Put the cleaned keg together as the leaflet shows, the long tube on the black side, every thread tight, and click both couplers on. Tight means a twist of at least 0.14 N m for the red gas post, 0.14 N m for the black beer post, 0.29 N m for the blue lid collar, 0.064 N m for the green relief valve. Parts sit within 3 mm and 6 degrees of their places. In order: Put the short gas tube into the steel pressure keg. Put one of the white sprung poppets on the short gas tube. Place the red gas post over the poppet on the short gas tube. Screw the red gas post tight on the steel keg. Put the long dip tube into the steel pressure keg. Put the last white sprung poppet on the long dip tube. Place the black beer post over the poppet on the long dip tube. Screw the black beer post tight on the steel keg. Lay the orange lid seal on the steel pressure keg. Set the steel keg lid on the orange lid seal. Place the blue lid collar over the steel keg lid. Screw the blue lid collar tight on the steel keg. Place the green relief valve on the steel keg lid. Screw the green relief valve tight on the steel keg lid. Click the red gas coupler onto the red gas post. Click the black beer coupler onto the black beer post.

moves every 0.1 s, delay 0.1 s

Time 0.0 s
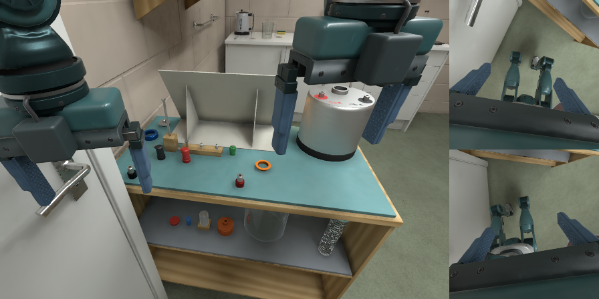C537 R531537303500600500599500516110e601506294 L460552299500600499599500517110e422469240 E490536

hold
B500499503
B501497511
B502494523
B504491535
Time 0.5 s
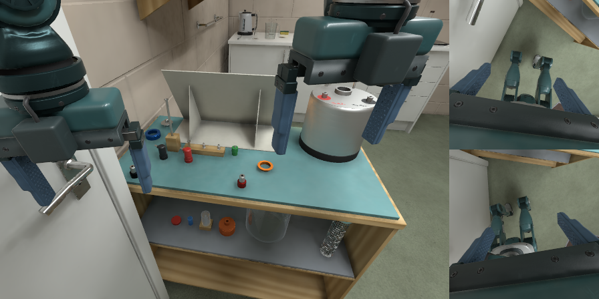C537 R531537303500600500599500516110e602506293 L460552299500600499599500517110e422469241 E490536

B505488545
B505485554
B506483562
B507482568
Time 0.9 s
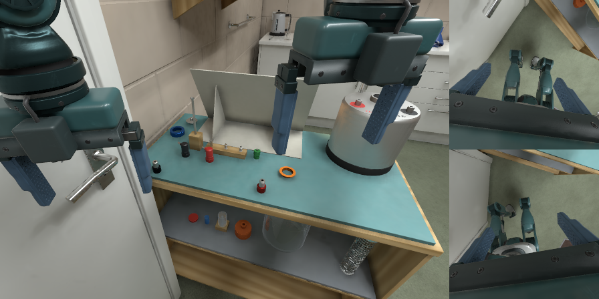C537 R531537303500600500599500516110e602506291 L460552299500600499599500517110e422469242 E490536

B508481573
B508480576
B509480579
B509480577
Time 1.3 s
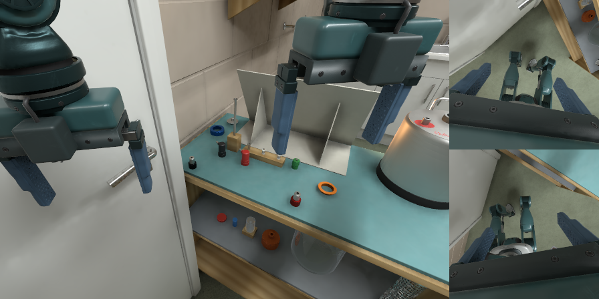C537 R531537303500600500599500516110e603506290 L460552299500600499599500517110e421469242 E490536

B508480575
B507481572
B507483567
B506485559
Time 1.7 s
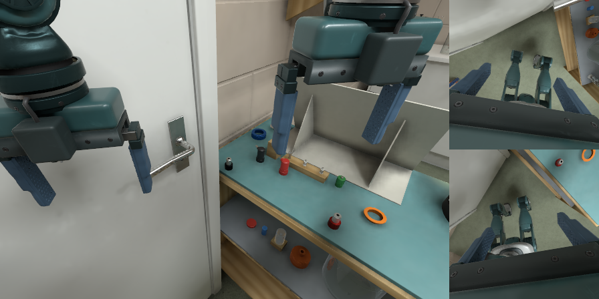C537 R531537303500600500599500516110e602506291 L460552299500600499599500517110e421469242 E490536

B505486551
B504489542
B503492532
B502495520
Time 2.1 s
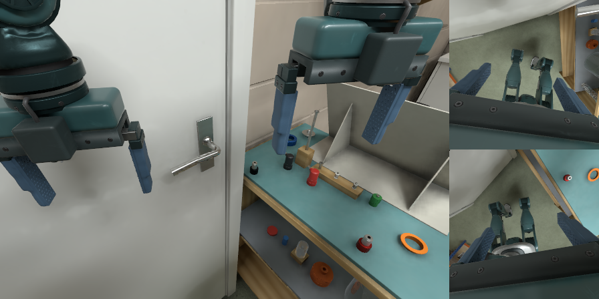C537 R531537303500600500599500516110e602506292 L460552299500600499599500517110e422469241 E490536

B501497508
hold
hold
hold
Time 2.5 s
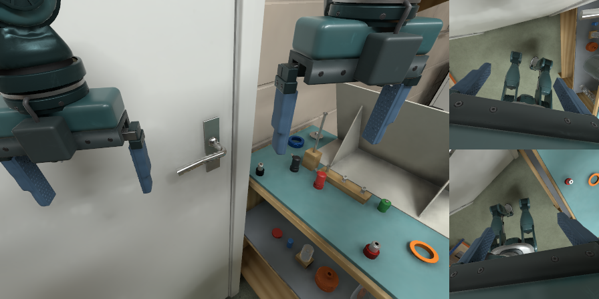C537 R531537303500600500599500516110e601506294 L460552299500600499599500517110e422469240 E490536

hold
hold
hold
R500497500e500497500 L500497500e500497500
R500491500e500491500 L500491500e500491500
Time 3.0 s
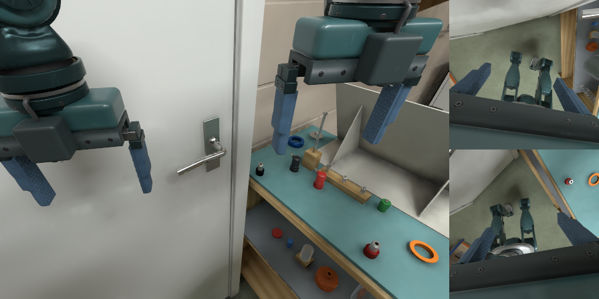C537 R531537303500600500599500516110e601506294 L460552299500600499599500517110e422469240 E490536

R500484500e500484500 L500484500e500484500
R500479500e500480500 L500479500e500480500
R500474500e499477500 L500474500e499479498
R500475500e499478500 L500475500e499480498
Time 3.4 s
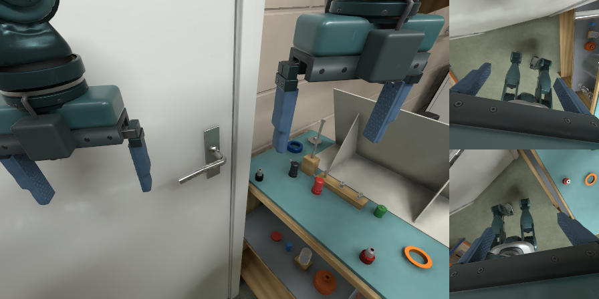C537 R531536303500600500599500516110e601507294 L460552299500600499598500517110e422470240 E490536

R500480500e500480500 L500480500e500480500
R500480500e500480500 L500480500e500480500
R500481500e500480500 L500481500e500480500
R500481500e500480500 L500481500e500480500
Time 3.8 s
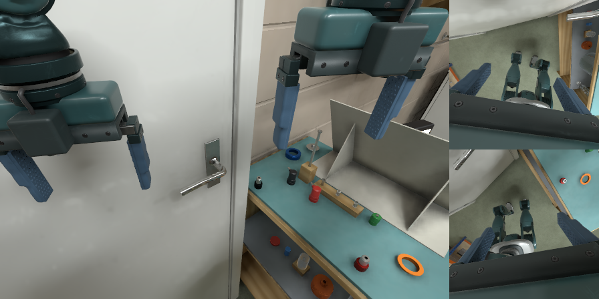C537 R531535303500600500599500516110e601506294 L460550299500600499598500517110e422470239 E490536

R500479500e500480500 L500480500e500480500
R500479500e500480500 L500480500e500480500
R500481500e500480500 L500480500e500480500
R500481500e500480500 L500481500e500480500
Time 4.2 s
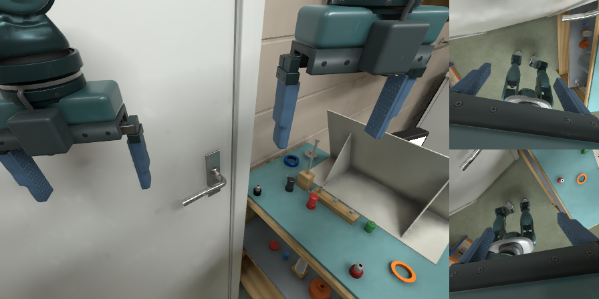C537 R531535303500600500599500516110e601506294 L460551299500600499599500517110e422470240 E490536

R500480500e500480500 L500480500e500480500
R500483500e500481501 L500483500e500480501
R500489500e501485501 L500489500e501482503
Re501492500
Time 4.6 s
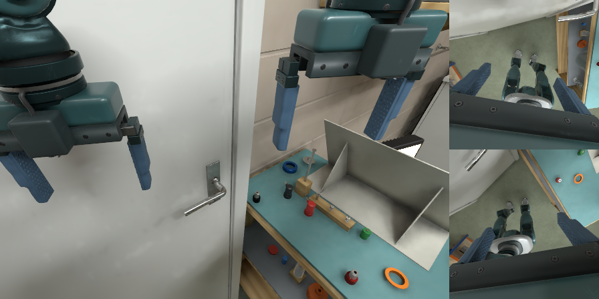C537 R531536303500600500599500516110e601506294 L460551299500600500599500517110e422470240 E490536

hold
hold
hold
hold
E497501
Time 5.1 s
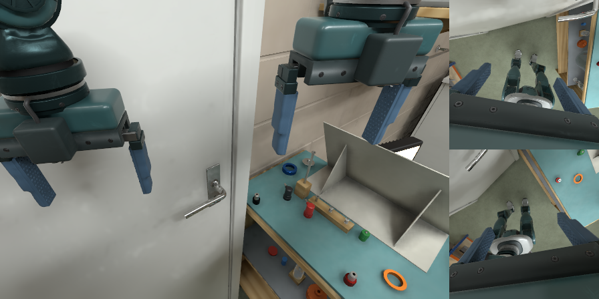C537 R531537303500600500599500516110e602506294 L460553299500600499599500517110e422469240 E490536

E479504
E449511
E416517
E392523
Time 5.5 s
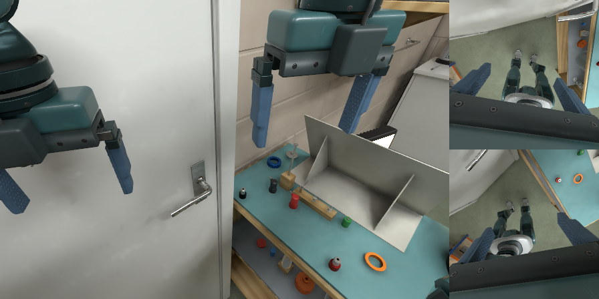C538 R522536307500600500596500528110e593505306 L452552294500600499596500529110e421468231 E483538

E386524
E399521
E429515
hold
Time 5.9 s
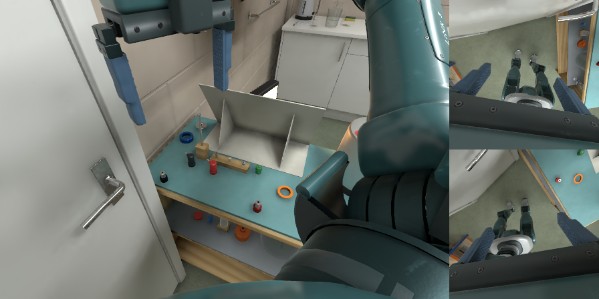C544 R484534309500600500573500568110e548503340 L427550266500600499573500569110e428466197 E456543

hold
hold
hold
hold
hold
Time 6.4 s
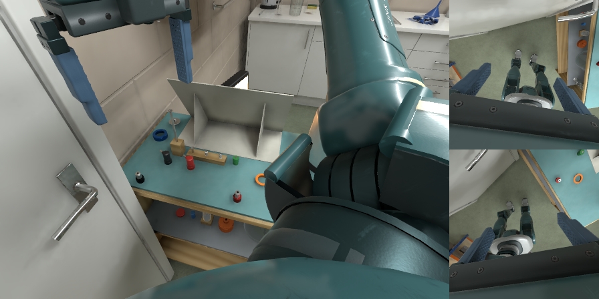C545 R477534308500600500567500574110e538503344 L424549260500600499566500575110e431466191 E451544

R500501501500500500460
R499508507500500500460
R499517515500500500460
R498526523501501501500
R498533529502503502500
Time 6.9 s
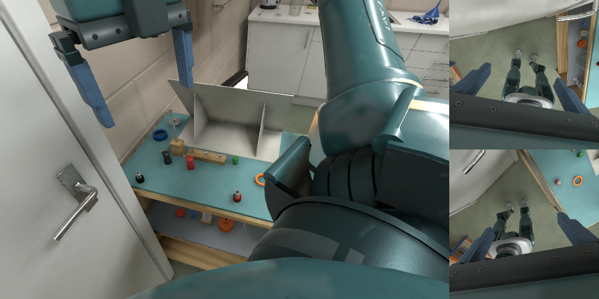C545 R477539312500600500567500574110e539505346 L424549260500600499566500575110e431466191 E451544

R498537532502503503500
R498539534502503503460e518522505
R497540535503503502460
R496540534503503502460
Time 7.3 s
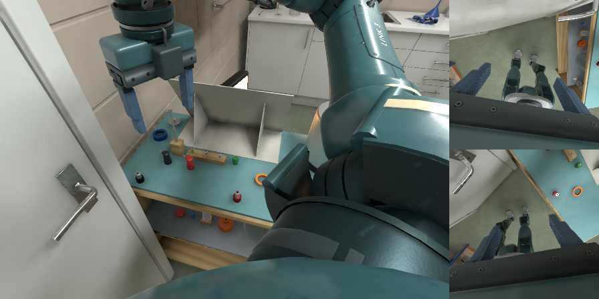C545 R476555326496600503570501571079e546516349 L424549260500600499566500575110e431466190 E451544

R496541534503503503460 L500500500
R496540535503504503467
R497539535502504502500
R496538534502503502500
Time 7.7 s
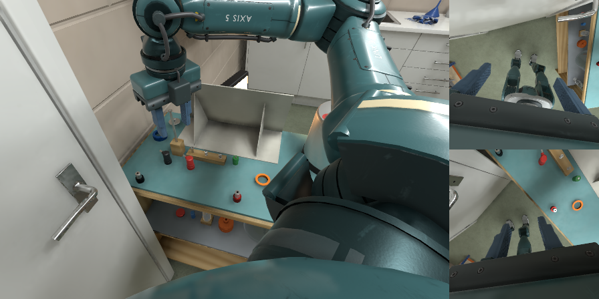C545 R474573341493600507574500567043e551525350 L424549260500600499566500575110e431466190 E451544

R496539535503503503500e505510500
R497539535503503503500e505509500
R498539535503503502500
R497541536503503502500
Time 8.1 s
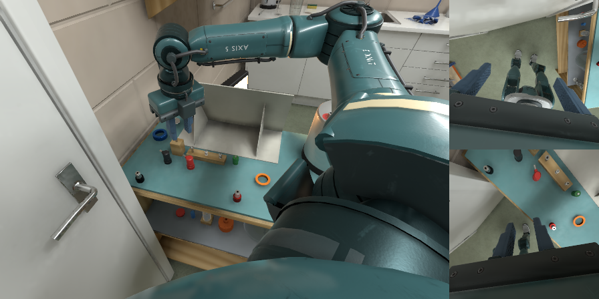C545 R473590356490599510577501564032e553530350 L424549260500600499566500575110e431466190 E451544

R496539536503504503500
R497538535503504503500
R496538534503503502500
R494538533503503502500
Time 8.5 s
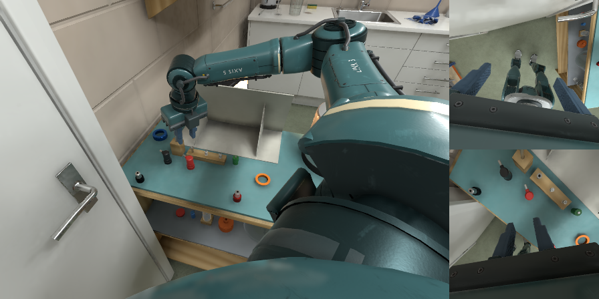C545 R472607372488598515580500560032e551536351 L424549260500600499566500575110e431466190 E451544

R495538534503503503500
R496538534503503503500
R497537534503503502500
R497534532503503502500
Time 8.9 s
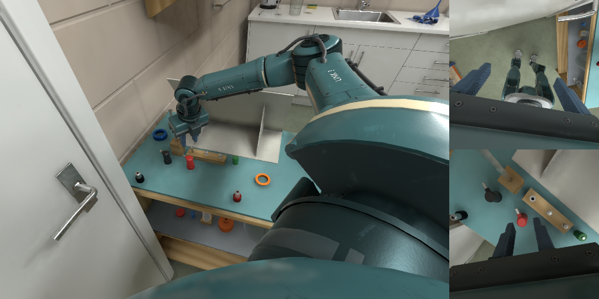C545 R471624386486597519582500557032e545542352 L424549260500600499566500575110e431466190 E451544

R497526526
R497518518
R497508509
R498503503
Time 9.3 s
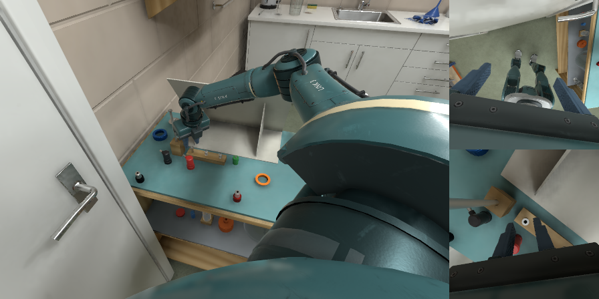C545 R471635396486597521584500555032e538548352 L424549260500600499566500575110e431466190 E451544

hold
hold
R501505500500501500500
R501511499
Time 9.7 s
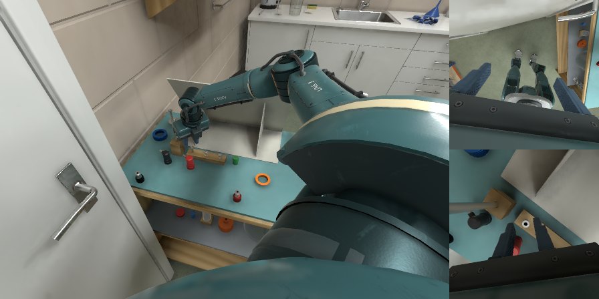C545 R470635397485597522584500555032e537549352 L424549260500600499566500575110e431466190 E451544

R501512499500501500500
R500509500
R500505500
R500502500
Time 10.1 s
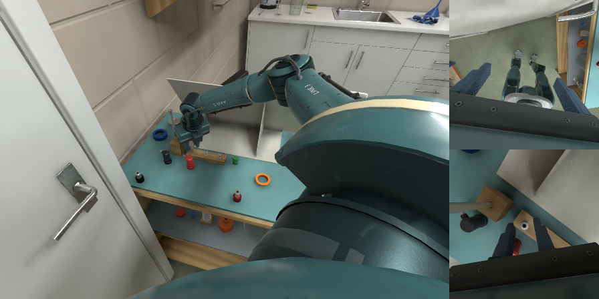C545 R470640396486597522584500554032e536551352 L424549260500600499566500575110e431466190 E451544

hold
R500500500500500500475
hold
hold
hold
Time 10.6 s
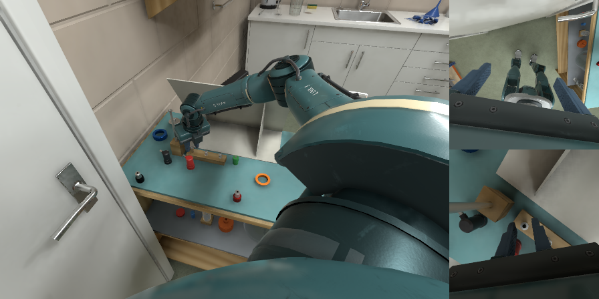C545 R470640397486597522584500554023e535551352 L424549260500600499566500575110e431466190 E451544

hold
hold
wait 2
R501492500e502492501
R502483500
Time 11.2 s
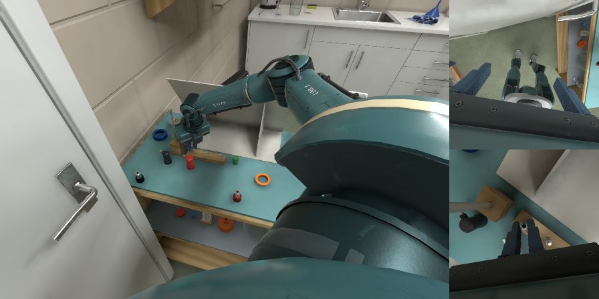C545 R470640397486597522584500554013e535551352 L424549260500600499566500575110e431466190 E451544

R506478499
R512478496500501500500
R523477490500506500500
R533476484500511500500
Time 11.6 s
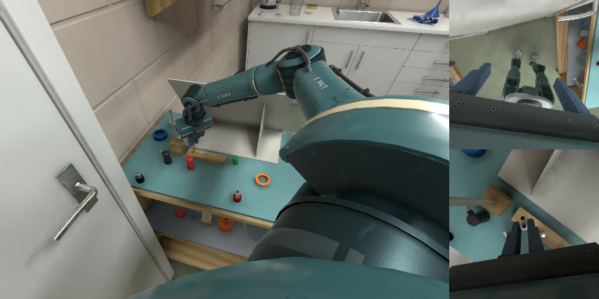C545 R473632396486596522585500553013e541546352 L424549260500600499566500575110e431466190 E451544

R539475481500514500500
R540475480499515500500
R540476480499516500500
R540476480500516500500
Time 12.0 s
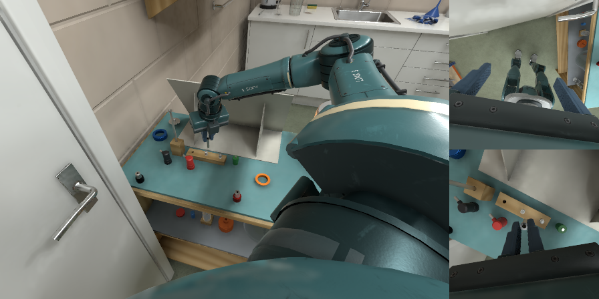C545 R489621388490596525593501536013e559541349 L424549260500600499566500575110e431466191 E451544

R541475482500516500500
R544475485499517499500
R546476489499517499500
R546476492499516500500
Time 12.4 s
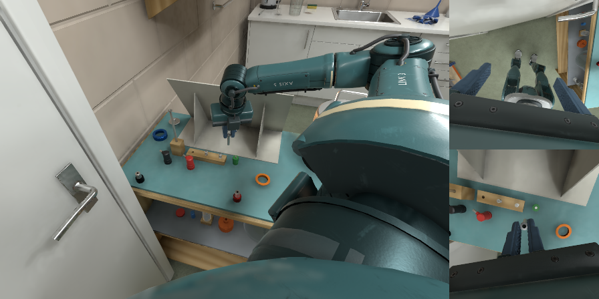C545 R507610380496596526599501513013e577539340 L424549260500600499566500575110e431466191 E451544

R546477495500516500500
R547477499500516499500
R547478503499516499500e523507474
R548480505499516500500
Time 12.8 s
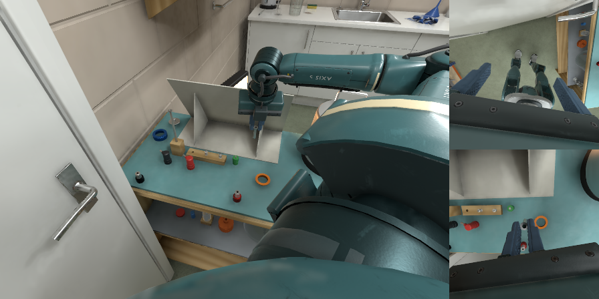C545 R527600378502596527599501489013e591540328 L424549260500600499566500575110e431466191 E451544

R548481507500517500500
R547481509500517499500
R546482512500516499500
R547484515500516500500e508504487
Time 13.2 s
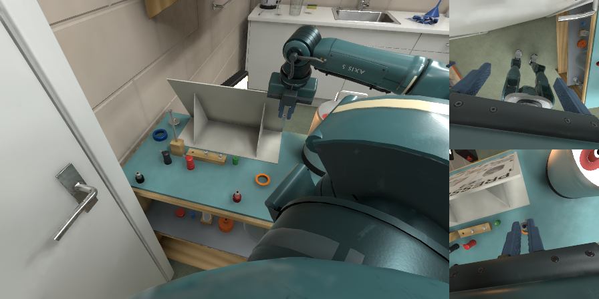C545 R547591380508597525594501465013e599543318 L424549260500600499566500575110e431466191 E451544

R547486516500516500500e505506491
R547487516500516500500
R545489515500515499500
R542492513500513499500
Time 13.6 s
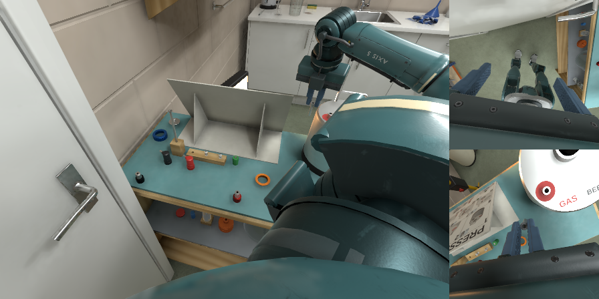C545 R568585387513597521582501443013e601545314 L424550260500600499566500575110e431466191 E451544

R534497509501508499500
R524500505501503499500
R513502502
R504503501500500500500
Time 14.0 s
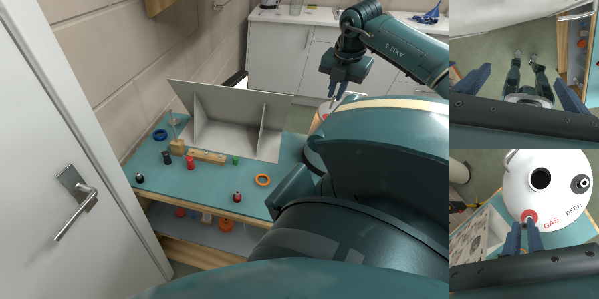C545 R583583391517597520574501433013e602544312 L424550260500600499566500575110e431466191 E451544

R500503500
R500502500
R500502500
R500502500
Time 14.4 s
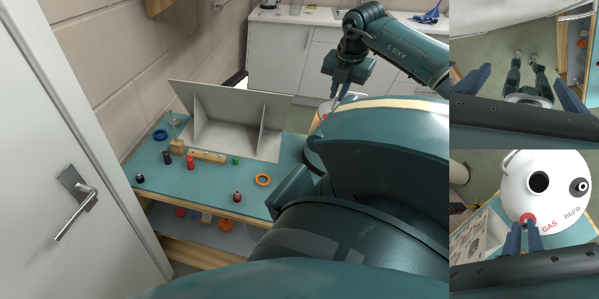C545 R584584391517597520574501433013e602544312 L424550260500600499566500575110e431466191 E451544

hold
hold
hold
R500500499
R499500497e501505497
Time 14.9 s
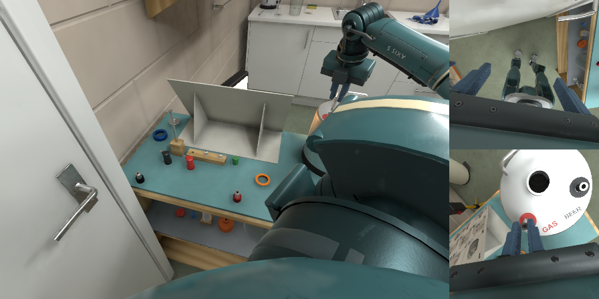C545 R584584391517597520574501433013e603544312 L424550260500600499566500575110e431466191 E451544

R499499495
R499499496
R499501497
R499503499
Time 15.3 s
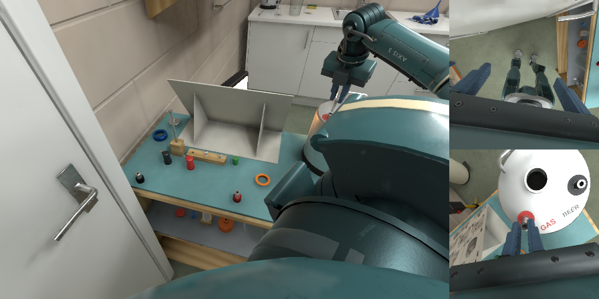C545 R583584389517597520574501433013e603545311 L424550260500600499566500575110e431466191 E451544

R499505500
R500506500
R500506500
R500505500
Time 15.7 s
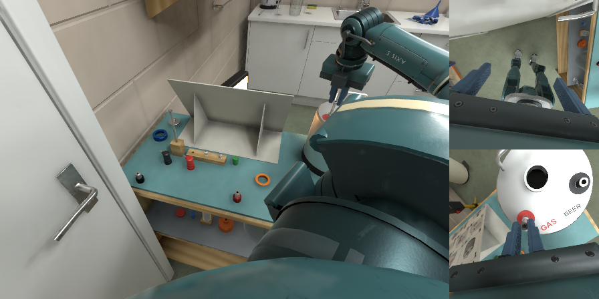C545 R583587389517597520574501433013e603545310 L424550260500600499566500575110e431466191 E451544

R499505500
R500505501
R500505501
R500506500
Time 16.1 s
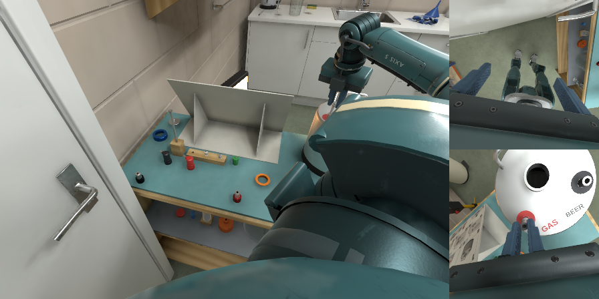C545 R583589389517597520574501433013e603545310 L424550260500600499566500575110e431466191 E451544

R500506499
R500505499
R500504500
R500505500
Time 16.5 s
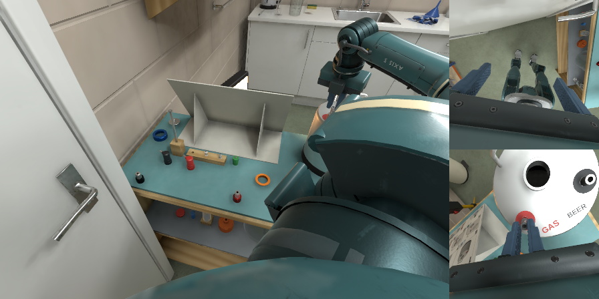C545 R583591389517597520574501433013e603545310 L424550260500600499566500575110e431466191 E451544

R500505500
R500505500
R500505500
R500505500
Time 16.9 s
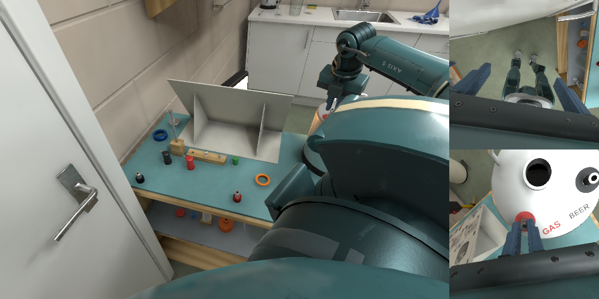C545 R583593389517597520574501433013e603545310 L424550260500600499566500575110e431466191 E451544

R500505500
R500505500
R500504500
R500502500
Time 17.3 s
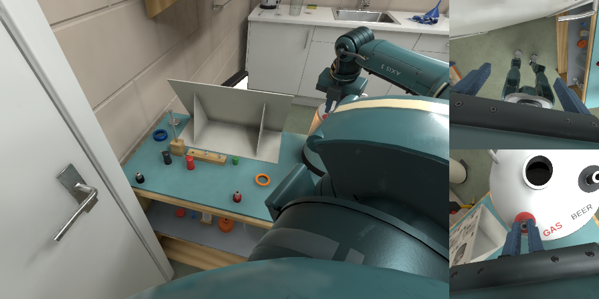C545 R583596389517597520574501433013e604545309 L424550260500600499566500575110e431466191 E451544

hold
hold
R500500500500500500515
R500500500500500500512
hold
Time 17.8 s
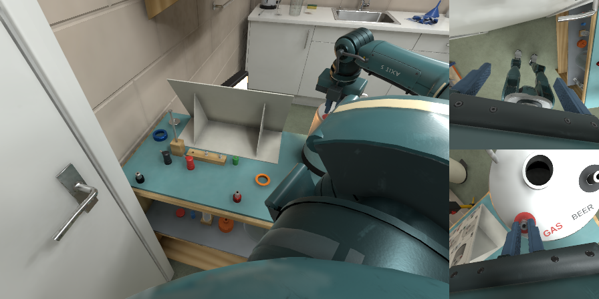C545 R583596389517597520574501433018e604545309 L424550260500600499566500575110e431466191 E451544

hold
hold
hold
R494493498e499502502
R485487496e498504503
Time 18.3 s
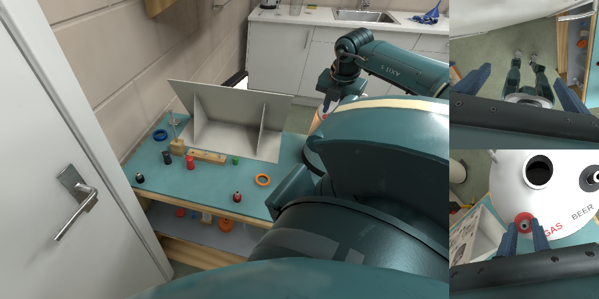C545 R583596389517597520574501433025e604545309 L424550260500600499566500575110e431466191 E451544

R470493491499499501500
R457503485498497502504
R451509481497496502500
R449511480497496502500e493498513
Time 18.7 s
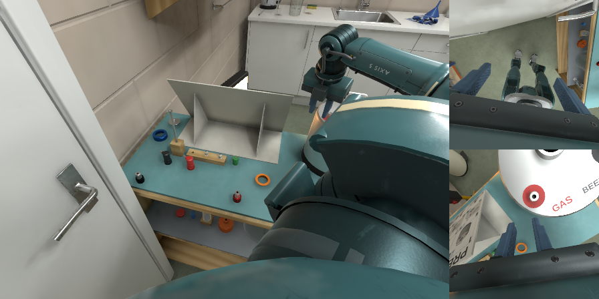C545 R568594384515597519576501435029e602545311 L424550260500600499566500575110e431466191 E451544

R450514481497496503500e490501516
R450516483496496503500
R449518487496496503500
R449521491497496503500
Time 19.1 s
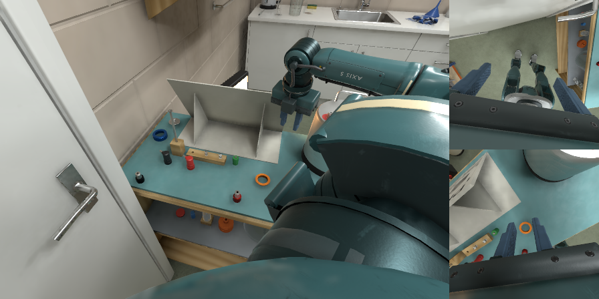C545 R546600376510598514580500440029e598544319 L424549260500600499566500575110e431466191 E451544

R450523495497496503500
R451524499497496502500
R451524503496496502500
R452525507496496503500
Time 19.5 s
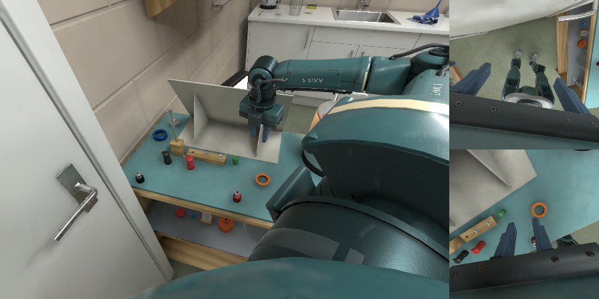C545 R524610375507599510583500445029e587541332 L424549260500600499566500575110e431466191 E451544

R454525512497496503500
R455525516497496503500
R457526520497496503500e450501524
R458527523497496502500
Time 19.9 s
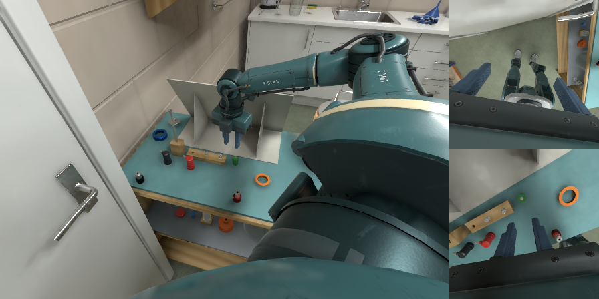C545 R504622381503600505586500449029e568540345 L424549260500600499566500575110e431466191 E451544

R460524525498496502500
R464523522498497502500
R471519517498498502500
R479515510
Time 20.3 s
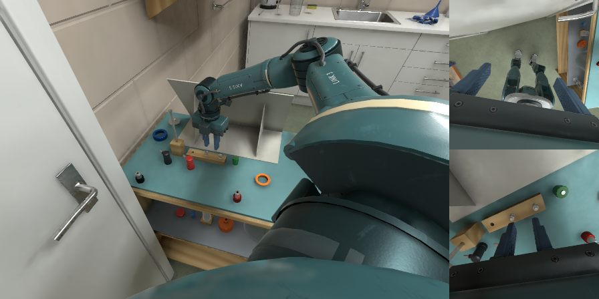C545 R488632390500600500589500454029e546543352 L424549260500600499566500575110e431466191 E451544

R489509505
hold
hold
hold
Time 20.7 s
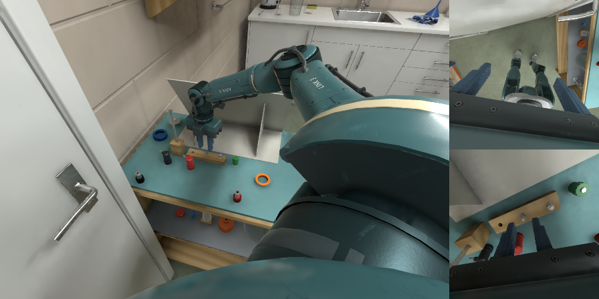C545 R484636392500600500589500454029e538547353 L424549260500600499566500575110e431466191 E451544

hold
R500505502501499500500
R500511503
R500515503
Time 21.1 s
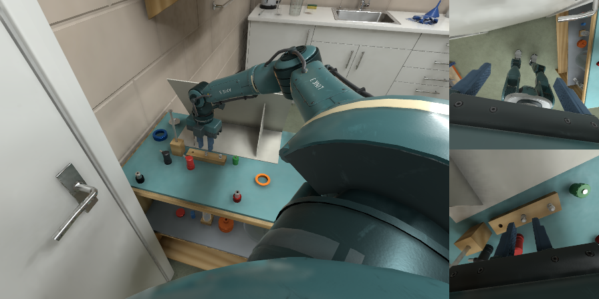C545 R484637392500600501589501455029e538547353 L424549260500600499566500575110e431466191 E451544

R500515502
R500513501
R500509500
R500505500
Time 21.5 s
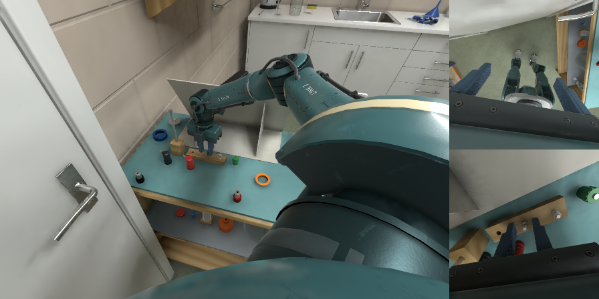C545 R484643393500600501589501455029e535551352 L424549260500600499566500575110e431466191 E451544

hold
R500500500
R500500500500500500471
hold
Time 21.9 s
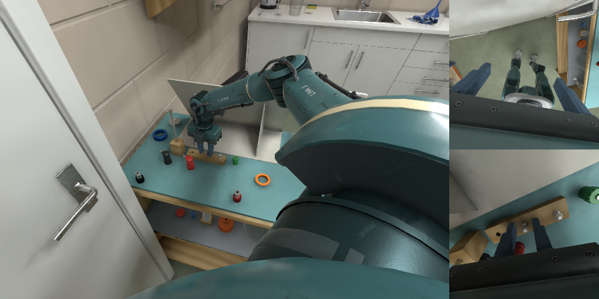C545 R484644393499600501589501455029e534551352 L424549260500600499566500575110e431466191 E451544

hold
hold
hold
hold
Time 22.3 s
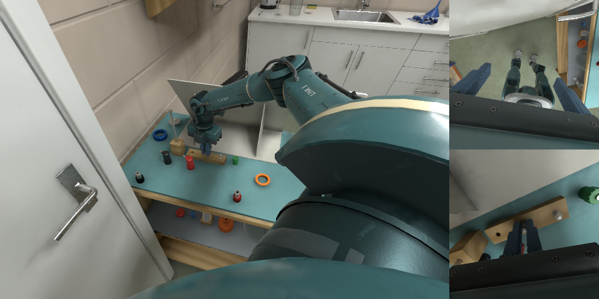C545 R484644393500600501589501455009e534551352 L424549260500600499566500575110e431466191 E451544

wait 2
R500491501
R502482500
R512477494
R524476487
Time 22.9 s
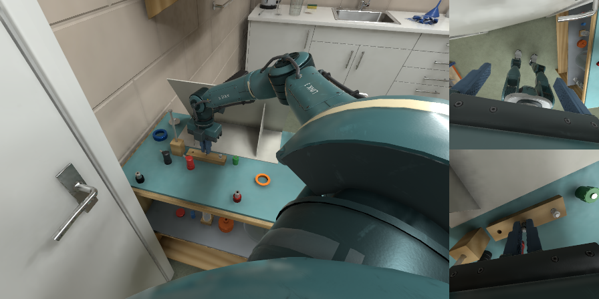C545 R484640393500600501589501455009e536549352 L424549260500600499566500575110e431466191 E451544

R533473481
R537471477
R539471477499500499500
R540472478
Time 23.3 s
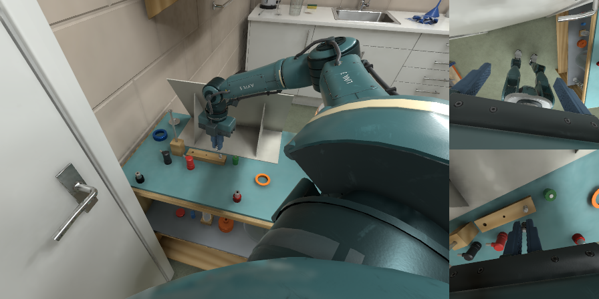C545 R497628386499600502589501455009e555542350 L424549260500600499566500575110e431466191 E451544

R541472481
R542473484
R544473487
R545472491
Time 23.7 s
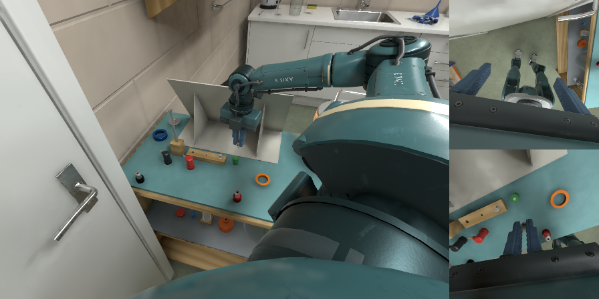C545 R514616377500600501589501455009e577540340 L424549260500600499566500575110e431466191 E451544

R546472496e533507469
R546472501
R547475506
R548477510
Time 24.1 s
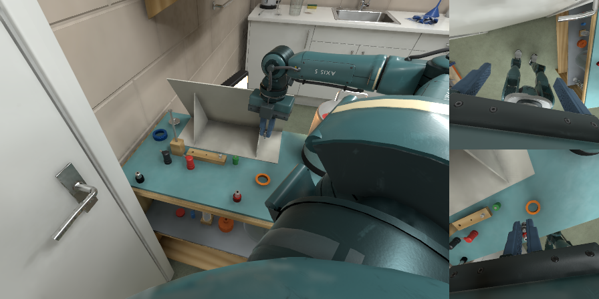C545 R534604375499600501589501455009e592542327 L424549260500600499566500575110e431466191 E451544

R548478514e513507482
R548480516
R549483517
R549485517
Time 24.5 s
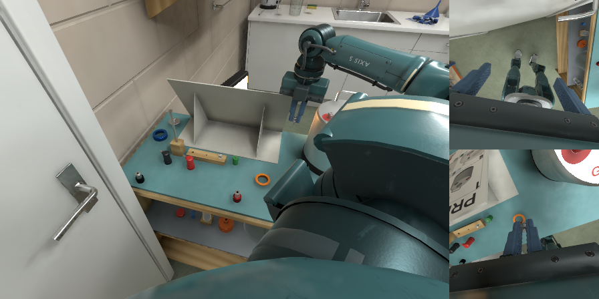C545 R555594380499600501589501455009e598545319 L424549260500600499566500575110e431466191 E451544

R547486518
R544488518e499500502
R535495513e499503501
R526500509
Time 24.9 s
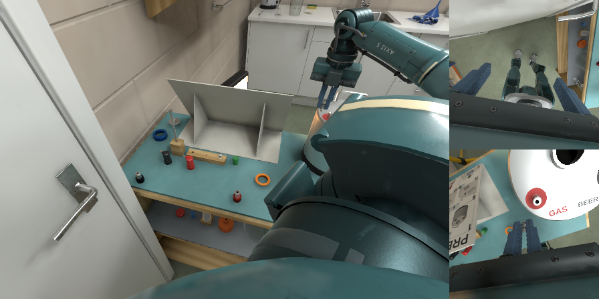C545 R576588387499600500589501455009e599544317 L424549260500600499566500575110e431466191 E451544

R515503504
R505504501
hold
R499503500
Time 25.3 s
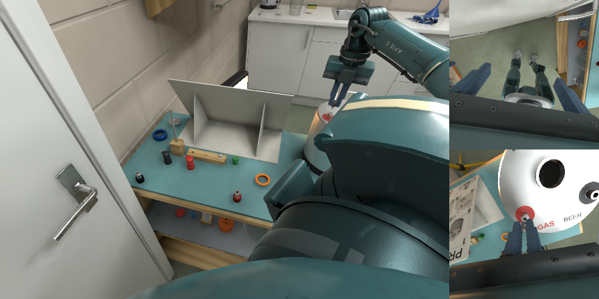C545 R583589389500600501589500455009e599545317 L424549260500600499566500575110e431466191 E451544

R499503500
hold
R500501500
hold
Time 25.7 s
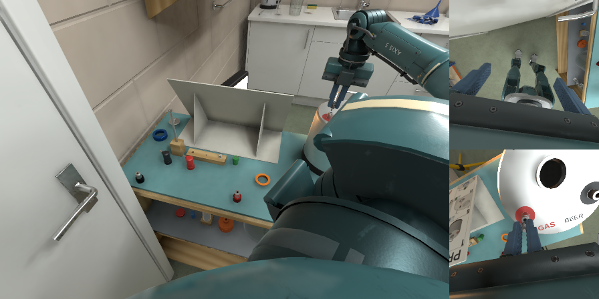C545 R583590389500600501589500455009e600545317 L424549260500600499566500575110e431466191 E451544

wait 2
R500501500
R501502500
R502504500
R501504500
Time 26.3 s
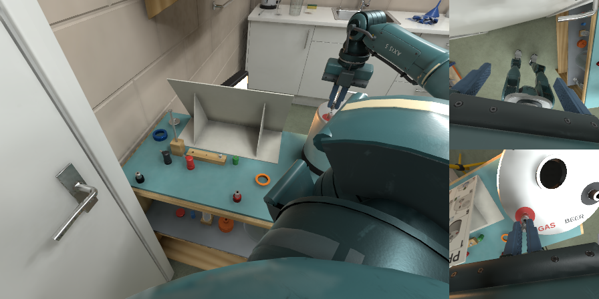C545 R583591389500600501589500455009e600545317 L424549260500600499566500575110e431466191 E451544

R500504500
R500505500
R500505500
R500504500
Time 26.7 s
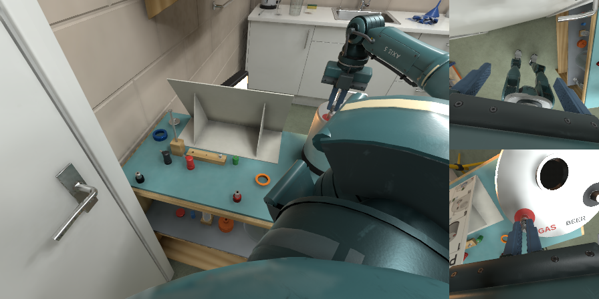C545 R583593389500600501589500455009e600545316 L424549260500600499566500575110e431466191 E451544

R500503500
hold
hold
hold
R500500500500501500514
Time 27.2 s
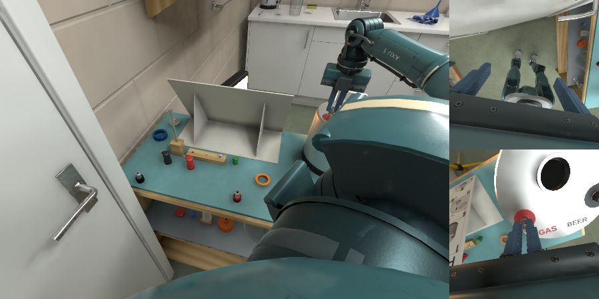C545 R583594389500600501589500455009e600545316 L424549260500600499566500575110e431466191 E451544

R500500500500500500513
R500500500500500500500
hold
hold
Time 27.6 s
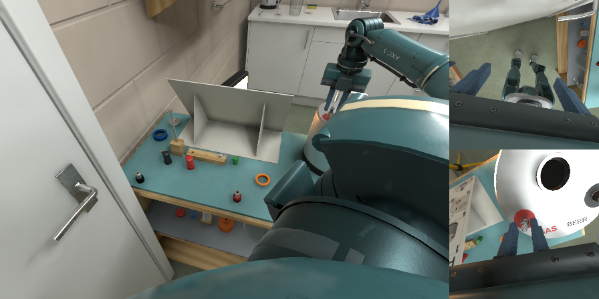C545 R583594389500600501589500454022e600545316 L424549260500600499566500575110e431466191 E451544

hold
R500490500
R497481498
R482487489
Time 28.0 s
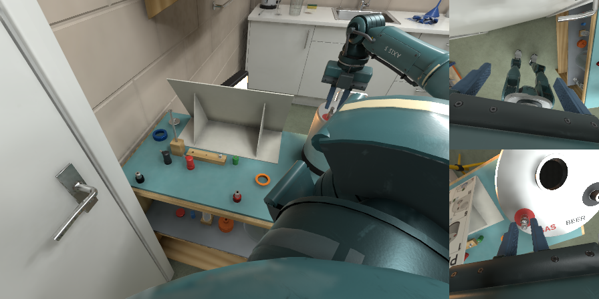C545 R583591389500600501589500454022e600544316 L424549260500600499566500575110e431466190 E451544

R466500479500500500523e504505493
R459511474e504508492
R457518474
R459524475
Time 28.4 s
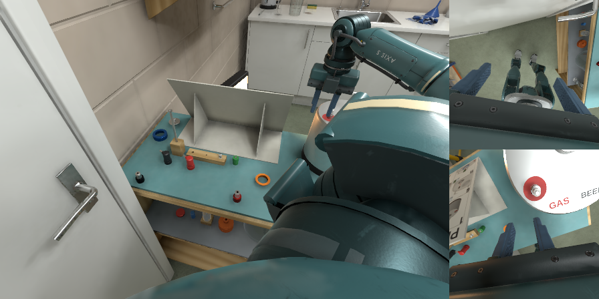C545 R569592381500600501589500454037e601546314 L424549260500600499566500575110e431466191 E451544

R461527475
R460528474e498501503
R459527475e495501508
R459528476e493498512
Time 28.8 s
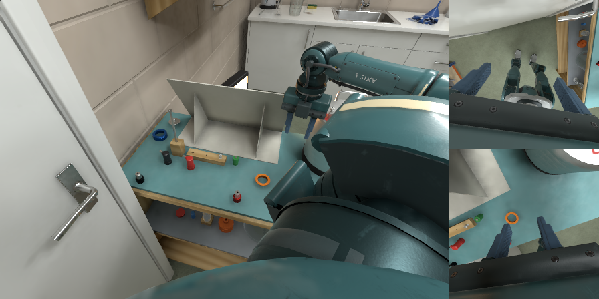C545 R551603370501600501589500454045e601546313 L424550260500600499566500575110e431466191 E451544

R461530476e491496515
R462530477e486496520
R462530477e483493524
R461530477e478492528
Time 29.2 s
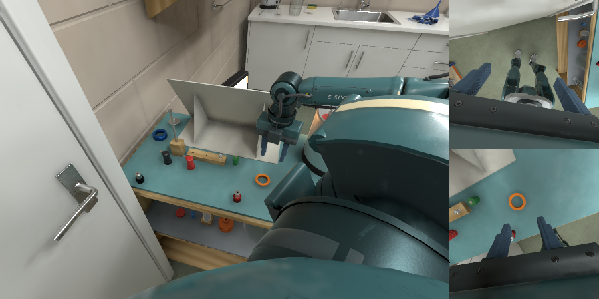C545 R534616360501600501589500454045e597545320 L424549260500600499566500575110e431466191 E451544

R462531477
R464530478
R467529480
R472524484
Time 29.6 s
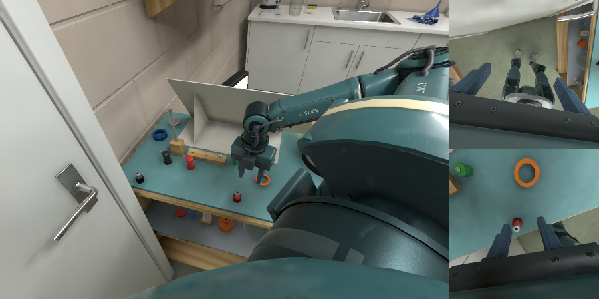C545 R518630350500600501589500454045e585541334 L424549260500600499566500575110e431466191 E451544

R479517489
R489509494
R497503498
hold
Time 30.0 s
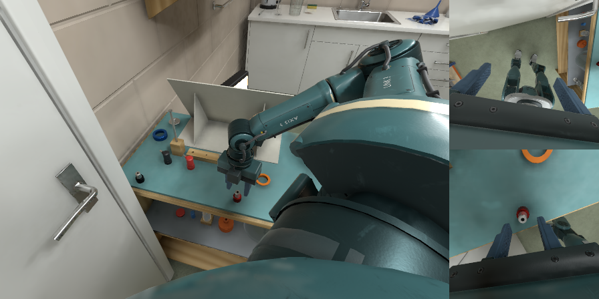C545 R511636346500600501589500454045e574541342 L424549260500600499566500575110e431466190 E451544

hold
R501505503499499501500
R501511504
R501515503e494506502
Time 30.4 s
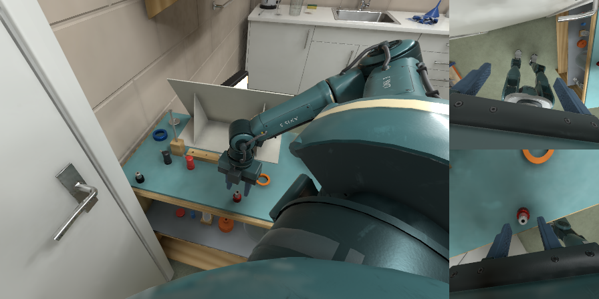C545 R511638347499600500589501455045e574541342 L424549260500600499566500575110e431466191 E451544

R500516501
R500516500
R500515500
R500514500
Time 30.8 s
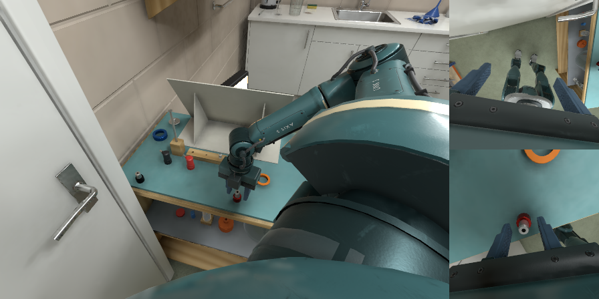C545 R511644347499600500589501455045e571543344 L424549260500600499566500575110e431466191 E451544

R499511500
R500505500
hold
R500500499
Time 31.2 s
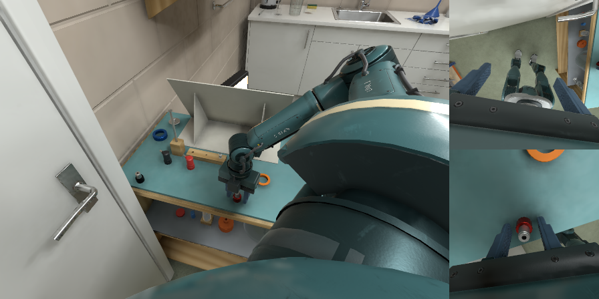C545 R511648347499600500589500455045e568545345 L424549260500600499566500575110e431466190 E451544

R500500500500500500473
hold
hold
hold
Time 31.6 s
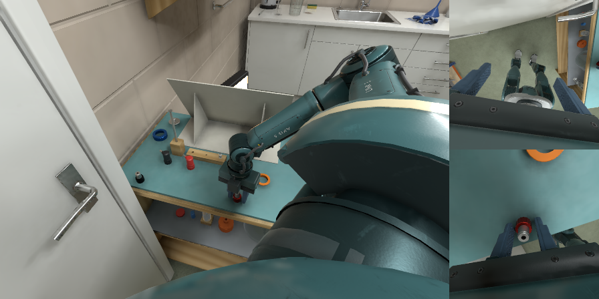C545 R511648347499600500589500455032e568545345 L424549260500600499566500575110e431466190 E451544

hold
hold
hold
R500500500500500500492
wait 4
R501492501
R505483503
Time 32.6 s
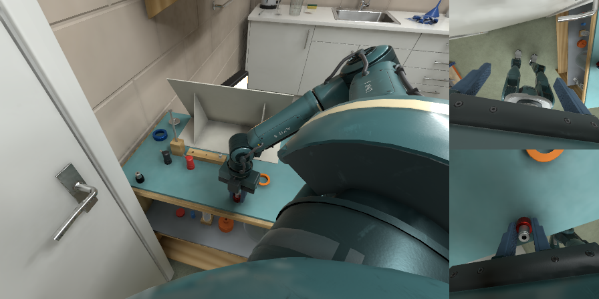C545 R511648347499600500589501455025e568545345 L424549260500600499566500575110e431466191 E451544

R514476508500501500500
R523473513500502500500
R530469517500503500500
R533467519500504500500
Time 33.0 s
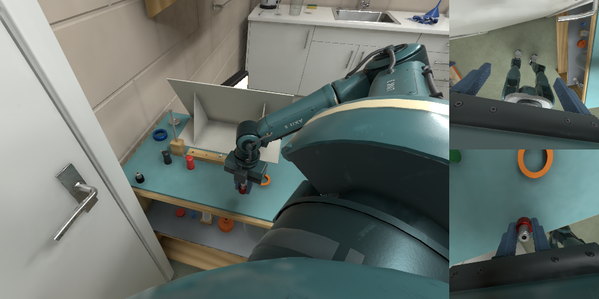C545 R517639350499600500589501454025e578542339 L424549260500600499566500575110e431466191 E451544

R535466520500505499500
R535467519500504499500
R534468520500504500500
R532468521500504500500
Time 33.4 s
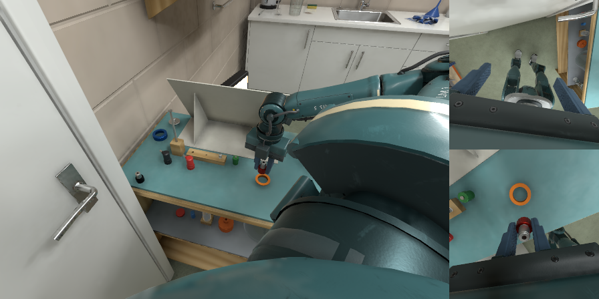C545 R531624358499600500586501448025e593540326 L424549260500600499566500575110e431466191 E451544

R533468520500504499500
R535469520500505499500
R535469520500505500500e509504485
R535469521500504500500
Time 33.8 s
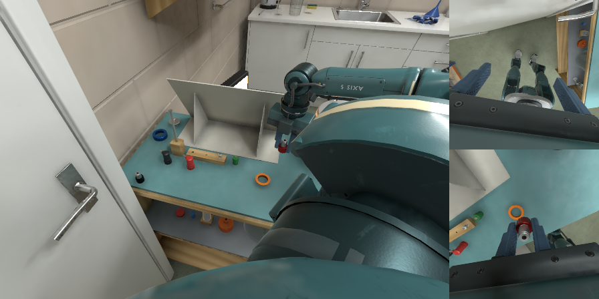C545 R546610367499600500582501443025e600540317 L424549260500600499566500575110e431466190 E451544

R536470521500504499500
R537470521500504499500
R537471522500504500500
R536474523500504500500e498502503
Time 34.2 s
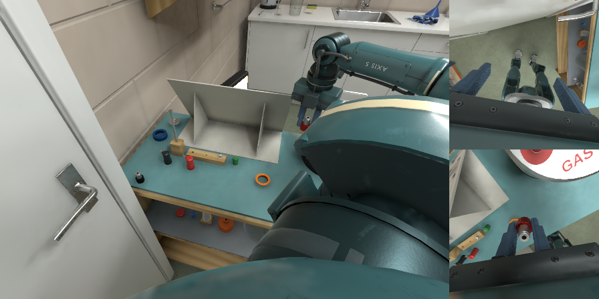C545 R562597376499600500578501438025e602541313 L424549260500600499566500575110e431466191 E451544

R535477522500504499500
R534480521500504499500
R529488517
R521497513
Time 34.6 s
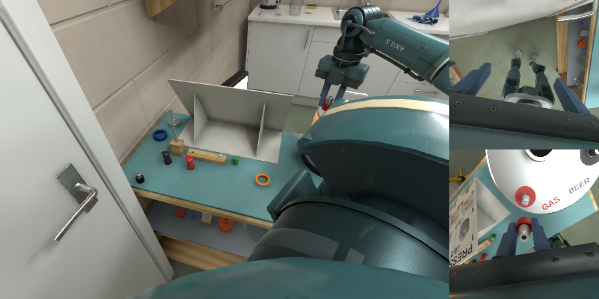C545 R577586385499600500574501433025e601541315 L424550260500600499566500575110e431466191 E451544

R511502507
R503503503
R500503500
R499503500
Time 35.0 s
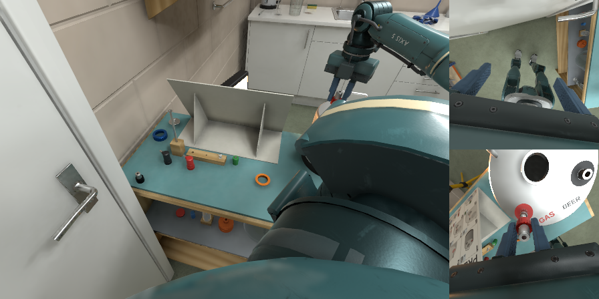C545 R583586389499600500574500433025e600540316 L424550260500600499566500575110e431466191 E451544

hold
R500501500
R500501500
hold
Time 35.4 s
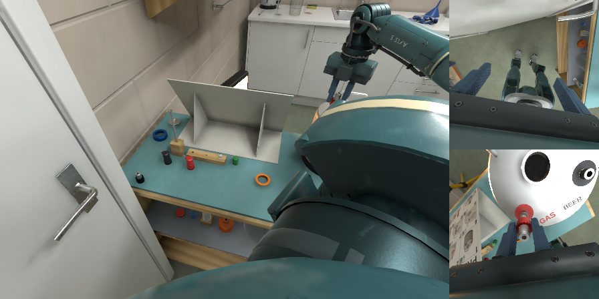C545 R583587389499600500574500433025e600540316 L424550260500600499566500575110e431466191 E451544

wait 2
R500501500
R500503501
R500505500
R500505500
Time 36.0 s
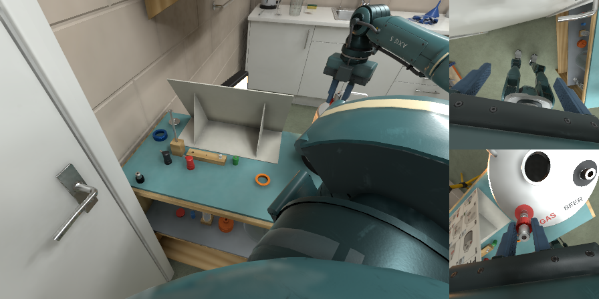C545 R583588389499600500574500433025e600540317 L424550260500600499566500575110e431466191 E451544

R500505500
R500505500
R500505500
R500504500
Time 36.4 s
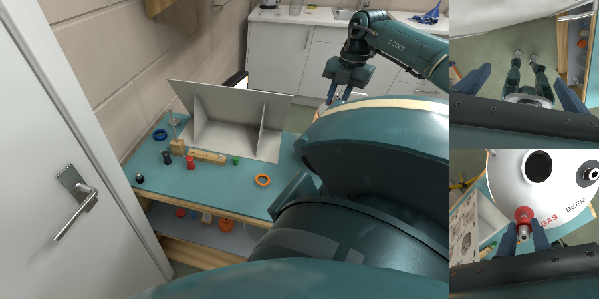C545 R583590389499600500574500433025e600540316 L424550260500600499566500575110e431466191 E451544

R500505500
R500505500
R500505500
R500505500
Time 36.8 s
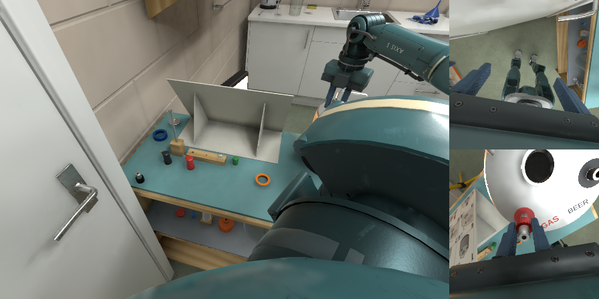C545 R583592389499600500574500433025e600540316 L424550260500600499566500575110e431466191 E451544

R500505499e500503500
R500504500e500503500
R500504500e500502500
R500505500
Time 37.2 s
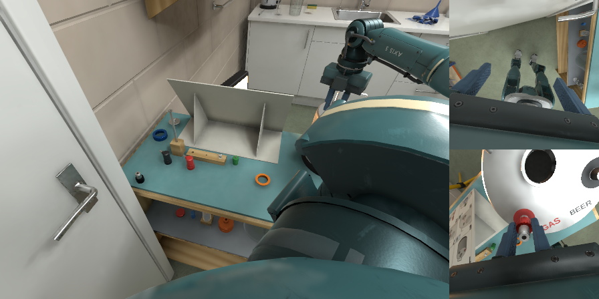C545 R583594389499600500574500433025e600541316 L424549260500600499566500575110e431466191 E451544

R500505500
R500505500
hold
hold
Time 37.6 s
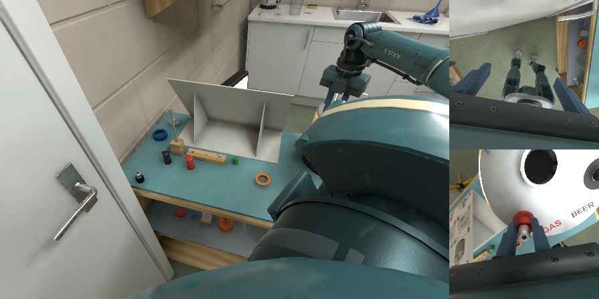C545 R583596389500600500574500433025e600541316 L424549260500600499566500575110e431466190 E451544

hold
R500501500500523500490
R500501500500546500500e500500500
R500501500500554500500
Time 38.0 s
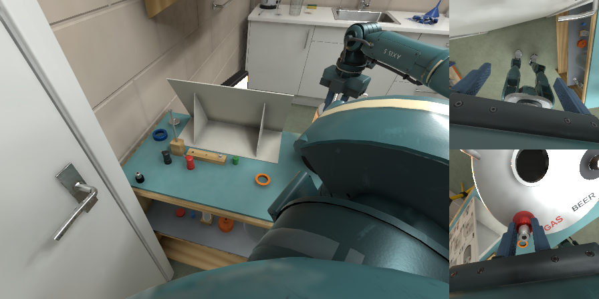C545 R583596389500600500556500417025e600540316 L424549260500600499566500575110e431466191 E451544

R500501500500555500500e500502500
R500501500500556500500
R500501500500555499500
R500502501499555499500e499502500
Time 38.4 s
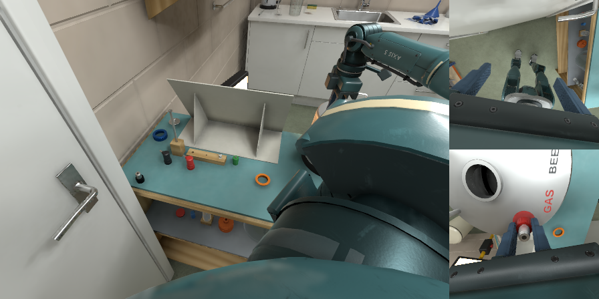C545 R583597389500600500478500402025e600541316 L424549260500600499566500575110e431466191 E451544

R500502501499555500500
R500502501499555500500
R500501500499555500500e500501499
R500501500499555500500
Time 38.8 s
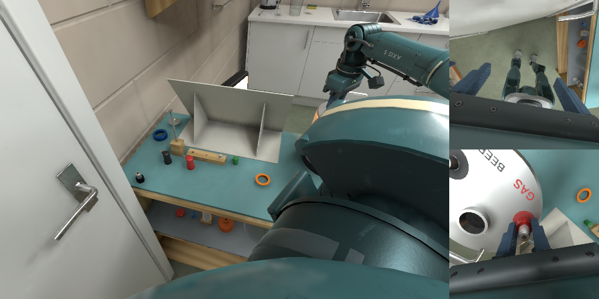C545 R583597389500600500413500450025e600541316 L424549260500600499566500575110e431466191 E451544

R500501500499555500500
R500501500499556500500e499500502 L500500500
R500501500499555500500
R500501500499555500500e499502502
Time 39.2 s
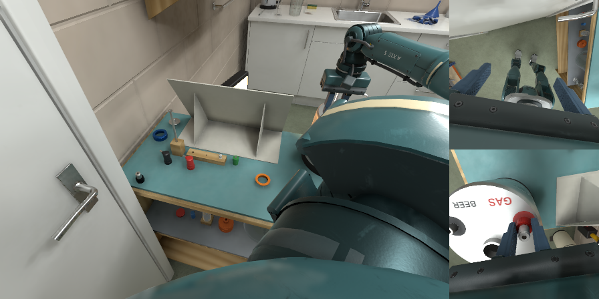C545 R583597389500600500405500530025e600541316 L424549260500600499566500575110e431466191 E451544

R500502500499555500500
R500502500499556500500
R500502500499555500500e499501502
R501502500499555500500
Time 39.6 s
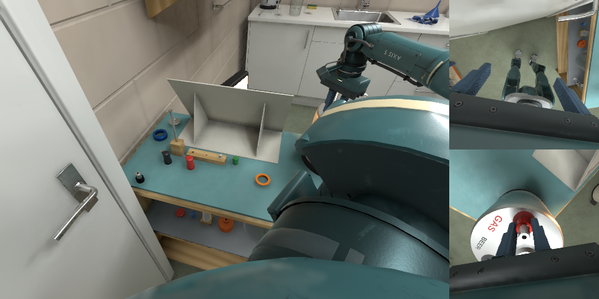C545 R583597389499600500458500591025e600541316 L424549260500600499566500575110e431466191 E451544

R501501500499555500500
R501501500499555500500e499503501
R500501500499555500500
R500501500499555500500
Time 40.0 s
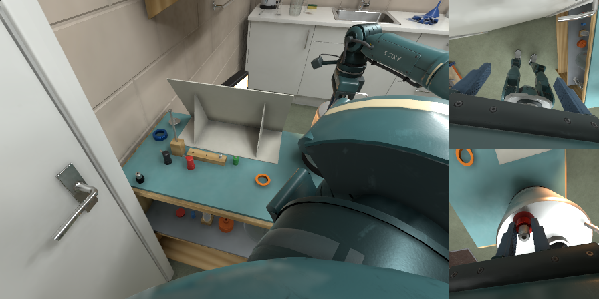C545 R583597389499600500538500593025e600542316 L424549260500600500566500575110e431466191 E451544

R500502500499551500500
R500502500499533500500
hold
hold
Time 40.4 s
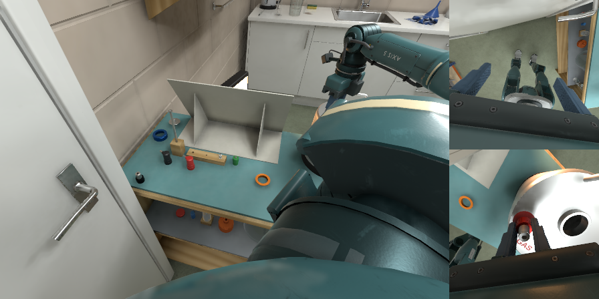C545 R583597389499600500583500555025e600541316 L424550260500600499566500575110e431466191 E451544

hold
R500500500500500500500
hold
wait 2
R500501500499477500515
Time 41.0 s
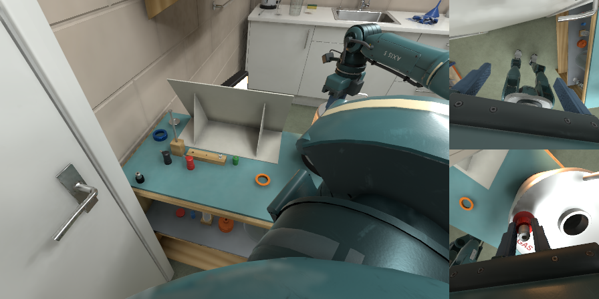C545 R583597389500600500583500555025e600541316 L424550260500600499566500575110e431466191 E451544

R500502499499455500510
R500501500499448501500e499500501
R500500500500447501500
R500500500501447500500e500502500
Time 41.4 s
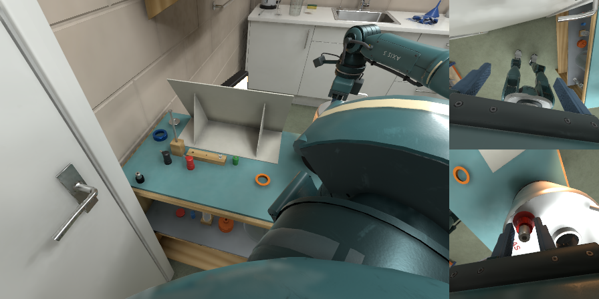C545 R583597389499600499545501590035e600541316 L424550260500600499566500575110e431466191 E451544

R500500500501446500500
R500500500500447500500
R500500500500447500500e500499500
R500500501500447500500
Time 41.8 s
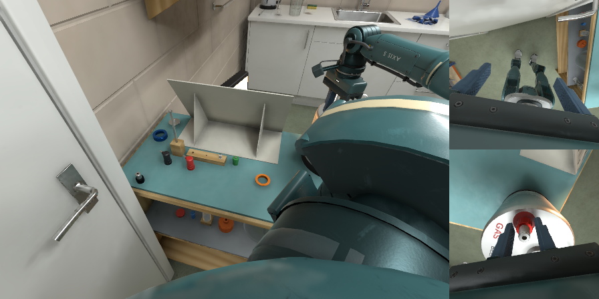C545 R583598389500600499467501594035e600541316 L424550260500600499566500575110e431466191 E451544

R500500500500447500500e500501499
R500500500500447501500
R500500500500446501500
R500500501501446500500e500501499
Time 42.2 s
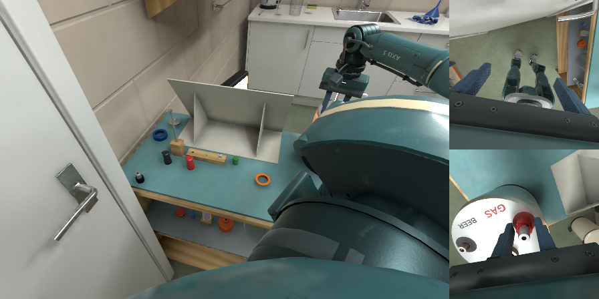C545 R583597389500600499410500543035e600540316 L424549260500600499566500575110e431466191 E451544

R500500500501447500500
R500500499500447501500
R500500499500447500500e500502499
R500500500500447500500
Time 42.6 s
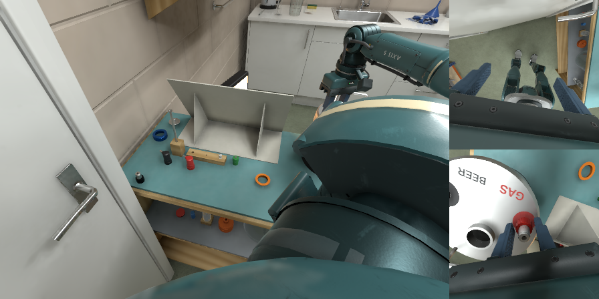C545 R583597389500600499407500464035e600540316 L424549260500600499566500575110e431466191 E451544

R500500500500447500500
R500500500500447501500e500500499
R500499500500447501500
R500500500500447500500
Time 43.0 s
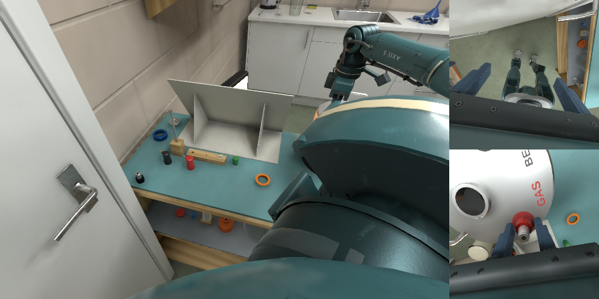C545 R583597389500600500460500408035e600540316 L424550260500600499566500575110e431466191 E451544

R500501500500446500500e499501501
R500500500500447501500
R500500500500447501500
R500500500501447500500e500501500
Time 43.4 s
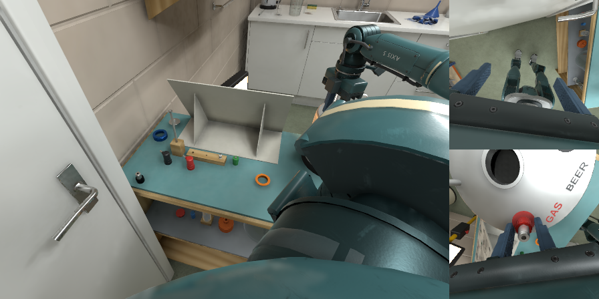C545 R583598389499600500538500408035e600541316 L424550260500600499566500575110e431466191 E451544

R500500500501450500500
R500500500500469500500
hold
hold
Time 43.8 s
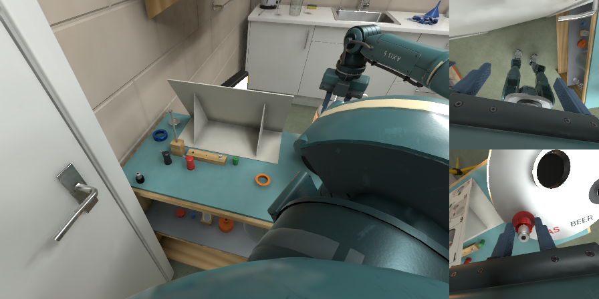C545 R583598389499600500587500451035e600540316 L424550260500600499566500575110e431466191 E451544

hold
R500500500500522500465
R501500500500544500500e500502500
R500500500500553500500
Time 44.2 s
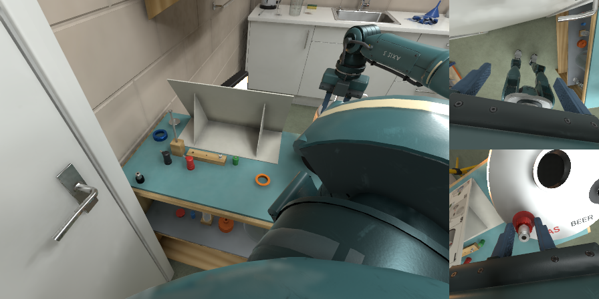C545 R583598389499600500581500441031e600540316 L424550260500600499566500575110e431466191 E451544

R500500500500554500500
R500500500500553500500e500501499
R500500500499553500500
R500500500499553500500
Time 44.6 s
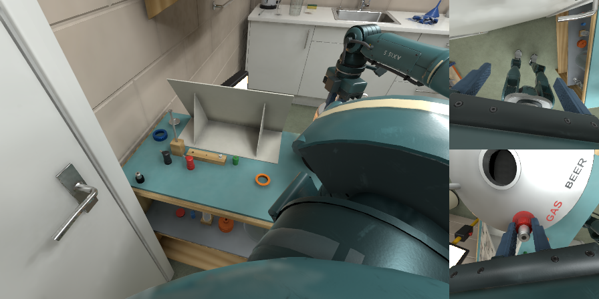C545 R583598389500600500514500401026e600540316 L424549260500600499566500575110e431466191 E451544

R500500500499553499500e499500501
R500500500499553499500
R500500500499554500500e499503501
R500500500499554500500
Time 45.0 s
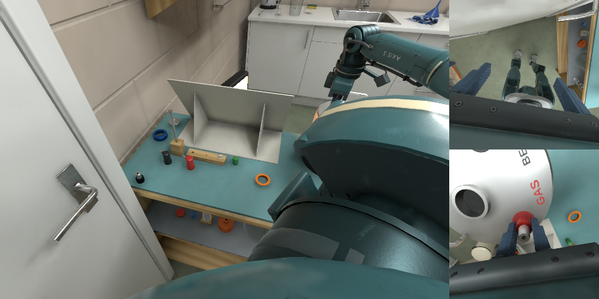C545 R583598389500600500440500420026e600540316 L424550260500600499566500575110e431466191 E451544

R500500500499553500500
R500500500499553500500
R500500500499553500500e499502501
R500500499499553500500
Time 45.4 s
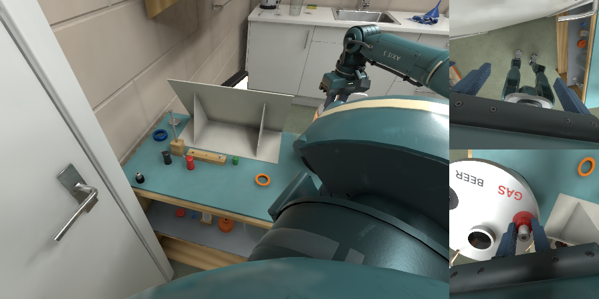C545 R583598389500600500401500488026e600540316 L424550260500600499566500575110e431466191 E451544

R500500499499553500500
R500500499499553500500e500500499
R499500499499553500500
R499500499499553500500e499502502
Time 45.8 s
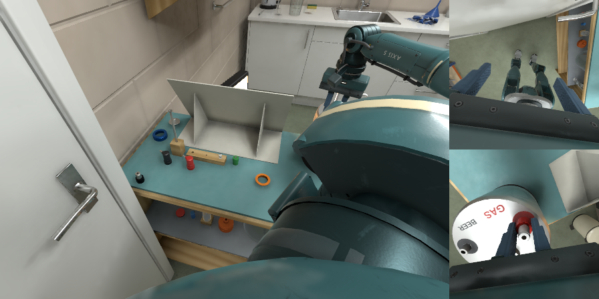C545 R583598389500600499422500563026e600540316 L424549260500600499566500575110e431466191 E451544

R499500499499553500500
R499500499499553500500
R499500499499553500500e499501501
R499501499499553500500
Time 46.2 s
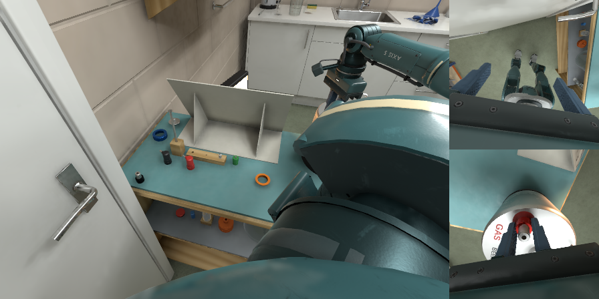C545 R583597389499600500491500600026e600540316 L424549260500600499566500575110e431466190 E451544

R499501500499553500500
R499501500499554500500e499501501
R499501500499550500500
R499501500499530500500
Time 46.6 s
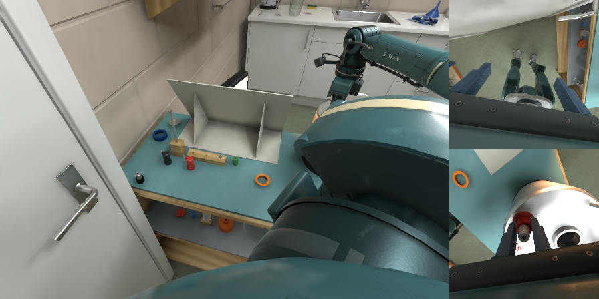C545 R583598389499600500565500576026e600541316 L424550260500600499566500575110e431466191 E451544

R499500500499511500500
hold
hold
R500500500500478501515
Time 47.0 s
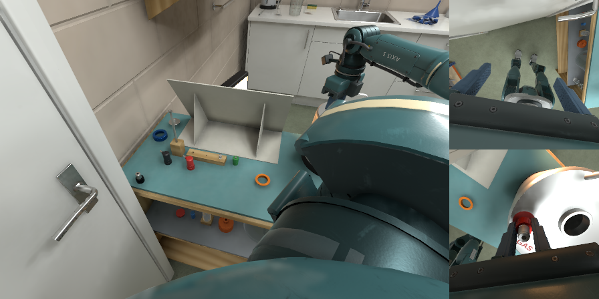C545 R583598389500600500583500555026e600541316 L424550260500600499566500575110e431466191 E451544

R500500500500456501509e500502500
R500500500500448500500
R500500500500448500500
R500500500500448500500e499502501
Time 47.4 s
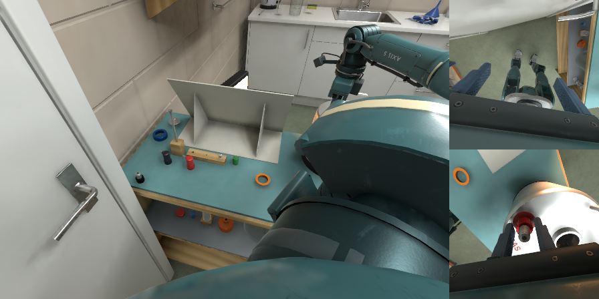C545 R583598389499600500546501589035e600540316 L424549260500600499566500575110e431466190 E451544

R500500500500448500500
R500500500500448500500
R500500500500448500500
R500500501500448501500e499501501
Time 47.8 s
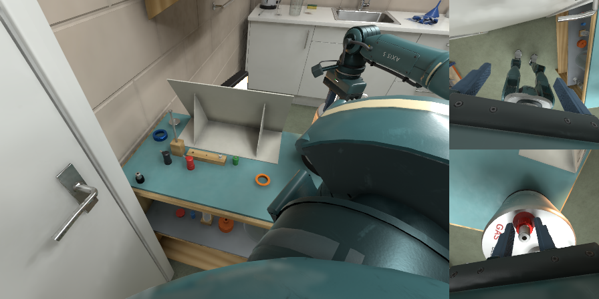C545 R583598389500600499469501595035e600541316 L424550260500600499566500575110e431466191 E451544

R501500500500448501500
R500500500500448500500
R500500500501448500500e500502500
R500500500501448500500
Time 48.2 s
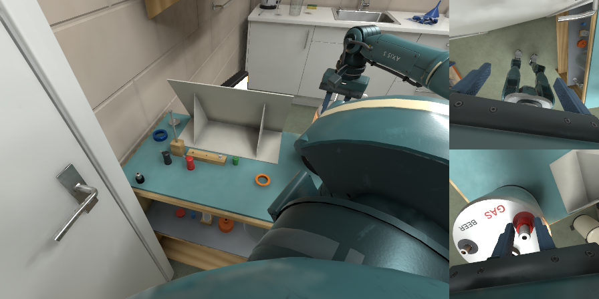C545 R583598389500600499411500546035e600540316 L424550260500600499566500575110e431466191 E451544

R500500500500448500500
R500500500500448500500
R500500500500448501500e500502499
R500500500500448501500
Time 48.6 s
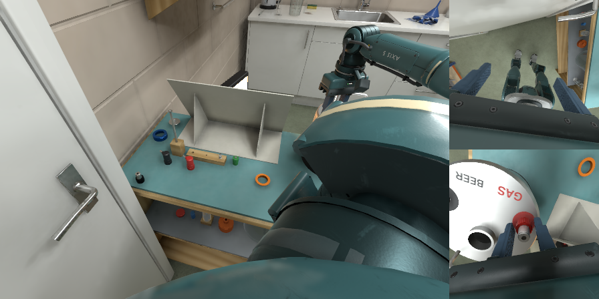C545 R583598389500600499405500470035e600540316 L424550260500600499566500575110e431466191 E451544

R500500500500448500500
R500500500500448500500e500499499
R500500500500448501500
R500500500500448501500e500501499
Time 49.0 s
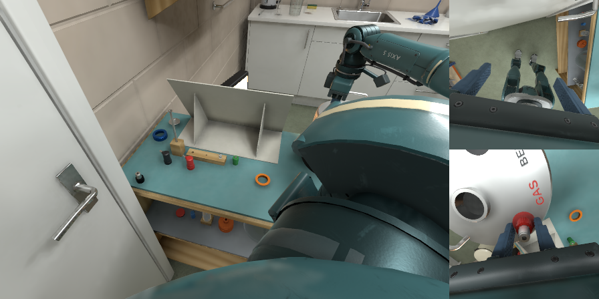C545 R583598389500600500453500412035e600540316 L424549260500600499566500575110e431466191 E451544

R500500500500448500500
R500500500500448500500e500500499
R500499500500448501500
R500499500500448501500e500501499
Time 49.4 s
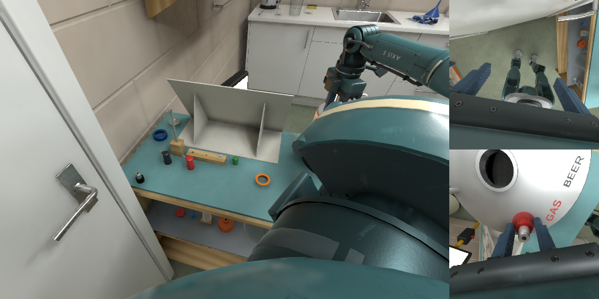C545 R583598389500600500529500404035e600540316 L424549260500600499566500575110e431466191 E451544

R500500500501451500500
R500501500501469500500
R501500500500489500500
hold
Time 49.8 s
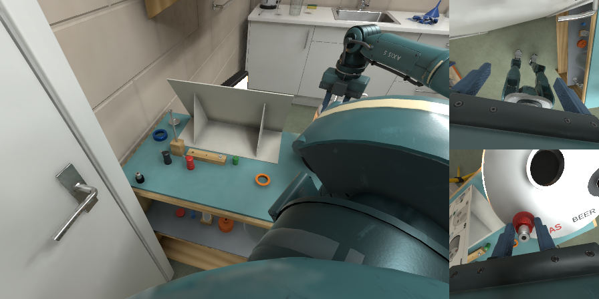C545 R583598389499600500581501441035e600540316 L424549260500600499566500575110e431466191 E451544

hold
R499501500500522500465
R499501499500544500500e500504499
R499500499499552500500
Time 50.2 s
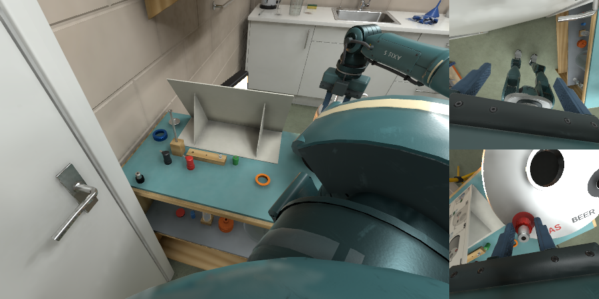C545 R583598389499600500574501433035e600540316 L424549260500600499566500575110e431466191 E451544

R500500500499552500500
R500500500500552499500
R501500500500552499500e500502499
R501500499499552500500
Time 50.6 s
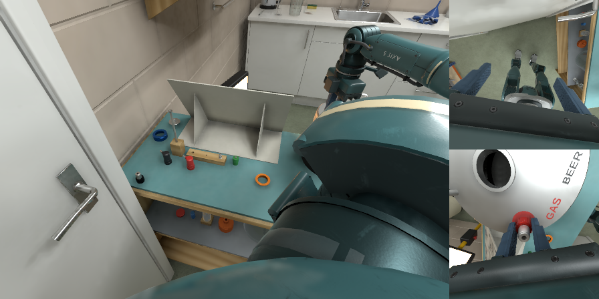C545 R583598389500600500506500400026e600540316 L424550260500600499566500575110e431466191 E451544

R501500499499552500500
R501500499499552499500e500499499
R501500499499552499500
R501500499499552500500e500501499
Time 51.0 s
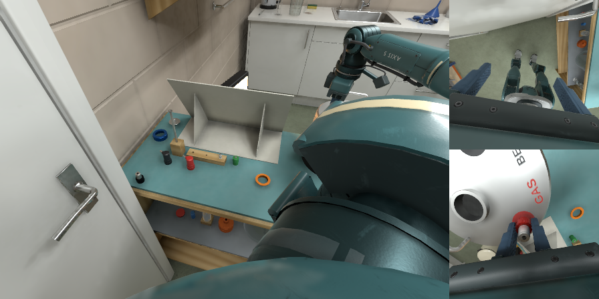C545 R583598389500600500434500425025e600540316 L424550260500600499566500575110e431466191 E451544

R501500499499552500500
R500500499499552500500e499502501
R500500499499553500500
R500500499499552500500
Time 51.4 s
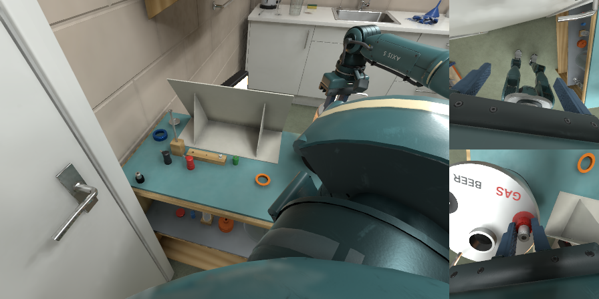C545 R583598389500600500400500493025e600541316 L424550260500600499566500575110e431466190 E451544

R500500499499552500500e500501499
R500500498499552500500
R500500498499552500500
R500500499499552500500e500500499
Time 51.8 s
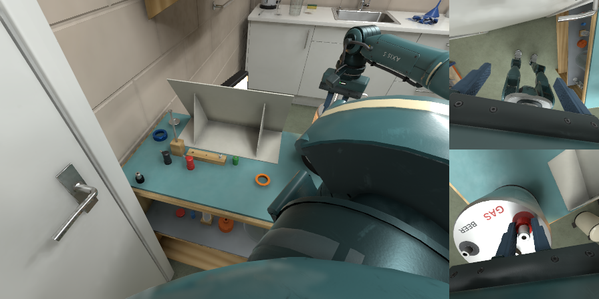C545 R583598389500600500425500566025e600541316 L424550260500600499566500575110e431466191 E451544

R500500499499552500500
R499500499499552500500e499502501
R499500499499553500500
R499500499499552500500
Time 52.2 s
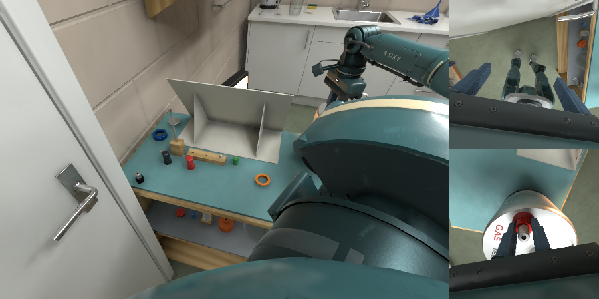C545 R584598389500600500493500600025e600541316 L424549260500600500566500575110e431466190 E451544

R499500500499552500500e499501501
R499500500499552500500
R499500500499549500500
R499500500499531500500
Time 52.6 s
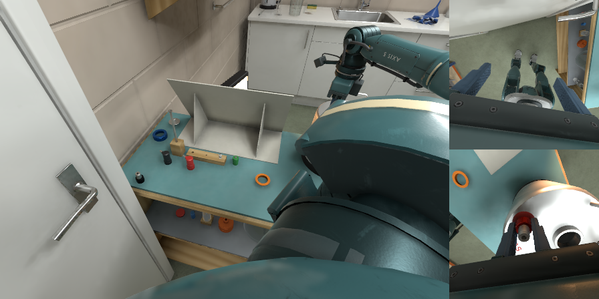C545 R583598389499600500565501576025e600541316 L424550260500600499566500575110e431466191 E451544

hold
hold
hold
R499500500500478501515e500504499
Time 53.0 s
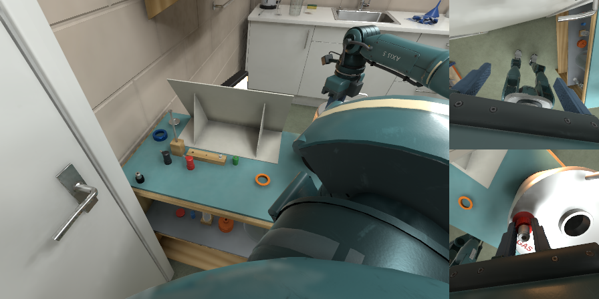C545 R583598389500600499583501555025e600540316 L424549260500600499566500575110e431466191 E451544

R500500501500455501510
R499500501500446501500
R500500500500446500500e500500499
R500500499500446500500
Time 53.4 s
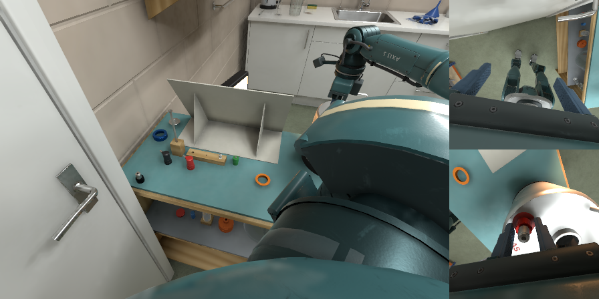C545 R583598389499600499544501590035e600540316 L424550260500600499566500575110e431466191 E451544

R501500499500446500500
R501500500500446500500e500500499
R500499500500446501500
R500500500500447501500e500502499
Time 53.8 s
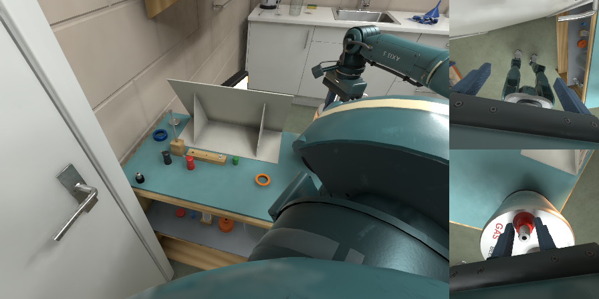C545 R583598389500600499465501594035e600540316 L424550260500600499566500575110e431466191 E451544

R500500500501447500500
R500500500501446500500
R500500500500446500500e500500499
R500500501500446500500
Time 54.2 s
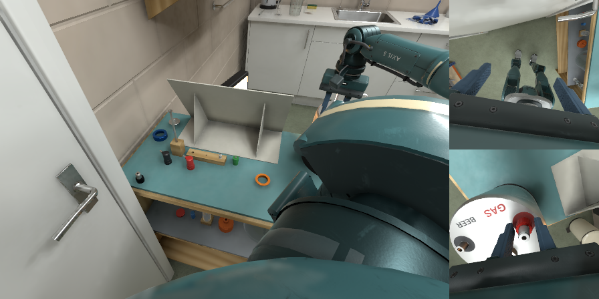C545 R583598389500600499408500540035e600540316 L424550260500600499566500575110e431466191 E451544

R500500501500447500500
R500500500500446501500e499501499
R500500500500446501500
R500500500500446500500
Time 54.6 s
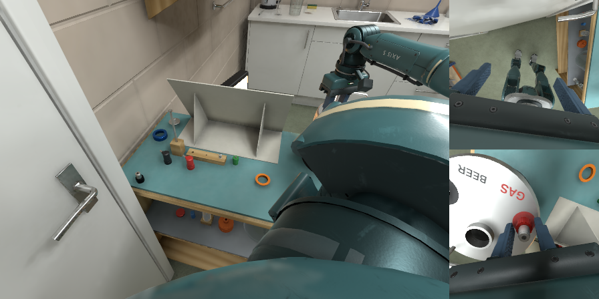C545 R583598389500600499408500462035e600540316 L424549260500600499566500575110e431466191 E451544

R500500500500446500500e499501501
R499500500500446501500
R500500500501447501500
R501501500501447500500e500501500
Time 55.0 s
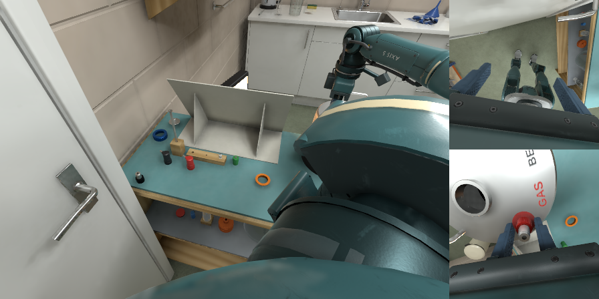C545 R583598389500600499465499406035e600540316 L424549260500600499566500575110e431466191 E451544

R500500500500446500500
R500500500500446500500
R500500499500446500500e500500500
R500500499500446501500
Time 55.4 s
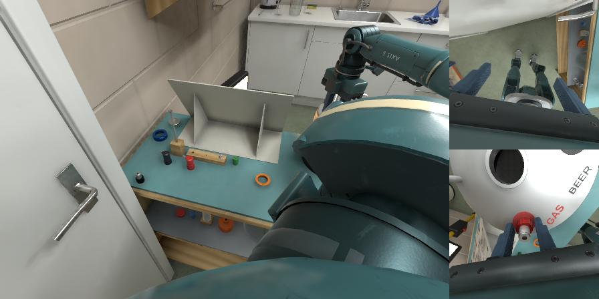C545 R583598389500600500543500410035e600540316 L424550260500600499566500575110e431466191 E451544

R500500500500446501500e500501499
R500500500500447500500
R500500500500450500500
R500500500500469500500e500501499
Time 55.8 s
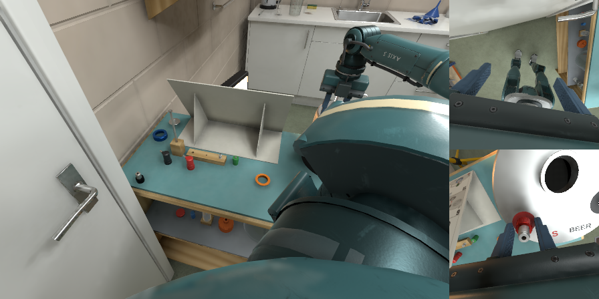C545 R583598389499600500595501469035e600540316 L424550260500600499566500575110e431466191 E451544

R500500500500489500500
R500500500
hold
R500500500500504500465
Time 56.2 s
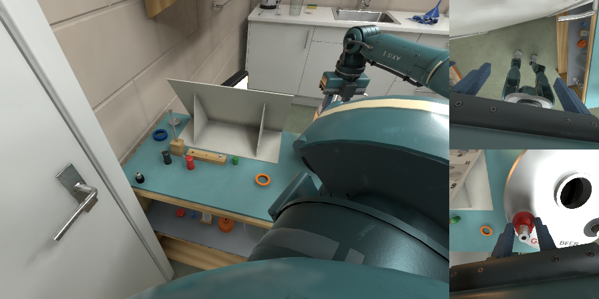C545 R583598389499600499600501496035e600540316 L424549260500600499566500575110e431466191 E451544

R500500500500521500500
R500500500500539500500
R500500500500549500500e500501499
R500500500500550500500
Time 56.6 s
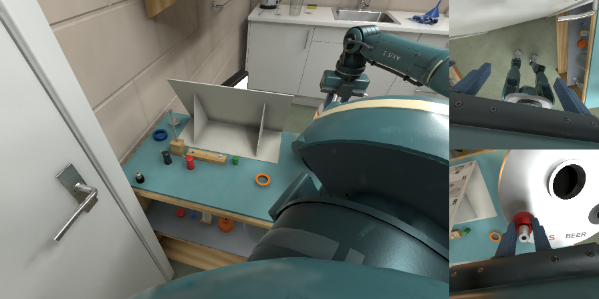C545 R583598389499600500594501466026e600540316 L424549260500600499566500575110e431466190 E451544

R500500500500550500500e500502500
R501500500499550499500
R501500500499550499500
R501500500500551499500e500500499
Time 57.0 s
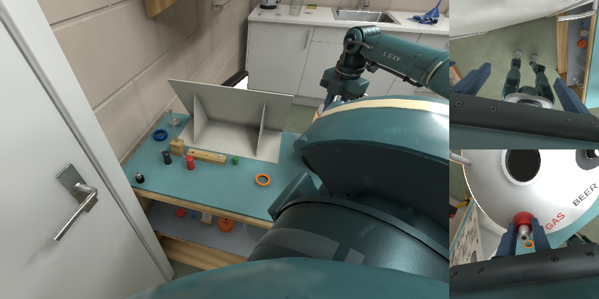C545 R583598389499600500546500411026e600540316 L424550260500600499566500575110e431466191 E451544

R501500500499550499500
R501500500499550500500e499503501
R501500500499550499500
R501499500499550499500
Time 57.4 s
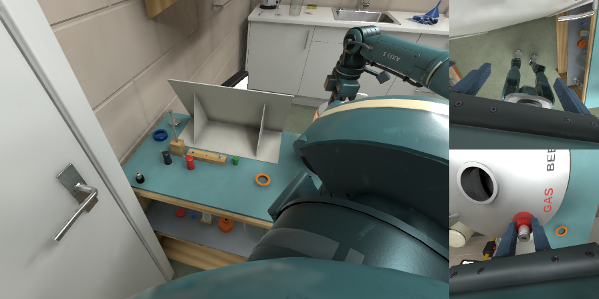C545 R583598389499600500473500404026e600541316 L424550260500600499566500575110e431466191 E451544

R501499500499550500500
R501499500499550500500e499502501
R501499500499550500500
R501499500499550500500
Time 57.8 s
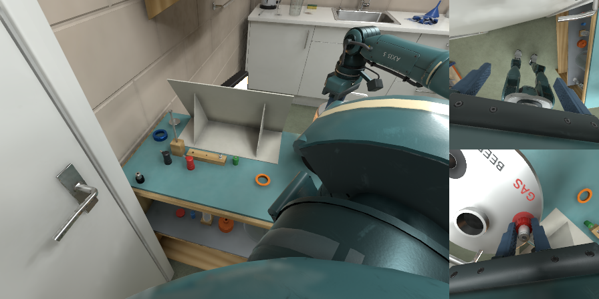C545 R583598389500600500414500449026e600541316 L424550260500600499566500575110e431466191 E451544

R501499500499550500500e500500499
R501500500499549500500
R501500499499539499500
R501500499499529499500
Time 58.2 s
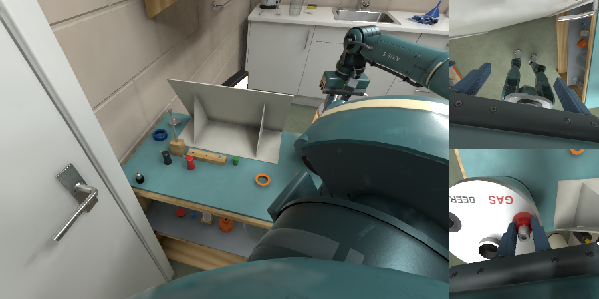C545 R583598389500600499402500520026e600540316 L424550260500600499566500575110e431466191 E451544

R501500499500524500500e500502500
R501500499500523500500
R500499499499523500500
R500499499499523500500
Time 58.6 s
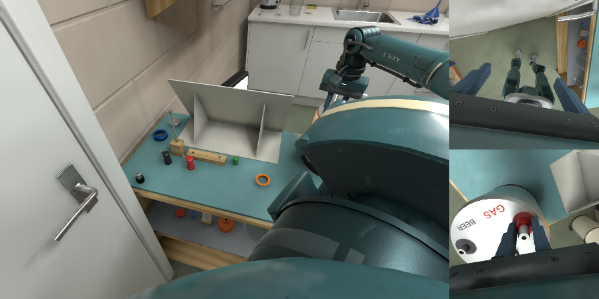C545 R583598389499600499418500557026e600541316 L424550260500600499566500575110e431466190 E451544

R500499499500523500500
R501499499500523499500e500502500
R501499499499523500500
R500499499499523500500
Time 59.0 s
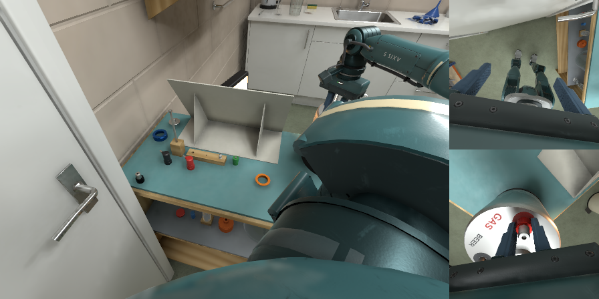C545 R583598389499600499442500582026e600540316 L424550260500600499566500575110e431466190 E451544

R500499499499523499500
R500499499499522499500
R500499499499517500500
R500500500500494500500
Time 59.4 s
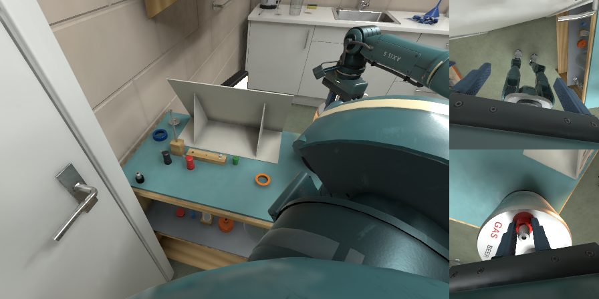C545 R583598389499600499472500596026e600540316 L424549260500600499566500575110e431466190 E451544

hold
hold
hold
hold
R500499500500503500500
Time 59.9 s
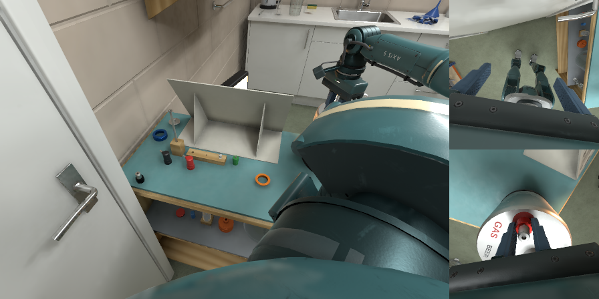C545 R583598389499600499468500595026e600540316 L424549260500600499566500575110e431466190 E451544

R499499500500507500500
R499499500500509500500
R500499500500509500500
R500500500500506500500
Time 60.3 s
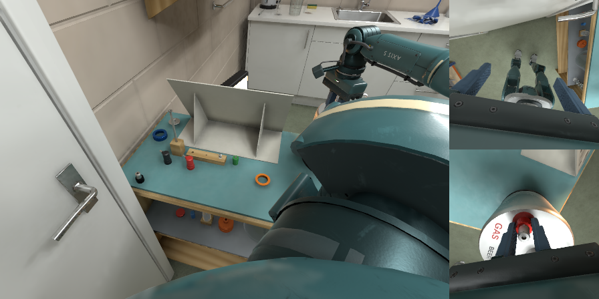C545 R583598389499600499475500597026e600539316 L424549260500600499566500575110e431466190 E451544

hold
hold
R500499500500501500515
R500499500500501500512
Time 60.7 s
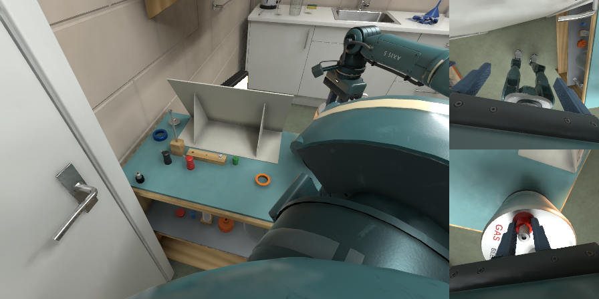C545 R583598389499600499480500598026e600539316 L424549260500600499566500575110e431466191 E451544

hold
hold
R500501500500497500500
R500501500500480500500e500502499
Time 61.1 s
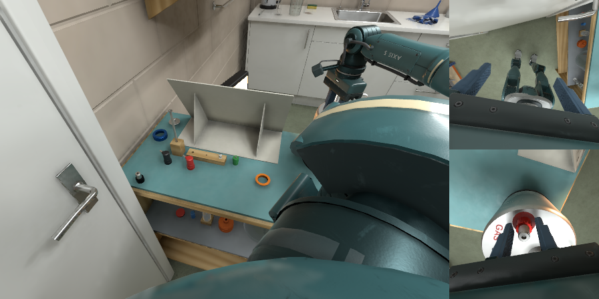C545 R583598389499600499481500598038e600539316 L424549260500600499566500575110e431466191 E451544

R500500500500462500500
R500500500500455500500
R500500500501453500500e500501499
R500500500501452500500
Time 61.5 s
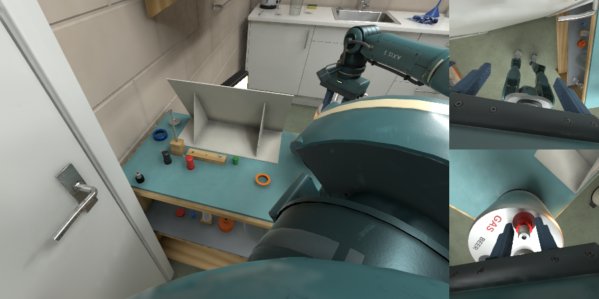C545 R583598389499600499439500579038e600539316 L424549260500600499566500575110e431466190 E451544

R500500500500453500500
R500500500500453500500e499503500
R500499500500453500500
R500499500500453500500
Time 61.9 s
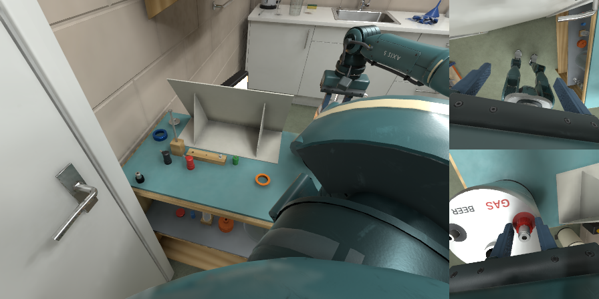C545 R583598389500600499402500520038e600540316 L424549260500600499566500575110e431466190 E451544

R500500500500453500500
R500500500501452501500e500500501
R500500500501456501500
R500500500500472500500
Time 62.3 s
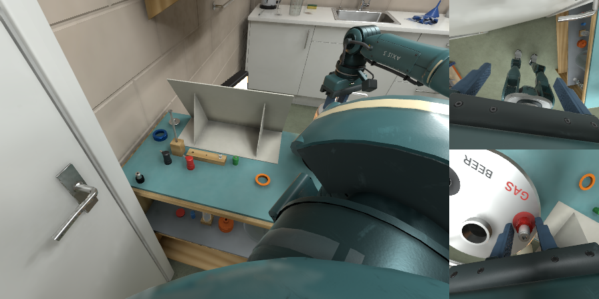C545 R583598389500600500413500451038e600540316 L424550260500600499566500575110e431466191 E451544

hold
hold
hold
hold
hold
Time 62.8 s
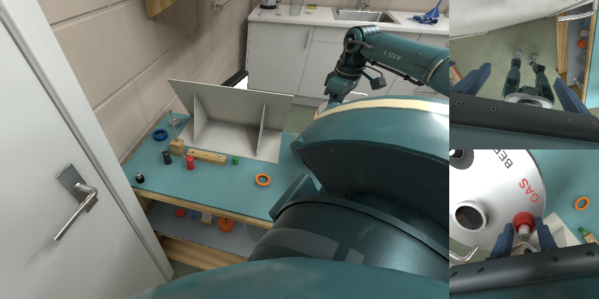C545 R583598389500600500427500431038e600539316 L424549260500600499566500575110e431466191 E451544

Re500491500 Le500500500
Re499485500
Re499486500
R500500500e498487502
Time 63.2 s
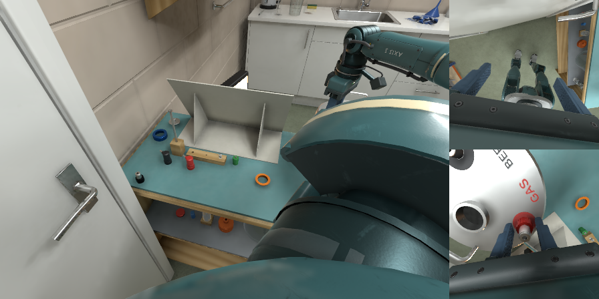C545 R583598389500600500427500431038e600536316 L424549260500600499566500575110e431465191 E451544

Re498486501
Re498487501
Re497486502
Re496485503
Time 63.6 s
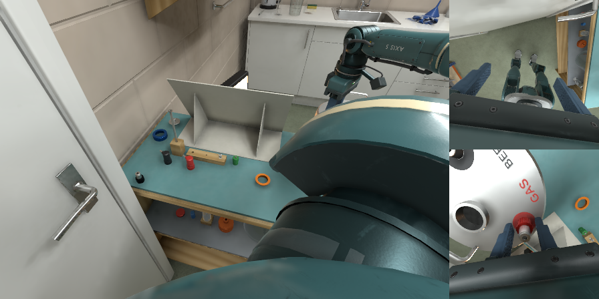C545 R583598389500600500427500431038e599531317 L424549260500600499566500575110e431466190 E451544

hold
hold
hold
R500489500
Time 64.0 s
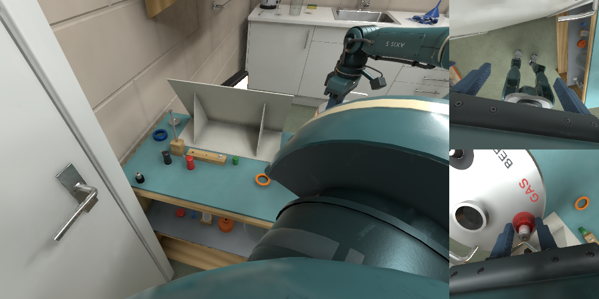C545 R583598389500600500427500431038e598527318 L424549260500600499566500575110e431466191 E451544

R499478499
R493474498
R486475498500498500500
R479483496500492499500
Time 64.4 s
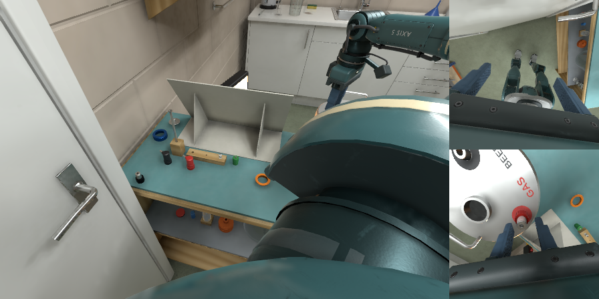C545 R581589389500600500427500431038e599525316 L424549260500600499566500575110e431466191 E451544

R473492494499486499500
R472496493499483499500
R474497493499482499500
R475499493499482499500
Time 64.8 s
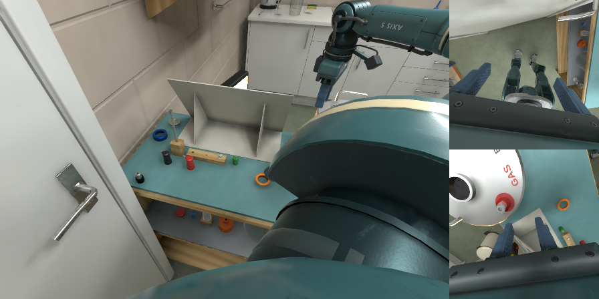C545 R570585386502600500443501418038e598525317 L424549260500600499566500575110e431466191 E451544

R475500492499482498500
R475500492499482498500
R475500492499481499494
R474500493499481499500
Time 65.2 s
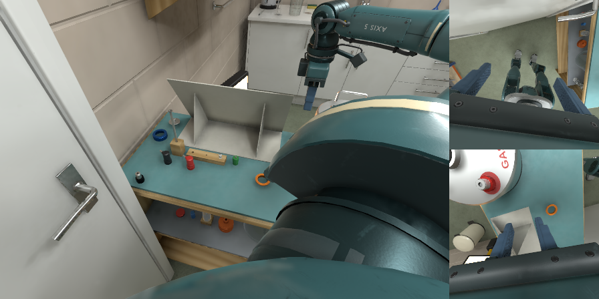C545 R559585383504600499468500405036e597525319 L424549260500600499566500575110e431466191 E451544

R475500494500482498500
R474501494500482499500
R474501493500482499500
R474501493500482498500
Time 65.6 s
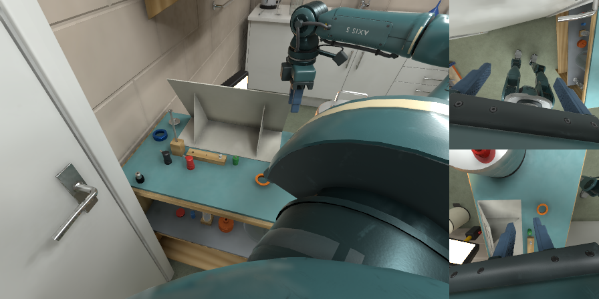C545 R548585380507600500496501400032e594527323 L424549260500600499566500575110e431466191 E451544

R474501494500481498500
R474500496500481499500
R475500497500482499500
R475500497500482498500
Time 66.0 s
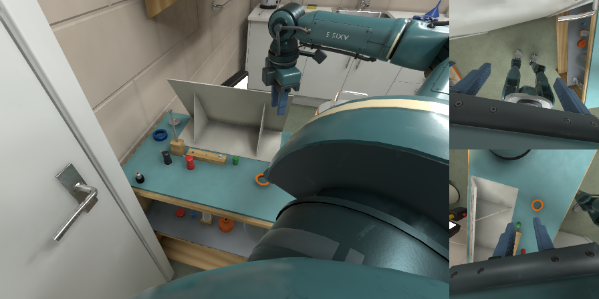C545 R536585378509600503524501403032e591531328 L424549260500600499566500575110e431466191 E451544

R474501498501482498500
R473502499501481499500
R473503500501481499500
R473503500501482499500
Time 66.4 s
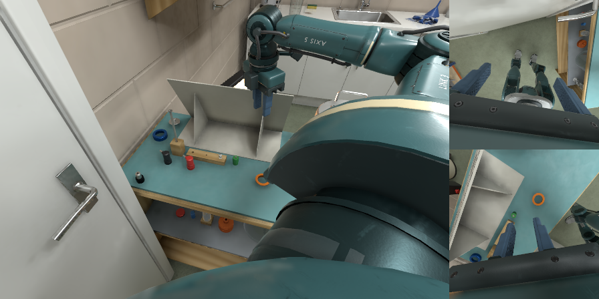C545 R525586377510599506550501413032e585536334 L424549260500600499566500575110e431466191 E451544

R472502500501482499500
R472501501501482498500
R472501503501482498500
R472502505501481499500
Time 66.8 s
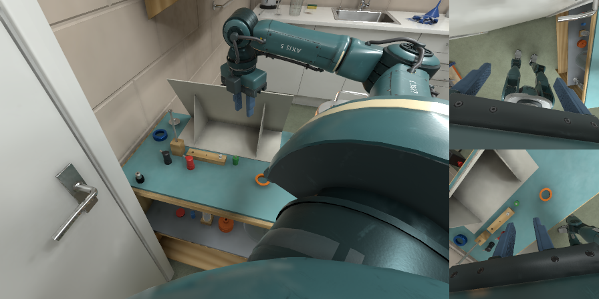C545 R513587378510599511572500430032e576542340 L424549260500600499566500575110e431466191 E451544

R473502506502481500500
R474502506502482499500e481506509
R474502506501482499500
R474503507501482500500
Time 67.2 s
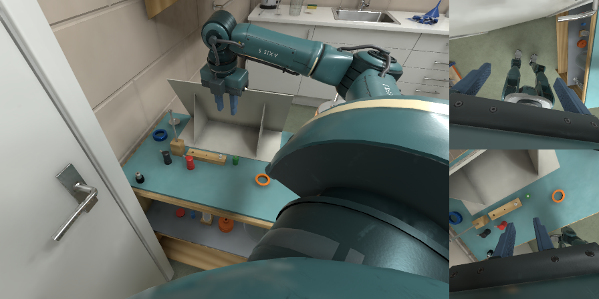C545 R501587380508598515588500453032e567547345 L424549260500600499566500575110e431466191 E451544

R474504508502482500500
R474503510502481500500
R474503511502481500500
R475504511502482500500
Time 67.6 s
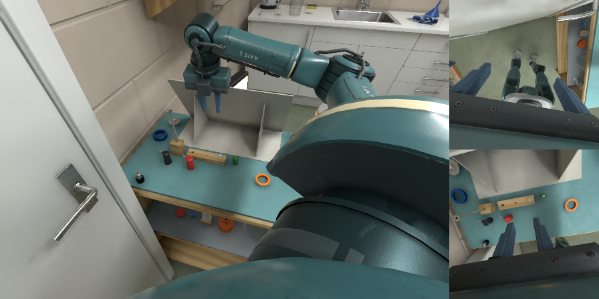C545 R490589384503598519598500480032e558549348 L424549260500600499566500575110e431466191 E451544

R476504511502482500500
R476504512502482500500
R475504513502481500500
R475504512502481501500
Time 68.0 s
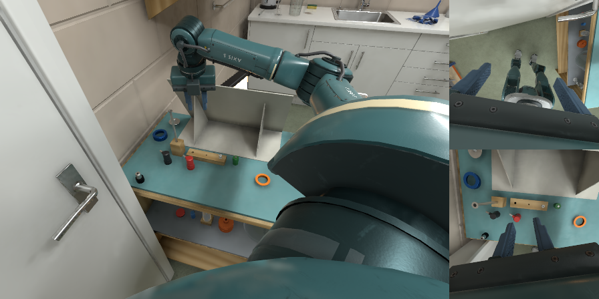C545 R479591389498598521600500507032e550551350 L424549260500600499566500575110e431466191 E451544

R475504511502482501500
R476505512502482501500
R475505513502482501500
R474506513502481501500
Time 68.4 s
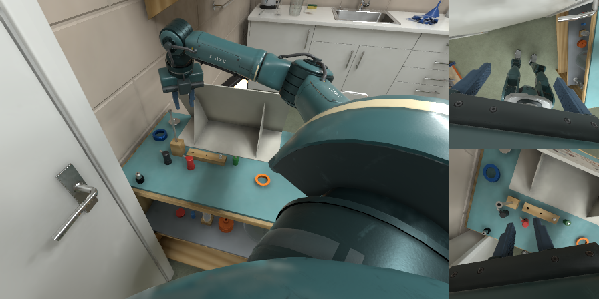C545 R469593395491597522594501535032e542553351 L424549260500600499566500575110e431466191 E451544

R474506512502482500500
R476507510502488500500
R479507507501495501500
R488505503
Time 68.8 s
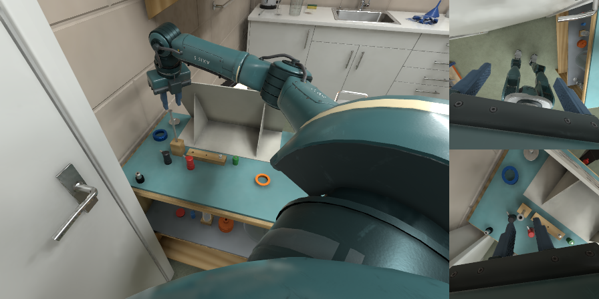C545 R458596399486597522584500554032e532553352 L424549260500600499566500575110e431466191 E451544

hold
hold
hold
R500507503
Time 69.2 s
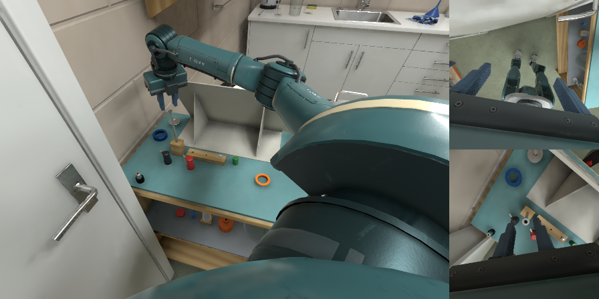C545 R456596400485596522584501554032e529554351 L424549260500600499566500575110e431466191 E451544

R500512505
R500513503
R500510501
R500506500
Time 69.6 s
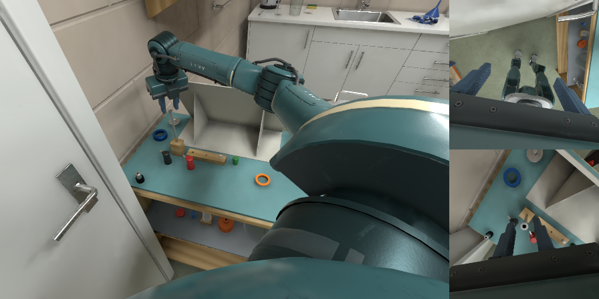C545 R456601401485596522584501554032e528555351 L424549260500600499566500575110e431466190 E451544

hold
hold
R500500501500500499476
hold
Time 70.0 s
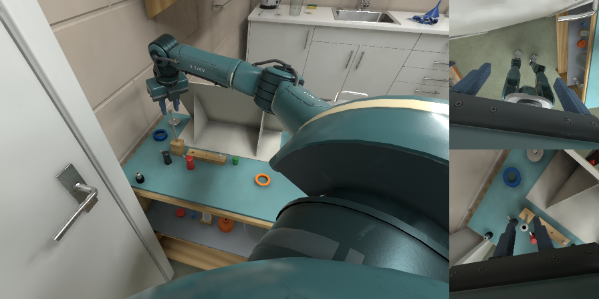C545 R456602401485596522584500554032e528556351 L424549260500600499566500575110e431466191 E451544

hold
hold
hold
hold
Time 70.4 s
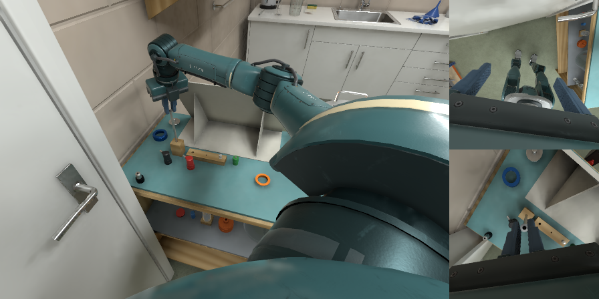C545 R456602401486597522584500554013e528555351 L424549260500600499566500575110e431466191 E451544

R500500499500500500495
hold
R500500500
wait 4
R500492500
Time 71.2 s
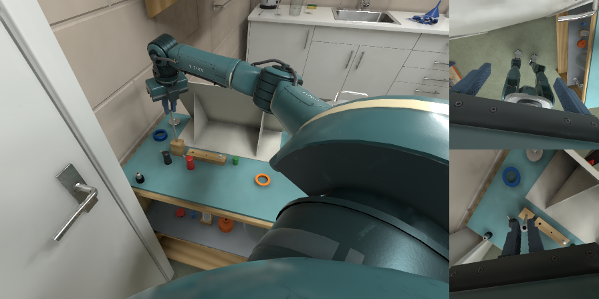C545 R456602401486597522584500554013e528555351 L424549260500600499566500575110e431466191 E451544

R500484501
R500477501
R499474501
R499473501
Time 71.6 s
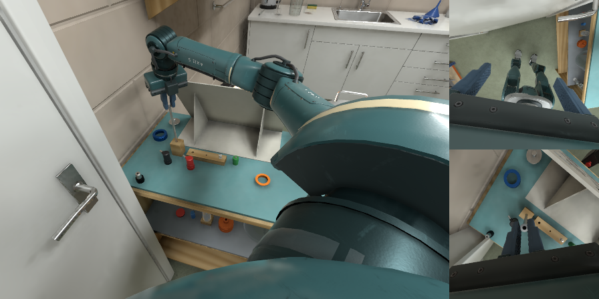C545 R456596401486597522584500554013e527553351 L424549260500600499566500575110e431466191 E451544

R501474500
R510477497
R520480493500501500500
R532483487500505501500
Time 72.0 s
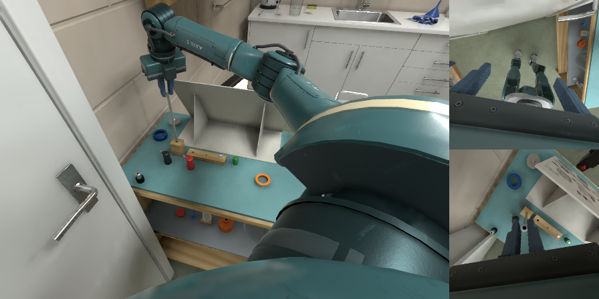C545 R457585401486597522584500554013e528549352 L424550260500600499566500575110e431466191 E451544

R540484482499510500500
R545484478499512500500
R546484476499512500500
R547484476499512500500
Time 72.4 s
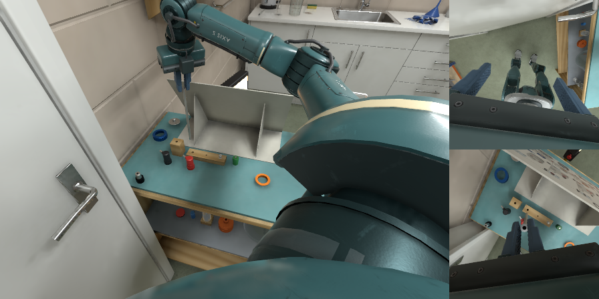C545 R473577394488596524590500544013e545547352 L424549260500600499566500575110e431466191 E451544

R546485478499513499500
R546485479499513499500
R546485481499512500500
R547483482500513500500
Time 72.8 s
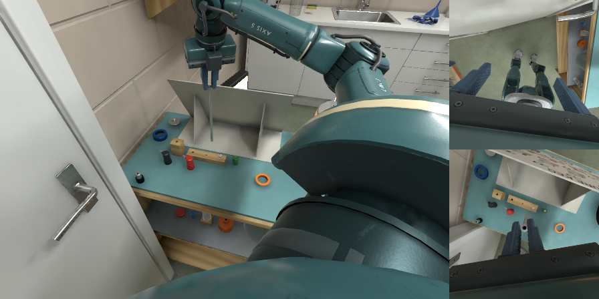C545 R493571384493596525596500527013e564543347 L424549260500600499566500575110e431466191 E451544

R548483483499513500500
R549484486499513500500
R549486488499512500500
R549486490500512500500
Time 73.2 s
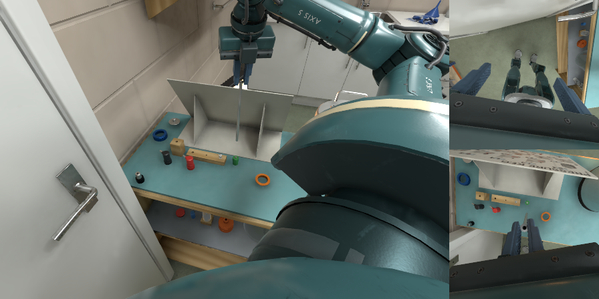C545 R514564377497597526600501508013e581537337 L424549260500600499566500575110e431466191 E451544

R550486491500513500500
R551486494500513500500
R550487496499512500500
R551488498499512499500
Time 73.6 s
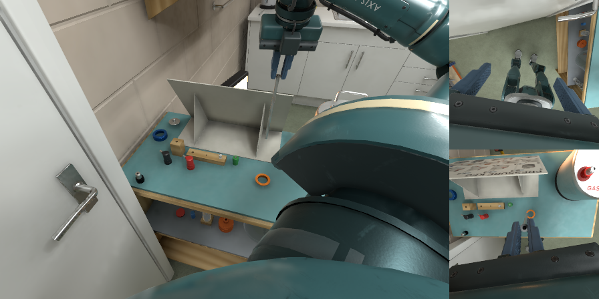C545 R535558373502596526599501489013e595531323 L424549260500600499566500575110e431466191 E451544

R552488500500513499500e518479464
R551488502500513500500e515473462
R550487503500512500500e510476467
R551488505500512500500
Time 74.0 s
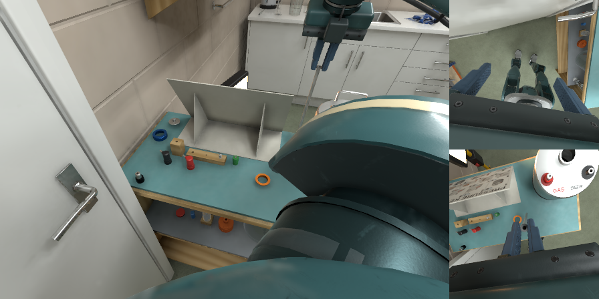C545 R558552372507597525596501470013e603523307 L424549260500600499566500575110e431466190 E451544

R552490506500512499500
R553492507500512499500
R552492507500513499500
R551493507501513500500
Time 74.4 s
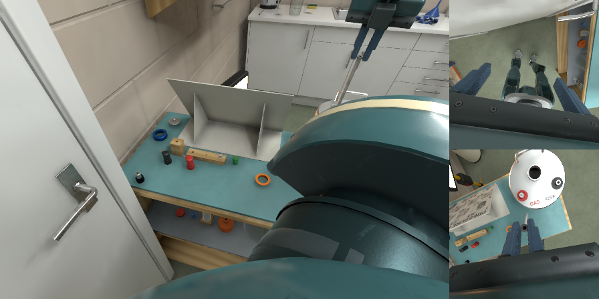C545 R580548375511597523589501454013e605518298 L424549260500600499566500575110e431466190 E451544

R552494507501512500500
R551496508500511499500
R547498507500510499500
R537501504500507499500e500502503
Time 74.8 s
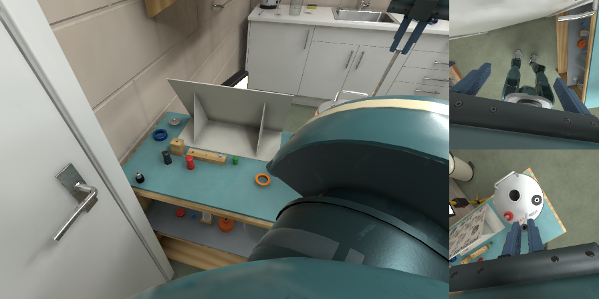C545 R603545378515597521579501438013e605517297 L424549260500600499566500575110e431466190 E451544

R526502501
R513503501
R504503501
hold
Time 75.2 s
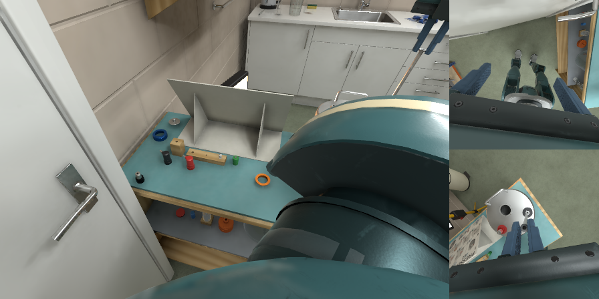C545 R615546378517597520575501434013e606517297 L424549260500600499566500575110e431466191 E451544

R499502500
R499502500
hold
R499501500
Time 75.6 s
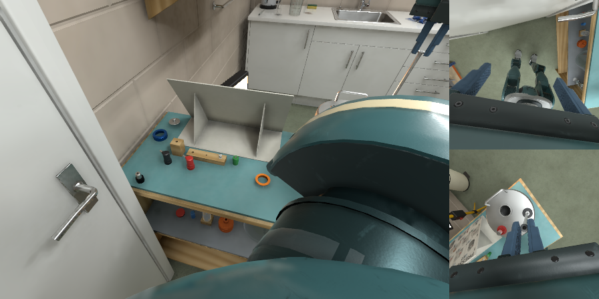C545 R615547379517597520575500434013e606518297 L424549260500600499566500575110e431466191 E451544

hold
R500500500
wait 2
R501501500
R502502499
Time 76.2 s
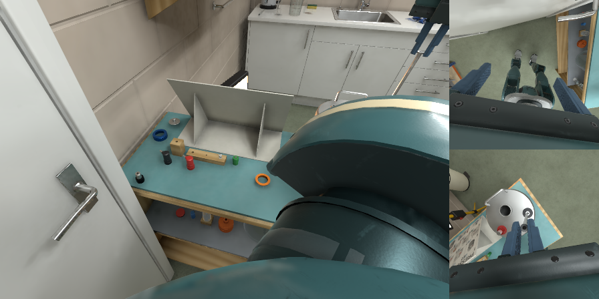C545 R615547379517597520575500434013e606518297 L424549260500600499566500575110e431466191 E451544

R501504499
R500505499
R500505500
R500504501
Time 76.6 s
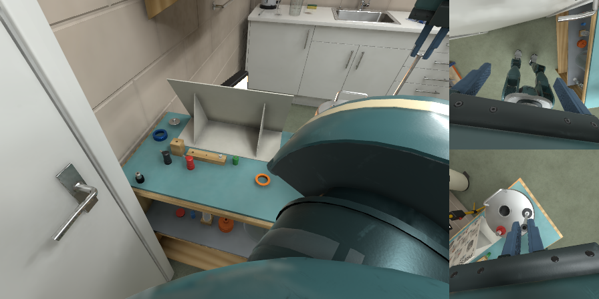C545 R615549378517597520575500434013e606518296 L424549260500600499566500575110e431466191 E451544

R499505500
R499505500
R500505500
R501505500
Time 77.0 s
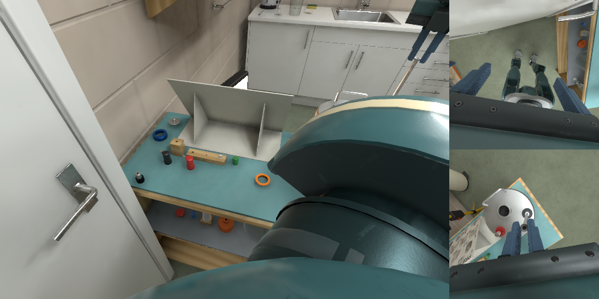C545 R615551378517597520575500434013e606519296 L424549260500600499566500575110e431466191 E451544

R500504500
R500504500
R500504500
R500504500
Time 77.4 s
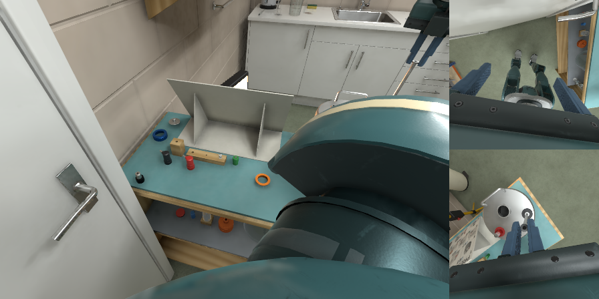C545 R615553379517597520575500434013e607520296 L424549260500600499566500575110e431466191 E451544

hold
R500501500
hold
hold
R500506500500501500500
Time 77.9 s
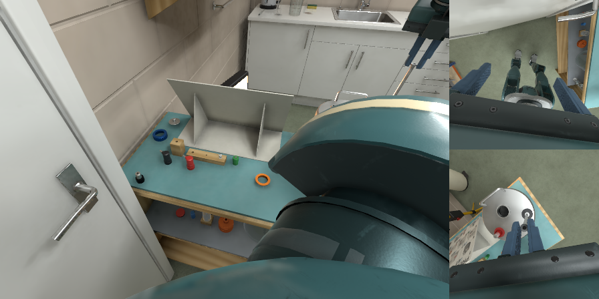C545 R615554379517597520575500434013e607520295 L424549260500600499566500575110e431466191 E451544

R500514500
R499521500
R498526500
R498529499e503510497
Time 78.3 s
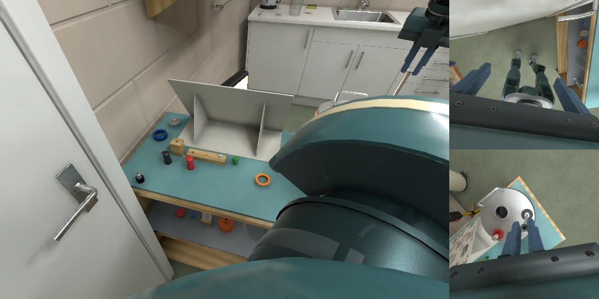C545 R615560379517597519574500433013e607521295 L424549260500600499566500575110e431466191 E451544

R498530499e503511497
R499531499e503511497
R499530499
R499530499
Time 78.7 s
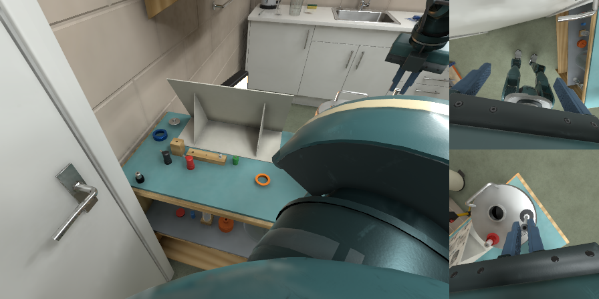C545 R614573378517597520574500433013e609526293 L424549260500600499566500575110e431466190 E451544

R499531500
R499529500
R498527499
R498522499e501508500
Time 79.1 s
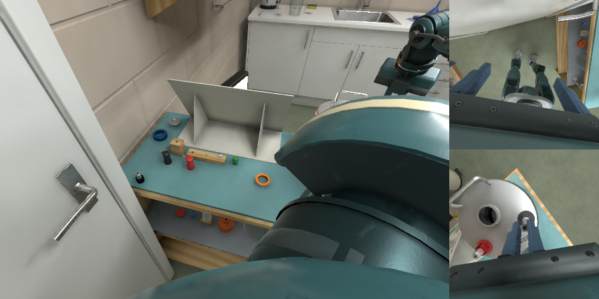C545 R614586378517597519574500433013e609528293 L424549260500600499566500575110e431466191 E451544

R499516499
R499508499
R498503499
hold
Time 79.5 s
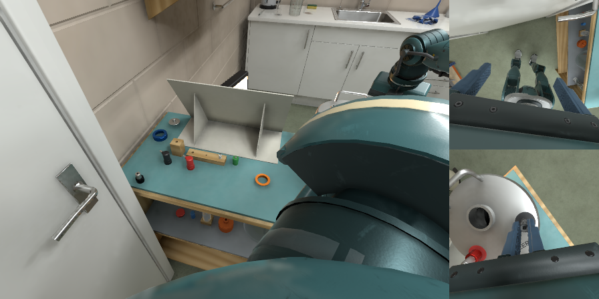C545 R614593378518596520574500433013e609531293 L424550260500600499566500575110e431466191 E451544

hold
R498501500
R498503500
R498505500
R498505500
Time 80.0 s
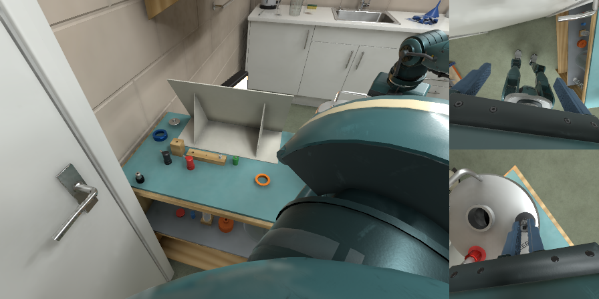C545 R614594378518596520574500433013e609531293 L424550260500600499566500575110e431466191 E451544

R498505500
R498506500
R499500500
hold
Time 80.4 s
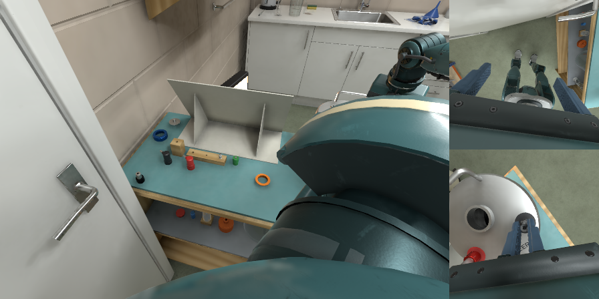C545 R614595378518596520574500433013e609531294 L424550260500600500566500575110e431466191 E451544

hold
hold
hold
hold
R498500500500500501514
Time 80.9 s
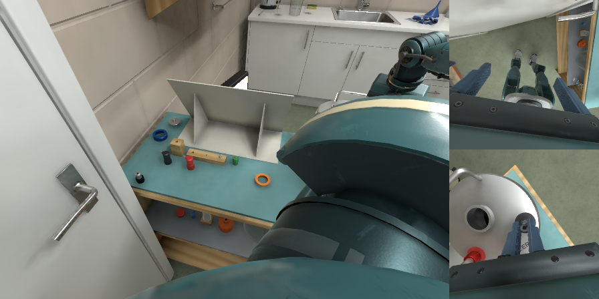C545 R614594378518596520574500433013e609531293 L424550260500600499566500575110e431466191 E451544

R498500499500500501512
hold
hold
hold
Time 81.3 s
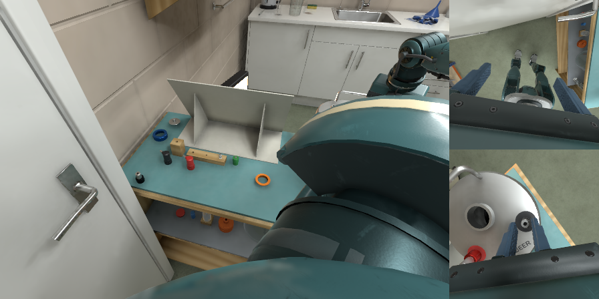C545 R614595378517597520574501433025e609531293 L424550260500600499566500575110e431466191 E451544

hold
hold
hold
hold
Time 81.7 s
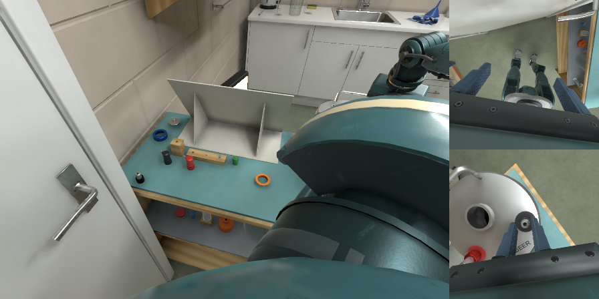C545 R614594378517597520574501433025e609531293 L424550260500600499566500575110e431466191 E451544

hold
hold
R494493500
R486487499
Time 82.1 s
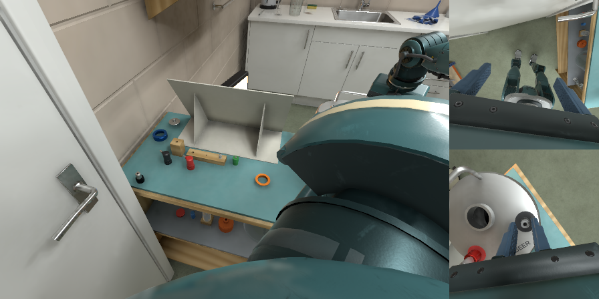C545 R614594378517597520574501433025e609531293 L424550260500600499566500575110e431466191 E451544

R472490494499500500500
R459497490498500501500
R451503488498500502500e500501501
R449506487498500502504
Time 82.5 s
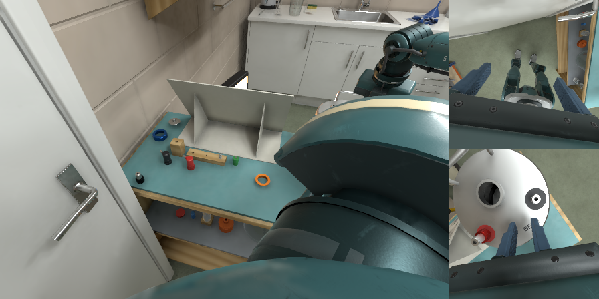C545 R600591375516597518574500433025e609528293 L424550260500600499566500575110e431466191 E451544

R448509486497500502500
R450511486497500503500
R450512488497500503500e496504516
R451513490497500502500e495507520
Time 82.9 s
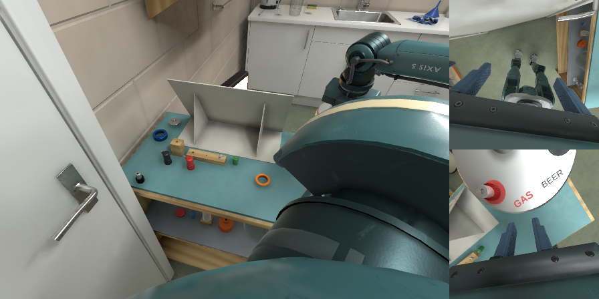C545 R578595369513598515574501433029e608528297 L424550260500600499566500575110e431466191 E451544

R449515493498500502500
R448516496498500503500
R448516498497500503500
R450517501497499503500
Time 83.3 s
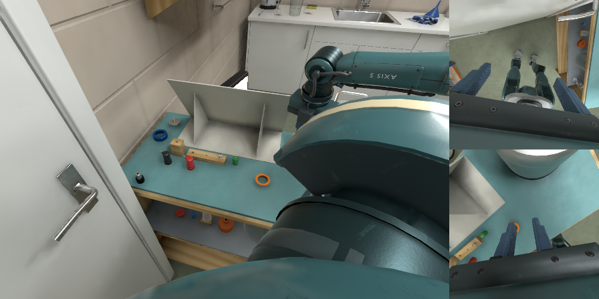C545 R555602367510599511574501433029e604531308 L424550260500600499566500575110e431466191 E451544

R451518506498499502500
R452519510498500502500
R455520514498500502500
R456522517497500503500
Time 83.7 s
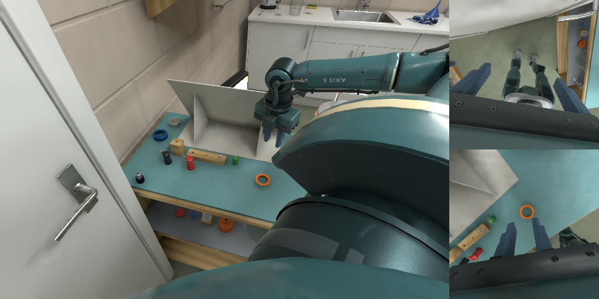C545 R534610370507599508574500433029e594535325 L424550260500600499566500575110e431466191 E451544

R457523519498500503500
R458524521498500502500
R459526522498500502500
R460527523498500503500
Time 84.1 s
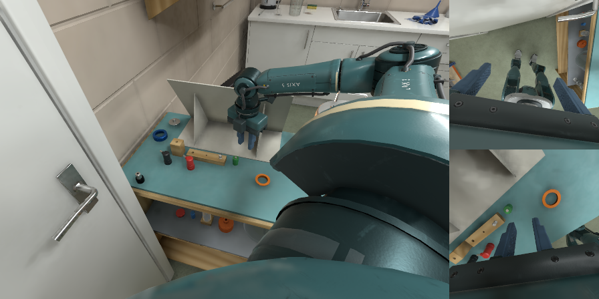C545 R516620379504600503574500433029e578542339 L424550260500600499566500575110e431466191 E451544

R464529522e460513518
R468529521499500502500
R474524516
R483520507
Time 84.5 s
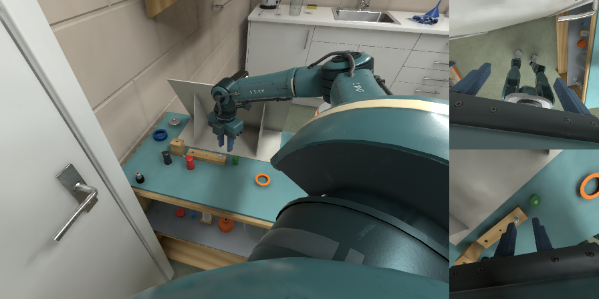C545 R500632388501600501574500433029e560548348 L424550260500600499566500575110e431466191 E451544

R492511502
R498503501
hold
hold
R500500500
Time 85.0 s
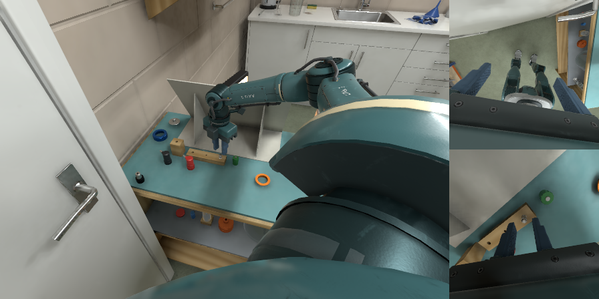C545 R497636389500600501574500433029e553551349 L424550260500600499566500575110e431466191 E451544

R500501500
R500506500499500501500
R500511500
R500513501
R499513500500499500500
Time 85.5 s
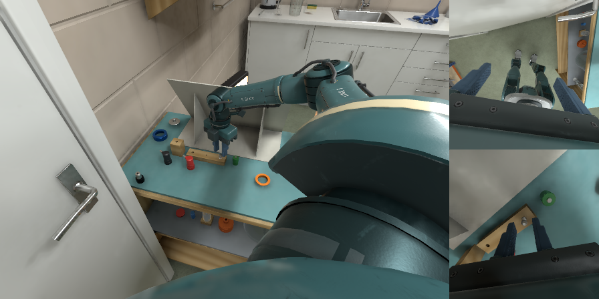C545 R497639389499600500574500433029e553552349 L424550260500600499566500575110e431466191 E451544

R500512500
R500509500
R500505500
hold
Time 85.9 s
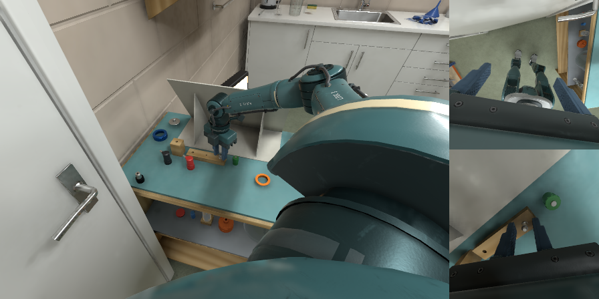C545 R497644389500600500575500433029e551555349 L424550260500600499566500575110e431466191 E451544

hold
R500500500500500500471
hold
hold
hold
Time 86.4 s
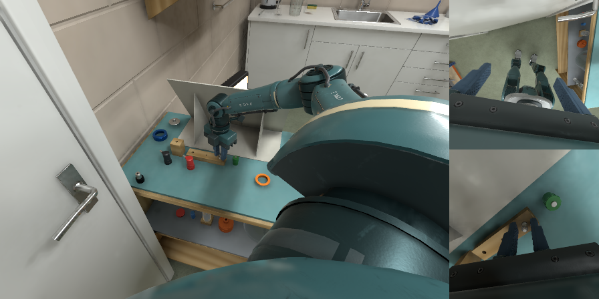C545 R497644389500600500575500433018e551555349 L424550260500600499566500575110e431466191 E451544

hold
hold
hold
hold
R500492500
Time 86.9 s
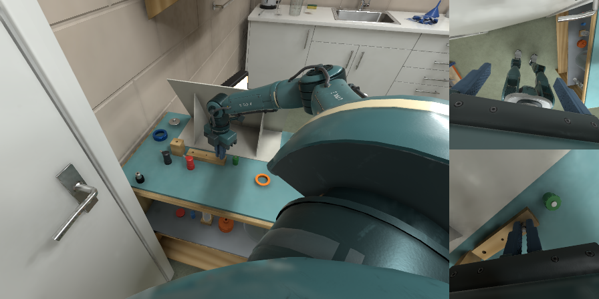C545 R497644389500600500575500433009e551555349 L424550260500600499566500575110e431466191 E451544

R502484499
R512479494500502500500
R525479488500504500500
R535476483500508500500
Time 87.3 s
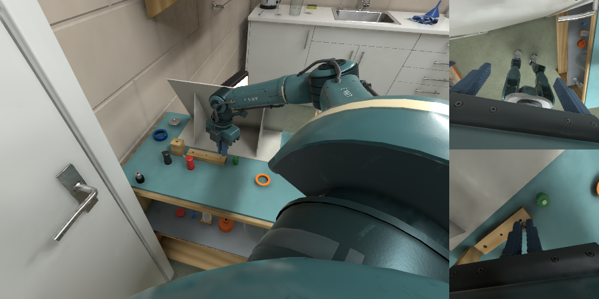C545 R501637387500600500573501432009e555552349 L424550260500600499566500575110e431466191 E451544

R539472480499511500500
R540471478499512500500
R539473478500512500500
R540474479500512500500
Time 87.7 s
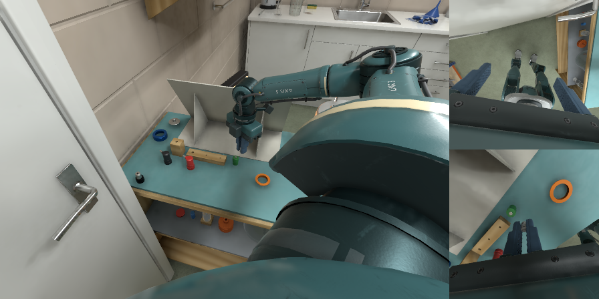C545 R517625378499600501562501421009e574544342 L424550260500600499566500575110e431466191 E451544

R541473481499512500500
R542472483499513500500
R543471484499513499500
R545472487499512499500e530488463
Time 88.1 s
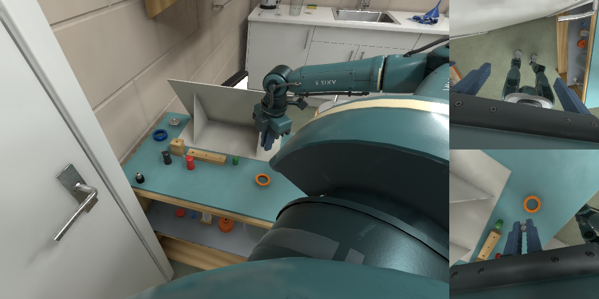C545 R535613370499600501546501411009e590536329 L424550260500600499566500575110e431466191 E451544

R545475490499512500500e526492463
R546476492500512500500
R547476494500512500500
R548477497500513500500
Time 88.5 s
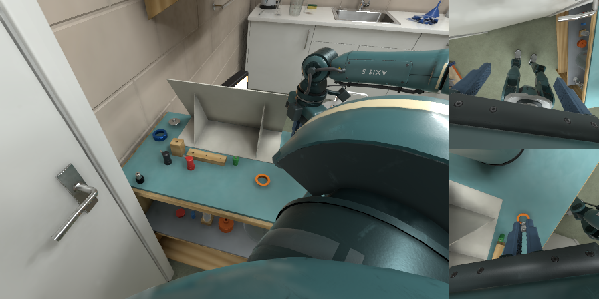C545 R555602366500600501529501404009e602531312 L424550260500600499566500575110e431466191 E451544

R548479500500513499500
R548480503499512499500e508496477
R548480505499512500500e506499482
R548480508500512500500e504499487
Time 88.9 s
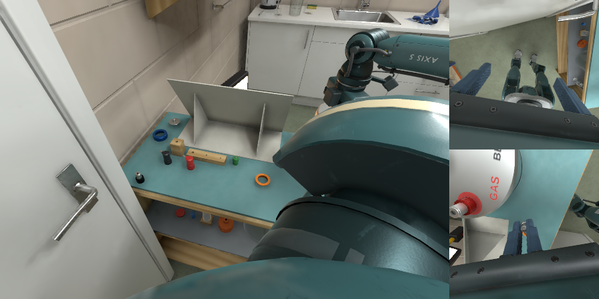C545 R576593366500600500510500401009e607528299 L424550260500600499566500575110e431465191 E451544

R548481512500512499500e501497495
R548483515500512499500e499498502
R548487516500512499500e498499506
R546495516500512499500
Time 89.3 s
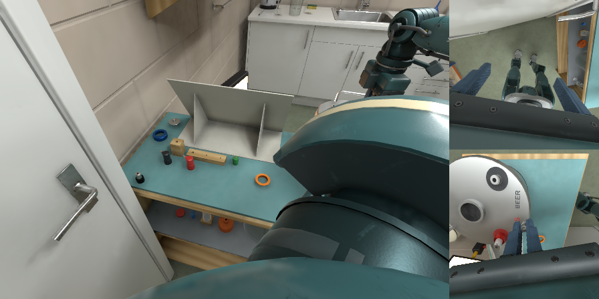C545 R597585371500600500492500400009e608527296 L424550260500600499566500575110e431466191 E451544

R543503515500511499500
R531512511
R518517507501502499500
R507513504
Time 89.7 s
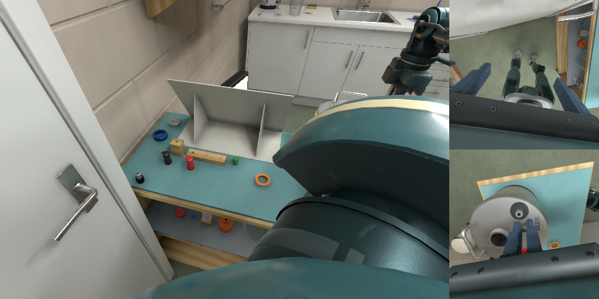C545 R613587376500600500480500402009e606528301 L424550260500600499566500575110e431466191 E451544

R501507501500501500500
R499504500
R499503501500500500500
R499502501
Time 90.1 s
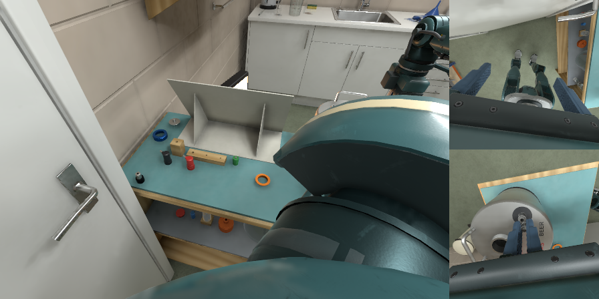C545 R614590377500600500478500402009e606529302 L424550260500600499566500575110e431466191 E451544

hold
R500501499
hold
R500500500
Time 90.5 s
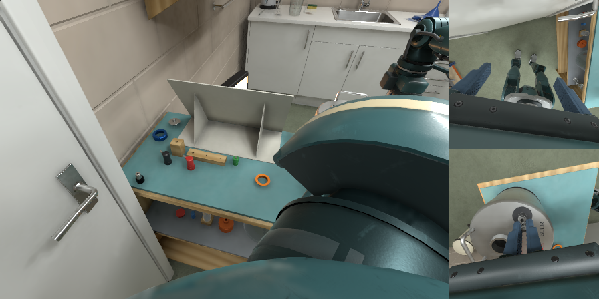C545 R614591377500600500478500402009e606529302 L424550260500600499566500575110e431466191 E451544

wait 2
R501501501
R501502503
R501503503
R501504501
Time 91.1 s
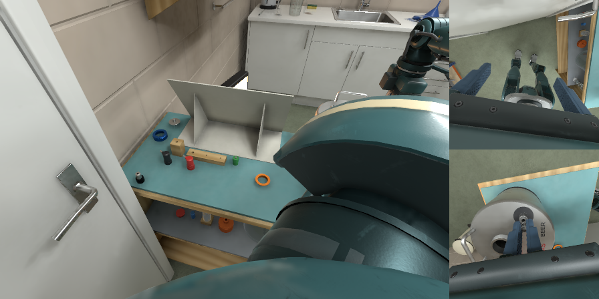C545 R614591378500600500479500402009e606529303 L424550260500600499566500575110e431466191 E451544

R500505499
R500505499
R500505500
R500505500
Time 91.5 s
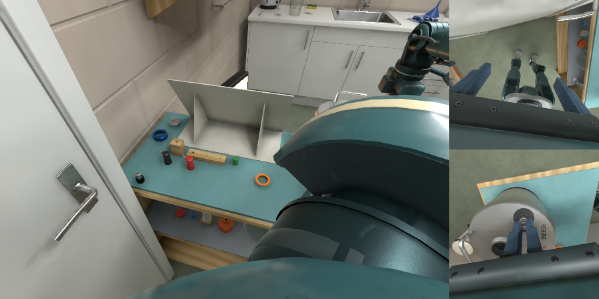C545 R614593378500600500478500402009e606530303 L424550260500600499566500575110e431466191 E451544

R500504500
hold
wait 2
R500501500500500500514
R500501500500500500513
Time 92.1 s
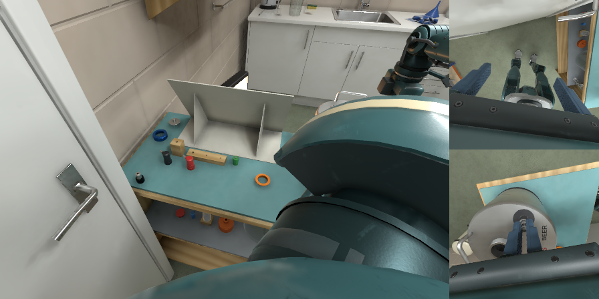C545 R614594378500600500478500402009e606530304 L424550260500600499566500575110e431466191 E451544

hold
hold
hold
hold
hold
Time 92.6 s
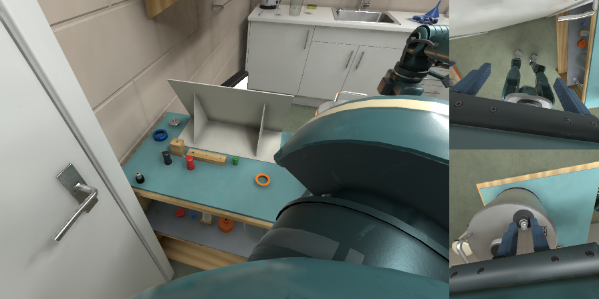C545 R614595378500600500478500402022e606530303 L424550260500600499566500575110e431466191 E451544

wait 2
R500488500
R497479500e501499497
R481483496500504500500
R463493493500509499500
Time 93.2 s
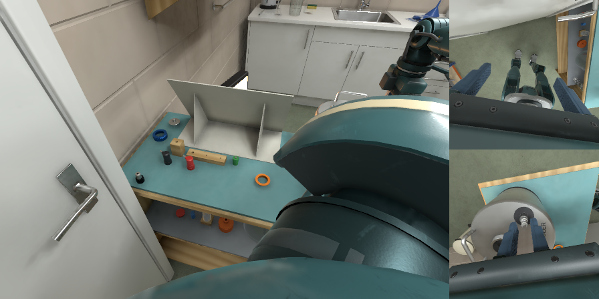C545 R614590378500600501479501402022e606530303 L424550260500600499566500575110e431466191 E451544

R456500489499513498500
R456503487499517499500
R457504486499519499500
R457505485499519499500e499498501
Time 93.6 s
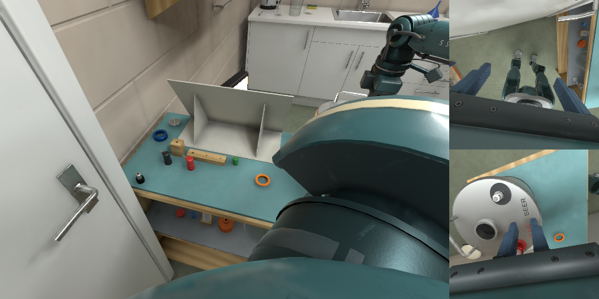C545 R597589374502600500461501408022e607527300 L424550260500600499566500575110e431466191 E451544

R457507486499519499500e498501505
R457508487499519499523
R457508487498519499500
R457509486498519499500
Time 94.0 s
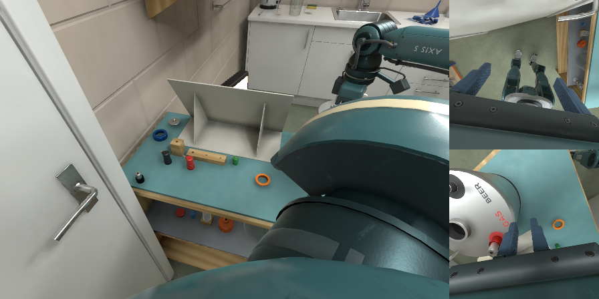C545 R578591368504600498437501423024e606526301 L424550260500600499566500575110e431466191 E451544

R458510486498519499500
R458510487499519499500e493506518
R457511490499518500500
R456511491498518500500
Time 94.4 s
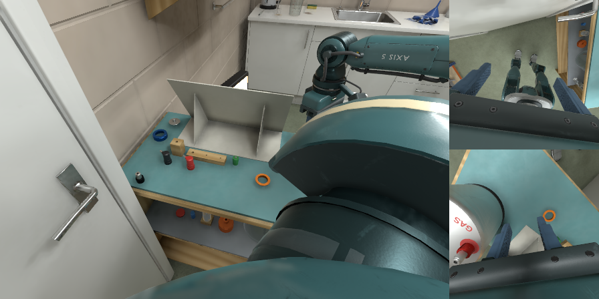C545 R559596362505600494417501444045e604527308 L424550260500600499566500575110e431466191 E451544

R455511490498519500500
R455511490498519500500
R455511491498519500500
R456510492498519499500
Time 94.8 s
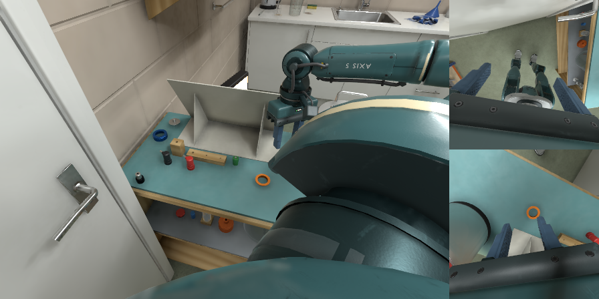C545 R540601358503599490405500468045e597530320 L424550260500600499566500575110e431466191 E451544

R456511493498519500500
R456512495498519500500
R456513497498519500500
R455513498498519500500
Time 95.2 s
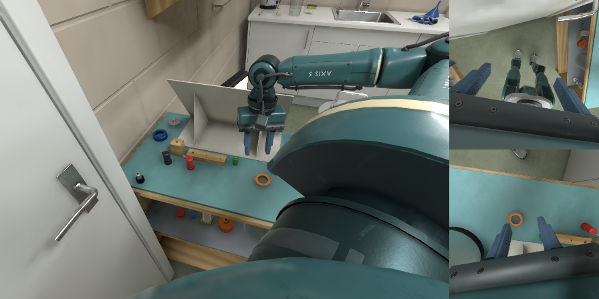C545 R521606355501599486400500496045e587536332 L424550260500600499566500575110e431466191 E451544

R455512498499519501500
R455512499499519501500
R456513500498518501500
R456513500498518501500
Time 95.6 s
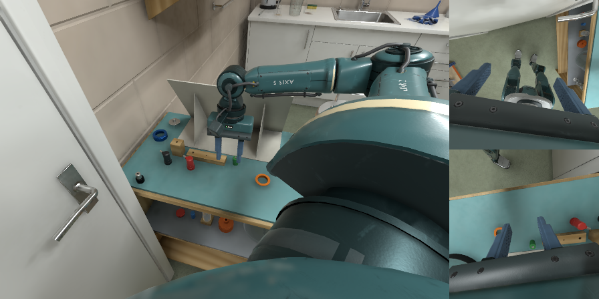C545 R501611354496599484403500524045e574544342 L424550260500600499566500575110e431466191 E451544

R455513502499519501500e466513514
R455514504499519501500e465512512
R455513505499518501500
R456514505498518501500
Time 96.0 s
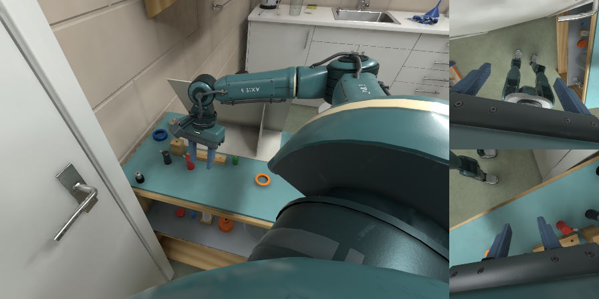C545 R482617355491598483414500550045e559550348 L424550260500600499566500575110e431466191 E451544

R456514507499519502500
R457514509499519502500
R456514510499519502500
R456515511499518501500
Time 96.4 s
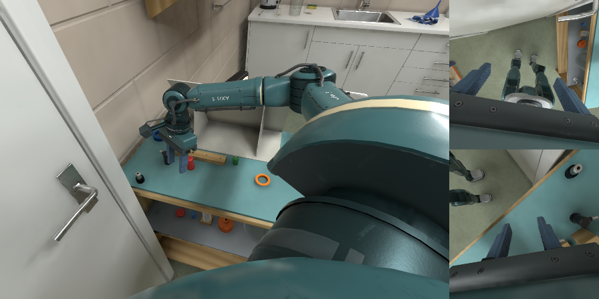C545 R462623358485598484431501572045e543556350 L424550260500600499566500575110e431466191 E451544

R457514512500518502500
R457514512500518502500
R459514511500518502500
R460514510500517502500
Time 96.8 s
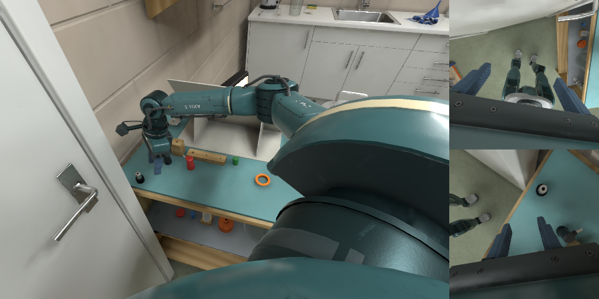C545 R444629363479597488453501588045e526562349 L424550260500600499566500575110e431466191 E451544

R467512507500511501500
R475509504
R487504502501501501500
R496501501
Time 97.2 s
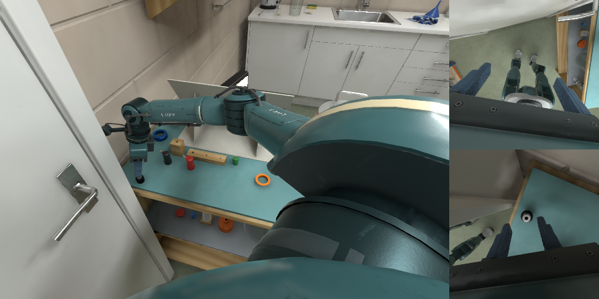C545 R429635366476597491469501595045e510565344 L424550260500600499566500575110e431466191 E451544

hold
hold
R500507501
R500515501
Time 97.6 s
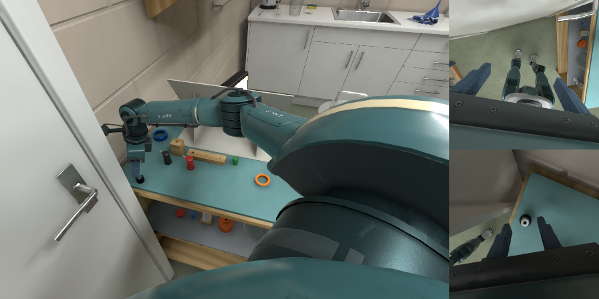C545 R428635366475596492469500595045e509565344 L424550260500600499566500575110e431466191 E451544

R499518500
R500517500
R500517500
R501517501
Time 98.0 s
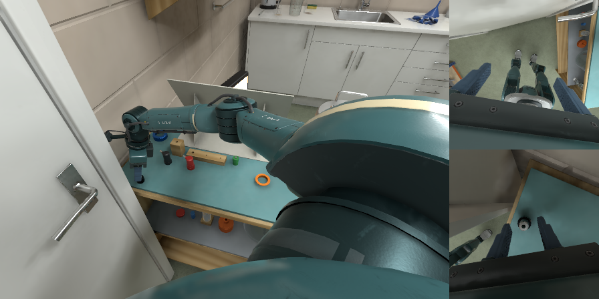C545 R428642367475596491469500595045e507568342 L424550260500600499566500575110e431466191 E451544

R500514500
R500512500
hold
R500502500
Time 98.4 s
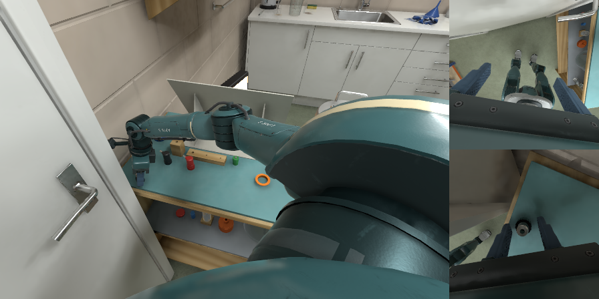C545 R428648367475596492469500595045e505571340 L424550260500600499566500575110e431466191 E451544

hold
R500500500500500499473
hold
R500499500500500500500
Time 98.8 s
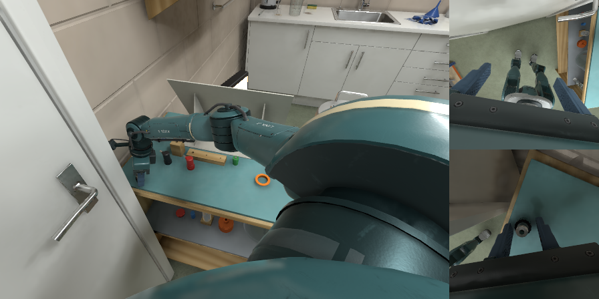C545 R428649367476597492469501595037e505571339 L424550260500600499566500575110e431466191 E451544

hold
hold
hold
R500500500500500500492
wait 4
R503493499
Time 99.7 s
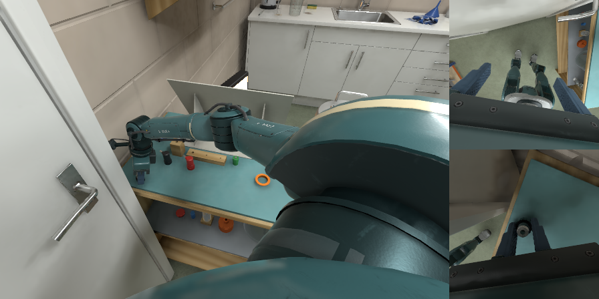C545 R428649367476597492469500595025e505571340 L424550260500600499566500575110e431466191 E451544

R507487499
R519484498500495500500
R531484495500490500500
R537484493499485500500
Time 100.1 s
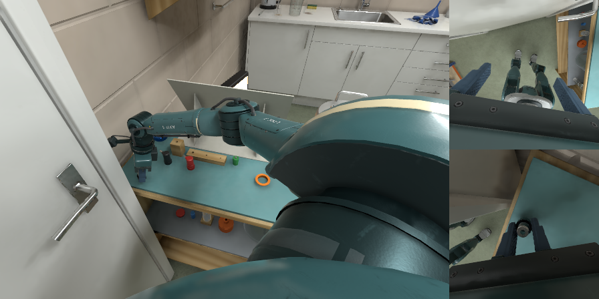C545 R432644366476597491467500594025e511569343 L424550260500600499566500575110e431466191 E451544

R538484491499482500500
R538483490500482500500
R538483489499482500500e537485508
R538484489499481500500
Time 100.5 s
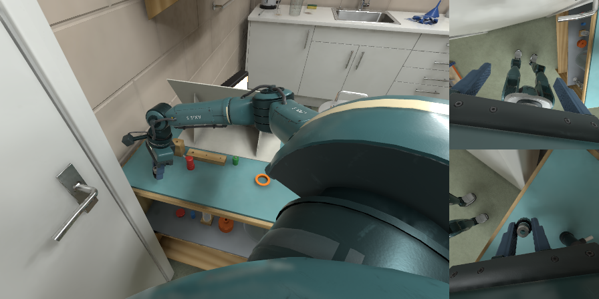C545 R448637363478597486445500584025e529565348 L424550260500600499566500575110e431466191 E451544

R538484490499481499500
R538484490500481499500
R539484491500481500500
R540484493499481500500
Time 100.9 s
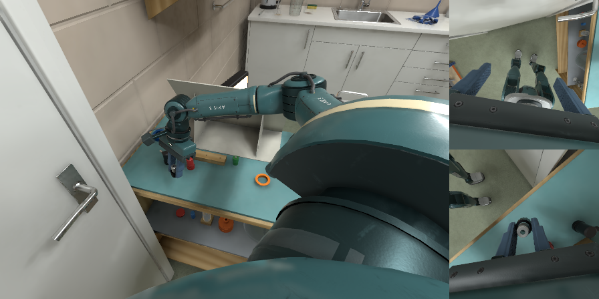C545 R464630358483597481424500565025e544559350 L424550260500600499566500575110e431466191 E451544

R540485494499482500500
R541485494500481500500
R540485494500481499500
R540484496499482499500
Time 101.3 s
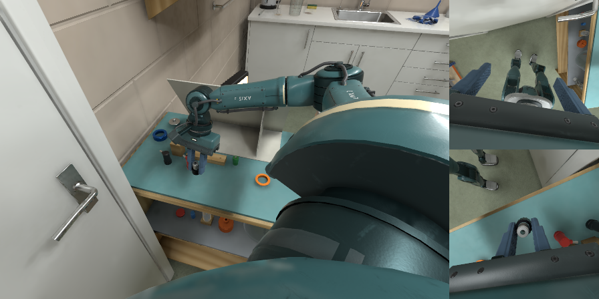C545 R482623355489597477409499541025e558553348 L424550260500600499566500575110e431466191 E451544

R539484497499482500500
R540484498500482500500
R539485498500482500500
R540485499500482499500
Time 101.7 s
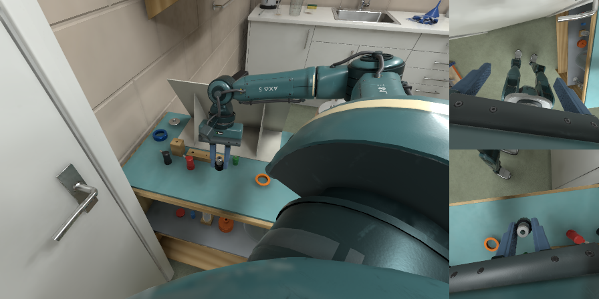C545 R499616354496597475401500515025e571546343 L424550260500600499566500575110e431466191 E451544

R540485501499482499500
R540485503499481500500
R540485504500481500500
R540486504500482500500
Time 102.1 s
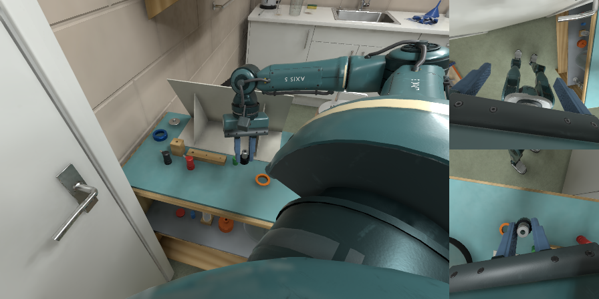C545 R517610354503597474401500487025e582540337 L424550260500600499566500575110e431466191 E451544

R540486505500482500500
R540487506500482499500
R540488507500482499500
R539488507500481500500e516491481
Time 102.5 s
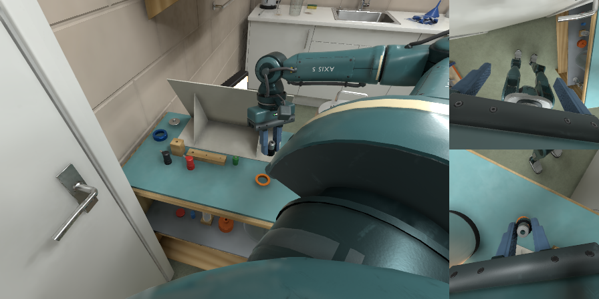C545 R534604356510597476408500461025e590534329 L424550260500600499566500575110e431466191 E451544

R539487508500481500500
R539487509500482500500
R540487511500482499500
R541488512500482499500
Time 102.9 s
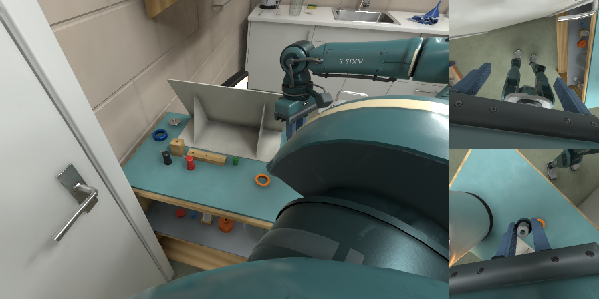C545 R551598359516597480422500437025e597529320 L424550260500600499566500575110e431466191 E451544

R541489511500481500500
R541489511500481500500e510493481
R541489511500482500500e509495482
R540491512500482500500e507496485
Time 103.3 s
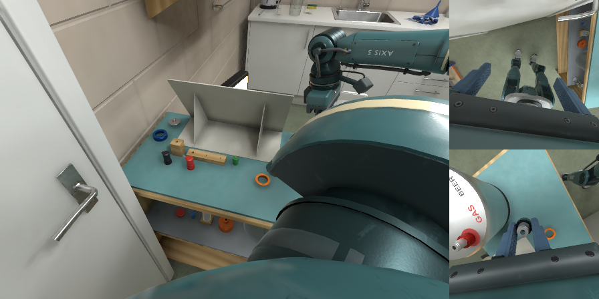C545 R569593364521597486443500418025e601526312 L424550260500600499566500575110e431466191 E451544

R540492513500481500500e506495486
R539492514500481499500e505497488
R538491514500482499500
R538491514500482500500
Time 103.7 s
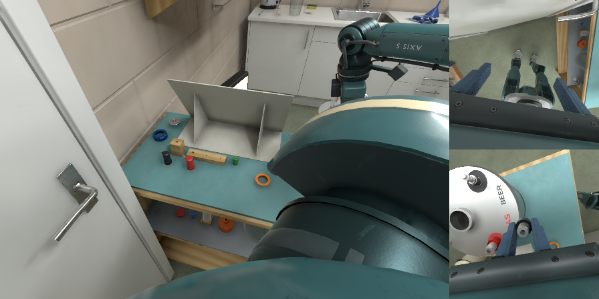C545 R587589369524597492468500405025e604524306 L424550260500600499566500575110e431466191 E451544

R539492513501481500500
R541494512501482500500
R539496512500484500500
R533499508500489499500
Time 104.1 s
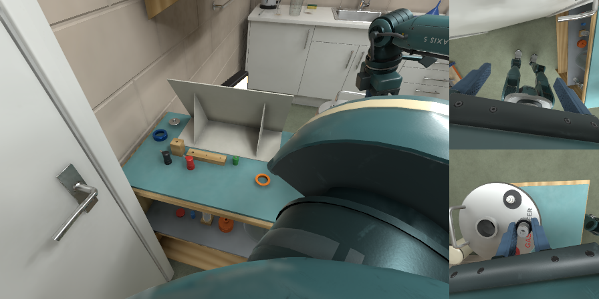C545 R604586375525597499494501400025e605523303 L424550260500600499566500575110e431466191 E451544

R525502505500494499500e502506498
R514503502e501504499
R504503501e500502501
hold
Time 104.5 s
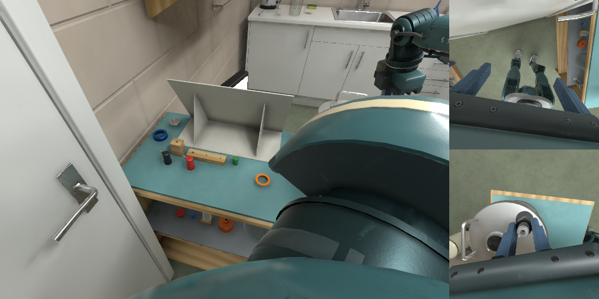C545 R615587377526597502505500400025e605524302 L424550260500600499566500575110e431466191 E451544

R499500500
hold
hold
R499501502
R499501503
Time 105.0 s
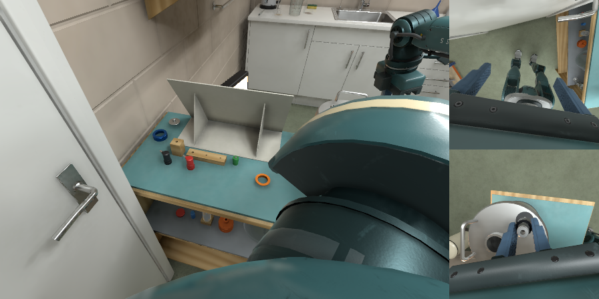C545 R615587377526597502505500400025e605524302 L424549260500600499566500575110e431466191 E451544

R499501502
R500501501501500500500
hold
hold
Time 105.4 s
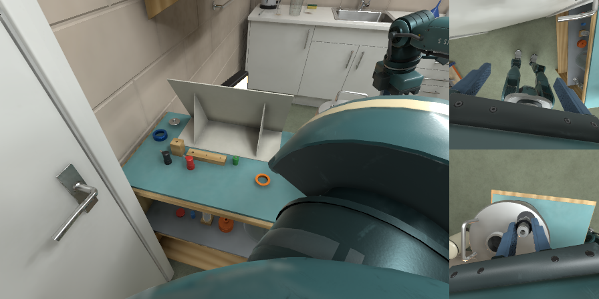C545 R615587378526597502505501400025e605524303 L424550260500600499566500575110e431466191 E451544

hold
R499501500
R497502499
R497503499
R499504499
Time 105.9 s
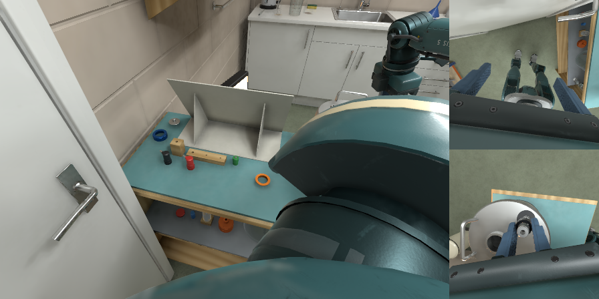C545 R614588378526597502505501400025e605524303 L424550260500600499566500575110e431466191 E451544

R499505500
R499505501
R500505500
R500505500
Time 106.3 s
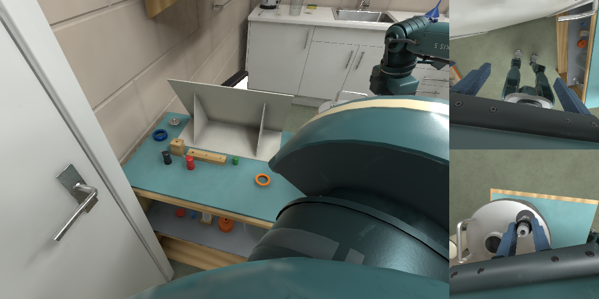C545 R614590378526597502505501400025e605525303 L424550260500600499566500575110e431466191 E451544

R500506500
R500506500
R500505500
R499504500
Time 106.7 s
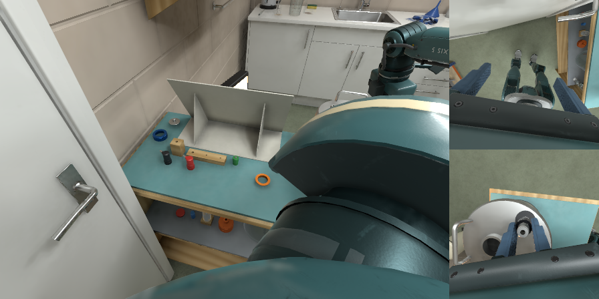C545 R614593378526597502505501400025e605525303 L424550260500600499566500575110e431466191 E451544

R500504500
R500505500
R500506500
R500505500
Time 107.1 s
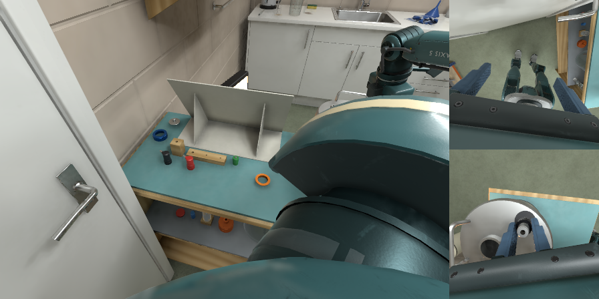C545 R614595378526597502505501400025e605525304 L424550260500600499566500575110e431466191 E451544

R500506500
R500509500
R500501501
hold
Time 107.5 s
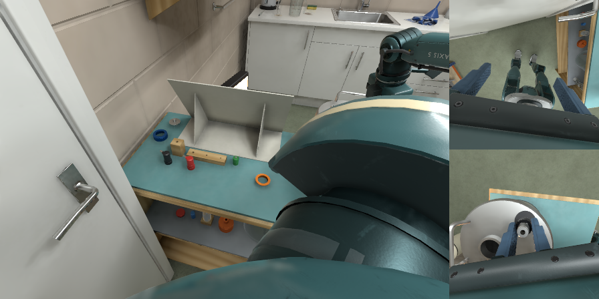C545 R614595378527596503505502400025e605525304 L424550260500600500566500575110e432466191 E451544

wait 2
R501501500
hold
R501500500
R501498500
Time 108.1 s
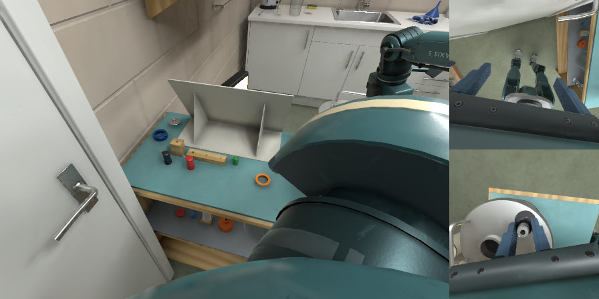C545 R614595378526597502505501400025e605525304 L424550260500600499566500575110e431466191 E451544

R501497500
hold
hold
hold
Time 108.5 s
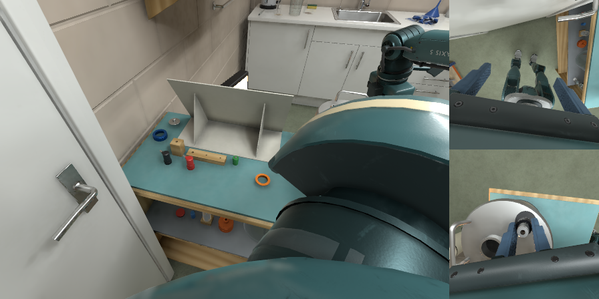C545 R614594378526597502505501400025e605525304 L424549260500600499566500575110e431466191 E451544

hold
R500502499
R499504499
R500505499
R500505500
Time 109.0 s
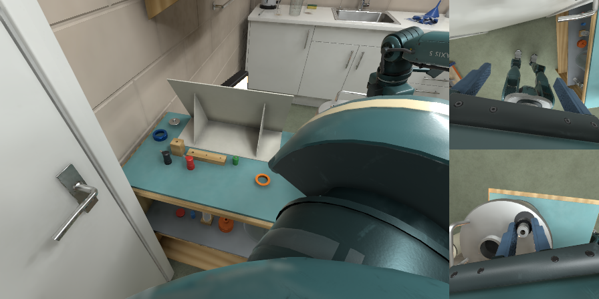C545 R614595378526596502505501400025e605525304 L424550260500600499566500575110e431466191 E451544

R500507500
R500501501
R500501500
hold
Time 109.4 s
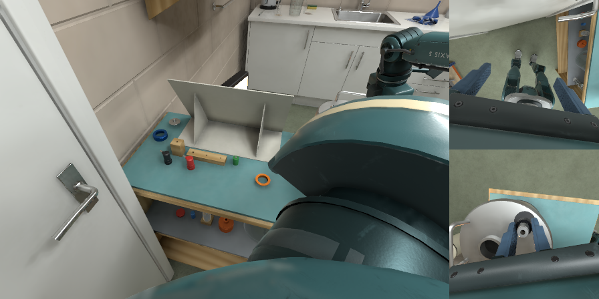C545 R614595378526596502505501400025e605525304 L424550260500600499566500575110e431466191 E451544

hold
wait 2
R500498500
R500496500
hold
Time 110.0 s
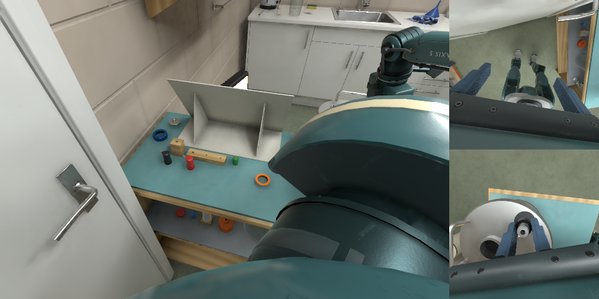C545 R614595378526597502505501400025e605525304 L424550260500600499566500575110e431466191 E451544

hold
hold
hold
R500502500
R499503500
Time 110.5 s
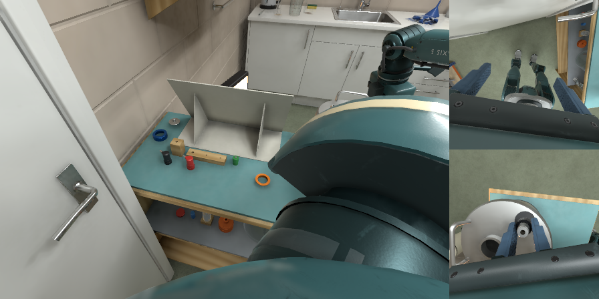C545 R614594378526597502505501400025e605525303 L424549260500600499566500575110e431466191 E451544

R499504500
R500504500
R501504499
R501506499
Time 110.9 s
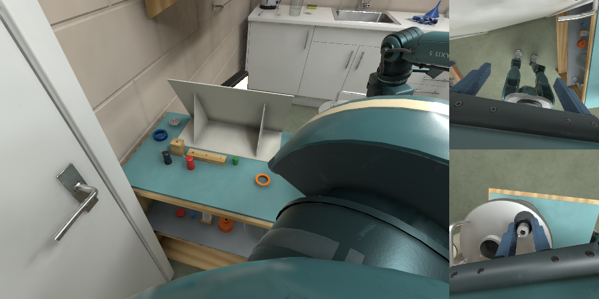C545 R614595378526596503505501400025e605525304 L424550260500600500566500575110e431466191 E451544

R501501501500500500500
R501501500
hold
hold
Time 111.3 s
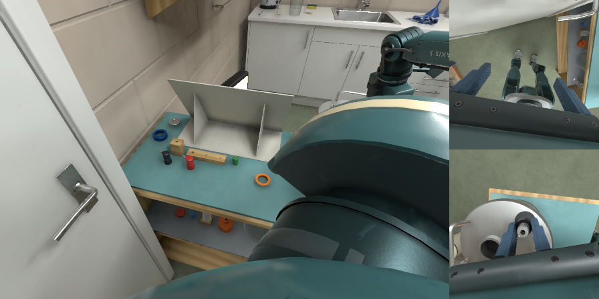C545 R614595378526596503505502400025e605524304 L424550260500600499566500575110e431466191 E451544

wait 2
R500500499499500500500
R500498499
R500496500
hold
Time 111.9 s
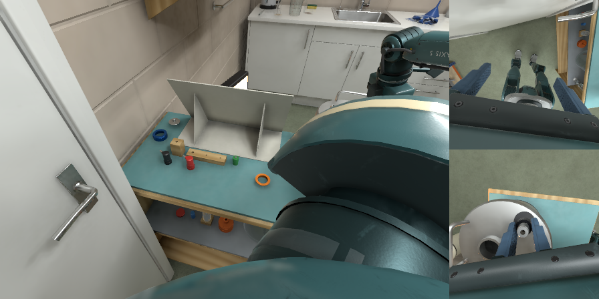C545 R614595378526596502505501400025e605524304 L424549260500600499566500575110e431466191 E451544

hold
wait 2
R500501500
R500503500
R500505500
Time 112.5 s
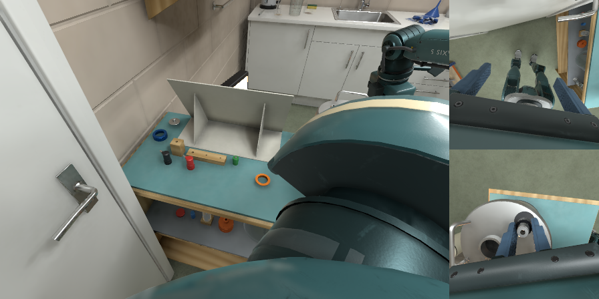C545 R614594377526596502505501400025e605524304 L424549260500600499566500575110e431466191 E451544

R500506500
R500507500
R500501501500500500500
R500501501499500501500
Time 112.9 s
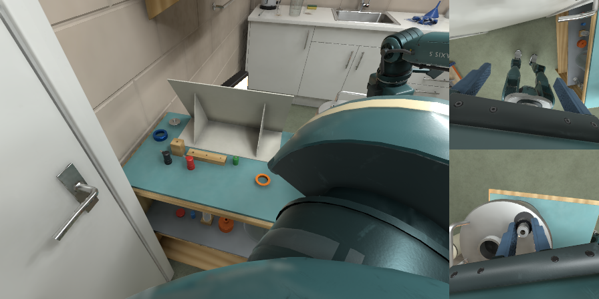C545 R614595378527596503505502400025e605524304 L424550260500600500566500575110e432466191 E451544

hold
hold
R500499499
hold
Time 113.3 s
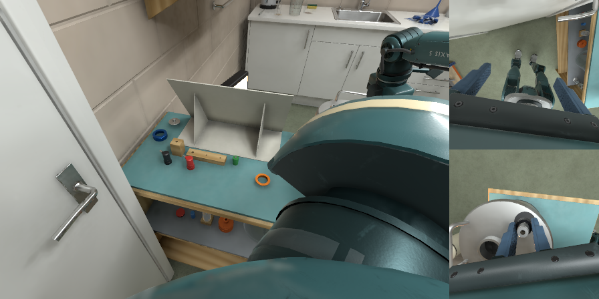C545 R614595378526597502505501400025e605524304 L424550260500600499566500575110e431466191 E451544

hold
R500501500
R500502500
R499504500
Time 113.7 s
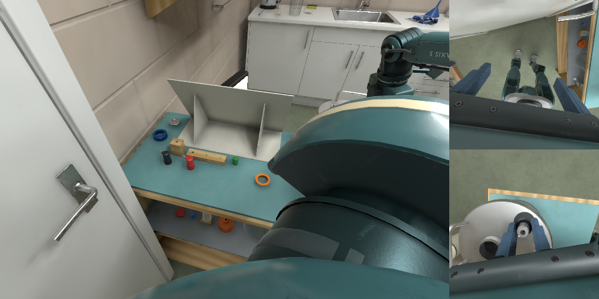C545 R614595378526597502505501400025e605524304 L424549260500600499566500575110e431466191 E451544

R500504500
R500503500
hold
hold
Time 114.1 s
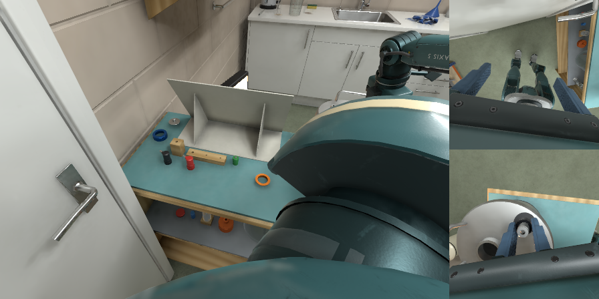C545 R614597378526597502505501400025e605525304 L424549260500600499566500575110e431466190 E451544

hold
R499500500500500500515
R499500500500500500513
hold
hold
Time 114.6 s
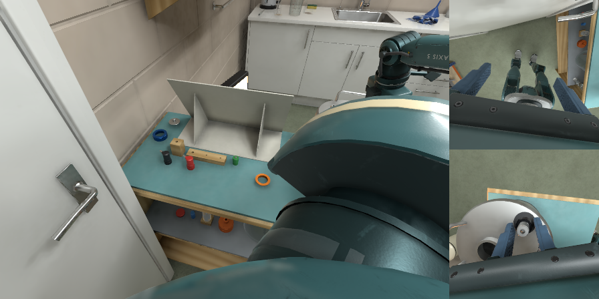C545 R614597378526597502505501400038e605525304 L424550260500600499566500575110e431466191 E451544

hold
R500500500500500505500
R500500500499500512500
R501500501499500516500
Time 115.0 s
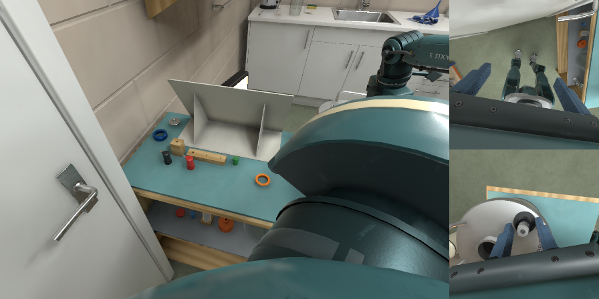C545 R614597378521598502505501400038e605525304 L424550260500600499566500575110e431466191 E451544

R500501501499500517500
R499501500499500513500
R499500500
hold
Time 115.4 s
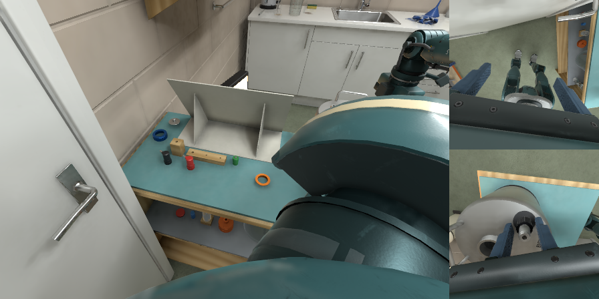C545 R614597378500600500505500400038e605529304 L424550260500600499566500575110e431466191 E451544

R500500500500500500462
R500500500
hold
hold
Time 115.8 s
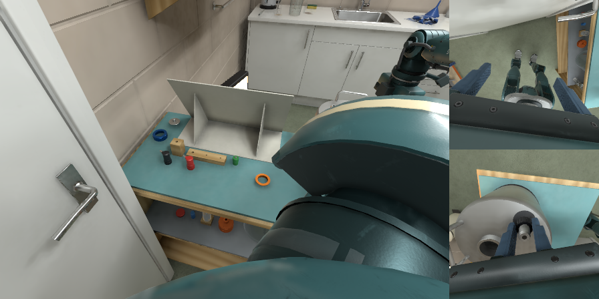C545 R614597378500600500505500400026e605529304 L424550260500600499566500575110e431466191 E451544

hold
hold
R500500501500523500500
R500500501500546500500e499497500
R500500500500555500500
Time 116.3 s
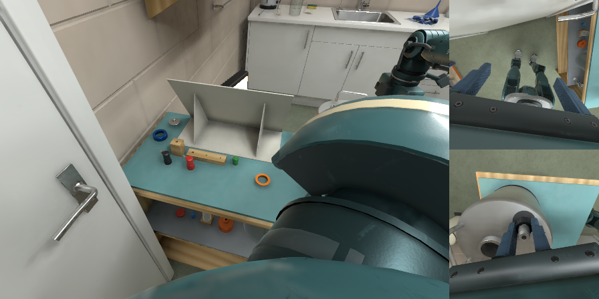C545 R614597378500600500491500400025e605528305 L424549260500600499566500575110e431466191 E451544

R500500500500556500500e500498500
R500500500500556500500
R500500500500556500500
R500500500500555500500
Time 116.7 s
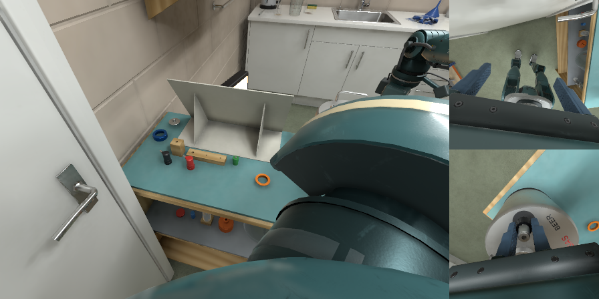C545 R614597378500600500420500439025e605527305 L424549260500600499566500575110e431466191 E451544

R500500500500556500500e499496502
R500500500499556500500
R500500500500556500500
R499500500500556500500e499497502
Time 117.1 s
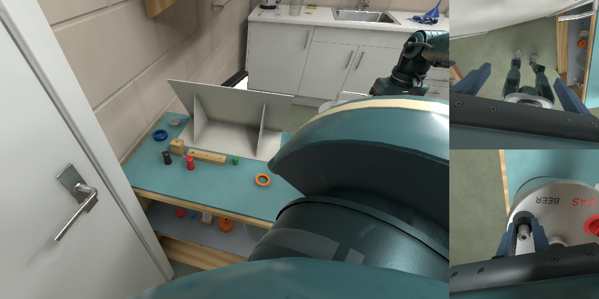C545 R614597378500600500402500518025e604525305 L424550260500600499566500575110e431466191 E451544

R499500501499557500500
R499500501500556500500
R499500500500556500500
R499500500500555500500
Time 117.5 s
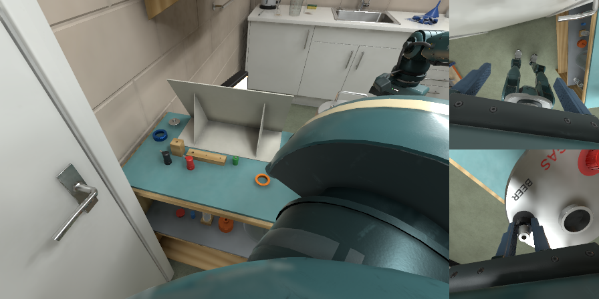C545 R614597378500600500448500586025e603522306 L424550260500600499566500575110e431466191 E451544

R499500501500555500500e497494502
R499500501500556500500
R499500501500556500500
R499500501500556500500e497495503
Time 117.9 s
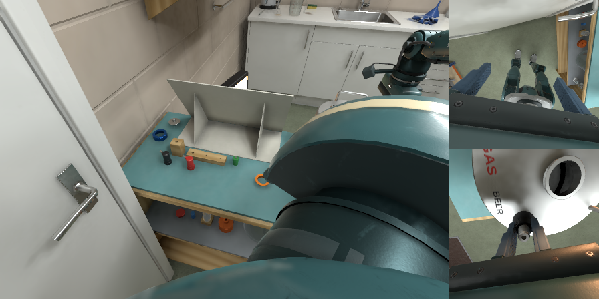C545 R614597378500600500528500596025e602519308 L424550260500600499566500575110e431466191 E451544

R499500501500556500500
R499500501500556500500
R499500501500552500500
R499499502500532500500
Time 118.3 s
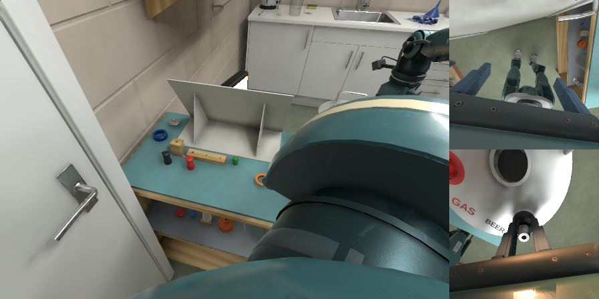C545 R614597378500600500590500543025e600516309 L424550260500600499566500575110e431466191 E451544

R499499502500511500500
hold
hold
R500500500500500500500
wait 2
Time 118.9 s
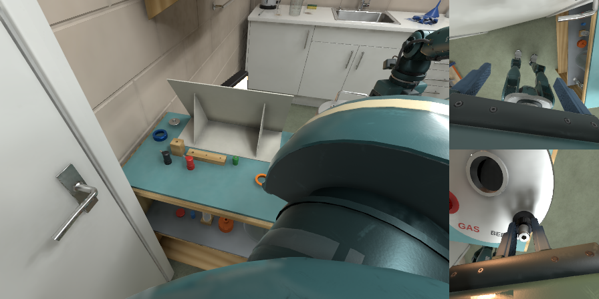C545 R614597377500600500599500515025e599514310 L424550260500600499566500575110e431466191 E451544

hold
R499500501500477500515
R499500502501454500510
R499500501500445501500e506511496
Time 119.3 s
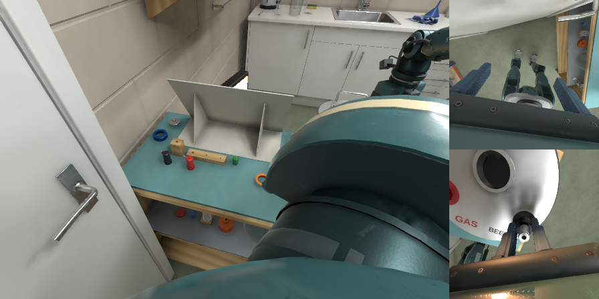C545 R614597378500600500593500537030e599514310 L424550260500600499566500575110e431466191 E451544

R501500500500446500500
R501500500500446500500
R500500499500445499500
R500500500500445500500e504508496
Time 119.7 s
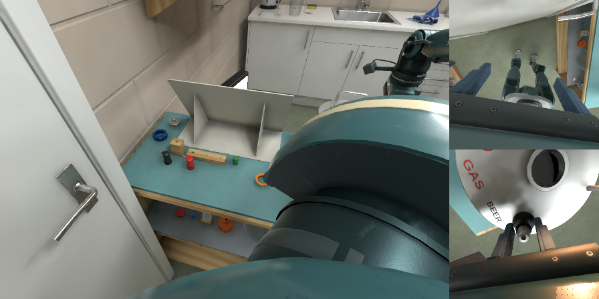C545 R614597378499600500537501593035e601518308 L424550260500600499566500575110e431466191 E451544

R500500500500446500500
R500500500500446500500
R500500500500445500500 L500500500
R501500500500446500500e503508497
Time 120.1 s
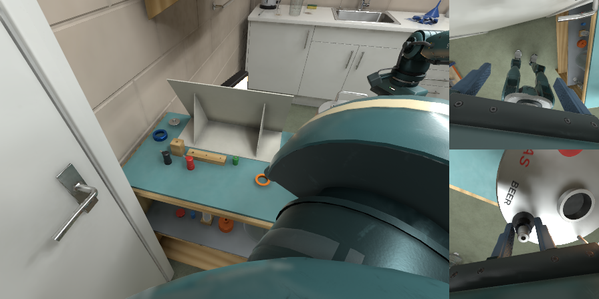C545 R614597378500600499457500590035e603521307 L424550260500600499566500575110e431466191 E451544

R500500500500446500500
R500500500500446500500
R500500500500446500500e502506497
R500500500500445500500
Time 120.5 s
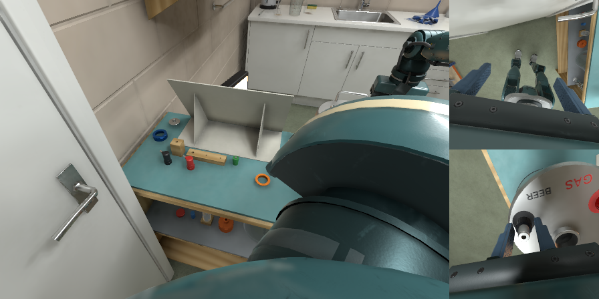C545 R614597378500600499405500530035e604523306 L424550260500600499566500575110e431466191 E451544

R500500500500446500500
R500500500500446500500e502506497
R500500500500445500500
R500500500500446500500
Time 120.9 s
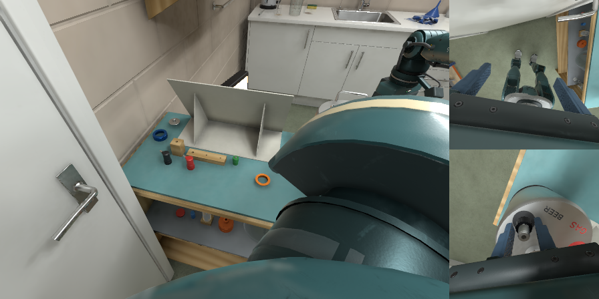C545 R614597378501600500413500451035e605526305 L424549260500600499566500575110e431466191 E451544

R500500500500446500500e502507498
R500500500500446500500
R499500500500446501500
R500500500500446500500
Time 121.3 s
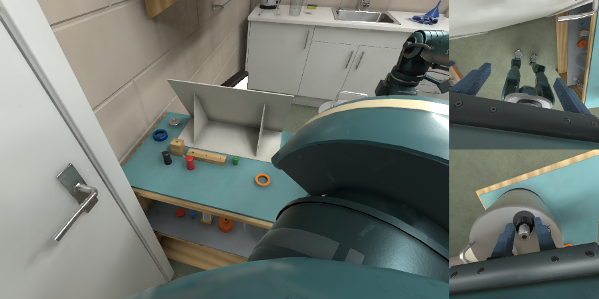C545 R614597378500600500475500403035e605529304 L424550260500600499566500575110e431466191 E451544

R500500500500446500500e501505499
R500500500500446500500
R500500501500449500500
R500500500500468500500
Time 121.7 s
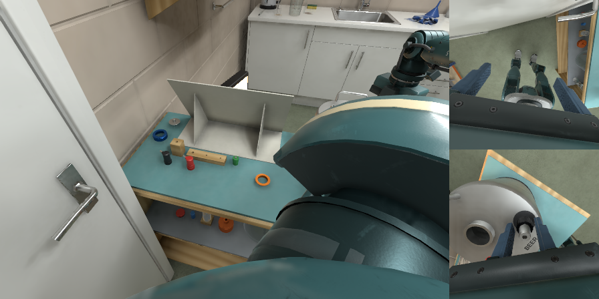C545 R614597378500600501553501415035e606530304 L424550260500600499566500575110e431466191 E451544

R500500500500489500500
hold
hold
R500500500500523500465e500500500
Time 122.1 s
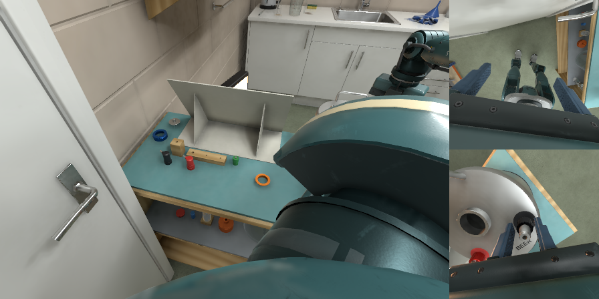C545 R614597378500600501568501427035e606530304 L424550260500600499566500575110e431466191 E451544

R500500500500545500500
R500500500500553500500e500499501
R499500501500554500500
R499500501500555500500
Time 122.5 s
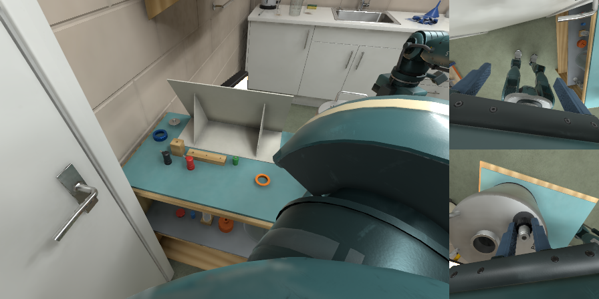C545 R614598378500600500511500401026e606530304 L424550260500600499566500575110e431466191 E451544

R499500501500554500500
R499500501500554500500e499498501
R499500501500554500500
R499500501500555500500
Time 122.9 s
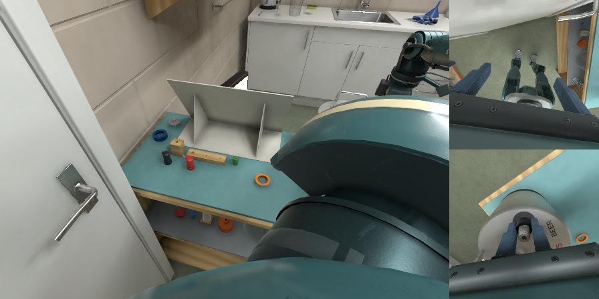C545 R614597378500600500436500423026e605528305 L424550260500600499566500575110e431465191 E451544

R499501501500555500500
R499500502500555500500e498495502
R499500502500555500500
R500500502500554500500
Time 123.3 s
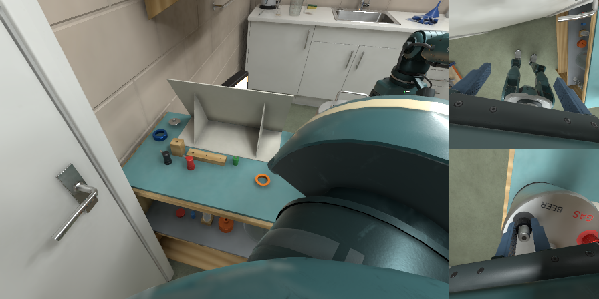C545 R614597378500600499400500495026e604525306 L424549260500600500566500575110e431466191 E451544

R500500502500555500500e498496502
R500500502501555500500
R500500501500554500500
R500500501500555500500e498495502
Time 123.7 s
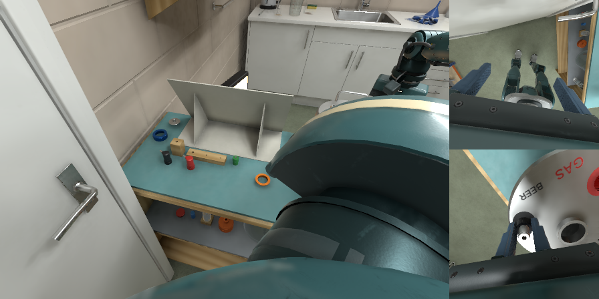C545 R614597378500600499428500569026e604523306 L424549260500600499566500575110e431466191 E451544

R500500501500555500500
R500500501500554500500
R500500501500554499500e497493502
R500500501500554500500
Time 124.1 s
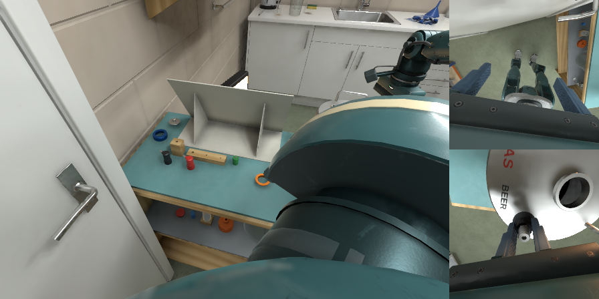C545 R614597378499600500502500600026e603520307 L424549260500600499566500575110e431466191 E451544

R500500501500554500500
R500500501500555500500e496493503
R500500501500554500500
R500500501500555500500
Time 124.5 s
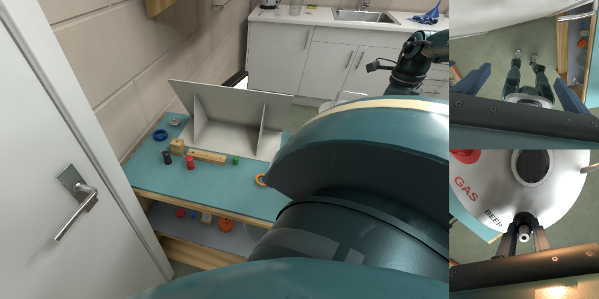C545 R614597378499600500574500567026e601517308 L424549260500600499566500575110e431465191 E451544

R500500501500551500500e496494504
R500500501500532500500
hold
R500500501500502500500
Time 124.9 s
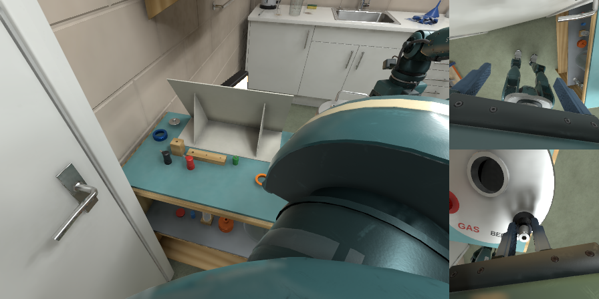C545 R614597378500600500599500515026e599515310 L424549260500600499566500575110e431466191 E451544

hold
hold
R500500501500477500514
R500500501500455500509
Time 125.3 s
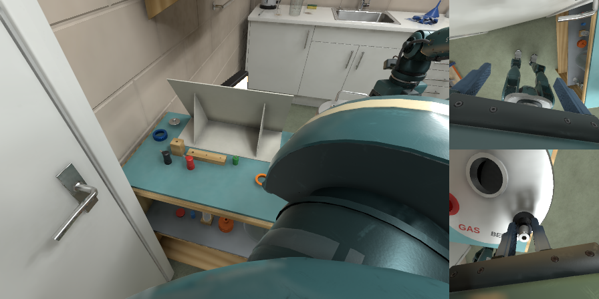C545 R614597378500600500598500518026e599514310 L424549260500600499566500575110e431466191 E451544

R500500501500446500500e505509496
R500500499500446500500
R500500499500446500500
R500500499500447499500
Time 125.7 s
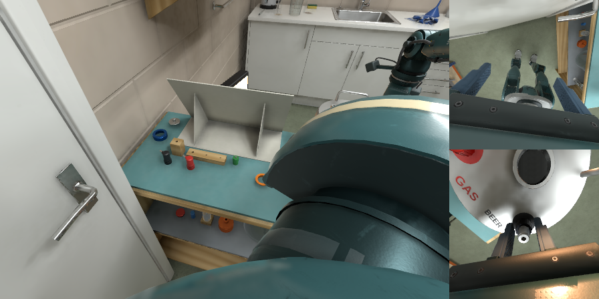C545 R614597378499600500556500583035e601517308 L424549260500600499566500575110e431466190 E451544

R500500500500447500500e504508497
R501500500500447500500
R501501500500447500500
R500500500500447500500e503507496
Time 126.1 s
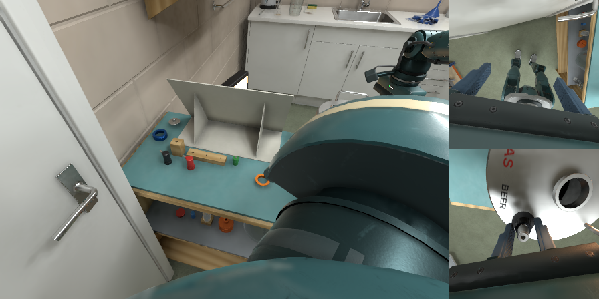C545 R614597378500600500480500598035e603520307 L424549260500600499566500575110e431466190 E451544

R500500500500446500500
R500500499500446500500
R500500500500446500500e502506497
R500500500500447500500
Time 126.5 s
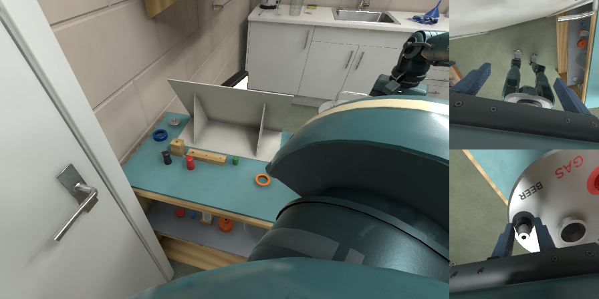C545 R614598378500600499416500554035e604523306 L424550260500600499566500575110e431466191 E451544

R500501500500447500500
R500500500500447500500e502506497
R499500500500447500500
R499500500500447500500
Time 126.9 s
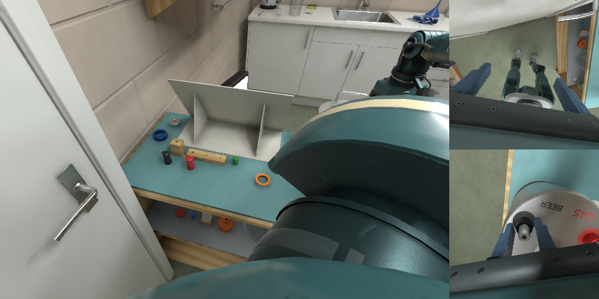C545 R614598378500600500403500477035e604526305 L424549260500600499566500575110e431466191 E451544

R500500500501447500500e502505499
R500500501501446500500
R500500500500446500500
R500500500500447500500e501505501
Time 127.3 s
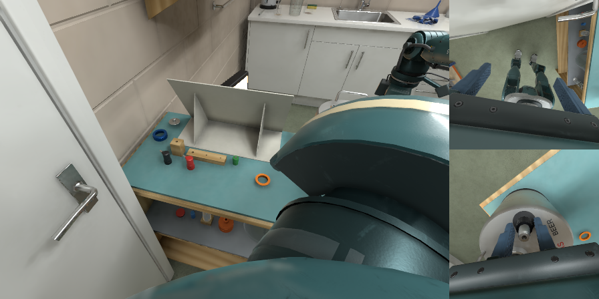C545 R614598378501600501449501414035e605527305 L424549260500600499566500575110e431466191 E451544

R500500501500447500500
R500500500500447500500e501505500
R500499500500447500500
R500500500500450500500e501505499
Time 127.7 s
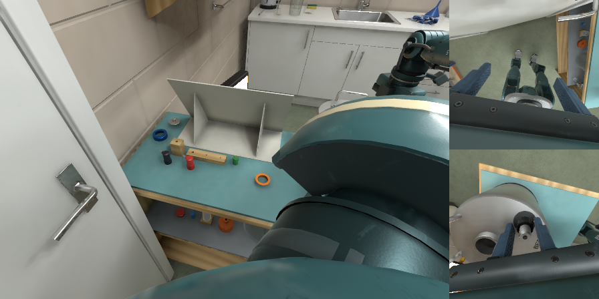C545 R614597378500600501526501403035e605529304 L424549260500600499566500575110e431466190 E451544

R500500500500468500500
hold
hold
hold
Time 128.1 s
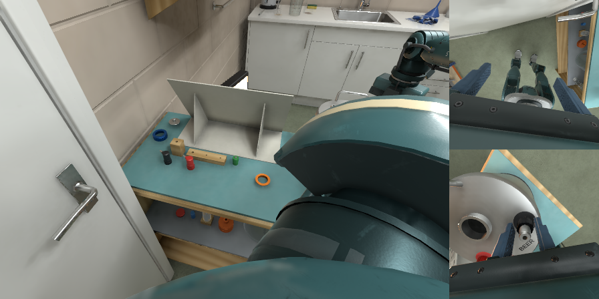C545 R614598378500600501560501420035e606531304 L424549260500600499566500575110e431466191 E451544

R500500500500522500465
R500500500500544500500
R500500500500553500500e500499501
R499500501500553500500
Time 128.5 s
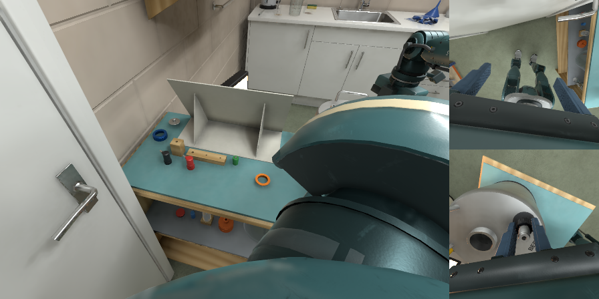C545 R614598378500600501522500402026e605529304 L424549260500600499566500575110e431466191 E451544

R499500501500553500500
R499500501500553500500
R499500501500553500500e499497501
R499500502500553500500
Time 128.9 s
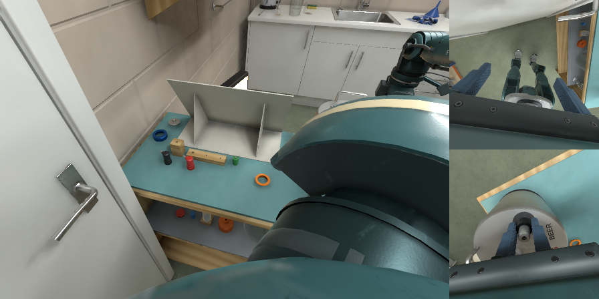C545 R614598378500600500445500416026e605528305 L424550260500600499566500575110e431466191 E451544

R499500502500553500500
R499500502500554500500
R499500502500554500500e499498500
R499500502500553500500
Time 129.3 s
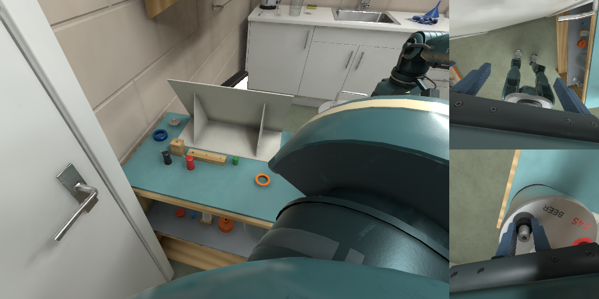C545 R614598378500600500402500481026e605526306 L424550260500600499566500575110e431466191 E451544

R499500502500554500500
R500500502500553500500
R500500502500553500500
R500500502500553500500e498496501
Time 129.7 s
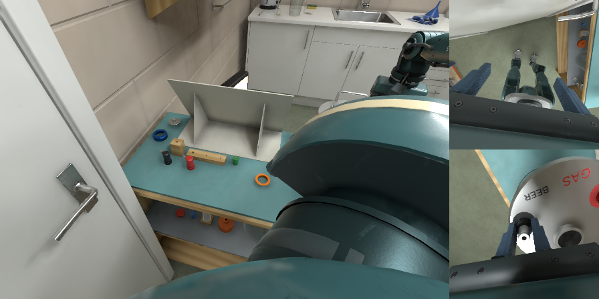C545 R614598378500600499418500557026e604524306 L424550260500600499566500575110e431466191 E451544

R500500502500553500500
R500500501500554500500
R500500501500553500500e498495502
R500500501500553500500
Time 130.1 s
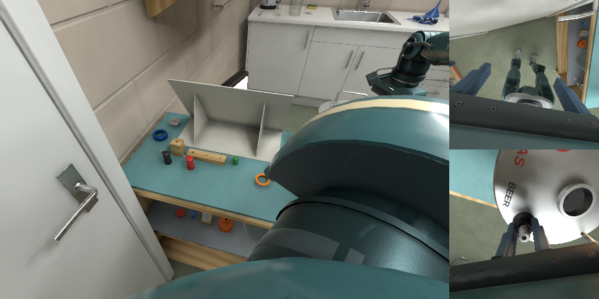C545 R614598378499600499485500599026e603521307 L424549260500600499566500575110e431466191 E451544

R500500501500553500500
R500500501500553500500
R500500501500553500500e497494503
R500500501500554500500
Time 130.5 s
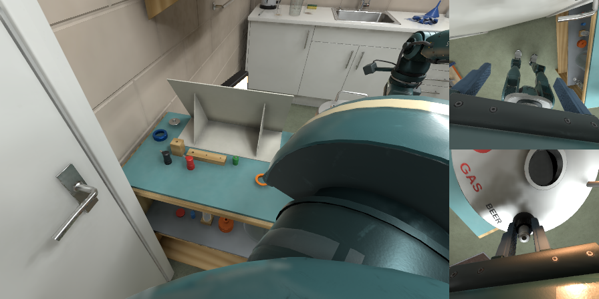C545 R614598378499600500560500580026e601518308 L424549260500600499566500575110e431466191 E451544

R500500500500553500500
R500500500500550500500e496494504
R500500500500531500500
R500500500500511500500
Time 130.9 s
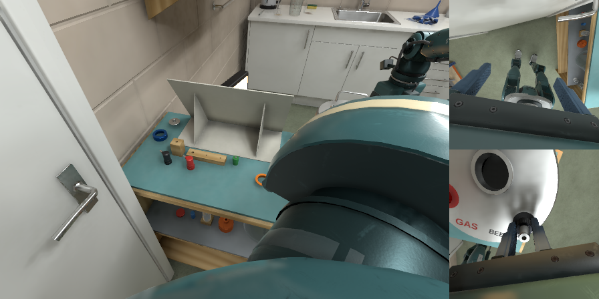C545 R614598378500600500598500519026e600515309 L424549260500600499566500575110e431465191 E451544

hold
hold
R500500500500477500515
R500500500500454500509
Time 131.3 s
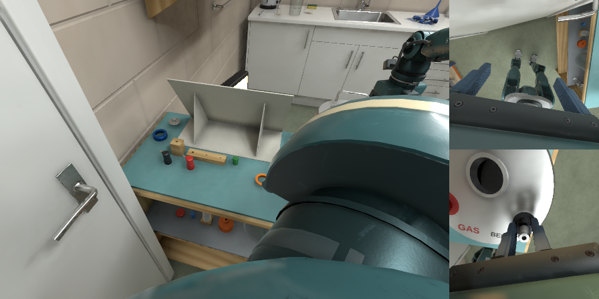C545 R614598378500600501598500519026e600515310 L424549260500600499566500575110e431466191 E451544

R500500500500446500500e505509496
R500500500500445500500
R500500500500445500500
R500500500500445499500e504507496
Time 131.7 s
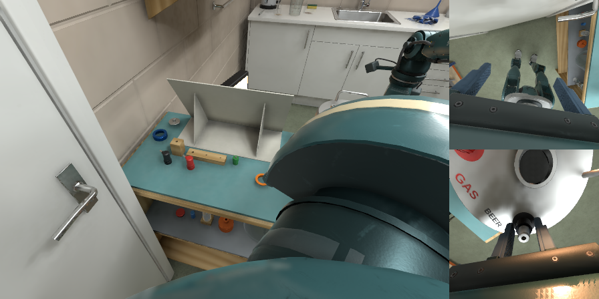C545 R614598378499600500554500584035e601518308 L424549260500600499566500575110e431466190 E451544

R500500500500444499500
R500500500500444500500
R500500500500445500500e503507497
R500500500500445500500
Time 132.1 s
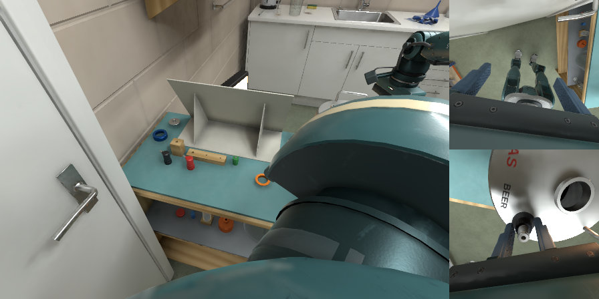C545 R614598378500600500474500597035e603521307 L424549260500600499566500575110e431466191 E451544

R500500500500445500500
R500501500500445500500e503509498
R500501500500445500500
R500500500500445500500
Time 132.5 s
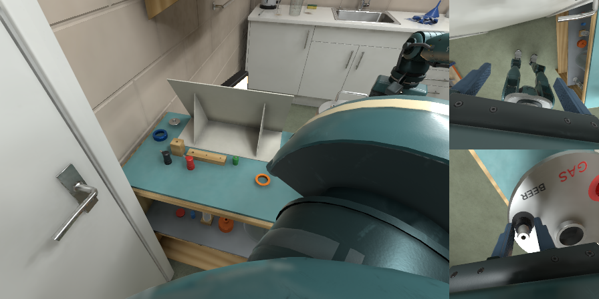C545 R614598378500600500412500547035e604524306 L424550260500600499566500575110e431466191 E451544

R500500500500444500500
R499500500500445500500e502507498
R500500500500444500500
R501500500500445500500
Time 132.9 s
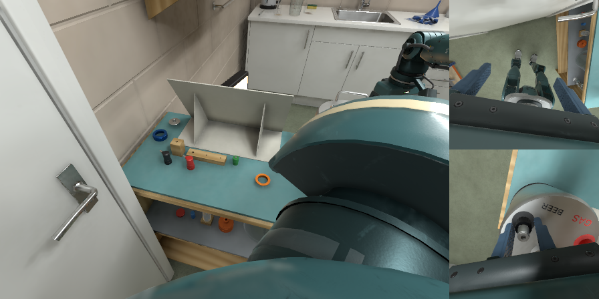C545 R614598378500600500406500466035e605526305 L424549260500600499566500575110e431465191 E451544

R500500500500445500500
R500499500500445500500e502507498
R500499500500445500500
R500500500500445500500
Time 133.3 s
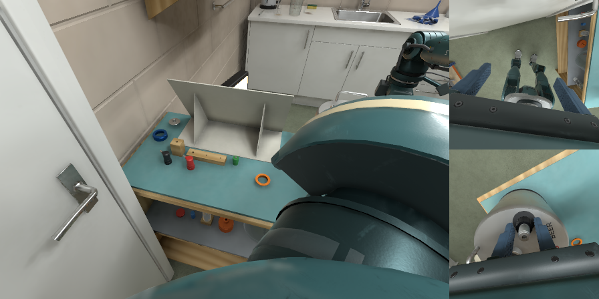C545 R614598378500600500461500408035e605529305 L424550260500600499566500575110e431466191 E451544

R500501500500445500500
R500500500500445500500e501505499
R500500500500445500500
R500500500500445500500
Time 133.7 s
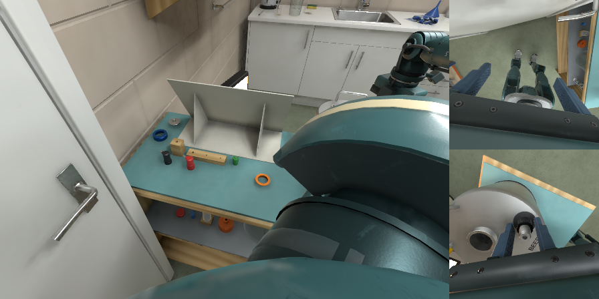C545 R614598378500600501542500409035e606530304 L424550260500600499566500575110e431465191 E451544

R500500500500445500500e501505499
R500500500500448500500
R500500500500468500500
R500500500500488500500
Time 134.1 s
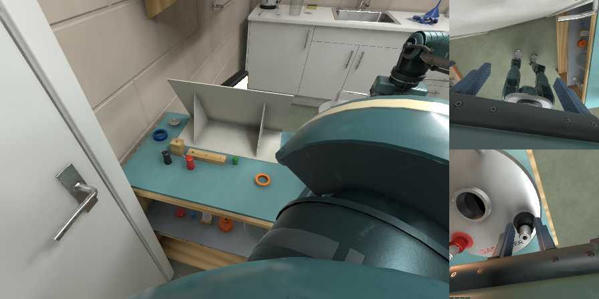C545 R614598378500600501593501463035e606532304 L424549260500600499566500575110e431466191 E451544

hold
hold
R500500500500522500465
R500500500500544500500
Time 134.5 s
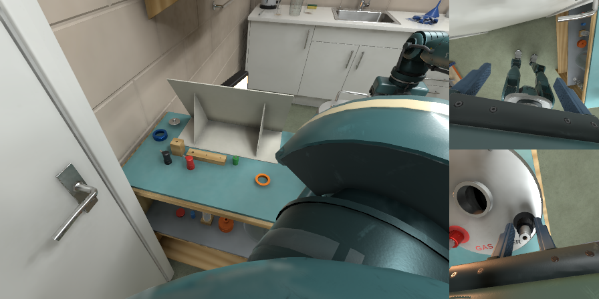C545 R614598378500600501593501464034e606532304 L424549260500600499566500575110e431466190 E451544

R500500500500552500500e500500502
R499500500500552500500
R499500500500551501500
R499500500500552501500
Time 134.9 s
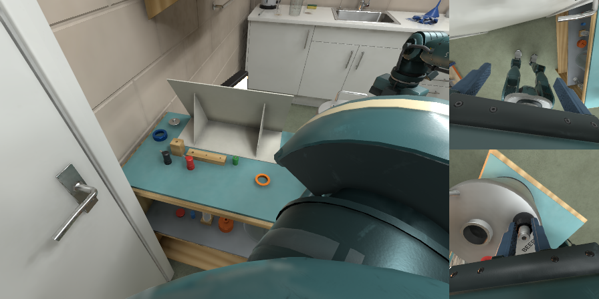C545 R614598378500600501542500409025e606531304 L424549260500600499566500575110e431466191 E451544

R498500501500552500500e499497502
R498500501500552500500
R498500501500552500500
R498500501500551500500e499497501
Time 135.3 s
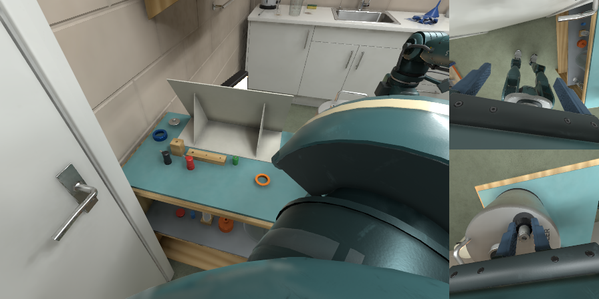C545 R614598378501600500466500406025e605529305 L424549260500600499566500575110e431466191 E451544

R499500501500552500500
R499500501500552500500
R498500501500552500500e499497501
R498500502500551500500
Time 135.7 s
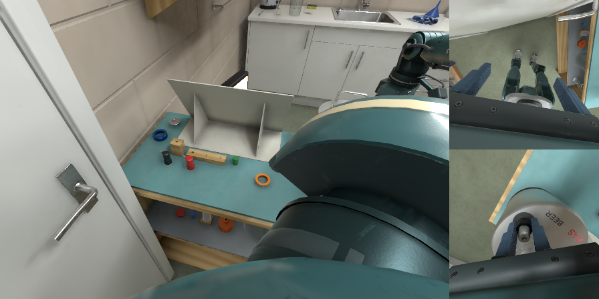C545 R614598378501600500410500457025e605527305 L424549260500600499566500575110e431466191 E451544

R499500502501551500500
R499501502501552500500
R499500502501552500500e499497501
R500500502500550500500
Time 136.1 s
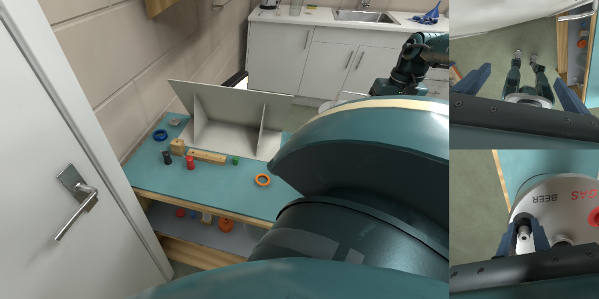C545 R614598378500600499405501532025e604525306 L424550260500600499566500575110e431466191 E451544

R500500502500540500500
R500500502501529500500
R500500502501524500500
R500500501501524500500
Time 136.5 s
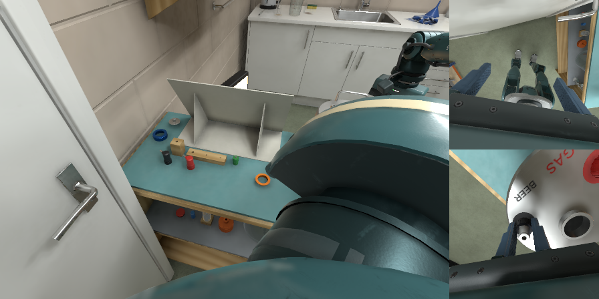C545 R614598378500600499436500577025e604523307 L424549260500600499566500575110e431466191 E451544

R500500501501523500500e501500499
R500500501500523500500
R501500501500523500500
R501500501500523500500
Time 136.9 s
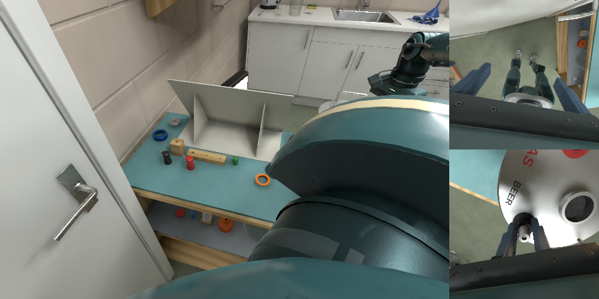C545 R614598378499600499467500594025e603522307 L424549260500600499566500575110e431466191 E451544

R501500501500523500500
R500500501500523500500
R500500501500523500500
R500500501500523500500
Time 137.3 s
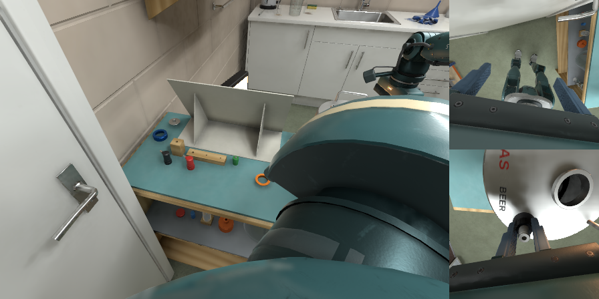C545 R614598378499600500501501600025e603521307 L424550260500600499566500575110e431466191 E451544

R500500501500523500500e499498500
R500500501500522499500
R500500500500491500500
hold
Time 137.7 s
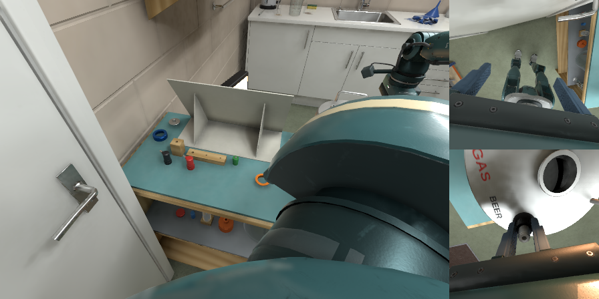C545 R614598378500600500529500596025e602519308 L424549260500600499566500575110e431466191 E451544

hold
hold
hold
R500500500500504500500
R500500500500508500500
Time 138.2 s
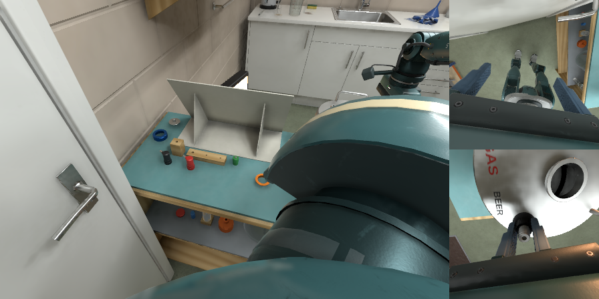C545 R614598378500600500515500599025e602520307 L424550260500600499566500575110e431466191 E451544

R500500500500509501500
R500500500500509501500
R500500500500506500500
hold
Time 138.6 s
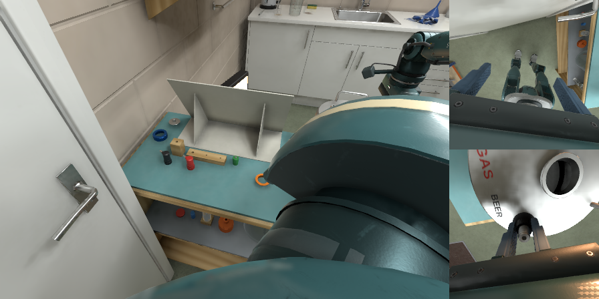C545 R614598378499600500526501596025e602519308 L424550260500600499566500575110e431466191 E451544

hold
R500500500500505500500
R500500500500509500500
R500500500500510500500
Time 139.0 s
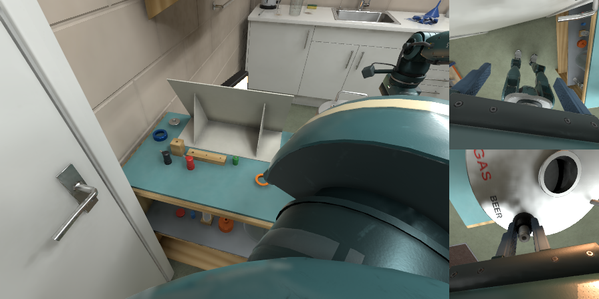C545 R614598378499600500530500595025e602519308 L424550260500600499566500575110e431466191 E451544

R500500500500509500500
R500500500500506500500
hold
hold
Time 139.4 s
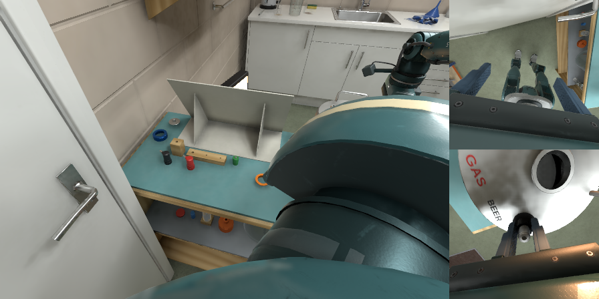C545 R614598378499600500541500591025e602518308 L424550260500600499566500575110e431466191 E451544

R500500500500501500515
R500500500500501500513
hold
hold
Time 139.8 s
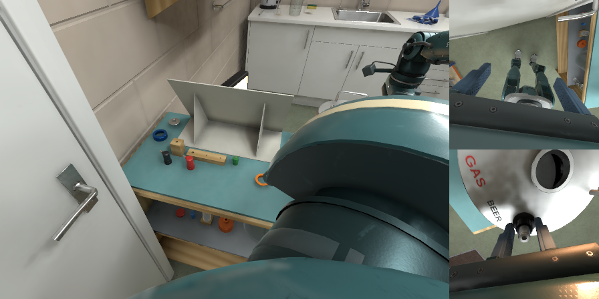C545 R614598378499600500541500591038e602518308 L424550260500600499566500575110e431466191 E451544

R500500500500497500500
R500500500500479500500
R500500500500461500500
R500500500500453500500e504509497
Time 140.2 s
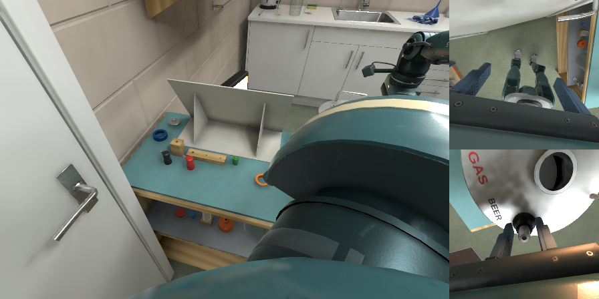C545 R614598378499600500529500596038e602519308 L424550260500600499566500575110e431466191 E451544

R500500500500450500500
R500500500500450500500
R500501500500451500500
R500501500501451500500e503507497
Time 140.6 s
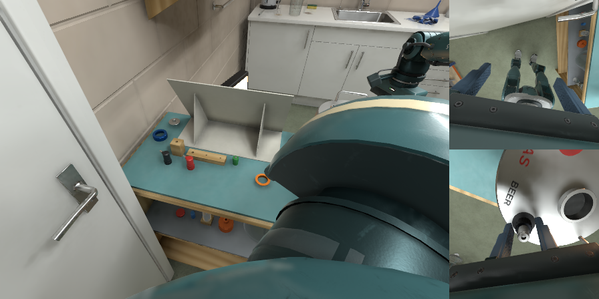C545 R614598378499600499458500591038e603522307 L424549260500600499566500575110e431466191 E451544

R500500500501451500500
R500499500500450500500
R500500500500450500500
R500500500500450500500e502506498
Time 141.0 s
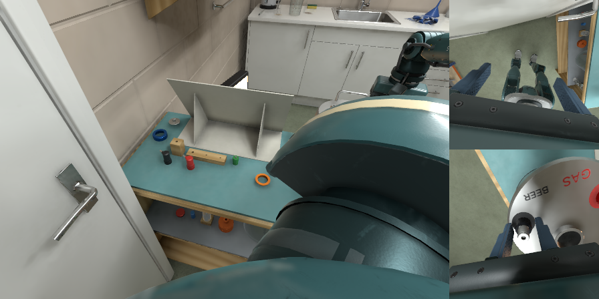C545 R614598378500600499408500539038e604524306 L424549260500600499566500575110e431466191 E451544

R500500500500454500500
R500500500501472500500
R499500500500490500500
hold
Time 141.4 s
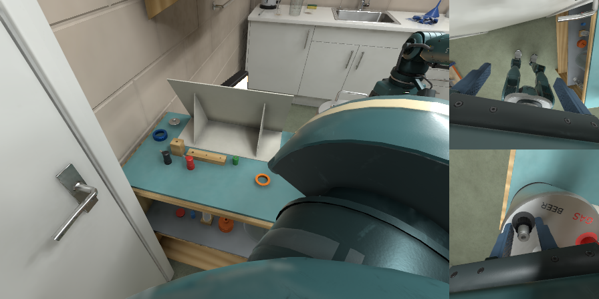C545 R614598378500600500402500479038e604526305 L424549260500600499566500575110e431466190 E451544

hold
R500489500
R500478500
R498469498e502495493
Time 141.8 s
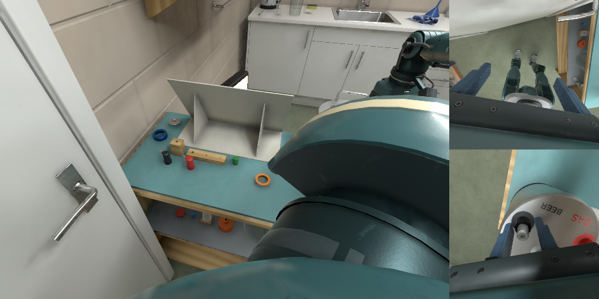C545 R614596378500600499403500477038e604525305 L424549260500600499566500575110e431466190 E451544

R494467495500499500500e502492491
R484477488499493500500e503490486
R474489480498487500500
R470500477498483499500
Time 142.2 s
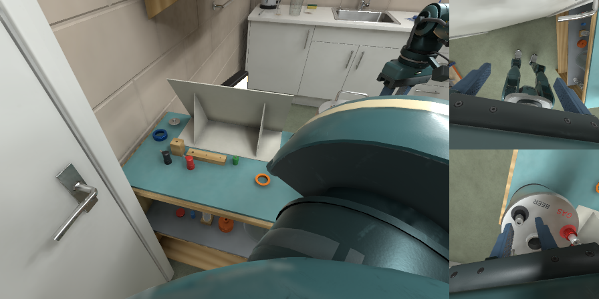C545 R610584375500600499404500473038e605521301 L424549260500600499566500575110e431466191 E451544

R470507477497482499530
R470513478497482499500
R470515479497482499500
R470517481498482499500e502503495
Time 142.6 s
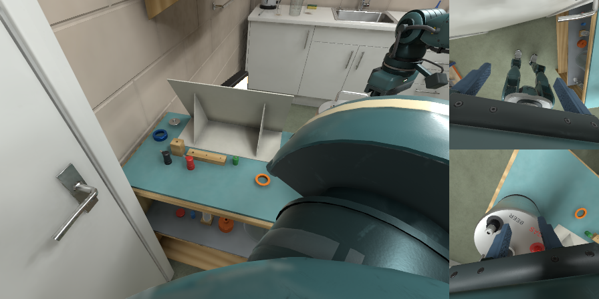C545 R597586366503600496414501449051e607519295 L424550260500600499566500575110e431466191 E451544

R470519483498482498500
R469520486498482498500
R469521487497482498500
R470522490498482498500
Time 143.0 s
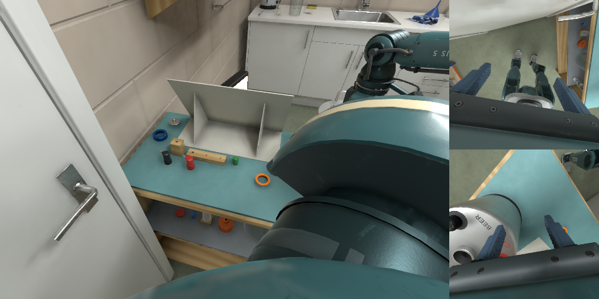C545 R584594358508600494431501427068e607519294 L424549260500600499566500575110e431466191 E451544

R470524493498482498500
R470525495498482498500
R470526497499482498500
R472527499499482498500e491513527
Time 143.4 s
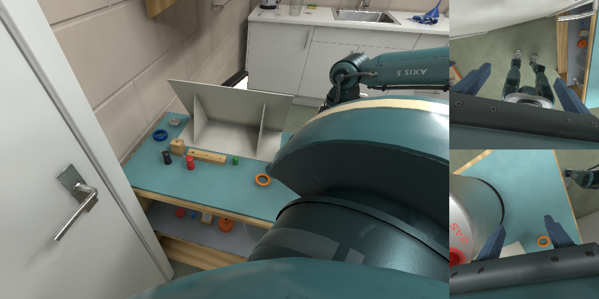C545 R570605355513599494454500411068e605520303 L424549260500600499566500575110e431466191 E451544

R473527502499482498500
R473527505500482497500
R472528507500482497500
R473528509500482497500
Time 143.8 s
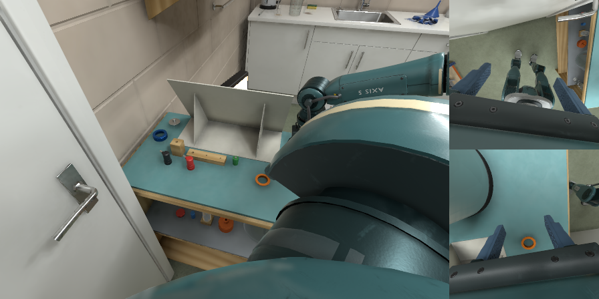C545 R558617355518598497480501402068e599526316 L424550260500600499566500575110e431466191 E451544

R474528510500482497500
R474528511500482498500
R474527512501482498500
R474527513501483497500
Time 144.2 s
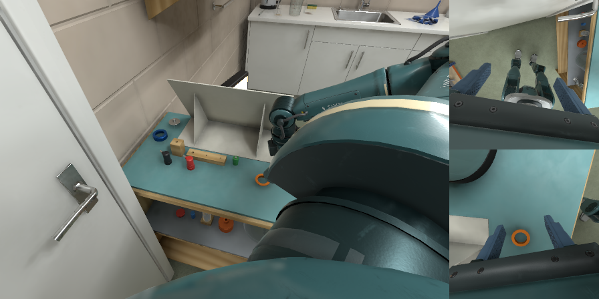C545 R547629360522597502507500400068e590535329 L424550260500600499566500575110e431466191 E451544

R474526513501484497500
R478523510501489499500
R483518506500495500500
R491510503
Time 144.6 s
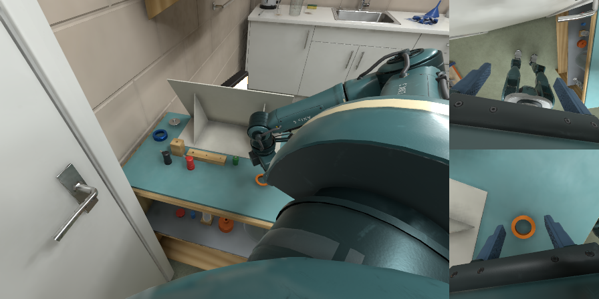C545 R536640365524597508529501404068e580544338 L424550260500600499566500575110e431466190 E451544

hold
hold
hold
hold
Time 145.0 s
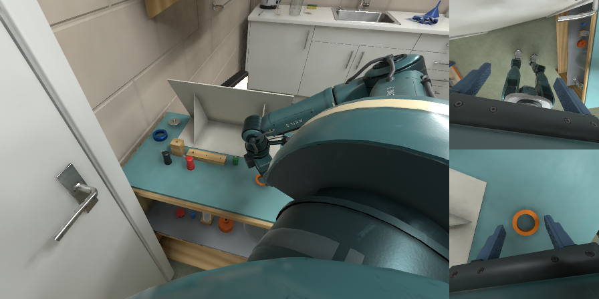C545 R534643366524597508530500405068e577546340 L424550260500600499566500575110e431466191 E451544

R500506499500499500500
R500512498
R501514498
R501511500
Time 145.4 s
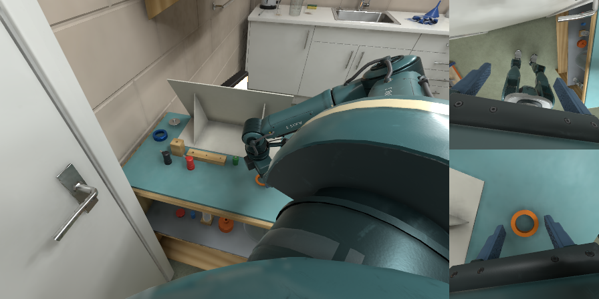C545 R534646365524597508531500405068e576547340 L424550260500600499566500575110e431466191 E451544

R500506500
hold
hold
R500500500500500500475
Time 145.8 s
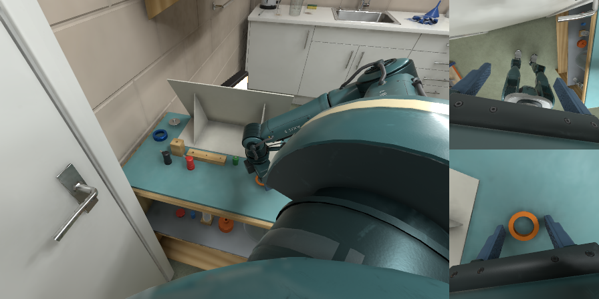C545 R534649365524597508531501405068e575548340 L424550260500600499566500575110e431466191 E451544

hold
hold
hold
hold
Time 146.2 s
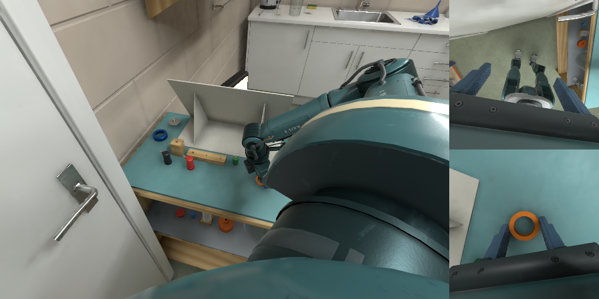C545 R534649365524597508531501405051e575548340 L424550260500600499566500575110e431466191 E451544

hold
R500500500500500500492
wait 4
R500491500
R501480500
R502468500500498500500
R504460501500496499500
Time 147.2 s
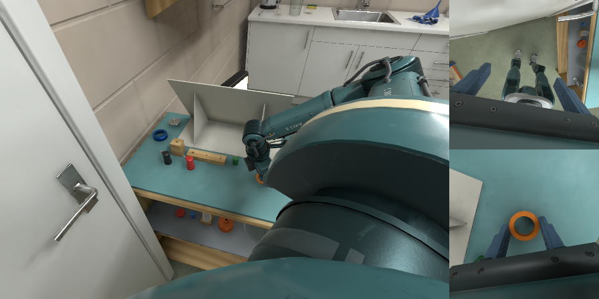C545 R534644365524597509531501405050e577546339 L424550260500600499566500575110e431466191 E451544

R508454503500495499500
R513451506500494500500
R517451507500493500500
R520451508500492500500e523485477
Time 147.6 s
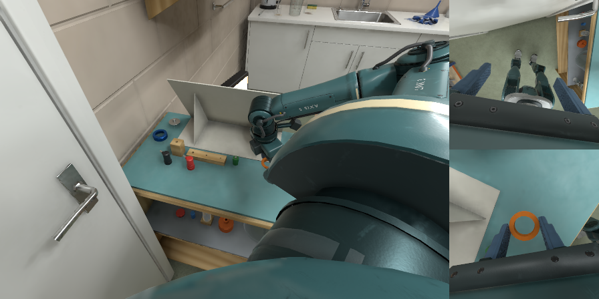C545 R537625366524597511538501407050e586538333 L424550260500600499566500575110e431466191 E451544

R524455510500493500500
R527458512499493499500
R531461514499493499500
R533463517500493500500
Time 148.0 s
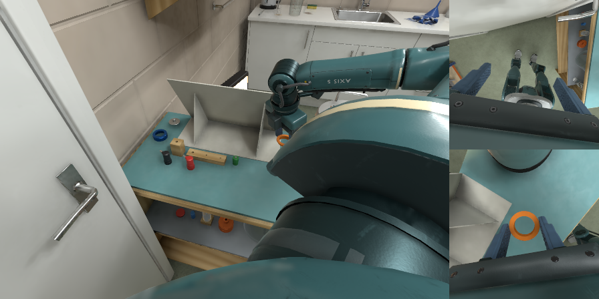C545 R548605371523596513548501412050e595532323 L424549260500600499566500575110e431466191 E451544

R536466518500493500500e513493479
R539469519500493500500e511496481
R541473520500493499500e509497484
R543476520500493499500e507498487
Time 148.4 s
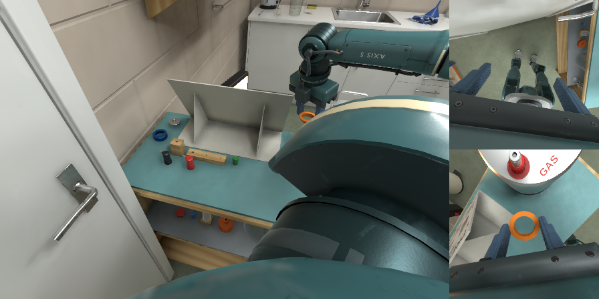C545 R563590378521597515557501418050e601528314 L424549260500600499566500575110e431466191 E451544

R545480521501492499500
R546485522501492500500
R546491522500493500500
R546498522500493499500
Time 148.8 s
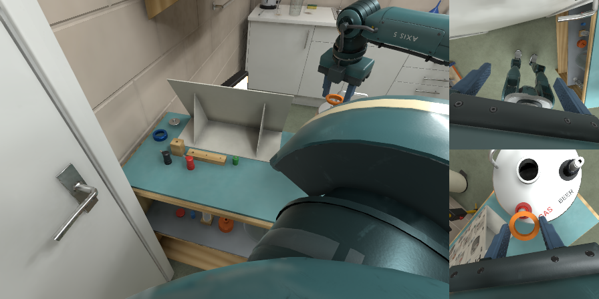C545 R582581387519597518566501425050e603527309 L424550260500600499566500575110e431466191 E451544

R541510520500493499500e498506506
R535520518501494499500
R523523512501496499500
R511522505
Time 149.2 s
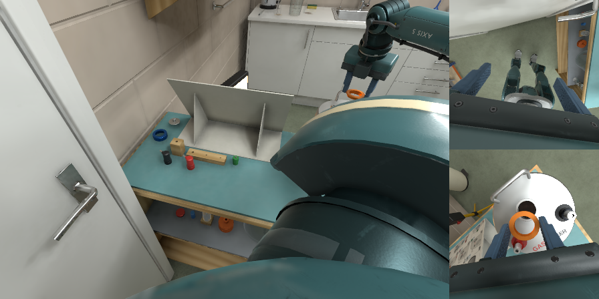C545 R601584395518597519573500432050e602529311 L424549260500600499566500575110e431466190 E451544

R503516501500499500500
R500509500
R499505501
R500504501
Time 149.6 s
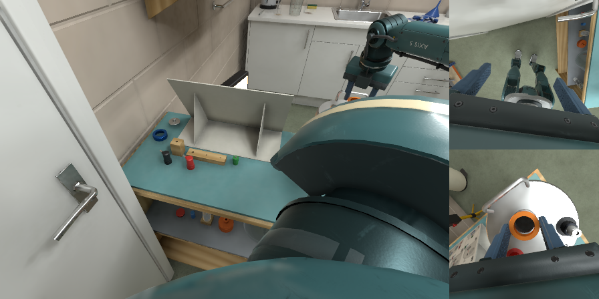C545 R604591397517596520574500433050e602529312 L424549260500600499566500575110e431466190 E451544

R501504500
hold
R500501500
hold
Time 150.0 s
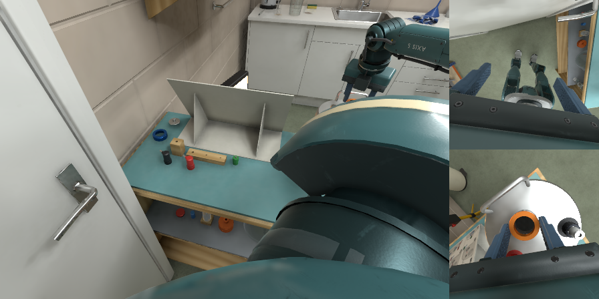C545 R604592397517596520574500433050e602530312 L424549260500600499566500575110e431466190 E451544

hold
R500501500
R499503500
R499504500
R499504499
R500504499
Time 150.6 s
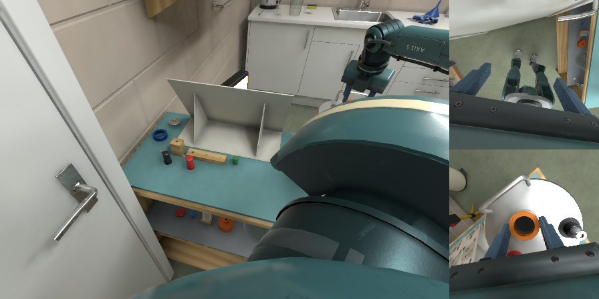C545 R604593397517596520574500433050e602530312 L424549260500600499566500575110e431466190 E451544

R500504499
R500504500
R500500500
hold
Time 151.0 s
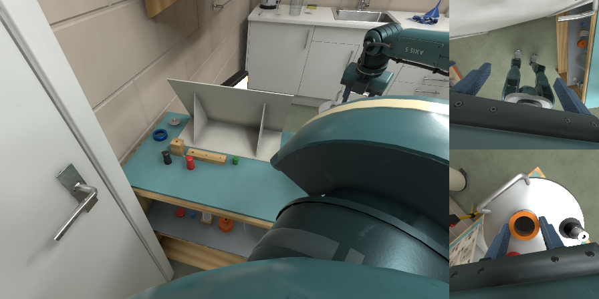C545 R604595397518596520574501433050e602530312 L424549260500600499566500575110e431466191 E451544

hold
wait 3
R500498501
R500496501
R500496500
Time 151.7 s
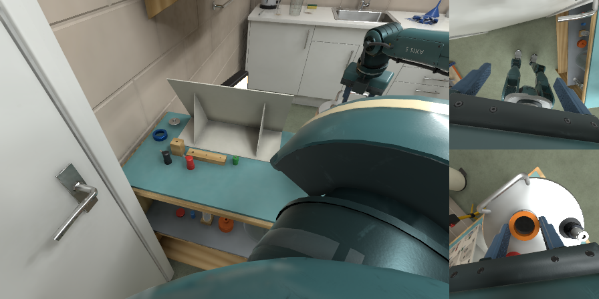C545 R604594397517596520574500433050e602530312 L424549260500600499566500575110e431466190 E451544

R500496500
hold
hold
hold
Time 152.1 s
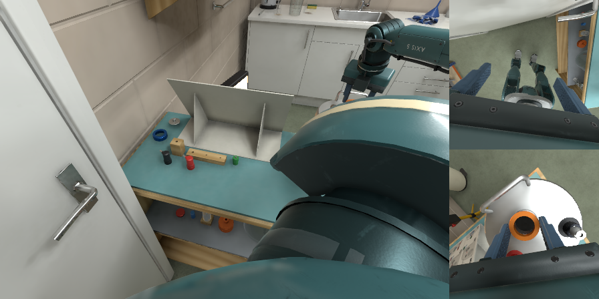C545 R604593397517596520574500433050e602529312 L424549260500600499566500575110e431466190 E451544

R500501500
R501503500
R501504500
R500505500
R500505500
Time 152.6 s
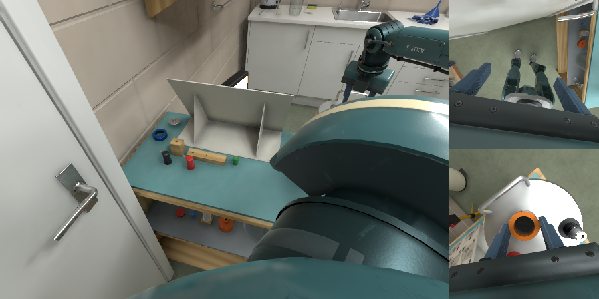C545 R604594397518596520574500433050e602529312 L424549260500600499566500575110e431466190 E451544

R500505500
R500503500
hold
hold
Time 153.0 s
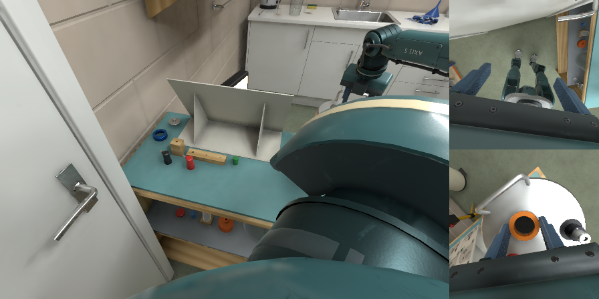C545 R604596397518596520574500433050e602530313 L424549260500600499566500575110e431466190 E451544

R500500500500500500514
R500500500500500500513
hold
hold
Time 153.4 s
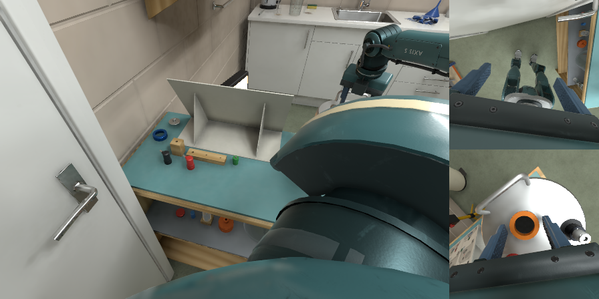C545 R604596397517596520574500433063e602530313 L424549260500600499566500575110e431466190 E451544

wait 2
R500492500
R500483500500500500469
R500473500
R500467499
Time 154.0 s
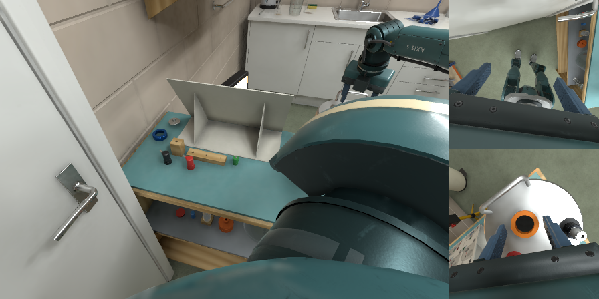C545 R604592397517596520574500433062e602529312 L424549260500600499566500575110e431466190 E451544

R500465499e501499498
R499466500
R499473501
R500481500
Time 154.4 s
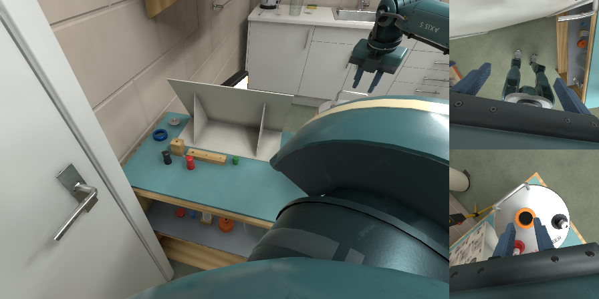C545 R604577397517596520574501433032e602528311 L424549260500600499566500575110e431466191 E451544

R500490500
hold
hold
hold
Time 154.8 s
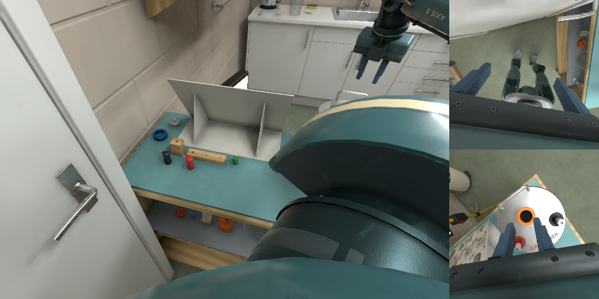C545 R604572397517596520574500433032e602527312 L424549260500600499566500575110e431466190 E451544

L498508492500498499500e492503495
L495517484499496499500e482508489
L492527476498494498500e471514485
L491533471498492497500e464519481
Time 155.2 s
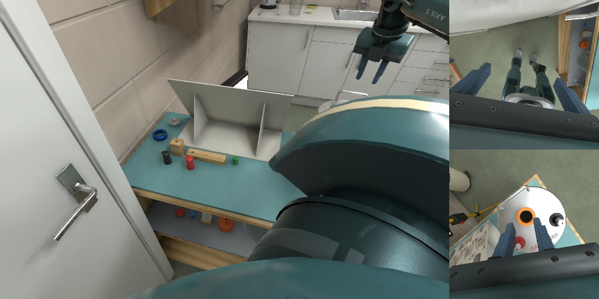C545 R604572397517596520574500433032e602527312 L423554255501600498563500577110e427467188 E451544

L491537467498491497500e461524478
L492538465498490497500e461530475
L492538465497490496500e458540470
L493538464497490496500e458551465
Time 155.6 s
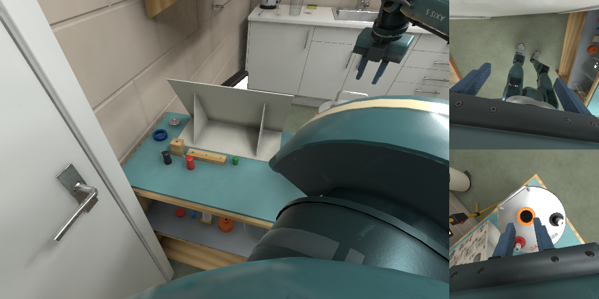C545 R604573397517596520574500433032e602527312 L419571241507600496552500586110e411477179 E451544

L494538464498489496500e464558460
L495537464498489496500e472564457
L496537464498488496500e483569455
L497537464498488496500e496572452
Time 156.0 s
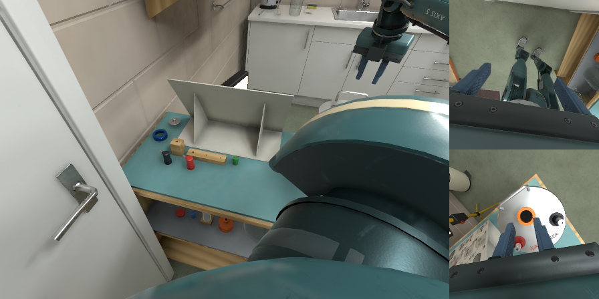C545 R604572397517596520574500433032e602527312 L416587225515599494537500593110e395502162 E451544

L499537463498488495500e511573448
L501536462498487494500
L504535461498486494500e539568449
L505534460499486494500e550551457
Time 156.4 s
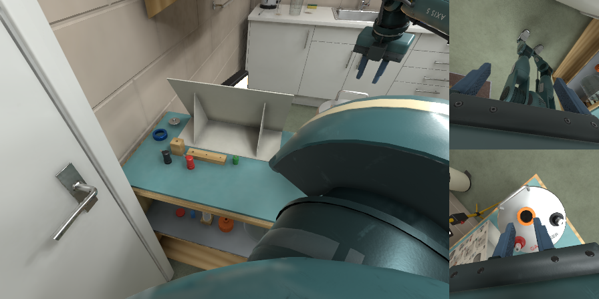C545 R604572397517596520574500433032e602527312 L416603209524597496518499598110e399534139 E451544

L507533459499485494500e556531461
L509531459499484494500e555512468
L513528462500484493500e549495474
L516525464500484493500e542486481
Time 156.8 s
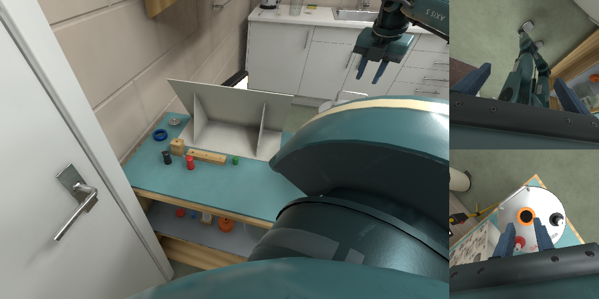C545 R604572397517596520574500433032e602527312 L420617192534594502494500600110e422550122 E451544

L519521466500484493500e538479484
L521517467501484493500e541483487
L524512469502484494500
L528509472502483493500e545484492
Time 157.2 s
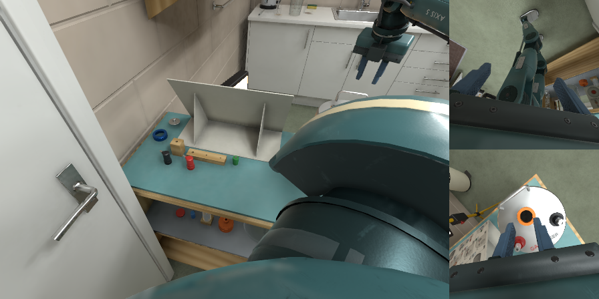C545 R604572397517596520574500433032e602527312 L428626177542590513470500595110e441543114 E451544

L531506475503483493500e534475498
L531504477503484494500e527467500
L527501481502487495500e520472502
L521499487502490496500e514478502
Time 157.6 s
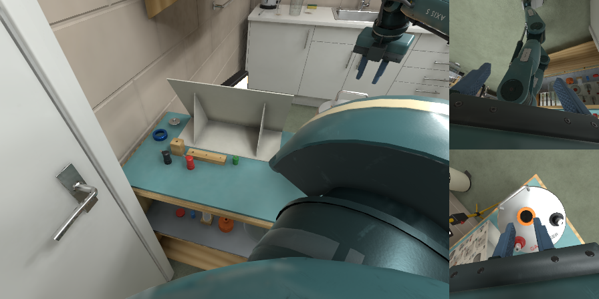C545 R604572397517596520574500433032e602527312 L441628166545585528448500585110e457532113 E451544

L511499494e506487501
Le501495500
L500500500
hold
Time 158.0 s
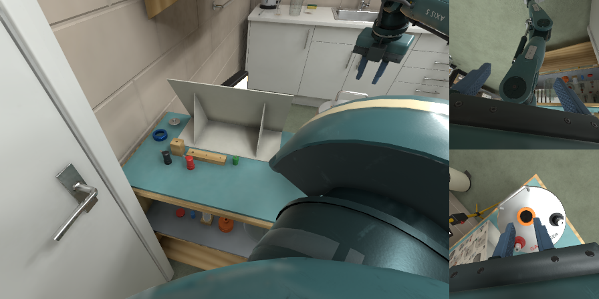C545 R604572397517596520574500433032e602527312 L445628163545583532442500582110e461527113 E451544

B501500501
B506501509
B515502524
B525504542
R497500502 B533506555
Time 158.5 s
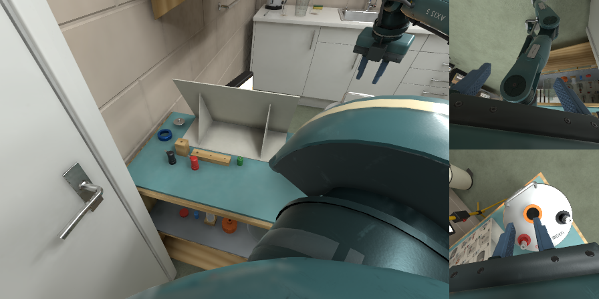C545 R603572397517596520574501433032e601527312 L445628163545583532443500582110e460527114 E451544

B538507563
B541508566
B539507564
B534506557
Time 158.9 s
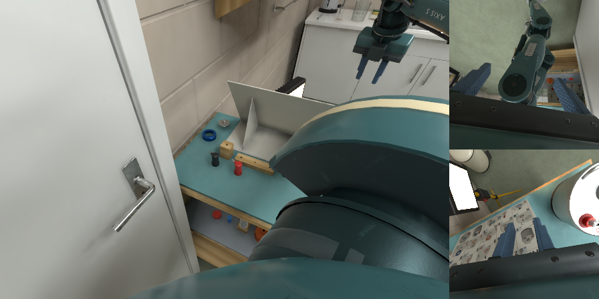C545 R603572397517596520574500433032e602527312 L445628163545583532443500582110e460527113 E451544

B527505546
B519504531
B508501513
hold
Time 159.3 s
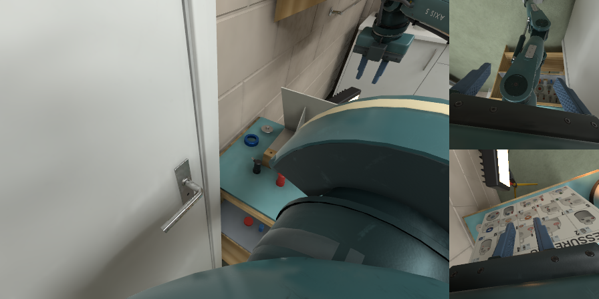C545 R604572397518596520574500433032e602527312 L445628163546583532443500582110e461527113 E451544

hold
hold
hold
hold
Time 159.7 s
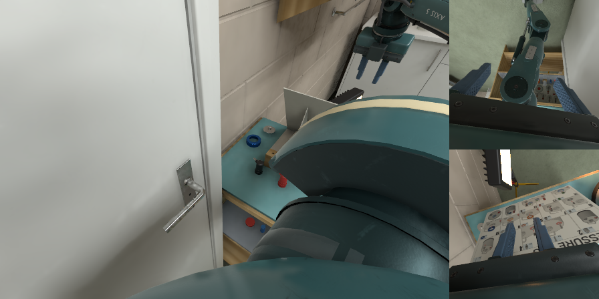C545 R604572397517596520574500433032e601527312 L445628163545583532443500582110e460527113 E451544

hold
hold
hold
R491499495501499499500
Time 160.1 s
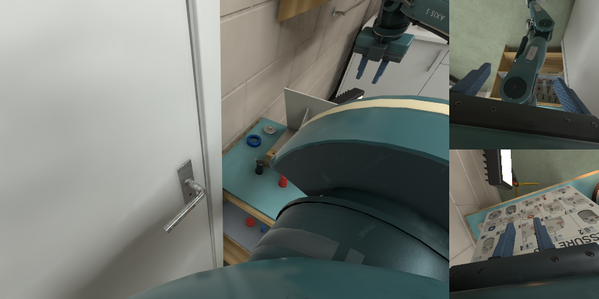C545 R604572397517596520574500433032e602527312 L445628163546583532443500582110e460527113 E451544

R481499490501498499500
R469499487502497499500
R460500485503497498500
R457503484503497497500e503500494
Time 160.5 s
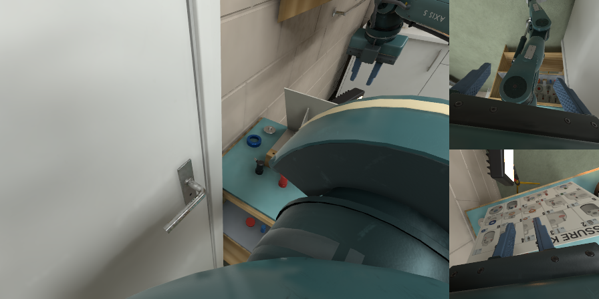C545 R596572393518596522576501435032e603526309 L445628163546583532443500582110e460527113 E451544

R458506485503497498500
R459510488503497498500
R461513490503498497500
R461516492504499497500
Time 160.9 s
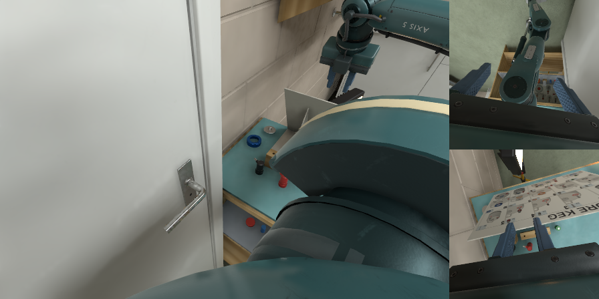C545 R577574387521594528579500439032e604525307 L445628163546583532443500582110e460527113 E451544

R463518495504499497500
R464522499504500497500
R466527504504501497500
R469534509504501497500
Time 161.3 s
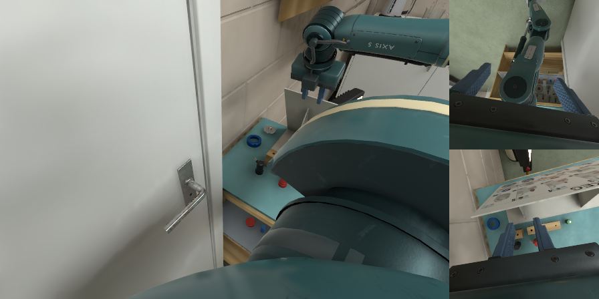C545 R561582385526590534580500439032e600526314 L445628163546583532443500582110e460527113 E451544

R472538513505502497500
R477540518505503497500
R482540522504503497500
R487540525503502498500
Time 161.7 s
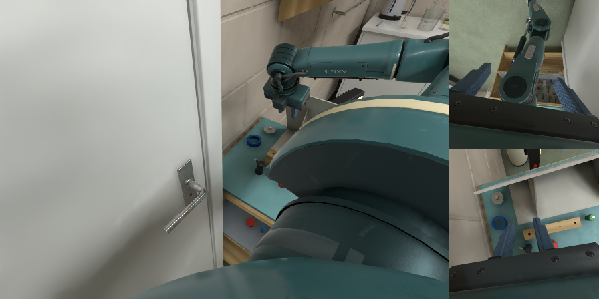C545 R549598390532587539577500437032e591532328 L445628163546583532443500582110e460527113 E451544

R491539528503502498500
R495537529502502498500
R498534529502502499500
R500532531
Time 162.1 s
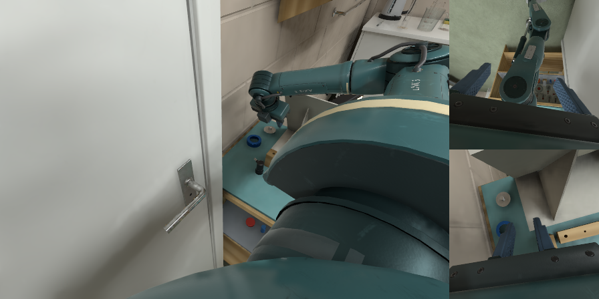C545 R545616402536584541575500434032e580542338 L445628163546583532443500582110e460527113 E451544

R502530533501501500500
R504528534500501500500
R505526534e472518511
R506524532499500501500e472516509
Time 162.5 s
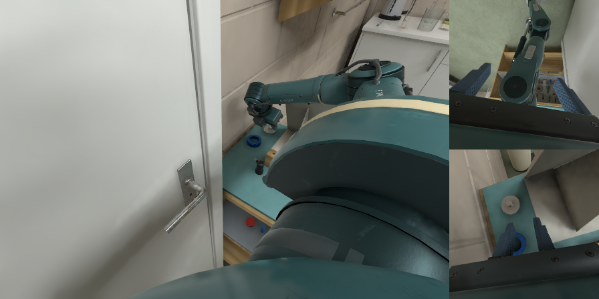C545 R545629416537583541573500432032e570551343 L445628163546583532443500582110e460527113 E451544

R506519529
R506514523500500501500
R505510518500500501500
R503505511500500501500
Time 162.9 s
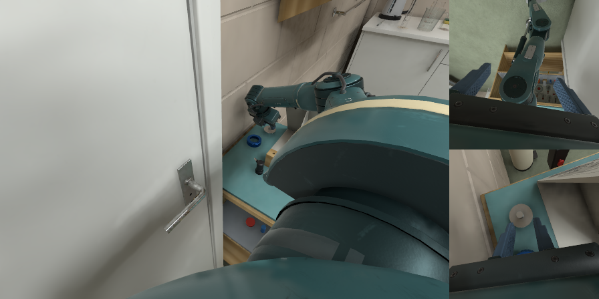C545 R547638428537584539573500432032e558558347 L445628163546583532443500582110e460527113 E451544

R501501504
hold
hold
hold
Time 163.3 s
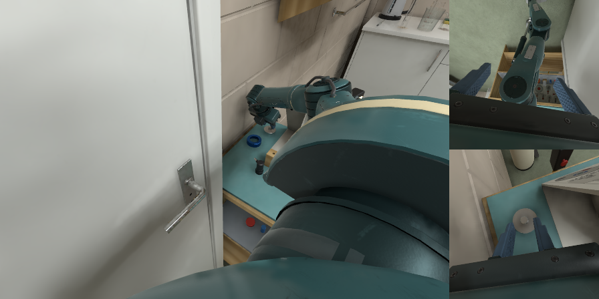C545 R548640431536585539573500432032e554560347 L445628163546583532443500582110e460527113 E451544

hold
R502503502
R504507503
R504510504
R504510504
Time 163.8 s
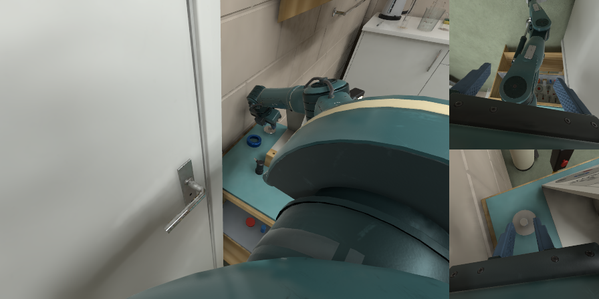C545 R549641431536585539573500432032e553561347 L445628163546583532443500582110e460527113 E451544

R504509503
R503507502
R501504501
R500501501
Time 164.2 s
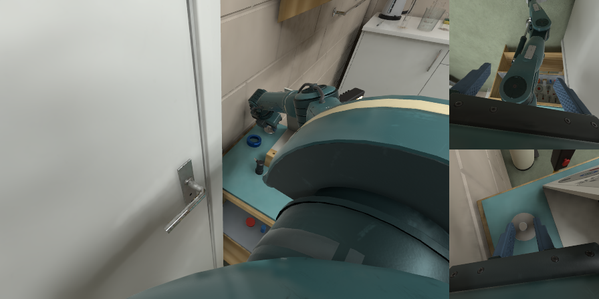C545 R551645433536585539573500432032e549564347 L445628163546583532443500582110e460527113 E451544

hold
R500500500499500501475
hold
R500500500500500500500
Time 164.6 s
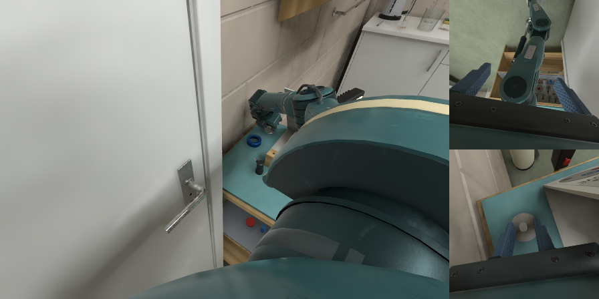C545 R551645433536585539573500432029e549565347 L445628163546583532443500582110e460527113 E451544

hold
hold
hold
hold
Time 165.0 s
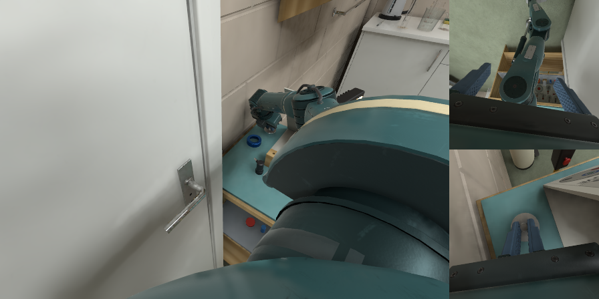C545 R551645433536585539573500432013e549565347 L445628163546583532443500582110e460527113 E451544

hold
R497495494501501499500
R494489488501502499500
R493484482501502499500
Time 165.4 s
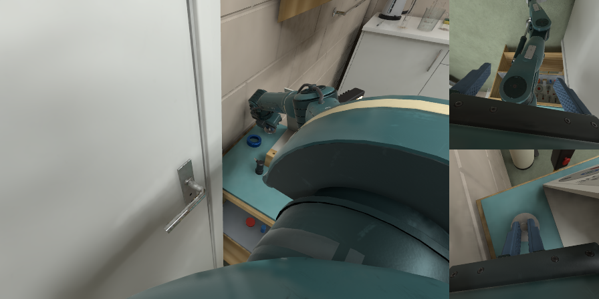C545 R550645432536585539573500432013e551564347 L445628163546583532443500582110e460527113 E451544

R492482477501502499500
R492480474
R491477472500501499500
R490473470500500499500
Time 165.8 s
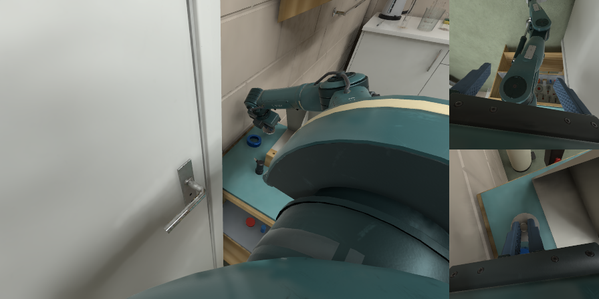C545 R547637422538583540571501430013e562556346 L445628163546583532443500582110e460527113 E451544

R490469468
R491465467500499500500
R493463466500498500500
R495461467
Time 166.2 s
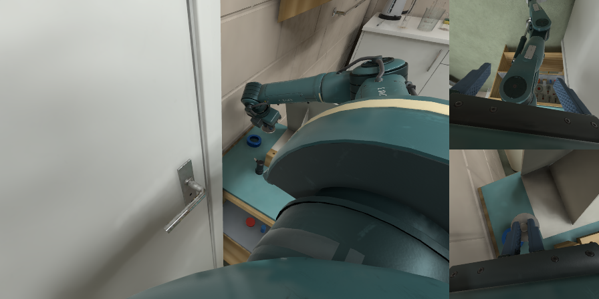C545 R542624409538583541572501431013e573547342 L445628163546583532443500582110e460527113 E451544

R497458469499499500500
R499456470499499500500
R502455472499499500500
R505455474
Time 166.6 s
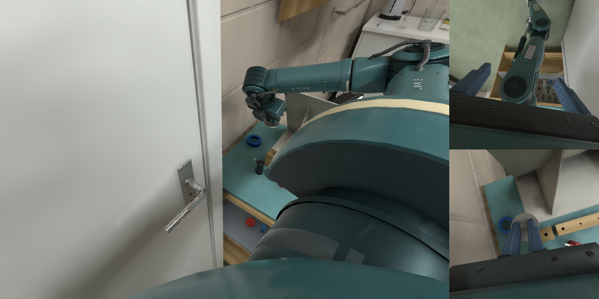C545 R541606395537583542574501432013e583539336 L445628163546583531443500582110e460527113 E451544

R508455475
R513455477499501500500
R518455478499502501500e518492479
R523458480498503501500e520493476
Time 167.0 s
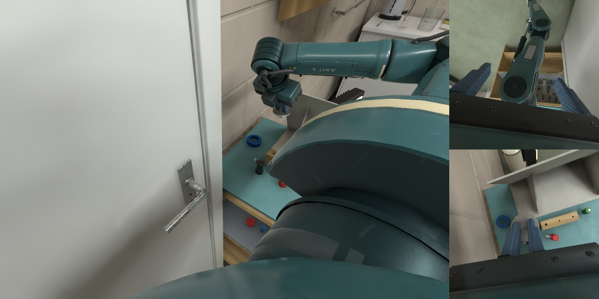C545 R544586384537583541574501432013e591533328 L445628163546583532443500582110e460527113 E451544

R526464483498504501500
R524473488499505500500
R519482493499504500500
R511490497
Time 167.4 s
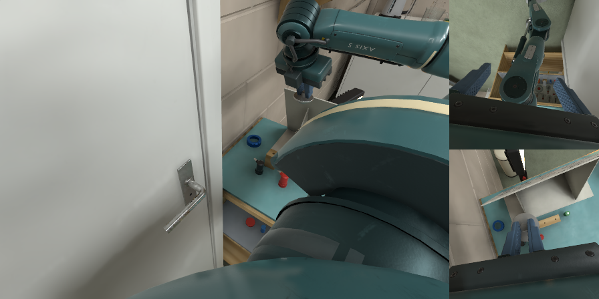C545 R554571376538584538570501428013e598530318 L445628163546583532443500582110e460527113 E451544

R504497499500501500500
hold
hold
B500500499
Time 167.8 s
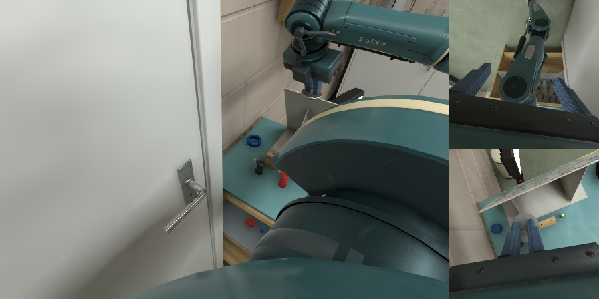C545 R557569375539584537568500427013e600530316 L445628163546583532443500582110e460527113 E451544

B499498491
B498495476
B497493459
R501500501 B495490446
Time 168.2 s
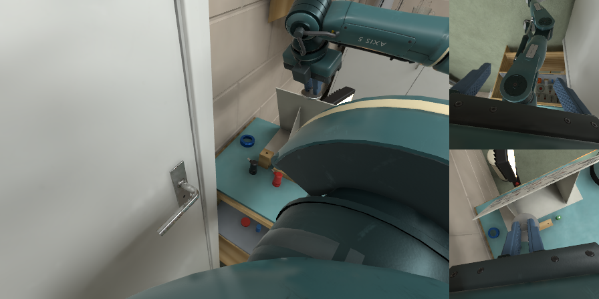C545 R557569375539584537568500427013e598530318 L445628163546583532443500582110e462527112 E451544

B494489437
B494488433
B495489436
B495489443
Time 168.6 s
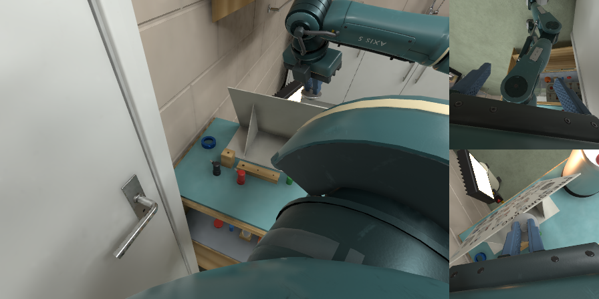C545 R557569376539585537568501427013e596530318 L445628163546583532443500582110e462527112 E451544

B496491453
B498494468
B499498485
hold
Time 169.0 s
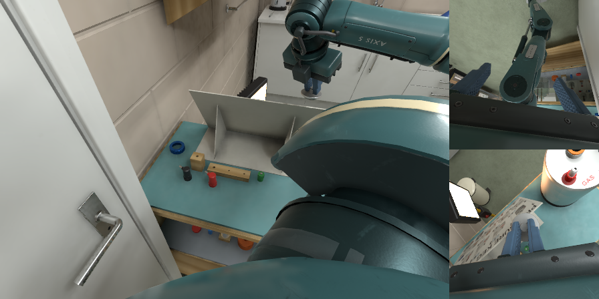C545 R557569375538585537568501427013e599530316 L445628163546583531443500582110e460527113 E451544

hold
hold
hold
hold
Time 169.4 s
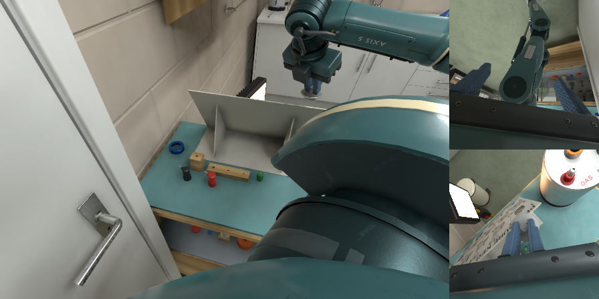C545 R557569375539584537568500427013e599530316 L445628163546583532443500582110e460527113 E451544

hold
R508501500
R519503501
R531504502500503500500
R540503502500507500500
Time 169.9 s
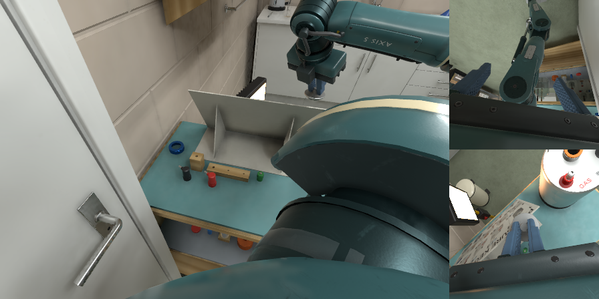C545 R561569376539584537568500427013e601529313 L445628163546583532443500582110e460527113 E451544

R546502502500509500500
R549502501500510500500e510498476
R550503500500510500500
R549504501500510500500
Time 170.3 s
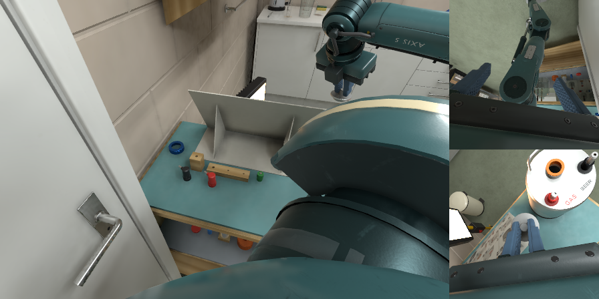C545 R580571376543585531559500419013e606526303 L445628163546583532443500582110e460527113 E451544

R549504502500510500500
R548505502500510500500e503501490
R548509502500510500500
R548514502501510500500
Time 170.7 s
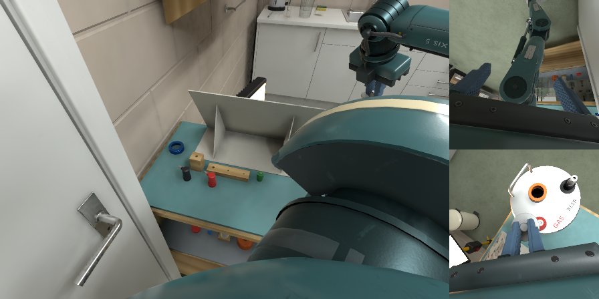C545 R602573377547585524546500411013e608525296 L445628163546583532443500582110e460527113 E451544

R543520501501510499500
R536524501500508499500
R524523501500505500500e500506504
R514519501500502500500e501508501
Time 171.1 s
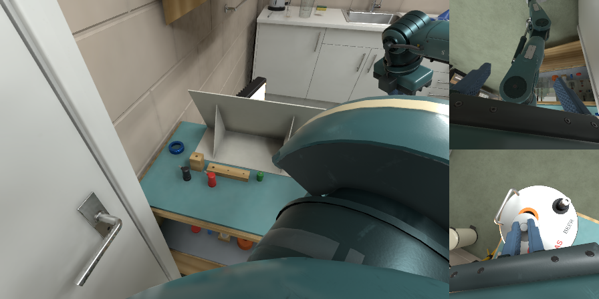C545 R620581378550585518533500405013e608526295 L445628163546583532443500582110e460527113 E451544

R506512501
R502507500
R500504500
R500503500
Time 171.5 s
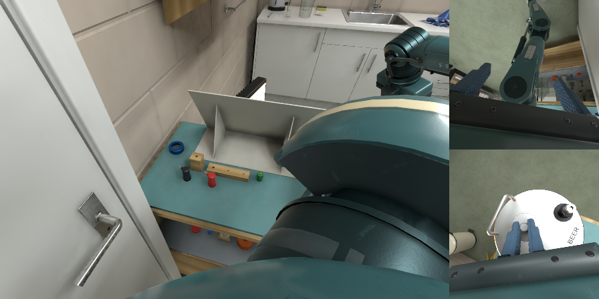C545 R624587378550585517531500405013e608529296 L445628163546583532443500582110e460527113 E451544

R500503500
hold
R499501500
hold
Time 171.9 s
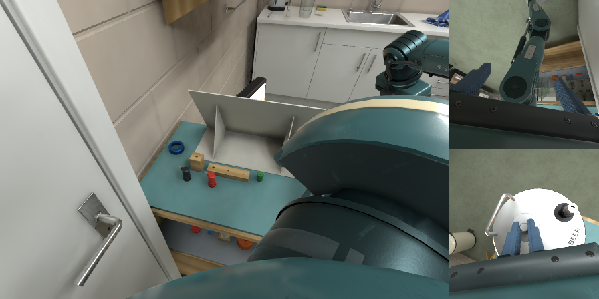C545 R625589378550585517531500405013e608529296 L445628163546583532443500582110e460527113 E451544

hold
hold
R500501500
R500502501
R500503501
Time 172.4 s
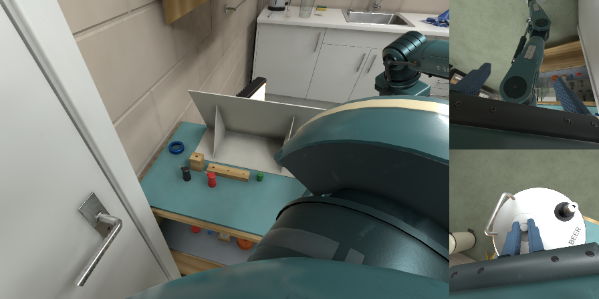C545 R624589378550585517531500405013e608529296 L445628163546583532443500582110e460527113 E451544

R500504500
R500504500
R499504500
R500504500
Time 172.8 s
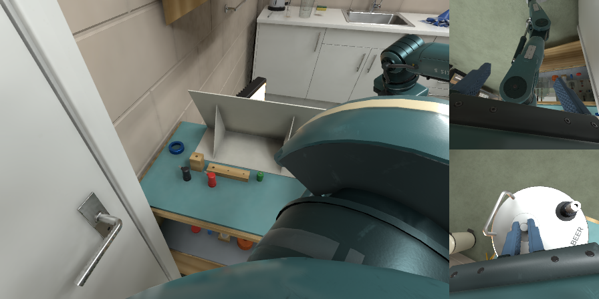C545 R624591378550585517531500405013e608529296 L445628163546583532443500582110e460527113 E451544

R500504500
R500504500
R500504500
R500503500
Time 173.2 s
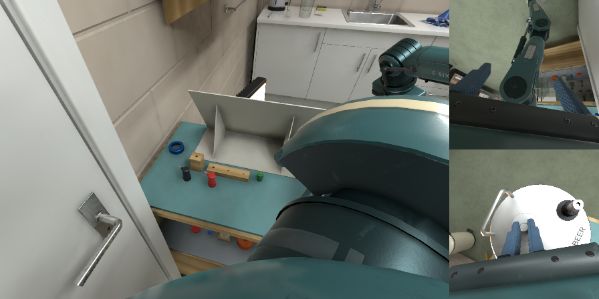C545 R624593378550585517531500405013e608529297 L445628163546583532443500582110e460527113 E451544

hold
hold
hold
R500500500500500500515
R500500500500500500512
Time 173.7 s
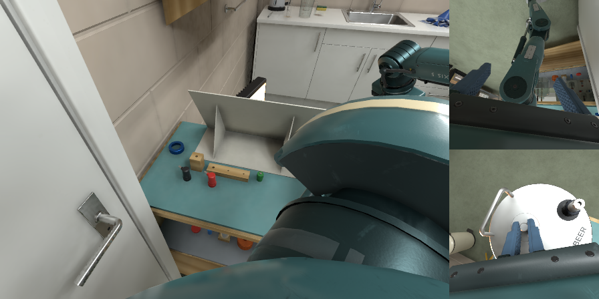C545 R624594378550585517531500405013e608529297 L445628163546583532443500582110e460527113 E451544

hold
hold
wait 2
R499489500
R497477500e501498495
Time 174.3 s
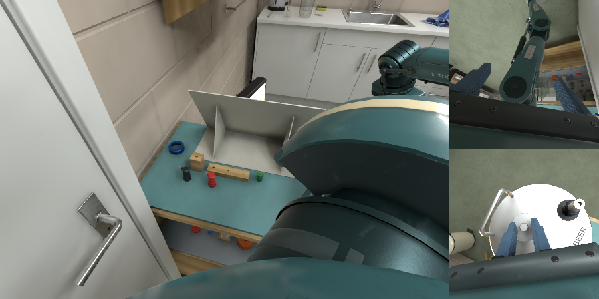C545 R624594378550585517531500405025e608529297 L445628163546583532443500582110e460527113 E451544

R490466499500497501500
R481461497500493501500
R468466494499490501500
R456475491499488502500e501495492
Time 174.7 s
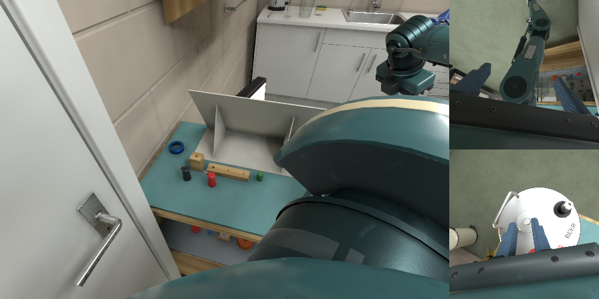C545 R620580378549585519536501407025e608526294 L445628163546583532443500582110e460527113 E451544

R449485489499487502500e501500495
R448494489498487502540e500503501
R446501492498488502540
R445506494498488503540
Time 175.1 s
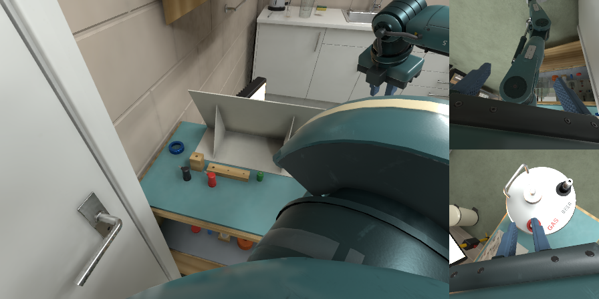C545 R599572373542587526553500415026e609526292 L445628163546583532443500582110e460527113 E451544

R445508494498488502540
R446509493498487502500
R446512494498487502500e494508523
R448514496498488502500
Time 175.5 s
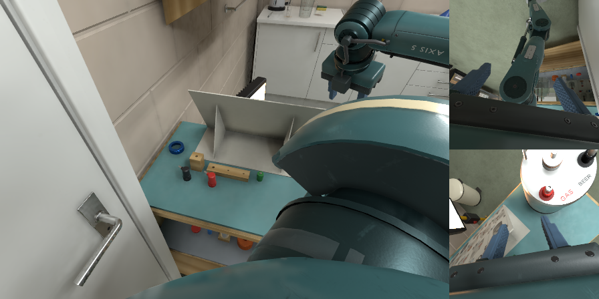C545 R576575370534589531567500426062e607526298 L445628163546583532443500582110e460527113 E451544

R448516498498488502500
R448518499498487502500
R448519500498487502500
R448519502498488502500
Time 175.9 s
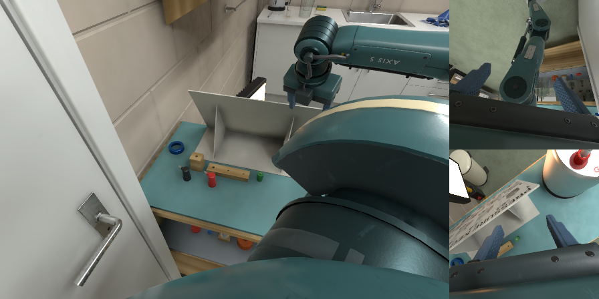C545 R553582369526590535580500440075e602529311 L445628163546583532443500582110e460527113 E451544

R450520504498488502500
R451520505498487502500
R450520506498487501500
R451520507498488501500
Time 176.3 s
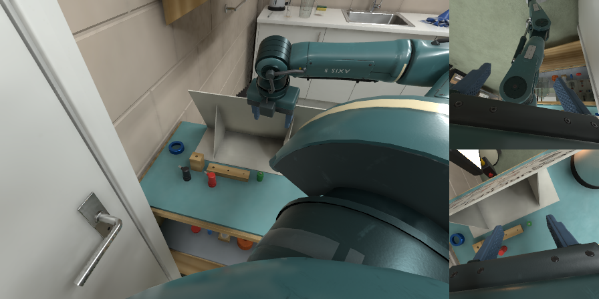C545 R531591371517592536590500456075e592534327 L445628163546583532443500582110e460527113 E451544

R451522509498487501500
R452524511498487501500
R452524512498488501500
R452525514498488501500
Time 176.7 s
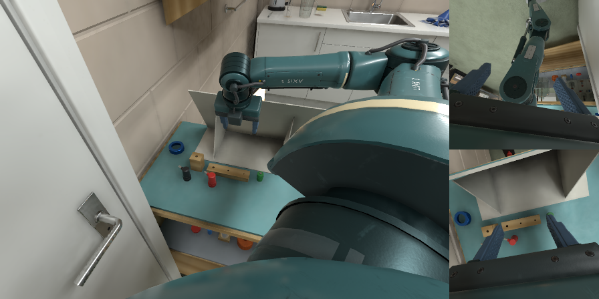C545 R510600375510593535597500474075e577542340 L445628163546583532443500582110e460527113 E451544

R453526516498487501500e462515517
R454526517498487501500
R454525518498488501500
R454527518498487500500
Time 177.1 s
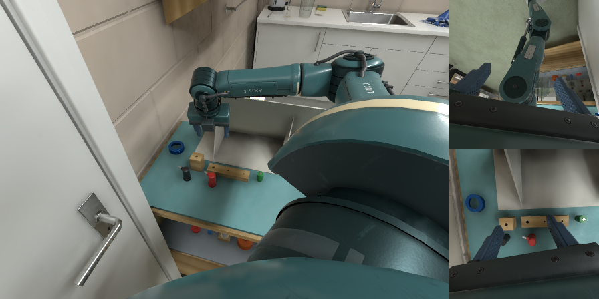C545 R489611382503594533600500492075e560549348 L445628163546583532443500582110e460527113 E451544

R457527519498487500500
R459528521498487501500
R461529524498488501500
R463529526499488500500
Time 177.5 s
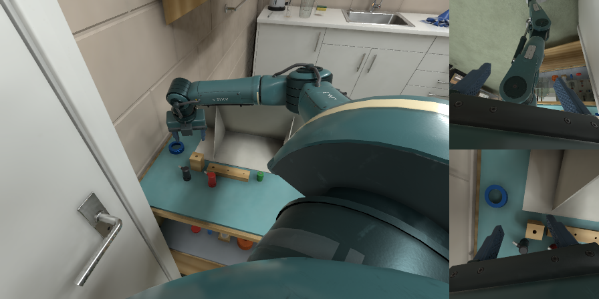C545 R470624390497596529599500511075e541557351 L445628163546583532443500582110e460527113 E451544

R467529526499488500500
R472529525499490500500
R481525522499493500500
R490519518
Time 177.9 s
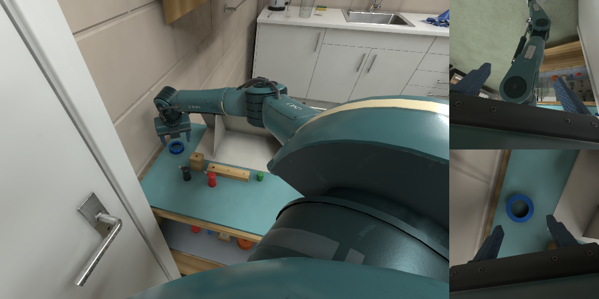C545 R455637401493597525596500528075e520563348 L445628163546583532443500582110e460527113 E451544

R498510512
hold
hold
hold
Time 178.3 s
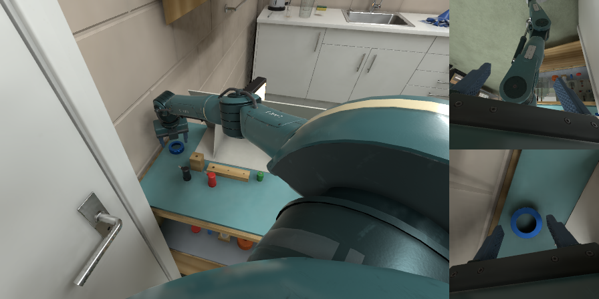C545 R453642405492597524595500531075e509566344 L445628163546583532443500582110e460527113 E451544

R502505500
R503510500501499500500
R502512500
R501512500
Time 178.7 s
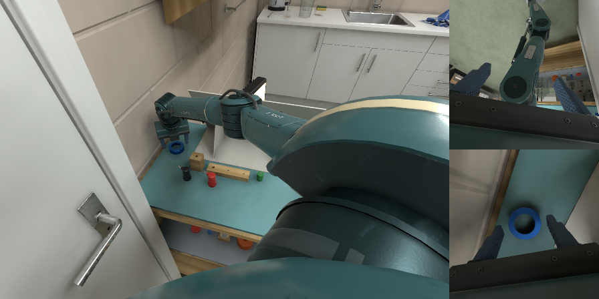C545 R453644405492596525595500531075e510567344 L445628163546583532443500582110e460527113 E451544

R500511500
R500508500
hold
hold
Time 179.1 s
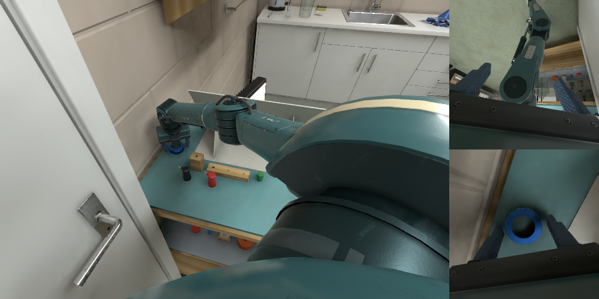C545 R454648405492596525595500532075e507569342 L445628163546583532443500582110e460527113 E451544

R500500500500500500475
hold
hold
hold
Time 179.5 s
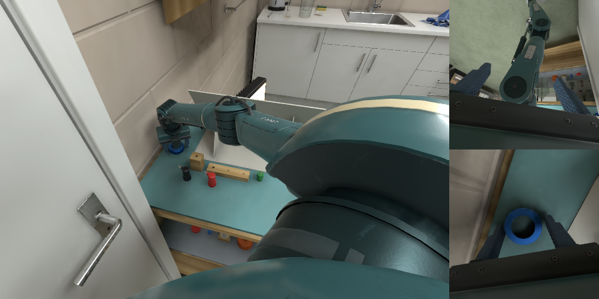C545 R454649405492596525595500532066e507569342 L445628163546583532443500582110e460527113 E451544

hold
hold
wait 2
R500492498
R500483494500501500500
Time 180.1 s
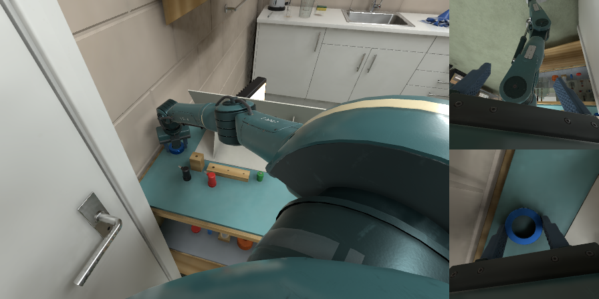C545 R454649405492596525595500532059e507569342 L445628163546583532443500582110e460527113 E451544

R500475485500503500500
R502470475499505500500
R509465468499507500500
R517463465499509500500
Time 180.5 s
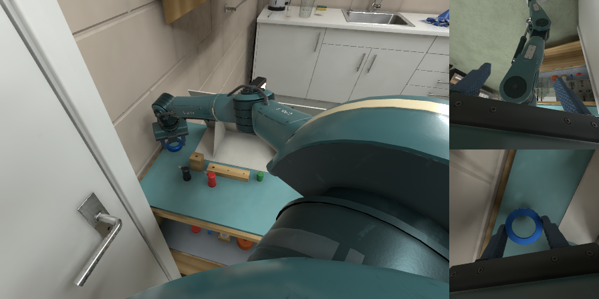C545 R454639399492596526596500528059e518564347 L445628163546583532443500582110e460527113 E451544

R524465465499510500500
R527467467499510500500
R531469470499510500500
R534470473499510500500
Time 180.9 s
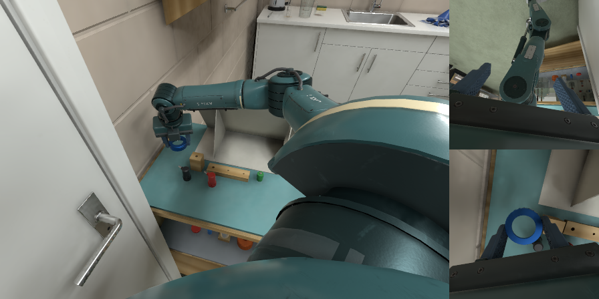C545 R463623384495596526599501514059e536557351 L445628163546583532443500582110e460527113 E451544

R538472475499510499500
R540475477499510499500
R542477480500510500500
R544477481500510500500
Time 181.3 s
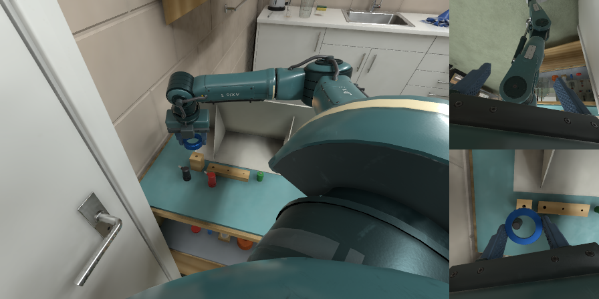C545 R479611373499596527600501499059e553551350 L445628163546583532443500582110e460527113 E451544

R546479483499510499500
R547480485499511499500
R548480486499511500500
R549480488499510500500
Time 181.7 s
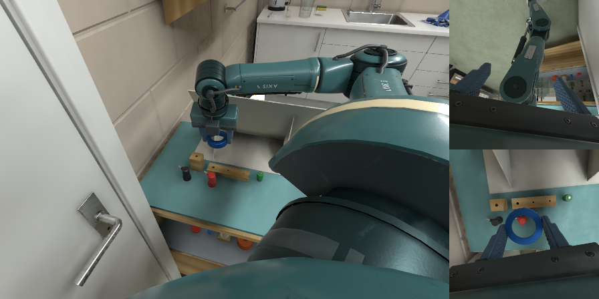C545 R498602365503596527599501484059e571544344 L445628163546583532443500582110e460527113 E451544

R551481490499510500500
R551483493500510499500
R551483495500510499500e538484462
R551483496499510500500
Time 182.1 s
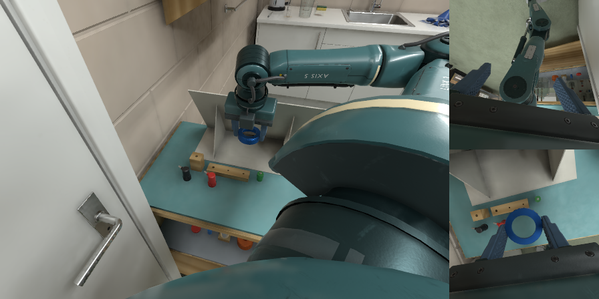C545 R520594361507596525595501469059e589535330 L445628163546583532443500582110e460527113 E451544

R552484498499510500500
R552486501500510500500
R552488503500510500500
R552490504500510499500e517495461
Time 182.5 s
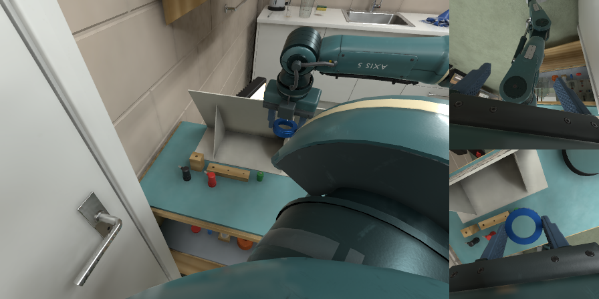C545 R542587360510597524590501456059e602529311 L445628163546583532443500582110e460527113 E451544

R551491507500510499500
R552491509500510500500
R552492510500510500500
R552492510500510499500e505498479
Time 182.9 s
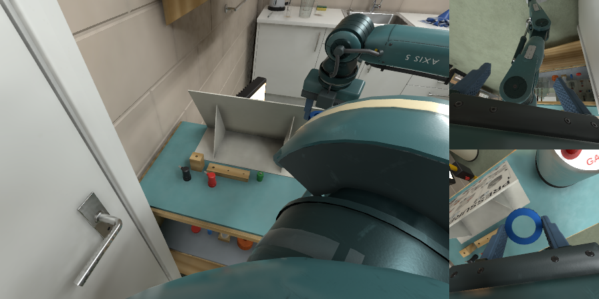C545 R565583362514597522582501443059e608527295 L445628163546583532443500582110e460527113 E451544

R551494511500510499500e503501486
R552495513500510500500e502501490
R552496513500510500500e501500495
R551497513500510499500e500500500
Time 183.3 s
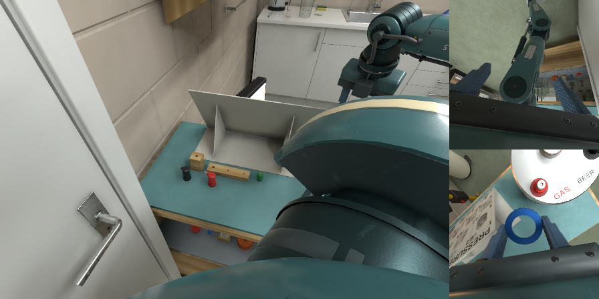C545 R587580367517597519572501431059e610526289 L445628163546583532443500582110e460527113 E451544

R550499514501510499500e499500505
R549502515501509499500e499502508
R547507515500509499500e498503513
R542512514500508500500e498506513
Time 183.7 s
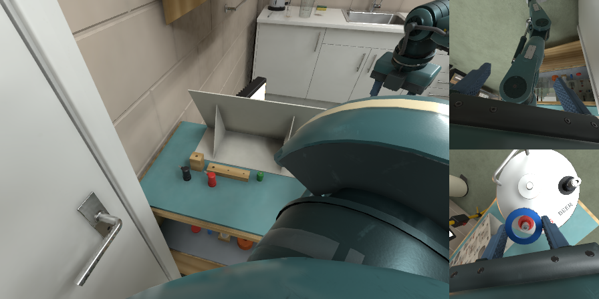C545 R610580373520597516561501421059e610527290 L445628163546583532443500582110e460527113 E451544

R530516511500505500500
R518517508501502499500
R507512504
R501507501
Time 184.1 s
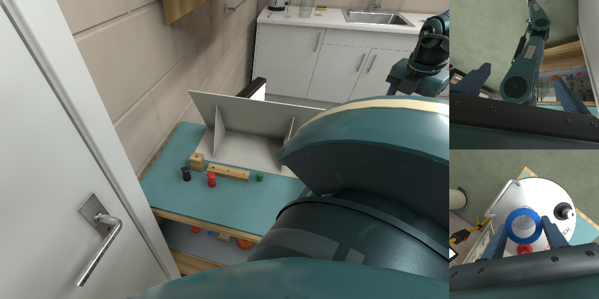C545 R624587377521597514555501416059e609530295 L445628163546583532443500582110e460527113 E451544

R499504500
R499503500
R499502500
R499502500
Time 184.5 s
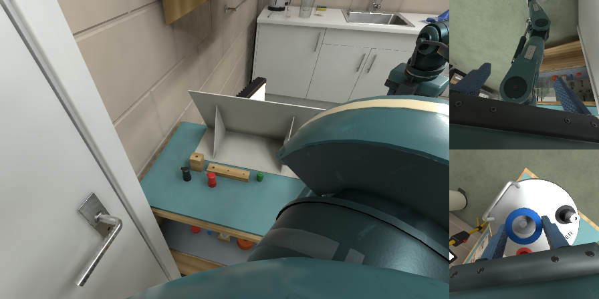C545 R624589377521597515555501416059e609530295 L445628163546583532443500582110e460527113 E451544

hold
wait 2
R500500500
R500502501
R500504501
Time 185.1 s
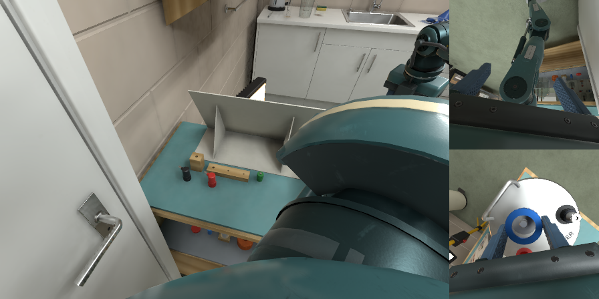C545 R624589377521597515555501416059e609530295 L445628163546583532443500582110e460527113 E451544

R499505501
R500505500
R500505500
R500505500
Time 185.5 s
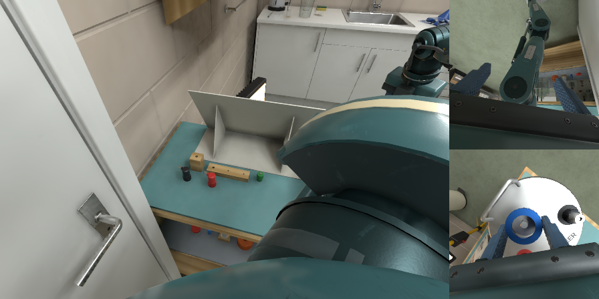C545 R624591378521597515555501416059e609531295 L445628163546583532443500582110e460527113 E451544

R500505500
R500505500
R500504500
R499504500
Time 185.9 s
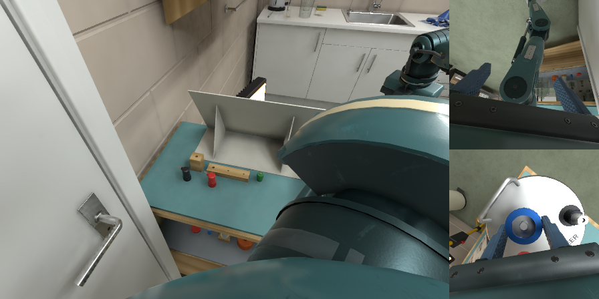C545 R624594378521597515555501416059e609531296 L445628163546583532443500582110e460527113 E451544

R499505500
R500505500
R500505500
R500504500
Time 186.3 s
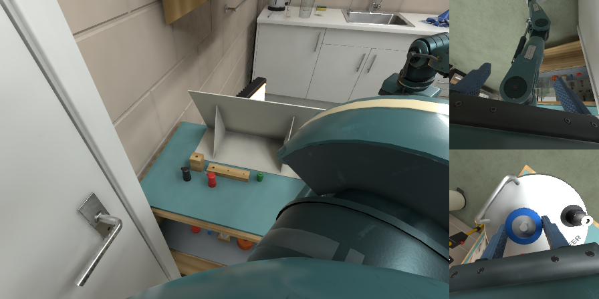C545 R624596378521597515555501416059e609531296 L445628163546583532443500582110e460527113 E451544

hold
hold
R500500500
R500497500
R500495500
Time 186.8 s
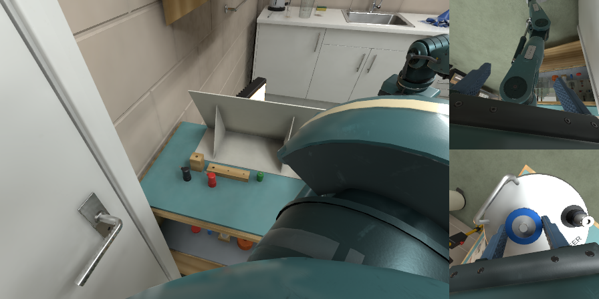C545 R624596378522597515555500416059e609531296 L445628163546583532443500582110e460527113 E451544

R500494500
hold
hold
R500499499
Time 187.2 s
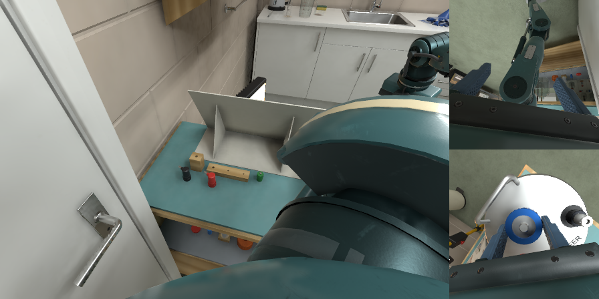C545 R624595378521597515555501416059e609531296 L445628163546583532443500582110e460527113 E451544

hold
hold
hold
hold
R500502500
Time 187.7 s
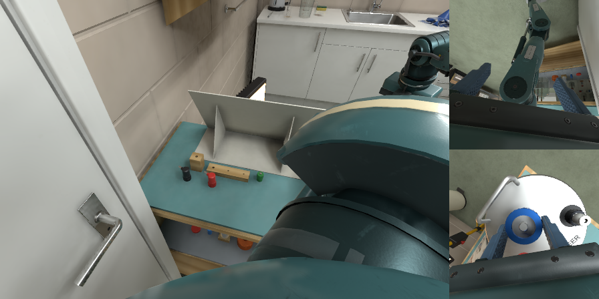C545 R624595378521597515555501416059e609531296 L445628163546583532443500582110e460527113 E451544

R500504500e500504500
R500505500e500504502
R500504500e500502502
Re500500500
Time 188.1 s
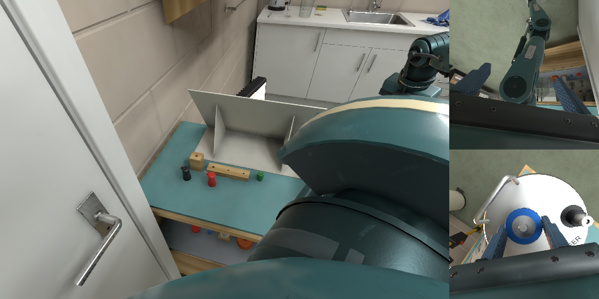C545 R624595378521597515555501416059e609531296 L445627163546583531443500582110e461527113 E451544

hold
hold
hold
R500500500
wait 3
R500500500500500500514
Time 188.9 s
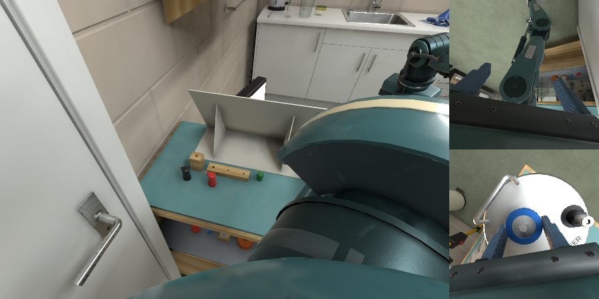C545 R624596378521597515555501416059e609531296 L445628163546583532443500582110e461527113 E451544

R500500500500500500511
hold
hold
R500501500498500502500
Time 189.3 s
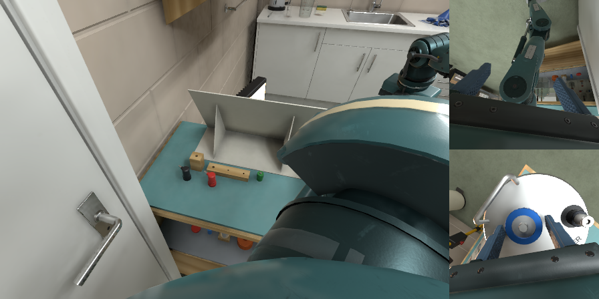C545 R624596378521597515555501416070e609531296 L445628163546583532443500582110e461527113 E451544

R501502499495501508500
R501502499492501513500
R500501500490500514500
R499500500492499512500
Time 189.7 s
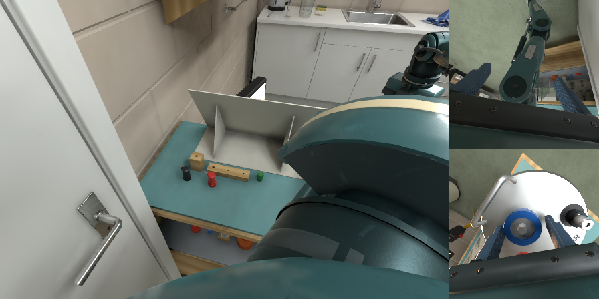C545 R624596377508599506554501416070e608533300 L445628163546583532443500582110e460527113 E451544

R499499500496500507500
hold
hold
R501500500500500499460
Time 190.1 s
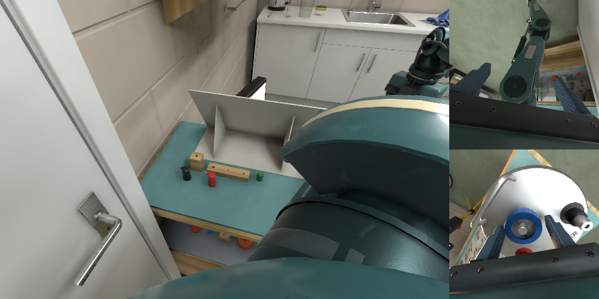C545 R624596377499600500554501416070e606534305 L445628163546583532443500582110e460527113 E451544

R501501500500500499460
R500500500500500500460
R501500499499500500460
R501500499500500500490
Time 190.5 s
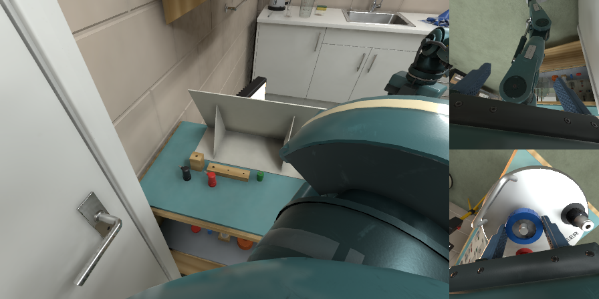C545 R624596378500600501554501416059e606534305 L445628163546583532443500582110e461527113 E451544

R501500499500500500490
R501500499499500500490
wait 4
R501500499500522500500
R501500499500545500500e500499499
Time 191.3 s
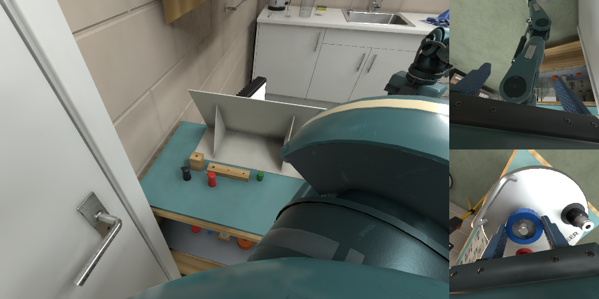C545 R624596378500600501554501416059e606534305 L445628163546583532443500582110e461527113 E451544

R501501499499553500500
R501501499499554500500e500501501
R501501499499554500500
R501501499499555500500
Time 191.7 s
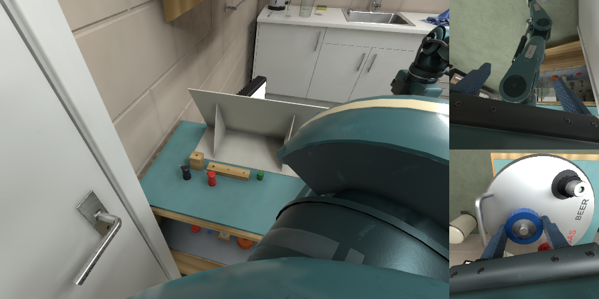C545 R624596378500600501486501401059e606534305 L445627163546583532443500582110e461526113 E451544

R501500499499555500500
R500500499499555500500e499497500
R500500499499554500500
R501500499499554500500e499499501
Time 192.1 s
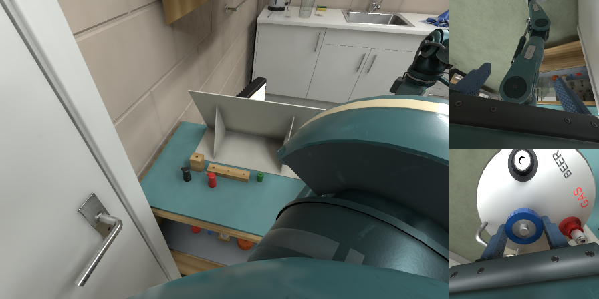C545 R624596378500600500418501443059e606532305 L445628163546583532443500582110e460527113 E451544

R501501499499554500500
R501501499500554501500
R501501499500554501500e500499501
R501501499499554501500
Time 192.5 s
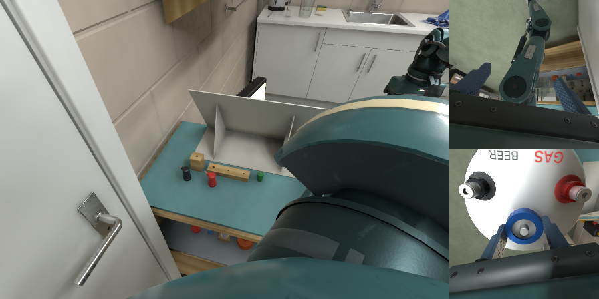C545 R624596378501600500402501519059e605531306 L445628163546583532443500582110e461527113 E451544

R501501499500554501500
R501501499500554501500
R501501499500554500500e500499501
R501501499500554500500
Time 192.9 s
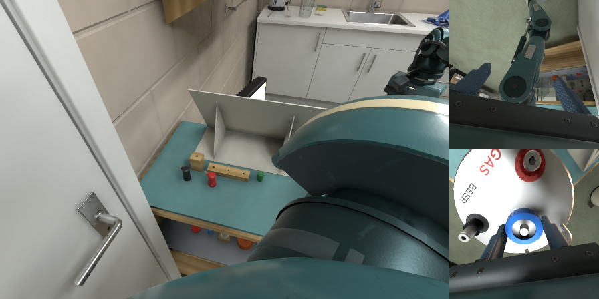C545 R624596378500600499445501584059e605529306 L445628163546583532443500582110e461527113 E451544

R501501499500554500500
R501501499500554500500
R501501499500554500500e499496500
R501501499500554500500
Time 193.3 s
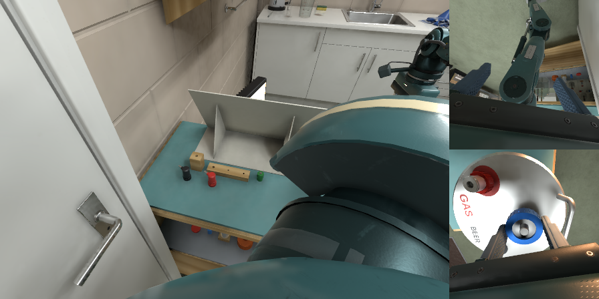C545 R624596378500600499523501597059e604528307 L445628163546583532443500582110e461527113 E451544

R501501499500554500500
R501501499500555500500e499496500
R501501499500554500500
R501501499500550500500
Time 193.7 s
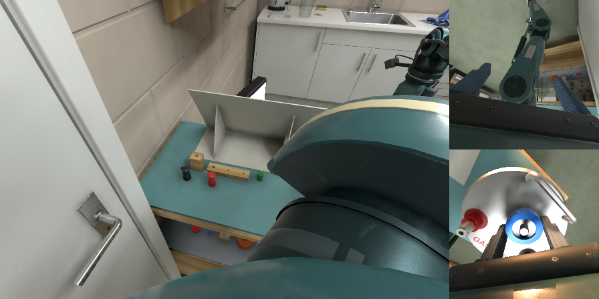C545 R624596378499600500586501551059e604526307 L445627163546583532443500582110e461527113 E451544

R501501499500531500500
R501500499500511500500
hold
hold
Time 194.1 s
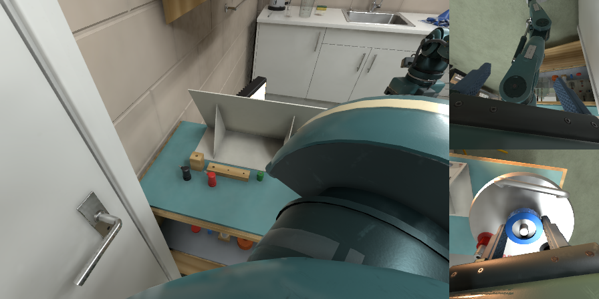C545 R624596378499600500600501506059e603524308 L445627163546583532443500582110e461527113 E451544

R501500499500479500514e502505499
R501500499500457500508
R501501499500448500500
R499501501500447500500e501505499
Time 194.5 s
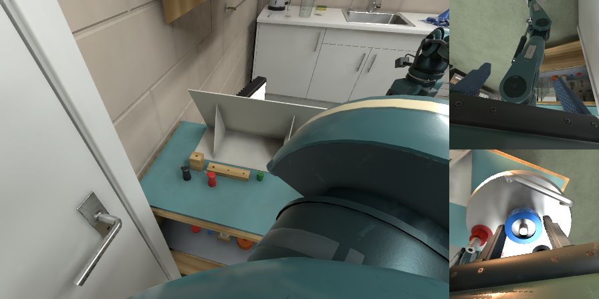C545 R624596377499600500594501535068e604525307 L445627163546583532443500582110e461527113 E451544

R499500501500448500500
R499500500500447500500e502506498
R500500500500447500500
R500500500500448500500
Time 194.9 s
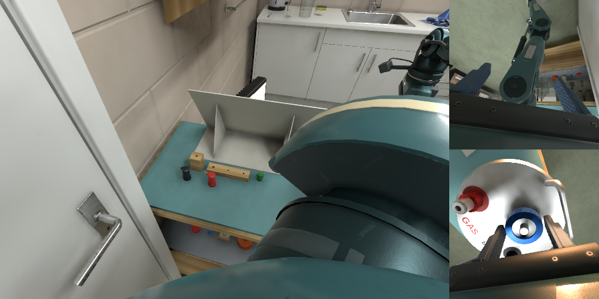C545 R624597378499600499541501591067e604527307 L445628163546583532443500582110e461527113 E451544

R500500500500448500500e501504498
R500500500501447500500
R500500500500448500500
R500500500500448500500e501505499
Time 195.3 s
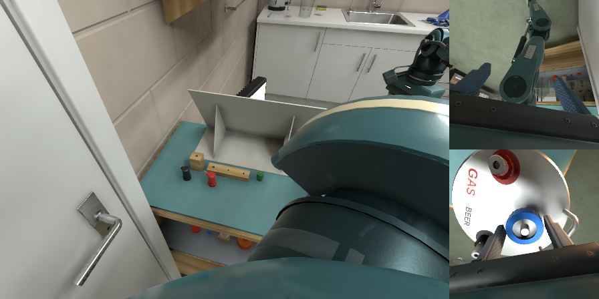C545 R624597378500600500464500593067e605529306 L445628163546583532443500582110e461527113 E451544

R500500500500448500500
R500500500500448500500
R500500500500448500500e501505500
R500499501500448500500
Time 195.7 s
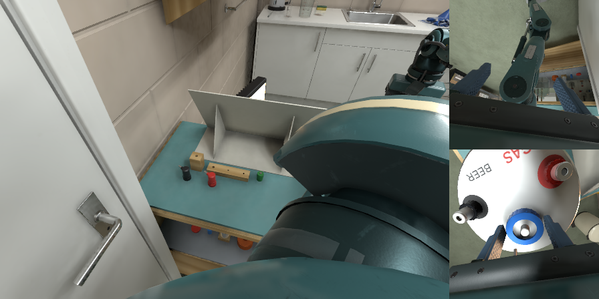C545 R624597378500600499409501541067e605531306 L445628163546583532443500582110e460527113 E451544

R500500501500448500500
R500500500500448500500
R500500500500448501500e501505499
R500500500500448501500
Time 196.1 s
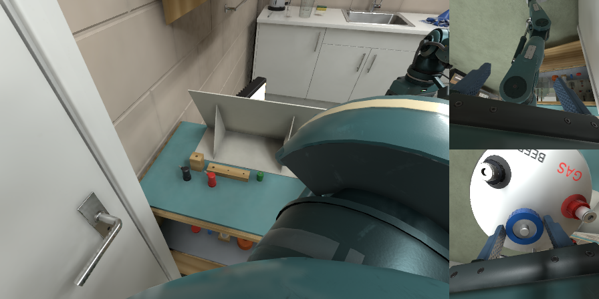C545 R624597378501600500406500465067e605532306 L445628163546583532443500582110e460527113 E451544

R500500500500448500500
R500500500500448500500
R500500500500448500500e500503499
R500501500500447500500
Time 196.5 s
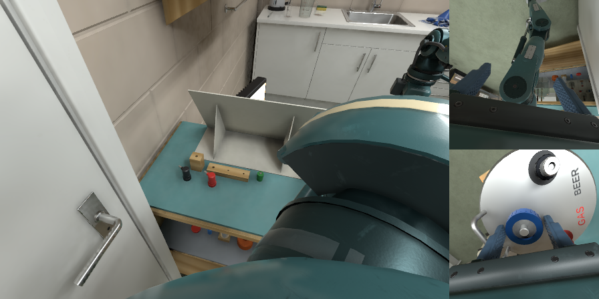C545 R624597378500600500458500409067e605533306 L445628163546583532443500582110e460527113 E451544

R500500500500448500500
R500500499500452500500e501503498
R500500499500469500500
R500500500
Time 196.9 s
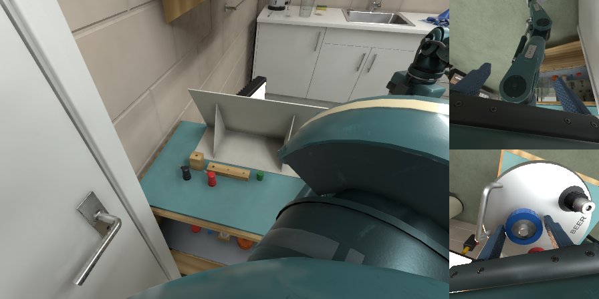C545 R624596378500600500533500405067e606533305 L445627163546583531443500582110e461526113 E451544

hold
hold
R500500500500522500460
R500500500500543500460
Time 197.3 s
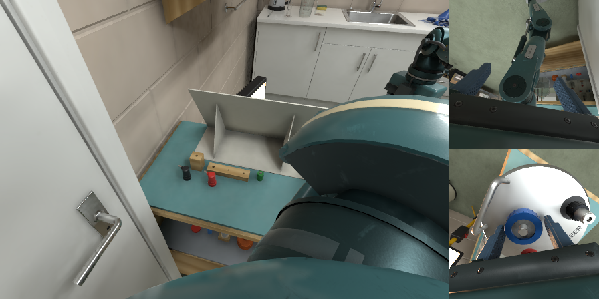C545 R624596378500600500542500409067e606534305 L445627163546583532443500582110e461526113 E451544

R500500500500552500460e500499500
R501500500500553500490
R501500499500552500490
R500501499500552500490e500498498
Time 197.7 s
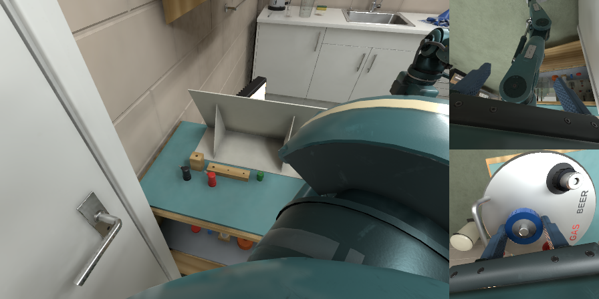C545 R624596378500600500473500404059e605533306 L445627163546583532443500582110e461527113 E451544

R500501499500552500500
R501500499500553500500
R501500499500553500500e500498499
R501501499500552500500
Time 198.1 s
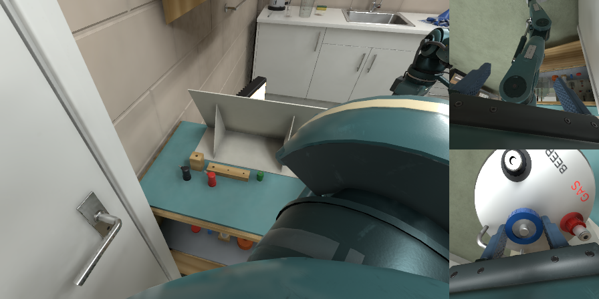C545 R624596378500600500413500451059e605532306 L445627163546583532443500582110e461527113 E451544

R501501499500552500500
R501501499500552500500e500498500
R501501499500552500500
R501500499500552500500
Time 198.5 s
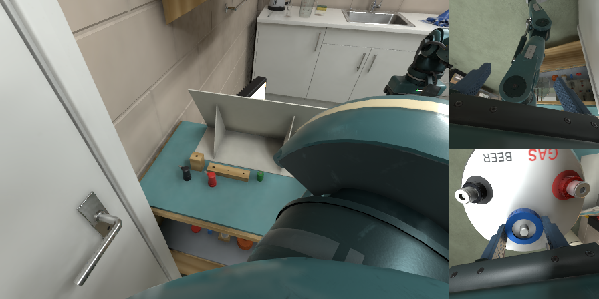C545 R624597378500600500404500527059e605531306 L445627163546583532443500582110e461527113 E451544

R500501499500552500500e500498501
R500501499500552500500
R500500499500552500500
R500500499500552500500e500497502
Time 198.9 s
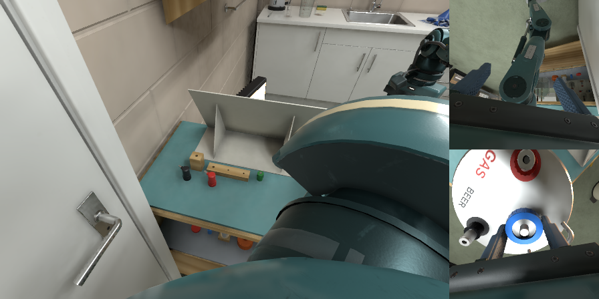C545 R624596378500600500451500587059e605529306 L445627163546583532443500582110e461527113 E451544

R500500499500553500500
R500500499500552500500
R500500499500552500500e499496501
R500500499500552500500
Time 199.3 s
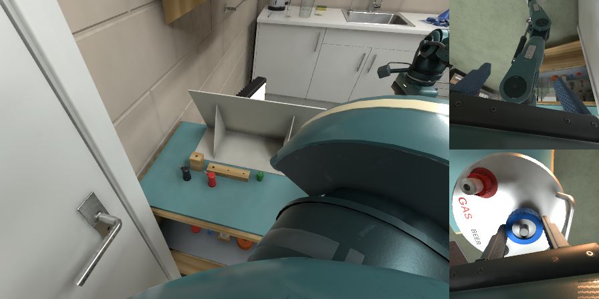C545 R624597378500600500526500596059e604528306 L445628163546583532443500582110e460527113 E451544

R500500499500553500500
R500500499500552500500e499496502
R500500500500552500500
R501500500500549500500
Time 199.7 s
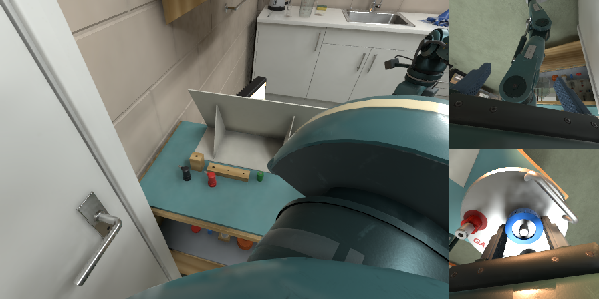C545 R624597378500600500587500550059e604526307 L445627163546583532443500582110e461527113 E451544

R501500500500531500500
hold
hold
hold
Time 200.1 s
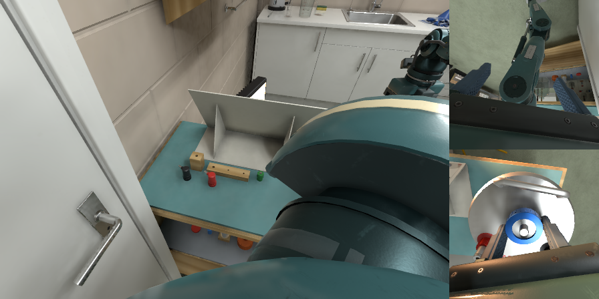C545 R624597378500600500600500505059e603524308 L445627163546583532443500582110e461527113 E451544

R500500500500477500514e502505498
R500500500500454500508
R500500499500444500500
R500500499500445500500e503507498
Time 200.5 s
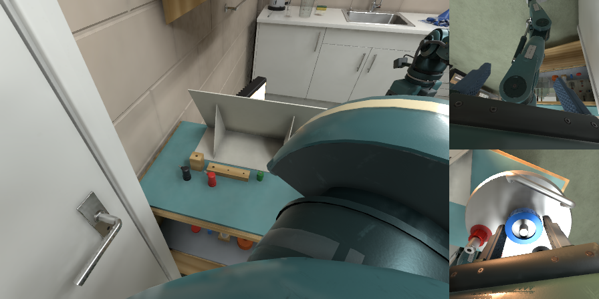C545 R624597378500600500593500538067e604526307 L445627163546583532443500582110e461527113 E451544

R500500500500444500500
R500500500500445500500
R500501500500444500500
R500500501500444500500e501506499
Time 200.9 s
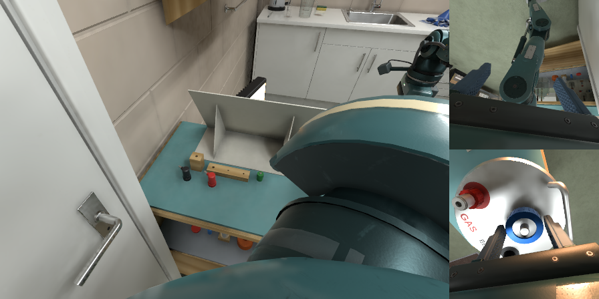C545 R624597377500600500535501594067e604528306 L445628163546583532443500582110e460527113 E451544

R500500501500445500500
R500500500500445500500
R500500500500444500500e501505499
R500500500500444500500
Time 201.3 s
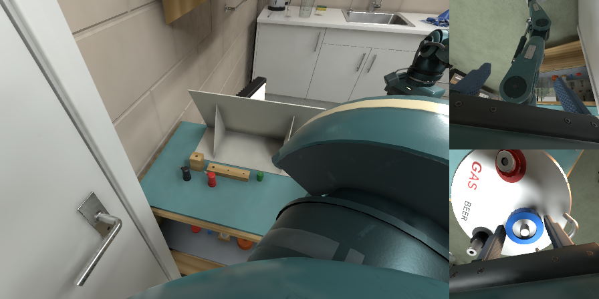C545 R624597378500600499454501589067e605530306 L445628163546583532443500582110e460527113 E451544

R500500500500444500500
R500500500500445500500e501504499
R500500500500445500500
R500500500500445501500
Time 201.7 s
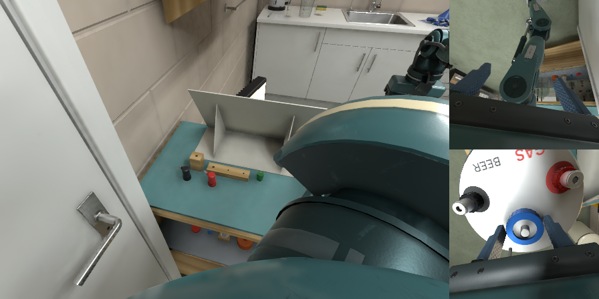C545 R624597378501600499403501525067e605531306 L445627163546583532443500582110e461527113 E451544

R500500500500444500500e501505500
R499500500500444500500
R500500500500445500500
R500500499500445500500
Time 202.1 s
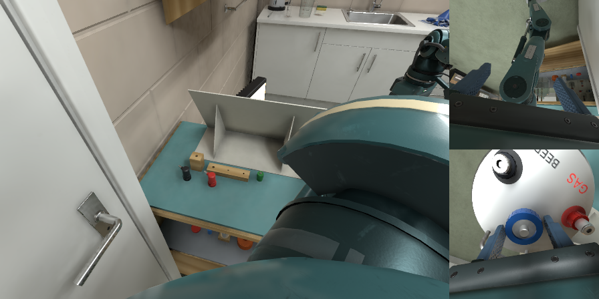C545 R624597378500600500416500446067e605533306 L445628163546583532443500582110e460527113 E451544

R500500500500444500500e501505500
R500500500500444500500
R500500500500444501500
R501500500500449500500
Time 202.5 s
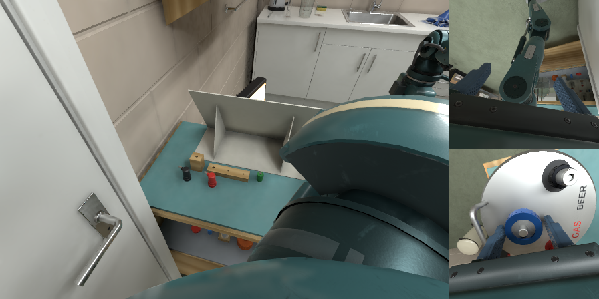C545 R624597378500600500484500401067e606535305 L445628163546583532443500582110e460527113 E451544

R501500500500468500500
R500500500500489500500
hold
R500500500500500500500
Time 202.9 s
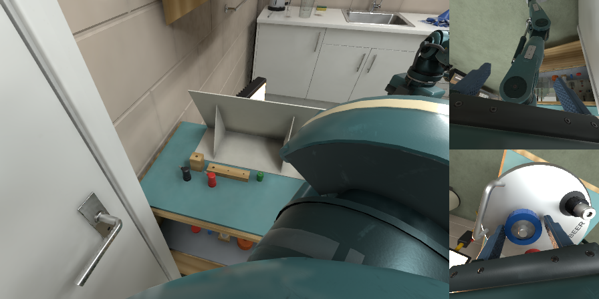C545 R624597377500600500533500405067e606534305 L445628163546583532443500582110e460527113 E451544

hold
R500500500500504500460
R500500500500523500460e500502499
R499500500500544500460
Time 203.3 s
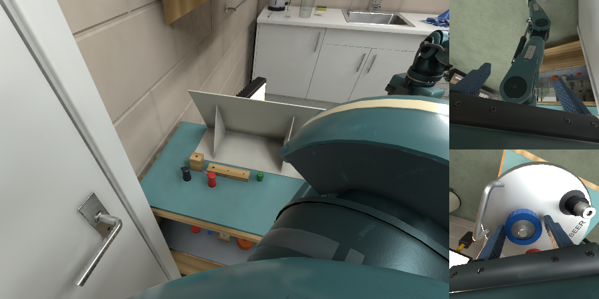C545 R624597378500600500527500404063e606534305 L445628163546583532443500582110e460527113 E451544

R501500499499554500460
R500500499499556500490e499498501
R500500499499555500490
R501500499499556500490
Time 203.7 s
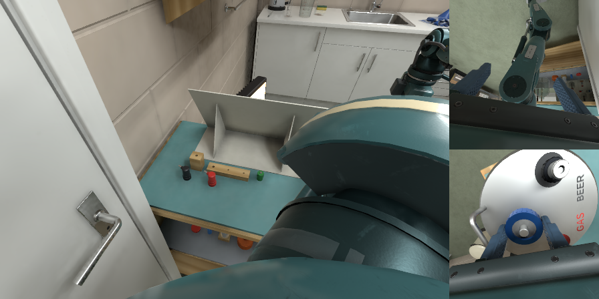C545 R624596378500600501450501413058e606533305 L445627163546583531443500582110e461526113 E451544

R501500499499556500500e500500502
R501500500499555500500
R501500500500556500500
R501500499500556500500
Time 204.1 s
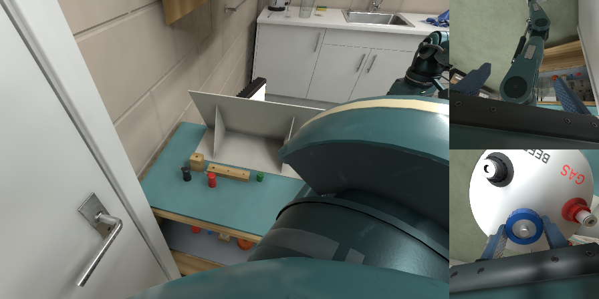C545 R624598378501600500402501478058e606533306 L445628163546583532443500582110e460527113 E451544

R500499499500555500500e500498500
R500499499500555500500
R500499499500556500500
R500499499500556500500
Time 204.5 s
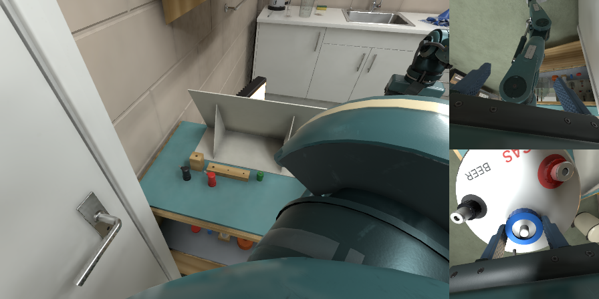C545 R624597378500600500418501557058e605531306 L445627163546583531443500582110e460527113 E451544

R501499499500556500500e499497500
R501499499500556500500
R500499499500555500500
R500499499500556500500e500498501
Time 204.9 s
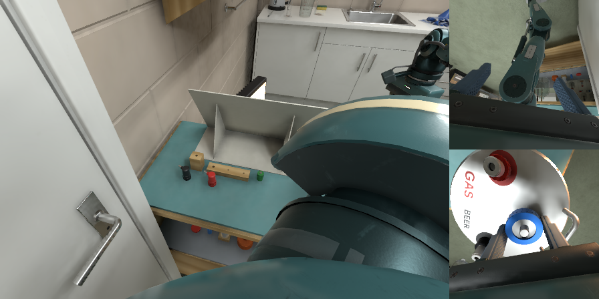C545 R624597378500600499487501599058e605529306 L445627163546583531443500582110e461526113 E451544

R500500499500556500500
R500500499500556500500
R501500499500555500500
R501500499500555500500e499496501
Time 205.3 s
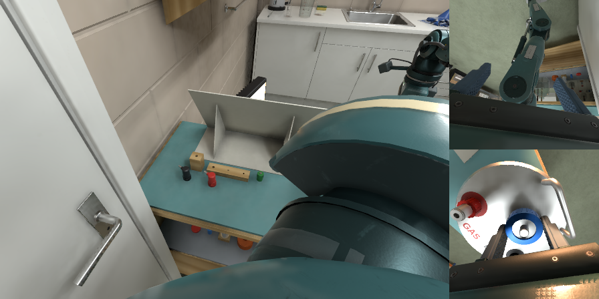C545 R624597378500600500565501576058e604528307 L445628163546583532443500582110e461527113 E451544

R501500499500556500500
R501500499500552500500
R501500499500532500500
R501499499500512500500
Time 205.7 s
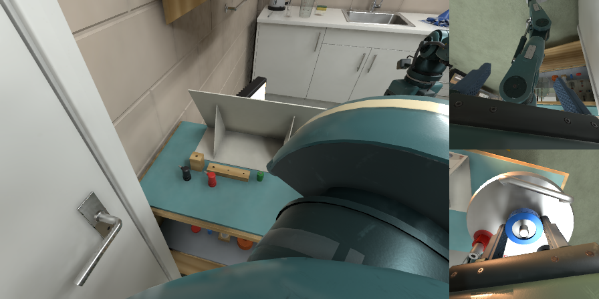C545 R624597378499600500600501510058e603525308 L445628163546583532443500582110e461527113 E451544

hold
hold
R500500499500477500515e502505498
R500500499500454500509
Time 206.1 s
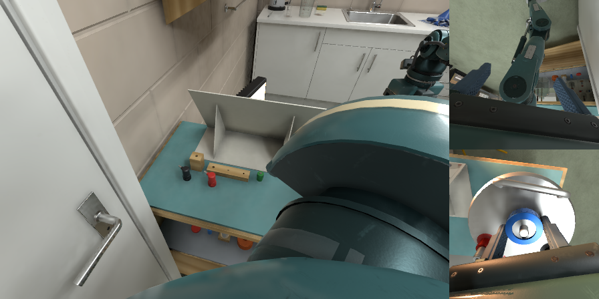C545 R624597378499600500600501509058e603525308 L445628163546583531443500582110e460527113 E451544

R500500499500446500500
R500500500500445500500e502507497
R500500501500445500500
R500500501500446500500
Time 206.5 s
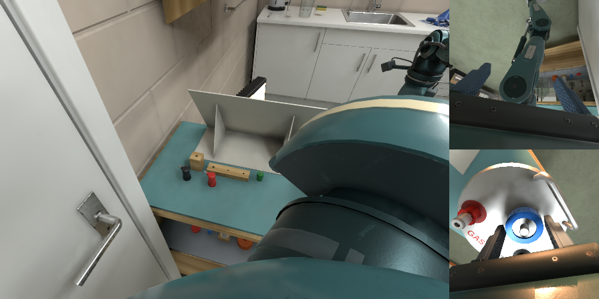C545 R624597377499600500563501578067e604527307 L445628163546583532443500582110e461527113 E451544

R500500500500445500500
R499500500500446500500e502507498
R500500500500446500500
R500500500500445500500
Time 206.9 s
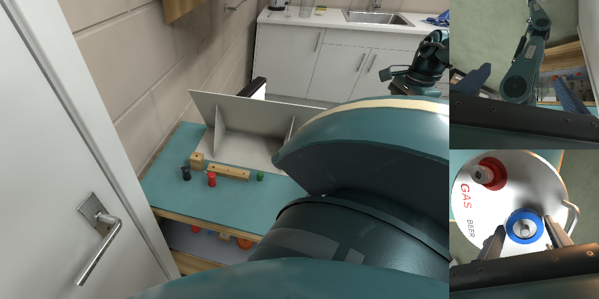C545 R624597378500600499486501599067e605529306 L445628163546583532443500582110e461527113 E451544

R500500500500446500500
R500500501500445501500e500505498
R500500501500446501500
R500501500500446500500
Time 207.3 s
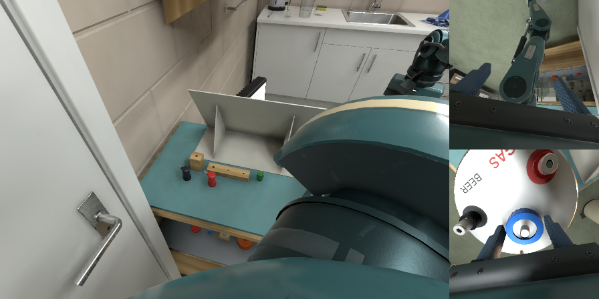C545 R624597378500600499418500558067e605531306 L445628163546583532443500582110e461527113 E451544

R500500500500445500500
R500500500500446500500e501506498
R500500500501446500500
R500500500501445500500
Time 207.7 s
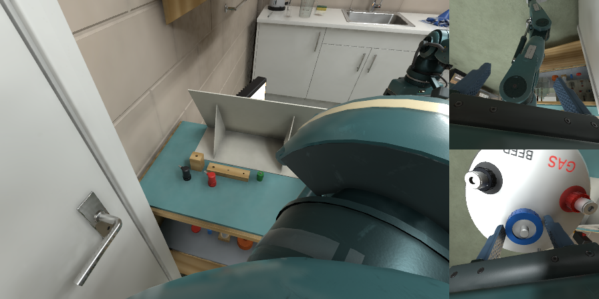C545 R624597378500600500402500480067e605532306 L445628163546583532443500582110e461527113 E451544

R501500499500446500500
R500500500500445500500e500503499
R500500500500445500500
R500500500500446500500
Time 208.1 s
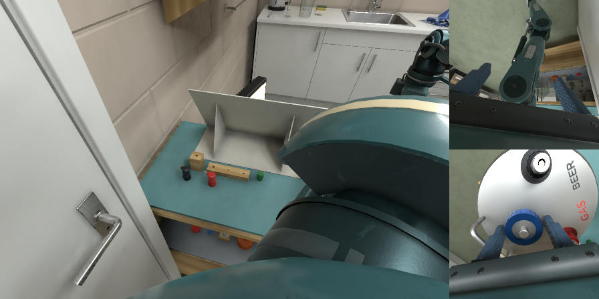C545 R624597378500600501448501414067e606532305 L445627163546583531443500582110e461526113 E451544

R501500500500446500500e501505501
R500500500500445500500
R499500500500446500500
R500500500500446500500
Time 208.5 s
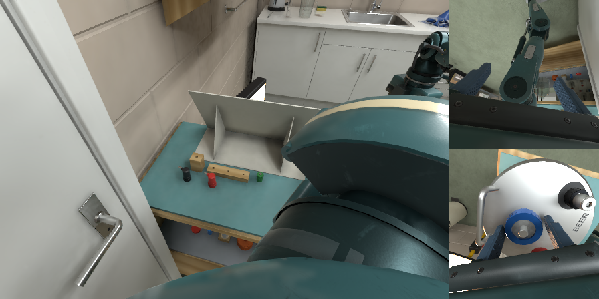C545 R624598378500600501527501404067e606536305 L445628163546583532443500582110e460527113 E451544

R500500500500445500500e500503500
R500500500500449500500
R500500500500468500500
hold
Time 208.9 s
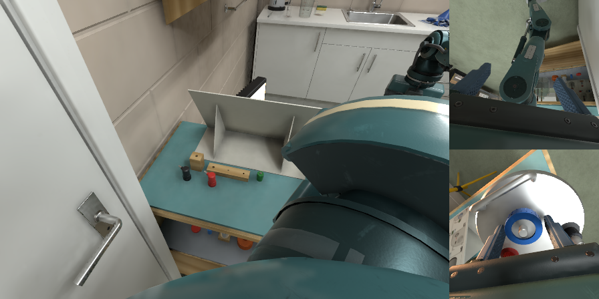C545 R624597378499600501585501448067e606535305 L445628163546583532443500582110e460527113 E451544

R500500500500498500500
hold
hold
R500500500500522500460
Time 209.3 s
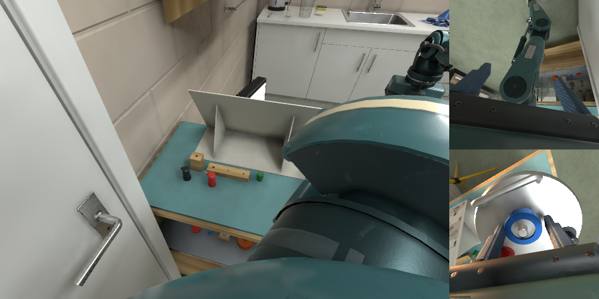C545 R624597377499600500588501452067e606535305 L445628163546583532443500582110e460527113 E451544

R500500500500543500460e500500500
R500500500500550500460
R501500499499551500460
R501500499499551500490e500501501
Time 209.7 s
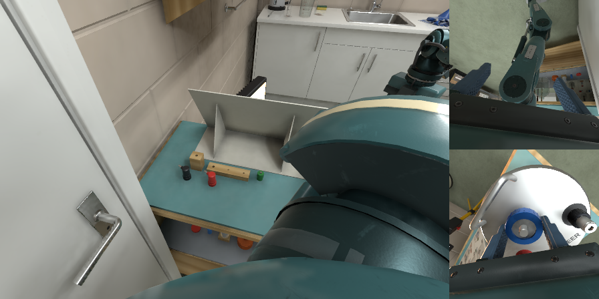C545 R624597378500600501546501411057e606534305 L445627163546583531443500582110e461526113 E451544

R501501499499551500490
R501500499499551500490
R501500499499551500500
R501500499499551500500e499497500
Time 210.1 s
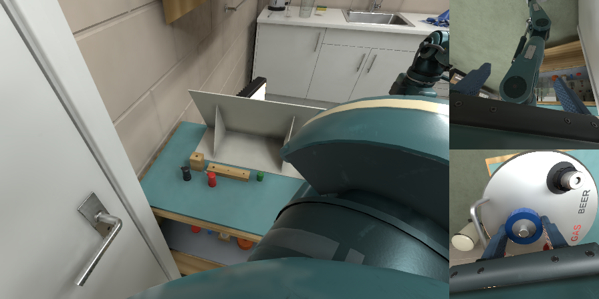C545 R624598378500600501472501404057e606534305 L445628163546583532443500582110e460527113 E451544

R501500499499551500500
R501500499499551500500
R501500499499551500500e499499501
R501500499499551501500
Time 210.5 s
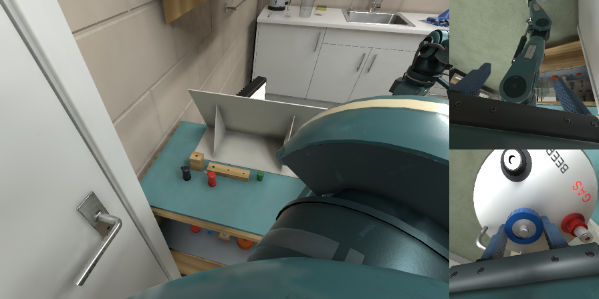C545 R624597378501600501413501450057e606532305 L445627163546583532443500582110e461526113 E451544

R501500499499551501500
R501500499499550501500e499498502
R501500498500549501500
R501500499500540501500
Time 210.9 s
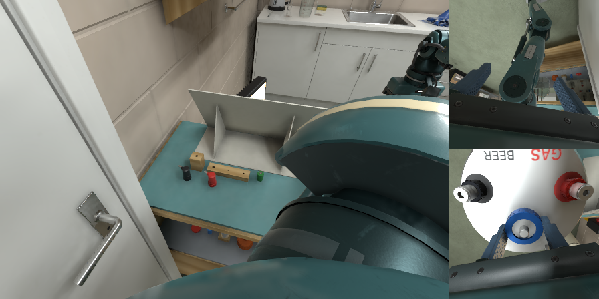C545 R624598378501600500403501524057e605532306 L445628163546583532443500582110e461527113 E451544

R501500499500529501500
R501500499500524501500
R501500499500523501500e500501499
R500500499500523501500
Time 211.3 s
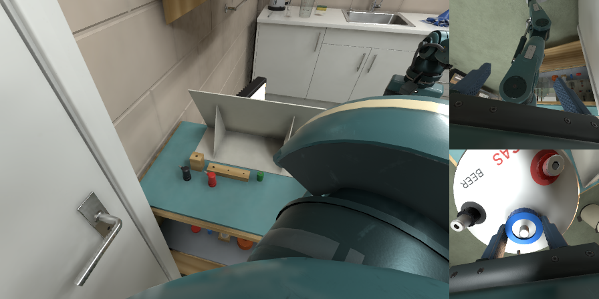C545 R624598378501600499423501563057e605530306 L445628163546583532443500582110e461527113 E451544

R500500499500523501500
R500500499500523501500
R500500499500523501500
R500500499500523501500e500500499
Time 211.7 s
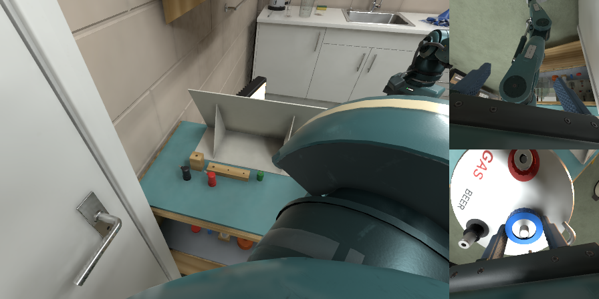C545 R624597378500600499449501586057e605530306 L445627163546583531443500582110e461526113 E451544

R500500498500524501500
R500500498500523501500
R500500499500523501500
R500500499500523500500e501502500
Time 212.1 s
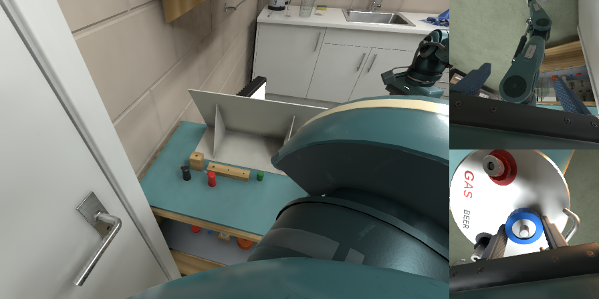C545 R624597378500600499482501598057e605529306 L445627163546583531443500582110e461526113 E451544

R500500499500523500500
R500500499500523500500
R500500499500523500500
R500500499500523500500
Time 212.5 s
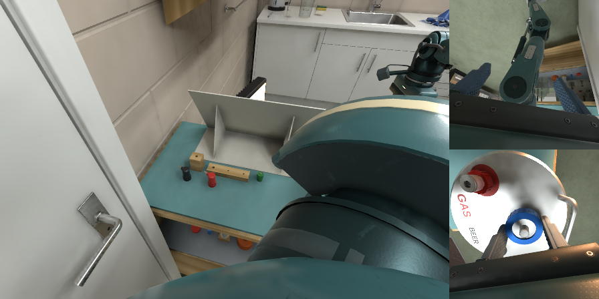C545 R624598378500600499516501599057e605530307 L445628163546583532443500582110e460527113 E451544

R500500499500523500500
R500500499500524500500
R500500500500498500500
hold
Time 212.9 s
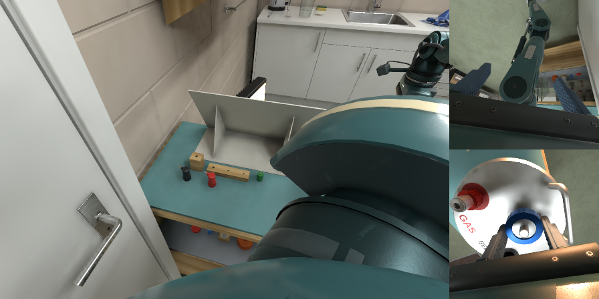C545 R624598378500600499544501590057e604528307 L445628163546583532443500582110e460527113 E451544

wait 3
R500500500500500500500
R500500500500502500500
R500500500500504500500
R500500500500505500500
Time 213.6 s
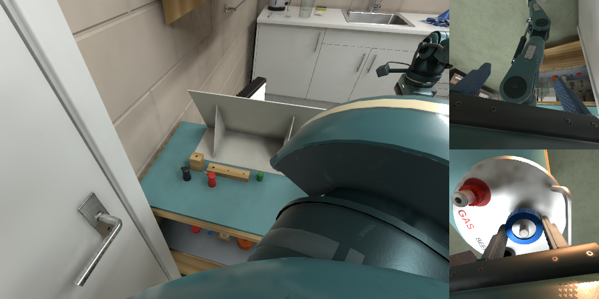C545 R624598378500600499536501593057e604528307 L445628163546583532443500582110e460527113 E451544

hold
hold
hold
R500500500500502500515
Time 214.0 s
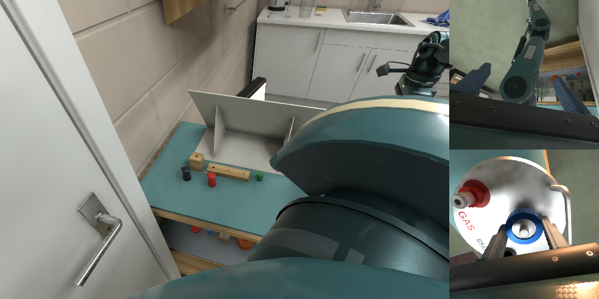C545 R624598378500600499539501592057e604528307 L445628163546583532443500582110e460527113 E451544

R500500500500502500513
hold
hold
R500500500500488500500
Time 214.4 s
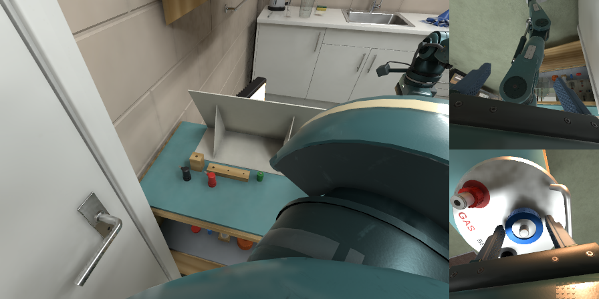C545 R624598378500600499540501592070e604528307 L445628163546583532443500582110e460527113 E451544

R500500500500466500500e501504497
R500500500500451500500
R500500500500446500500
R500500500500445501500e501505498
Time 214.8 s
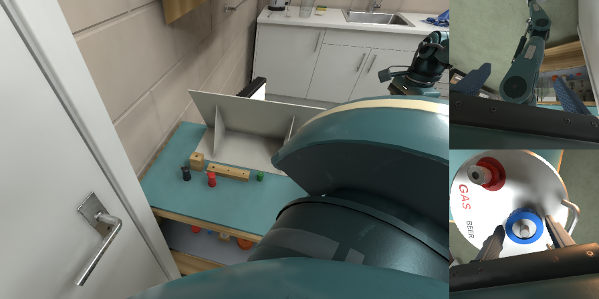C545 R624598378500600499487501599070e604529307 L445628163546583532443500582110e460527113 E451544

R500500500500445501500
R500500500500445500500
R500500500500445500500e501506499
R500500500500445500500
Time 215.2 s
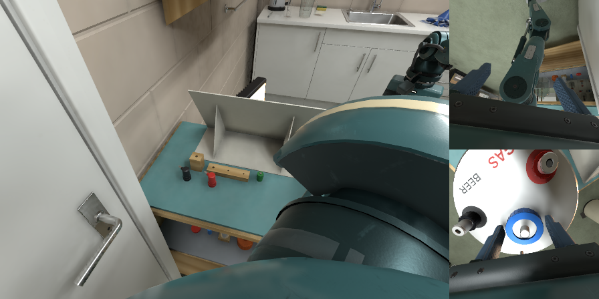C545 R624598378500600499419501558070e605531306 L445628163546583532443500582110e460527113 E451544

R500500500500444500500
R500500500500445500500
R499500500500445500500e501504499
R499500500500458500500
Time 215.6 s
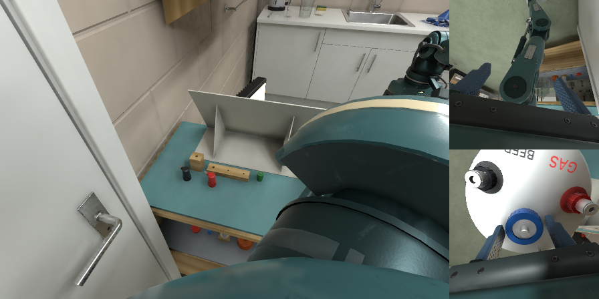C545 R624598378501600499402500479070e605532306 L445628163546583532443500582110e460527113 E451544

R500500500500479500500
hold
hold
hold
R500490500
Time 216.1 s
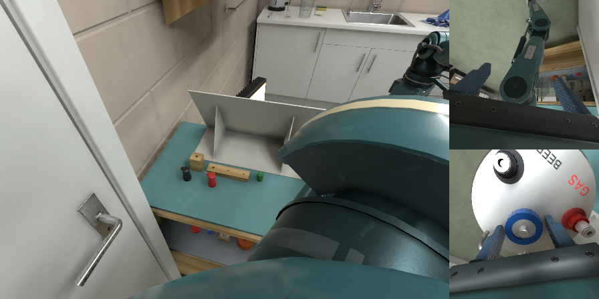C545 R624598378501600499412500452070e605533306 L445628163546583532443500582110e460527113 E451544

R498479498500499500500
R490471492500498500500
R479469485500496501500
R467475480500493501500e508492474
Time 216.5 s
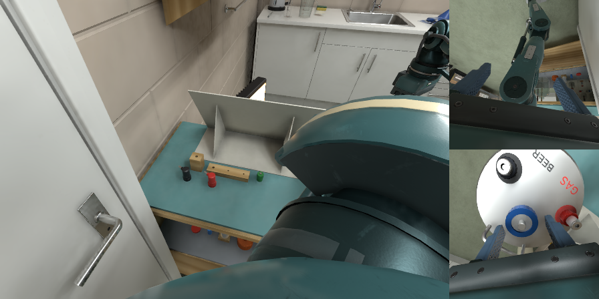C545 R622591376501600500413501451070e606530303 L445628163546583532443500582110e460527113 E451544

R459486477500490500470
R455497476500489500500
R453503476500489501500
R453506478499489501500e503501485
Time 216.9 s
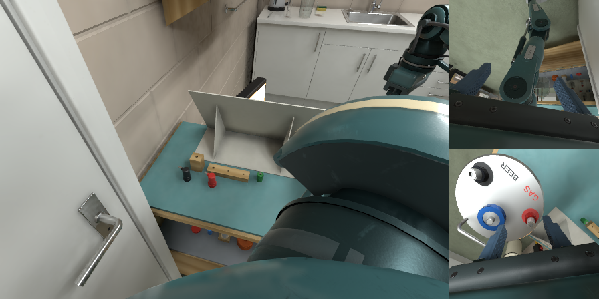C545 R606584367501600500420501440059e609527292 L445628163546583531443500582110e460527113 E451544

R453509481499489501500e502504492
R452512483500489501500
R452515485500489501500
R452517489499489501500
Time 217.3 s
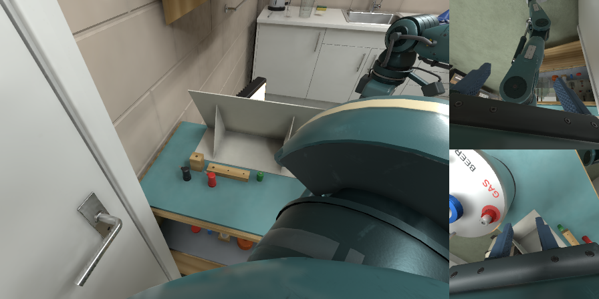C545 R585587359501600501431501427040e610527288 L445628163546583532443500582110e460527113 E451544

R451519493499489501500
R452522498500489500500e494509528
R454525502500490500500
R456528506500489501500
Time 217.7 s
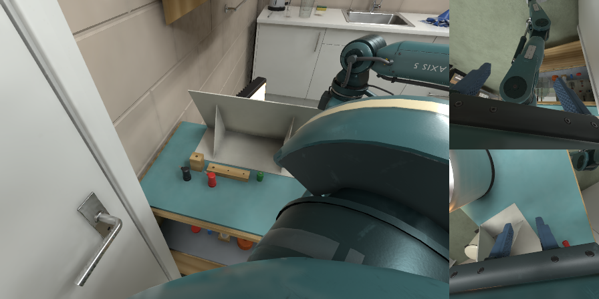C545 R564595356501600500444501417040e608528296 L445628163546583532443500582110e460527113 E451544

R458530509500489501500
R461533513500489500500
R465535515500489500500
R469537515501489501500
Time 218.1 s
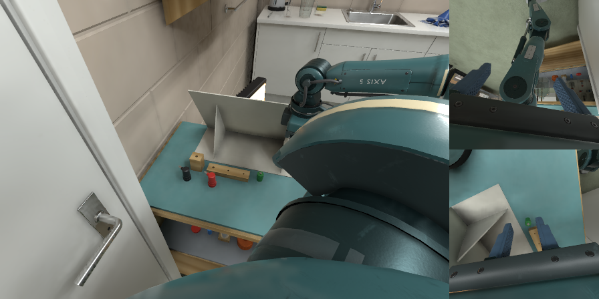C545 R546608360501600500459500409040e601532314 L445628163546583532443500582110e460527113 E451544

R472540514501489501500
R478542511500490500500
R484542509500491500500
R491535506501494501500
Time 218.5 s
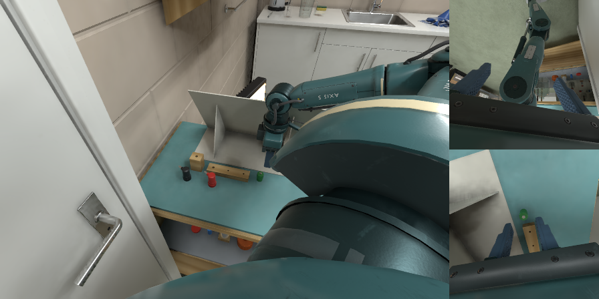C545 R534626365500600500474500404040e590537329 L445628163546583532443500582110e460527113 E451544

R496526503
R499513501
hold
hold
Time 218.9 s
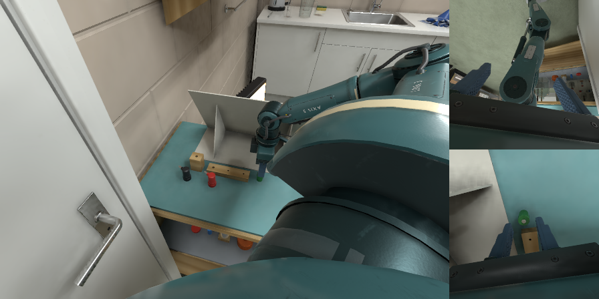C545 R531638367500600500479500402040e584540334 L445628163546583532443500582110e460527113 E451544

hold
hold
R500506500500500499500
R500513500
R500517500
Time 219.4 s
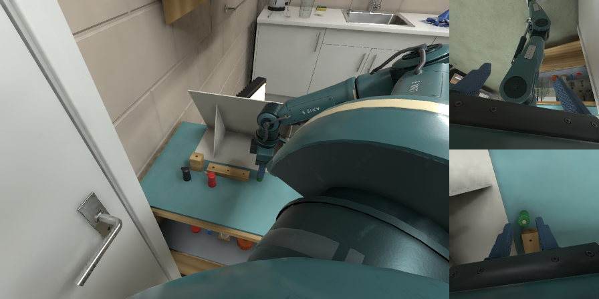C545 R531639367500600501479501402040e584541335 L445628163546583532443500582110e460527113 E451544

R500516500
R499514500
R500511499
hold
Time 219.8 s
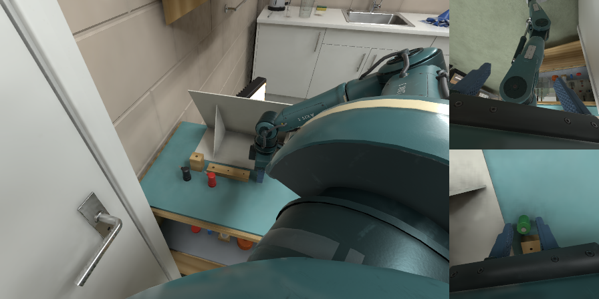C545 R531646367501600500479500402040e581543337 L445628163546583532443500582110e460527113 E451544

hold
R500500500
R500500500500499500473
hold
hold
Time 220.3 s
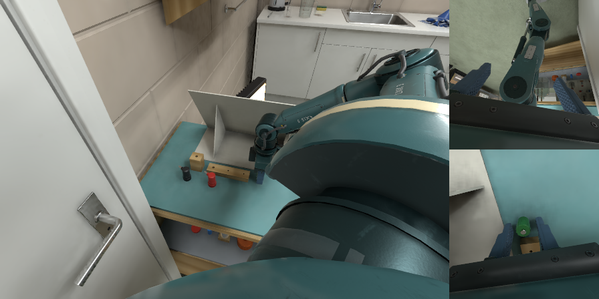C545 R531647367500600501479501402039e580543338 L445628163546583532443500582110e460527113 E451544

hold
hold
hold
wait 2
R500491501
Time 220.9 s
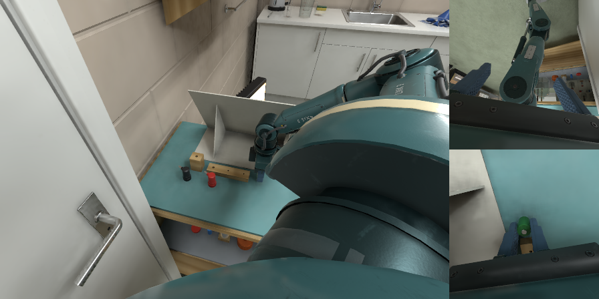C545 R531647367500600501480501402021e580543337 L445628163546583532443500582110e460527113 E451544

R501480501
R504468498
R507460493
R513456490e527487476
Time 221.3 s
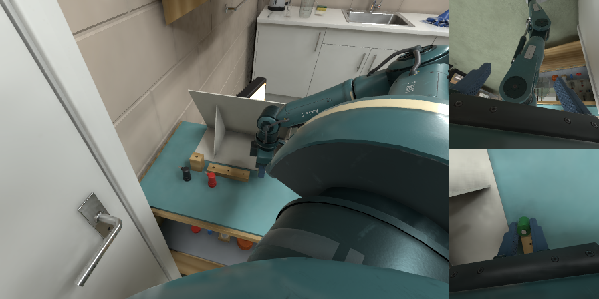C545 R532639367501600501480501402021e584540335 L445628163546583532443500582110e460527113 E451544

R520455487e528488470
R526456486499501500500e529487465
R530458486e527488462
R534461485
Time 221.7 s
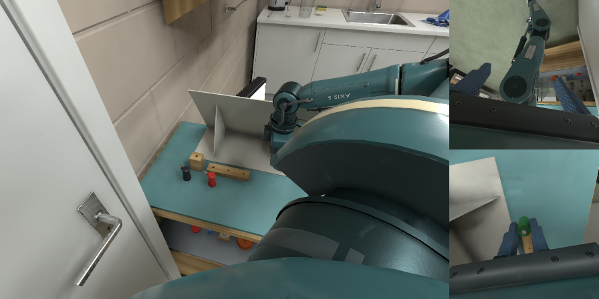C545 R540619362500600501479501402021e596534322 L445628163546583532443500582110e460527113 E451544

R537463486
R539465490
R541466494
R543468498e511495465
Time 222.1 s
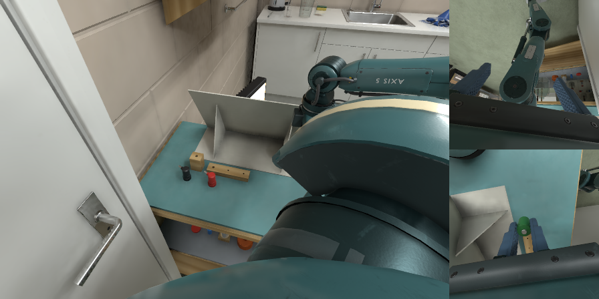C545 R556602356500600501479501402021e606529303 L445628163546583532443500582110e460527113 E451544

R544471501
R545474505
R546475509
R548477512e501497491
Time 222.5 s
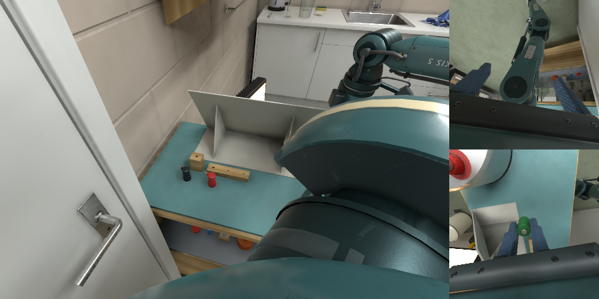C545 R574590356500600500479500402021e609527290 L445628163546583532443500582110e460527113 E451544

R548481514e500499498
R548485518e499501506
R547487522e498501512
R546490525
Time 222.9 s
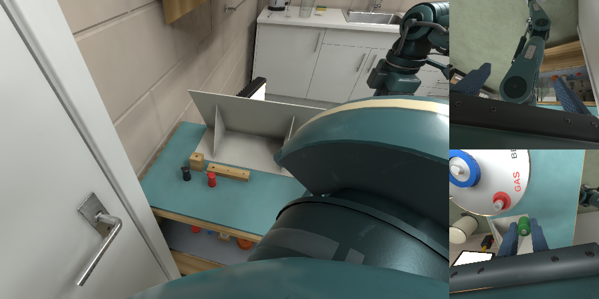C545 R596581362500600500479500402021e610526288 L445628163546583532443500582110e460527113 E451544

R546494527
R544501527
R538509525
R527517518
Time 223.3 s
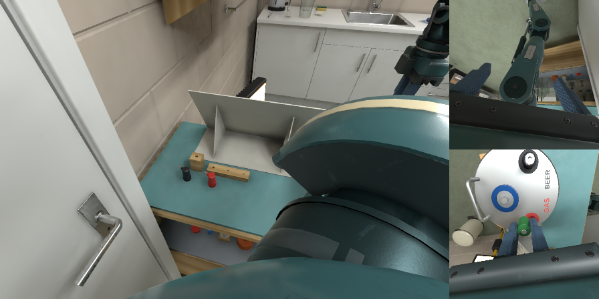C545 R615578373499600500479500402021e607527299 L445628163546583532443500582110e460527113 E451544

R515520510
R507514505
R502507502
R501504500
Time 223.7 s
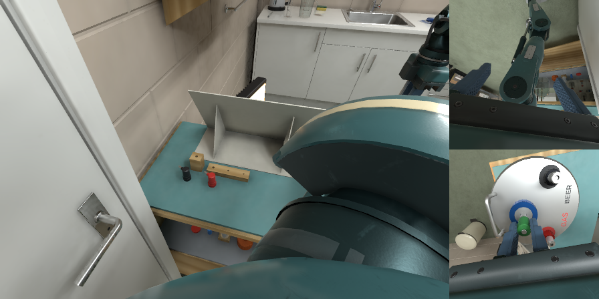C545 R624585378500600500479500402021e605529305 L445628163546583532443500582110e460527113 E451544

R500503500
R500502500
hold
hold
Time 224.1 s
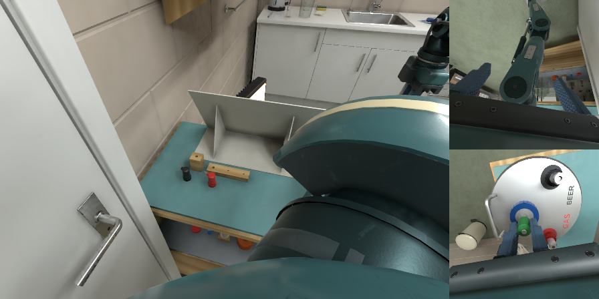C545 R624586378500600500479500402021e605529305 L445628163546583532443500582110e460527113 E451544

hold
R500501500
R499503500
R499504500
R499504500e501506501
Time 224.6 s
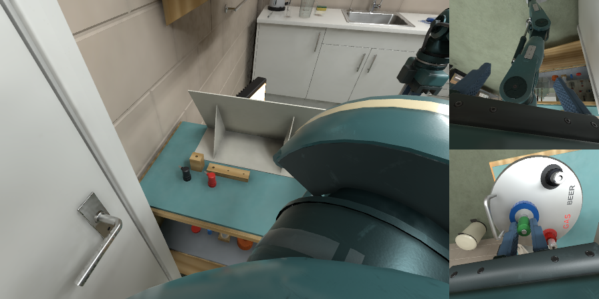C545 R623587378500600500479500402021e605530305 L445628163546583532443500582110e460527113 E451544

R500504500e501506501
R500504500e500501500
R500505500
R500505500
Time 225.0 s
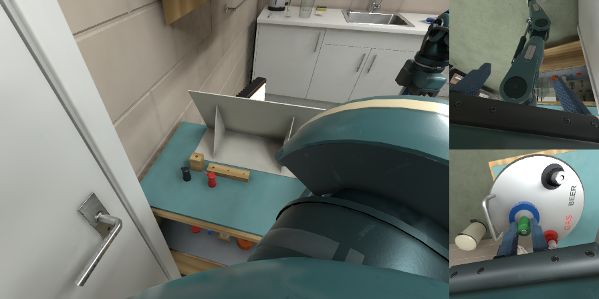C545 R624589378501600500479500402021e605531305 L445628163546583532443500582110e460527113 E451544

R499503500
hold
hold
hold
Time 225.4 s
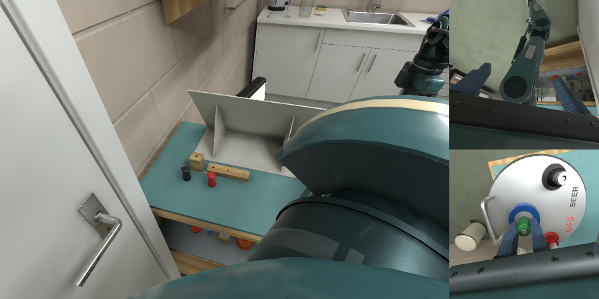C545 R623590378501600500479500402021e605531305 L445628163546583532443500582110e460527113 E451544

R499500500500522500500
R499499500500544500500
R499499500500553500500e500500501
R499499500500554500500
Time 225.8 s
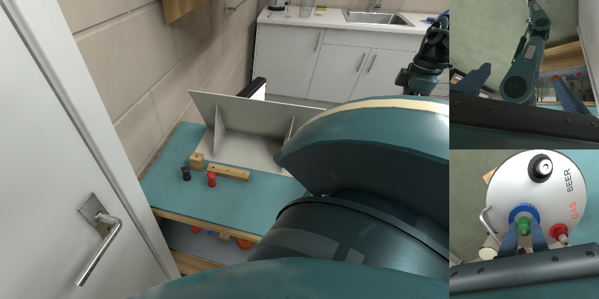C545 R624590378501600500441500419021e605530305 L445628163546583532443500582110e460527113 E451544

R499499500500554500500
R499499500500553500500
R499500500500553500500e500500501
R499500500500553500500
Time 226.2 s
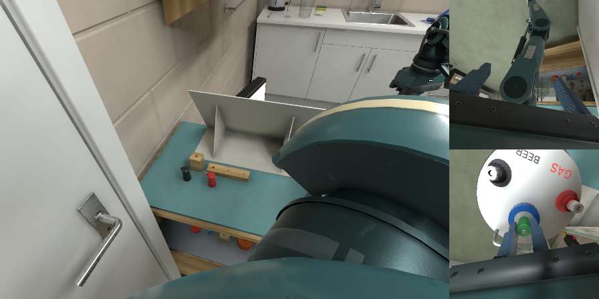C545 R624590378501600500401501486021e605529305 L445628163546583532443500582110e460527113 E451544

R499500500500553500500
R499500500500553500500
R499500500500553500500
R499500500500553500500e499497500
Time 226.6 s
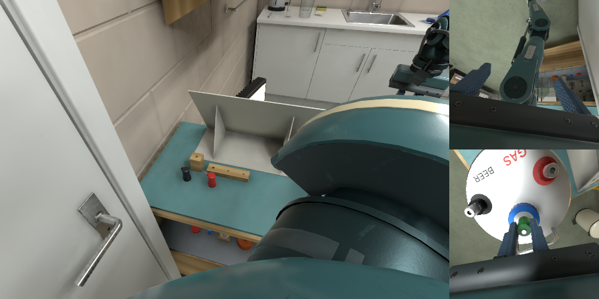C545 R624591378500600499421501562021e605528306 L445628163546583532443500582110e460527113 E451544

R499500500500553500500
R499500500500553500500
R499500500500553500500e500499501
R499500500500554500500
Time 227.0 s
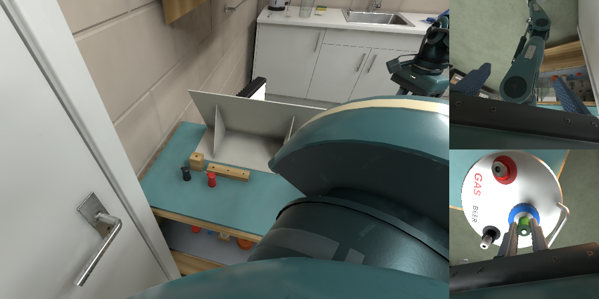C545 R624590378500600500489500599021e604526306 L445628163546583532443500582110e460527113 E451544

R499499500500553500500
R499499500500553500500
R499500500500553500500e499497501
R499500500500553500500
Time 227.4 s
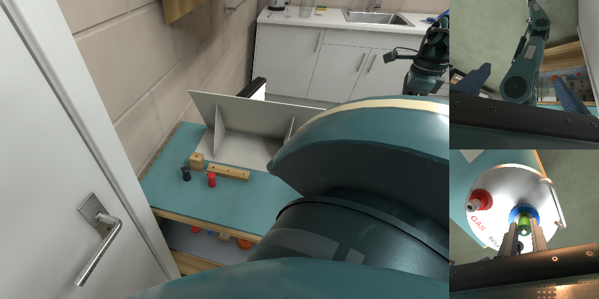C545 R624590378500600500564500577021e604524306 L445628163546583532443500582110e460527113 E451544

R499500500500553500500
R499500500500550500500
R499500500500531500500
R499500500500511500500
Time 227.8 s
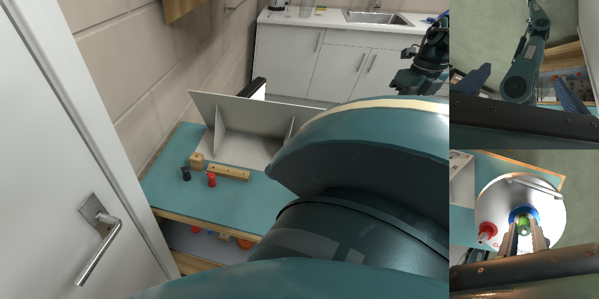C545 R624590378500600500599500514021e603522307 L445628163546583532443500582110e460527113 E451544

hold
hold
R499500500500476500514e502505499
R499500500500453500509
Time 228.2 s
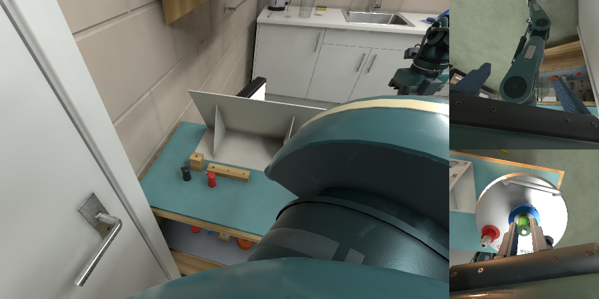C545 R624590378500600500599500514021e603521307 L445628163546583532443500582110e460527113 E451544

R500500500500445500500
R500500500500445500500e502507499
R500500500500445500500
R500500500500444500500
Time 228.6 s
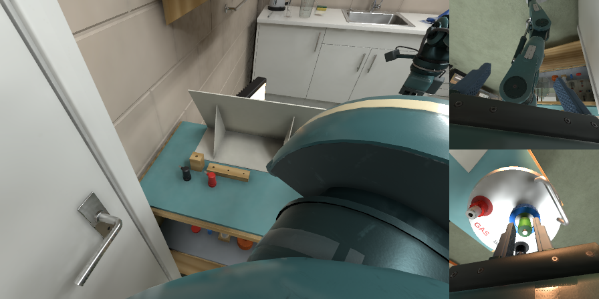C545 R624590378499600500558501581030e604524306 L445628163546583532443500582110e460527113 E451544

R501500499500445500500e502506499
R501500499500445499500
R501500500500445500500
R500500501500446500500
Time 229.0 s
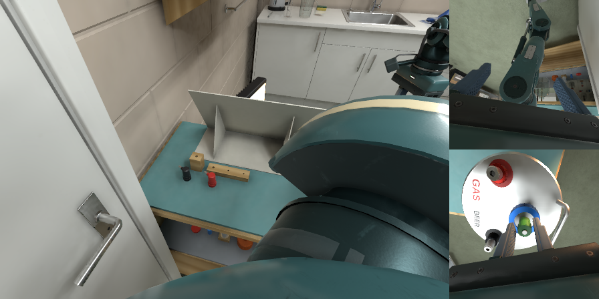C545 R624590378500600499479501598030e604526306 L445628163546583532443500582110e460527113 E451544

R499500501500445500500e501505499
R500500500500445500500
R500500500500445500500
R500500500500445500500e501505499
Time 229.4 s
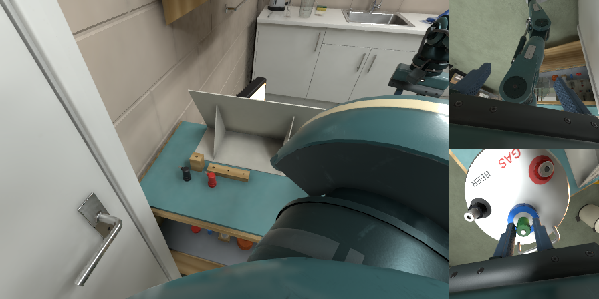C545 R624590378500600499414501551030e605528306 L445628163546583532443500582110e460527113 E451544

R500500500500445500500
R500500500500445501500
R500500499500445500500e502505499
R500501500500444500500
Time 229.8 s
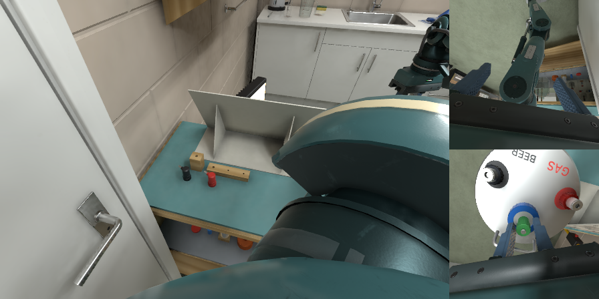C545 R623590378500600500404500472030e605529306 L445628163546583532443500582110e460527113 E451544

R501501500500444500500
R501500500500445500500
R500499500500445500500e500503498
R500499500500446500500
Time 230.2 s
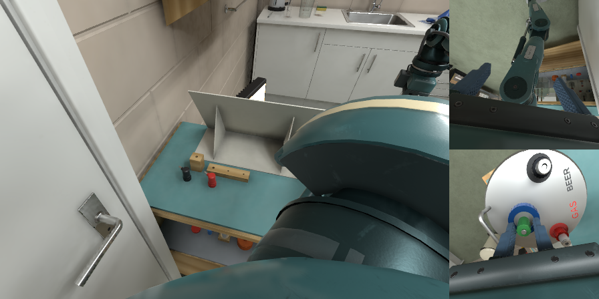C545 R624591378501600500457500410030e605531305 L445628163546583532443500582110e460527113 E451544

R500500500500445500500
R499500500500445500500e501503500
R499501500499445500500
R500501500499449500500
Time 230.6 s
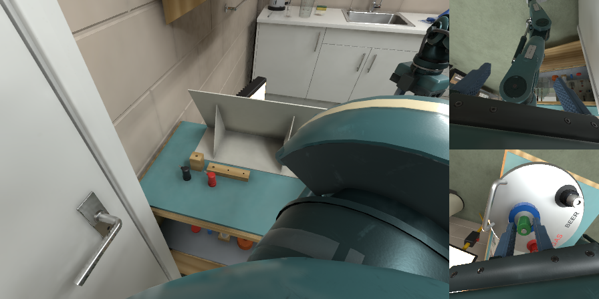C545 R623590378500600501537501407030e606531305 L445628163546583532443500582110e461527113 E451544

R500500500500468500500
hold
R500500500500498500500
hold
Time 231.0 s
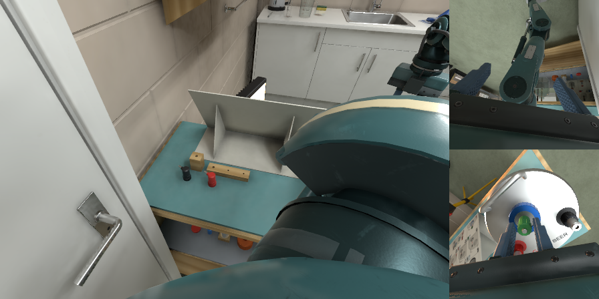C545 R623590378500600500569500428030e606532305 L445628163546583532443500582110e460527113 E451544

R500500500
R500500500500504500470
R500500500500524500500e500501499
R500500500500544500500
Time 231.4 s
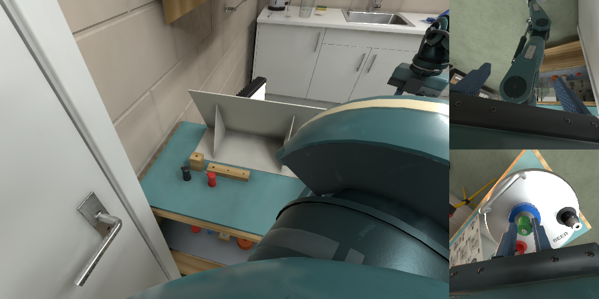C545 R624590378500600500565500424023e605532305 L445628163546583532443500582110e460527113 E451544

R499500501500553500500e500501501
R500500500500555500500
R500500500500555500500
R499500500500555500500
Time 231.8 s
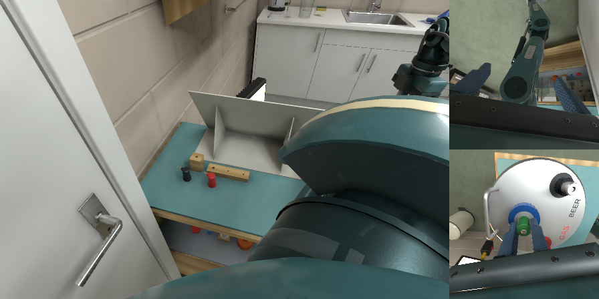C545 R623591378500600500492500400021e605532305 L445629163546583532443500582110e460527113 E451544

R499500500500555500500e500500500
R500500500500555500500
R499500500500556500500
R499500499500556500500
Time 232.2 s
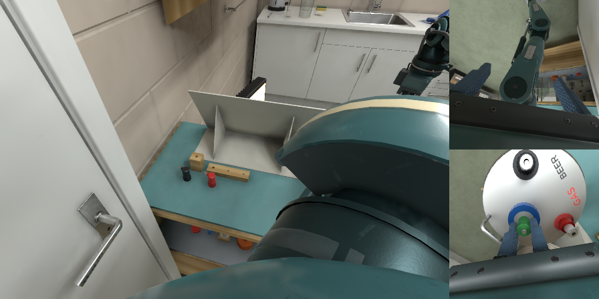C545 R623591378500600500421500438021e605531306 L445628163546583532443500582110e460527113 E451544

R499500499500555500500e500498499
R499499499500555500500
R499499499500555500500
R499499499500555500500e500497500
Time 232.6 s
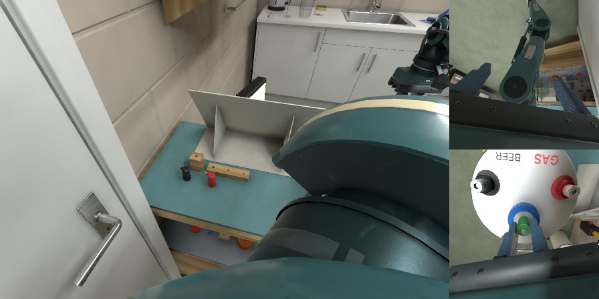C545 R624590378500600500401500517021e605529305 L445628163546583531443500582110e460527113 E451544

R499500499500555500500
R499500499499555500500
R499500499499555500500e499497501
R498499500500556500500
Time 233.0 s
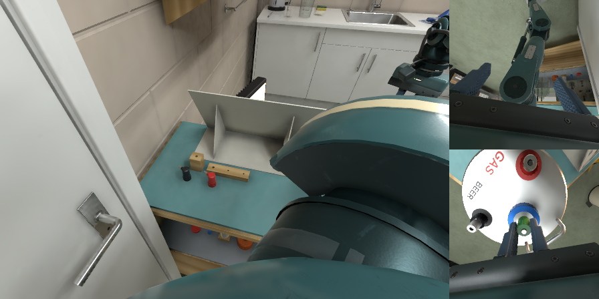C545 R624591378500600500446500584021e605527306 L445628163546583532443500582110e460527113 E451544

R499499500499556500500
R499499500499555500500e498497502
R499499500500554500500
R499499500500555500500
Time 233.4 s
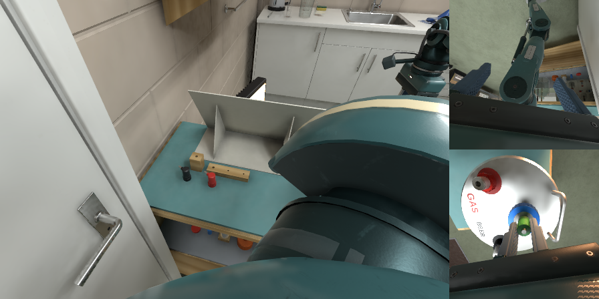C545 R624591378500600500526500597021e604526306 L445628163546583532443500582110e460527113 E451544

R499499501499555500500
R499499501500555500500e499498502
R499499501500555500500
R499499501500551500500
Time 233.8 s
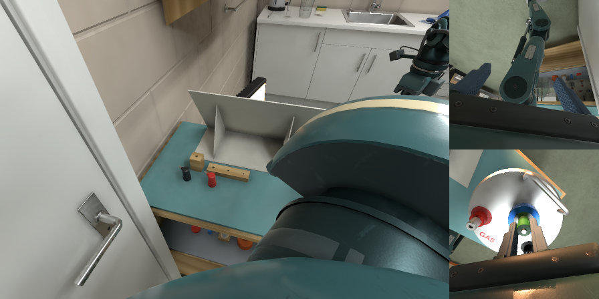C545 R624591378500600500588500547021e604524307 L445628163546583532443500582110e460527113 E451544

R499499501500532500500
R499499501500512501500
hold
R499499501500500500500
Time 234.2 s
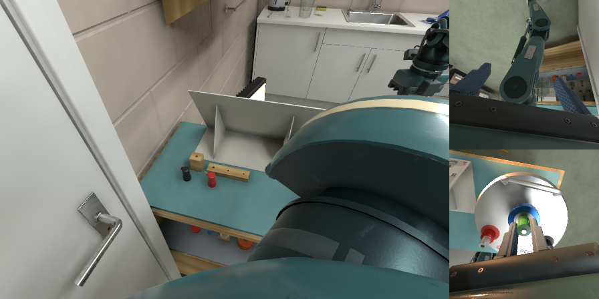C545 R624591378500600500600500509021e603522307 L445628163546583532443500582110e460527113 E451544

hold
hold
R499499501500477500515
R499499501500454500509
R500499501500446500500e502507499
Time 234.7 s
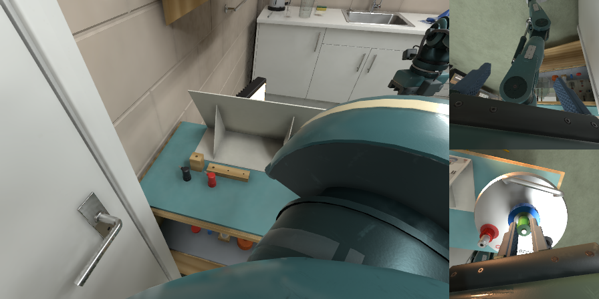C545 R624591378500600500598500521024e603522307 L445628163546583532443500582110e460527113 E451544

R501500500500445500500
R501500499499446500500
R500500499499446500500e502508499
R500500501500446500500
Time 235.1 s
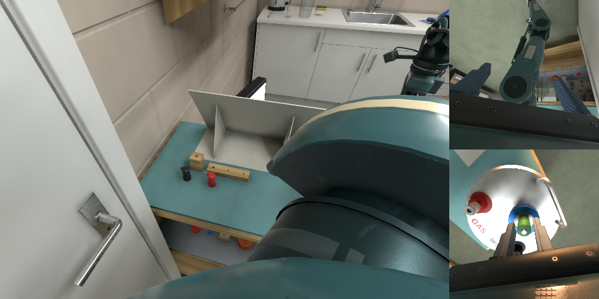C545 R624590378500600500552500585030e604524306 L445628163546583532443500582110e460527113 E451544

R500500500500446500500
R500500500500446500500
R500500500500446500500
R500500500500446500500e502507499
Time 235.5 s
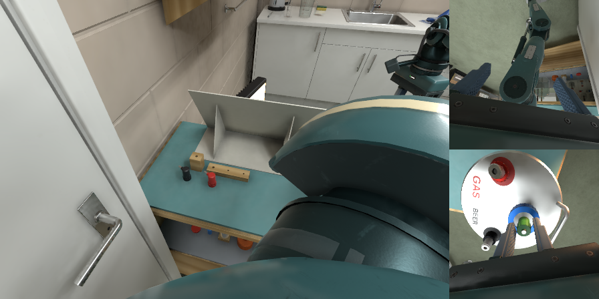C545 R624590378500600499474501597030e604527306 L445628163546583532443500582110e460527113 E451544

R500500500500446500500
R500501500500446501500
R500501500500446500500
R500500500500446500500e501505500
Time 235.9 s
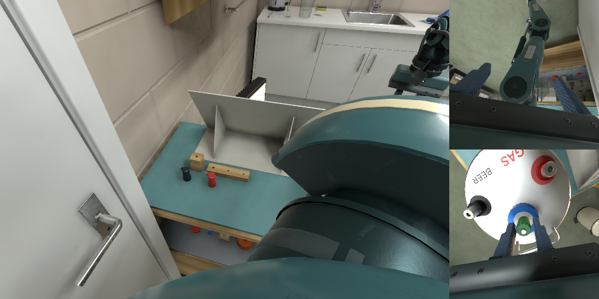C545 R624591378500600499412500547030e605529306 L445628163546583532443500582110e460527113 E451544

R500499500500446500500
R500500500500446500500
R500500499500446500500
R500500499500446500500e501504499
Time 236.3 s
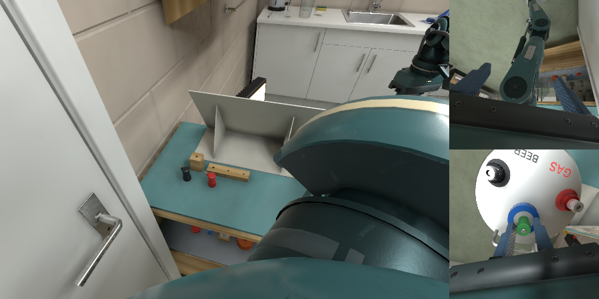C545 R624591378501600500405500469030e605530306 L445628163546583532443500582110e460527113 E451544

R499500500500446500500
R499500500500445500500
R500499500500446500500
R500499500500446500500e501505500
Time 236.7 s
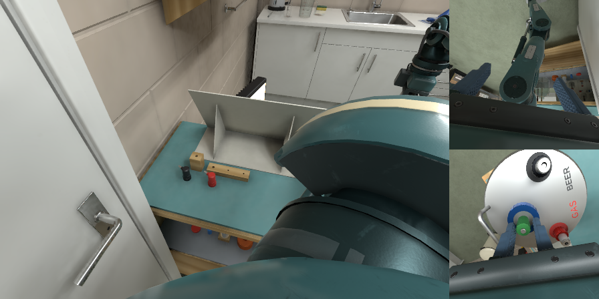C545 R623590378501600500457500410030e605530305 L445628163546583532443500582110e460527113 E451544

R500500500500446500500
R500501500499446500500
R501500500499450500500
R500500500500468500500
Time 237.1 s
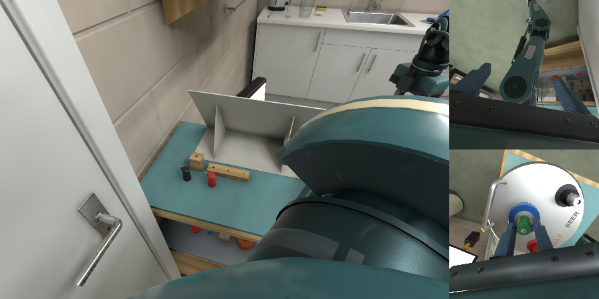C545 R623591378500600500536500407030e606532305 L445628163546583532443500582110e460527113 E451544

hold
hold
hold
R500500500500522500470e500502500
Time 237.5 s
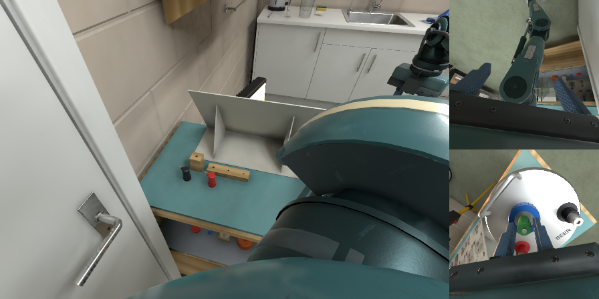C545 R623591378500600500561500421030e606532305 L445628163546583532443500582110e460527113 E451544

R501500500500545500500
R501500500500554500500
R500500500500554500500e500499501
R500500500500554500500
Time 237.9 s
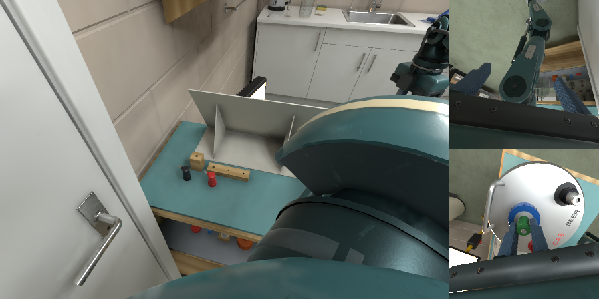C545 R623590378500600500513500401021e605531305 L445627163546583532443500582110e461526113 E451544

R500500500500554500500
R500500500500554500500e500500501
R500500499500554500500
R500500499500554500500
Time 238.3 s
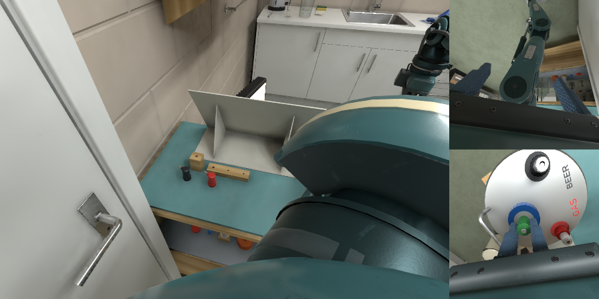C545 R623591378500600500437500423021e605531305 L445628163546583532443500582110e460527113 E451544

R499500499500553500500
R499500499500554500500e500498500
R499500499500554500500
R499500499500554500500
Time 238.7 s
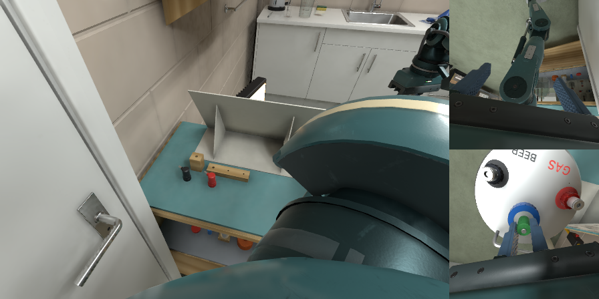C545 R624591378500600500400500492021e605530305 L445628163546583532443500582110e460527113 E451544

R499500499500554500500e500498501
R499500499500554500500
R498500499500554500500
R498500499500554500500
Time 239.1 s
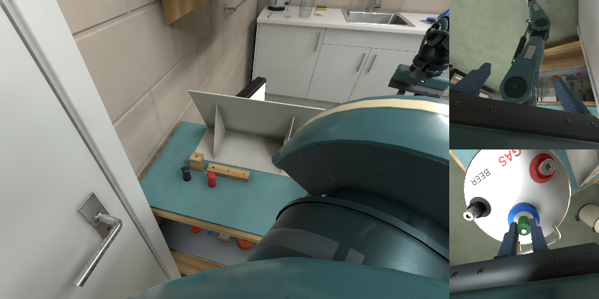C545 R624591378500600500426500567021e605529306 L445628163546583532443500582110e460527113 E451544

R498500499500554500500e500498500
R498500499500554500500
R498500499500553500500
R498500500499553500500
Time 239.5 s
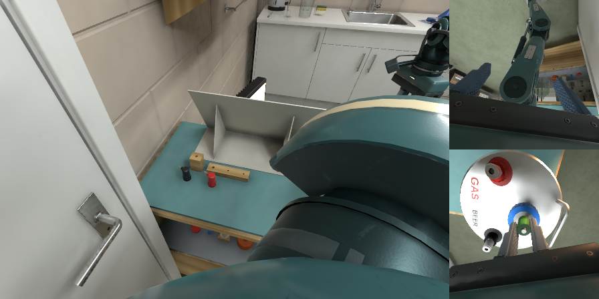C545 R624591378500600500498500600021e604527306 L445628163546583532443500582110e460527113 E451544

R498500500499554500500e498497502
R498500500500554500500
R498500501500554500500
R498500501500554500500
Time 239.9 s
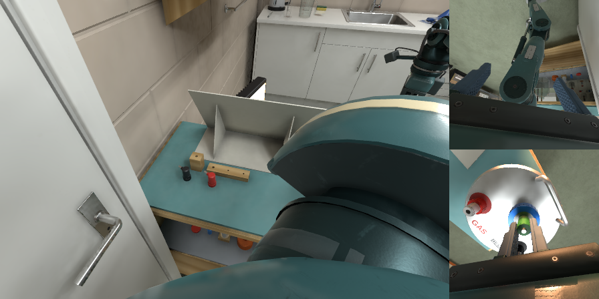C545 R624591378500600500571500571021e604524306 L445628163546583532443500582110e460527113 E451544

R498500501500550500500e499497502
R498500501500531500500
R498500502500511500500
hold
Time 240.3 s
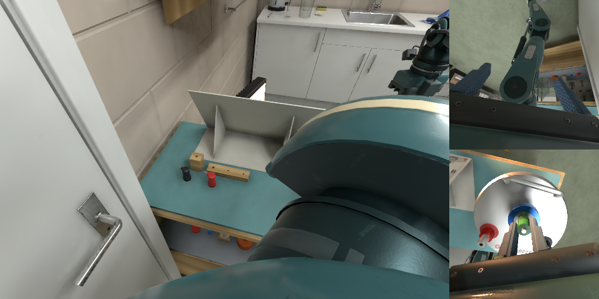C545 R624591378500600500599500511021e603523307 L445628163546583532443500582110e460527113 E451544

R499500502500500500500
R500500500
hold
hold
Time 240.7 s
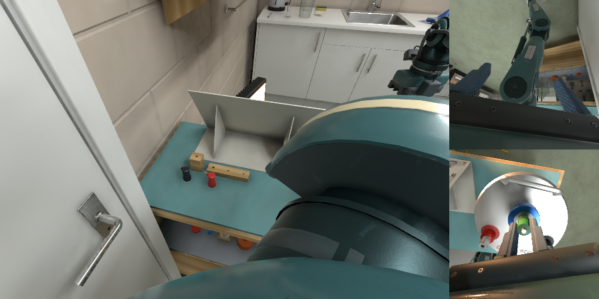C545 R624591378500600500600500509021e603523307 L445628163546583532443500582110e460527113 E451544

hold
R499500501500477500515
R499500502500455500509
R499500501500447500500e502507500
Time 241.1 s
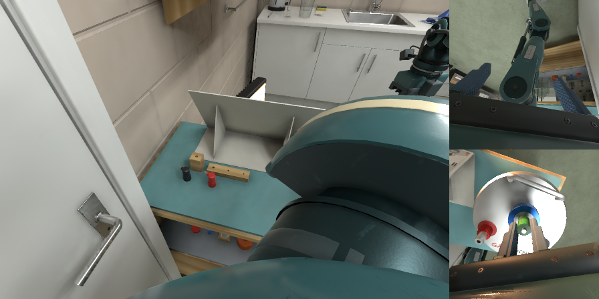C545 R624591378500600500595500532026e603523307 L445628163546583532443500582110e460527113 E451544

R500500500499446500500
R501500500500446500500
R500500500500447500500
R500500499500447500500e502506498
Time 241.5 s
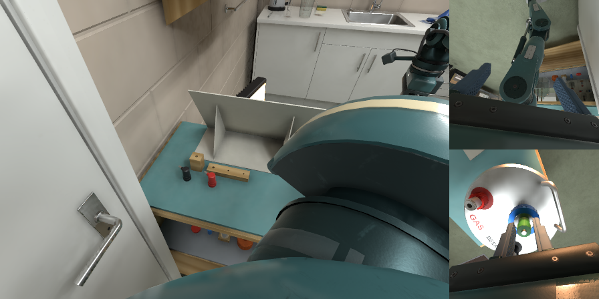C545 R624591378499600500542500591030e604525307 L445628163546583532443500582110e460527113 E451544

R500500500500446500500
R501500500500445500500
R500500500500446500500
R500500500500446500500e502507500
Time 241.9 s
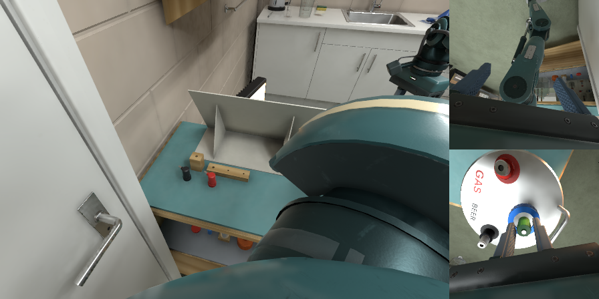C545 R624591378500600499463501593030e604527306 L445628163546583532443500582110e460527113 E451544

R500500500500447500500
R500500500500447500500
R500500500500446500500
R500499500500446500500e501505499
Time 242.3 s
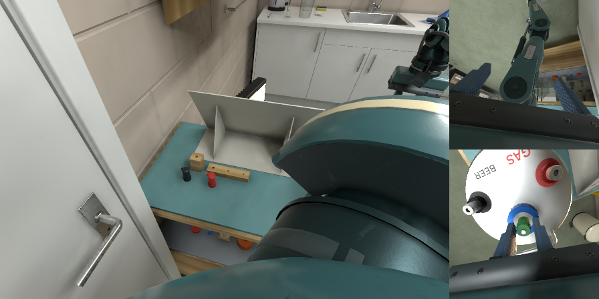C545 R624591378500600499408501538030e605529306 L445628163546583532443500582110e460527113 E451544

R500500500500446500500
R500500500500446500500
R500500500500446500500
R500500500500446501500e500503499
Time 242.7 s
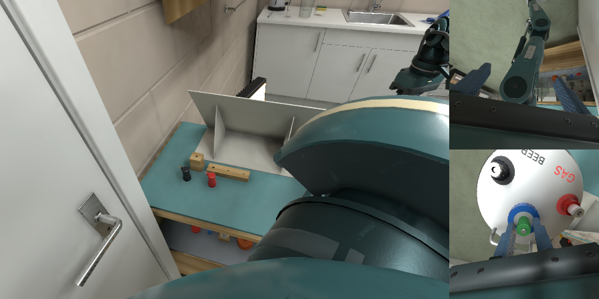C545 R624591378501600500409501460030e605530306 L445628163546583532443500582110e460527113 E451544

R500500500500446501500
R500500500500446500500
R500500500500446500500e501505500
R500500500500446500500
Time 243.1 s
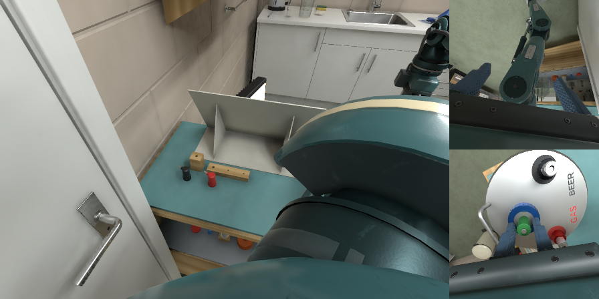C545 R623591378500600500466500406030e605530305 L445628163546583532443500582110e460527113 E451544

R500501500500446500500
R500501499500446500500
R500500500500446500500e500503500
R500500500500446500500
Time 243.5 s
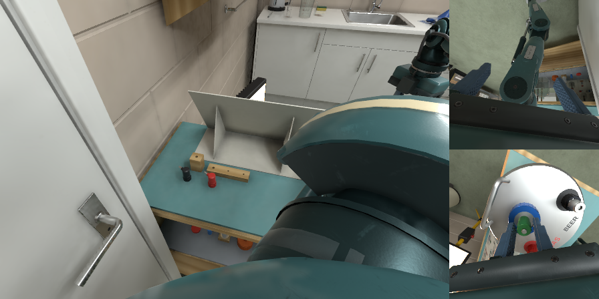C545 R623591378500600500545500411030e606532305 L445628163546583532443500582110e460527113 E451544

R500500500500450500500
R500499500500469500500
R500500500500489500500
R500500500
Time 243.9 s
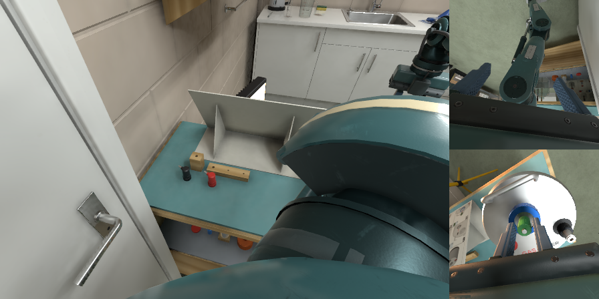C545 R624591378500600500586501450030e606532305 L445628163546583532443500582110e460527113 E451544

hold
R500500500500504500470
R500500500500522500500e501504501
R500501500500542500500
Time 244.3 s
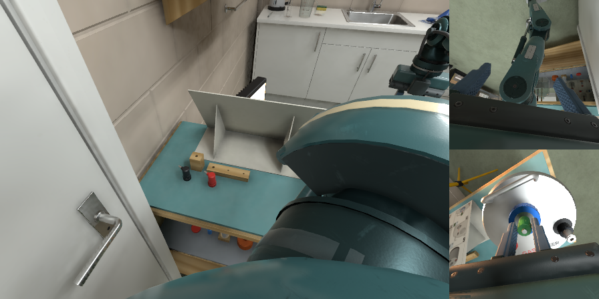C545 R624591378500600500584500445023e606532305 L445628163546583532443500582110e460527113 E451544

R499501501500552500500
R499501500500553500500
R499500500500552500500e500499501
R499500500500552500500
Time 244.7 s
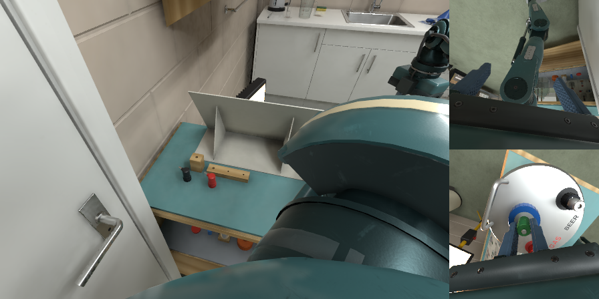C545 R624592378500600501523501403021e606533305 L445629163546583532443500582110e459527113 E451544

R499500500500553500500
R499500500500553500500e500499501
R499500500500553500500
R499500500500553500500
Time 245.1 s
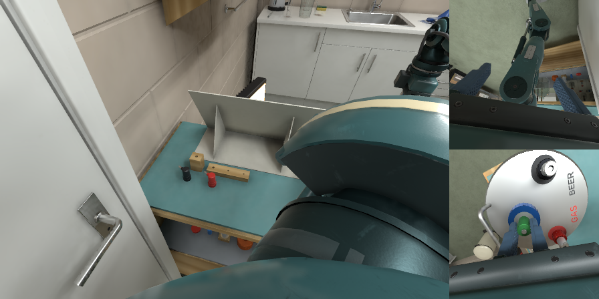C545 R624591378501600500447501415021e605532305 L445628163546583532443500582110e460527113 E451544

R499500500500553500500
R499500500500552500500e500500501
R499500500500553500500
R499500500500553500500
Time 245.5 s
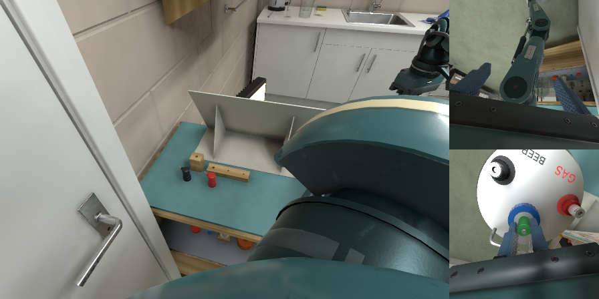C545 R624591378501600500402501479021e605530305 L445628163546583532443500582110e460527113 E451544

R499500500500553500500
R499500500500553500500e500499501
R499500500500553500500
R499500500500551500500
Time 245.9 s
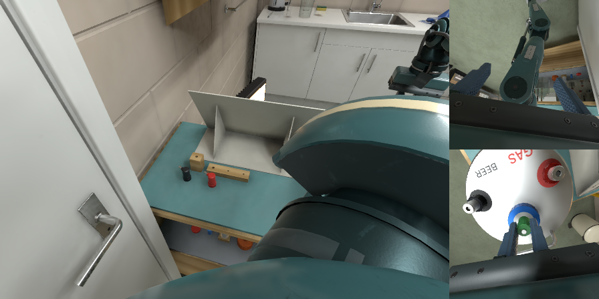C545 R624592378500600500416501554021e605530306 L445628163546583532443500582110e460527113 E451544

R499500500500540500500
R499500500500530500500
R499500500500525500500
R499500500500523500500
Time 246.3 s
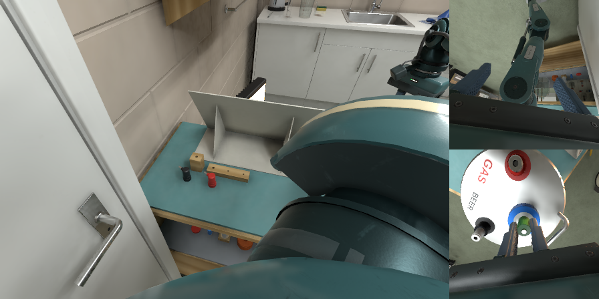C545 R624592378500600500458501591021e605528306 L445629163546583532443500582110e460527113 E451544

R499500500500523500500e500501500
R499500500500523500500
R499500500500523500500
R499499500500522500500
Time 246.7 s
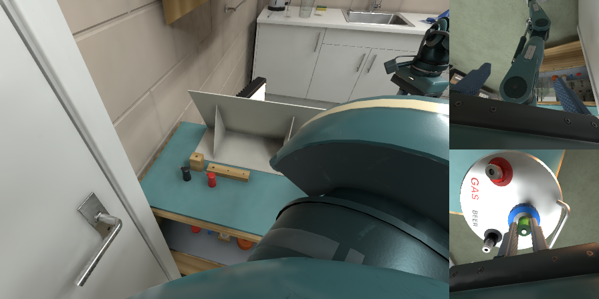C545 R624591378500600500492500600021e604527306 L445628163546583532443500582110e460527113 E451544

R499499500500517500500
R500500500500496500500
hold
hold
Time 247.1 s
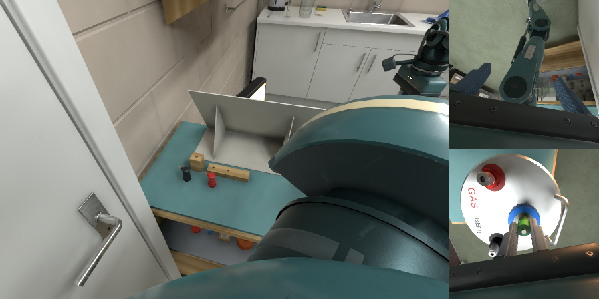C545 R624591378500600500502500600021e604526306 L445628163546583532443500582110e460527113 E451544

R500500500500499500500
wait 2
R499500500500502500500
R499500500500504500500
R500500500500504500500
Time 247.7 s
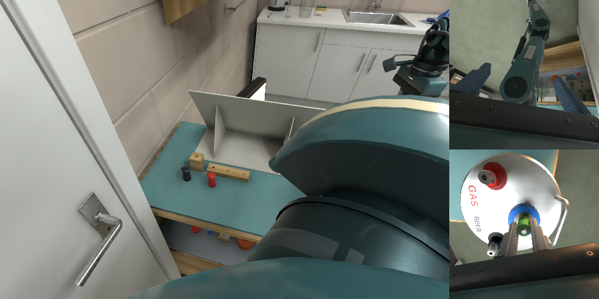C545 R624591378500600500502500600021e604526306 L445628163546583532443500582110e460527113 E451544

R500500500500504500500
R500500500500503500500
hold
hold
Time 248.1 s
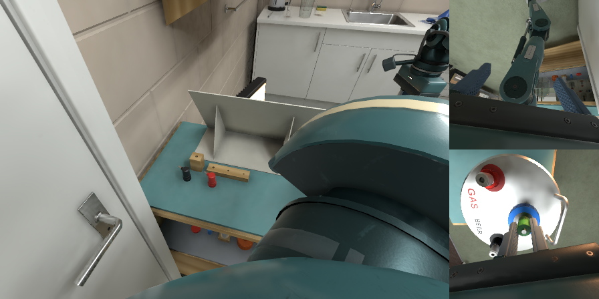C545 R624591378500600500507500600021e604526306 L445628163546583532443500582110e460527113 E451544

R500500500500502500500
R500500500500504500500
R499500500500505500500
R499500500500505500500
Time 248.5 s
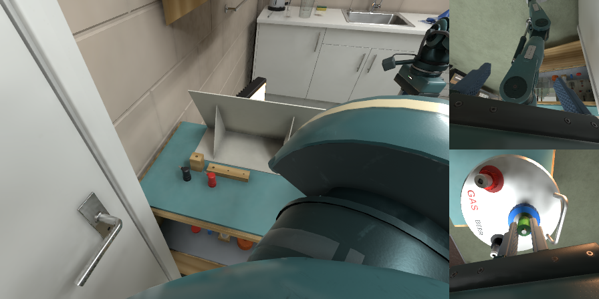C545 R624591378500600500510500599021e604526306 L445628163546583532443500582110e460527113 E451544

hold
hold
R500500500500501500500
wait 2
R499500500500502500500
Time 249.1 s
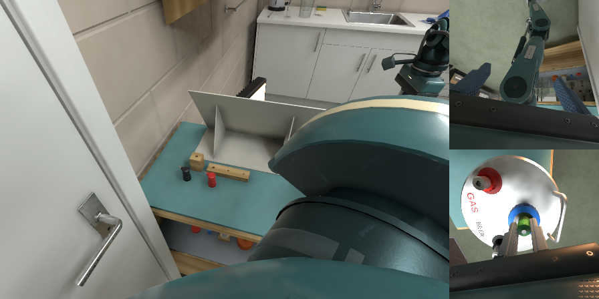C545 R624591378500600500514500599021e604526306 L445628163546583532443500582110e460527113 E451544

R499500500500504500500
R500500500500505500500
R500500500500505500500
hold
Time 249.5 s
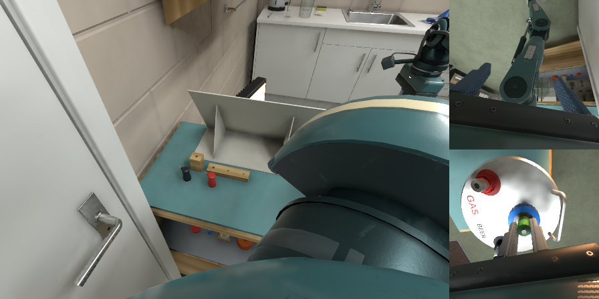C545 R624591378500600500519500598021e604526306 L445628163546583532443500582110e460527113 E451544

hold
hold
R500500500500502500515
R500500500500502500512
hold
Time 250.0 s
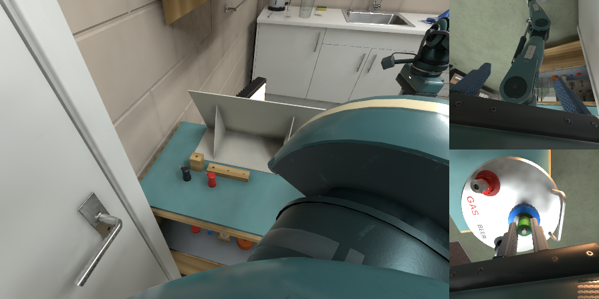C545 R624591378500600500520500598027e604526306 L445628163546583532443500582110e460527113 E451544

hold
R500500500500488500500
R500500500500466500500e501504498
R500500500500451500500
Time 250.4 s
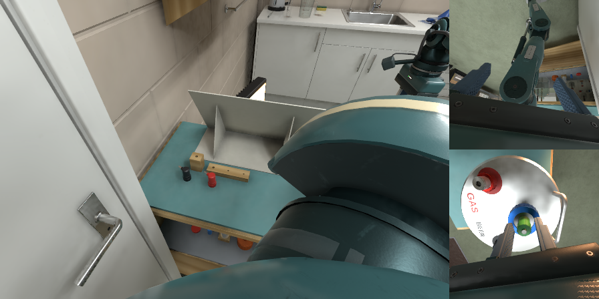C545 R624591378500600500507500600034e604526306 L445628163546583532443500582110e460527113 E451544

R500500500500446500500
R500500500500445500500e502507499
R500500500500446500500
R500500501500457500500
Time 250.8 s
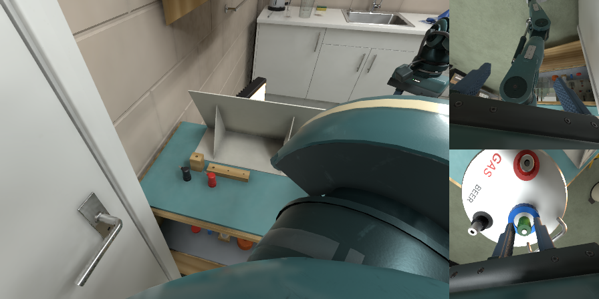C545 R624591378500600500433500574033e605528306 L445628163546583532443500582110e460527113 E451544

R500500500500479500500
hold
R500500500500500500500
hold
R500494500
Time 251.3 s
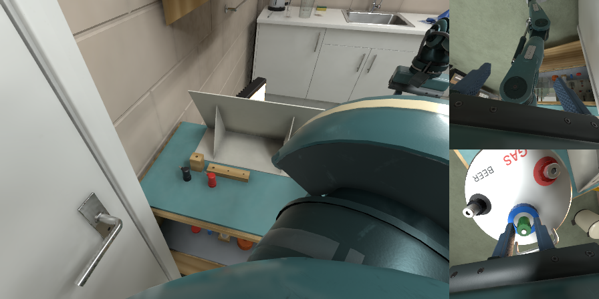C545 R624591378500600500415500552033e605529306 L445628163546583532443500582110e460527113 E451544

R501483499
R496475497500499500500
R486472492500498500500
R473478486500495500500e506491480
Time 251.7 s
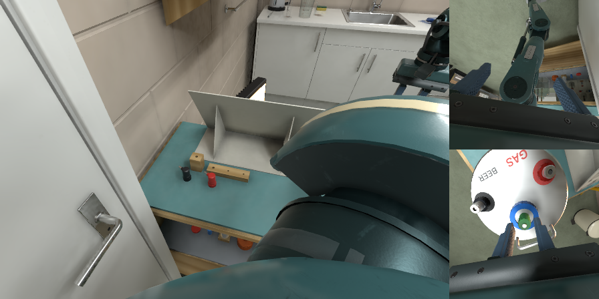C545 R623585378500600500414500552033e605526305 L445628163546583532443500582110e460527113 E451544

R461491479500491500500e508495473
R454502475500489500500e507495474
R452508476499488500500e505497478
R451511478499488501510e503499486
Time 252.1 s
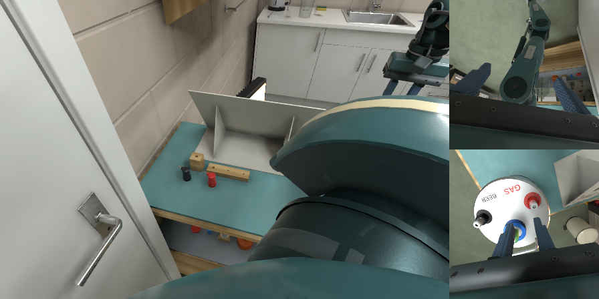C545 R608580370501600500409501541033e608523294 L445628163546583532443500582110e460527113 E451544

R450514481500488501500e502501491
R450516482500488501500e501502497
R451516483499488501500e500501502
R451517486499488501500e499504509
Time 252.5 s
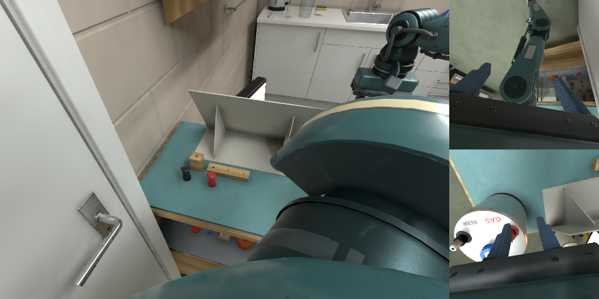C545 R586585361501600500403501524043e609523290 L445628163546583532443500582110e460527113 E451544

R451519487500488501500
R451520489500488501500
R452521489500488500500
R452522492500488500500
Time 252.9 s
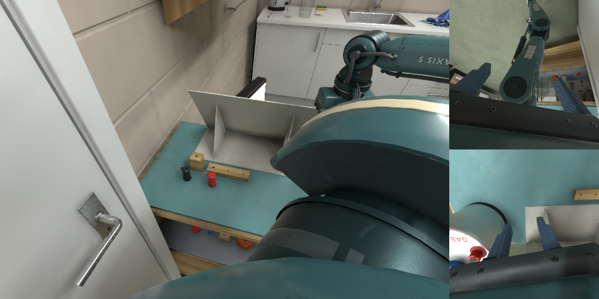C545 R565593355501600500400501506043e608524295 L445628163546583532443500582110e460527113 E451544

R451523495500489500500
R451524498499489501500e484515541
R451524500499488501500
R452523504500488500500
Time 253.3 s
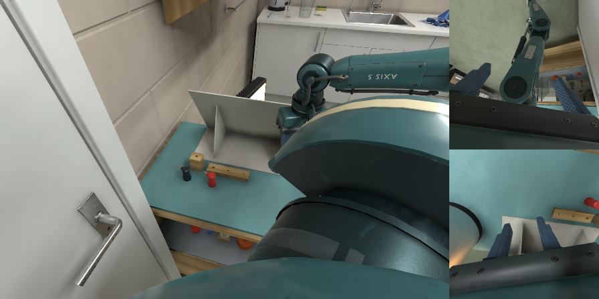C545 R544603353501600499401501489043e602528311 L445628163546583532443500582110e460527113 E451544

R453525505501488500500
R453526507500488501500
R454526509500488501500
R455526510500488500500
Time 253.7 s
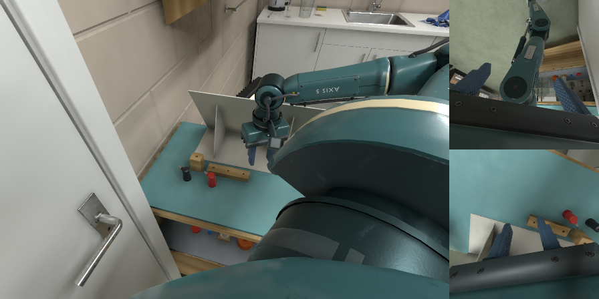C545 R523614355501600499404501471043e590536330 L445628163546583532443500582110e460527113 E451544

R455526511501488500500
R456526511501489500500
R456525511500489501500
R462521509500491501500
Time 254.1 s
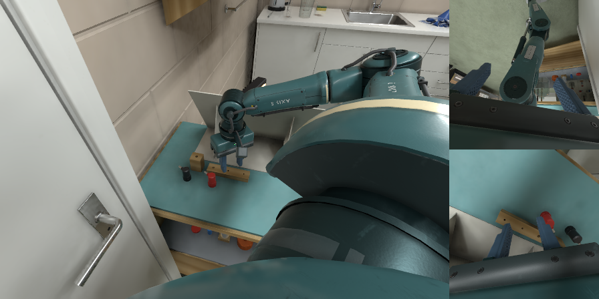C545 R504626360501600500411501454043e572546343 L445628163546583532443500582110e460527113 E451544

R471517506
R483511503501499500500
R493505501e492500503
hold
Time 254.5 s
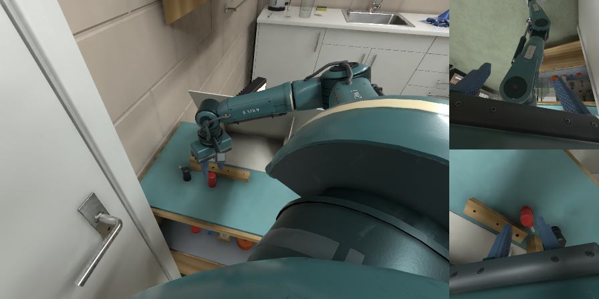C545 R491634363501600500415501447043e559553347 L445628163546583532443500582110e460527113 E451544

hold
hold
R500507499
R499515498499500501500
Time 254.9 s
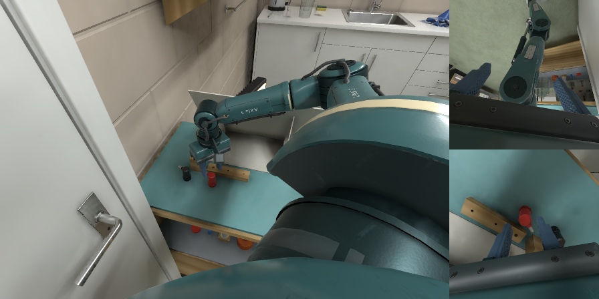C545 R490634363501600500415501447043e559552348 L445628163546583532443500582110e460527113 E451544

R499520498
R499520499
R499517500
R499513499
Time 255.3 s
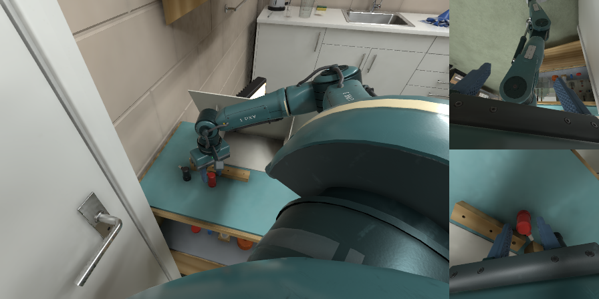C545 R490641362500600499415500447043e557555348 L445628163546583532443500582110e460527113 E451544

R500507499
R501503499
hold
R500500500501500500473
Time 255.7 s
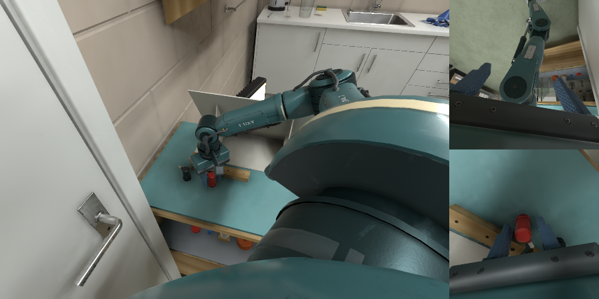C545 R490645362500600499415500447043e556556348 L445628163546583532443500582110e460527113 E451544

hold
hold
hold
hold
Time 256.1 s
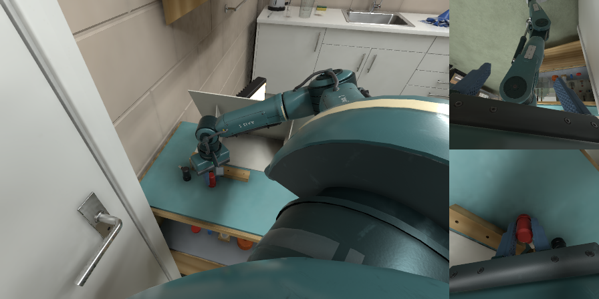C545 R490645362500600500415500447024e556556348 L445628163546583532443500582110e460527113 E451544

hold
R500499500500500500492
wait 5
R503492499
R507484498500499500500
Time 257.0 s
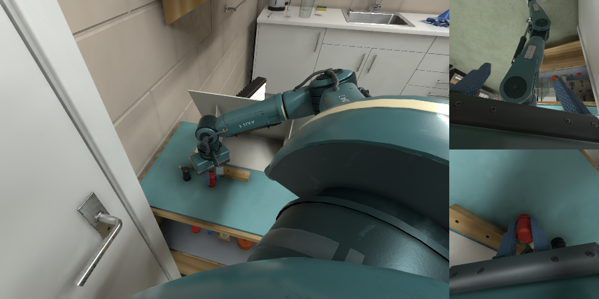C545 R490644362500600500415500447024e556556348 L445628163546583532443500582110e460527113 E451544

R518478495499494500500
R528477491499489500500
R532476488500485500500
R533475487500482500500
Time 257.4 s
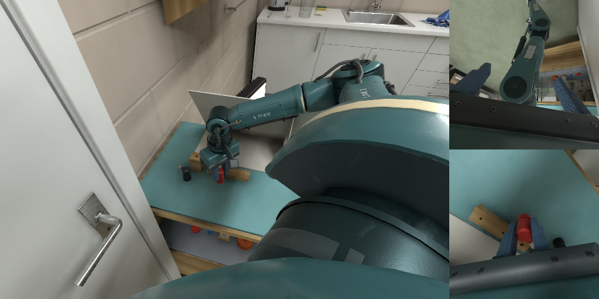C545 R499635359500600500422500438024e565551346 L445628163546583532443500582110e460527113 E451544

R532475487500481499500
R532476487499481499500
R533476488499481500500
R533476490500481500500
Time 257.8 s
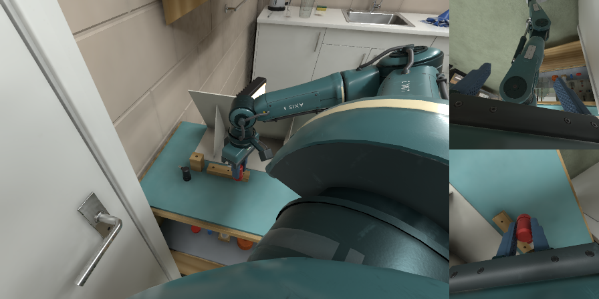C545 R513624353500600500443500418024e579542338 L445628163546583532443500582110e460527113 E451544

R533476492500481500500
R533477494499481500500
R534477495499482500500
R535477497500482499500e524487467
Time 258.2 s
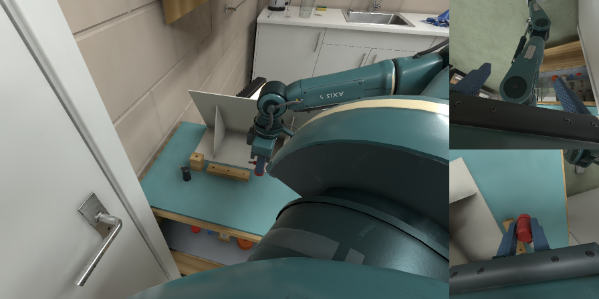C545 R528614350500600500468500405024e592533326 L445628163546583532443500582110e460527113 E451544

R536477500500481499500
R536478502500481500500
R536479505500481500500
R536480507500481500500
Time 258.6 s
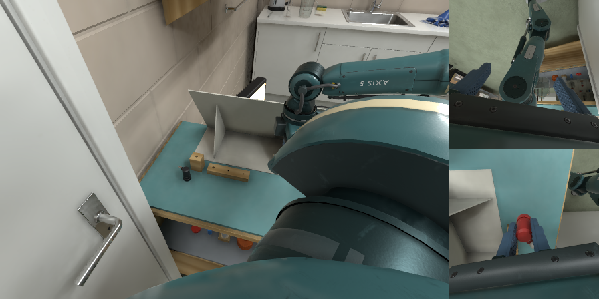C545 R543603350500600500496500400024e602527311 L445628163546583532443500582110e460527113 E451544

R536480508499481500500
R536480509500480499500
R536481510500480499500e507498479
R535482511500481500500e505501483
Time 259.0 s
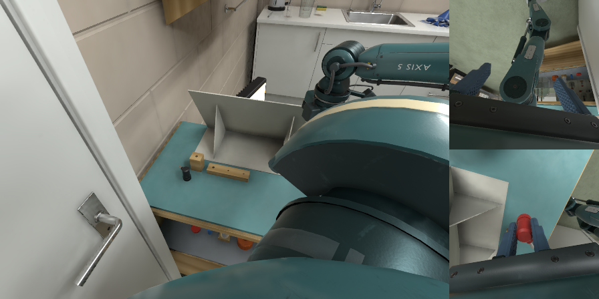C545 R559595353500600500525500403024e606523299 L445628163546583532443500582110e460527113 E451544

R536484513500481500500e504500486
R537485515500481500500e502501492
R537485516500481500500
R537485516500481499500
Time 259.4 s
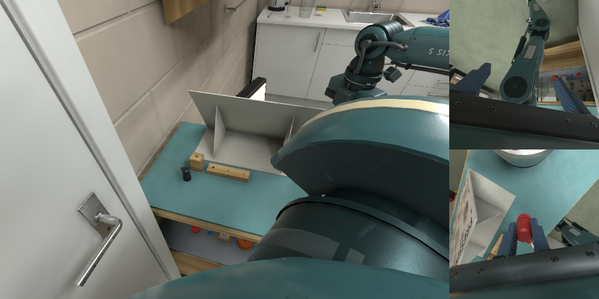C545 R575588359499600500551500414024e608524293 L445628163546583532443500582110e460527113 E451544

R537485517500481499500
R536486517500481500500
R536488516500481500500
R536491515500483499500e499505507
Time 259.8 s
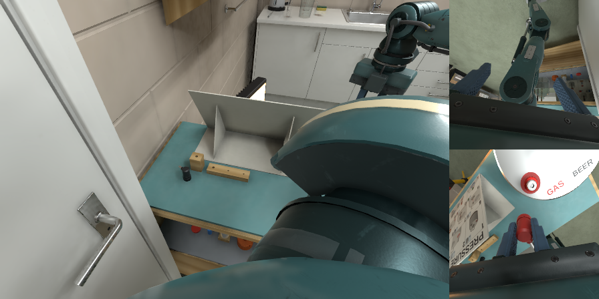C545 R591581366499600500573500431024e608524293 L445628163546583532443500582110e460527113 E451544

R532496512501488499500
R524500509501494500500
R514503505
R504504502
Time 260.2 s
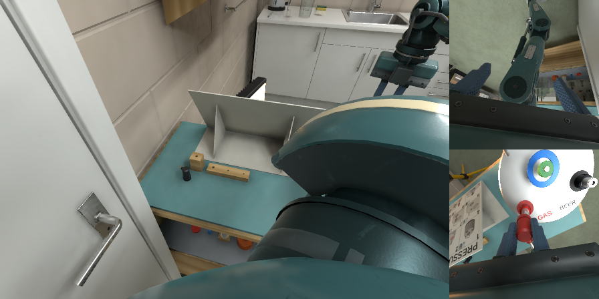C545 R603580371499600500582501443024e608525295 L445628163546583532443500582110e460527113 E451544

R500503500500500499500
R499502500
R499502500
R499502500
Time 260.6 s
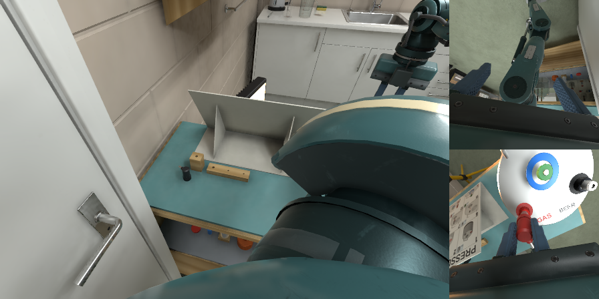C545 R604581371500600500582500443024e608525296 L445628163546583532443500582110e460527113 E451544

hold
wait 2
R500501500
R500502499
R500504499
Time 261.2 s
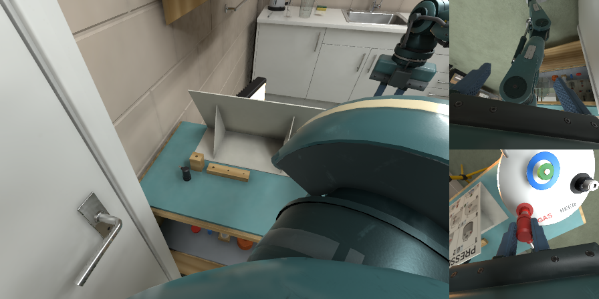C545 R603582371500600500582500443024e608525296 L445628163546583532443500582110e460527113 E451544

R500505499
R500505500
R500505500
R500505500
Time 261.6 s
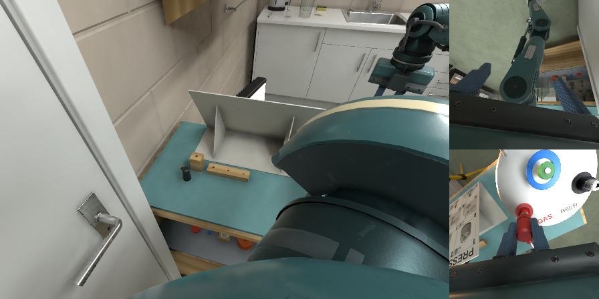C545 R603584370500600500582500443024e608526296 L445628163546583532443500582110e460527113 E451544

R500506500
R500506500
R499505500
R499505500
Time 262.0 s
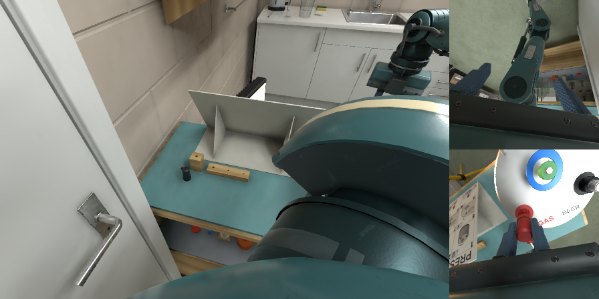C545 R604586370500600500582500443024e608526296 L445628163546583532443500582110e460527113 E451544

R500505501
R500506501
R500506500
R500504500
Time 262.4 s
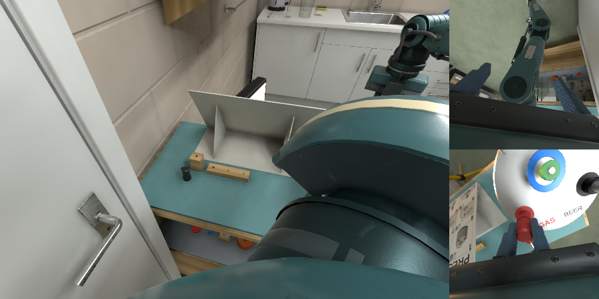C545 R603589371500600500582500443024e608527296 L445628163546583532443500582110e460527113 E451544

hold
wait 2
R499500501
R499498501
hold
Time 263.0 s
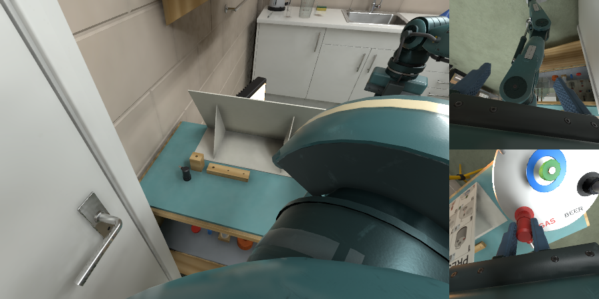C545 R604589371500600500582500443024e608527296 L445628163546583532443500582110e460527113 E451544

hold
hold
R499500500
hold
hold
hold
R500500500
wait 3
R500500500500500500515
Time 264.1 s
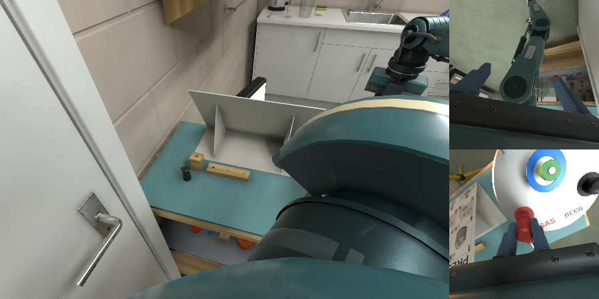C545 R604589370500600500582500443024e608527296 L445628163546583532443500582110e460527113 E451544

R500500500500500500512
R500500500
hold
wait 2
R499488500
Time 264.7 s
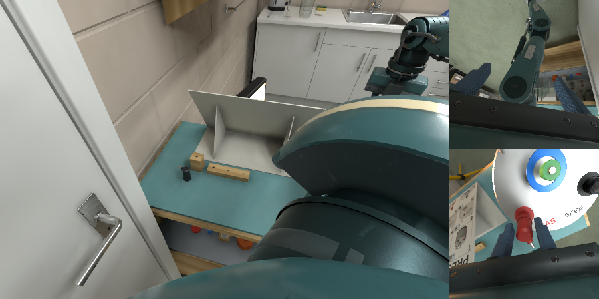C545 R604589370500600500582500443036e608527296 L445628163546583532443500582110e460527113 E451544

R497477499
R488475496500501500500
R477481494500503500500
R466491491499509500500
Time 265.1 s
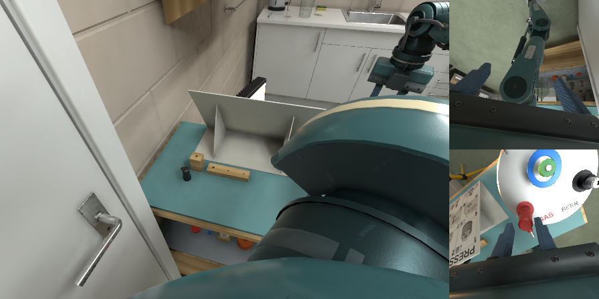C545 R601582370500600500582500443036e608524295 L445628163546583532443500582110e460527113 E451544

R460501487499516501500e500499499
R457508486499519501500
R458511486499519501507
R457512486499519502500
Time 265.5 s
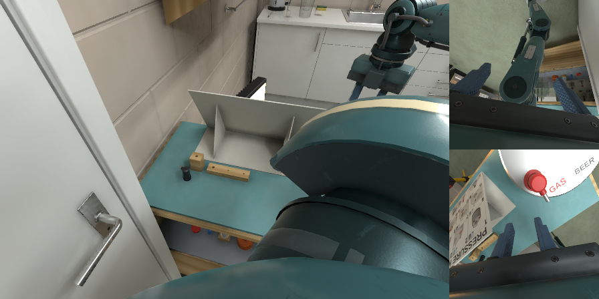C545 R585581365500600499569500427036e608523294 L445628163546583532443500582110e460527113 E451544

R457513485499519502500
R457514485499519502500e498502508
R458514487500519501500e498505511
R458515488500519501500e496503515
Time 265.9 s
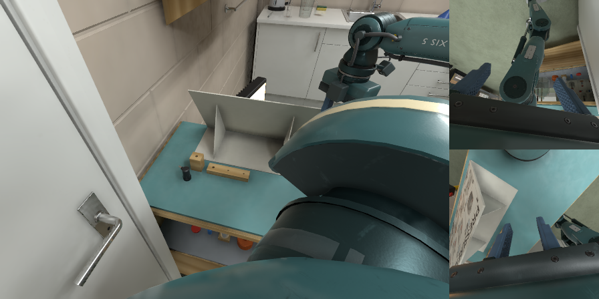C545 R566586359497600499546500411043e607522296 L445628163546583532443500582110e460527113 E451544

R459515489499519502500
R459516490499520502500
R458516492500520502500
R458516495500519502500
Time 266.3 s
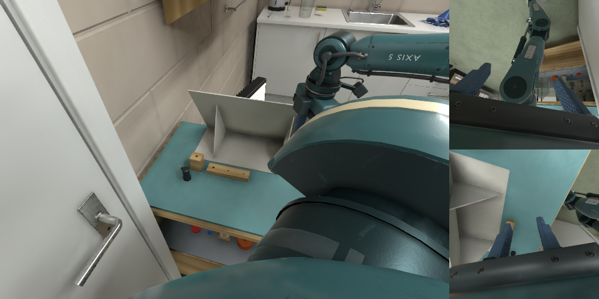C545 R548593354496600499518500402043e604523305 L445628163546583532443500582110e460527113 E451544

R459517497500519501500
R458518499500519501500
R457518501500519502500
R457518503501519502500
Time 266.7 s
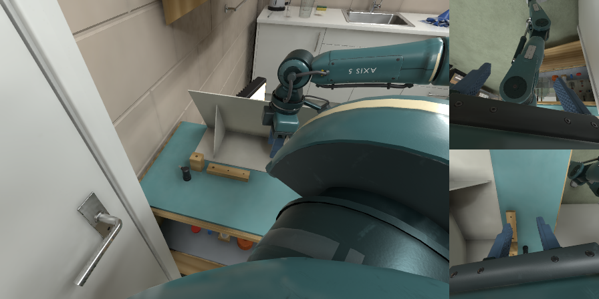C545 R530601353494600501490500400043e598528318 L445628163546583532443500582110e460527113 E451544

R458519504501519501500
R459519505501519501500
R458520507501520501500
R459520509501520502500
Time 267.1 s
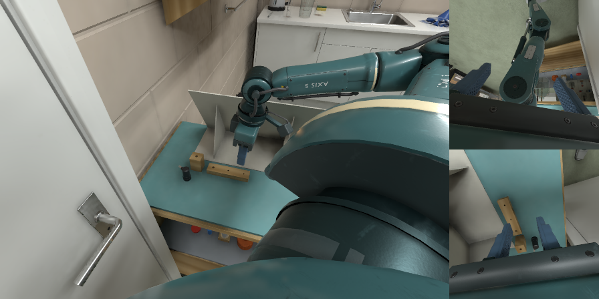C545 R511609354493600503462500407043e586537333 L445628163546583532443500582110e460527113 E451544

R460520511501519502500
R461520513501519501500
R461520514501519501500e463520517
R461520514501519501500e460517515
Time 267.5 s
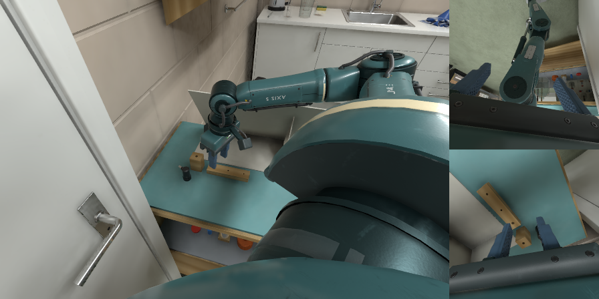C545 R494618359492599507437500422043e571548343 L445628163546583532443500582110e460527113 E451544

R462520515501519501500
R463520515501518501500
R465519514502516501500
R469516511502511501500
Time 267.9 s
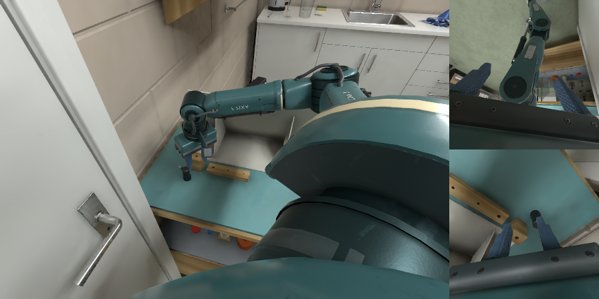C545 R477627366494599509418500443043e553556349 L445628163546583532443500582110e460527113 E451544

R477513507501505501500
R488507503
R496502501500500500500
R500500500
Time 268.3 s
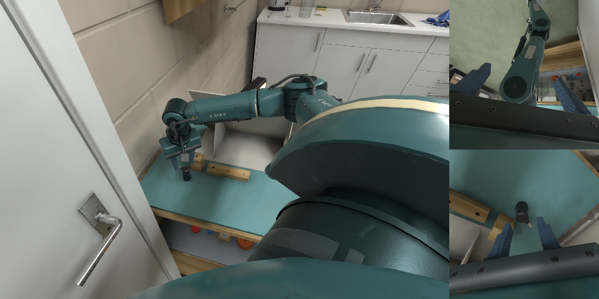C545 R467632369494599511412500452043e542560349 L445628163546583532443500582110e460527113 E451544

hold
R501501500
R503506501
R504511501500501500500
R504515501
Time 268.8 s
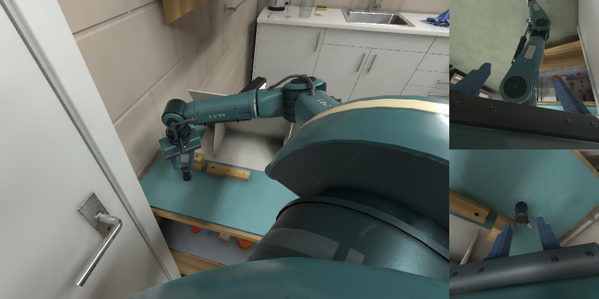C545 R467633369494599511412500452043e542561349 L445628163546583532443500582110e460527113 E451544

R502516500
R501516500
R500516500
R500514500
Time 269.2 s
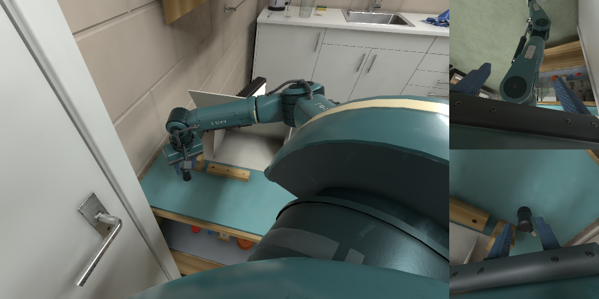C545 R468640369494599511412500453043e542563349 L445628163546583532443500582110e460527113 E451544

R500510500
hold
R500502500
R500500500501500500473
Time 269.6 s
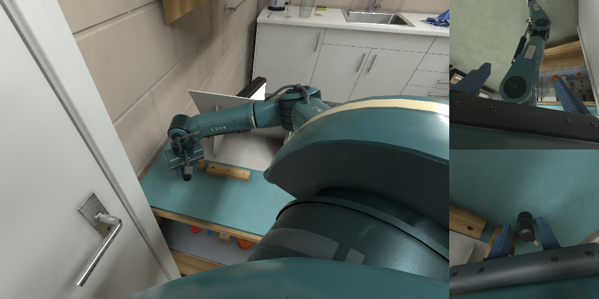C545 R468645369494599511412500453043e541565348 L445628163546583532443500582110e460527113 E451544

hold
R500500500500500500500
hold
hold
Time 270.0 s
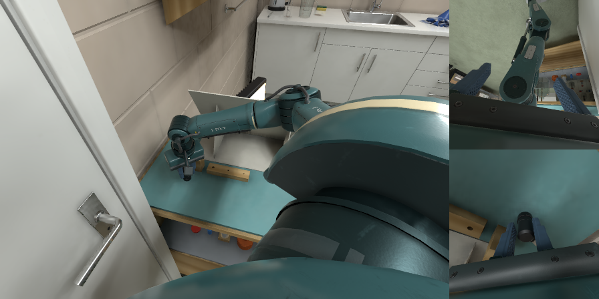C545 R468645369494599512412501453025e541565348 L445628163546583532443500582110e460527113 E451544

hold
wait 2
R501492499
R504483496500499500500
R512474491500496500500
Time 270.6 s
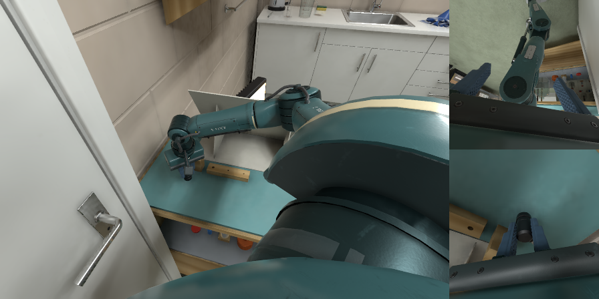C545 R469644369494599512412501452024e542565348 L445628163546583532443500582110e460527113 E451544

R521470487500493500500
R530467489500489500500
R536467492499486500500
R540467494499485500500
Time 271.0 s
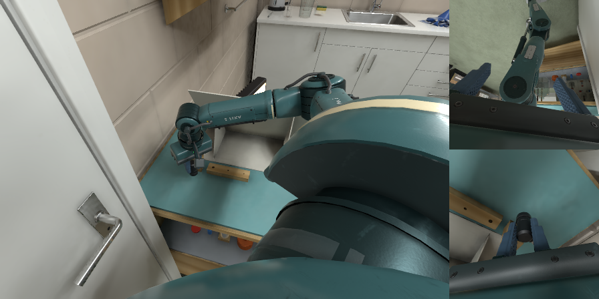C545 R477631365493599512417501444024e553558348 L445628163546583532443500582110e460527113 E451544

R541468495499484500500
R542470496500484499500
R543470496500485499500
R544471497499485500500
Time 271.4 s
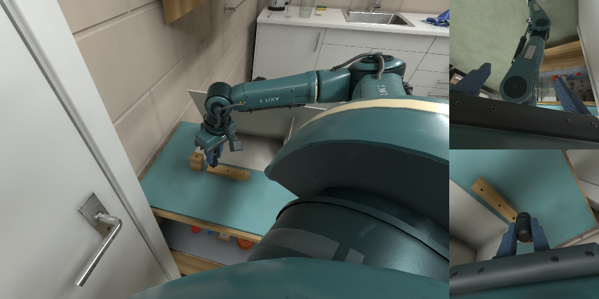C545 R495617362490599510433501426024e572546343 L445628163546583532443500582110e460527113 E451544

R545472498499485500500
R545473498500485500500
R546473498500484500500
R545474497499484499500e530483464
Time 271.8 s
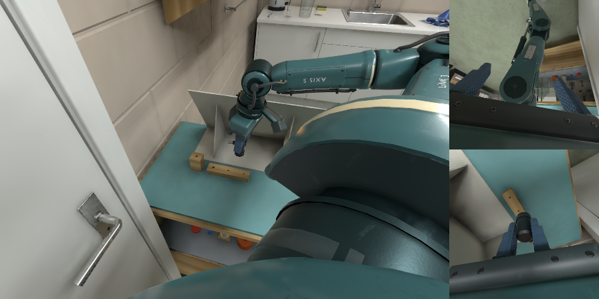C545 R514605361488599507451501413024e589534330 L445628163546583532443500582110e460527113 E451544

R546474497500485499500
R546476498500485500500
R547476498499485500500
R546476499500484500500
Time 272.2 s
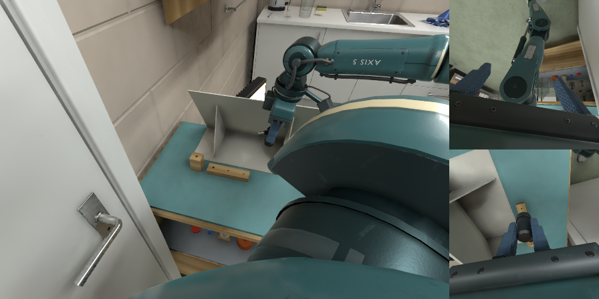C545 R534594360487599504472501404024e601527313 L445628163546583532443500582110e460527113 E451544

R546477499500484499500
R546478499500485499500
R547478500500485500500e508502475
R549479500500484500500
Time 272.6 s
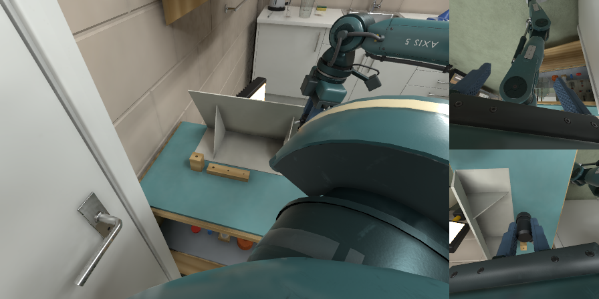C545 R554583359487599501495501400024e607523298 L445628163546583532443500582110e460527113 E451544

R549480499500484500500
R549480500500485499500
R549480501500485499500
R550482501500484499500
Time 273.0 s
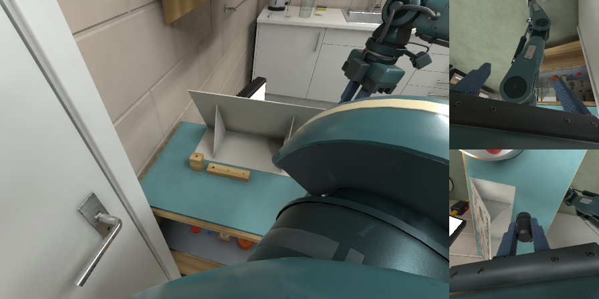C545 R575574359486599498518501402024e609524289 L445628163546583532443500582110e460527113 E451544

R550484500500484499500
R550485500500485499500
R551487501500485500500e500502504
R553491501500484500500e498495507
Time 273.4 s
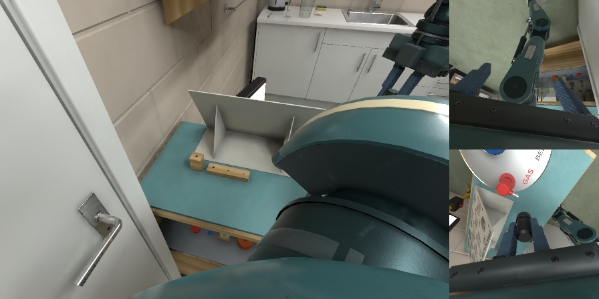C545 R597566358487599495540501408024e609523287 L445628163546583532443500582110e460527113 E451544

R553497502500484499500e496490510
R552504501500485498500e496494513
R549513501500485499500
R541525502500485499500
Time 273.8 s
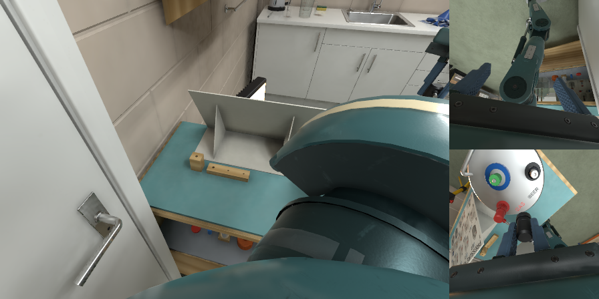C545 R620565359488599492560501420024e608521291 L445628163546583532443500582110e460527113 E451544

R531533503500486499500
R518532502500491499500
R507527501
R502517500
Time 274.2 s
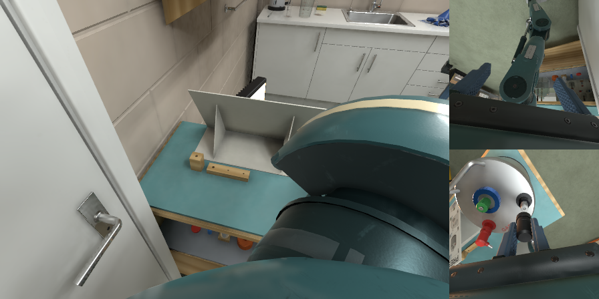C545 R634576359490599490574501433024e608526297 L445628163546583532443500582110e460527113 E451544

R500508500
R500503500
R500502500
R500502500
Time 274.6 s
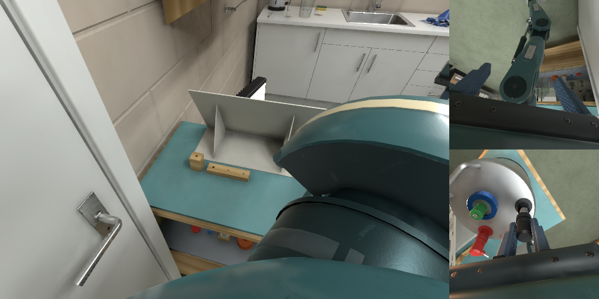C545 R634581359490599490574501433024e608528296 L445628163546583532443500582110e460527113 E451544

R500502500
hold
hold
hold
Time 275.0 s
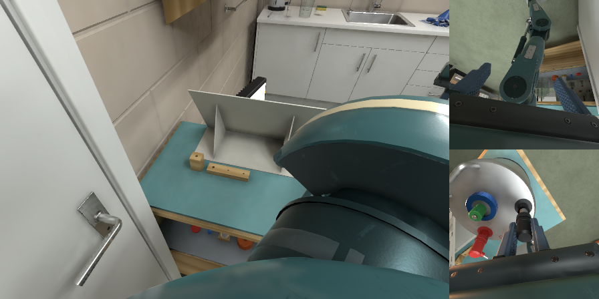C545 R634582359490599490574501433024e608528296 L445628163546583532443500582110e460527113 E451544

R499501500
R499503500
R500504500
R500504500
R500504500
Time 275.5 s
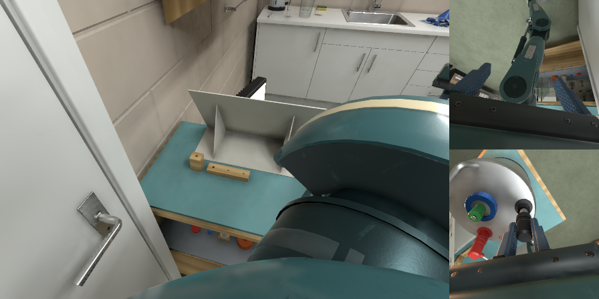C545 R634583359490599490574501433024e608528296 L445628163546583532443500582110e460527113 E451544

R499504500
R500505500
R500507500
R500509500
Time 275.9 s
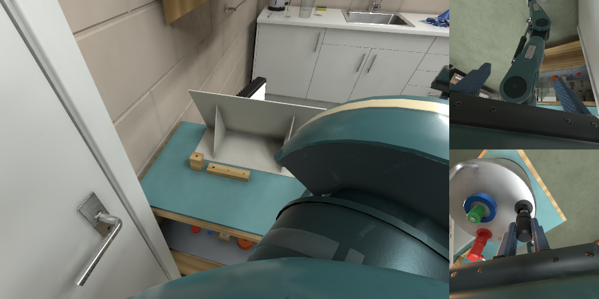C545 R634584359491599491574501433024e608529296 L445628163546583532443500582110e461527114 E451544

R501501501
hold
R500501500500500500500
hold
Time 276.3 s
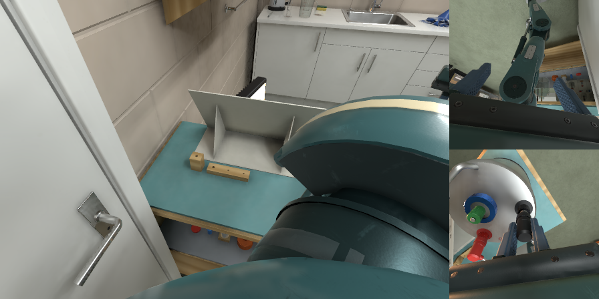C545 R634584359490599490574501433024e608528297 L445628163546583532443500582110e460527113 E451544

hold
hold
R499499500
R499497500
R500496500
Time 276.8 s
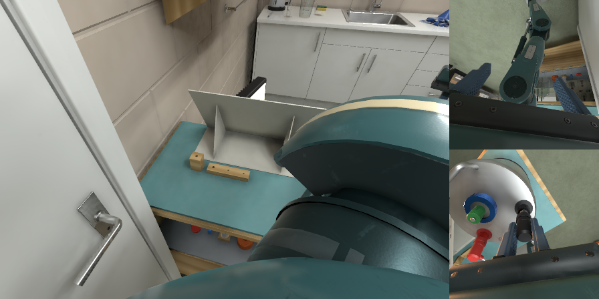C545 R634584359491599490574500433024e608528296 L445628163546583532443500582110e460527113 E451544

R500497500
R500498500
hold
hold
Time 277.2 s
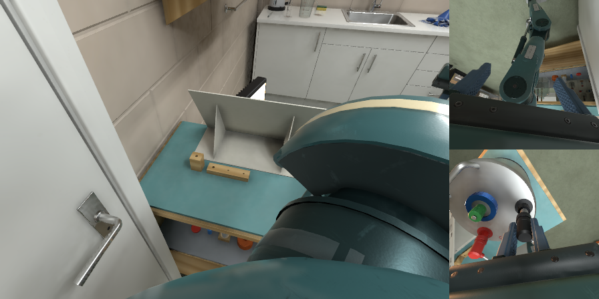C545 R634583359491599490574500433024e608528296 L445628163546583532443500582110e460527113 E451544

hold
R500501500
R501503500
R501504500
R500505500
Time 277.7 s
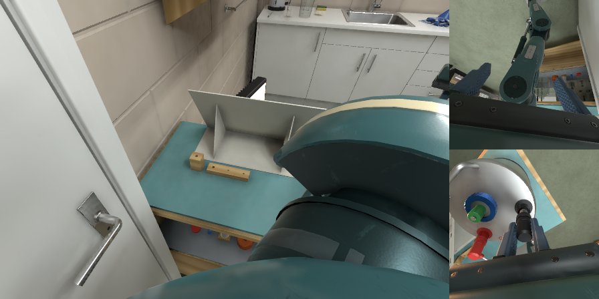C545 R634584359491599490574500433024e608528296 L445628163546583532443500582110e460527113 E451544

R499505500
R499505500
R500505500
R500505500
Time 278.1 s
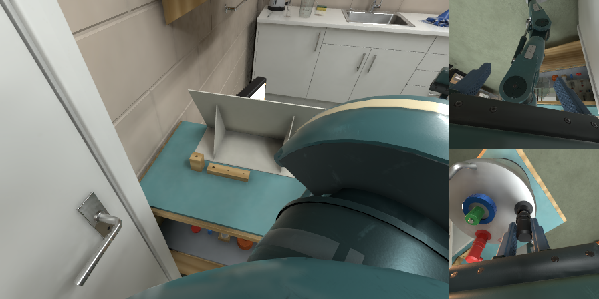C545 R634586359491599490574500433024e608529296 L445628163546583532443500582110e460527113 E451544

R500506500
R500506500
R500505500
R500505500
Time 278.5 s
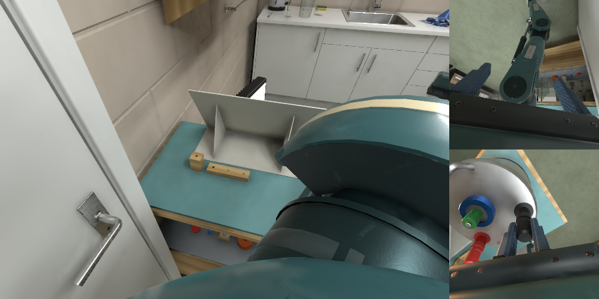C545 R634588359491599490574500433024e608530296 L445628163546583532443500582110e460527113 E451544

R500504500
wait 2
R499501500
R499499500
R499498500
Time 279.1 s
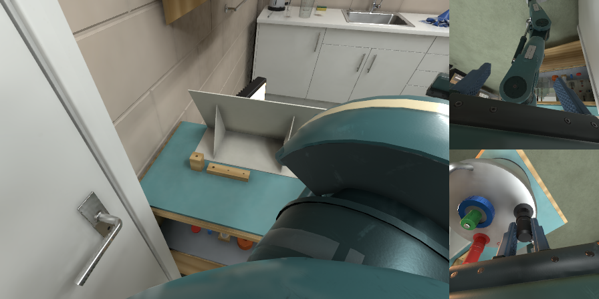C545 R634589359491599490574500433024e608530296 L445628163546583532443500582110e460527113 E451544

hold
hold
R499499500
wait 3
R500500500
hold
hold
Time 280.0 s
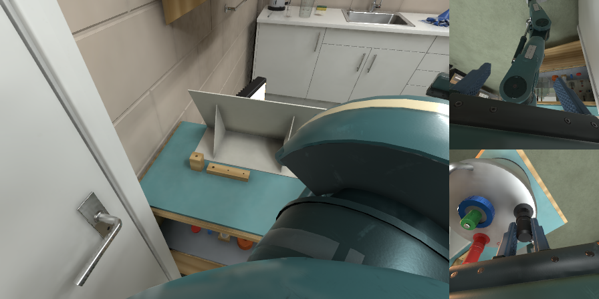C545 R634589359491599490574500433024e608530296 L445628163546583532443500582110e460527113 E451544

hold
R499500500500500500514
R499500500500500500512
hold
hold
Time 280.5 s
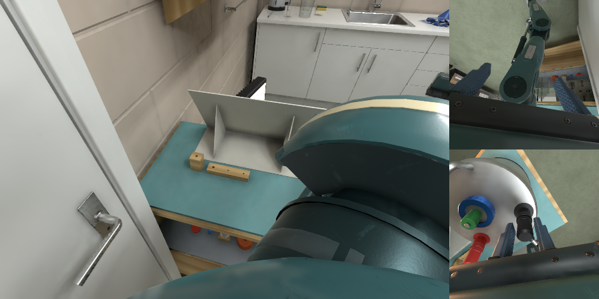C545 R634589359491599490574500433036e608530296 L445628163546583532443500582110e460527113 E451544

R501497500
R501488499
R500478499
R499470499
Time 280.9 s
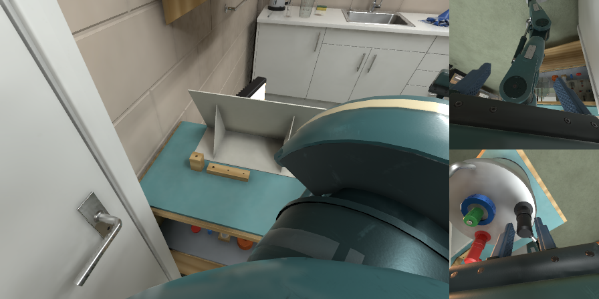C545 R634585359491599490574500433036e608529296 L445628163546583532443500582110e460527113 E451544

R497465497
R491466492
R485471488
R483480486
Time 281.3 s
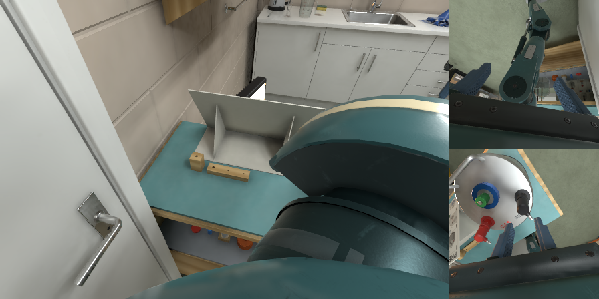C545 R632571356491599490574500433036e608522294 L445628163546583532443500582110e460527113 E451544

R485490488
R492497494
hold
hold
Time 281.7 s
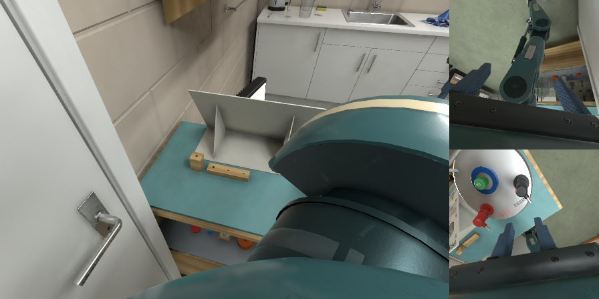C545 R627567352491599491574500433036e608519287 L445628163546583532443500582110e460527113 E451544

hold
hold
hold
hold
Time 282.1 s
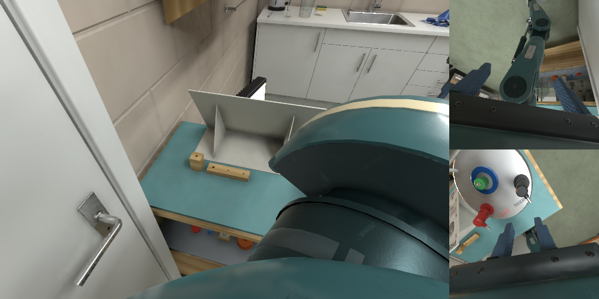C545 R627567353491599490574500433036e608519287 L445628163546583532443500582110e460527113 E451544

hold
hold
hold
hold
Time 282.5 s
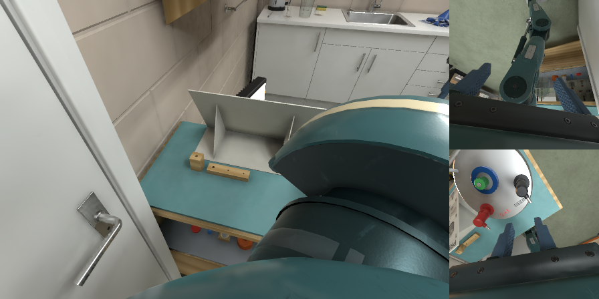C545 R627567353491599490574500433036e608519287 L445628163546583532443500582110e460527113 E451544

done
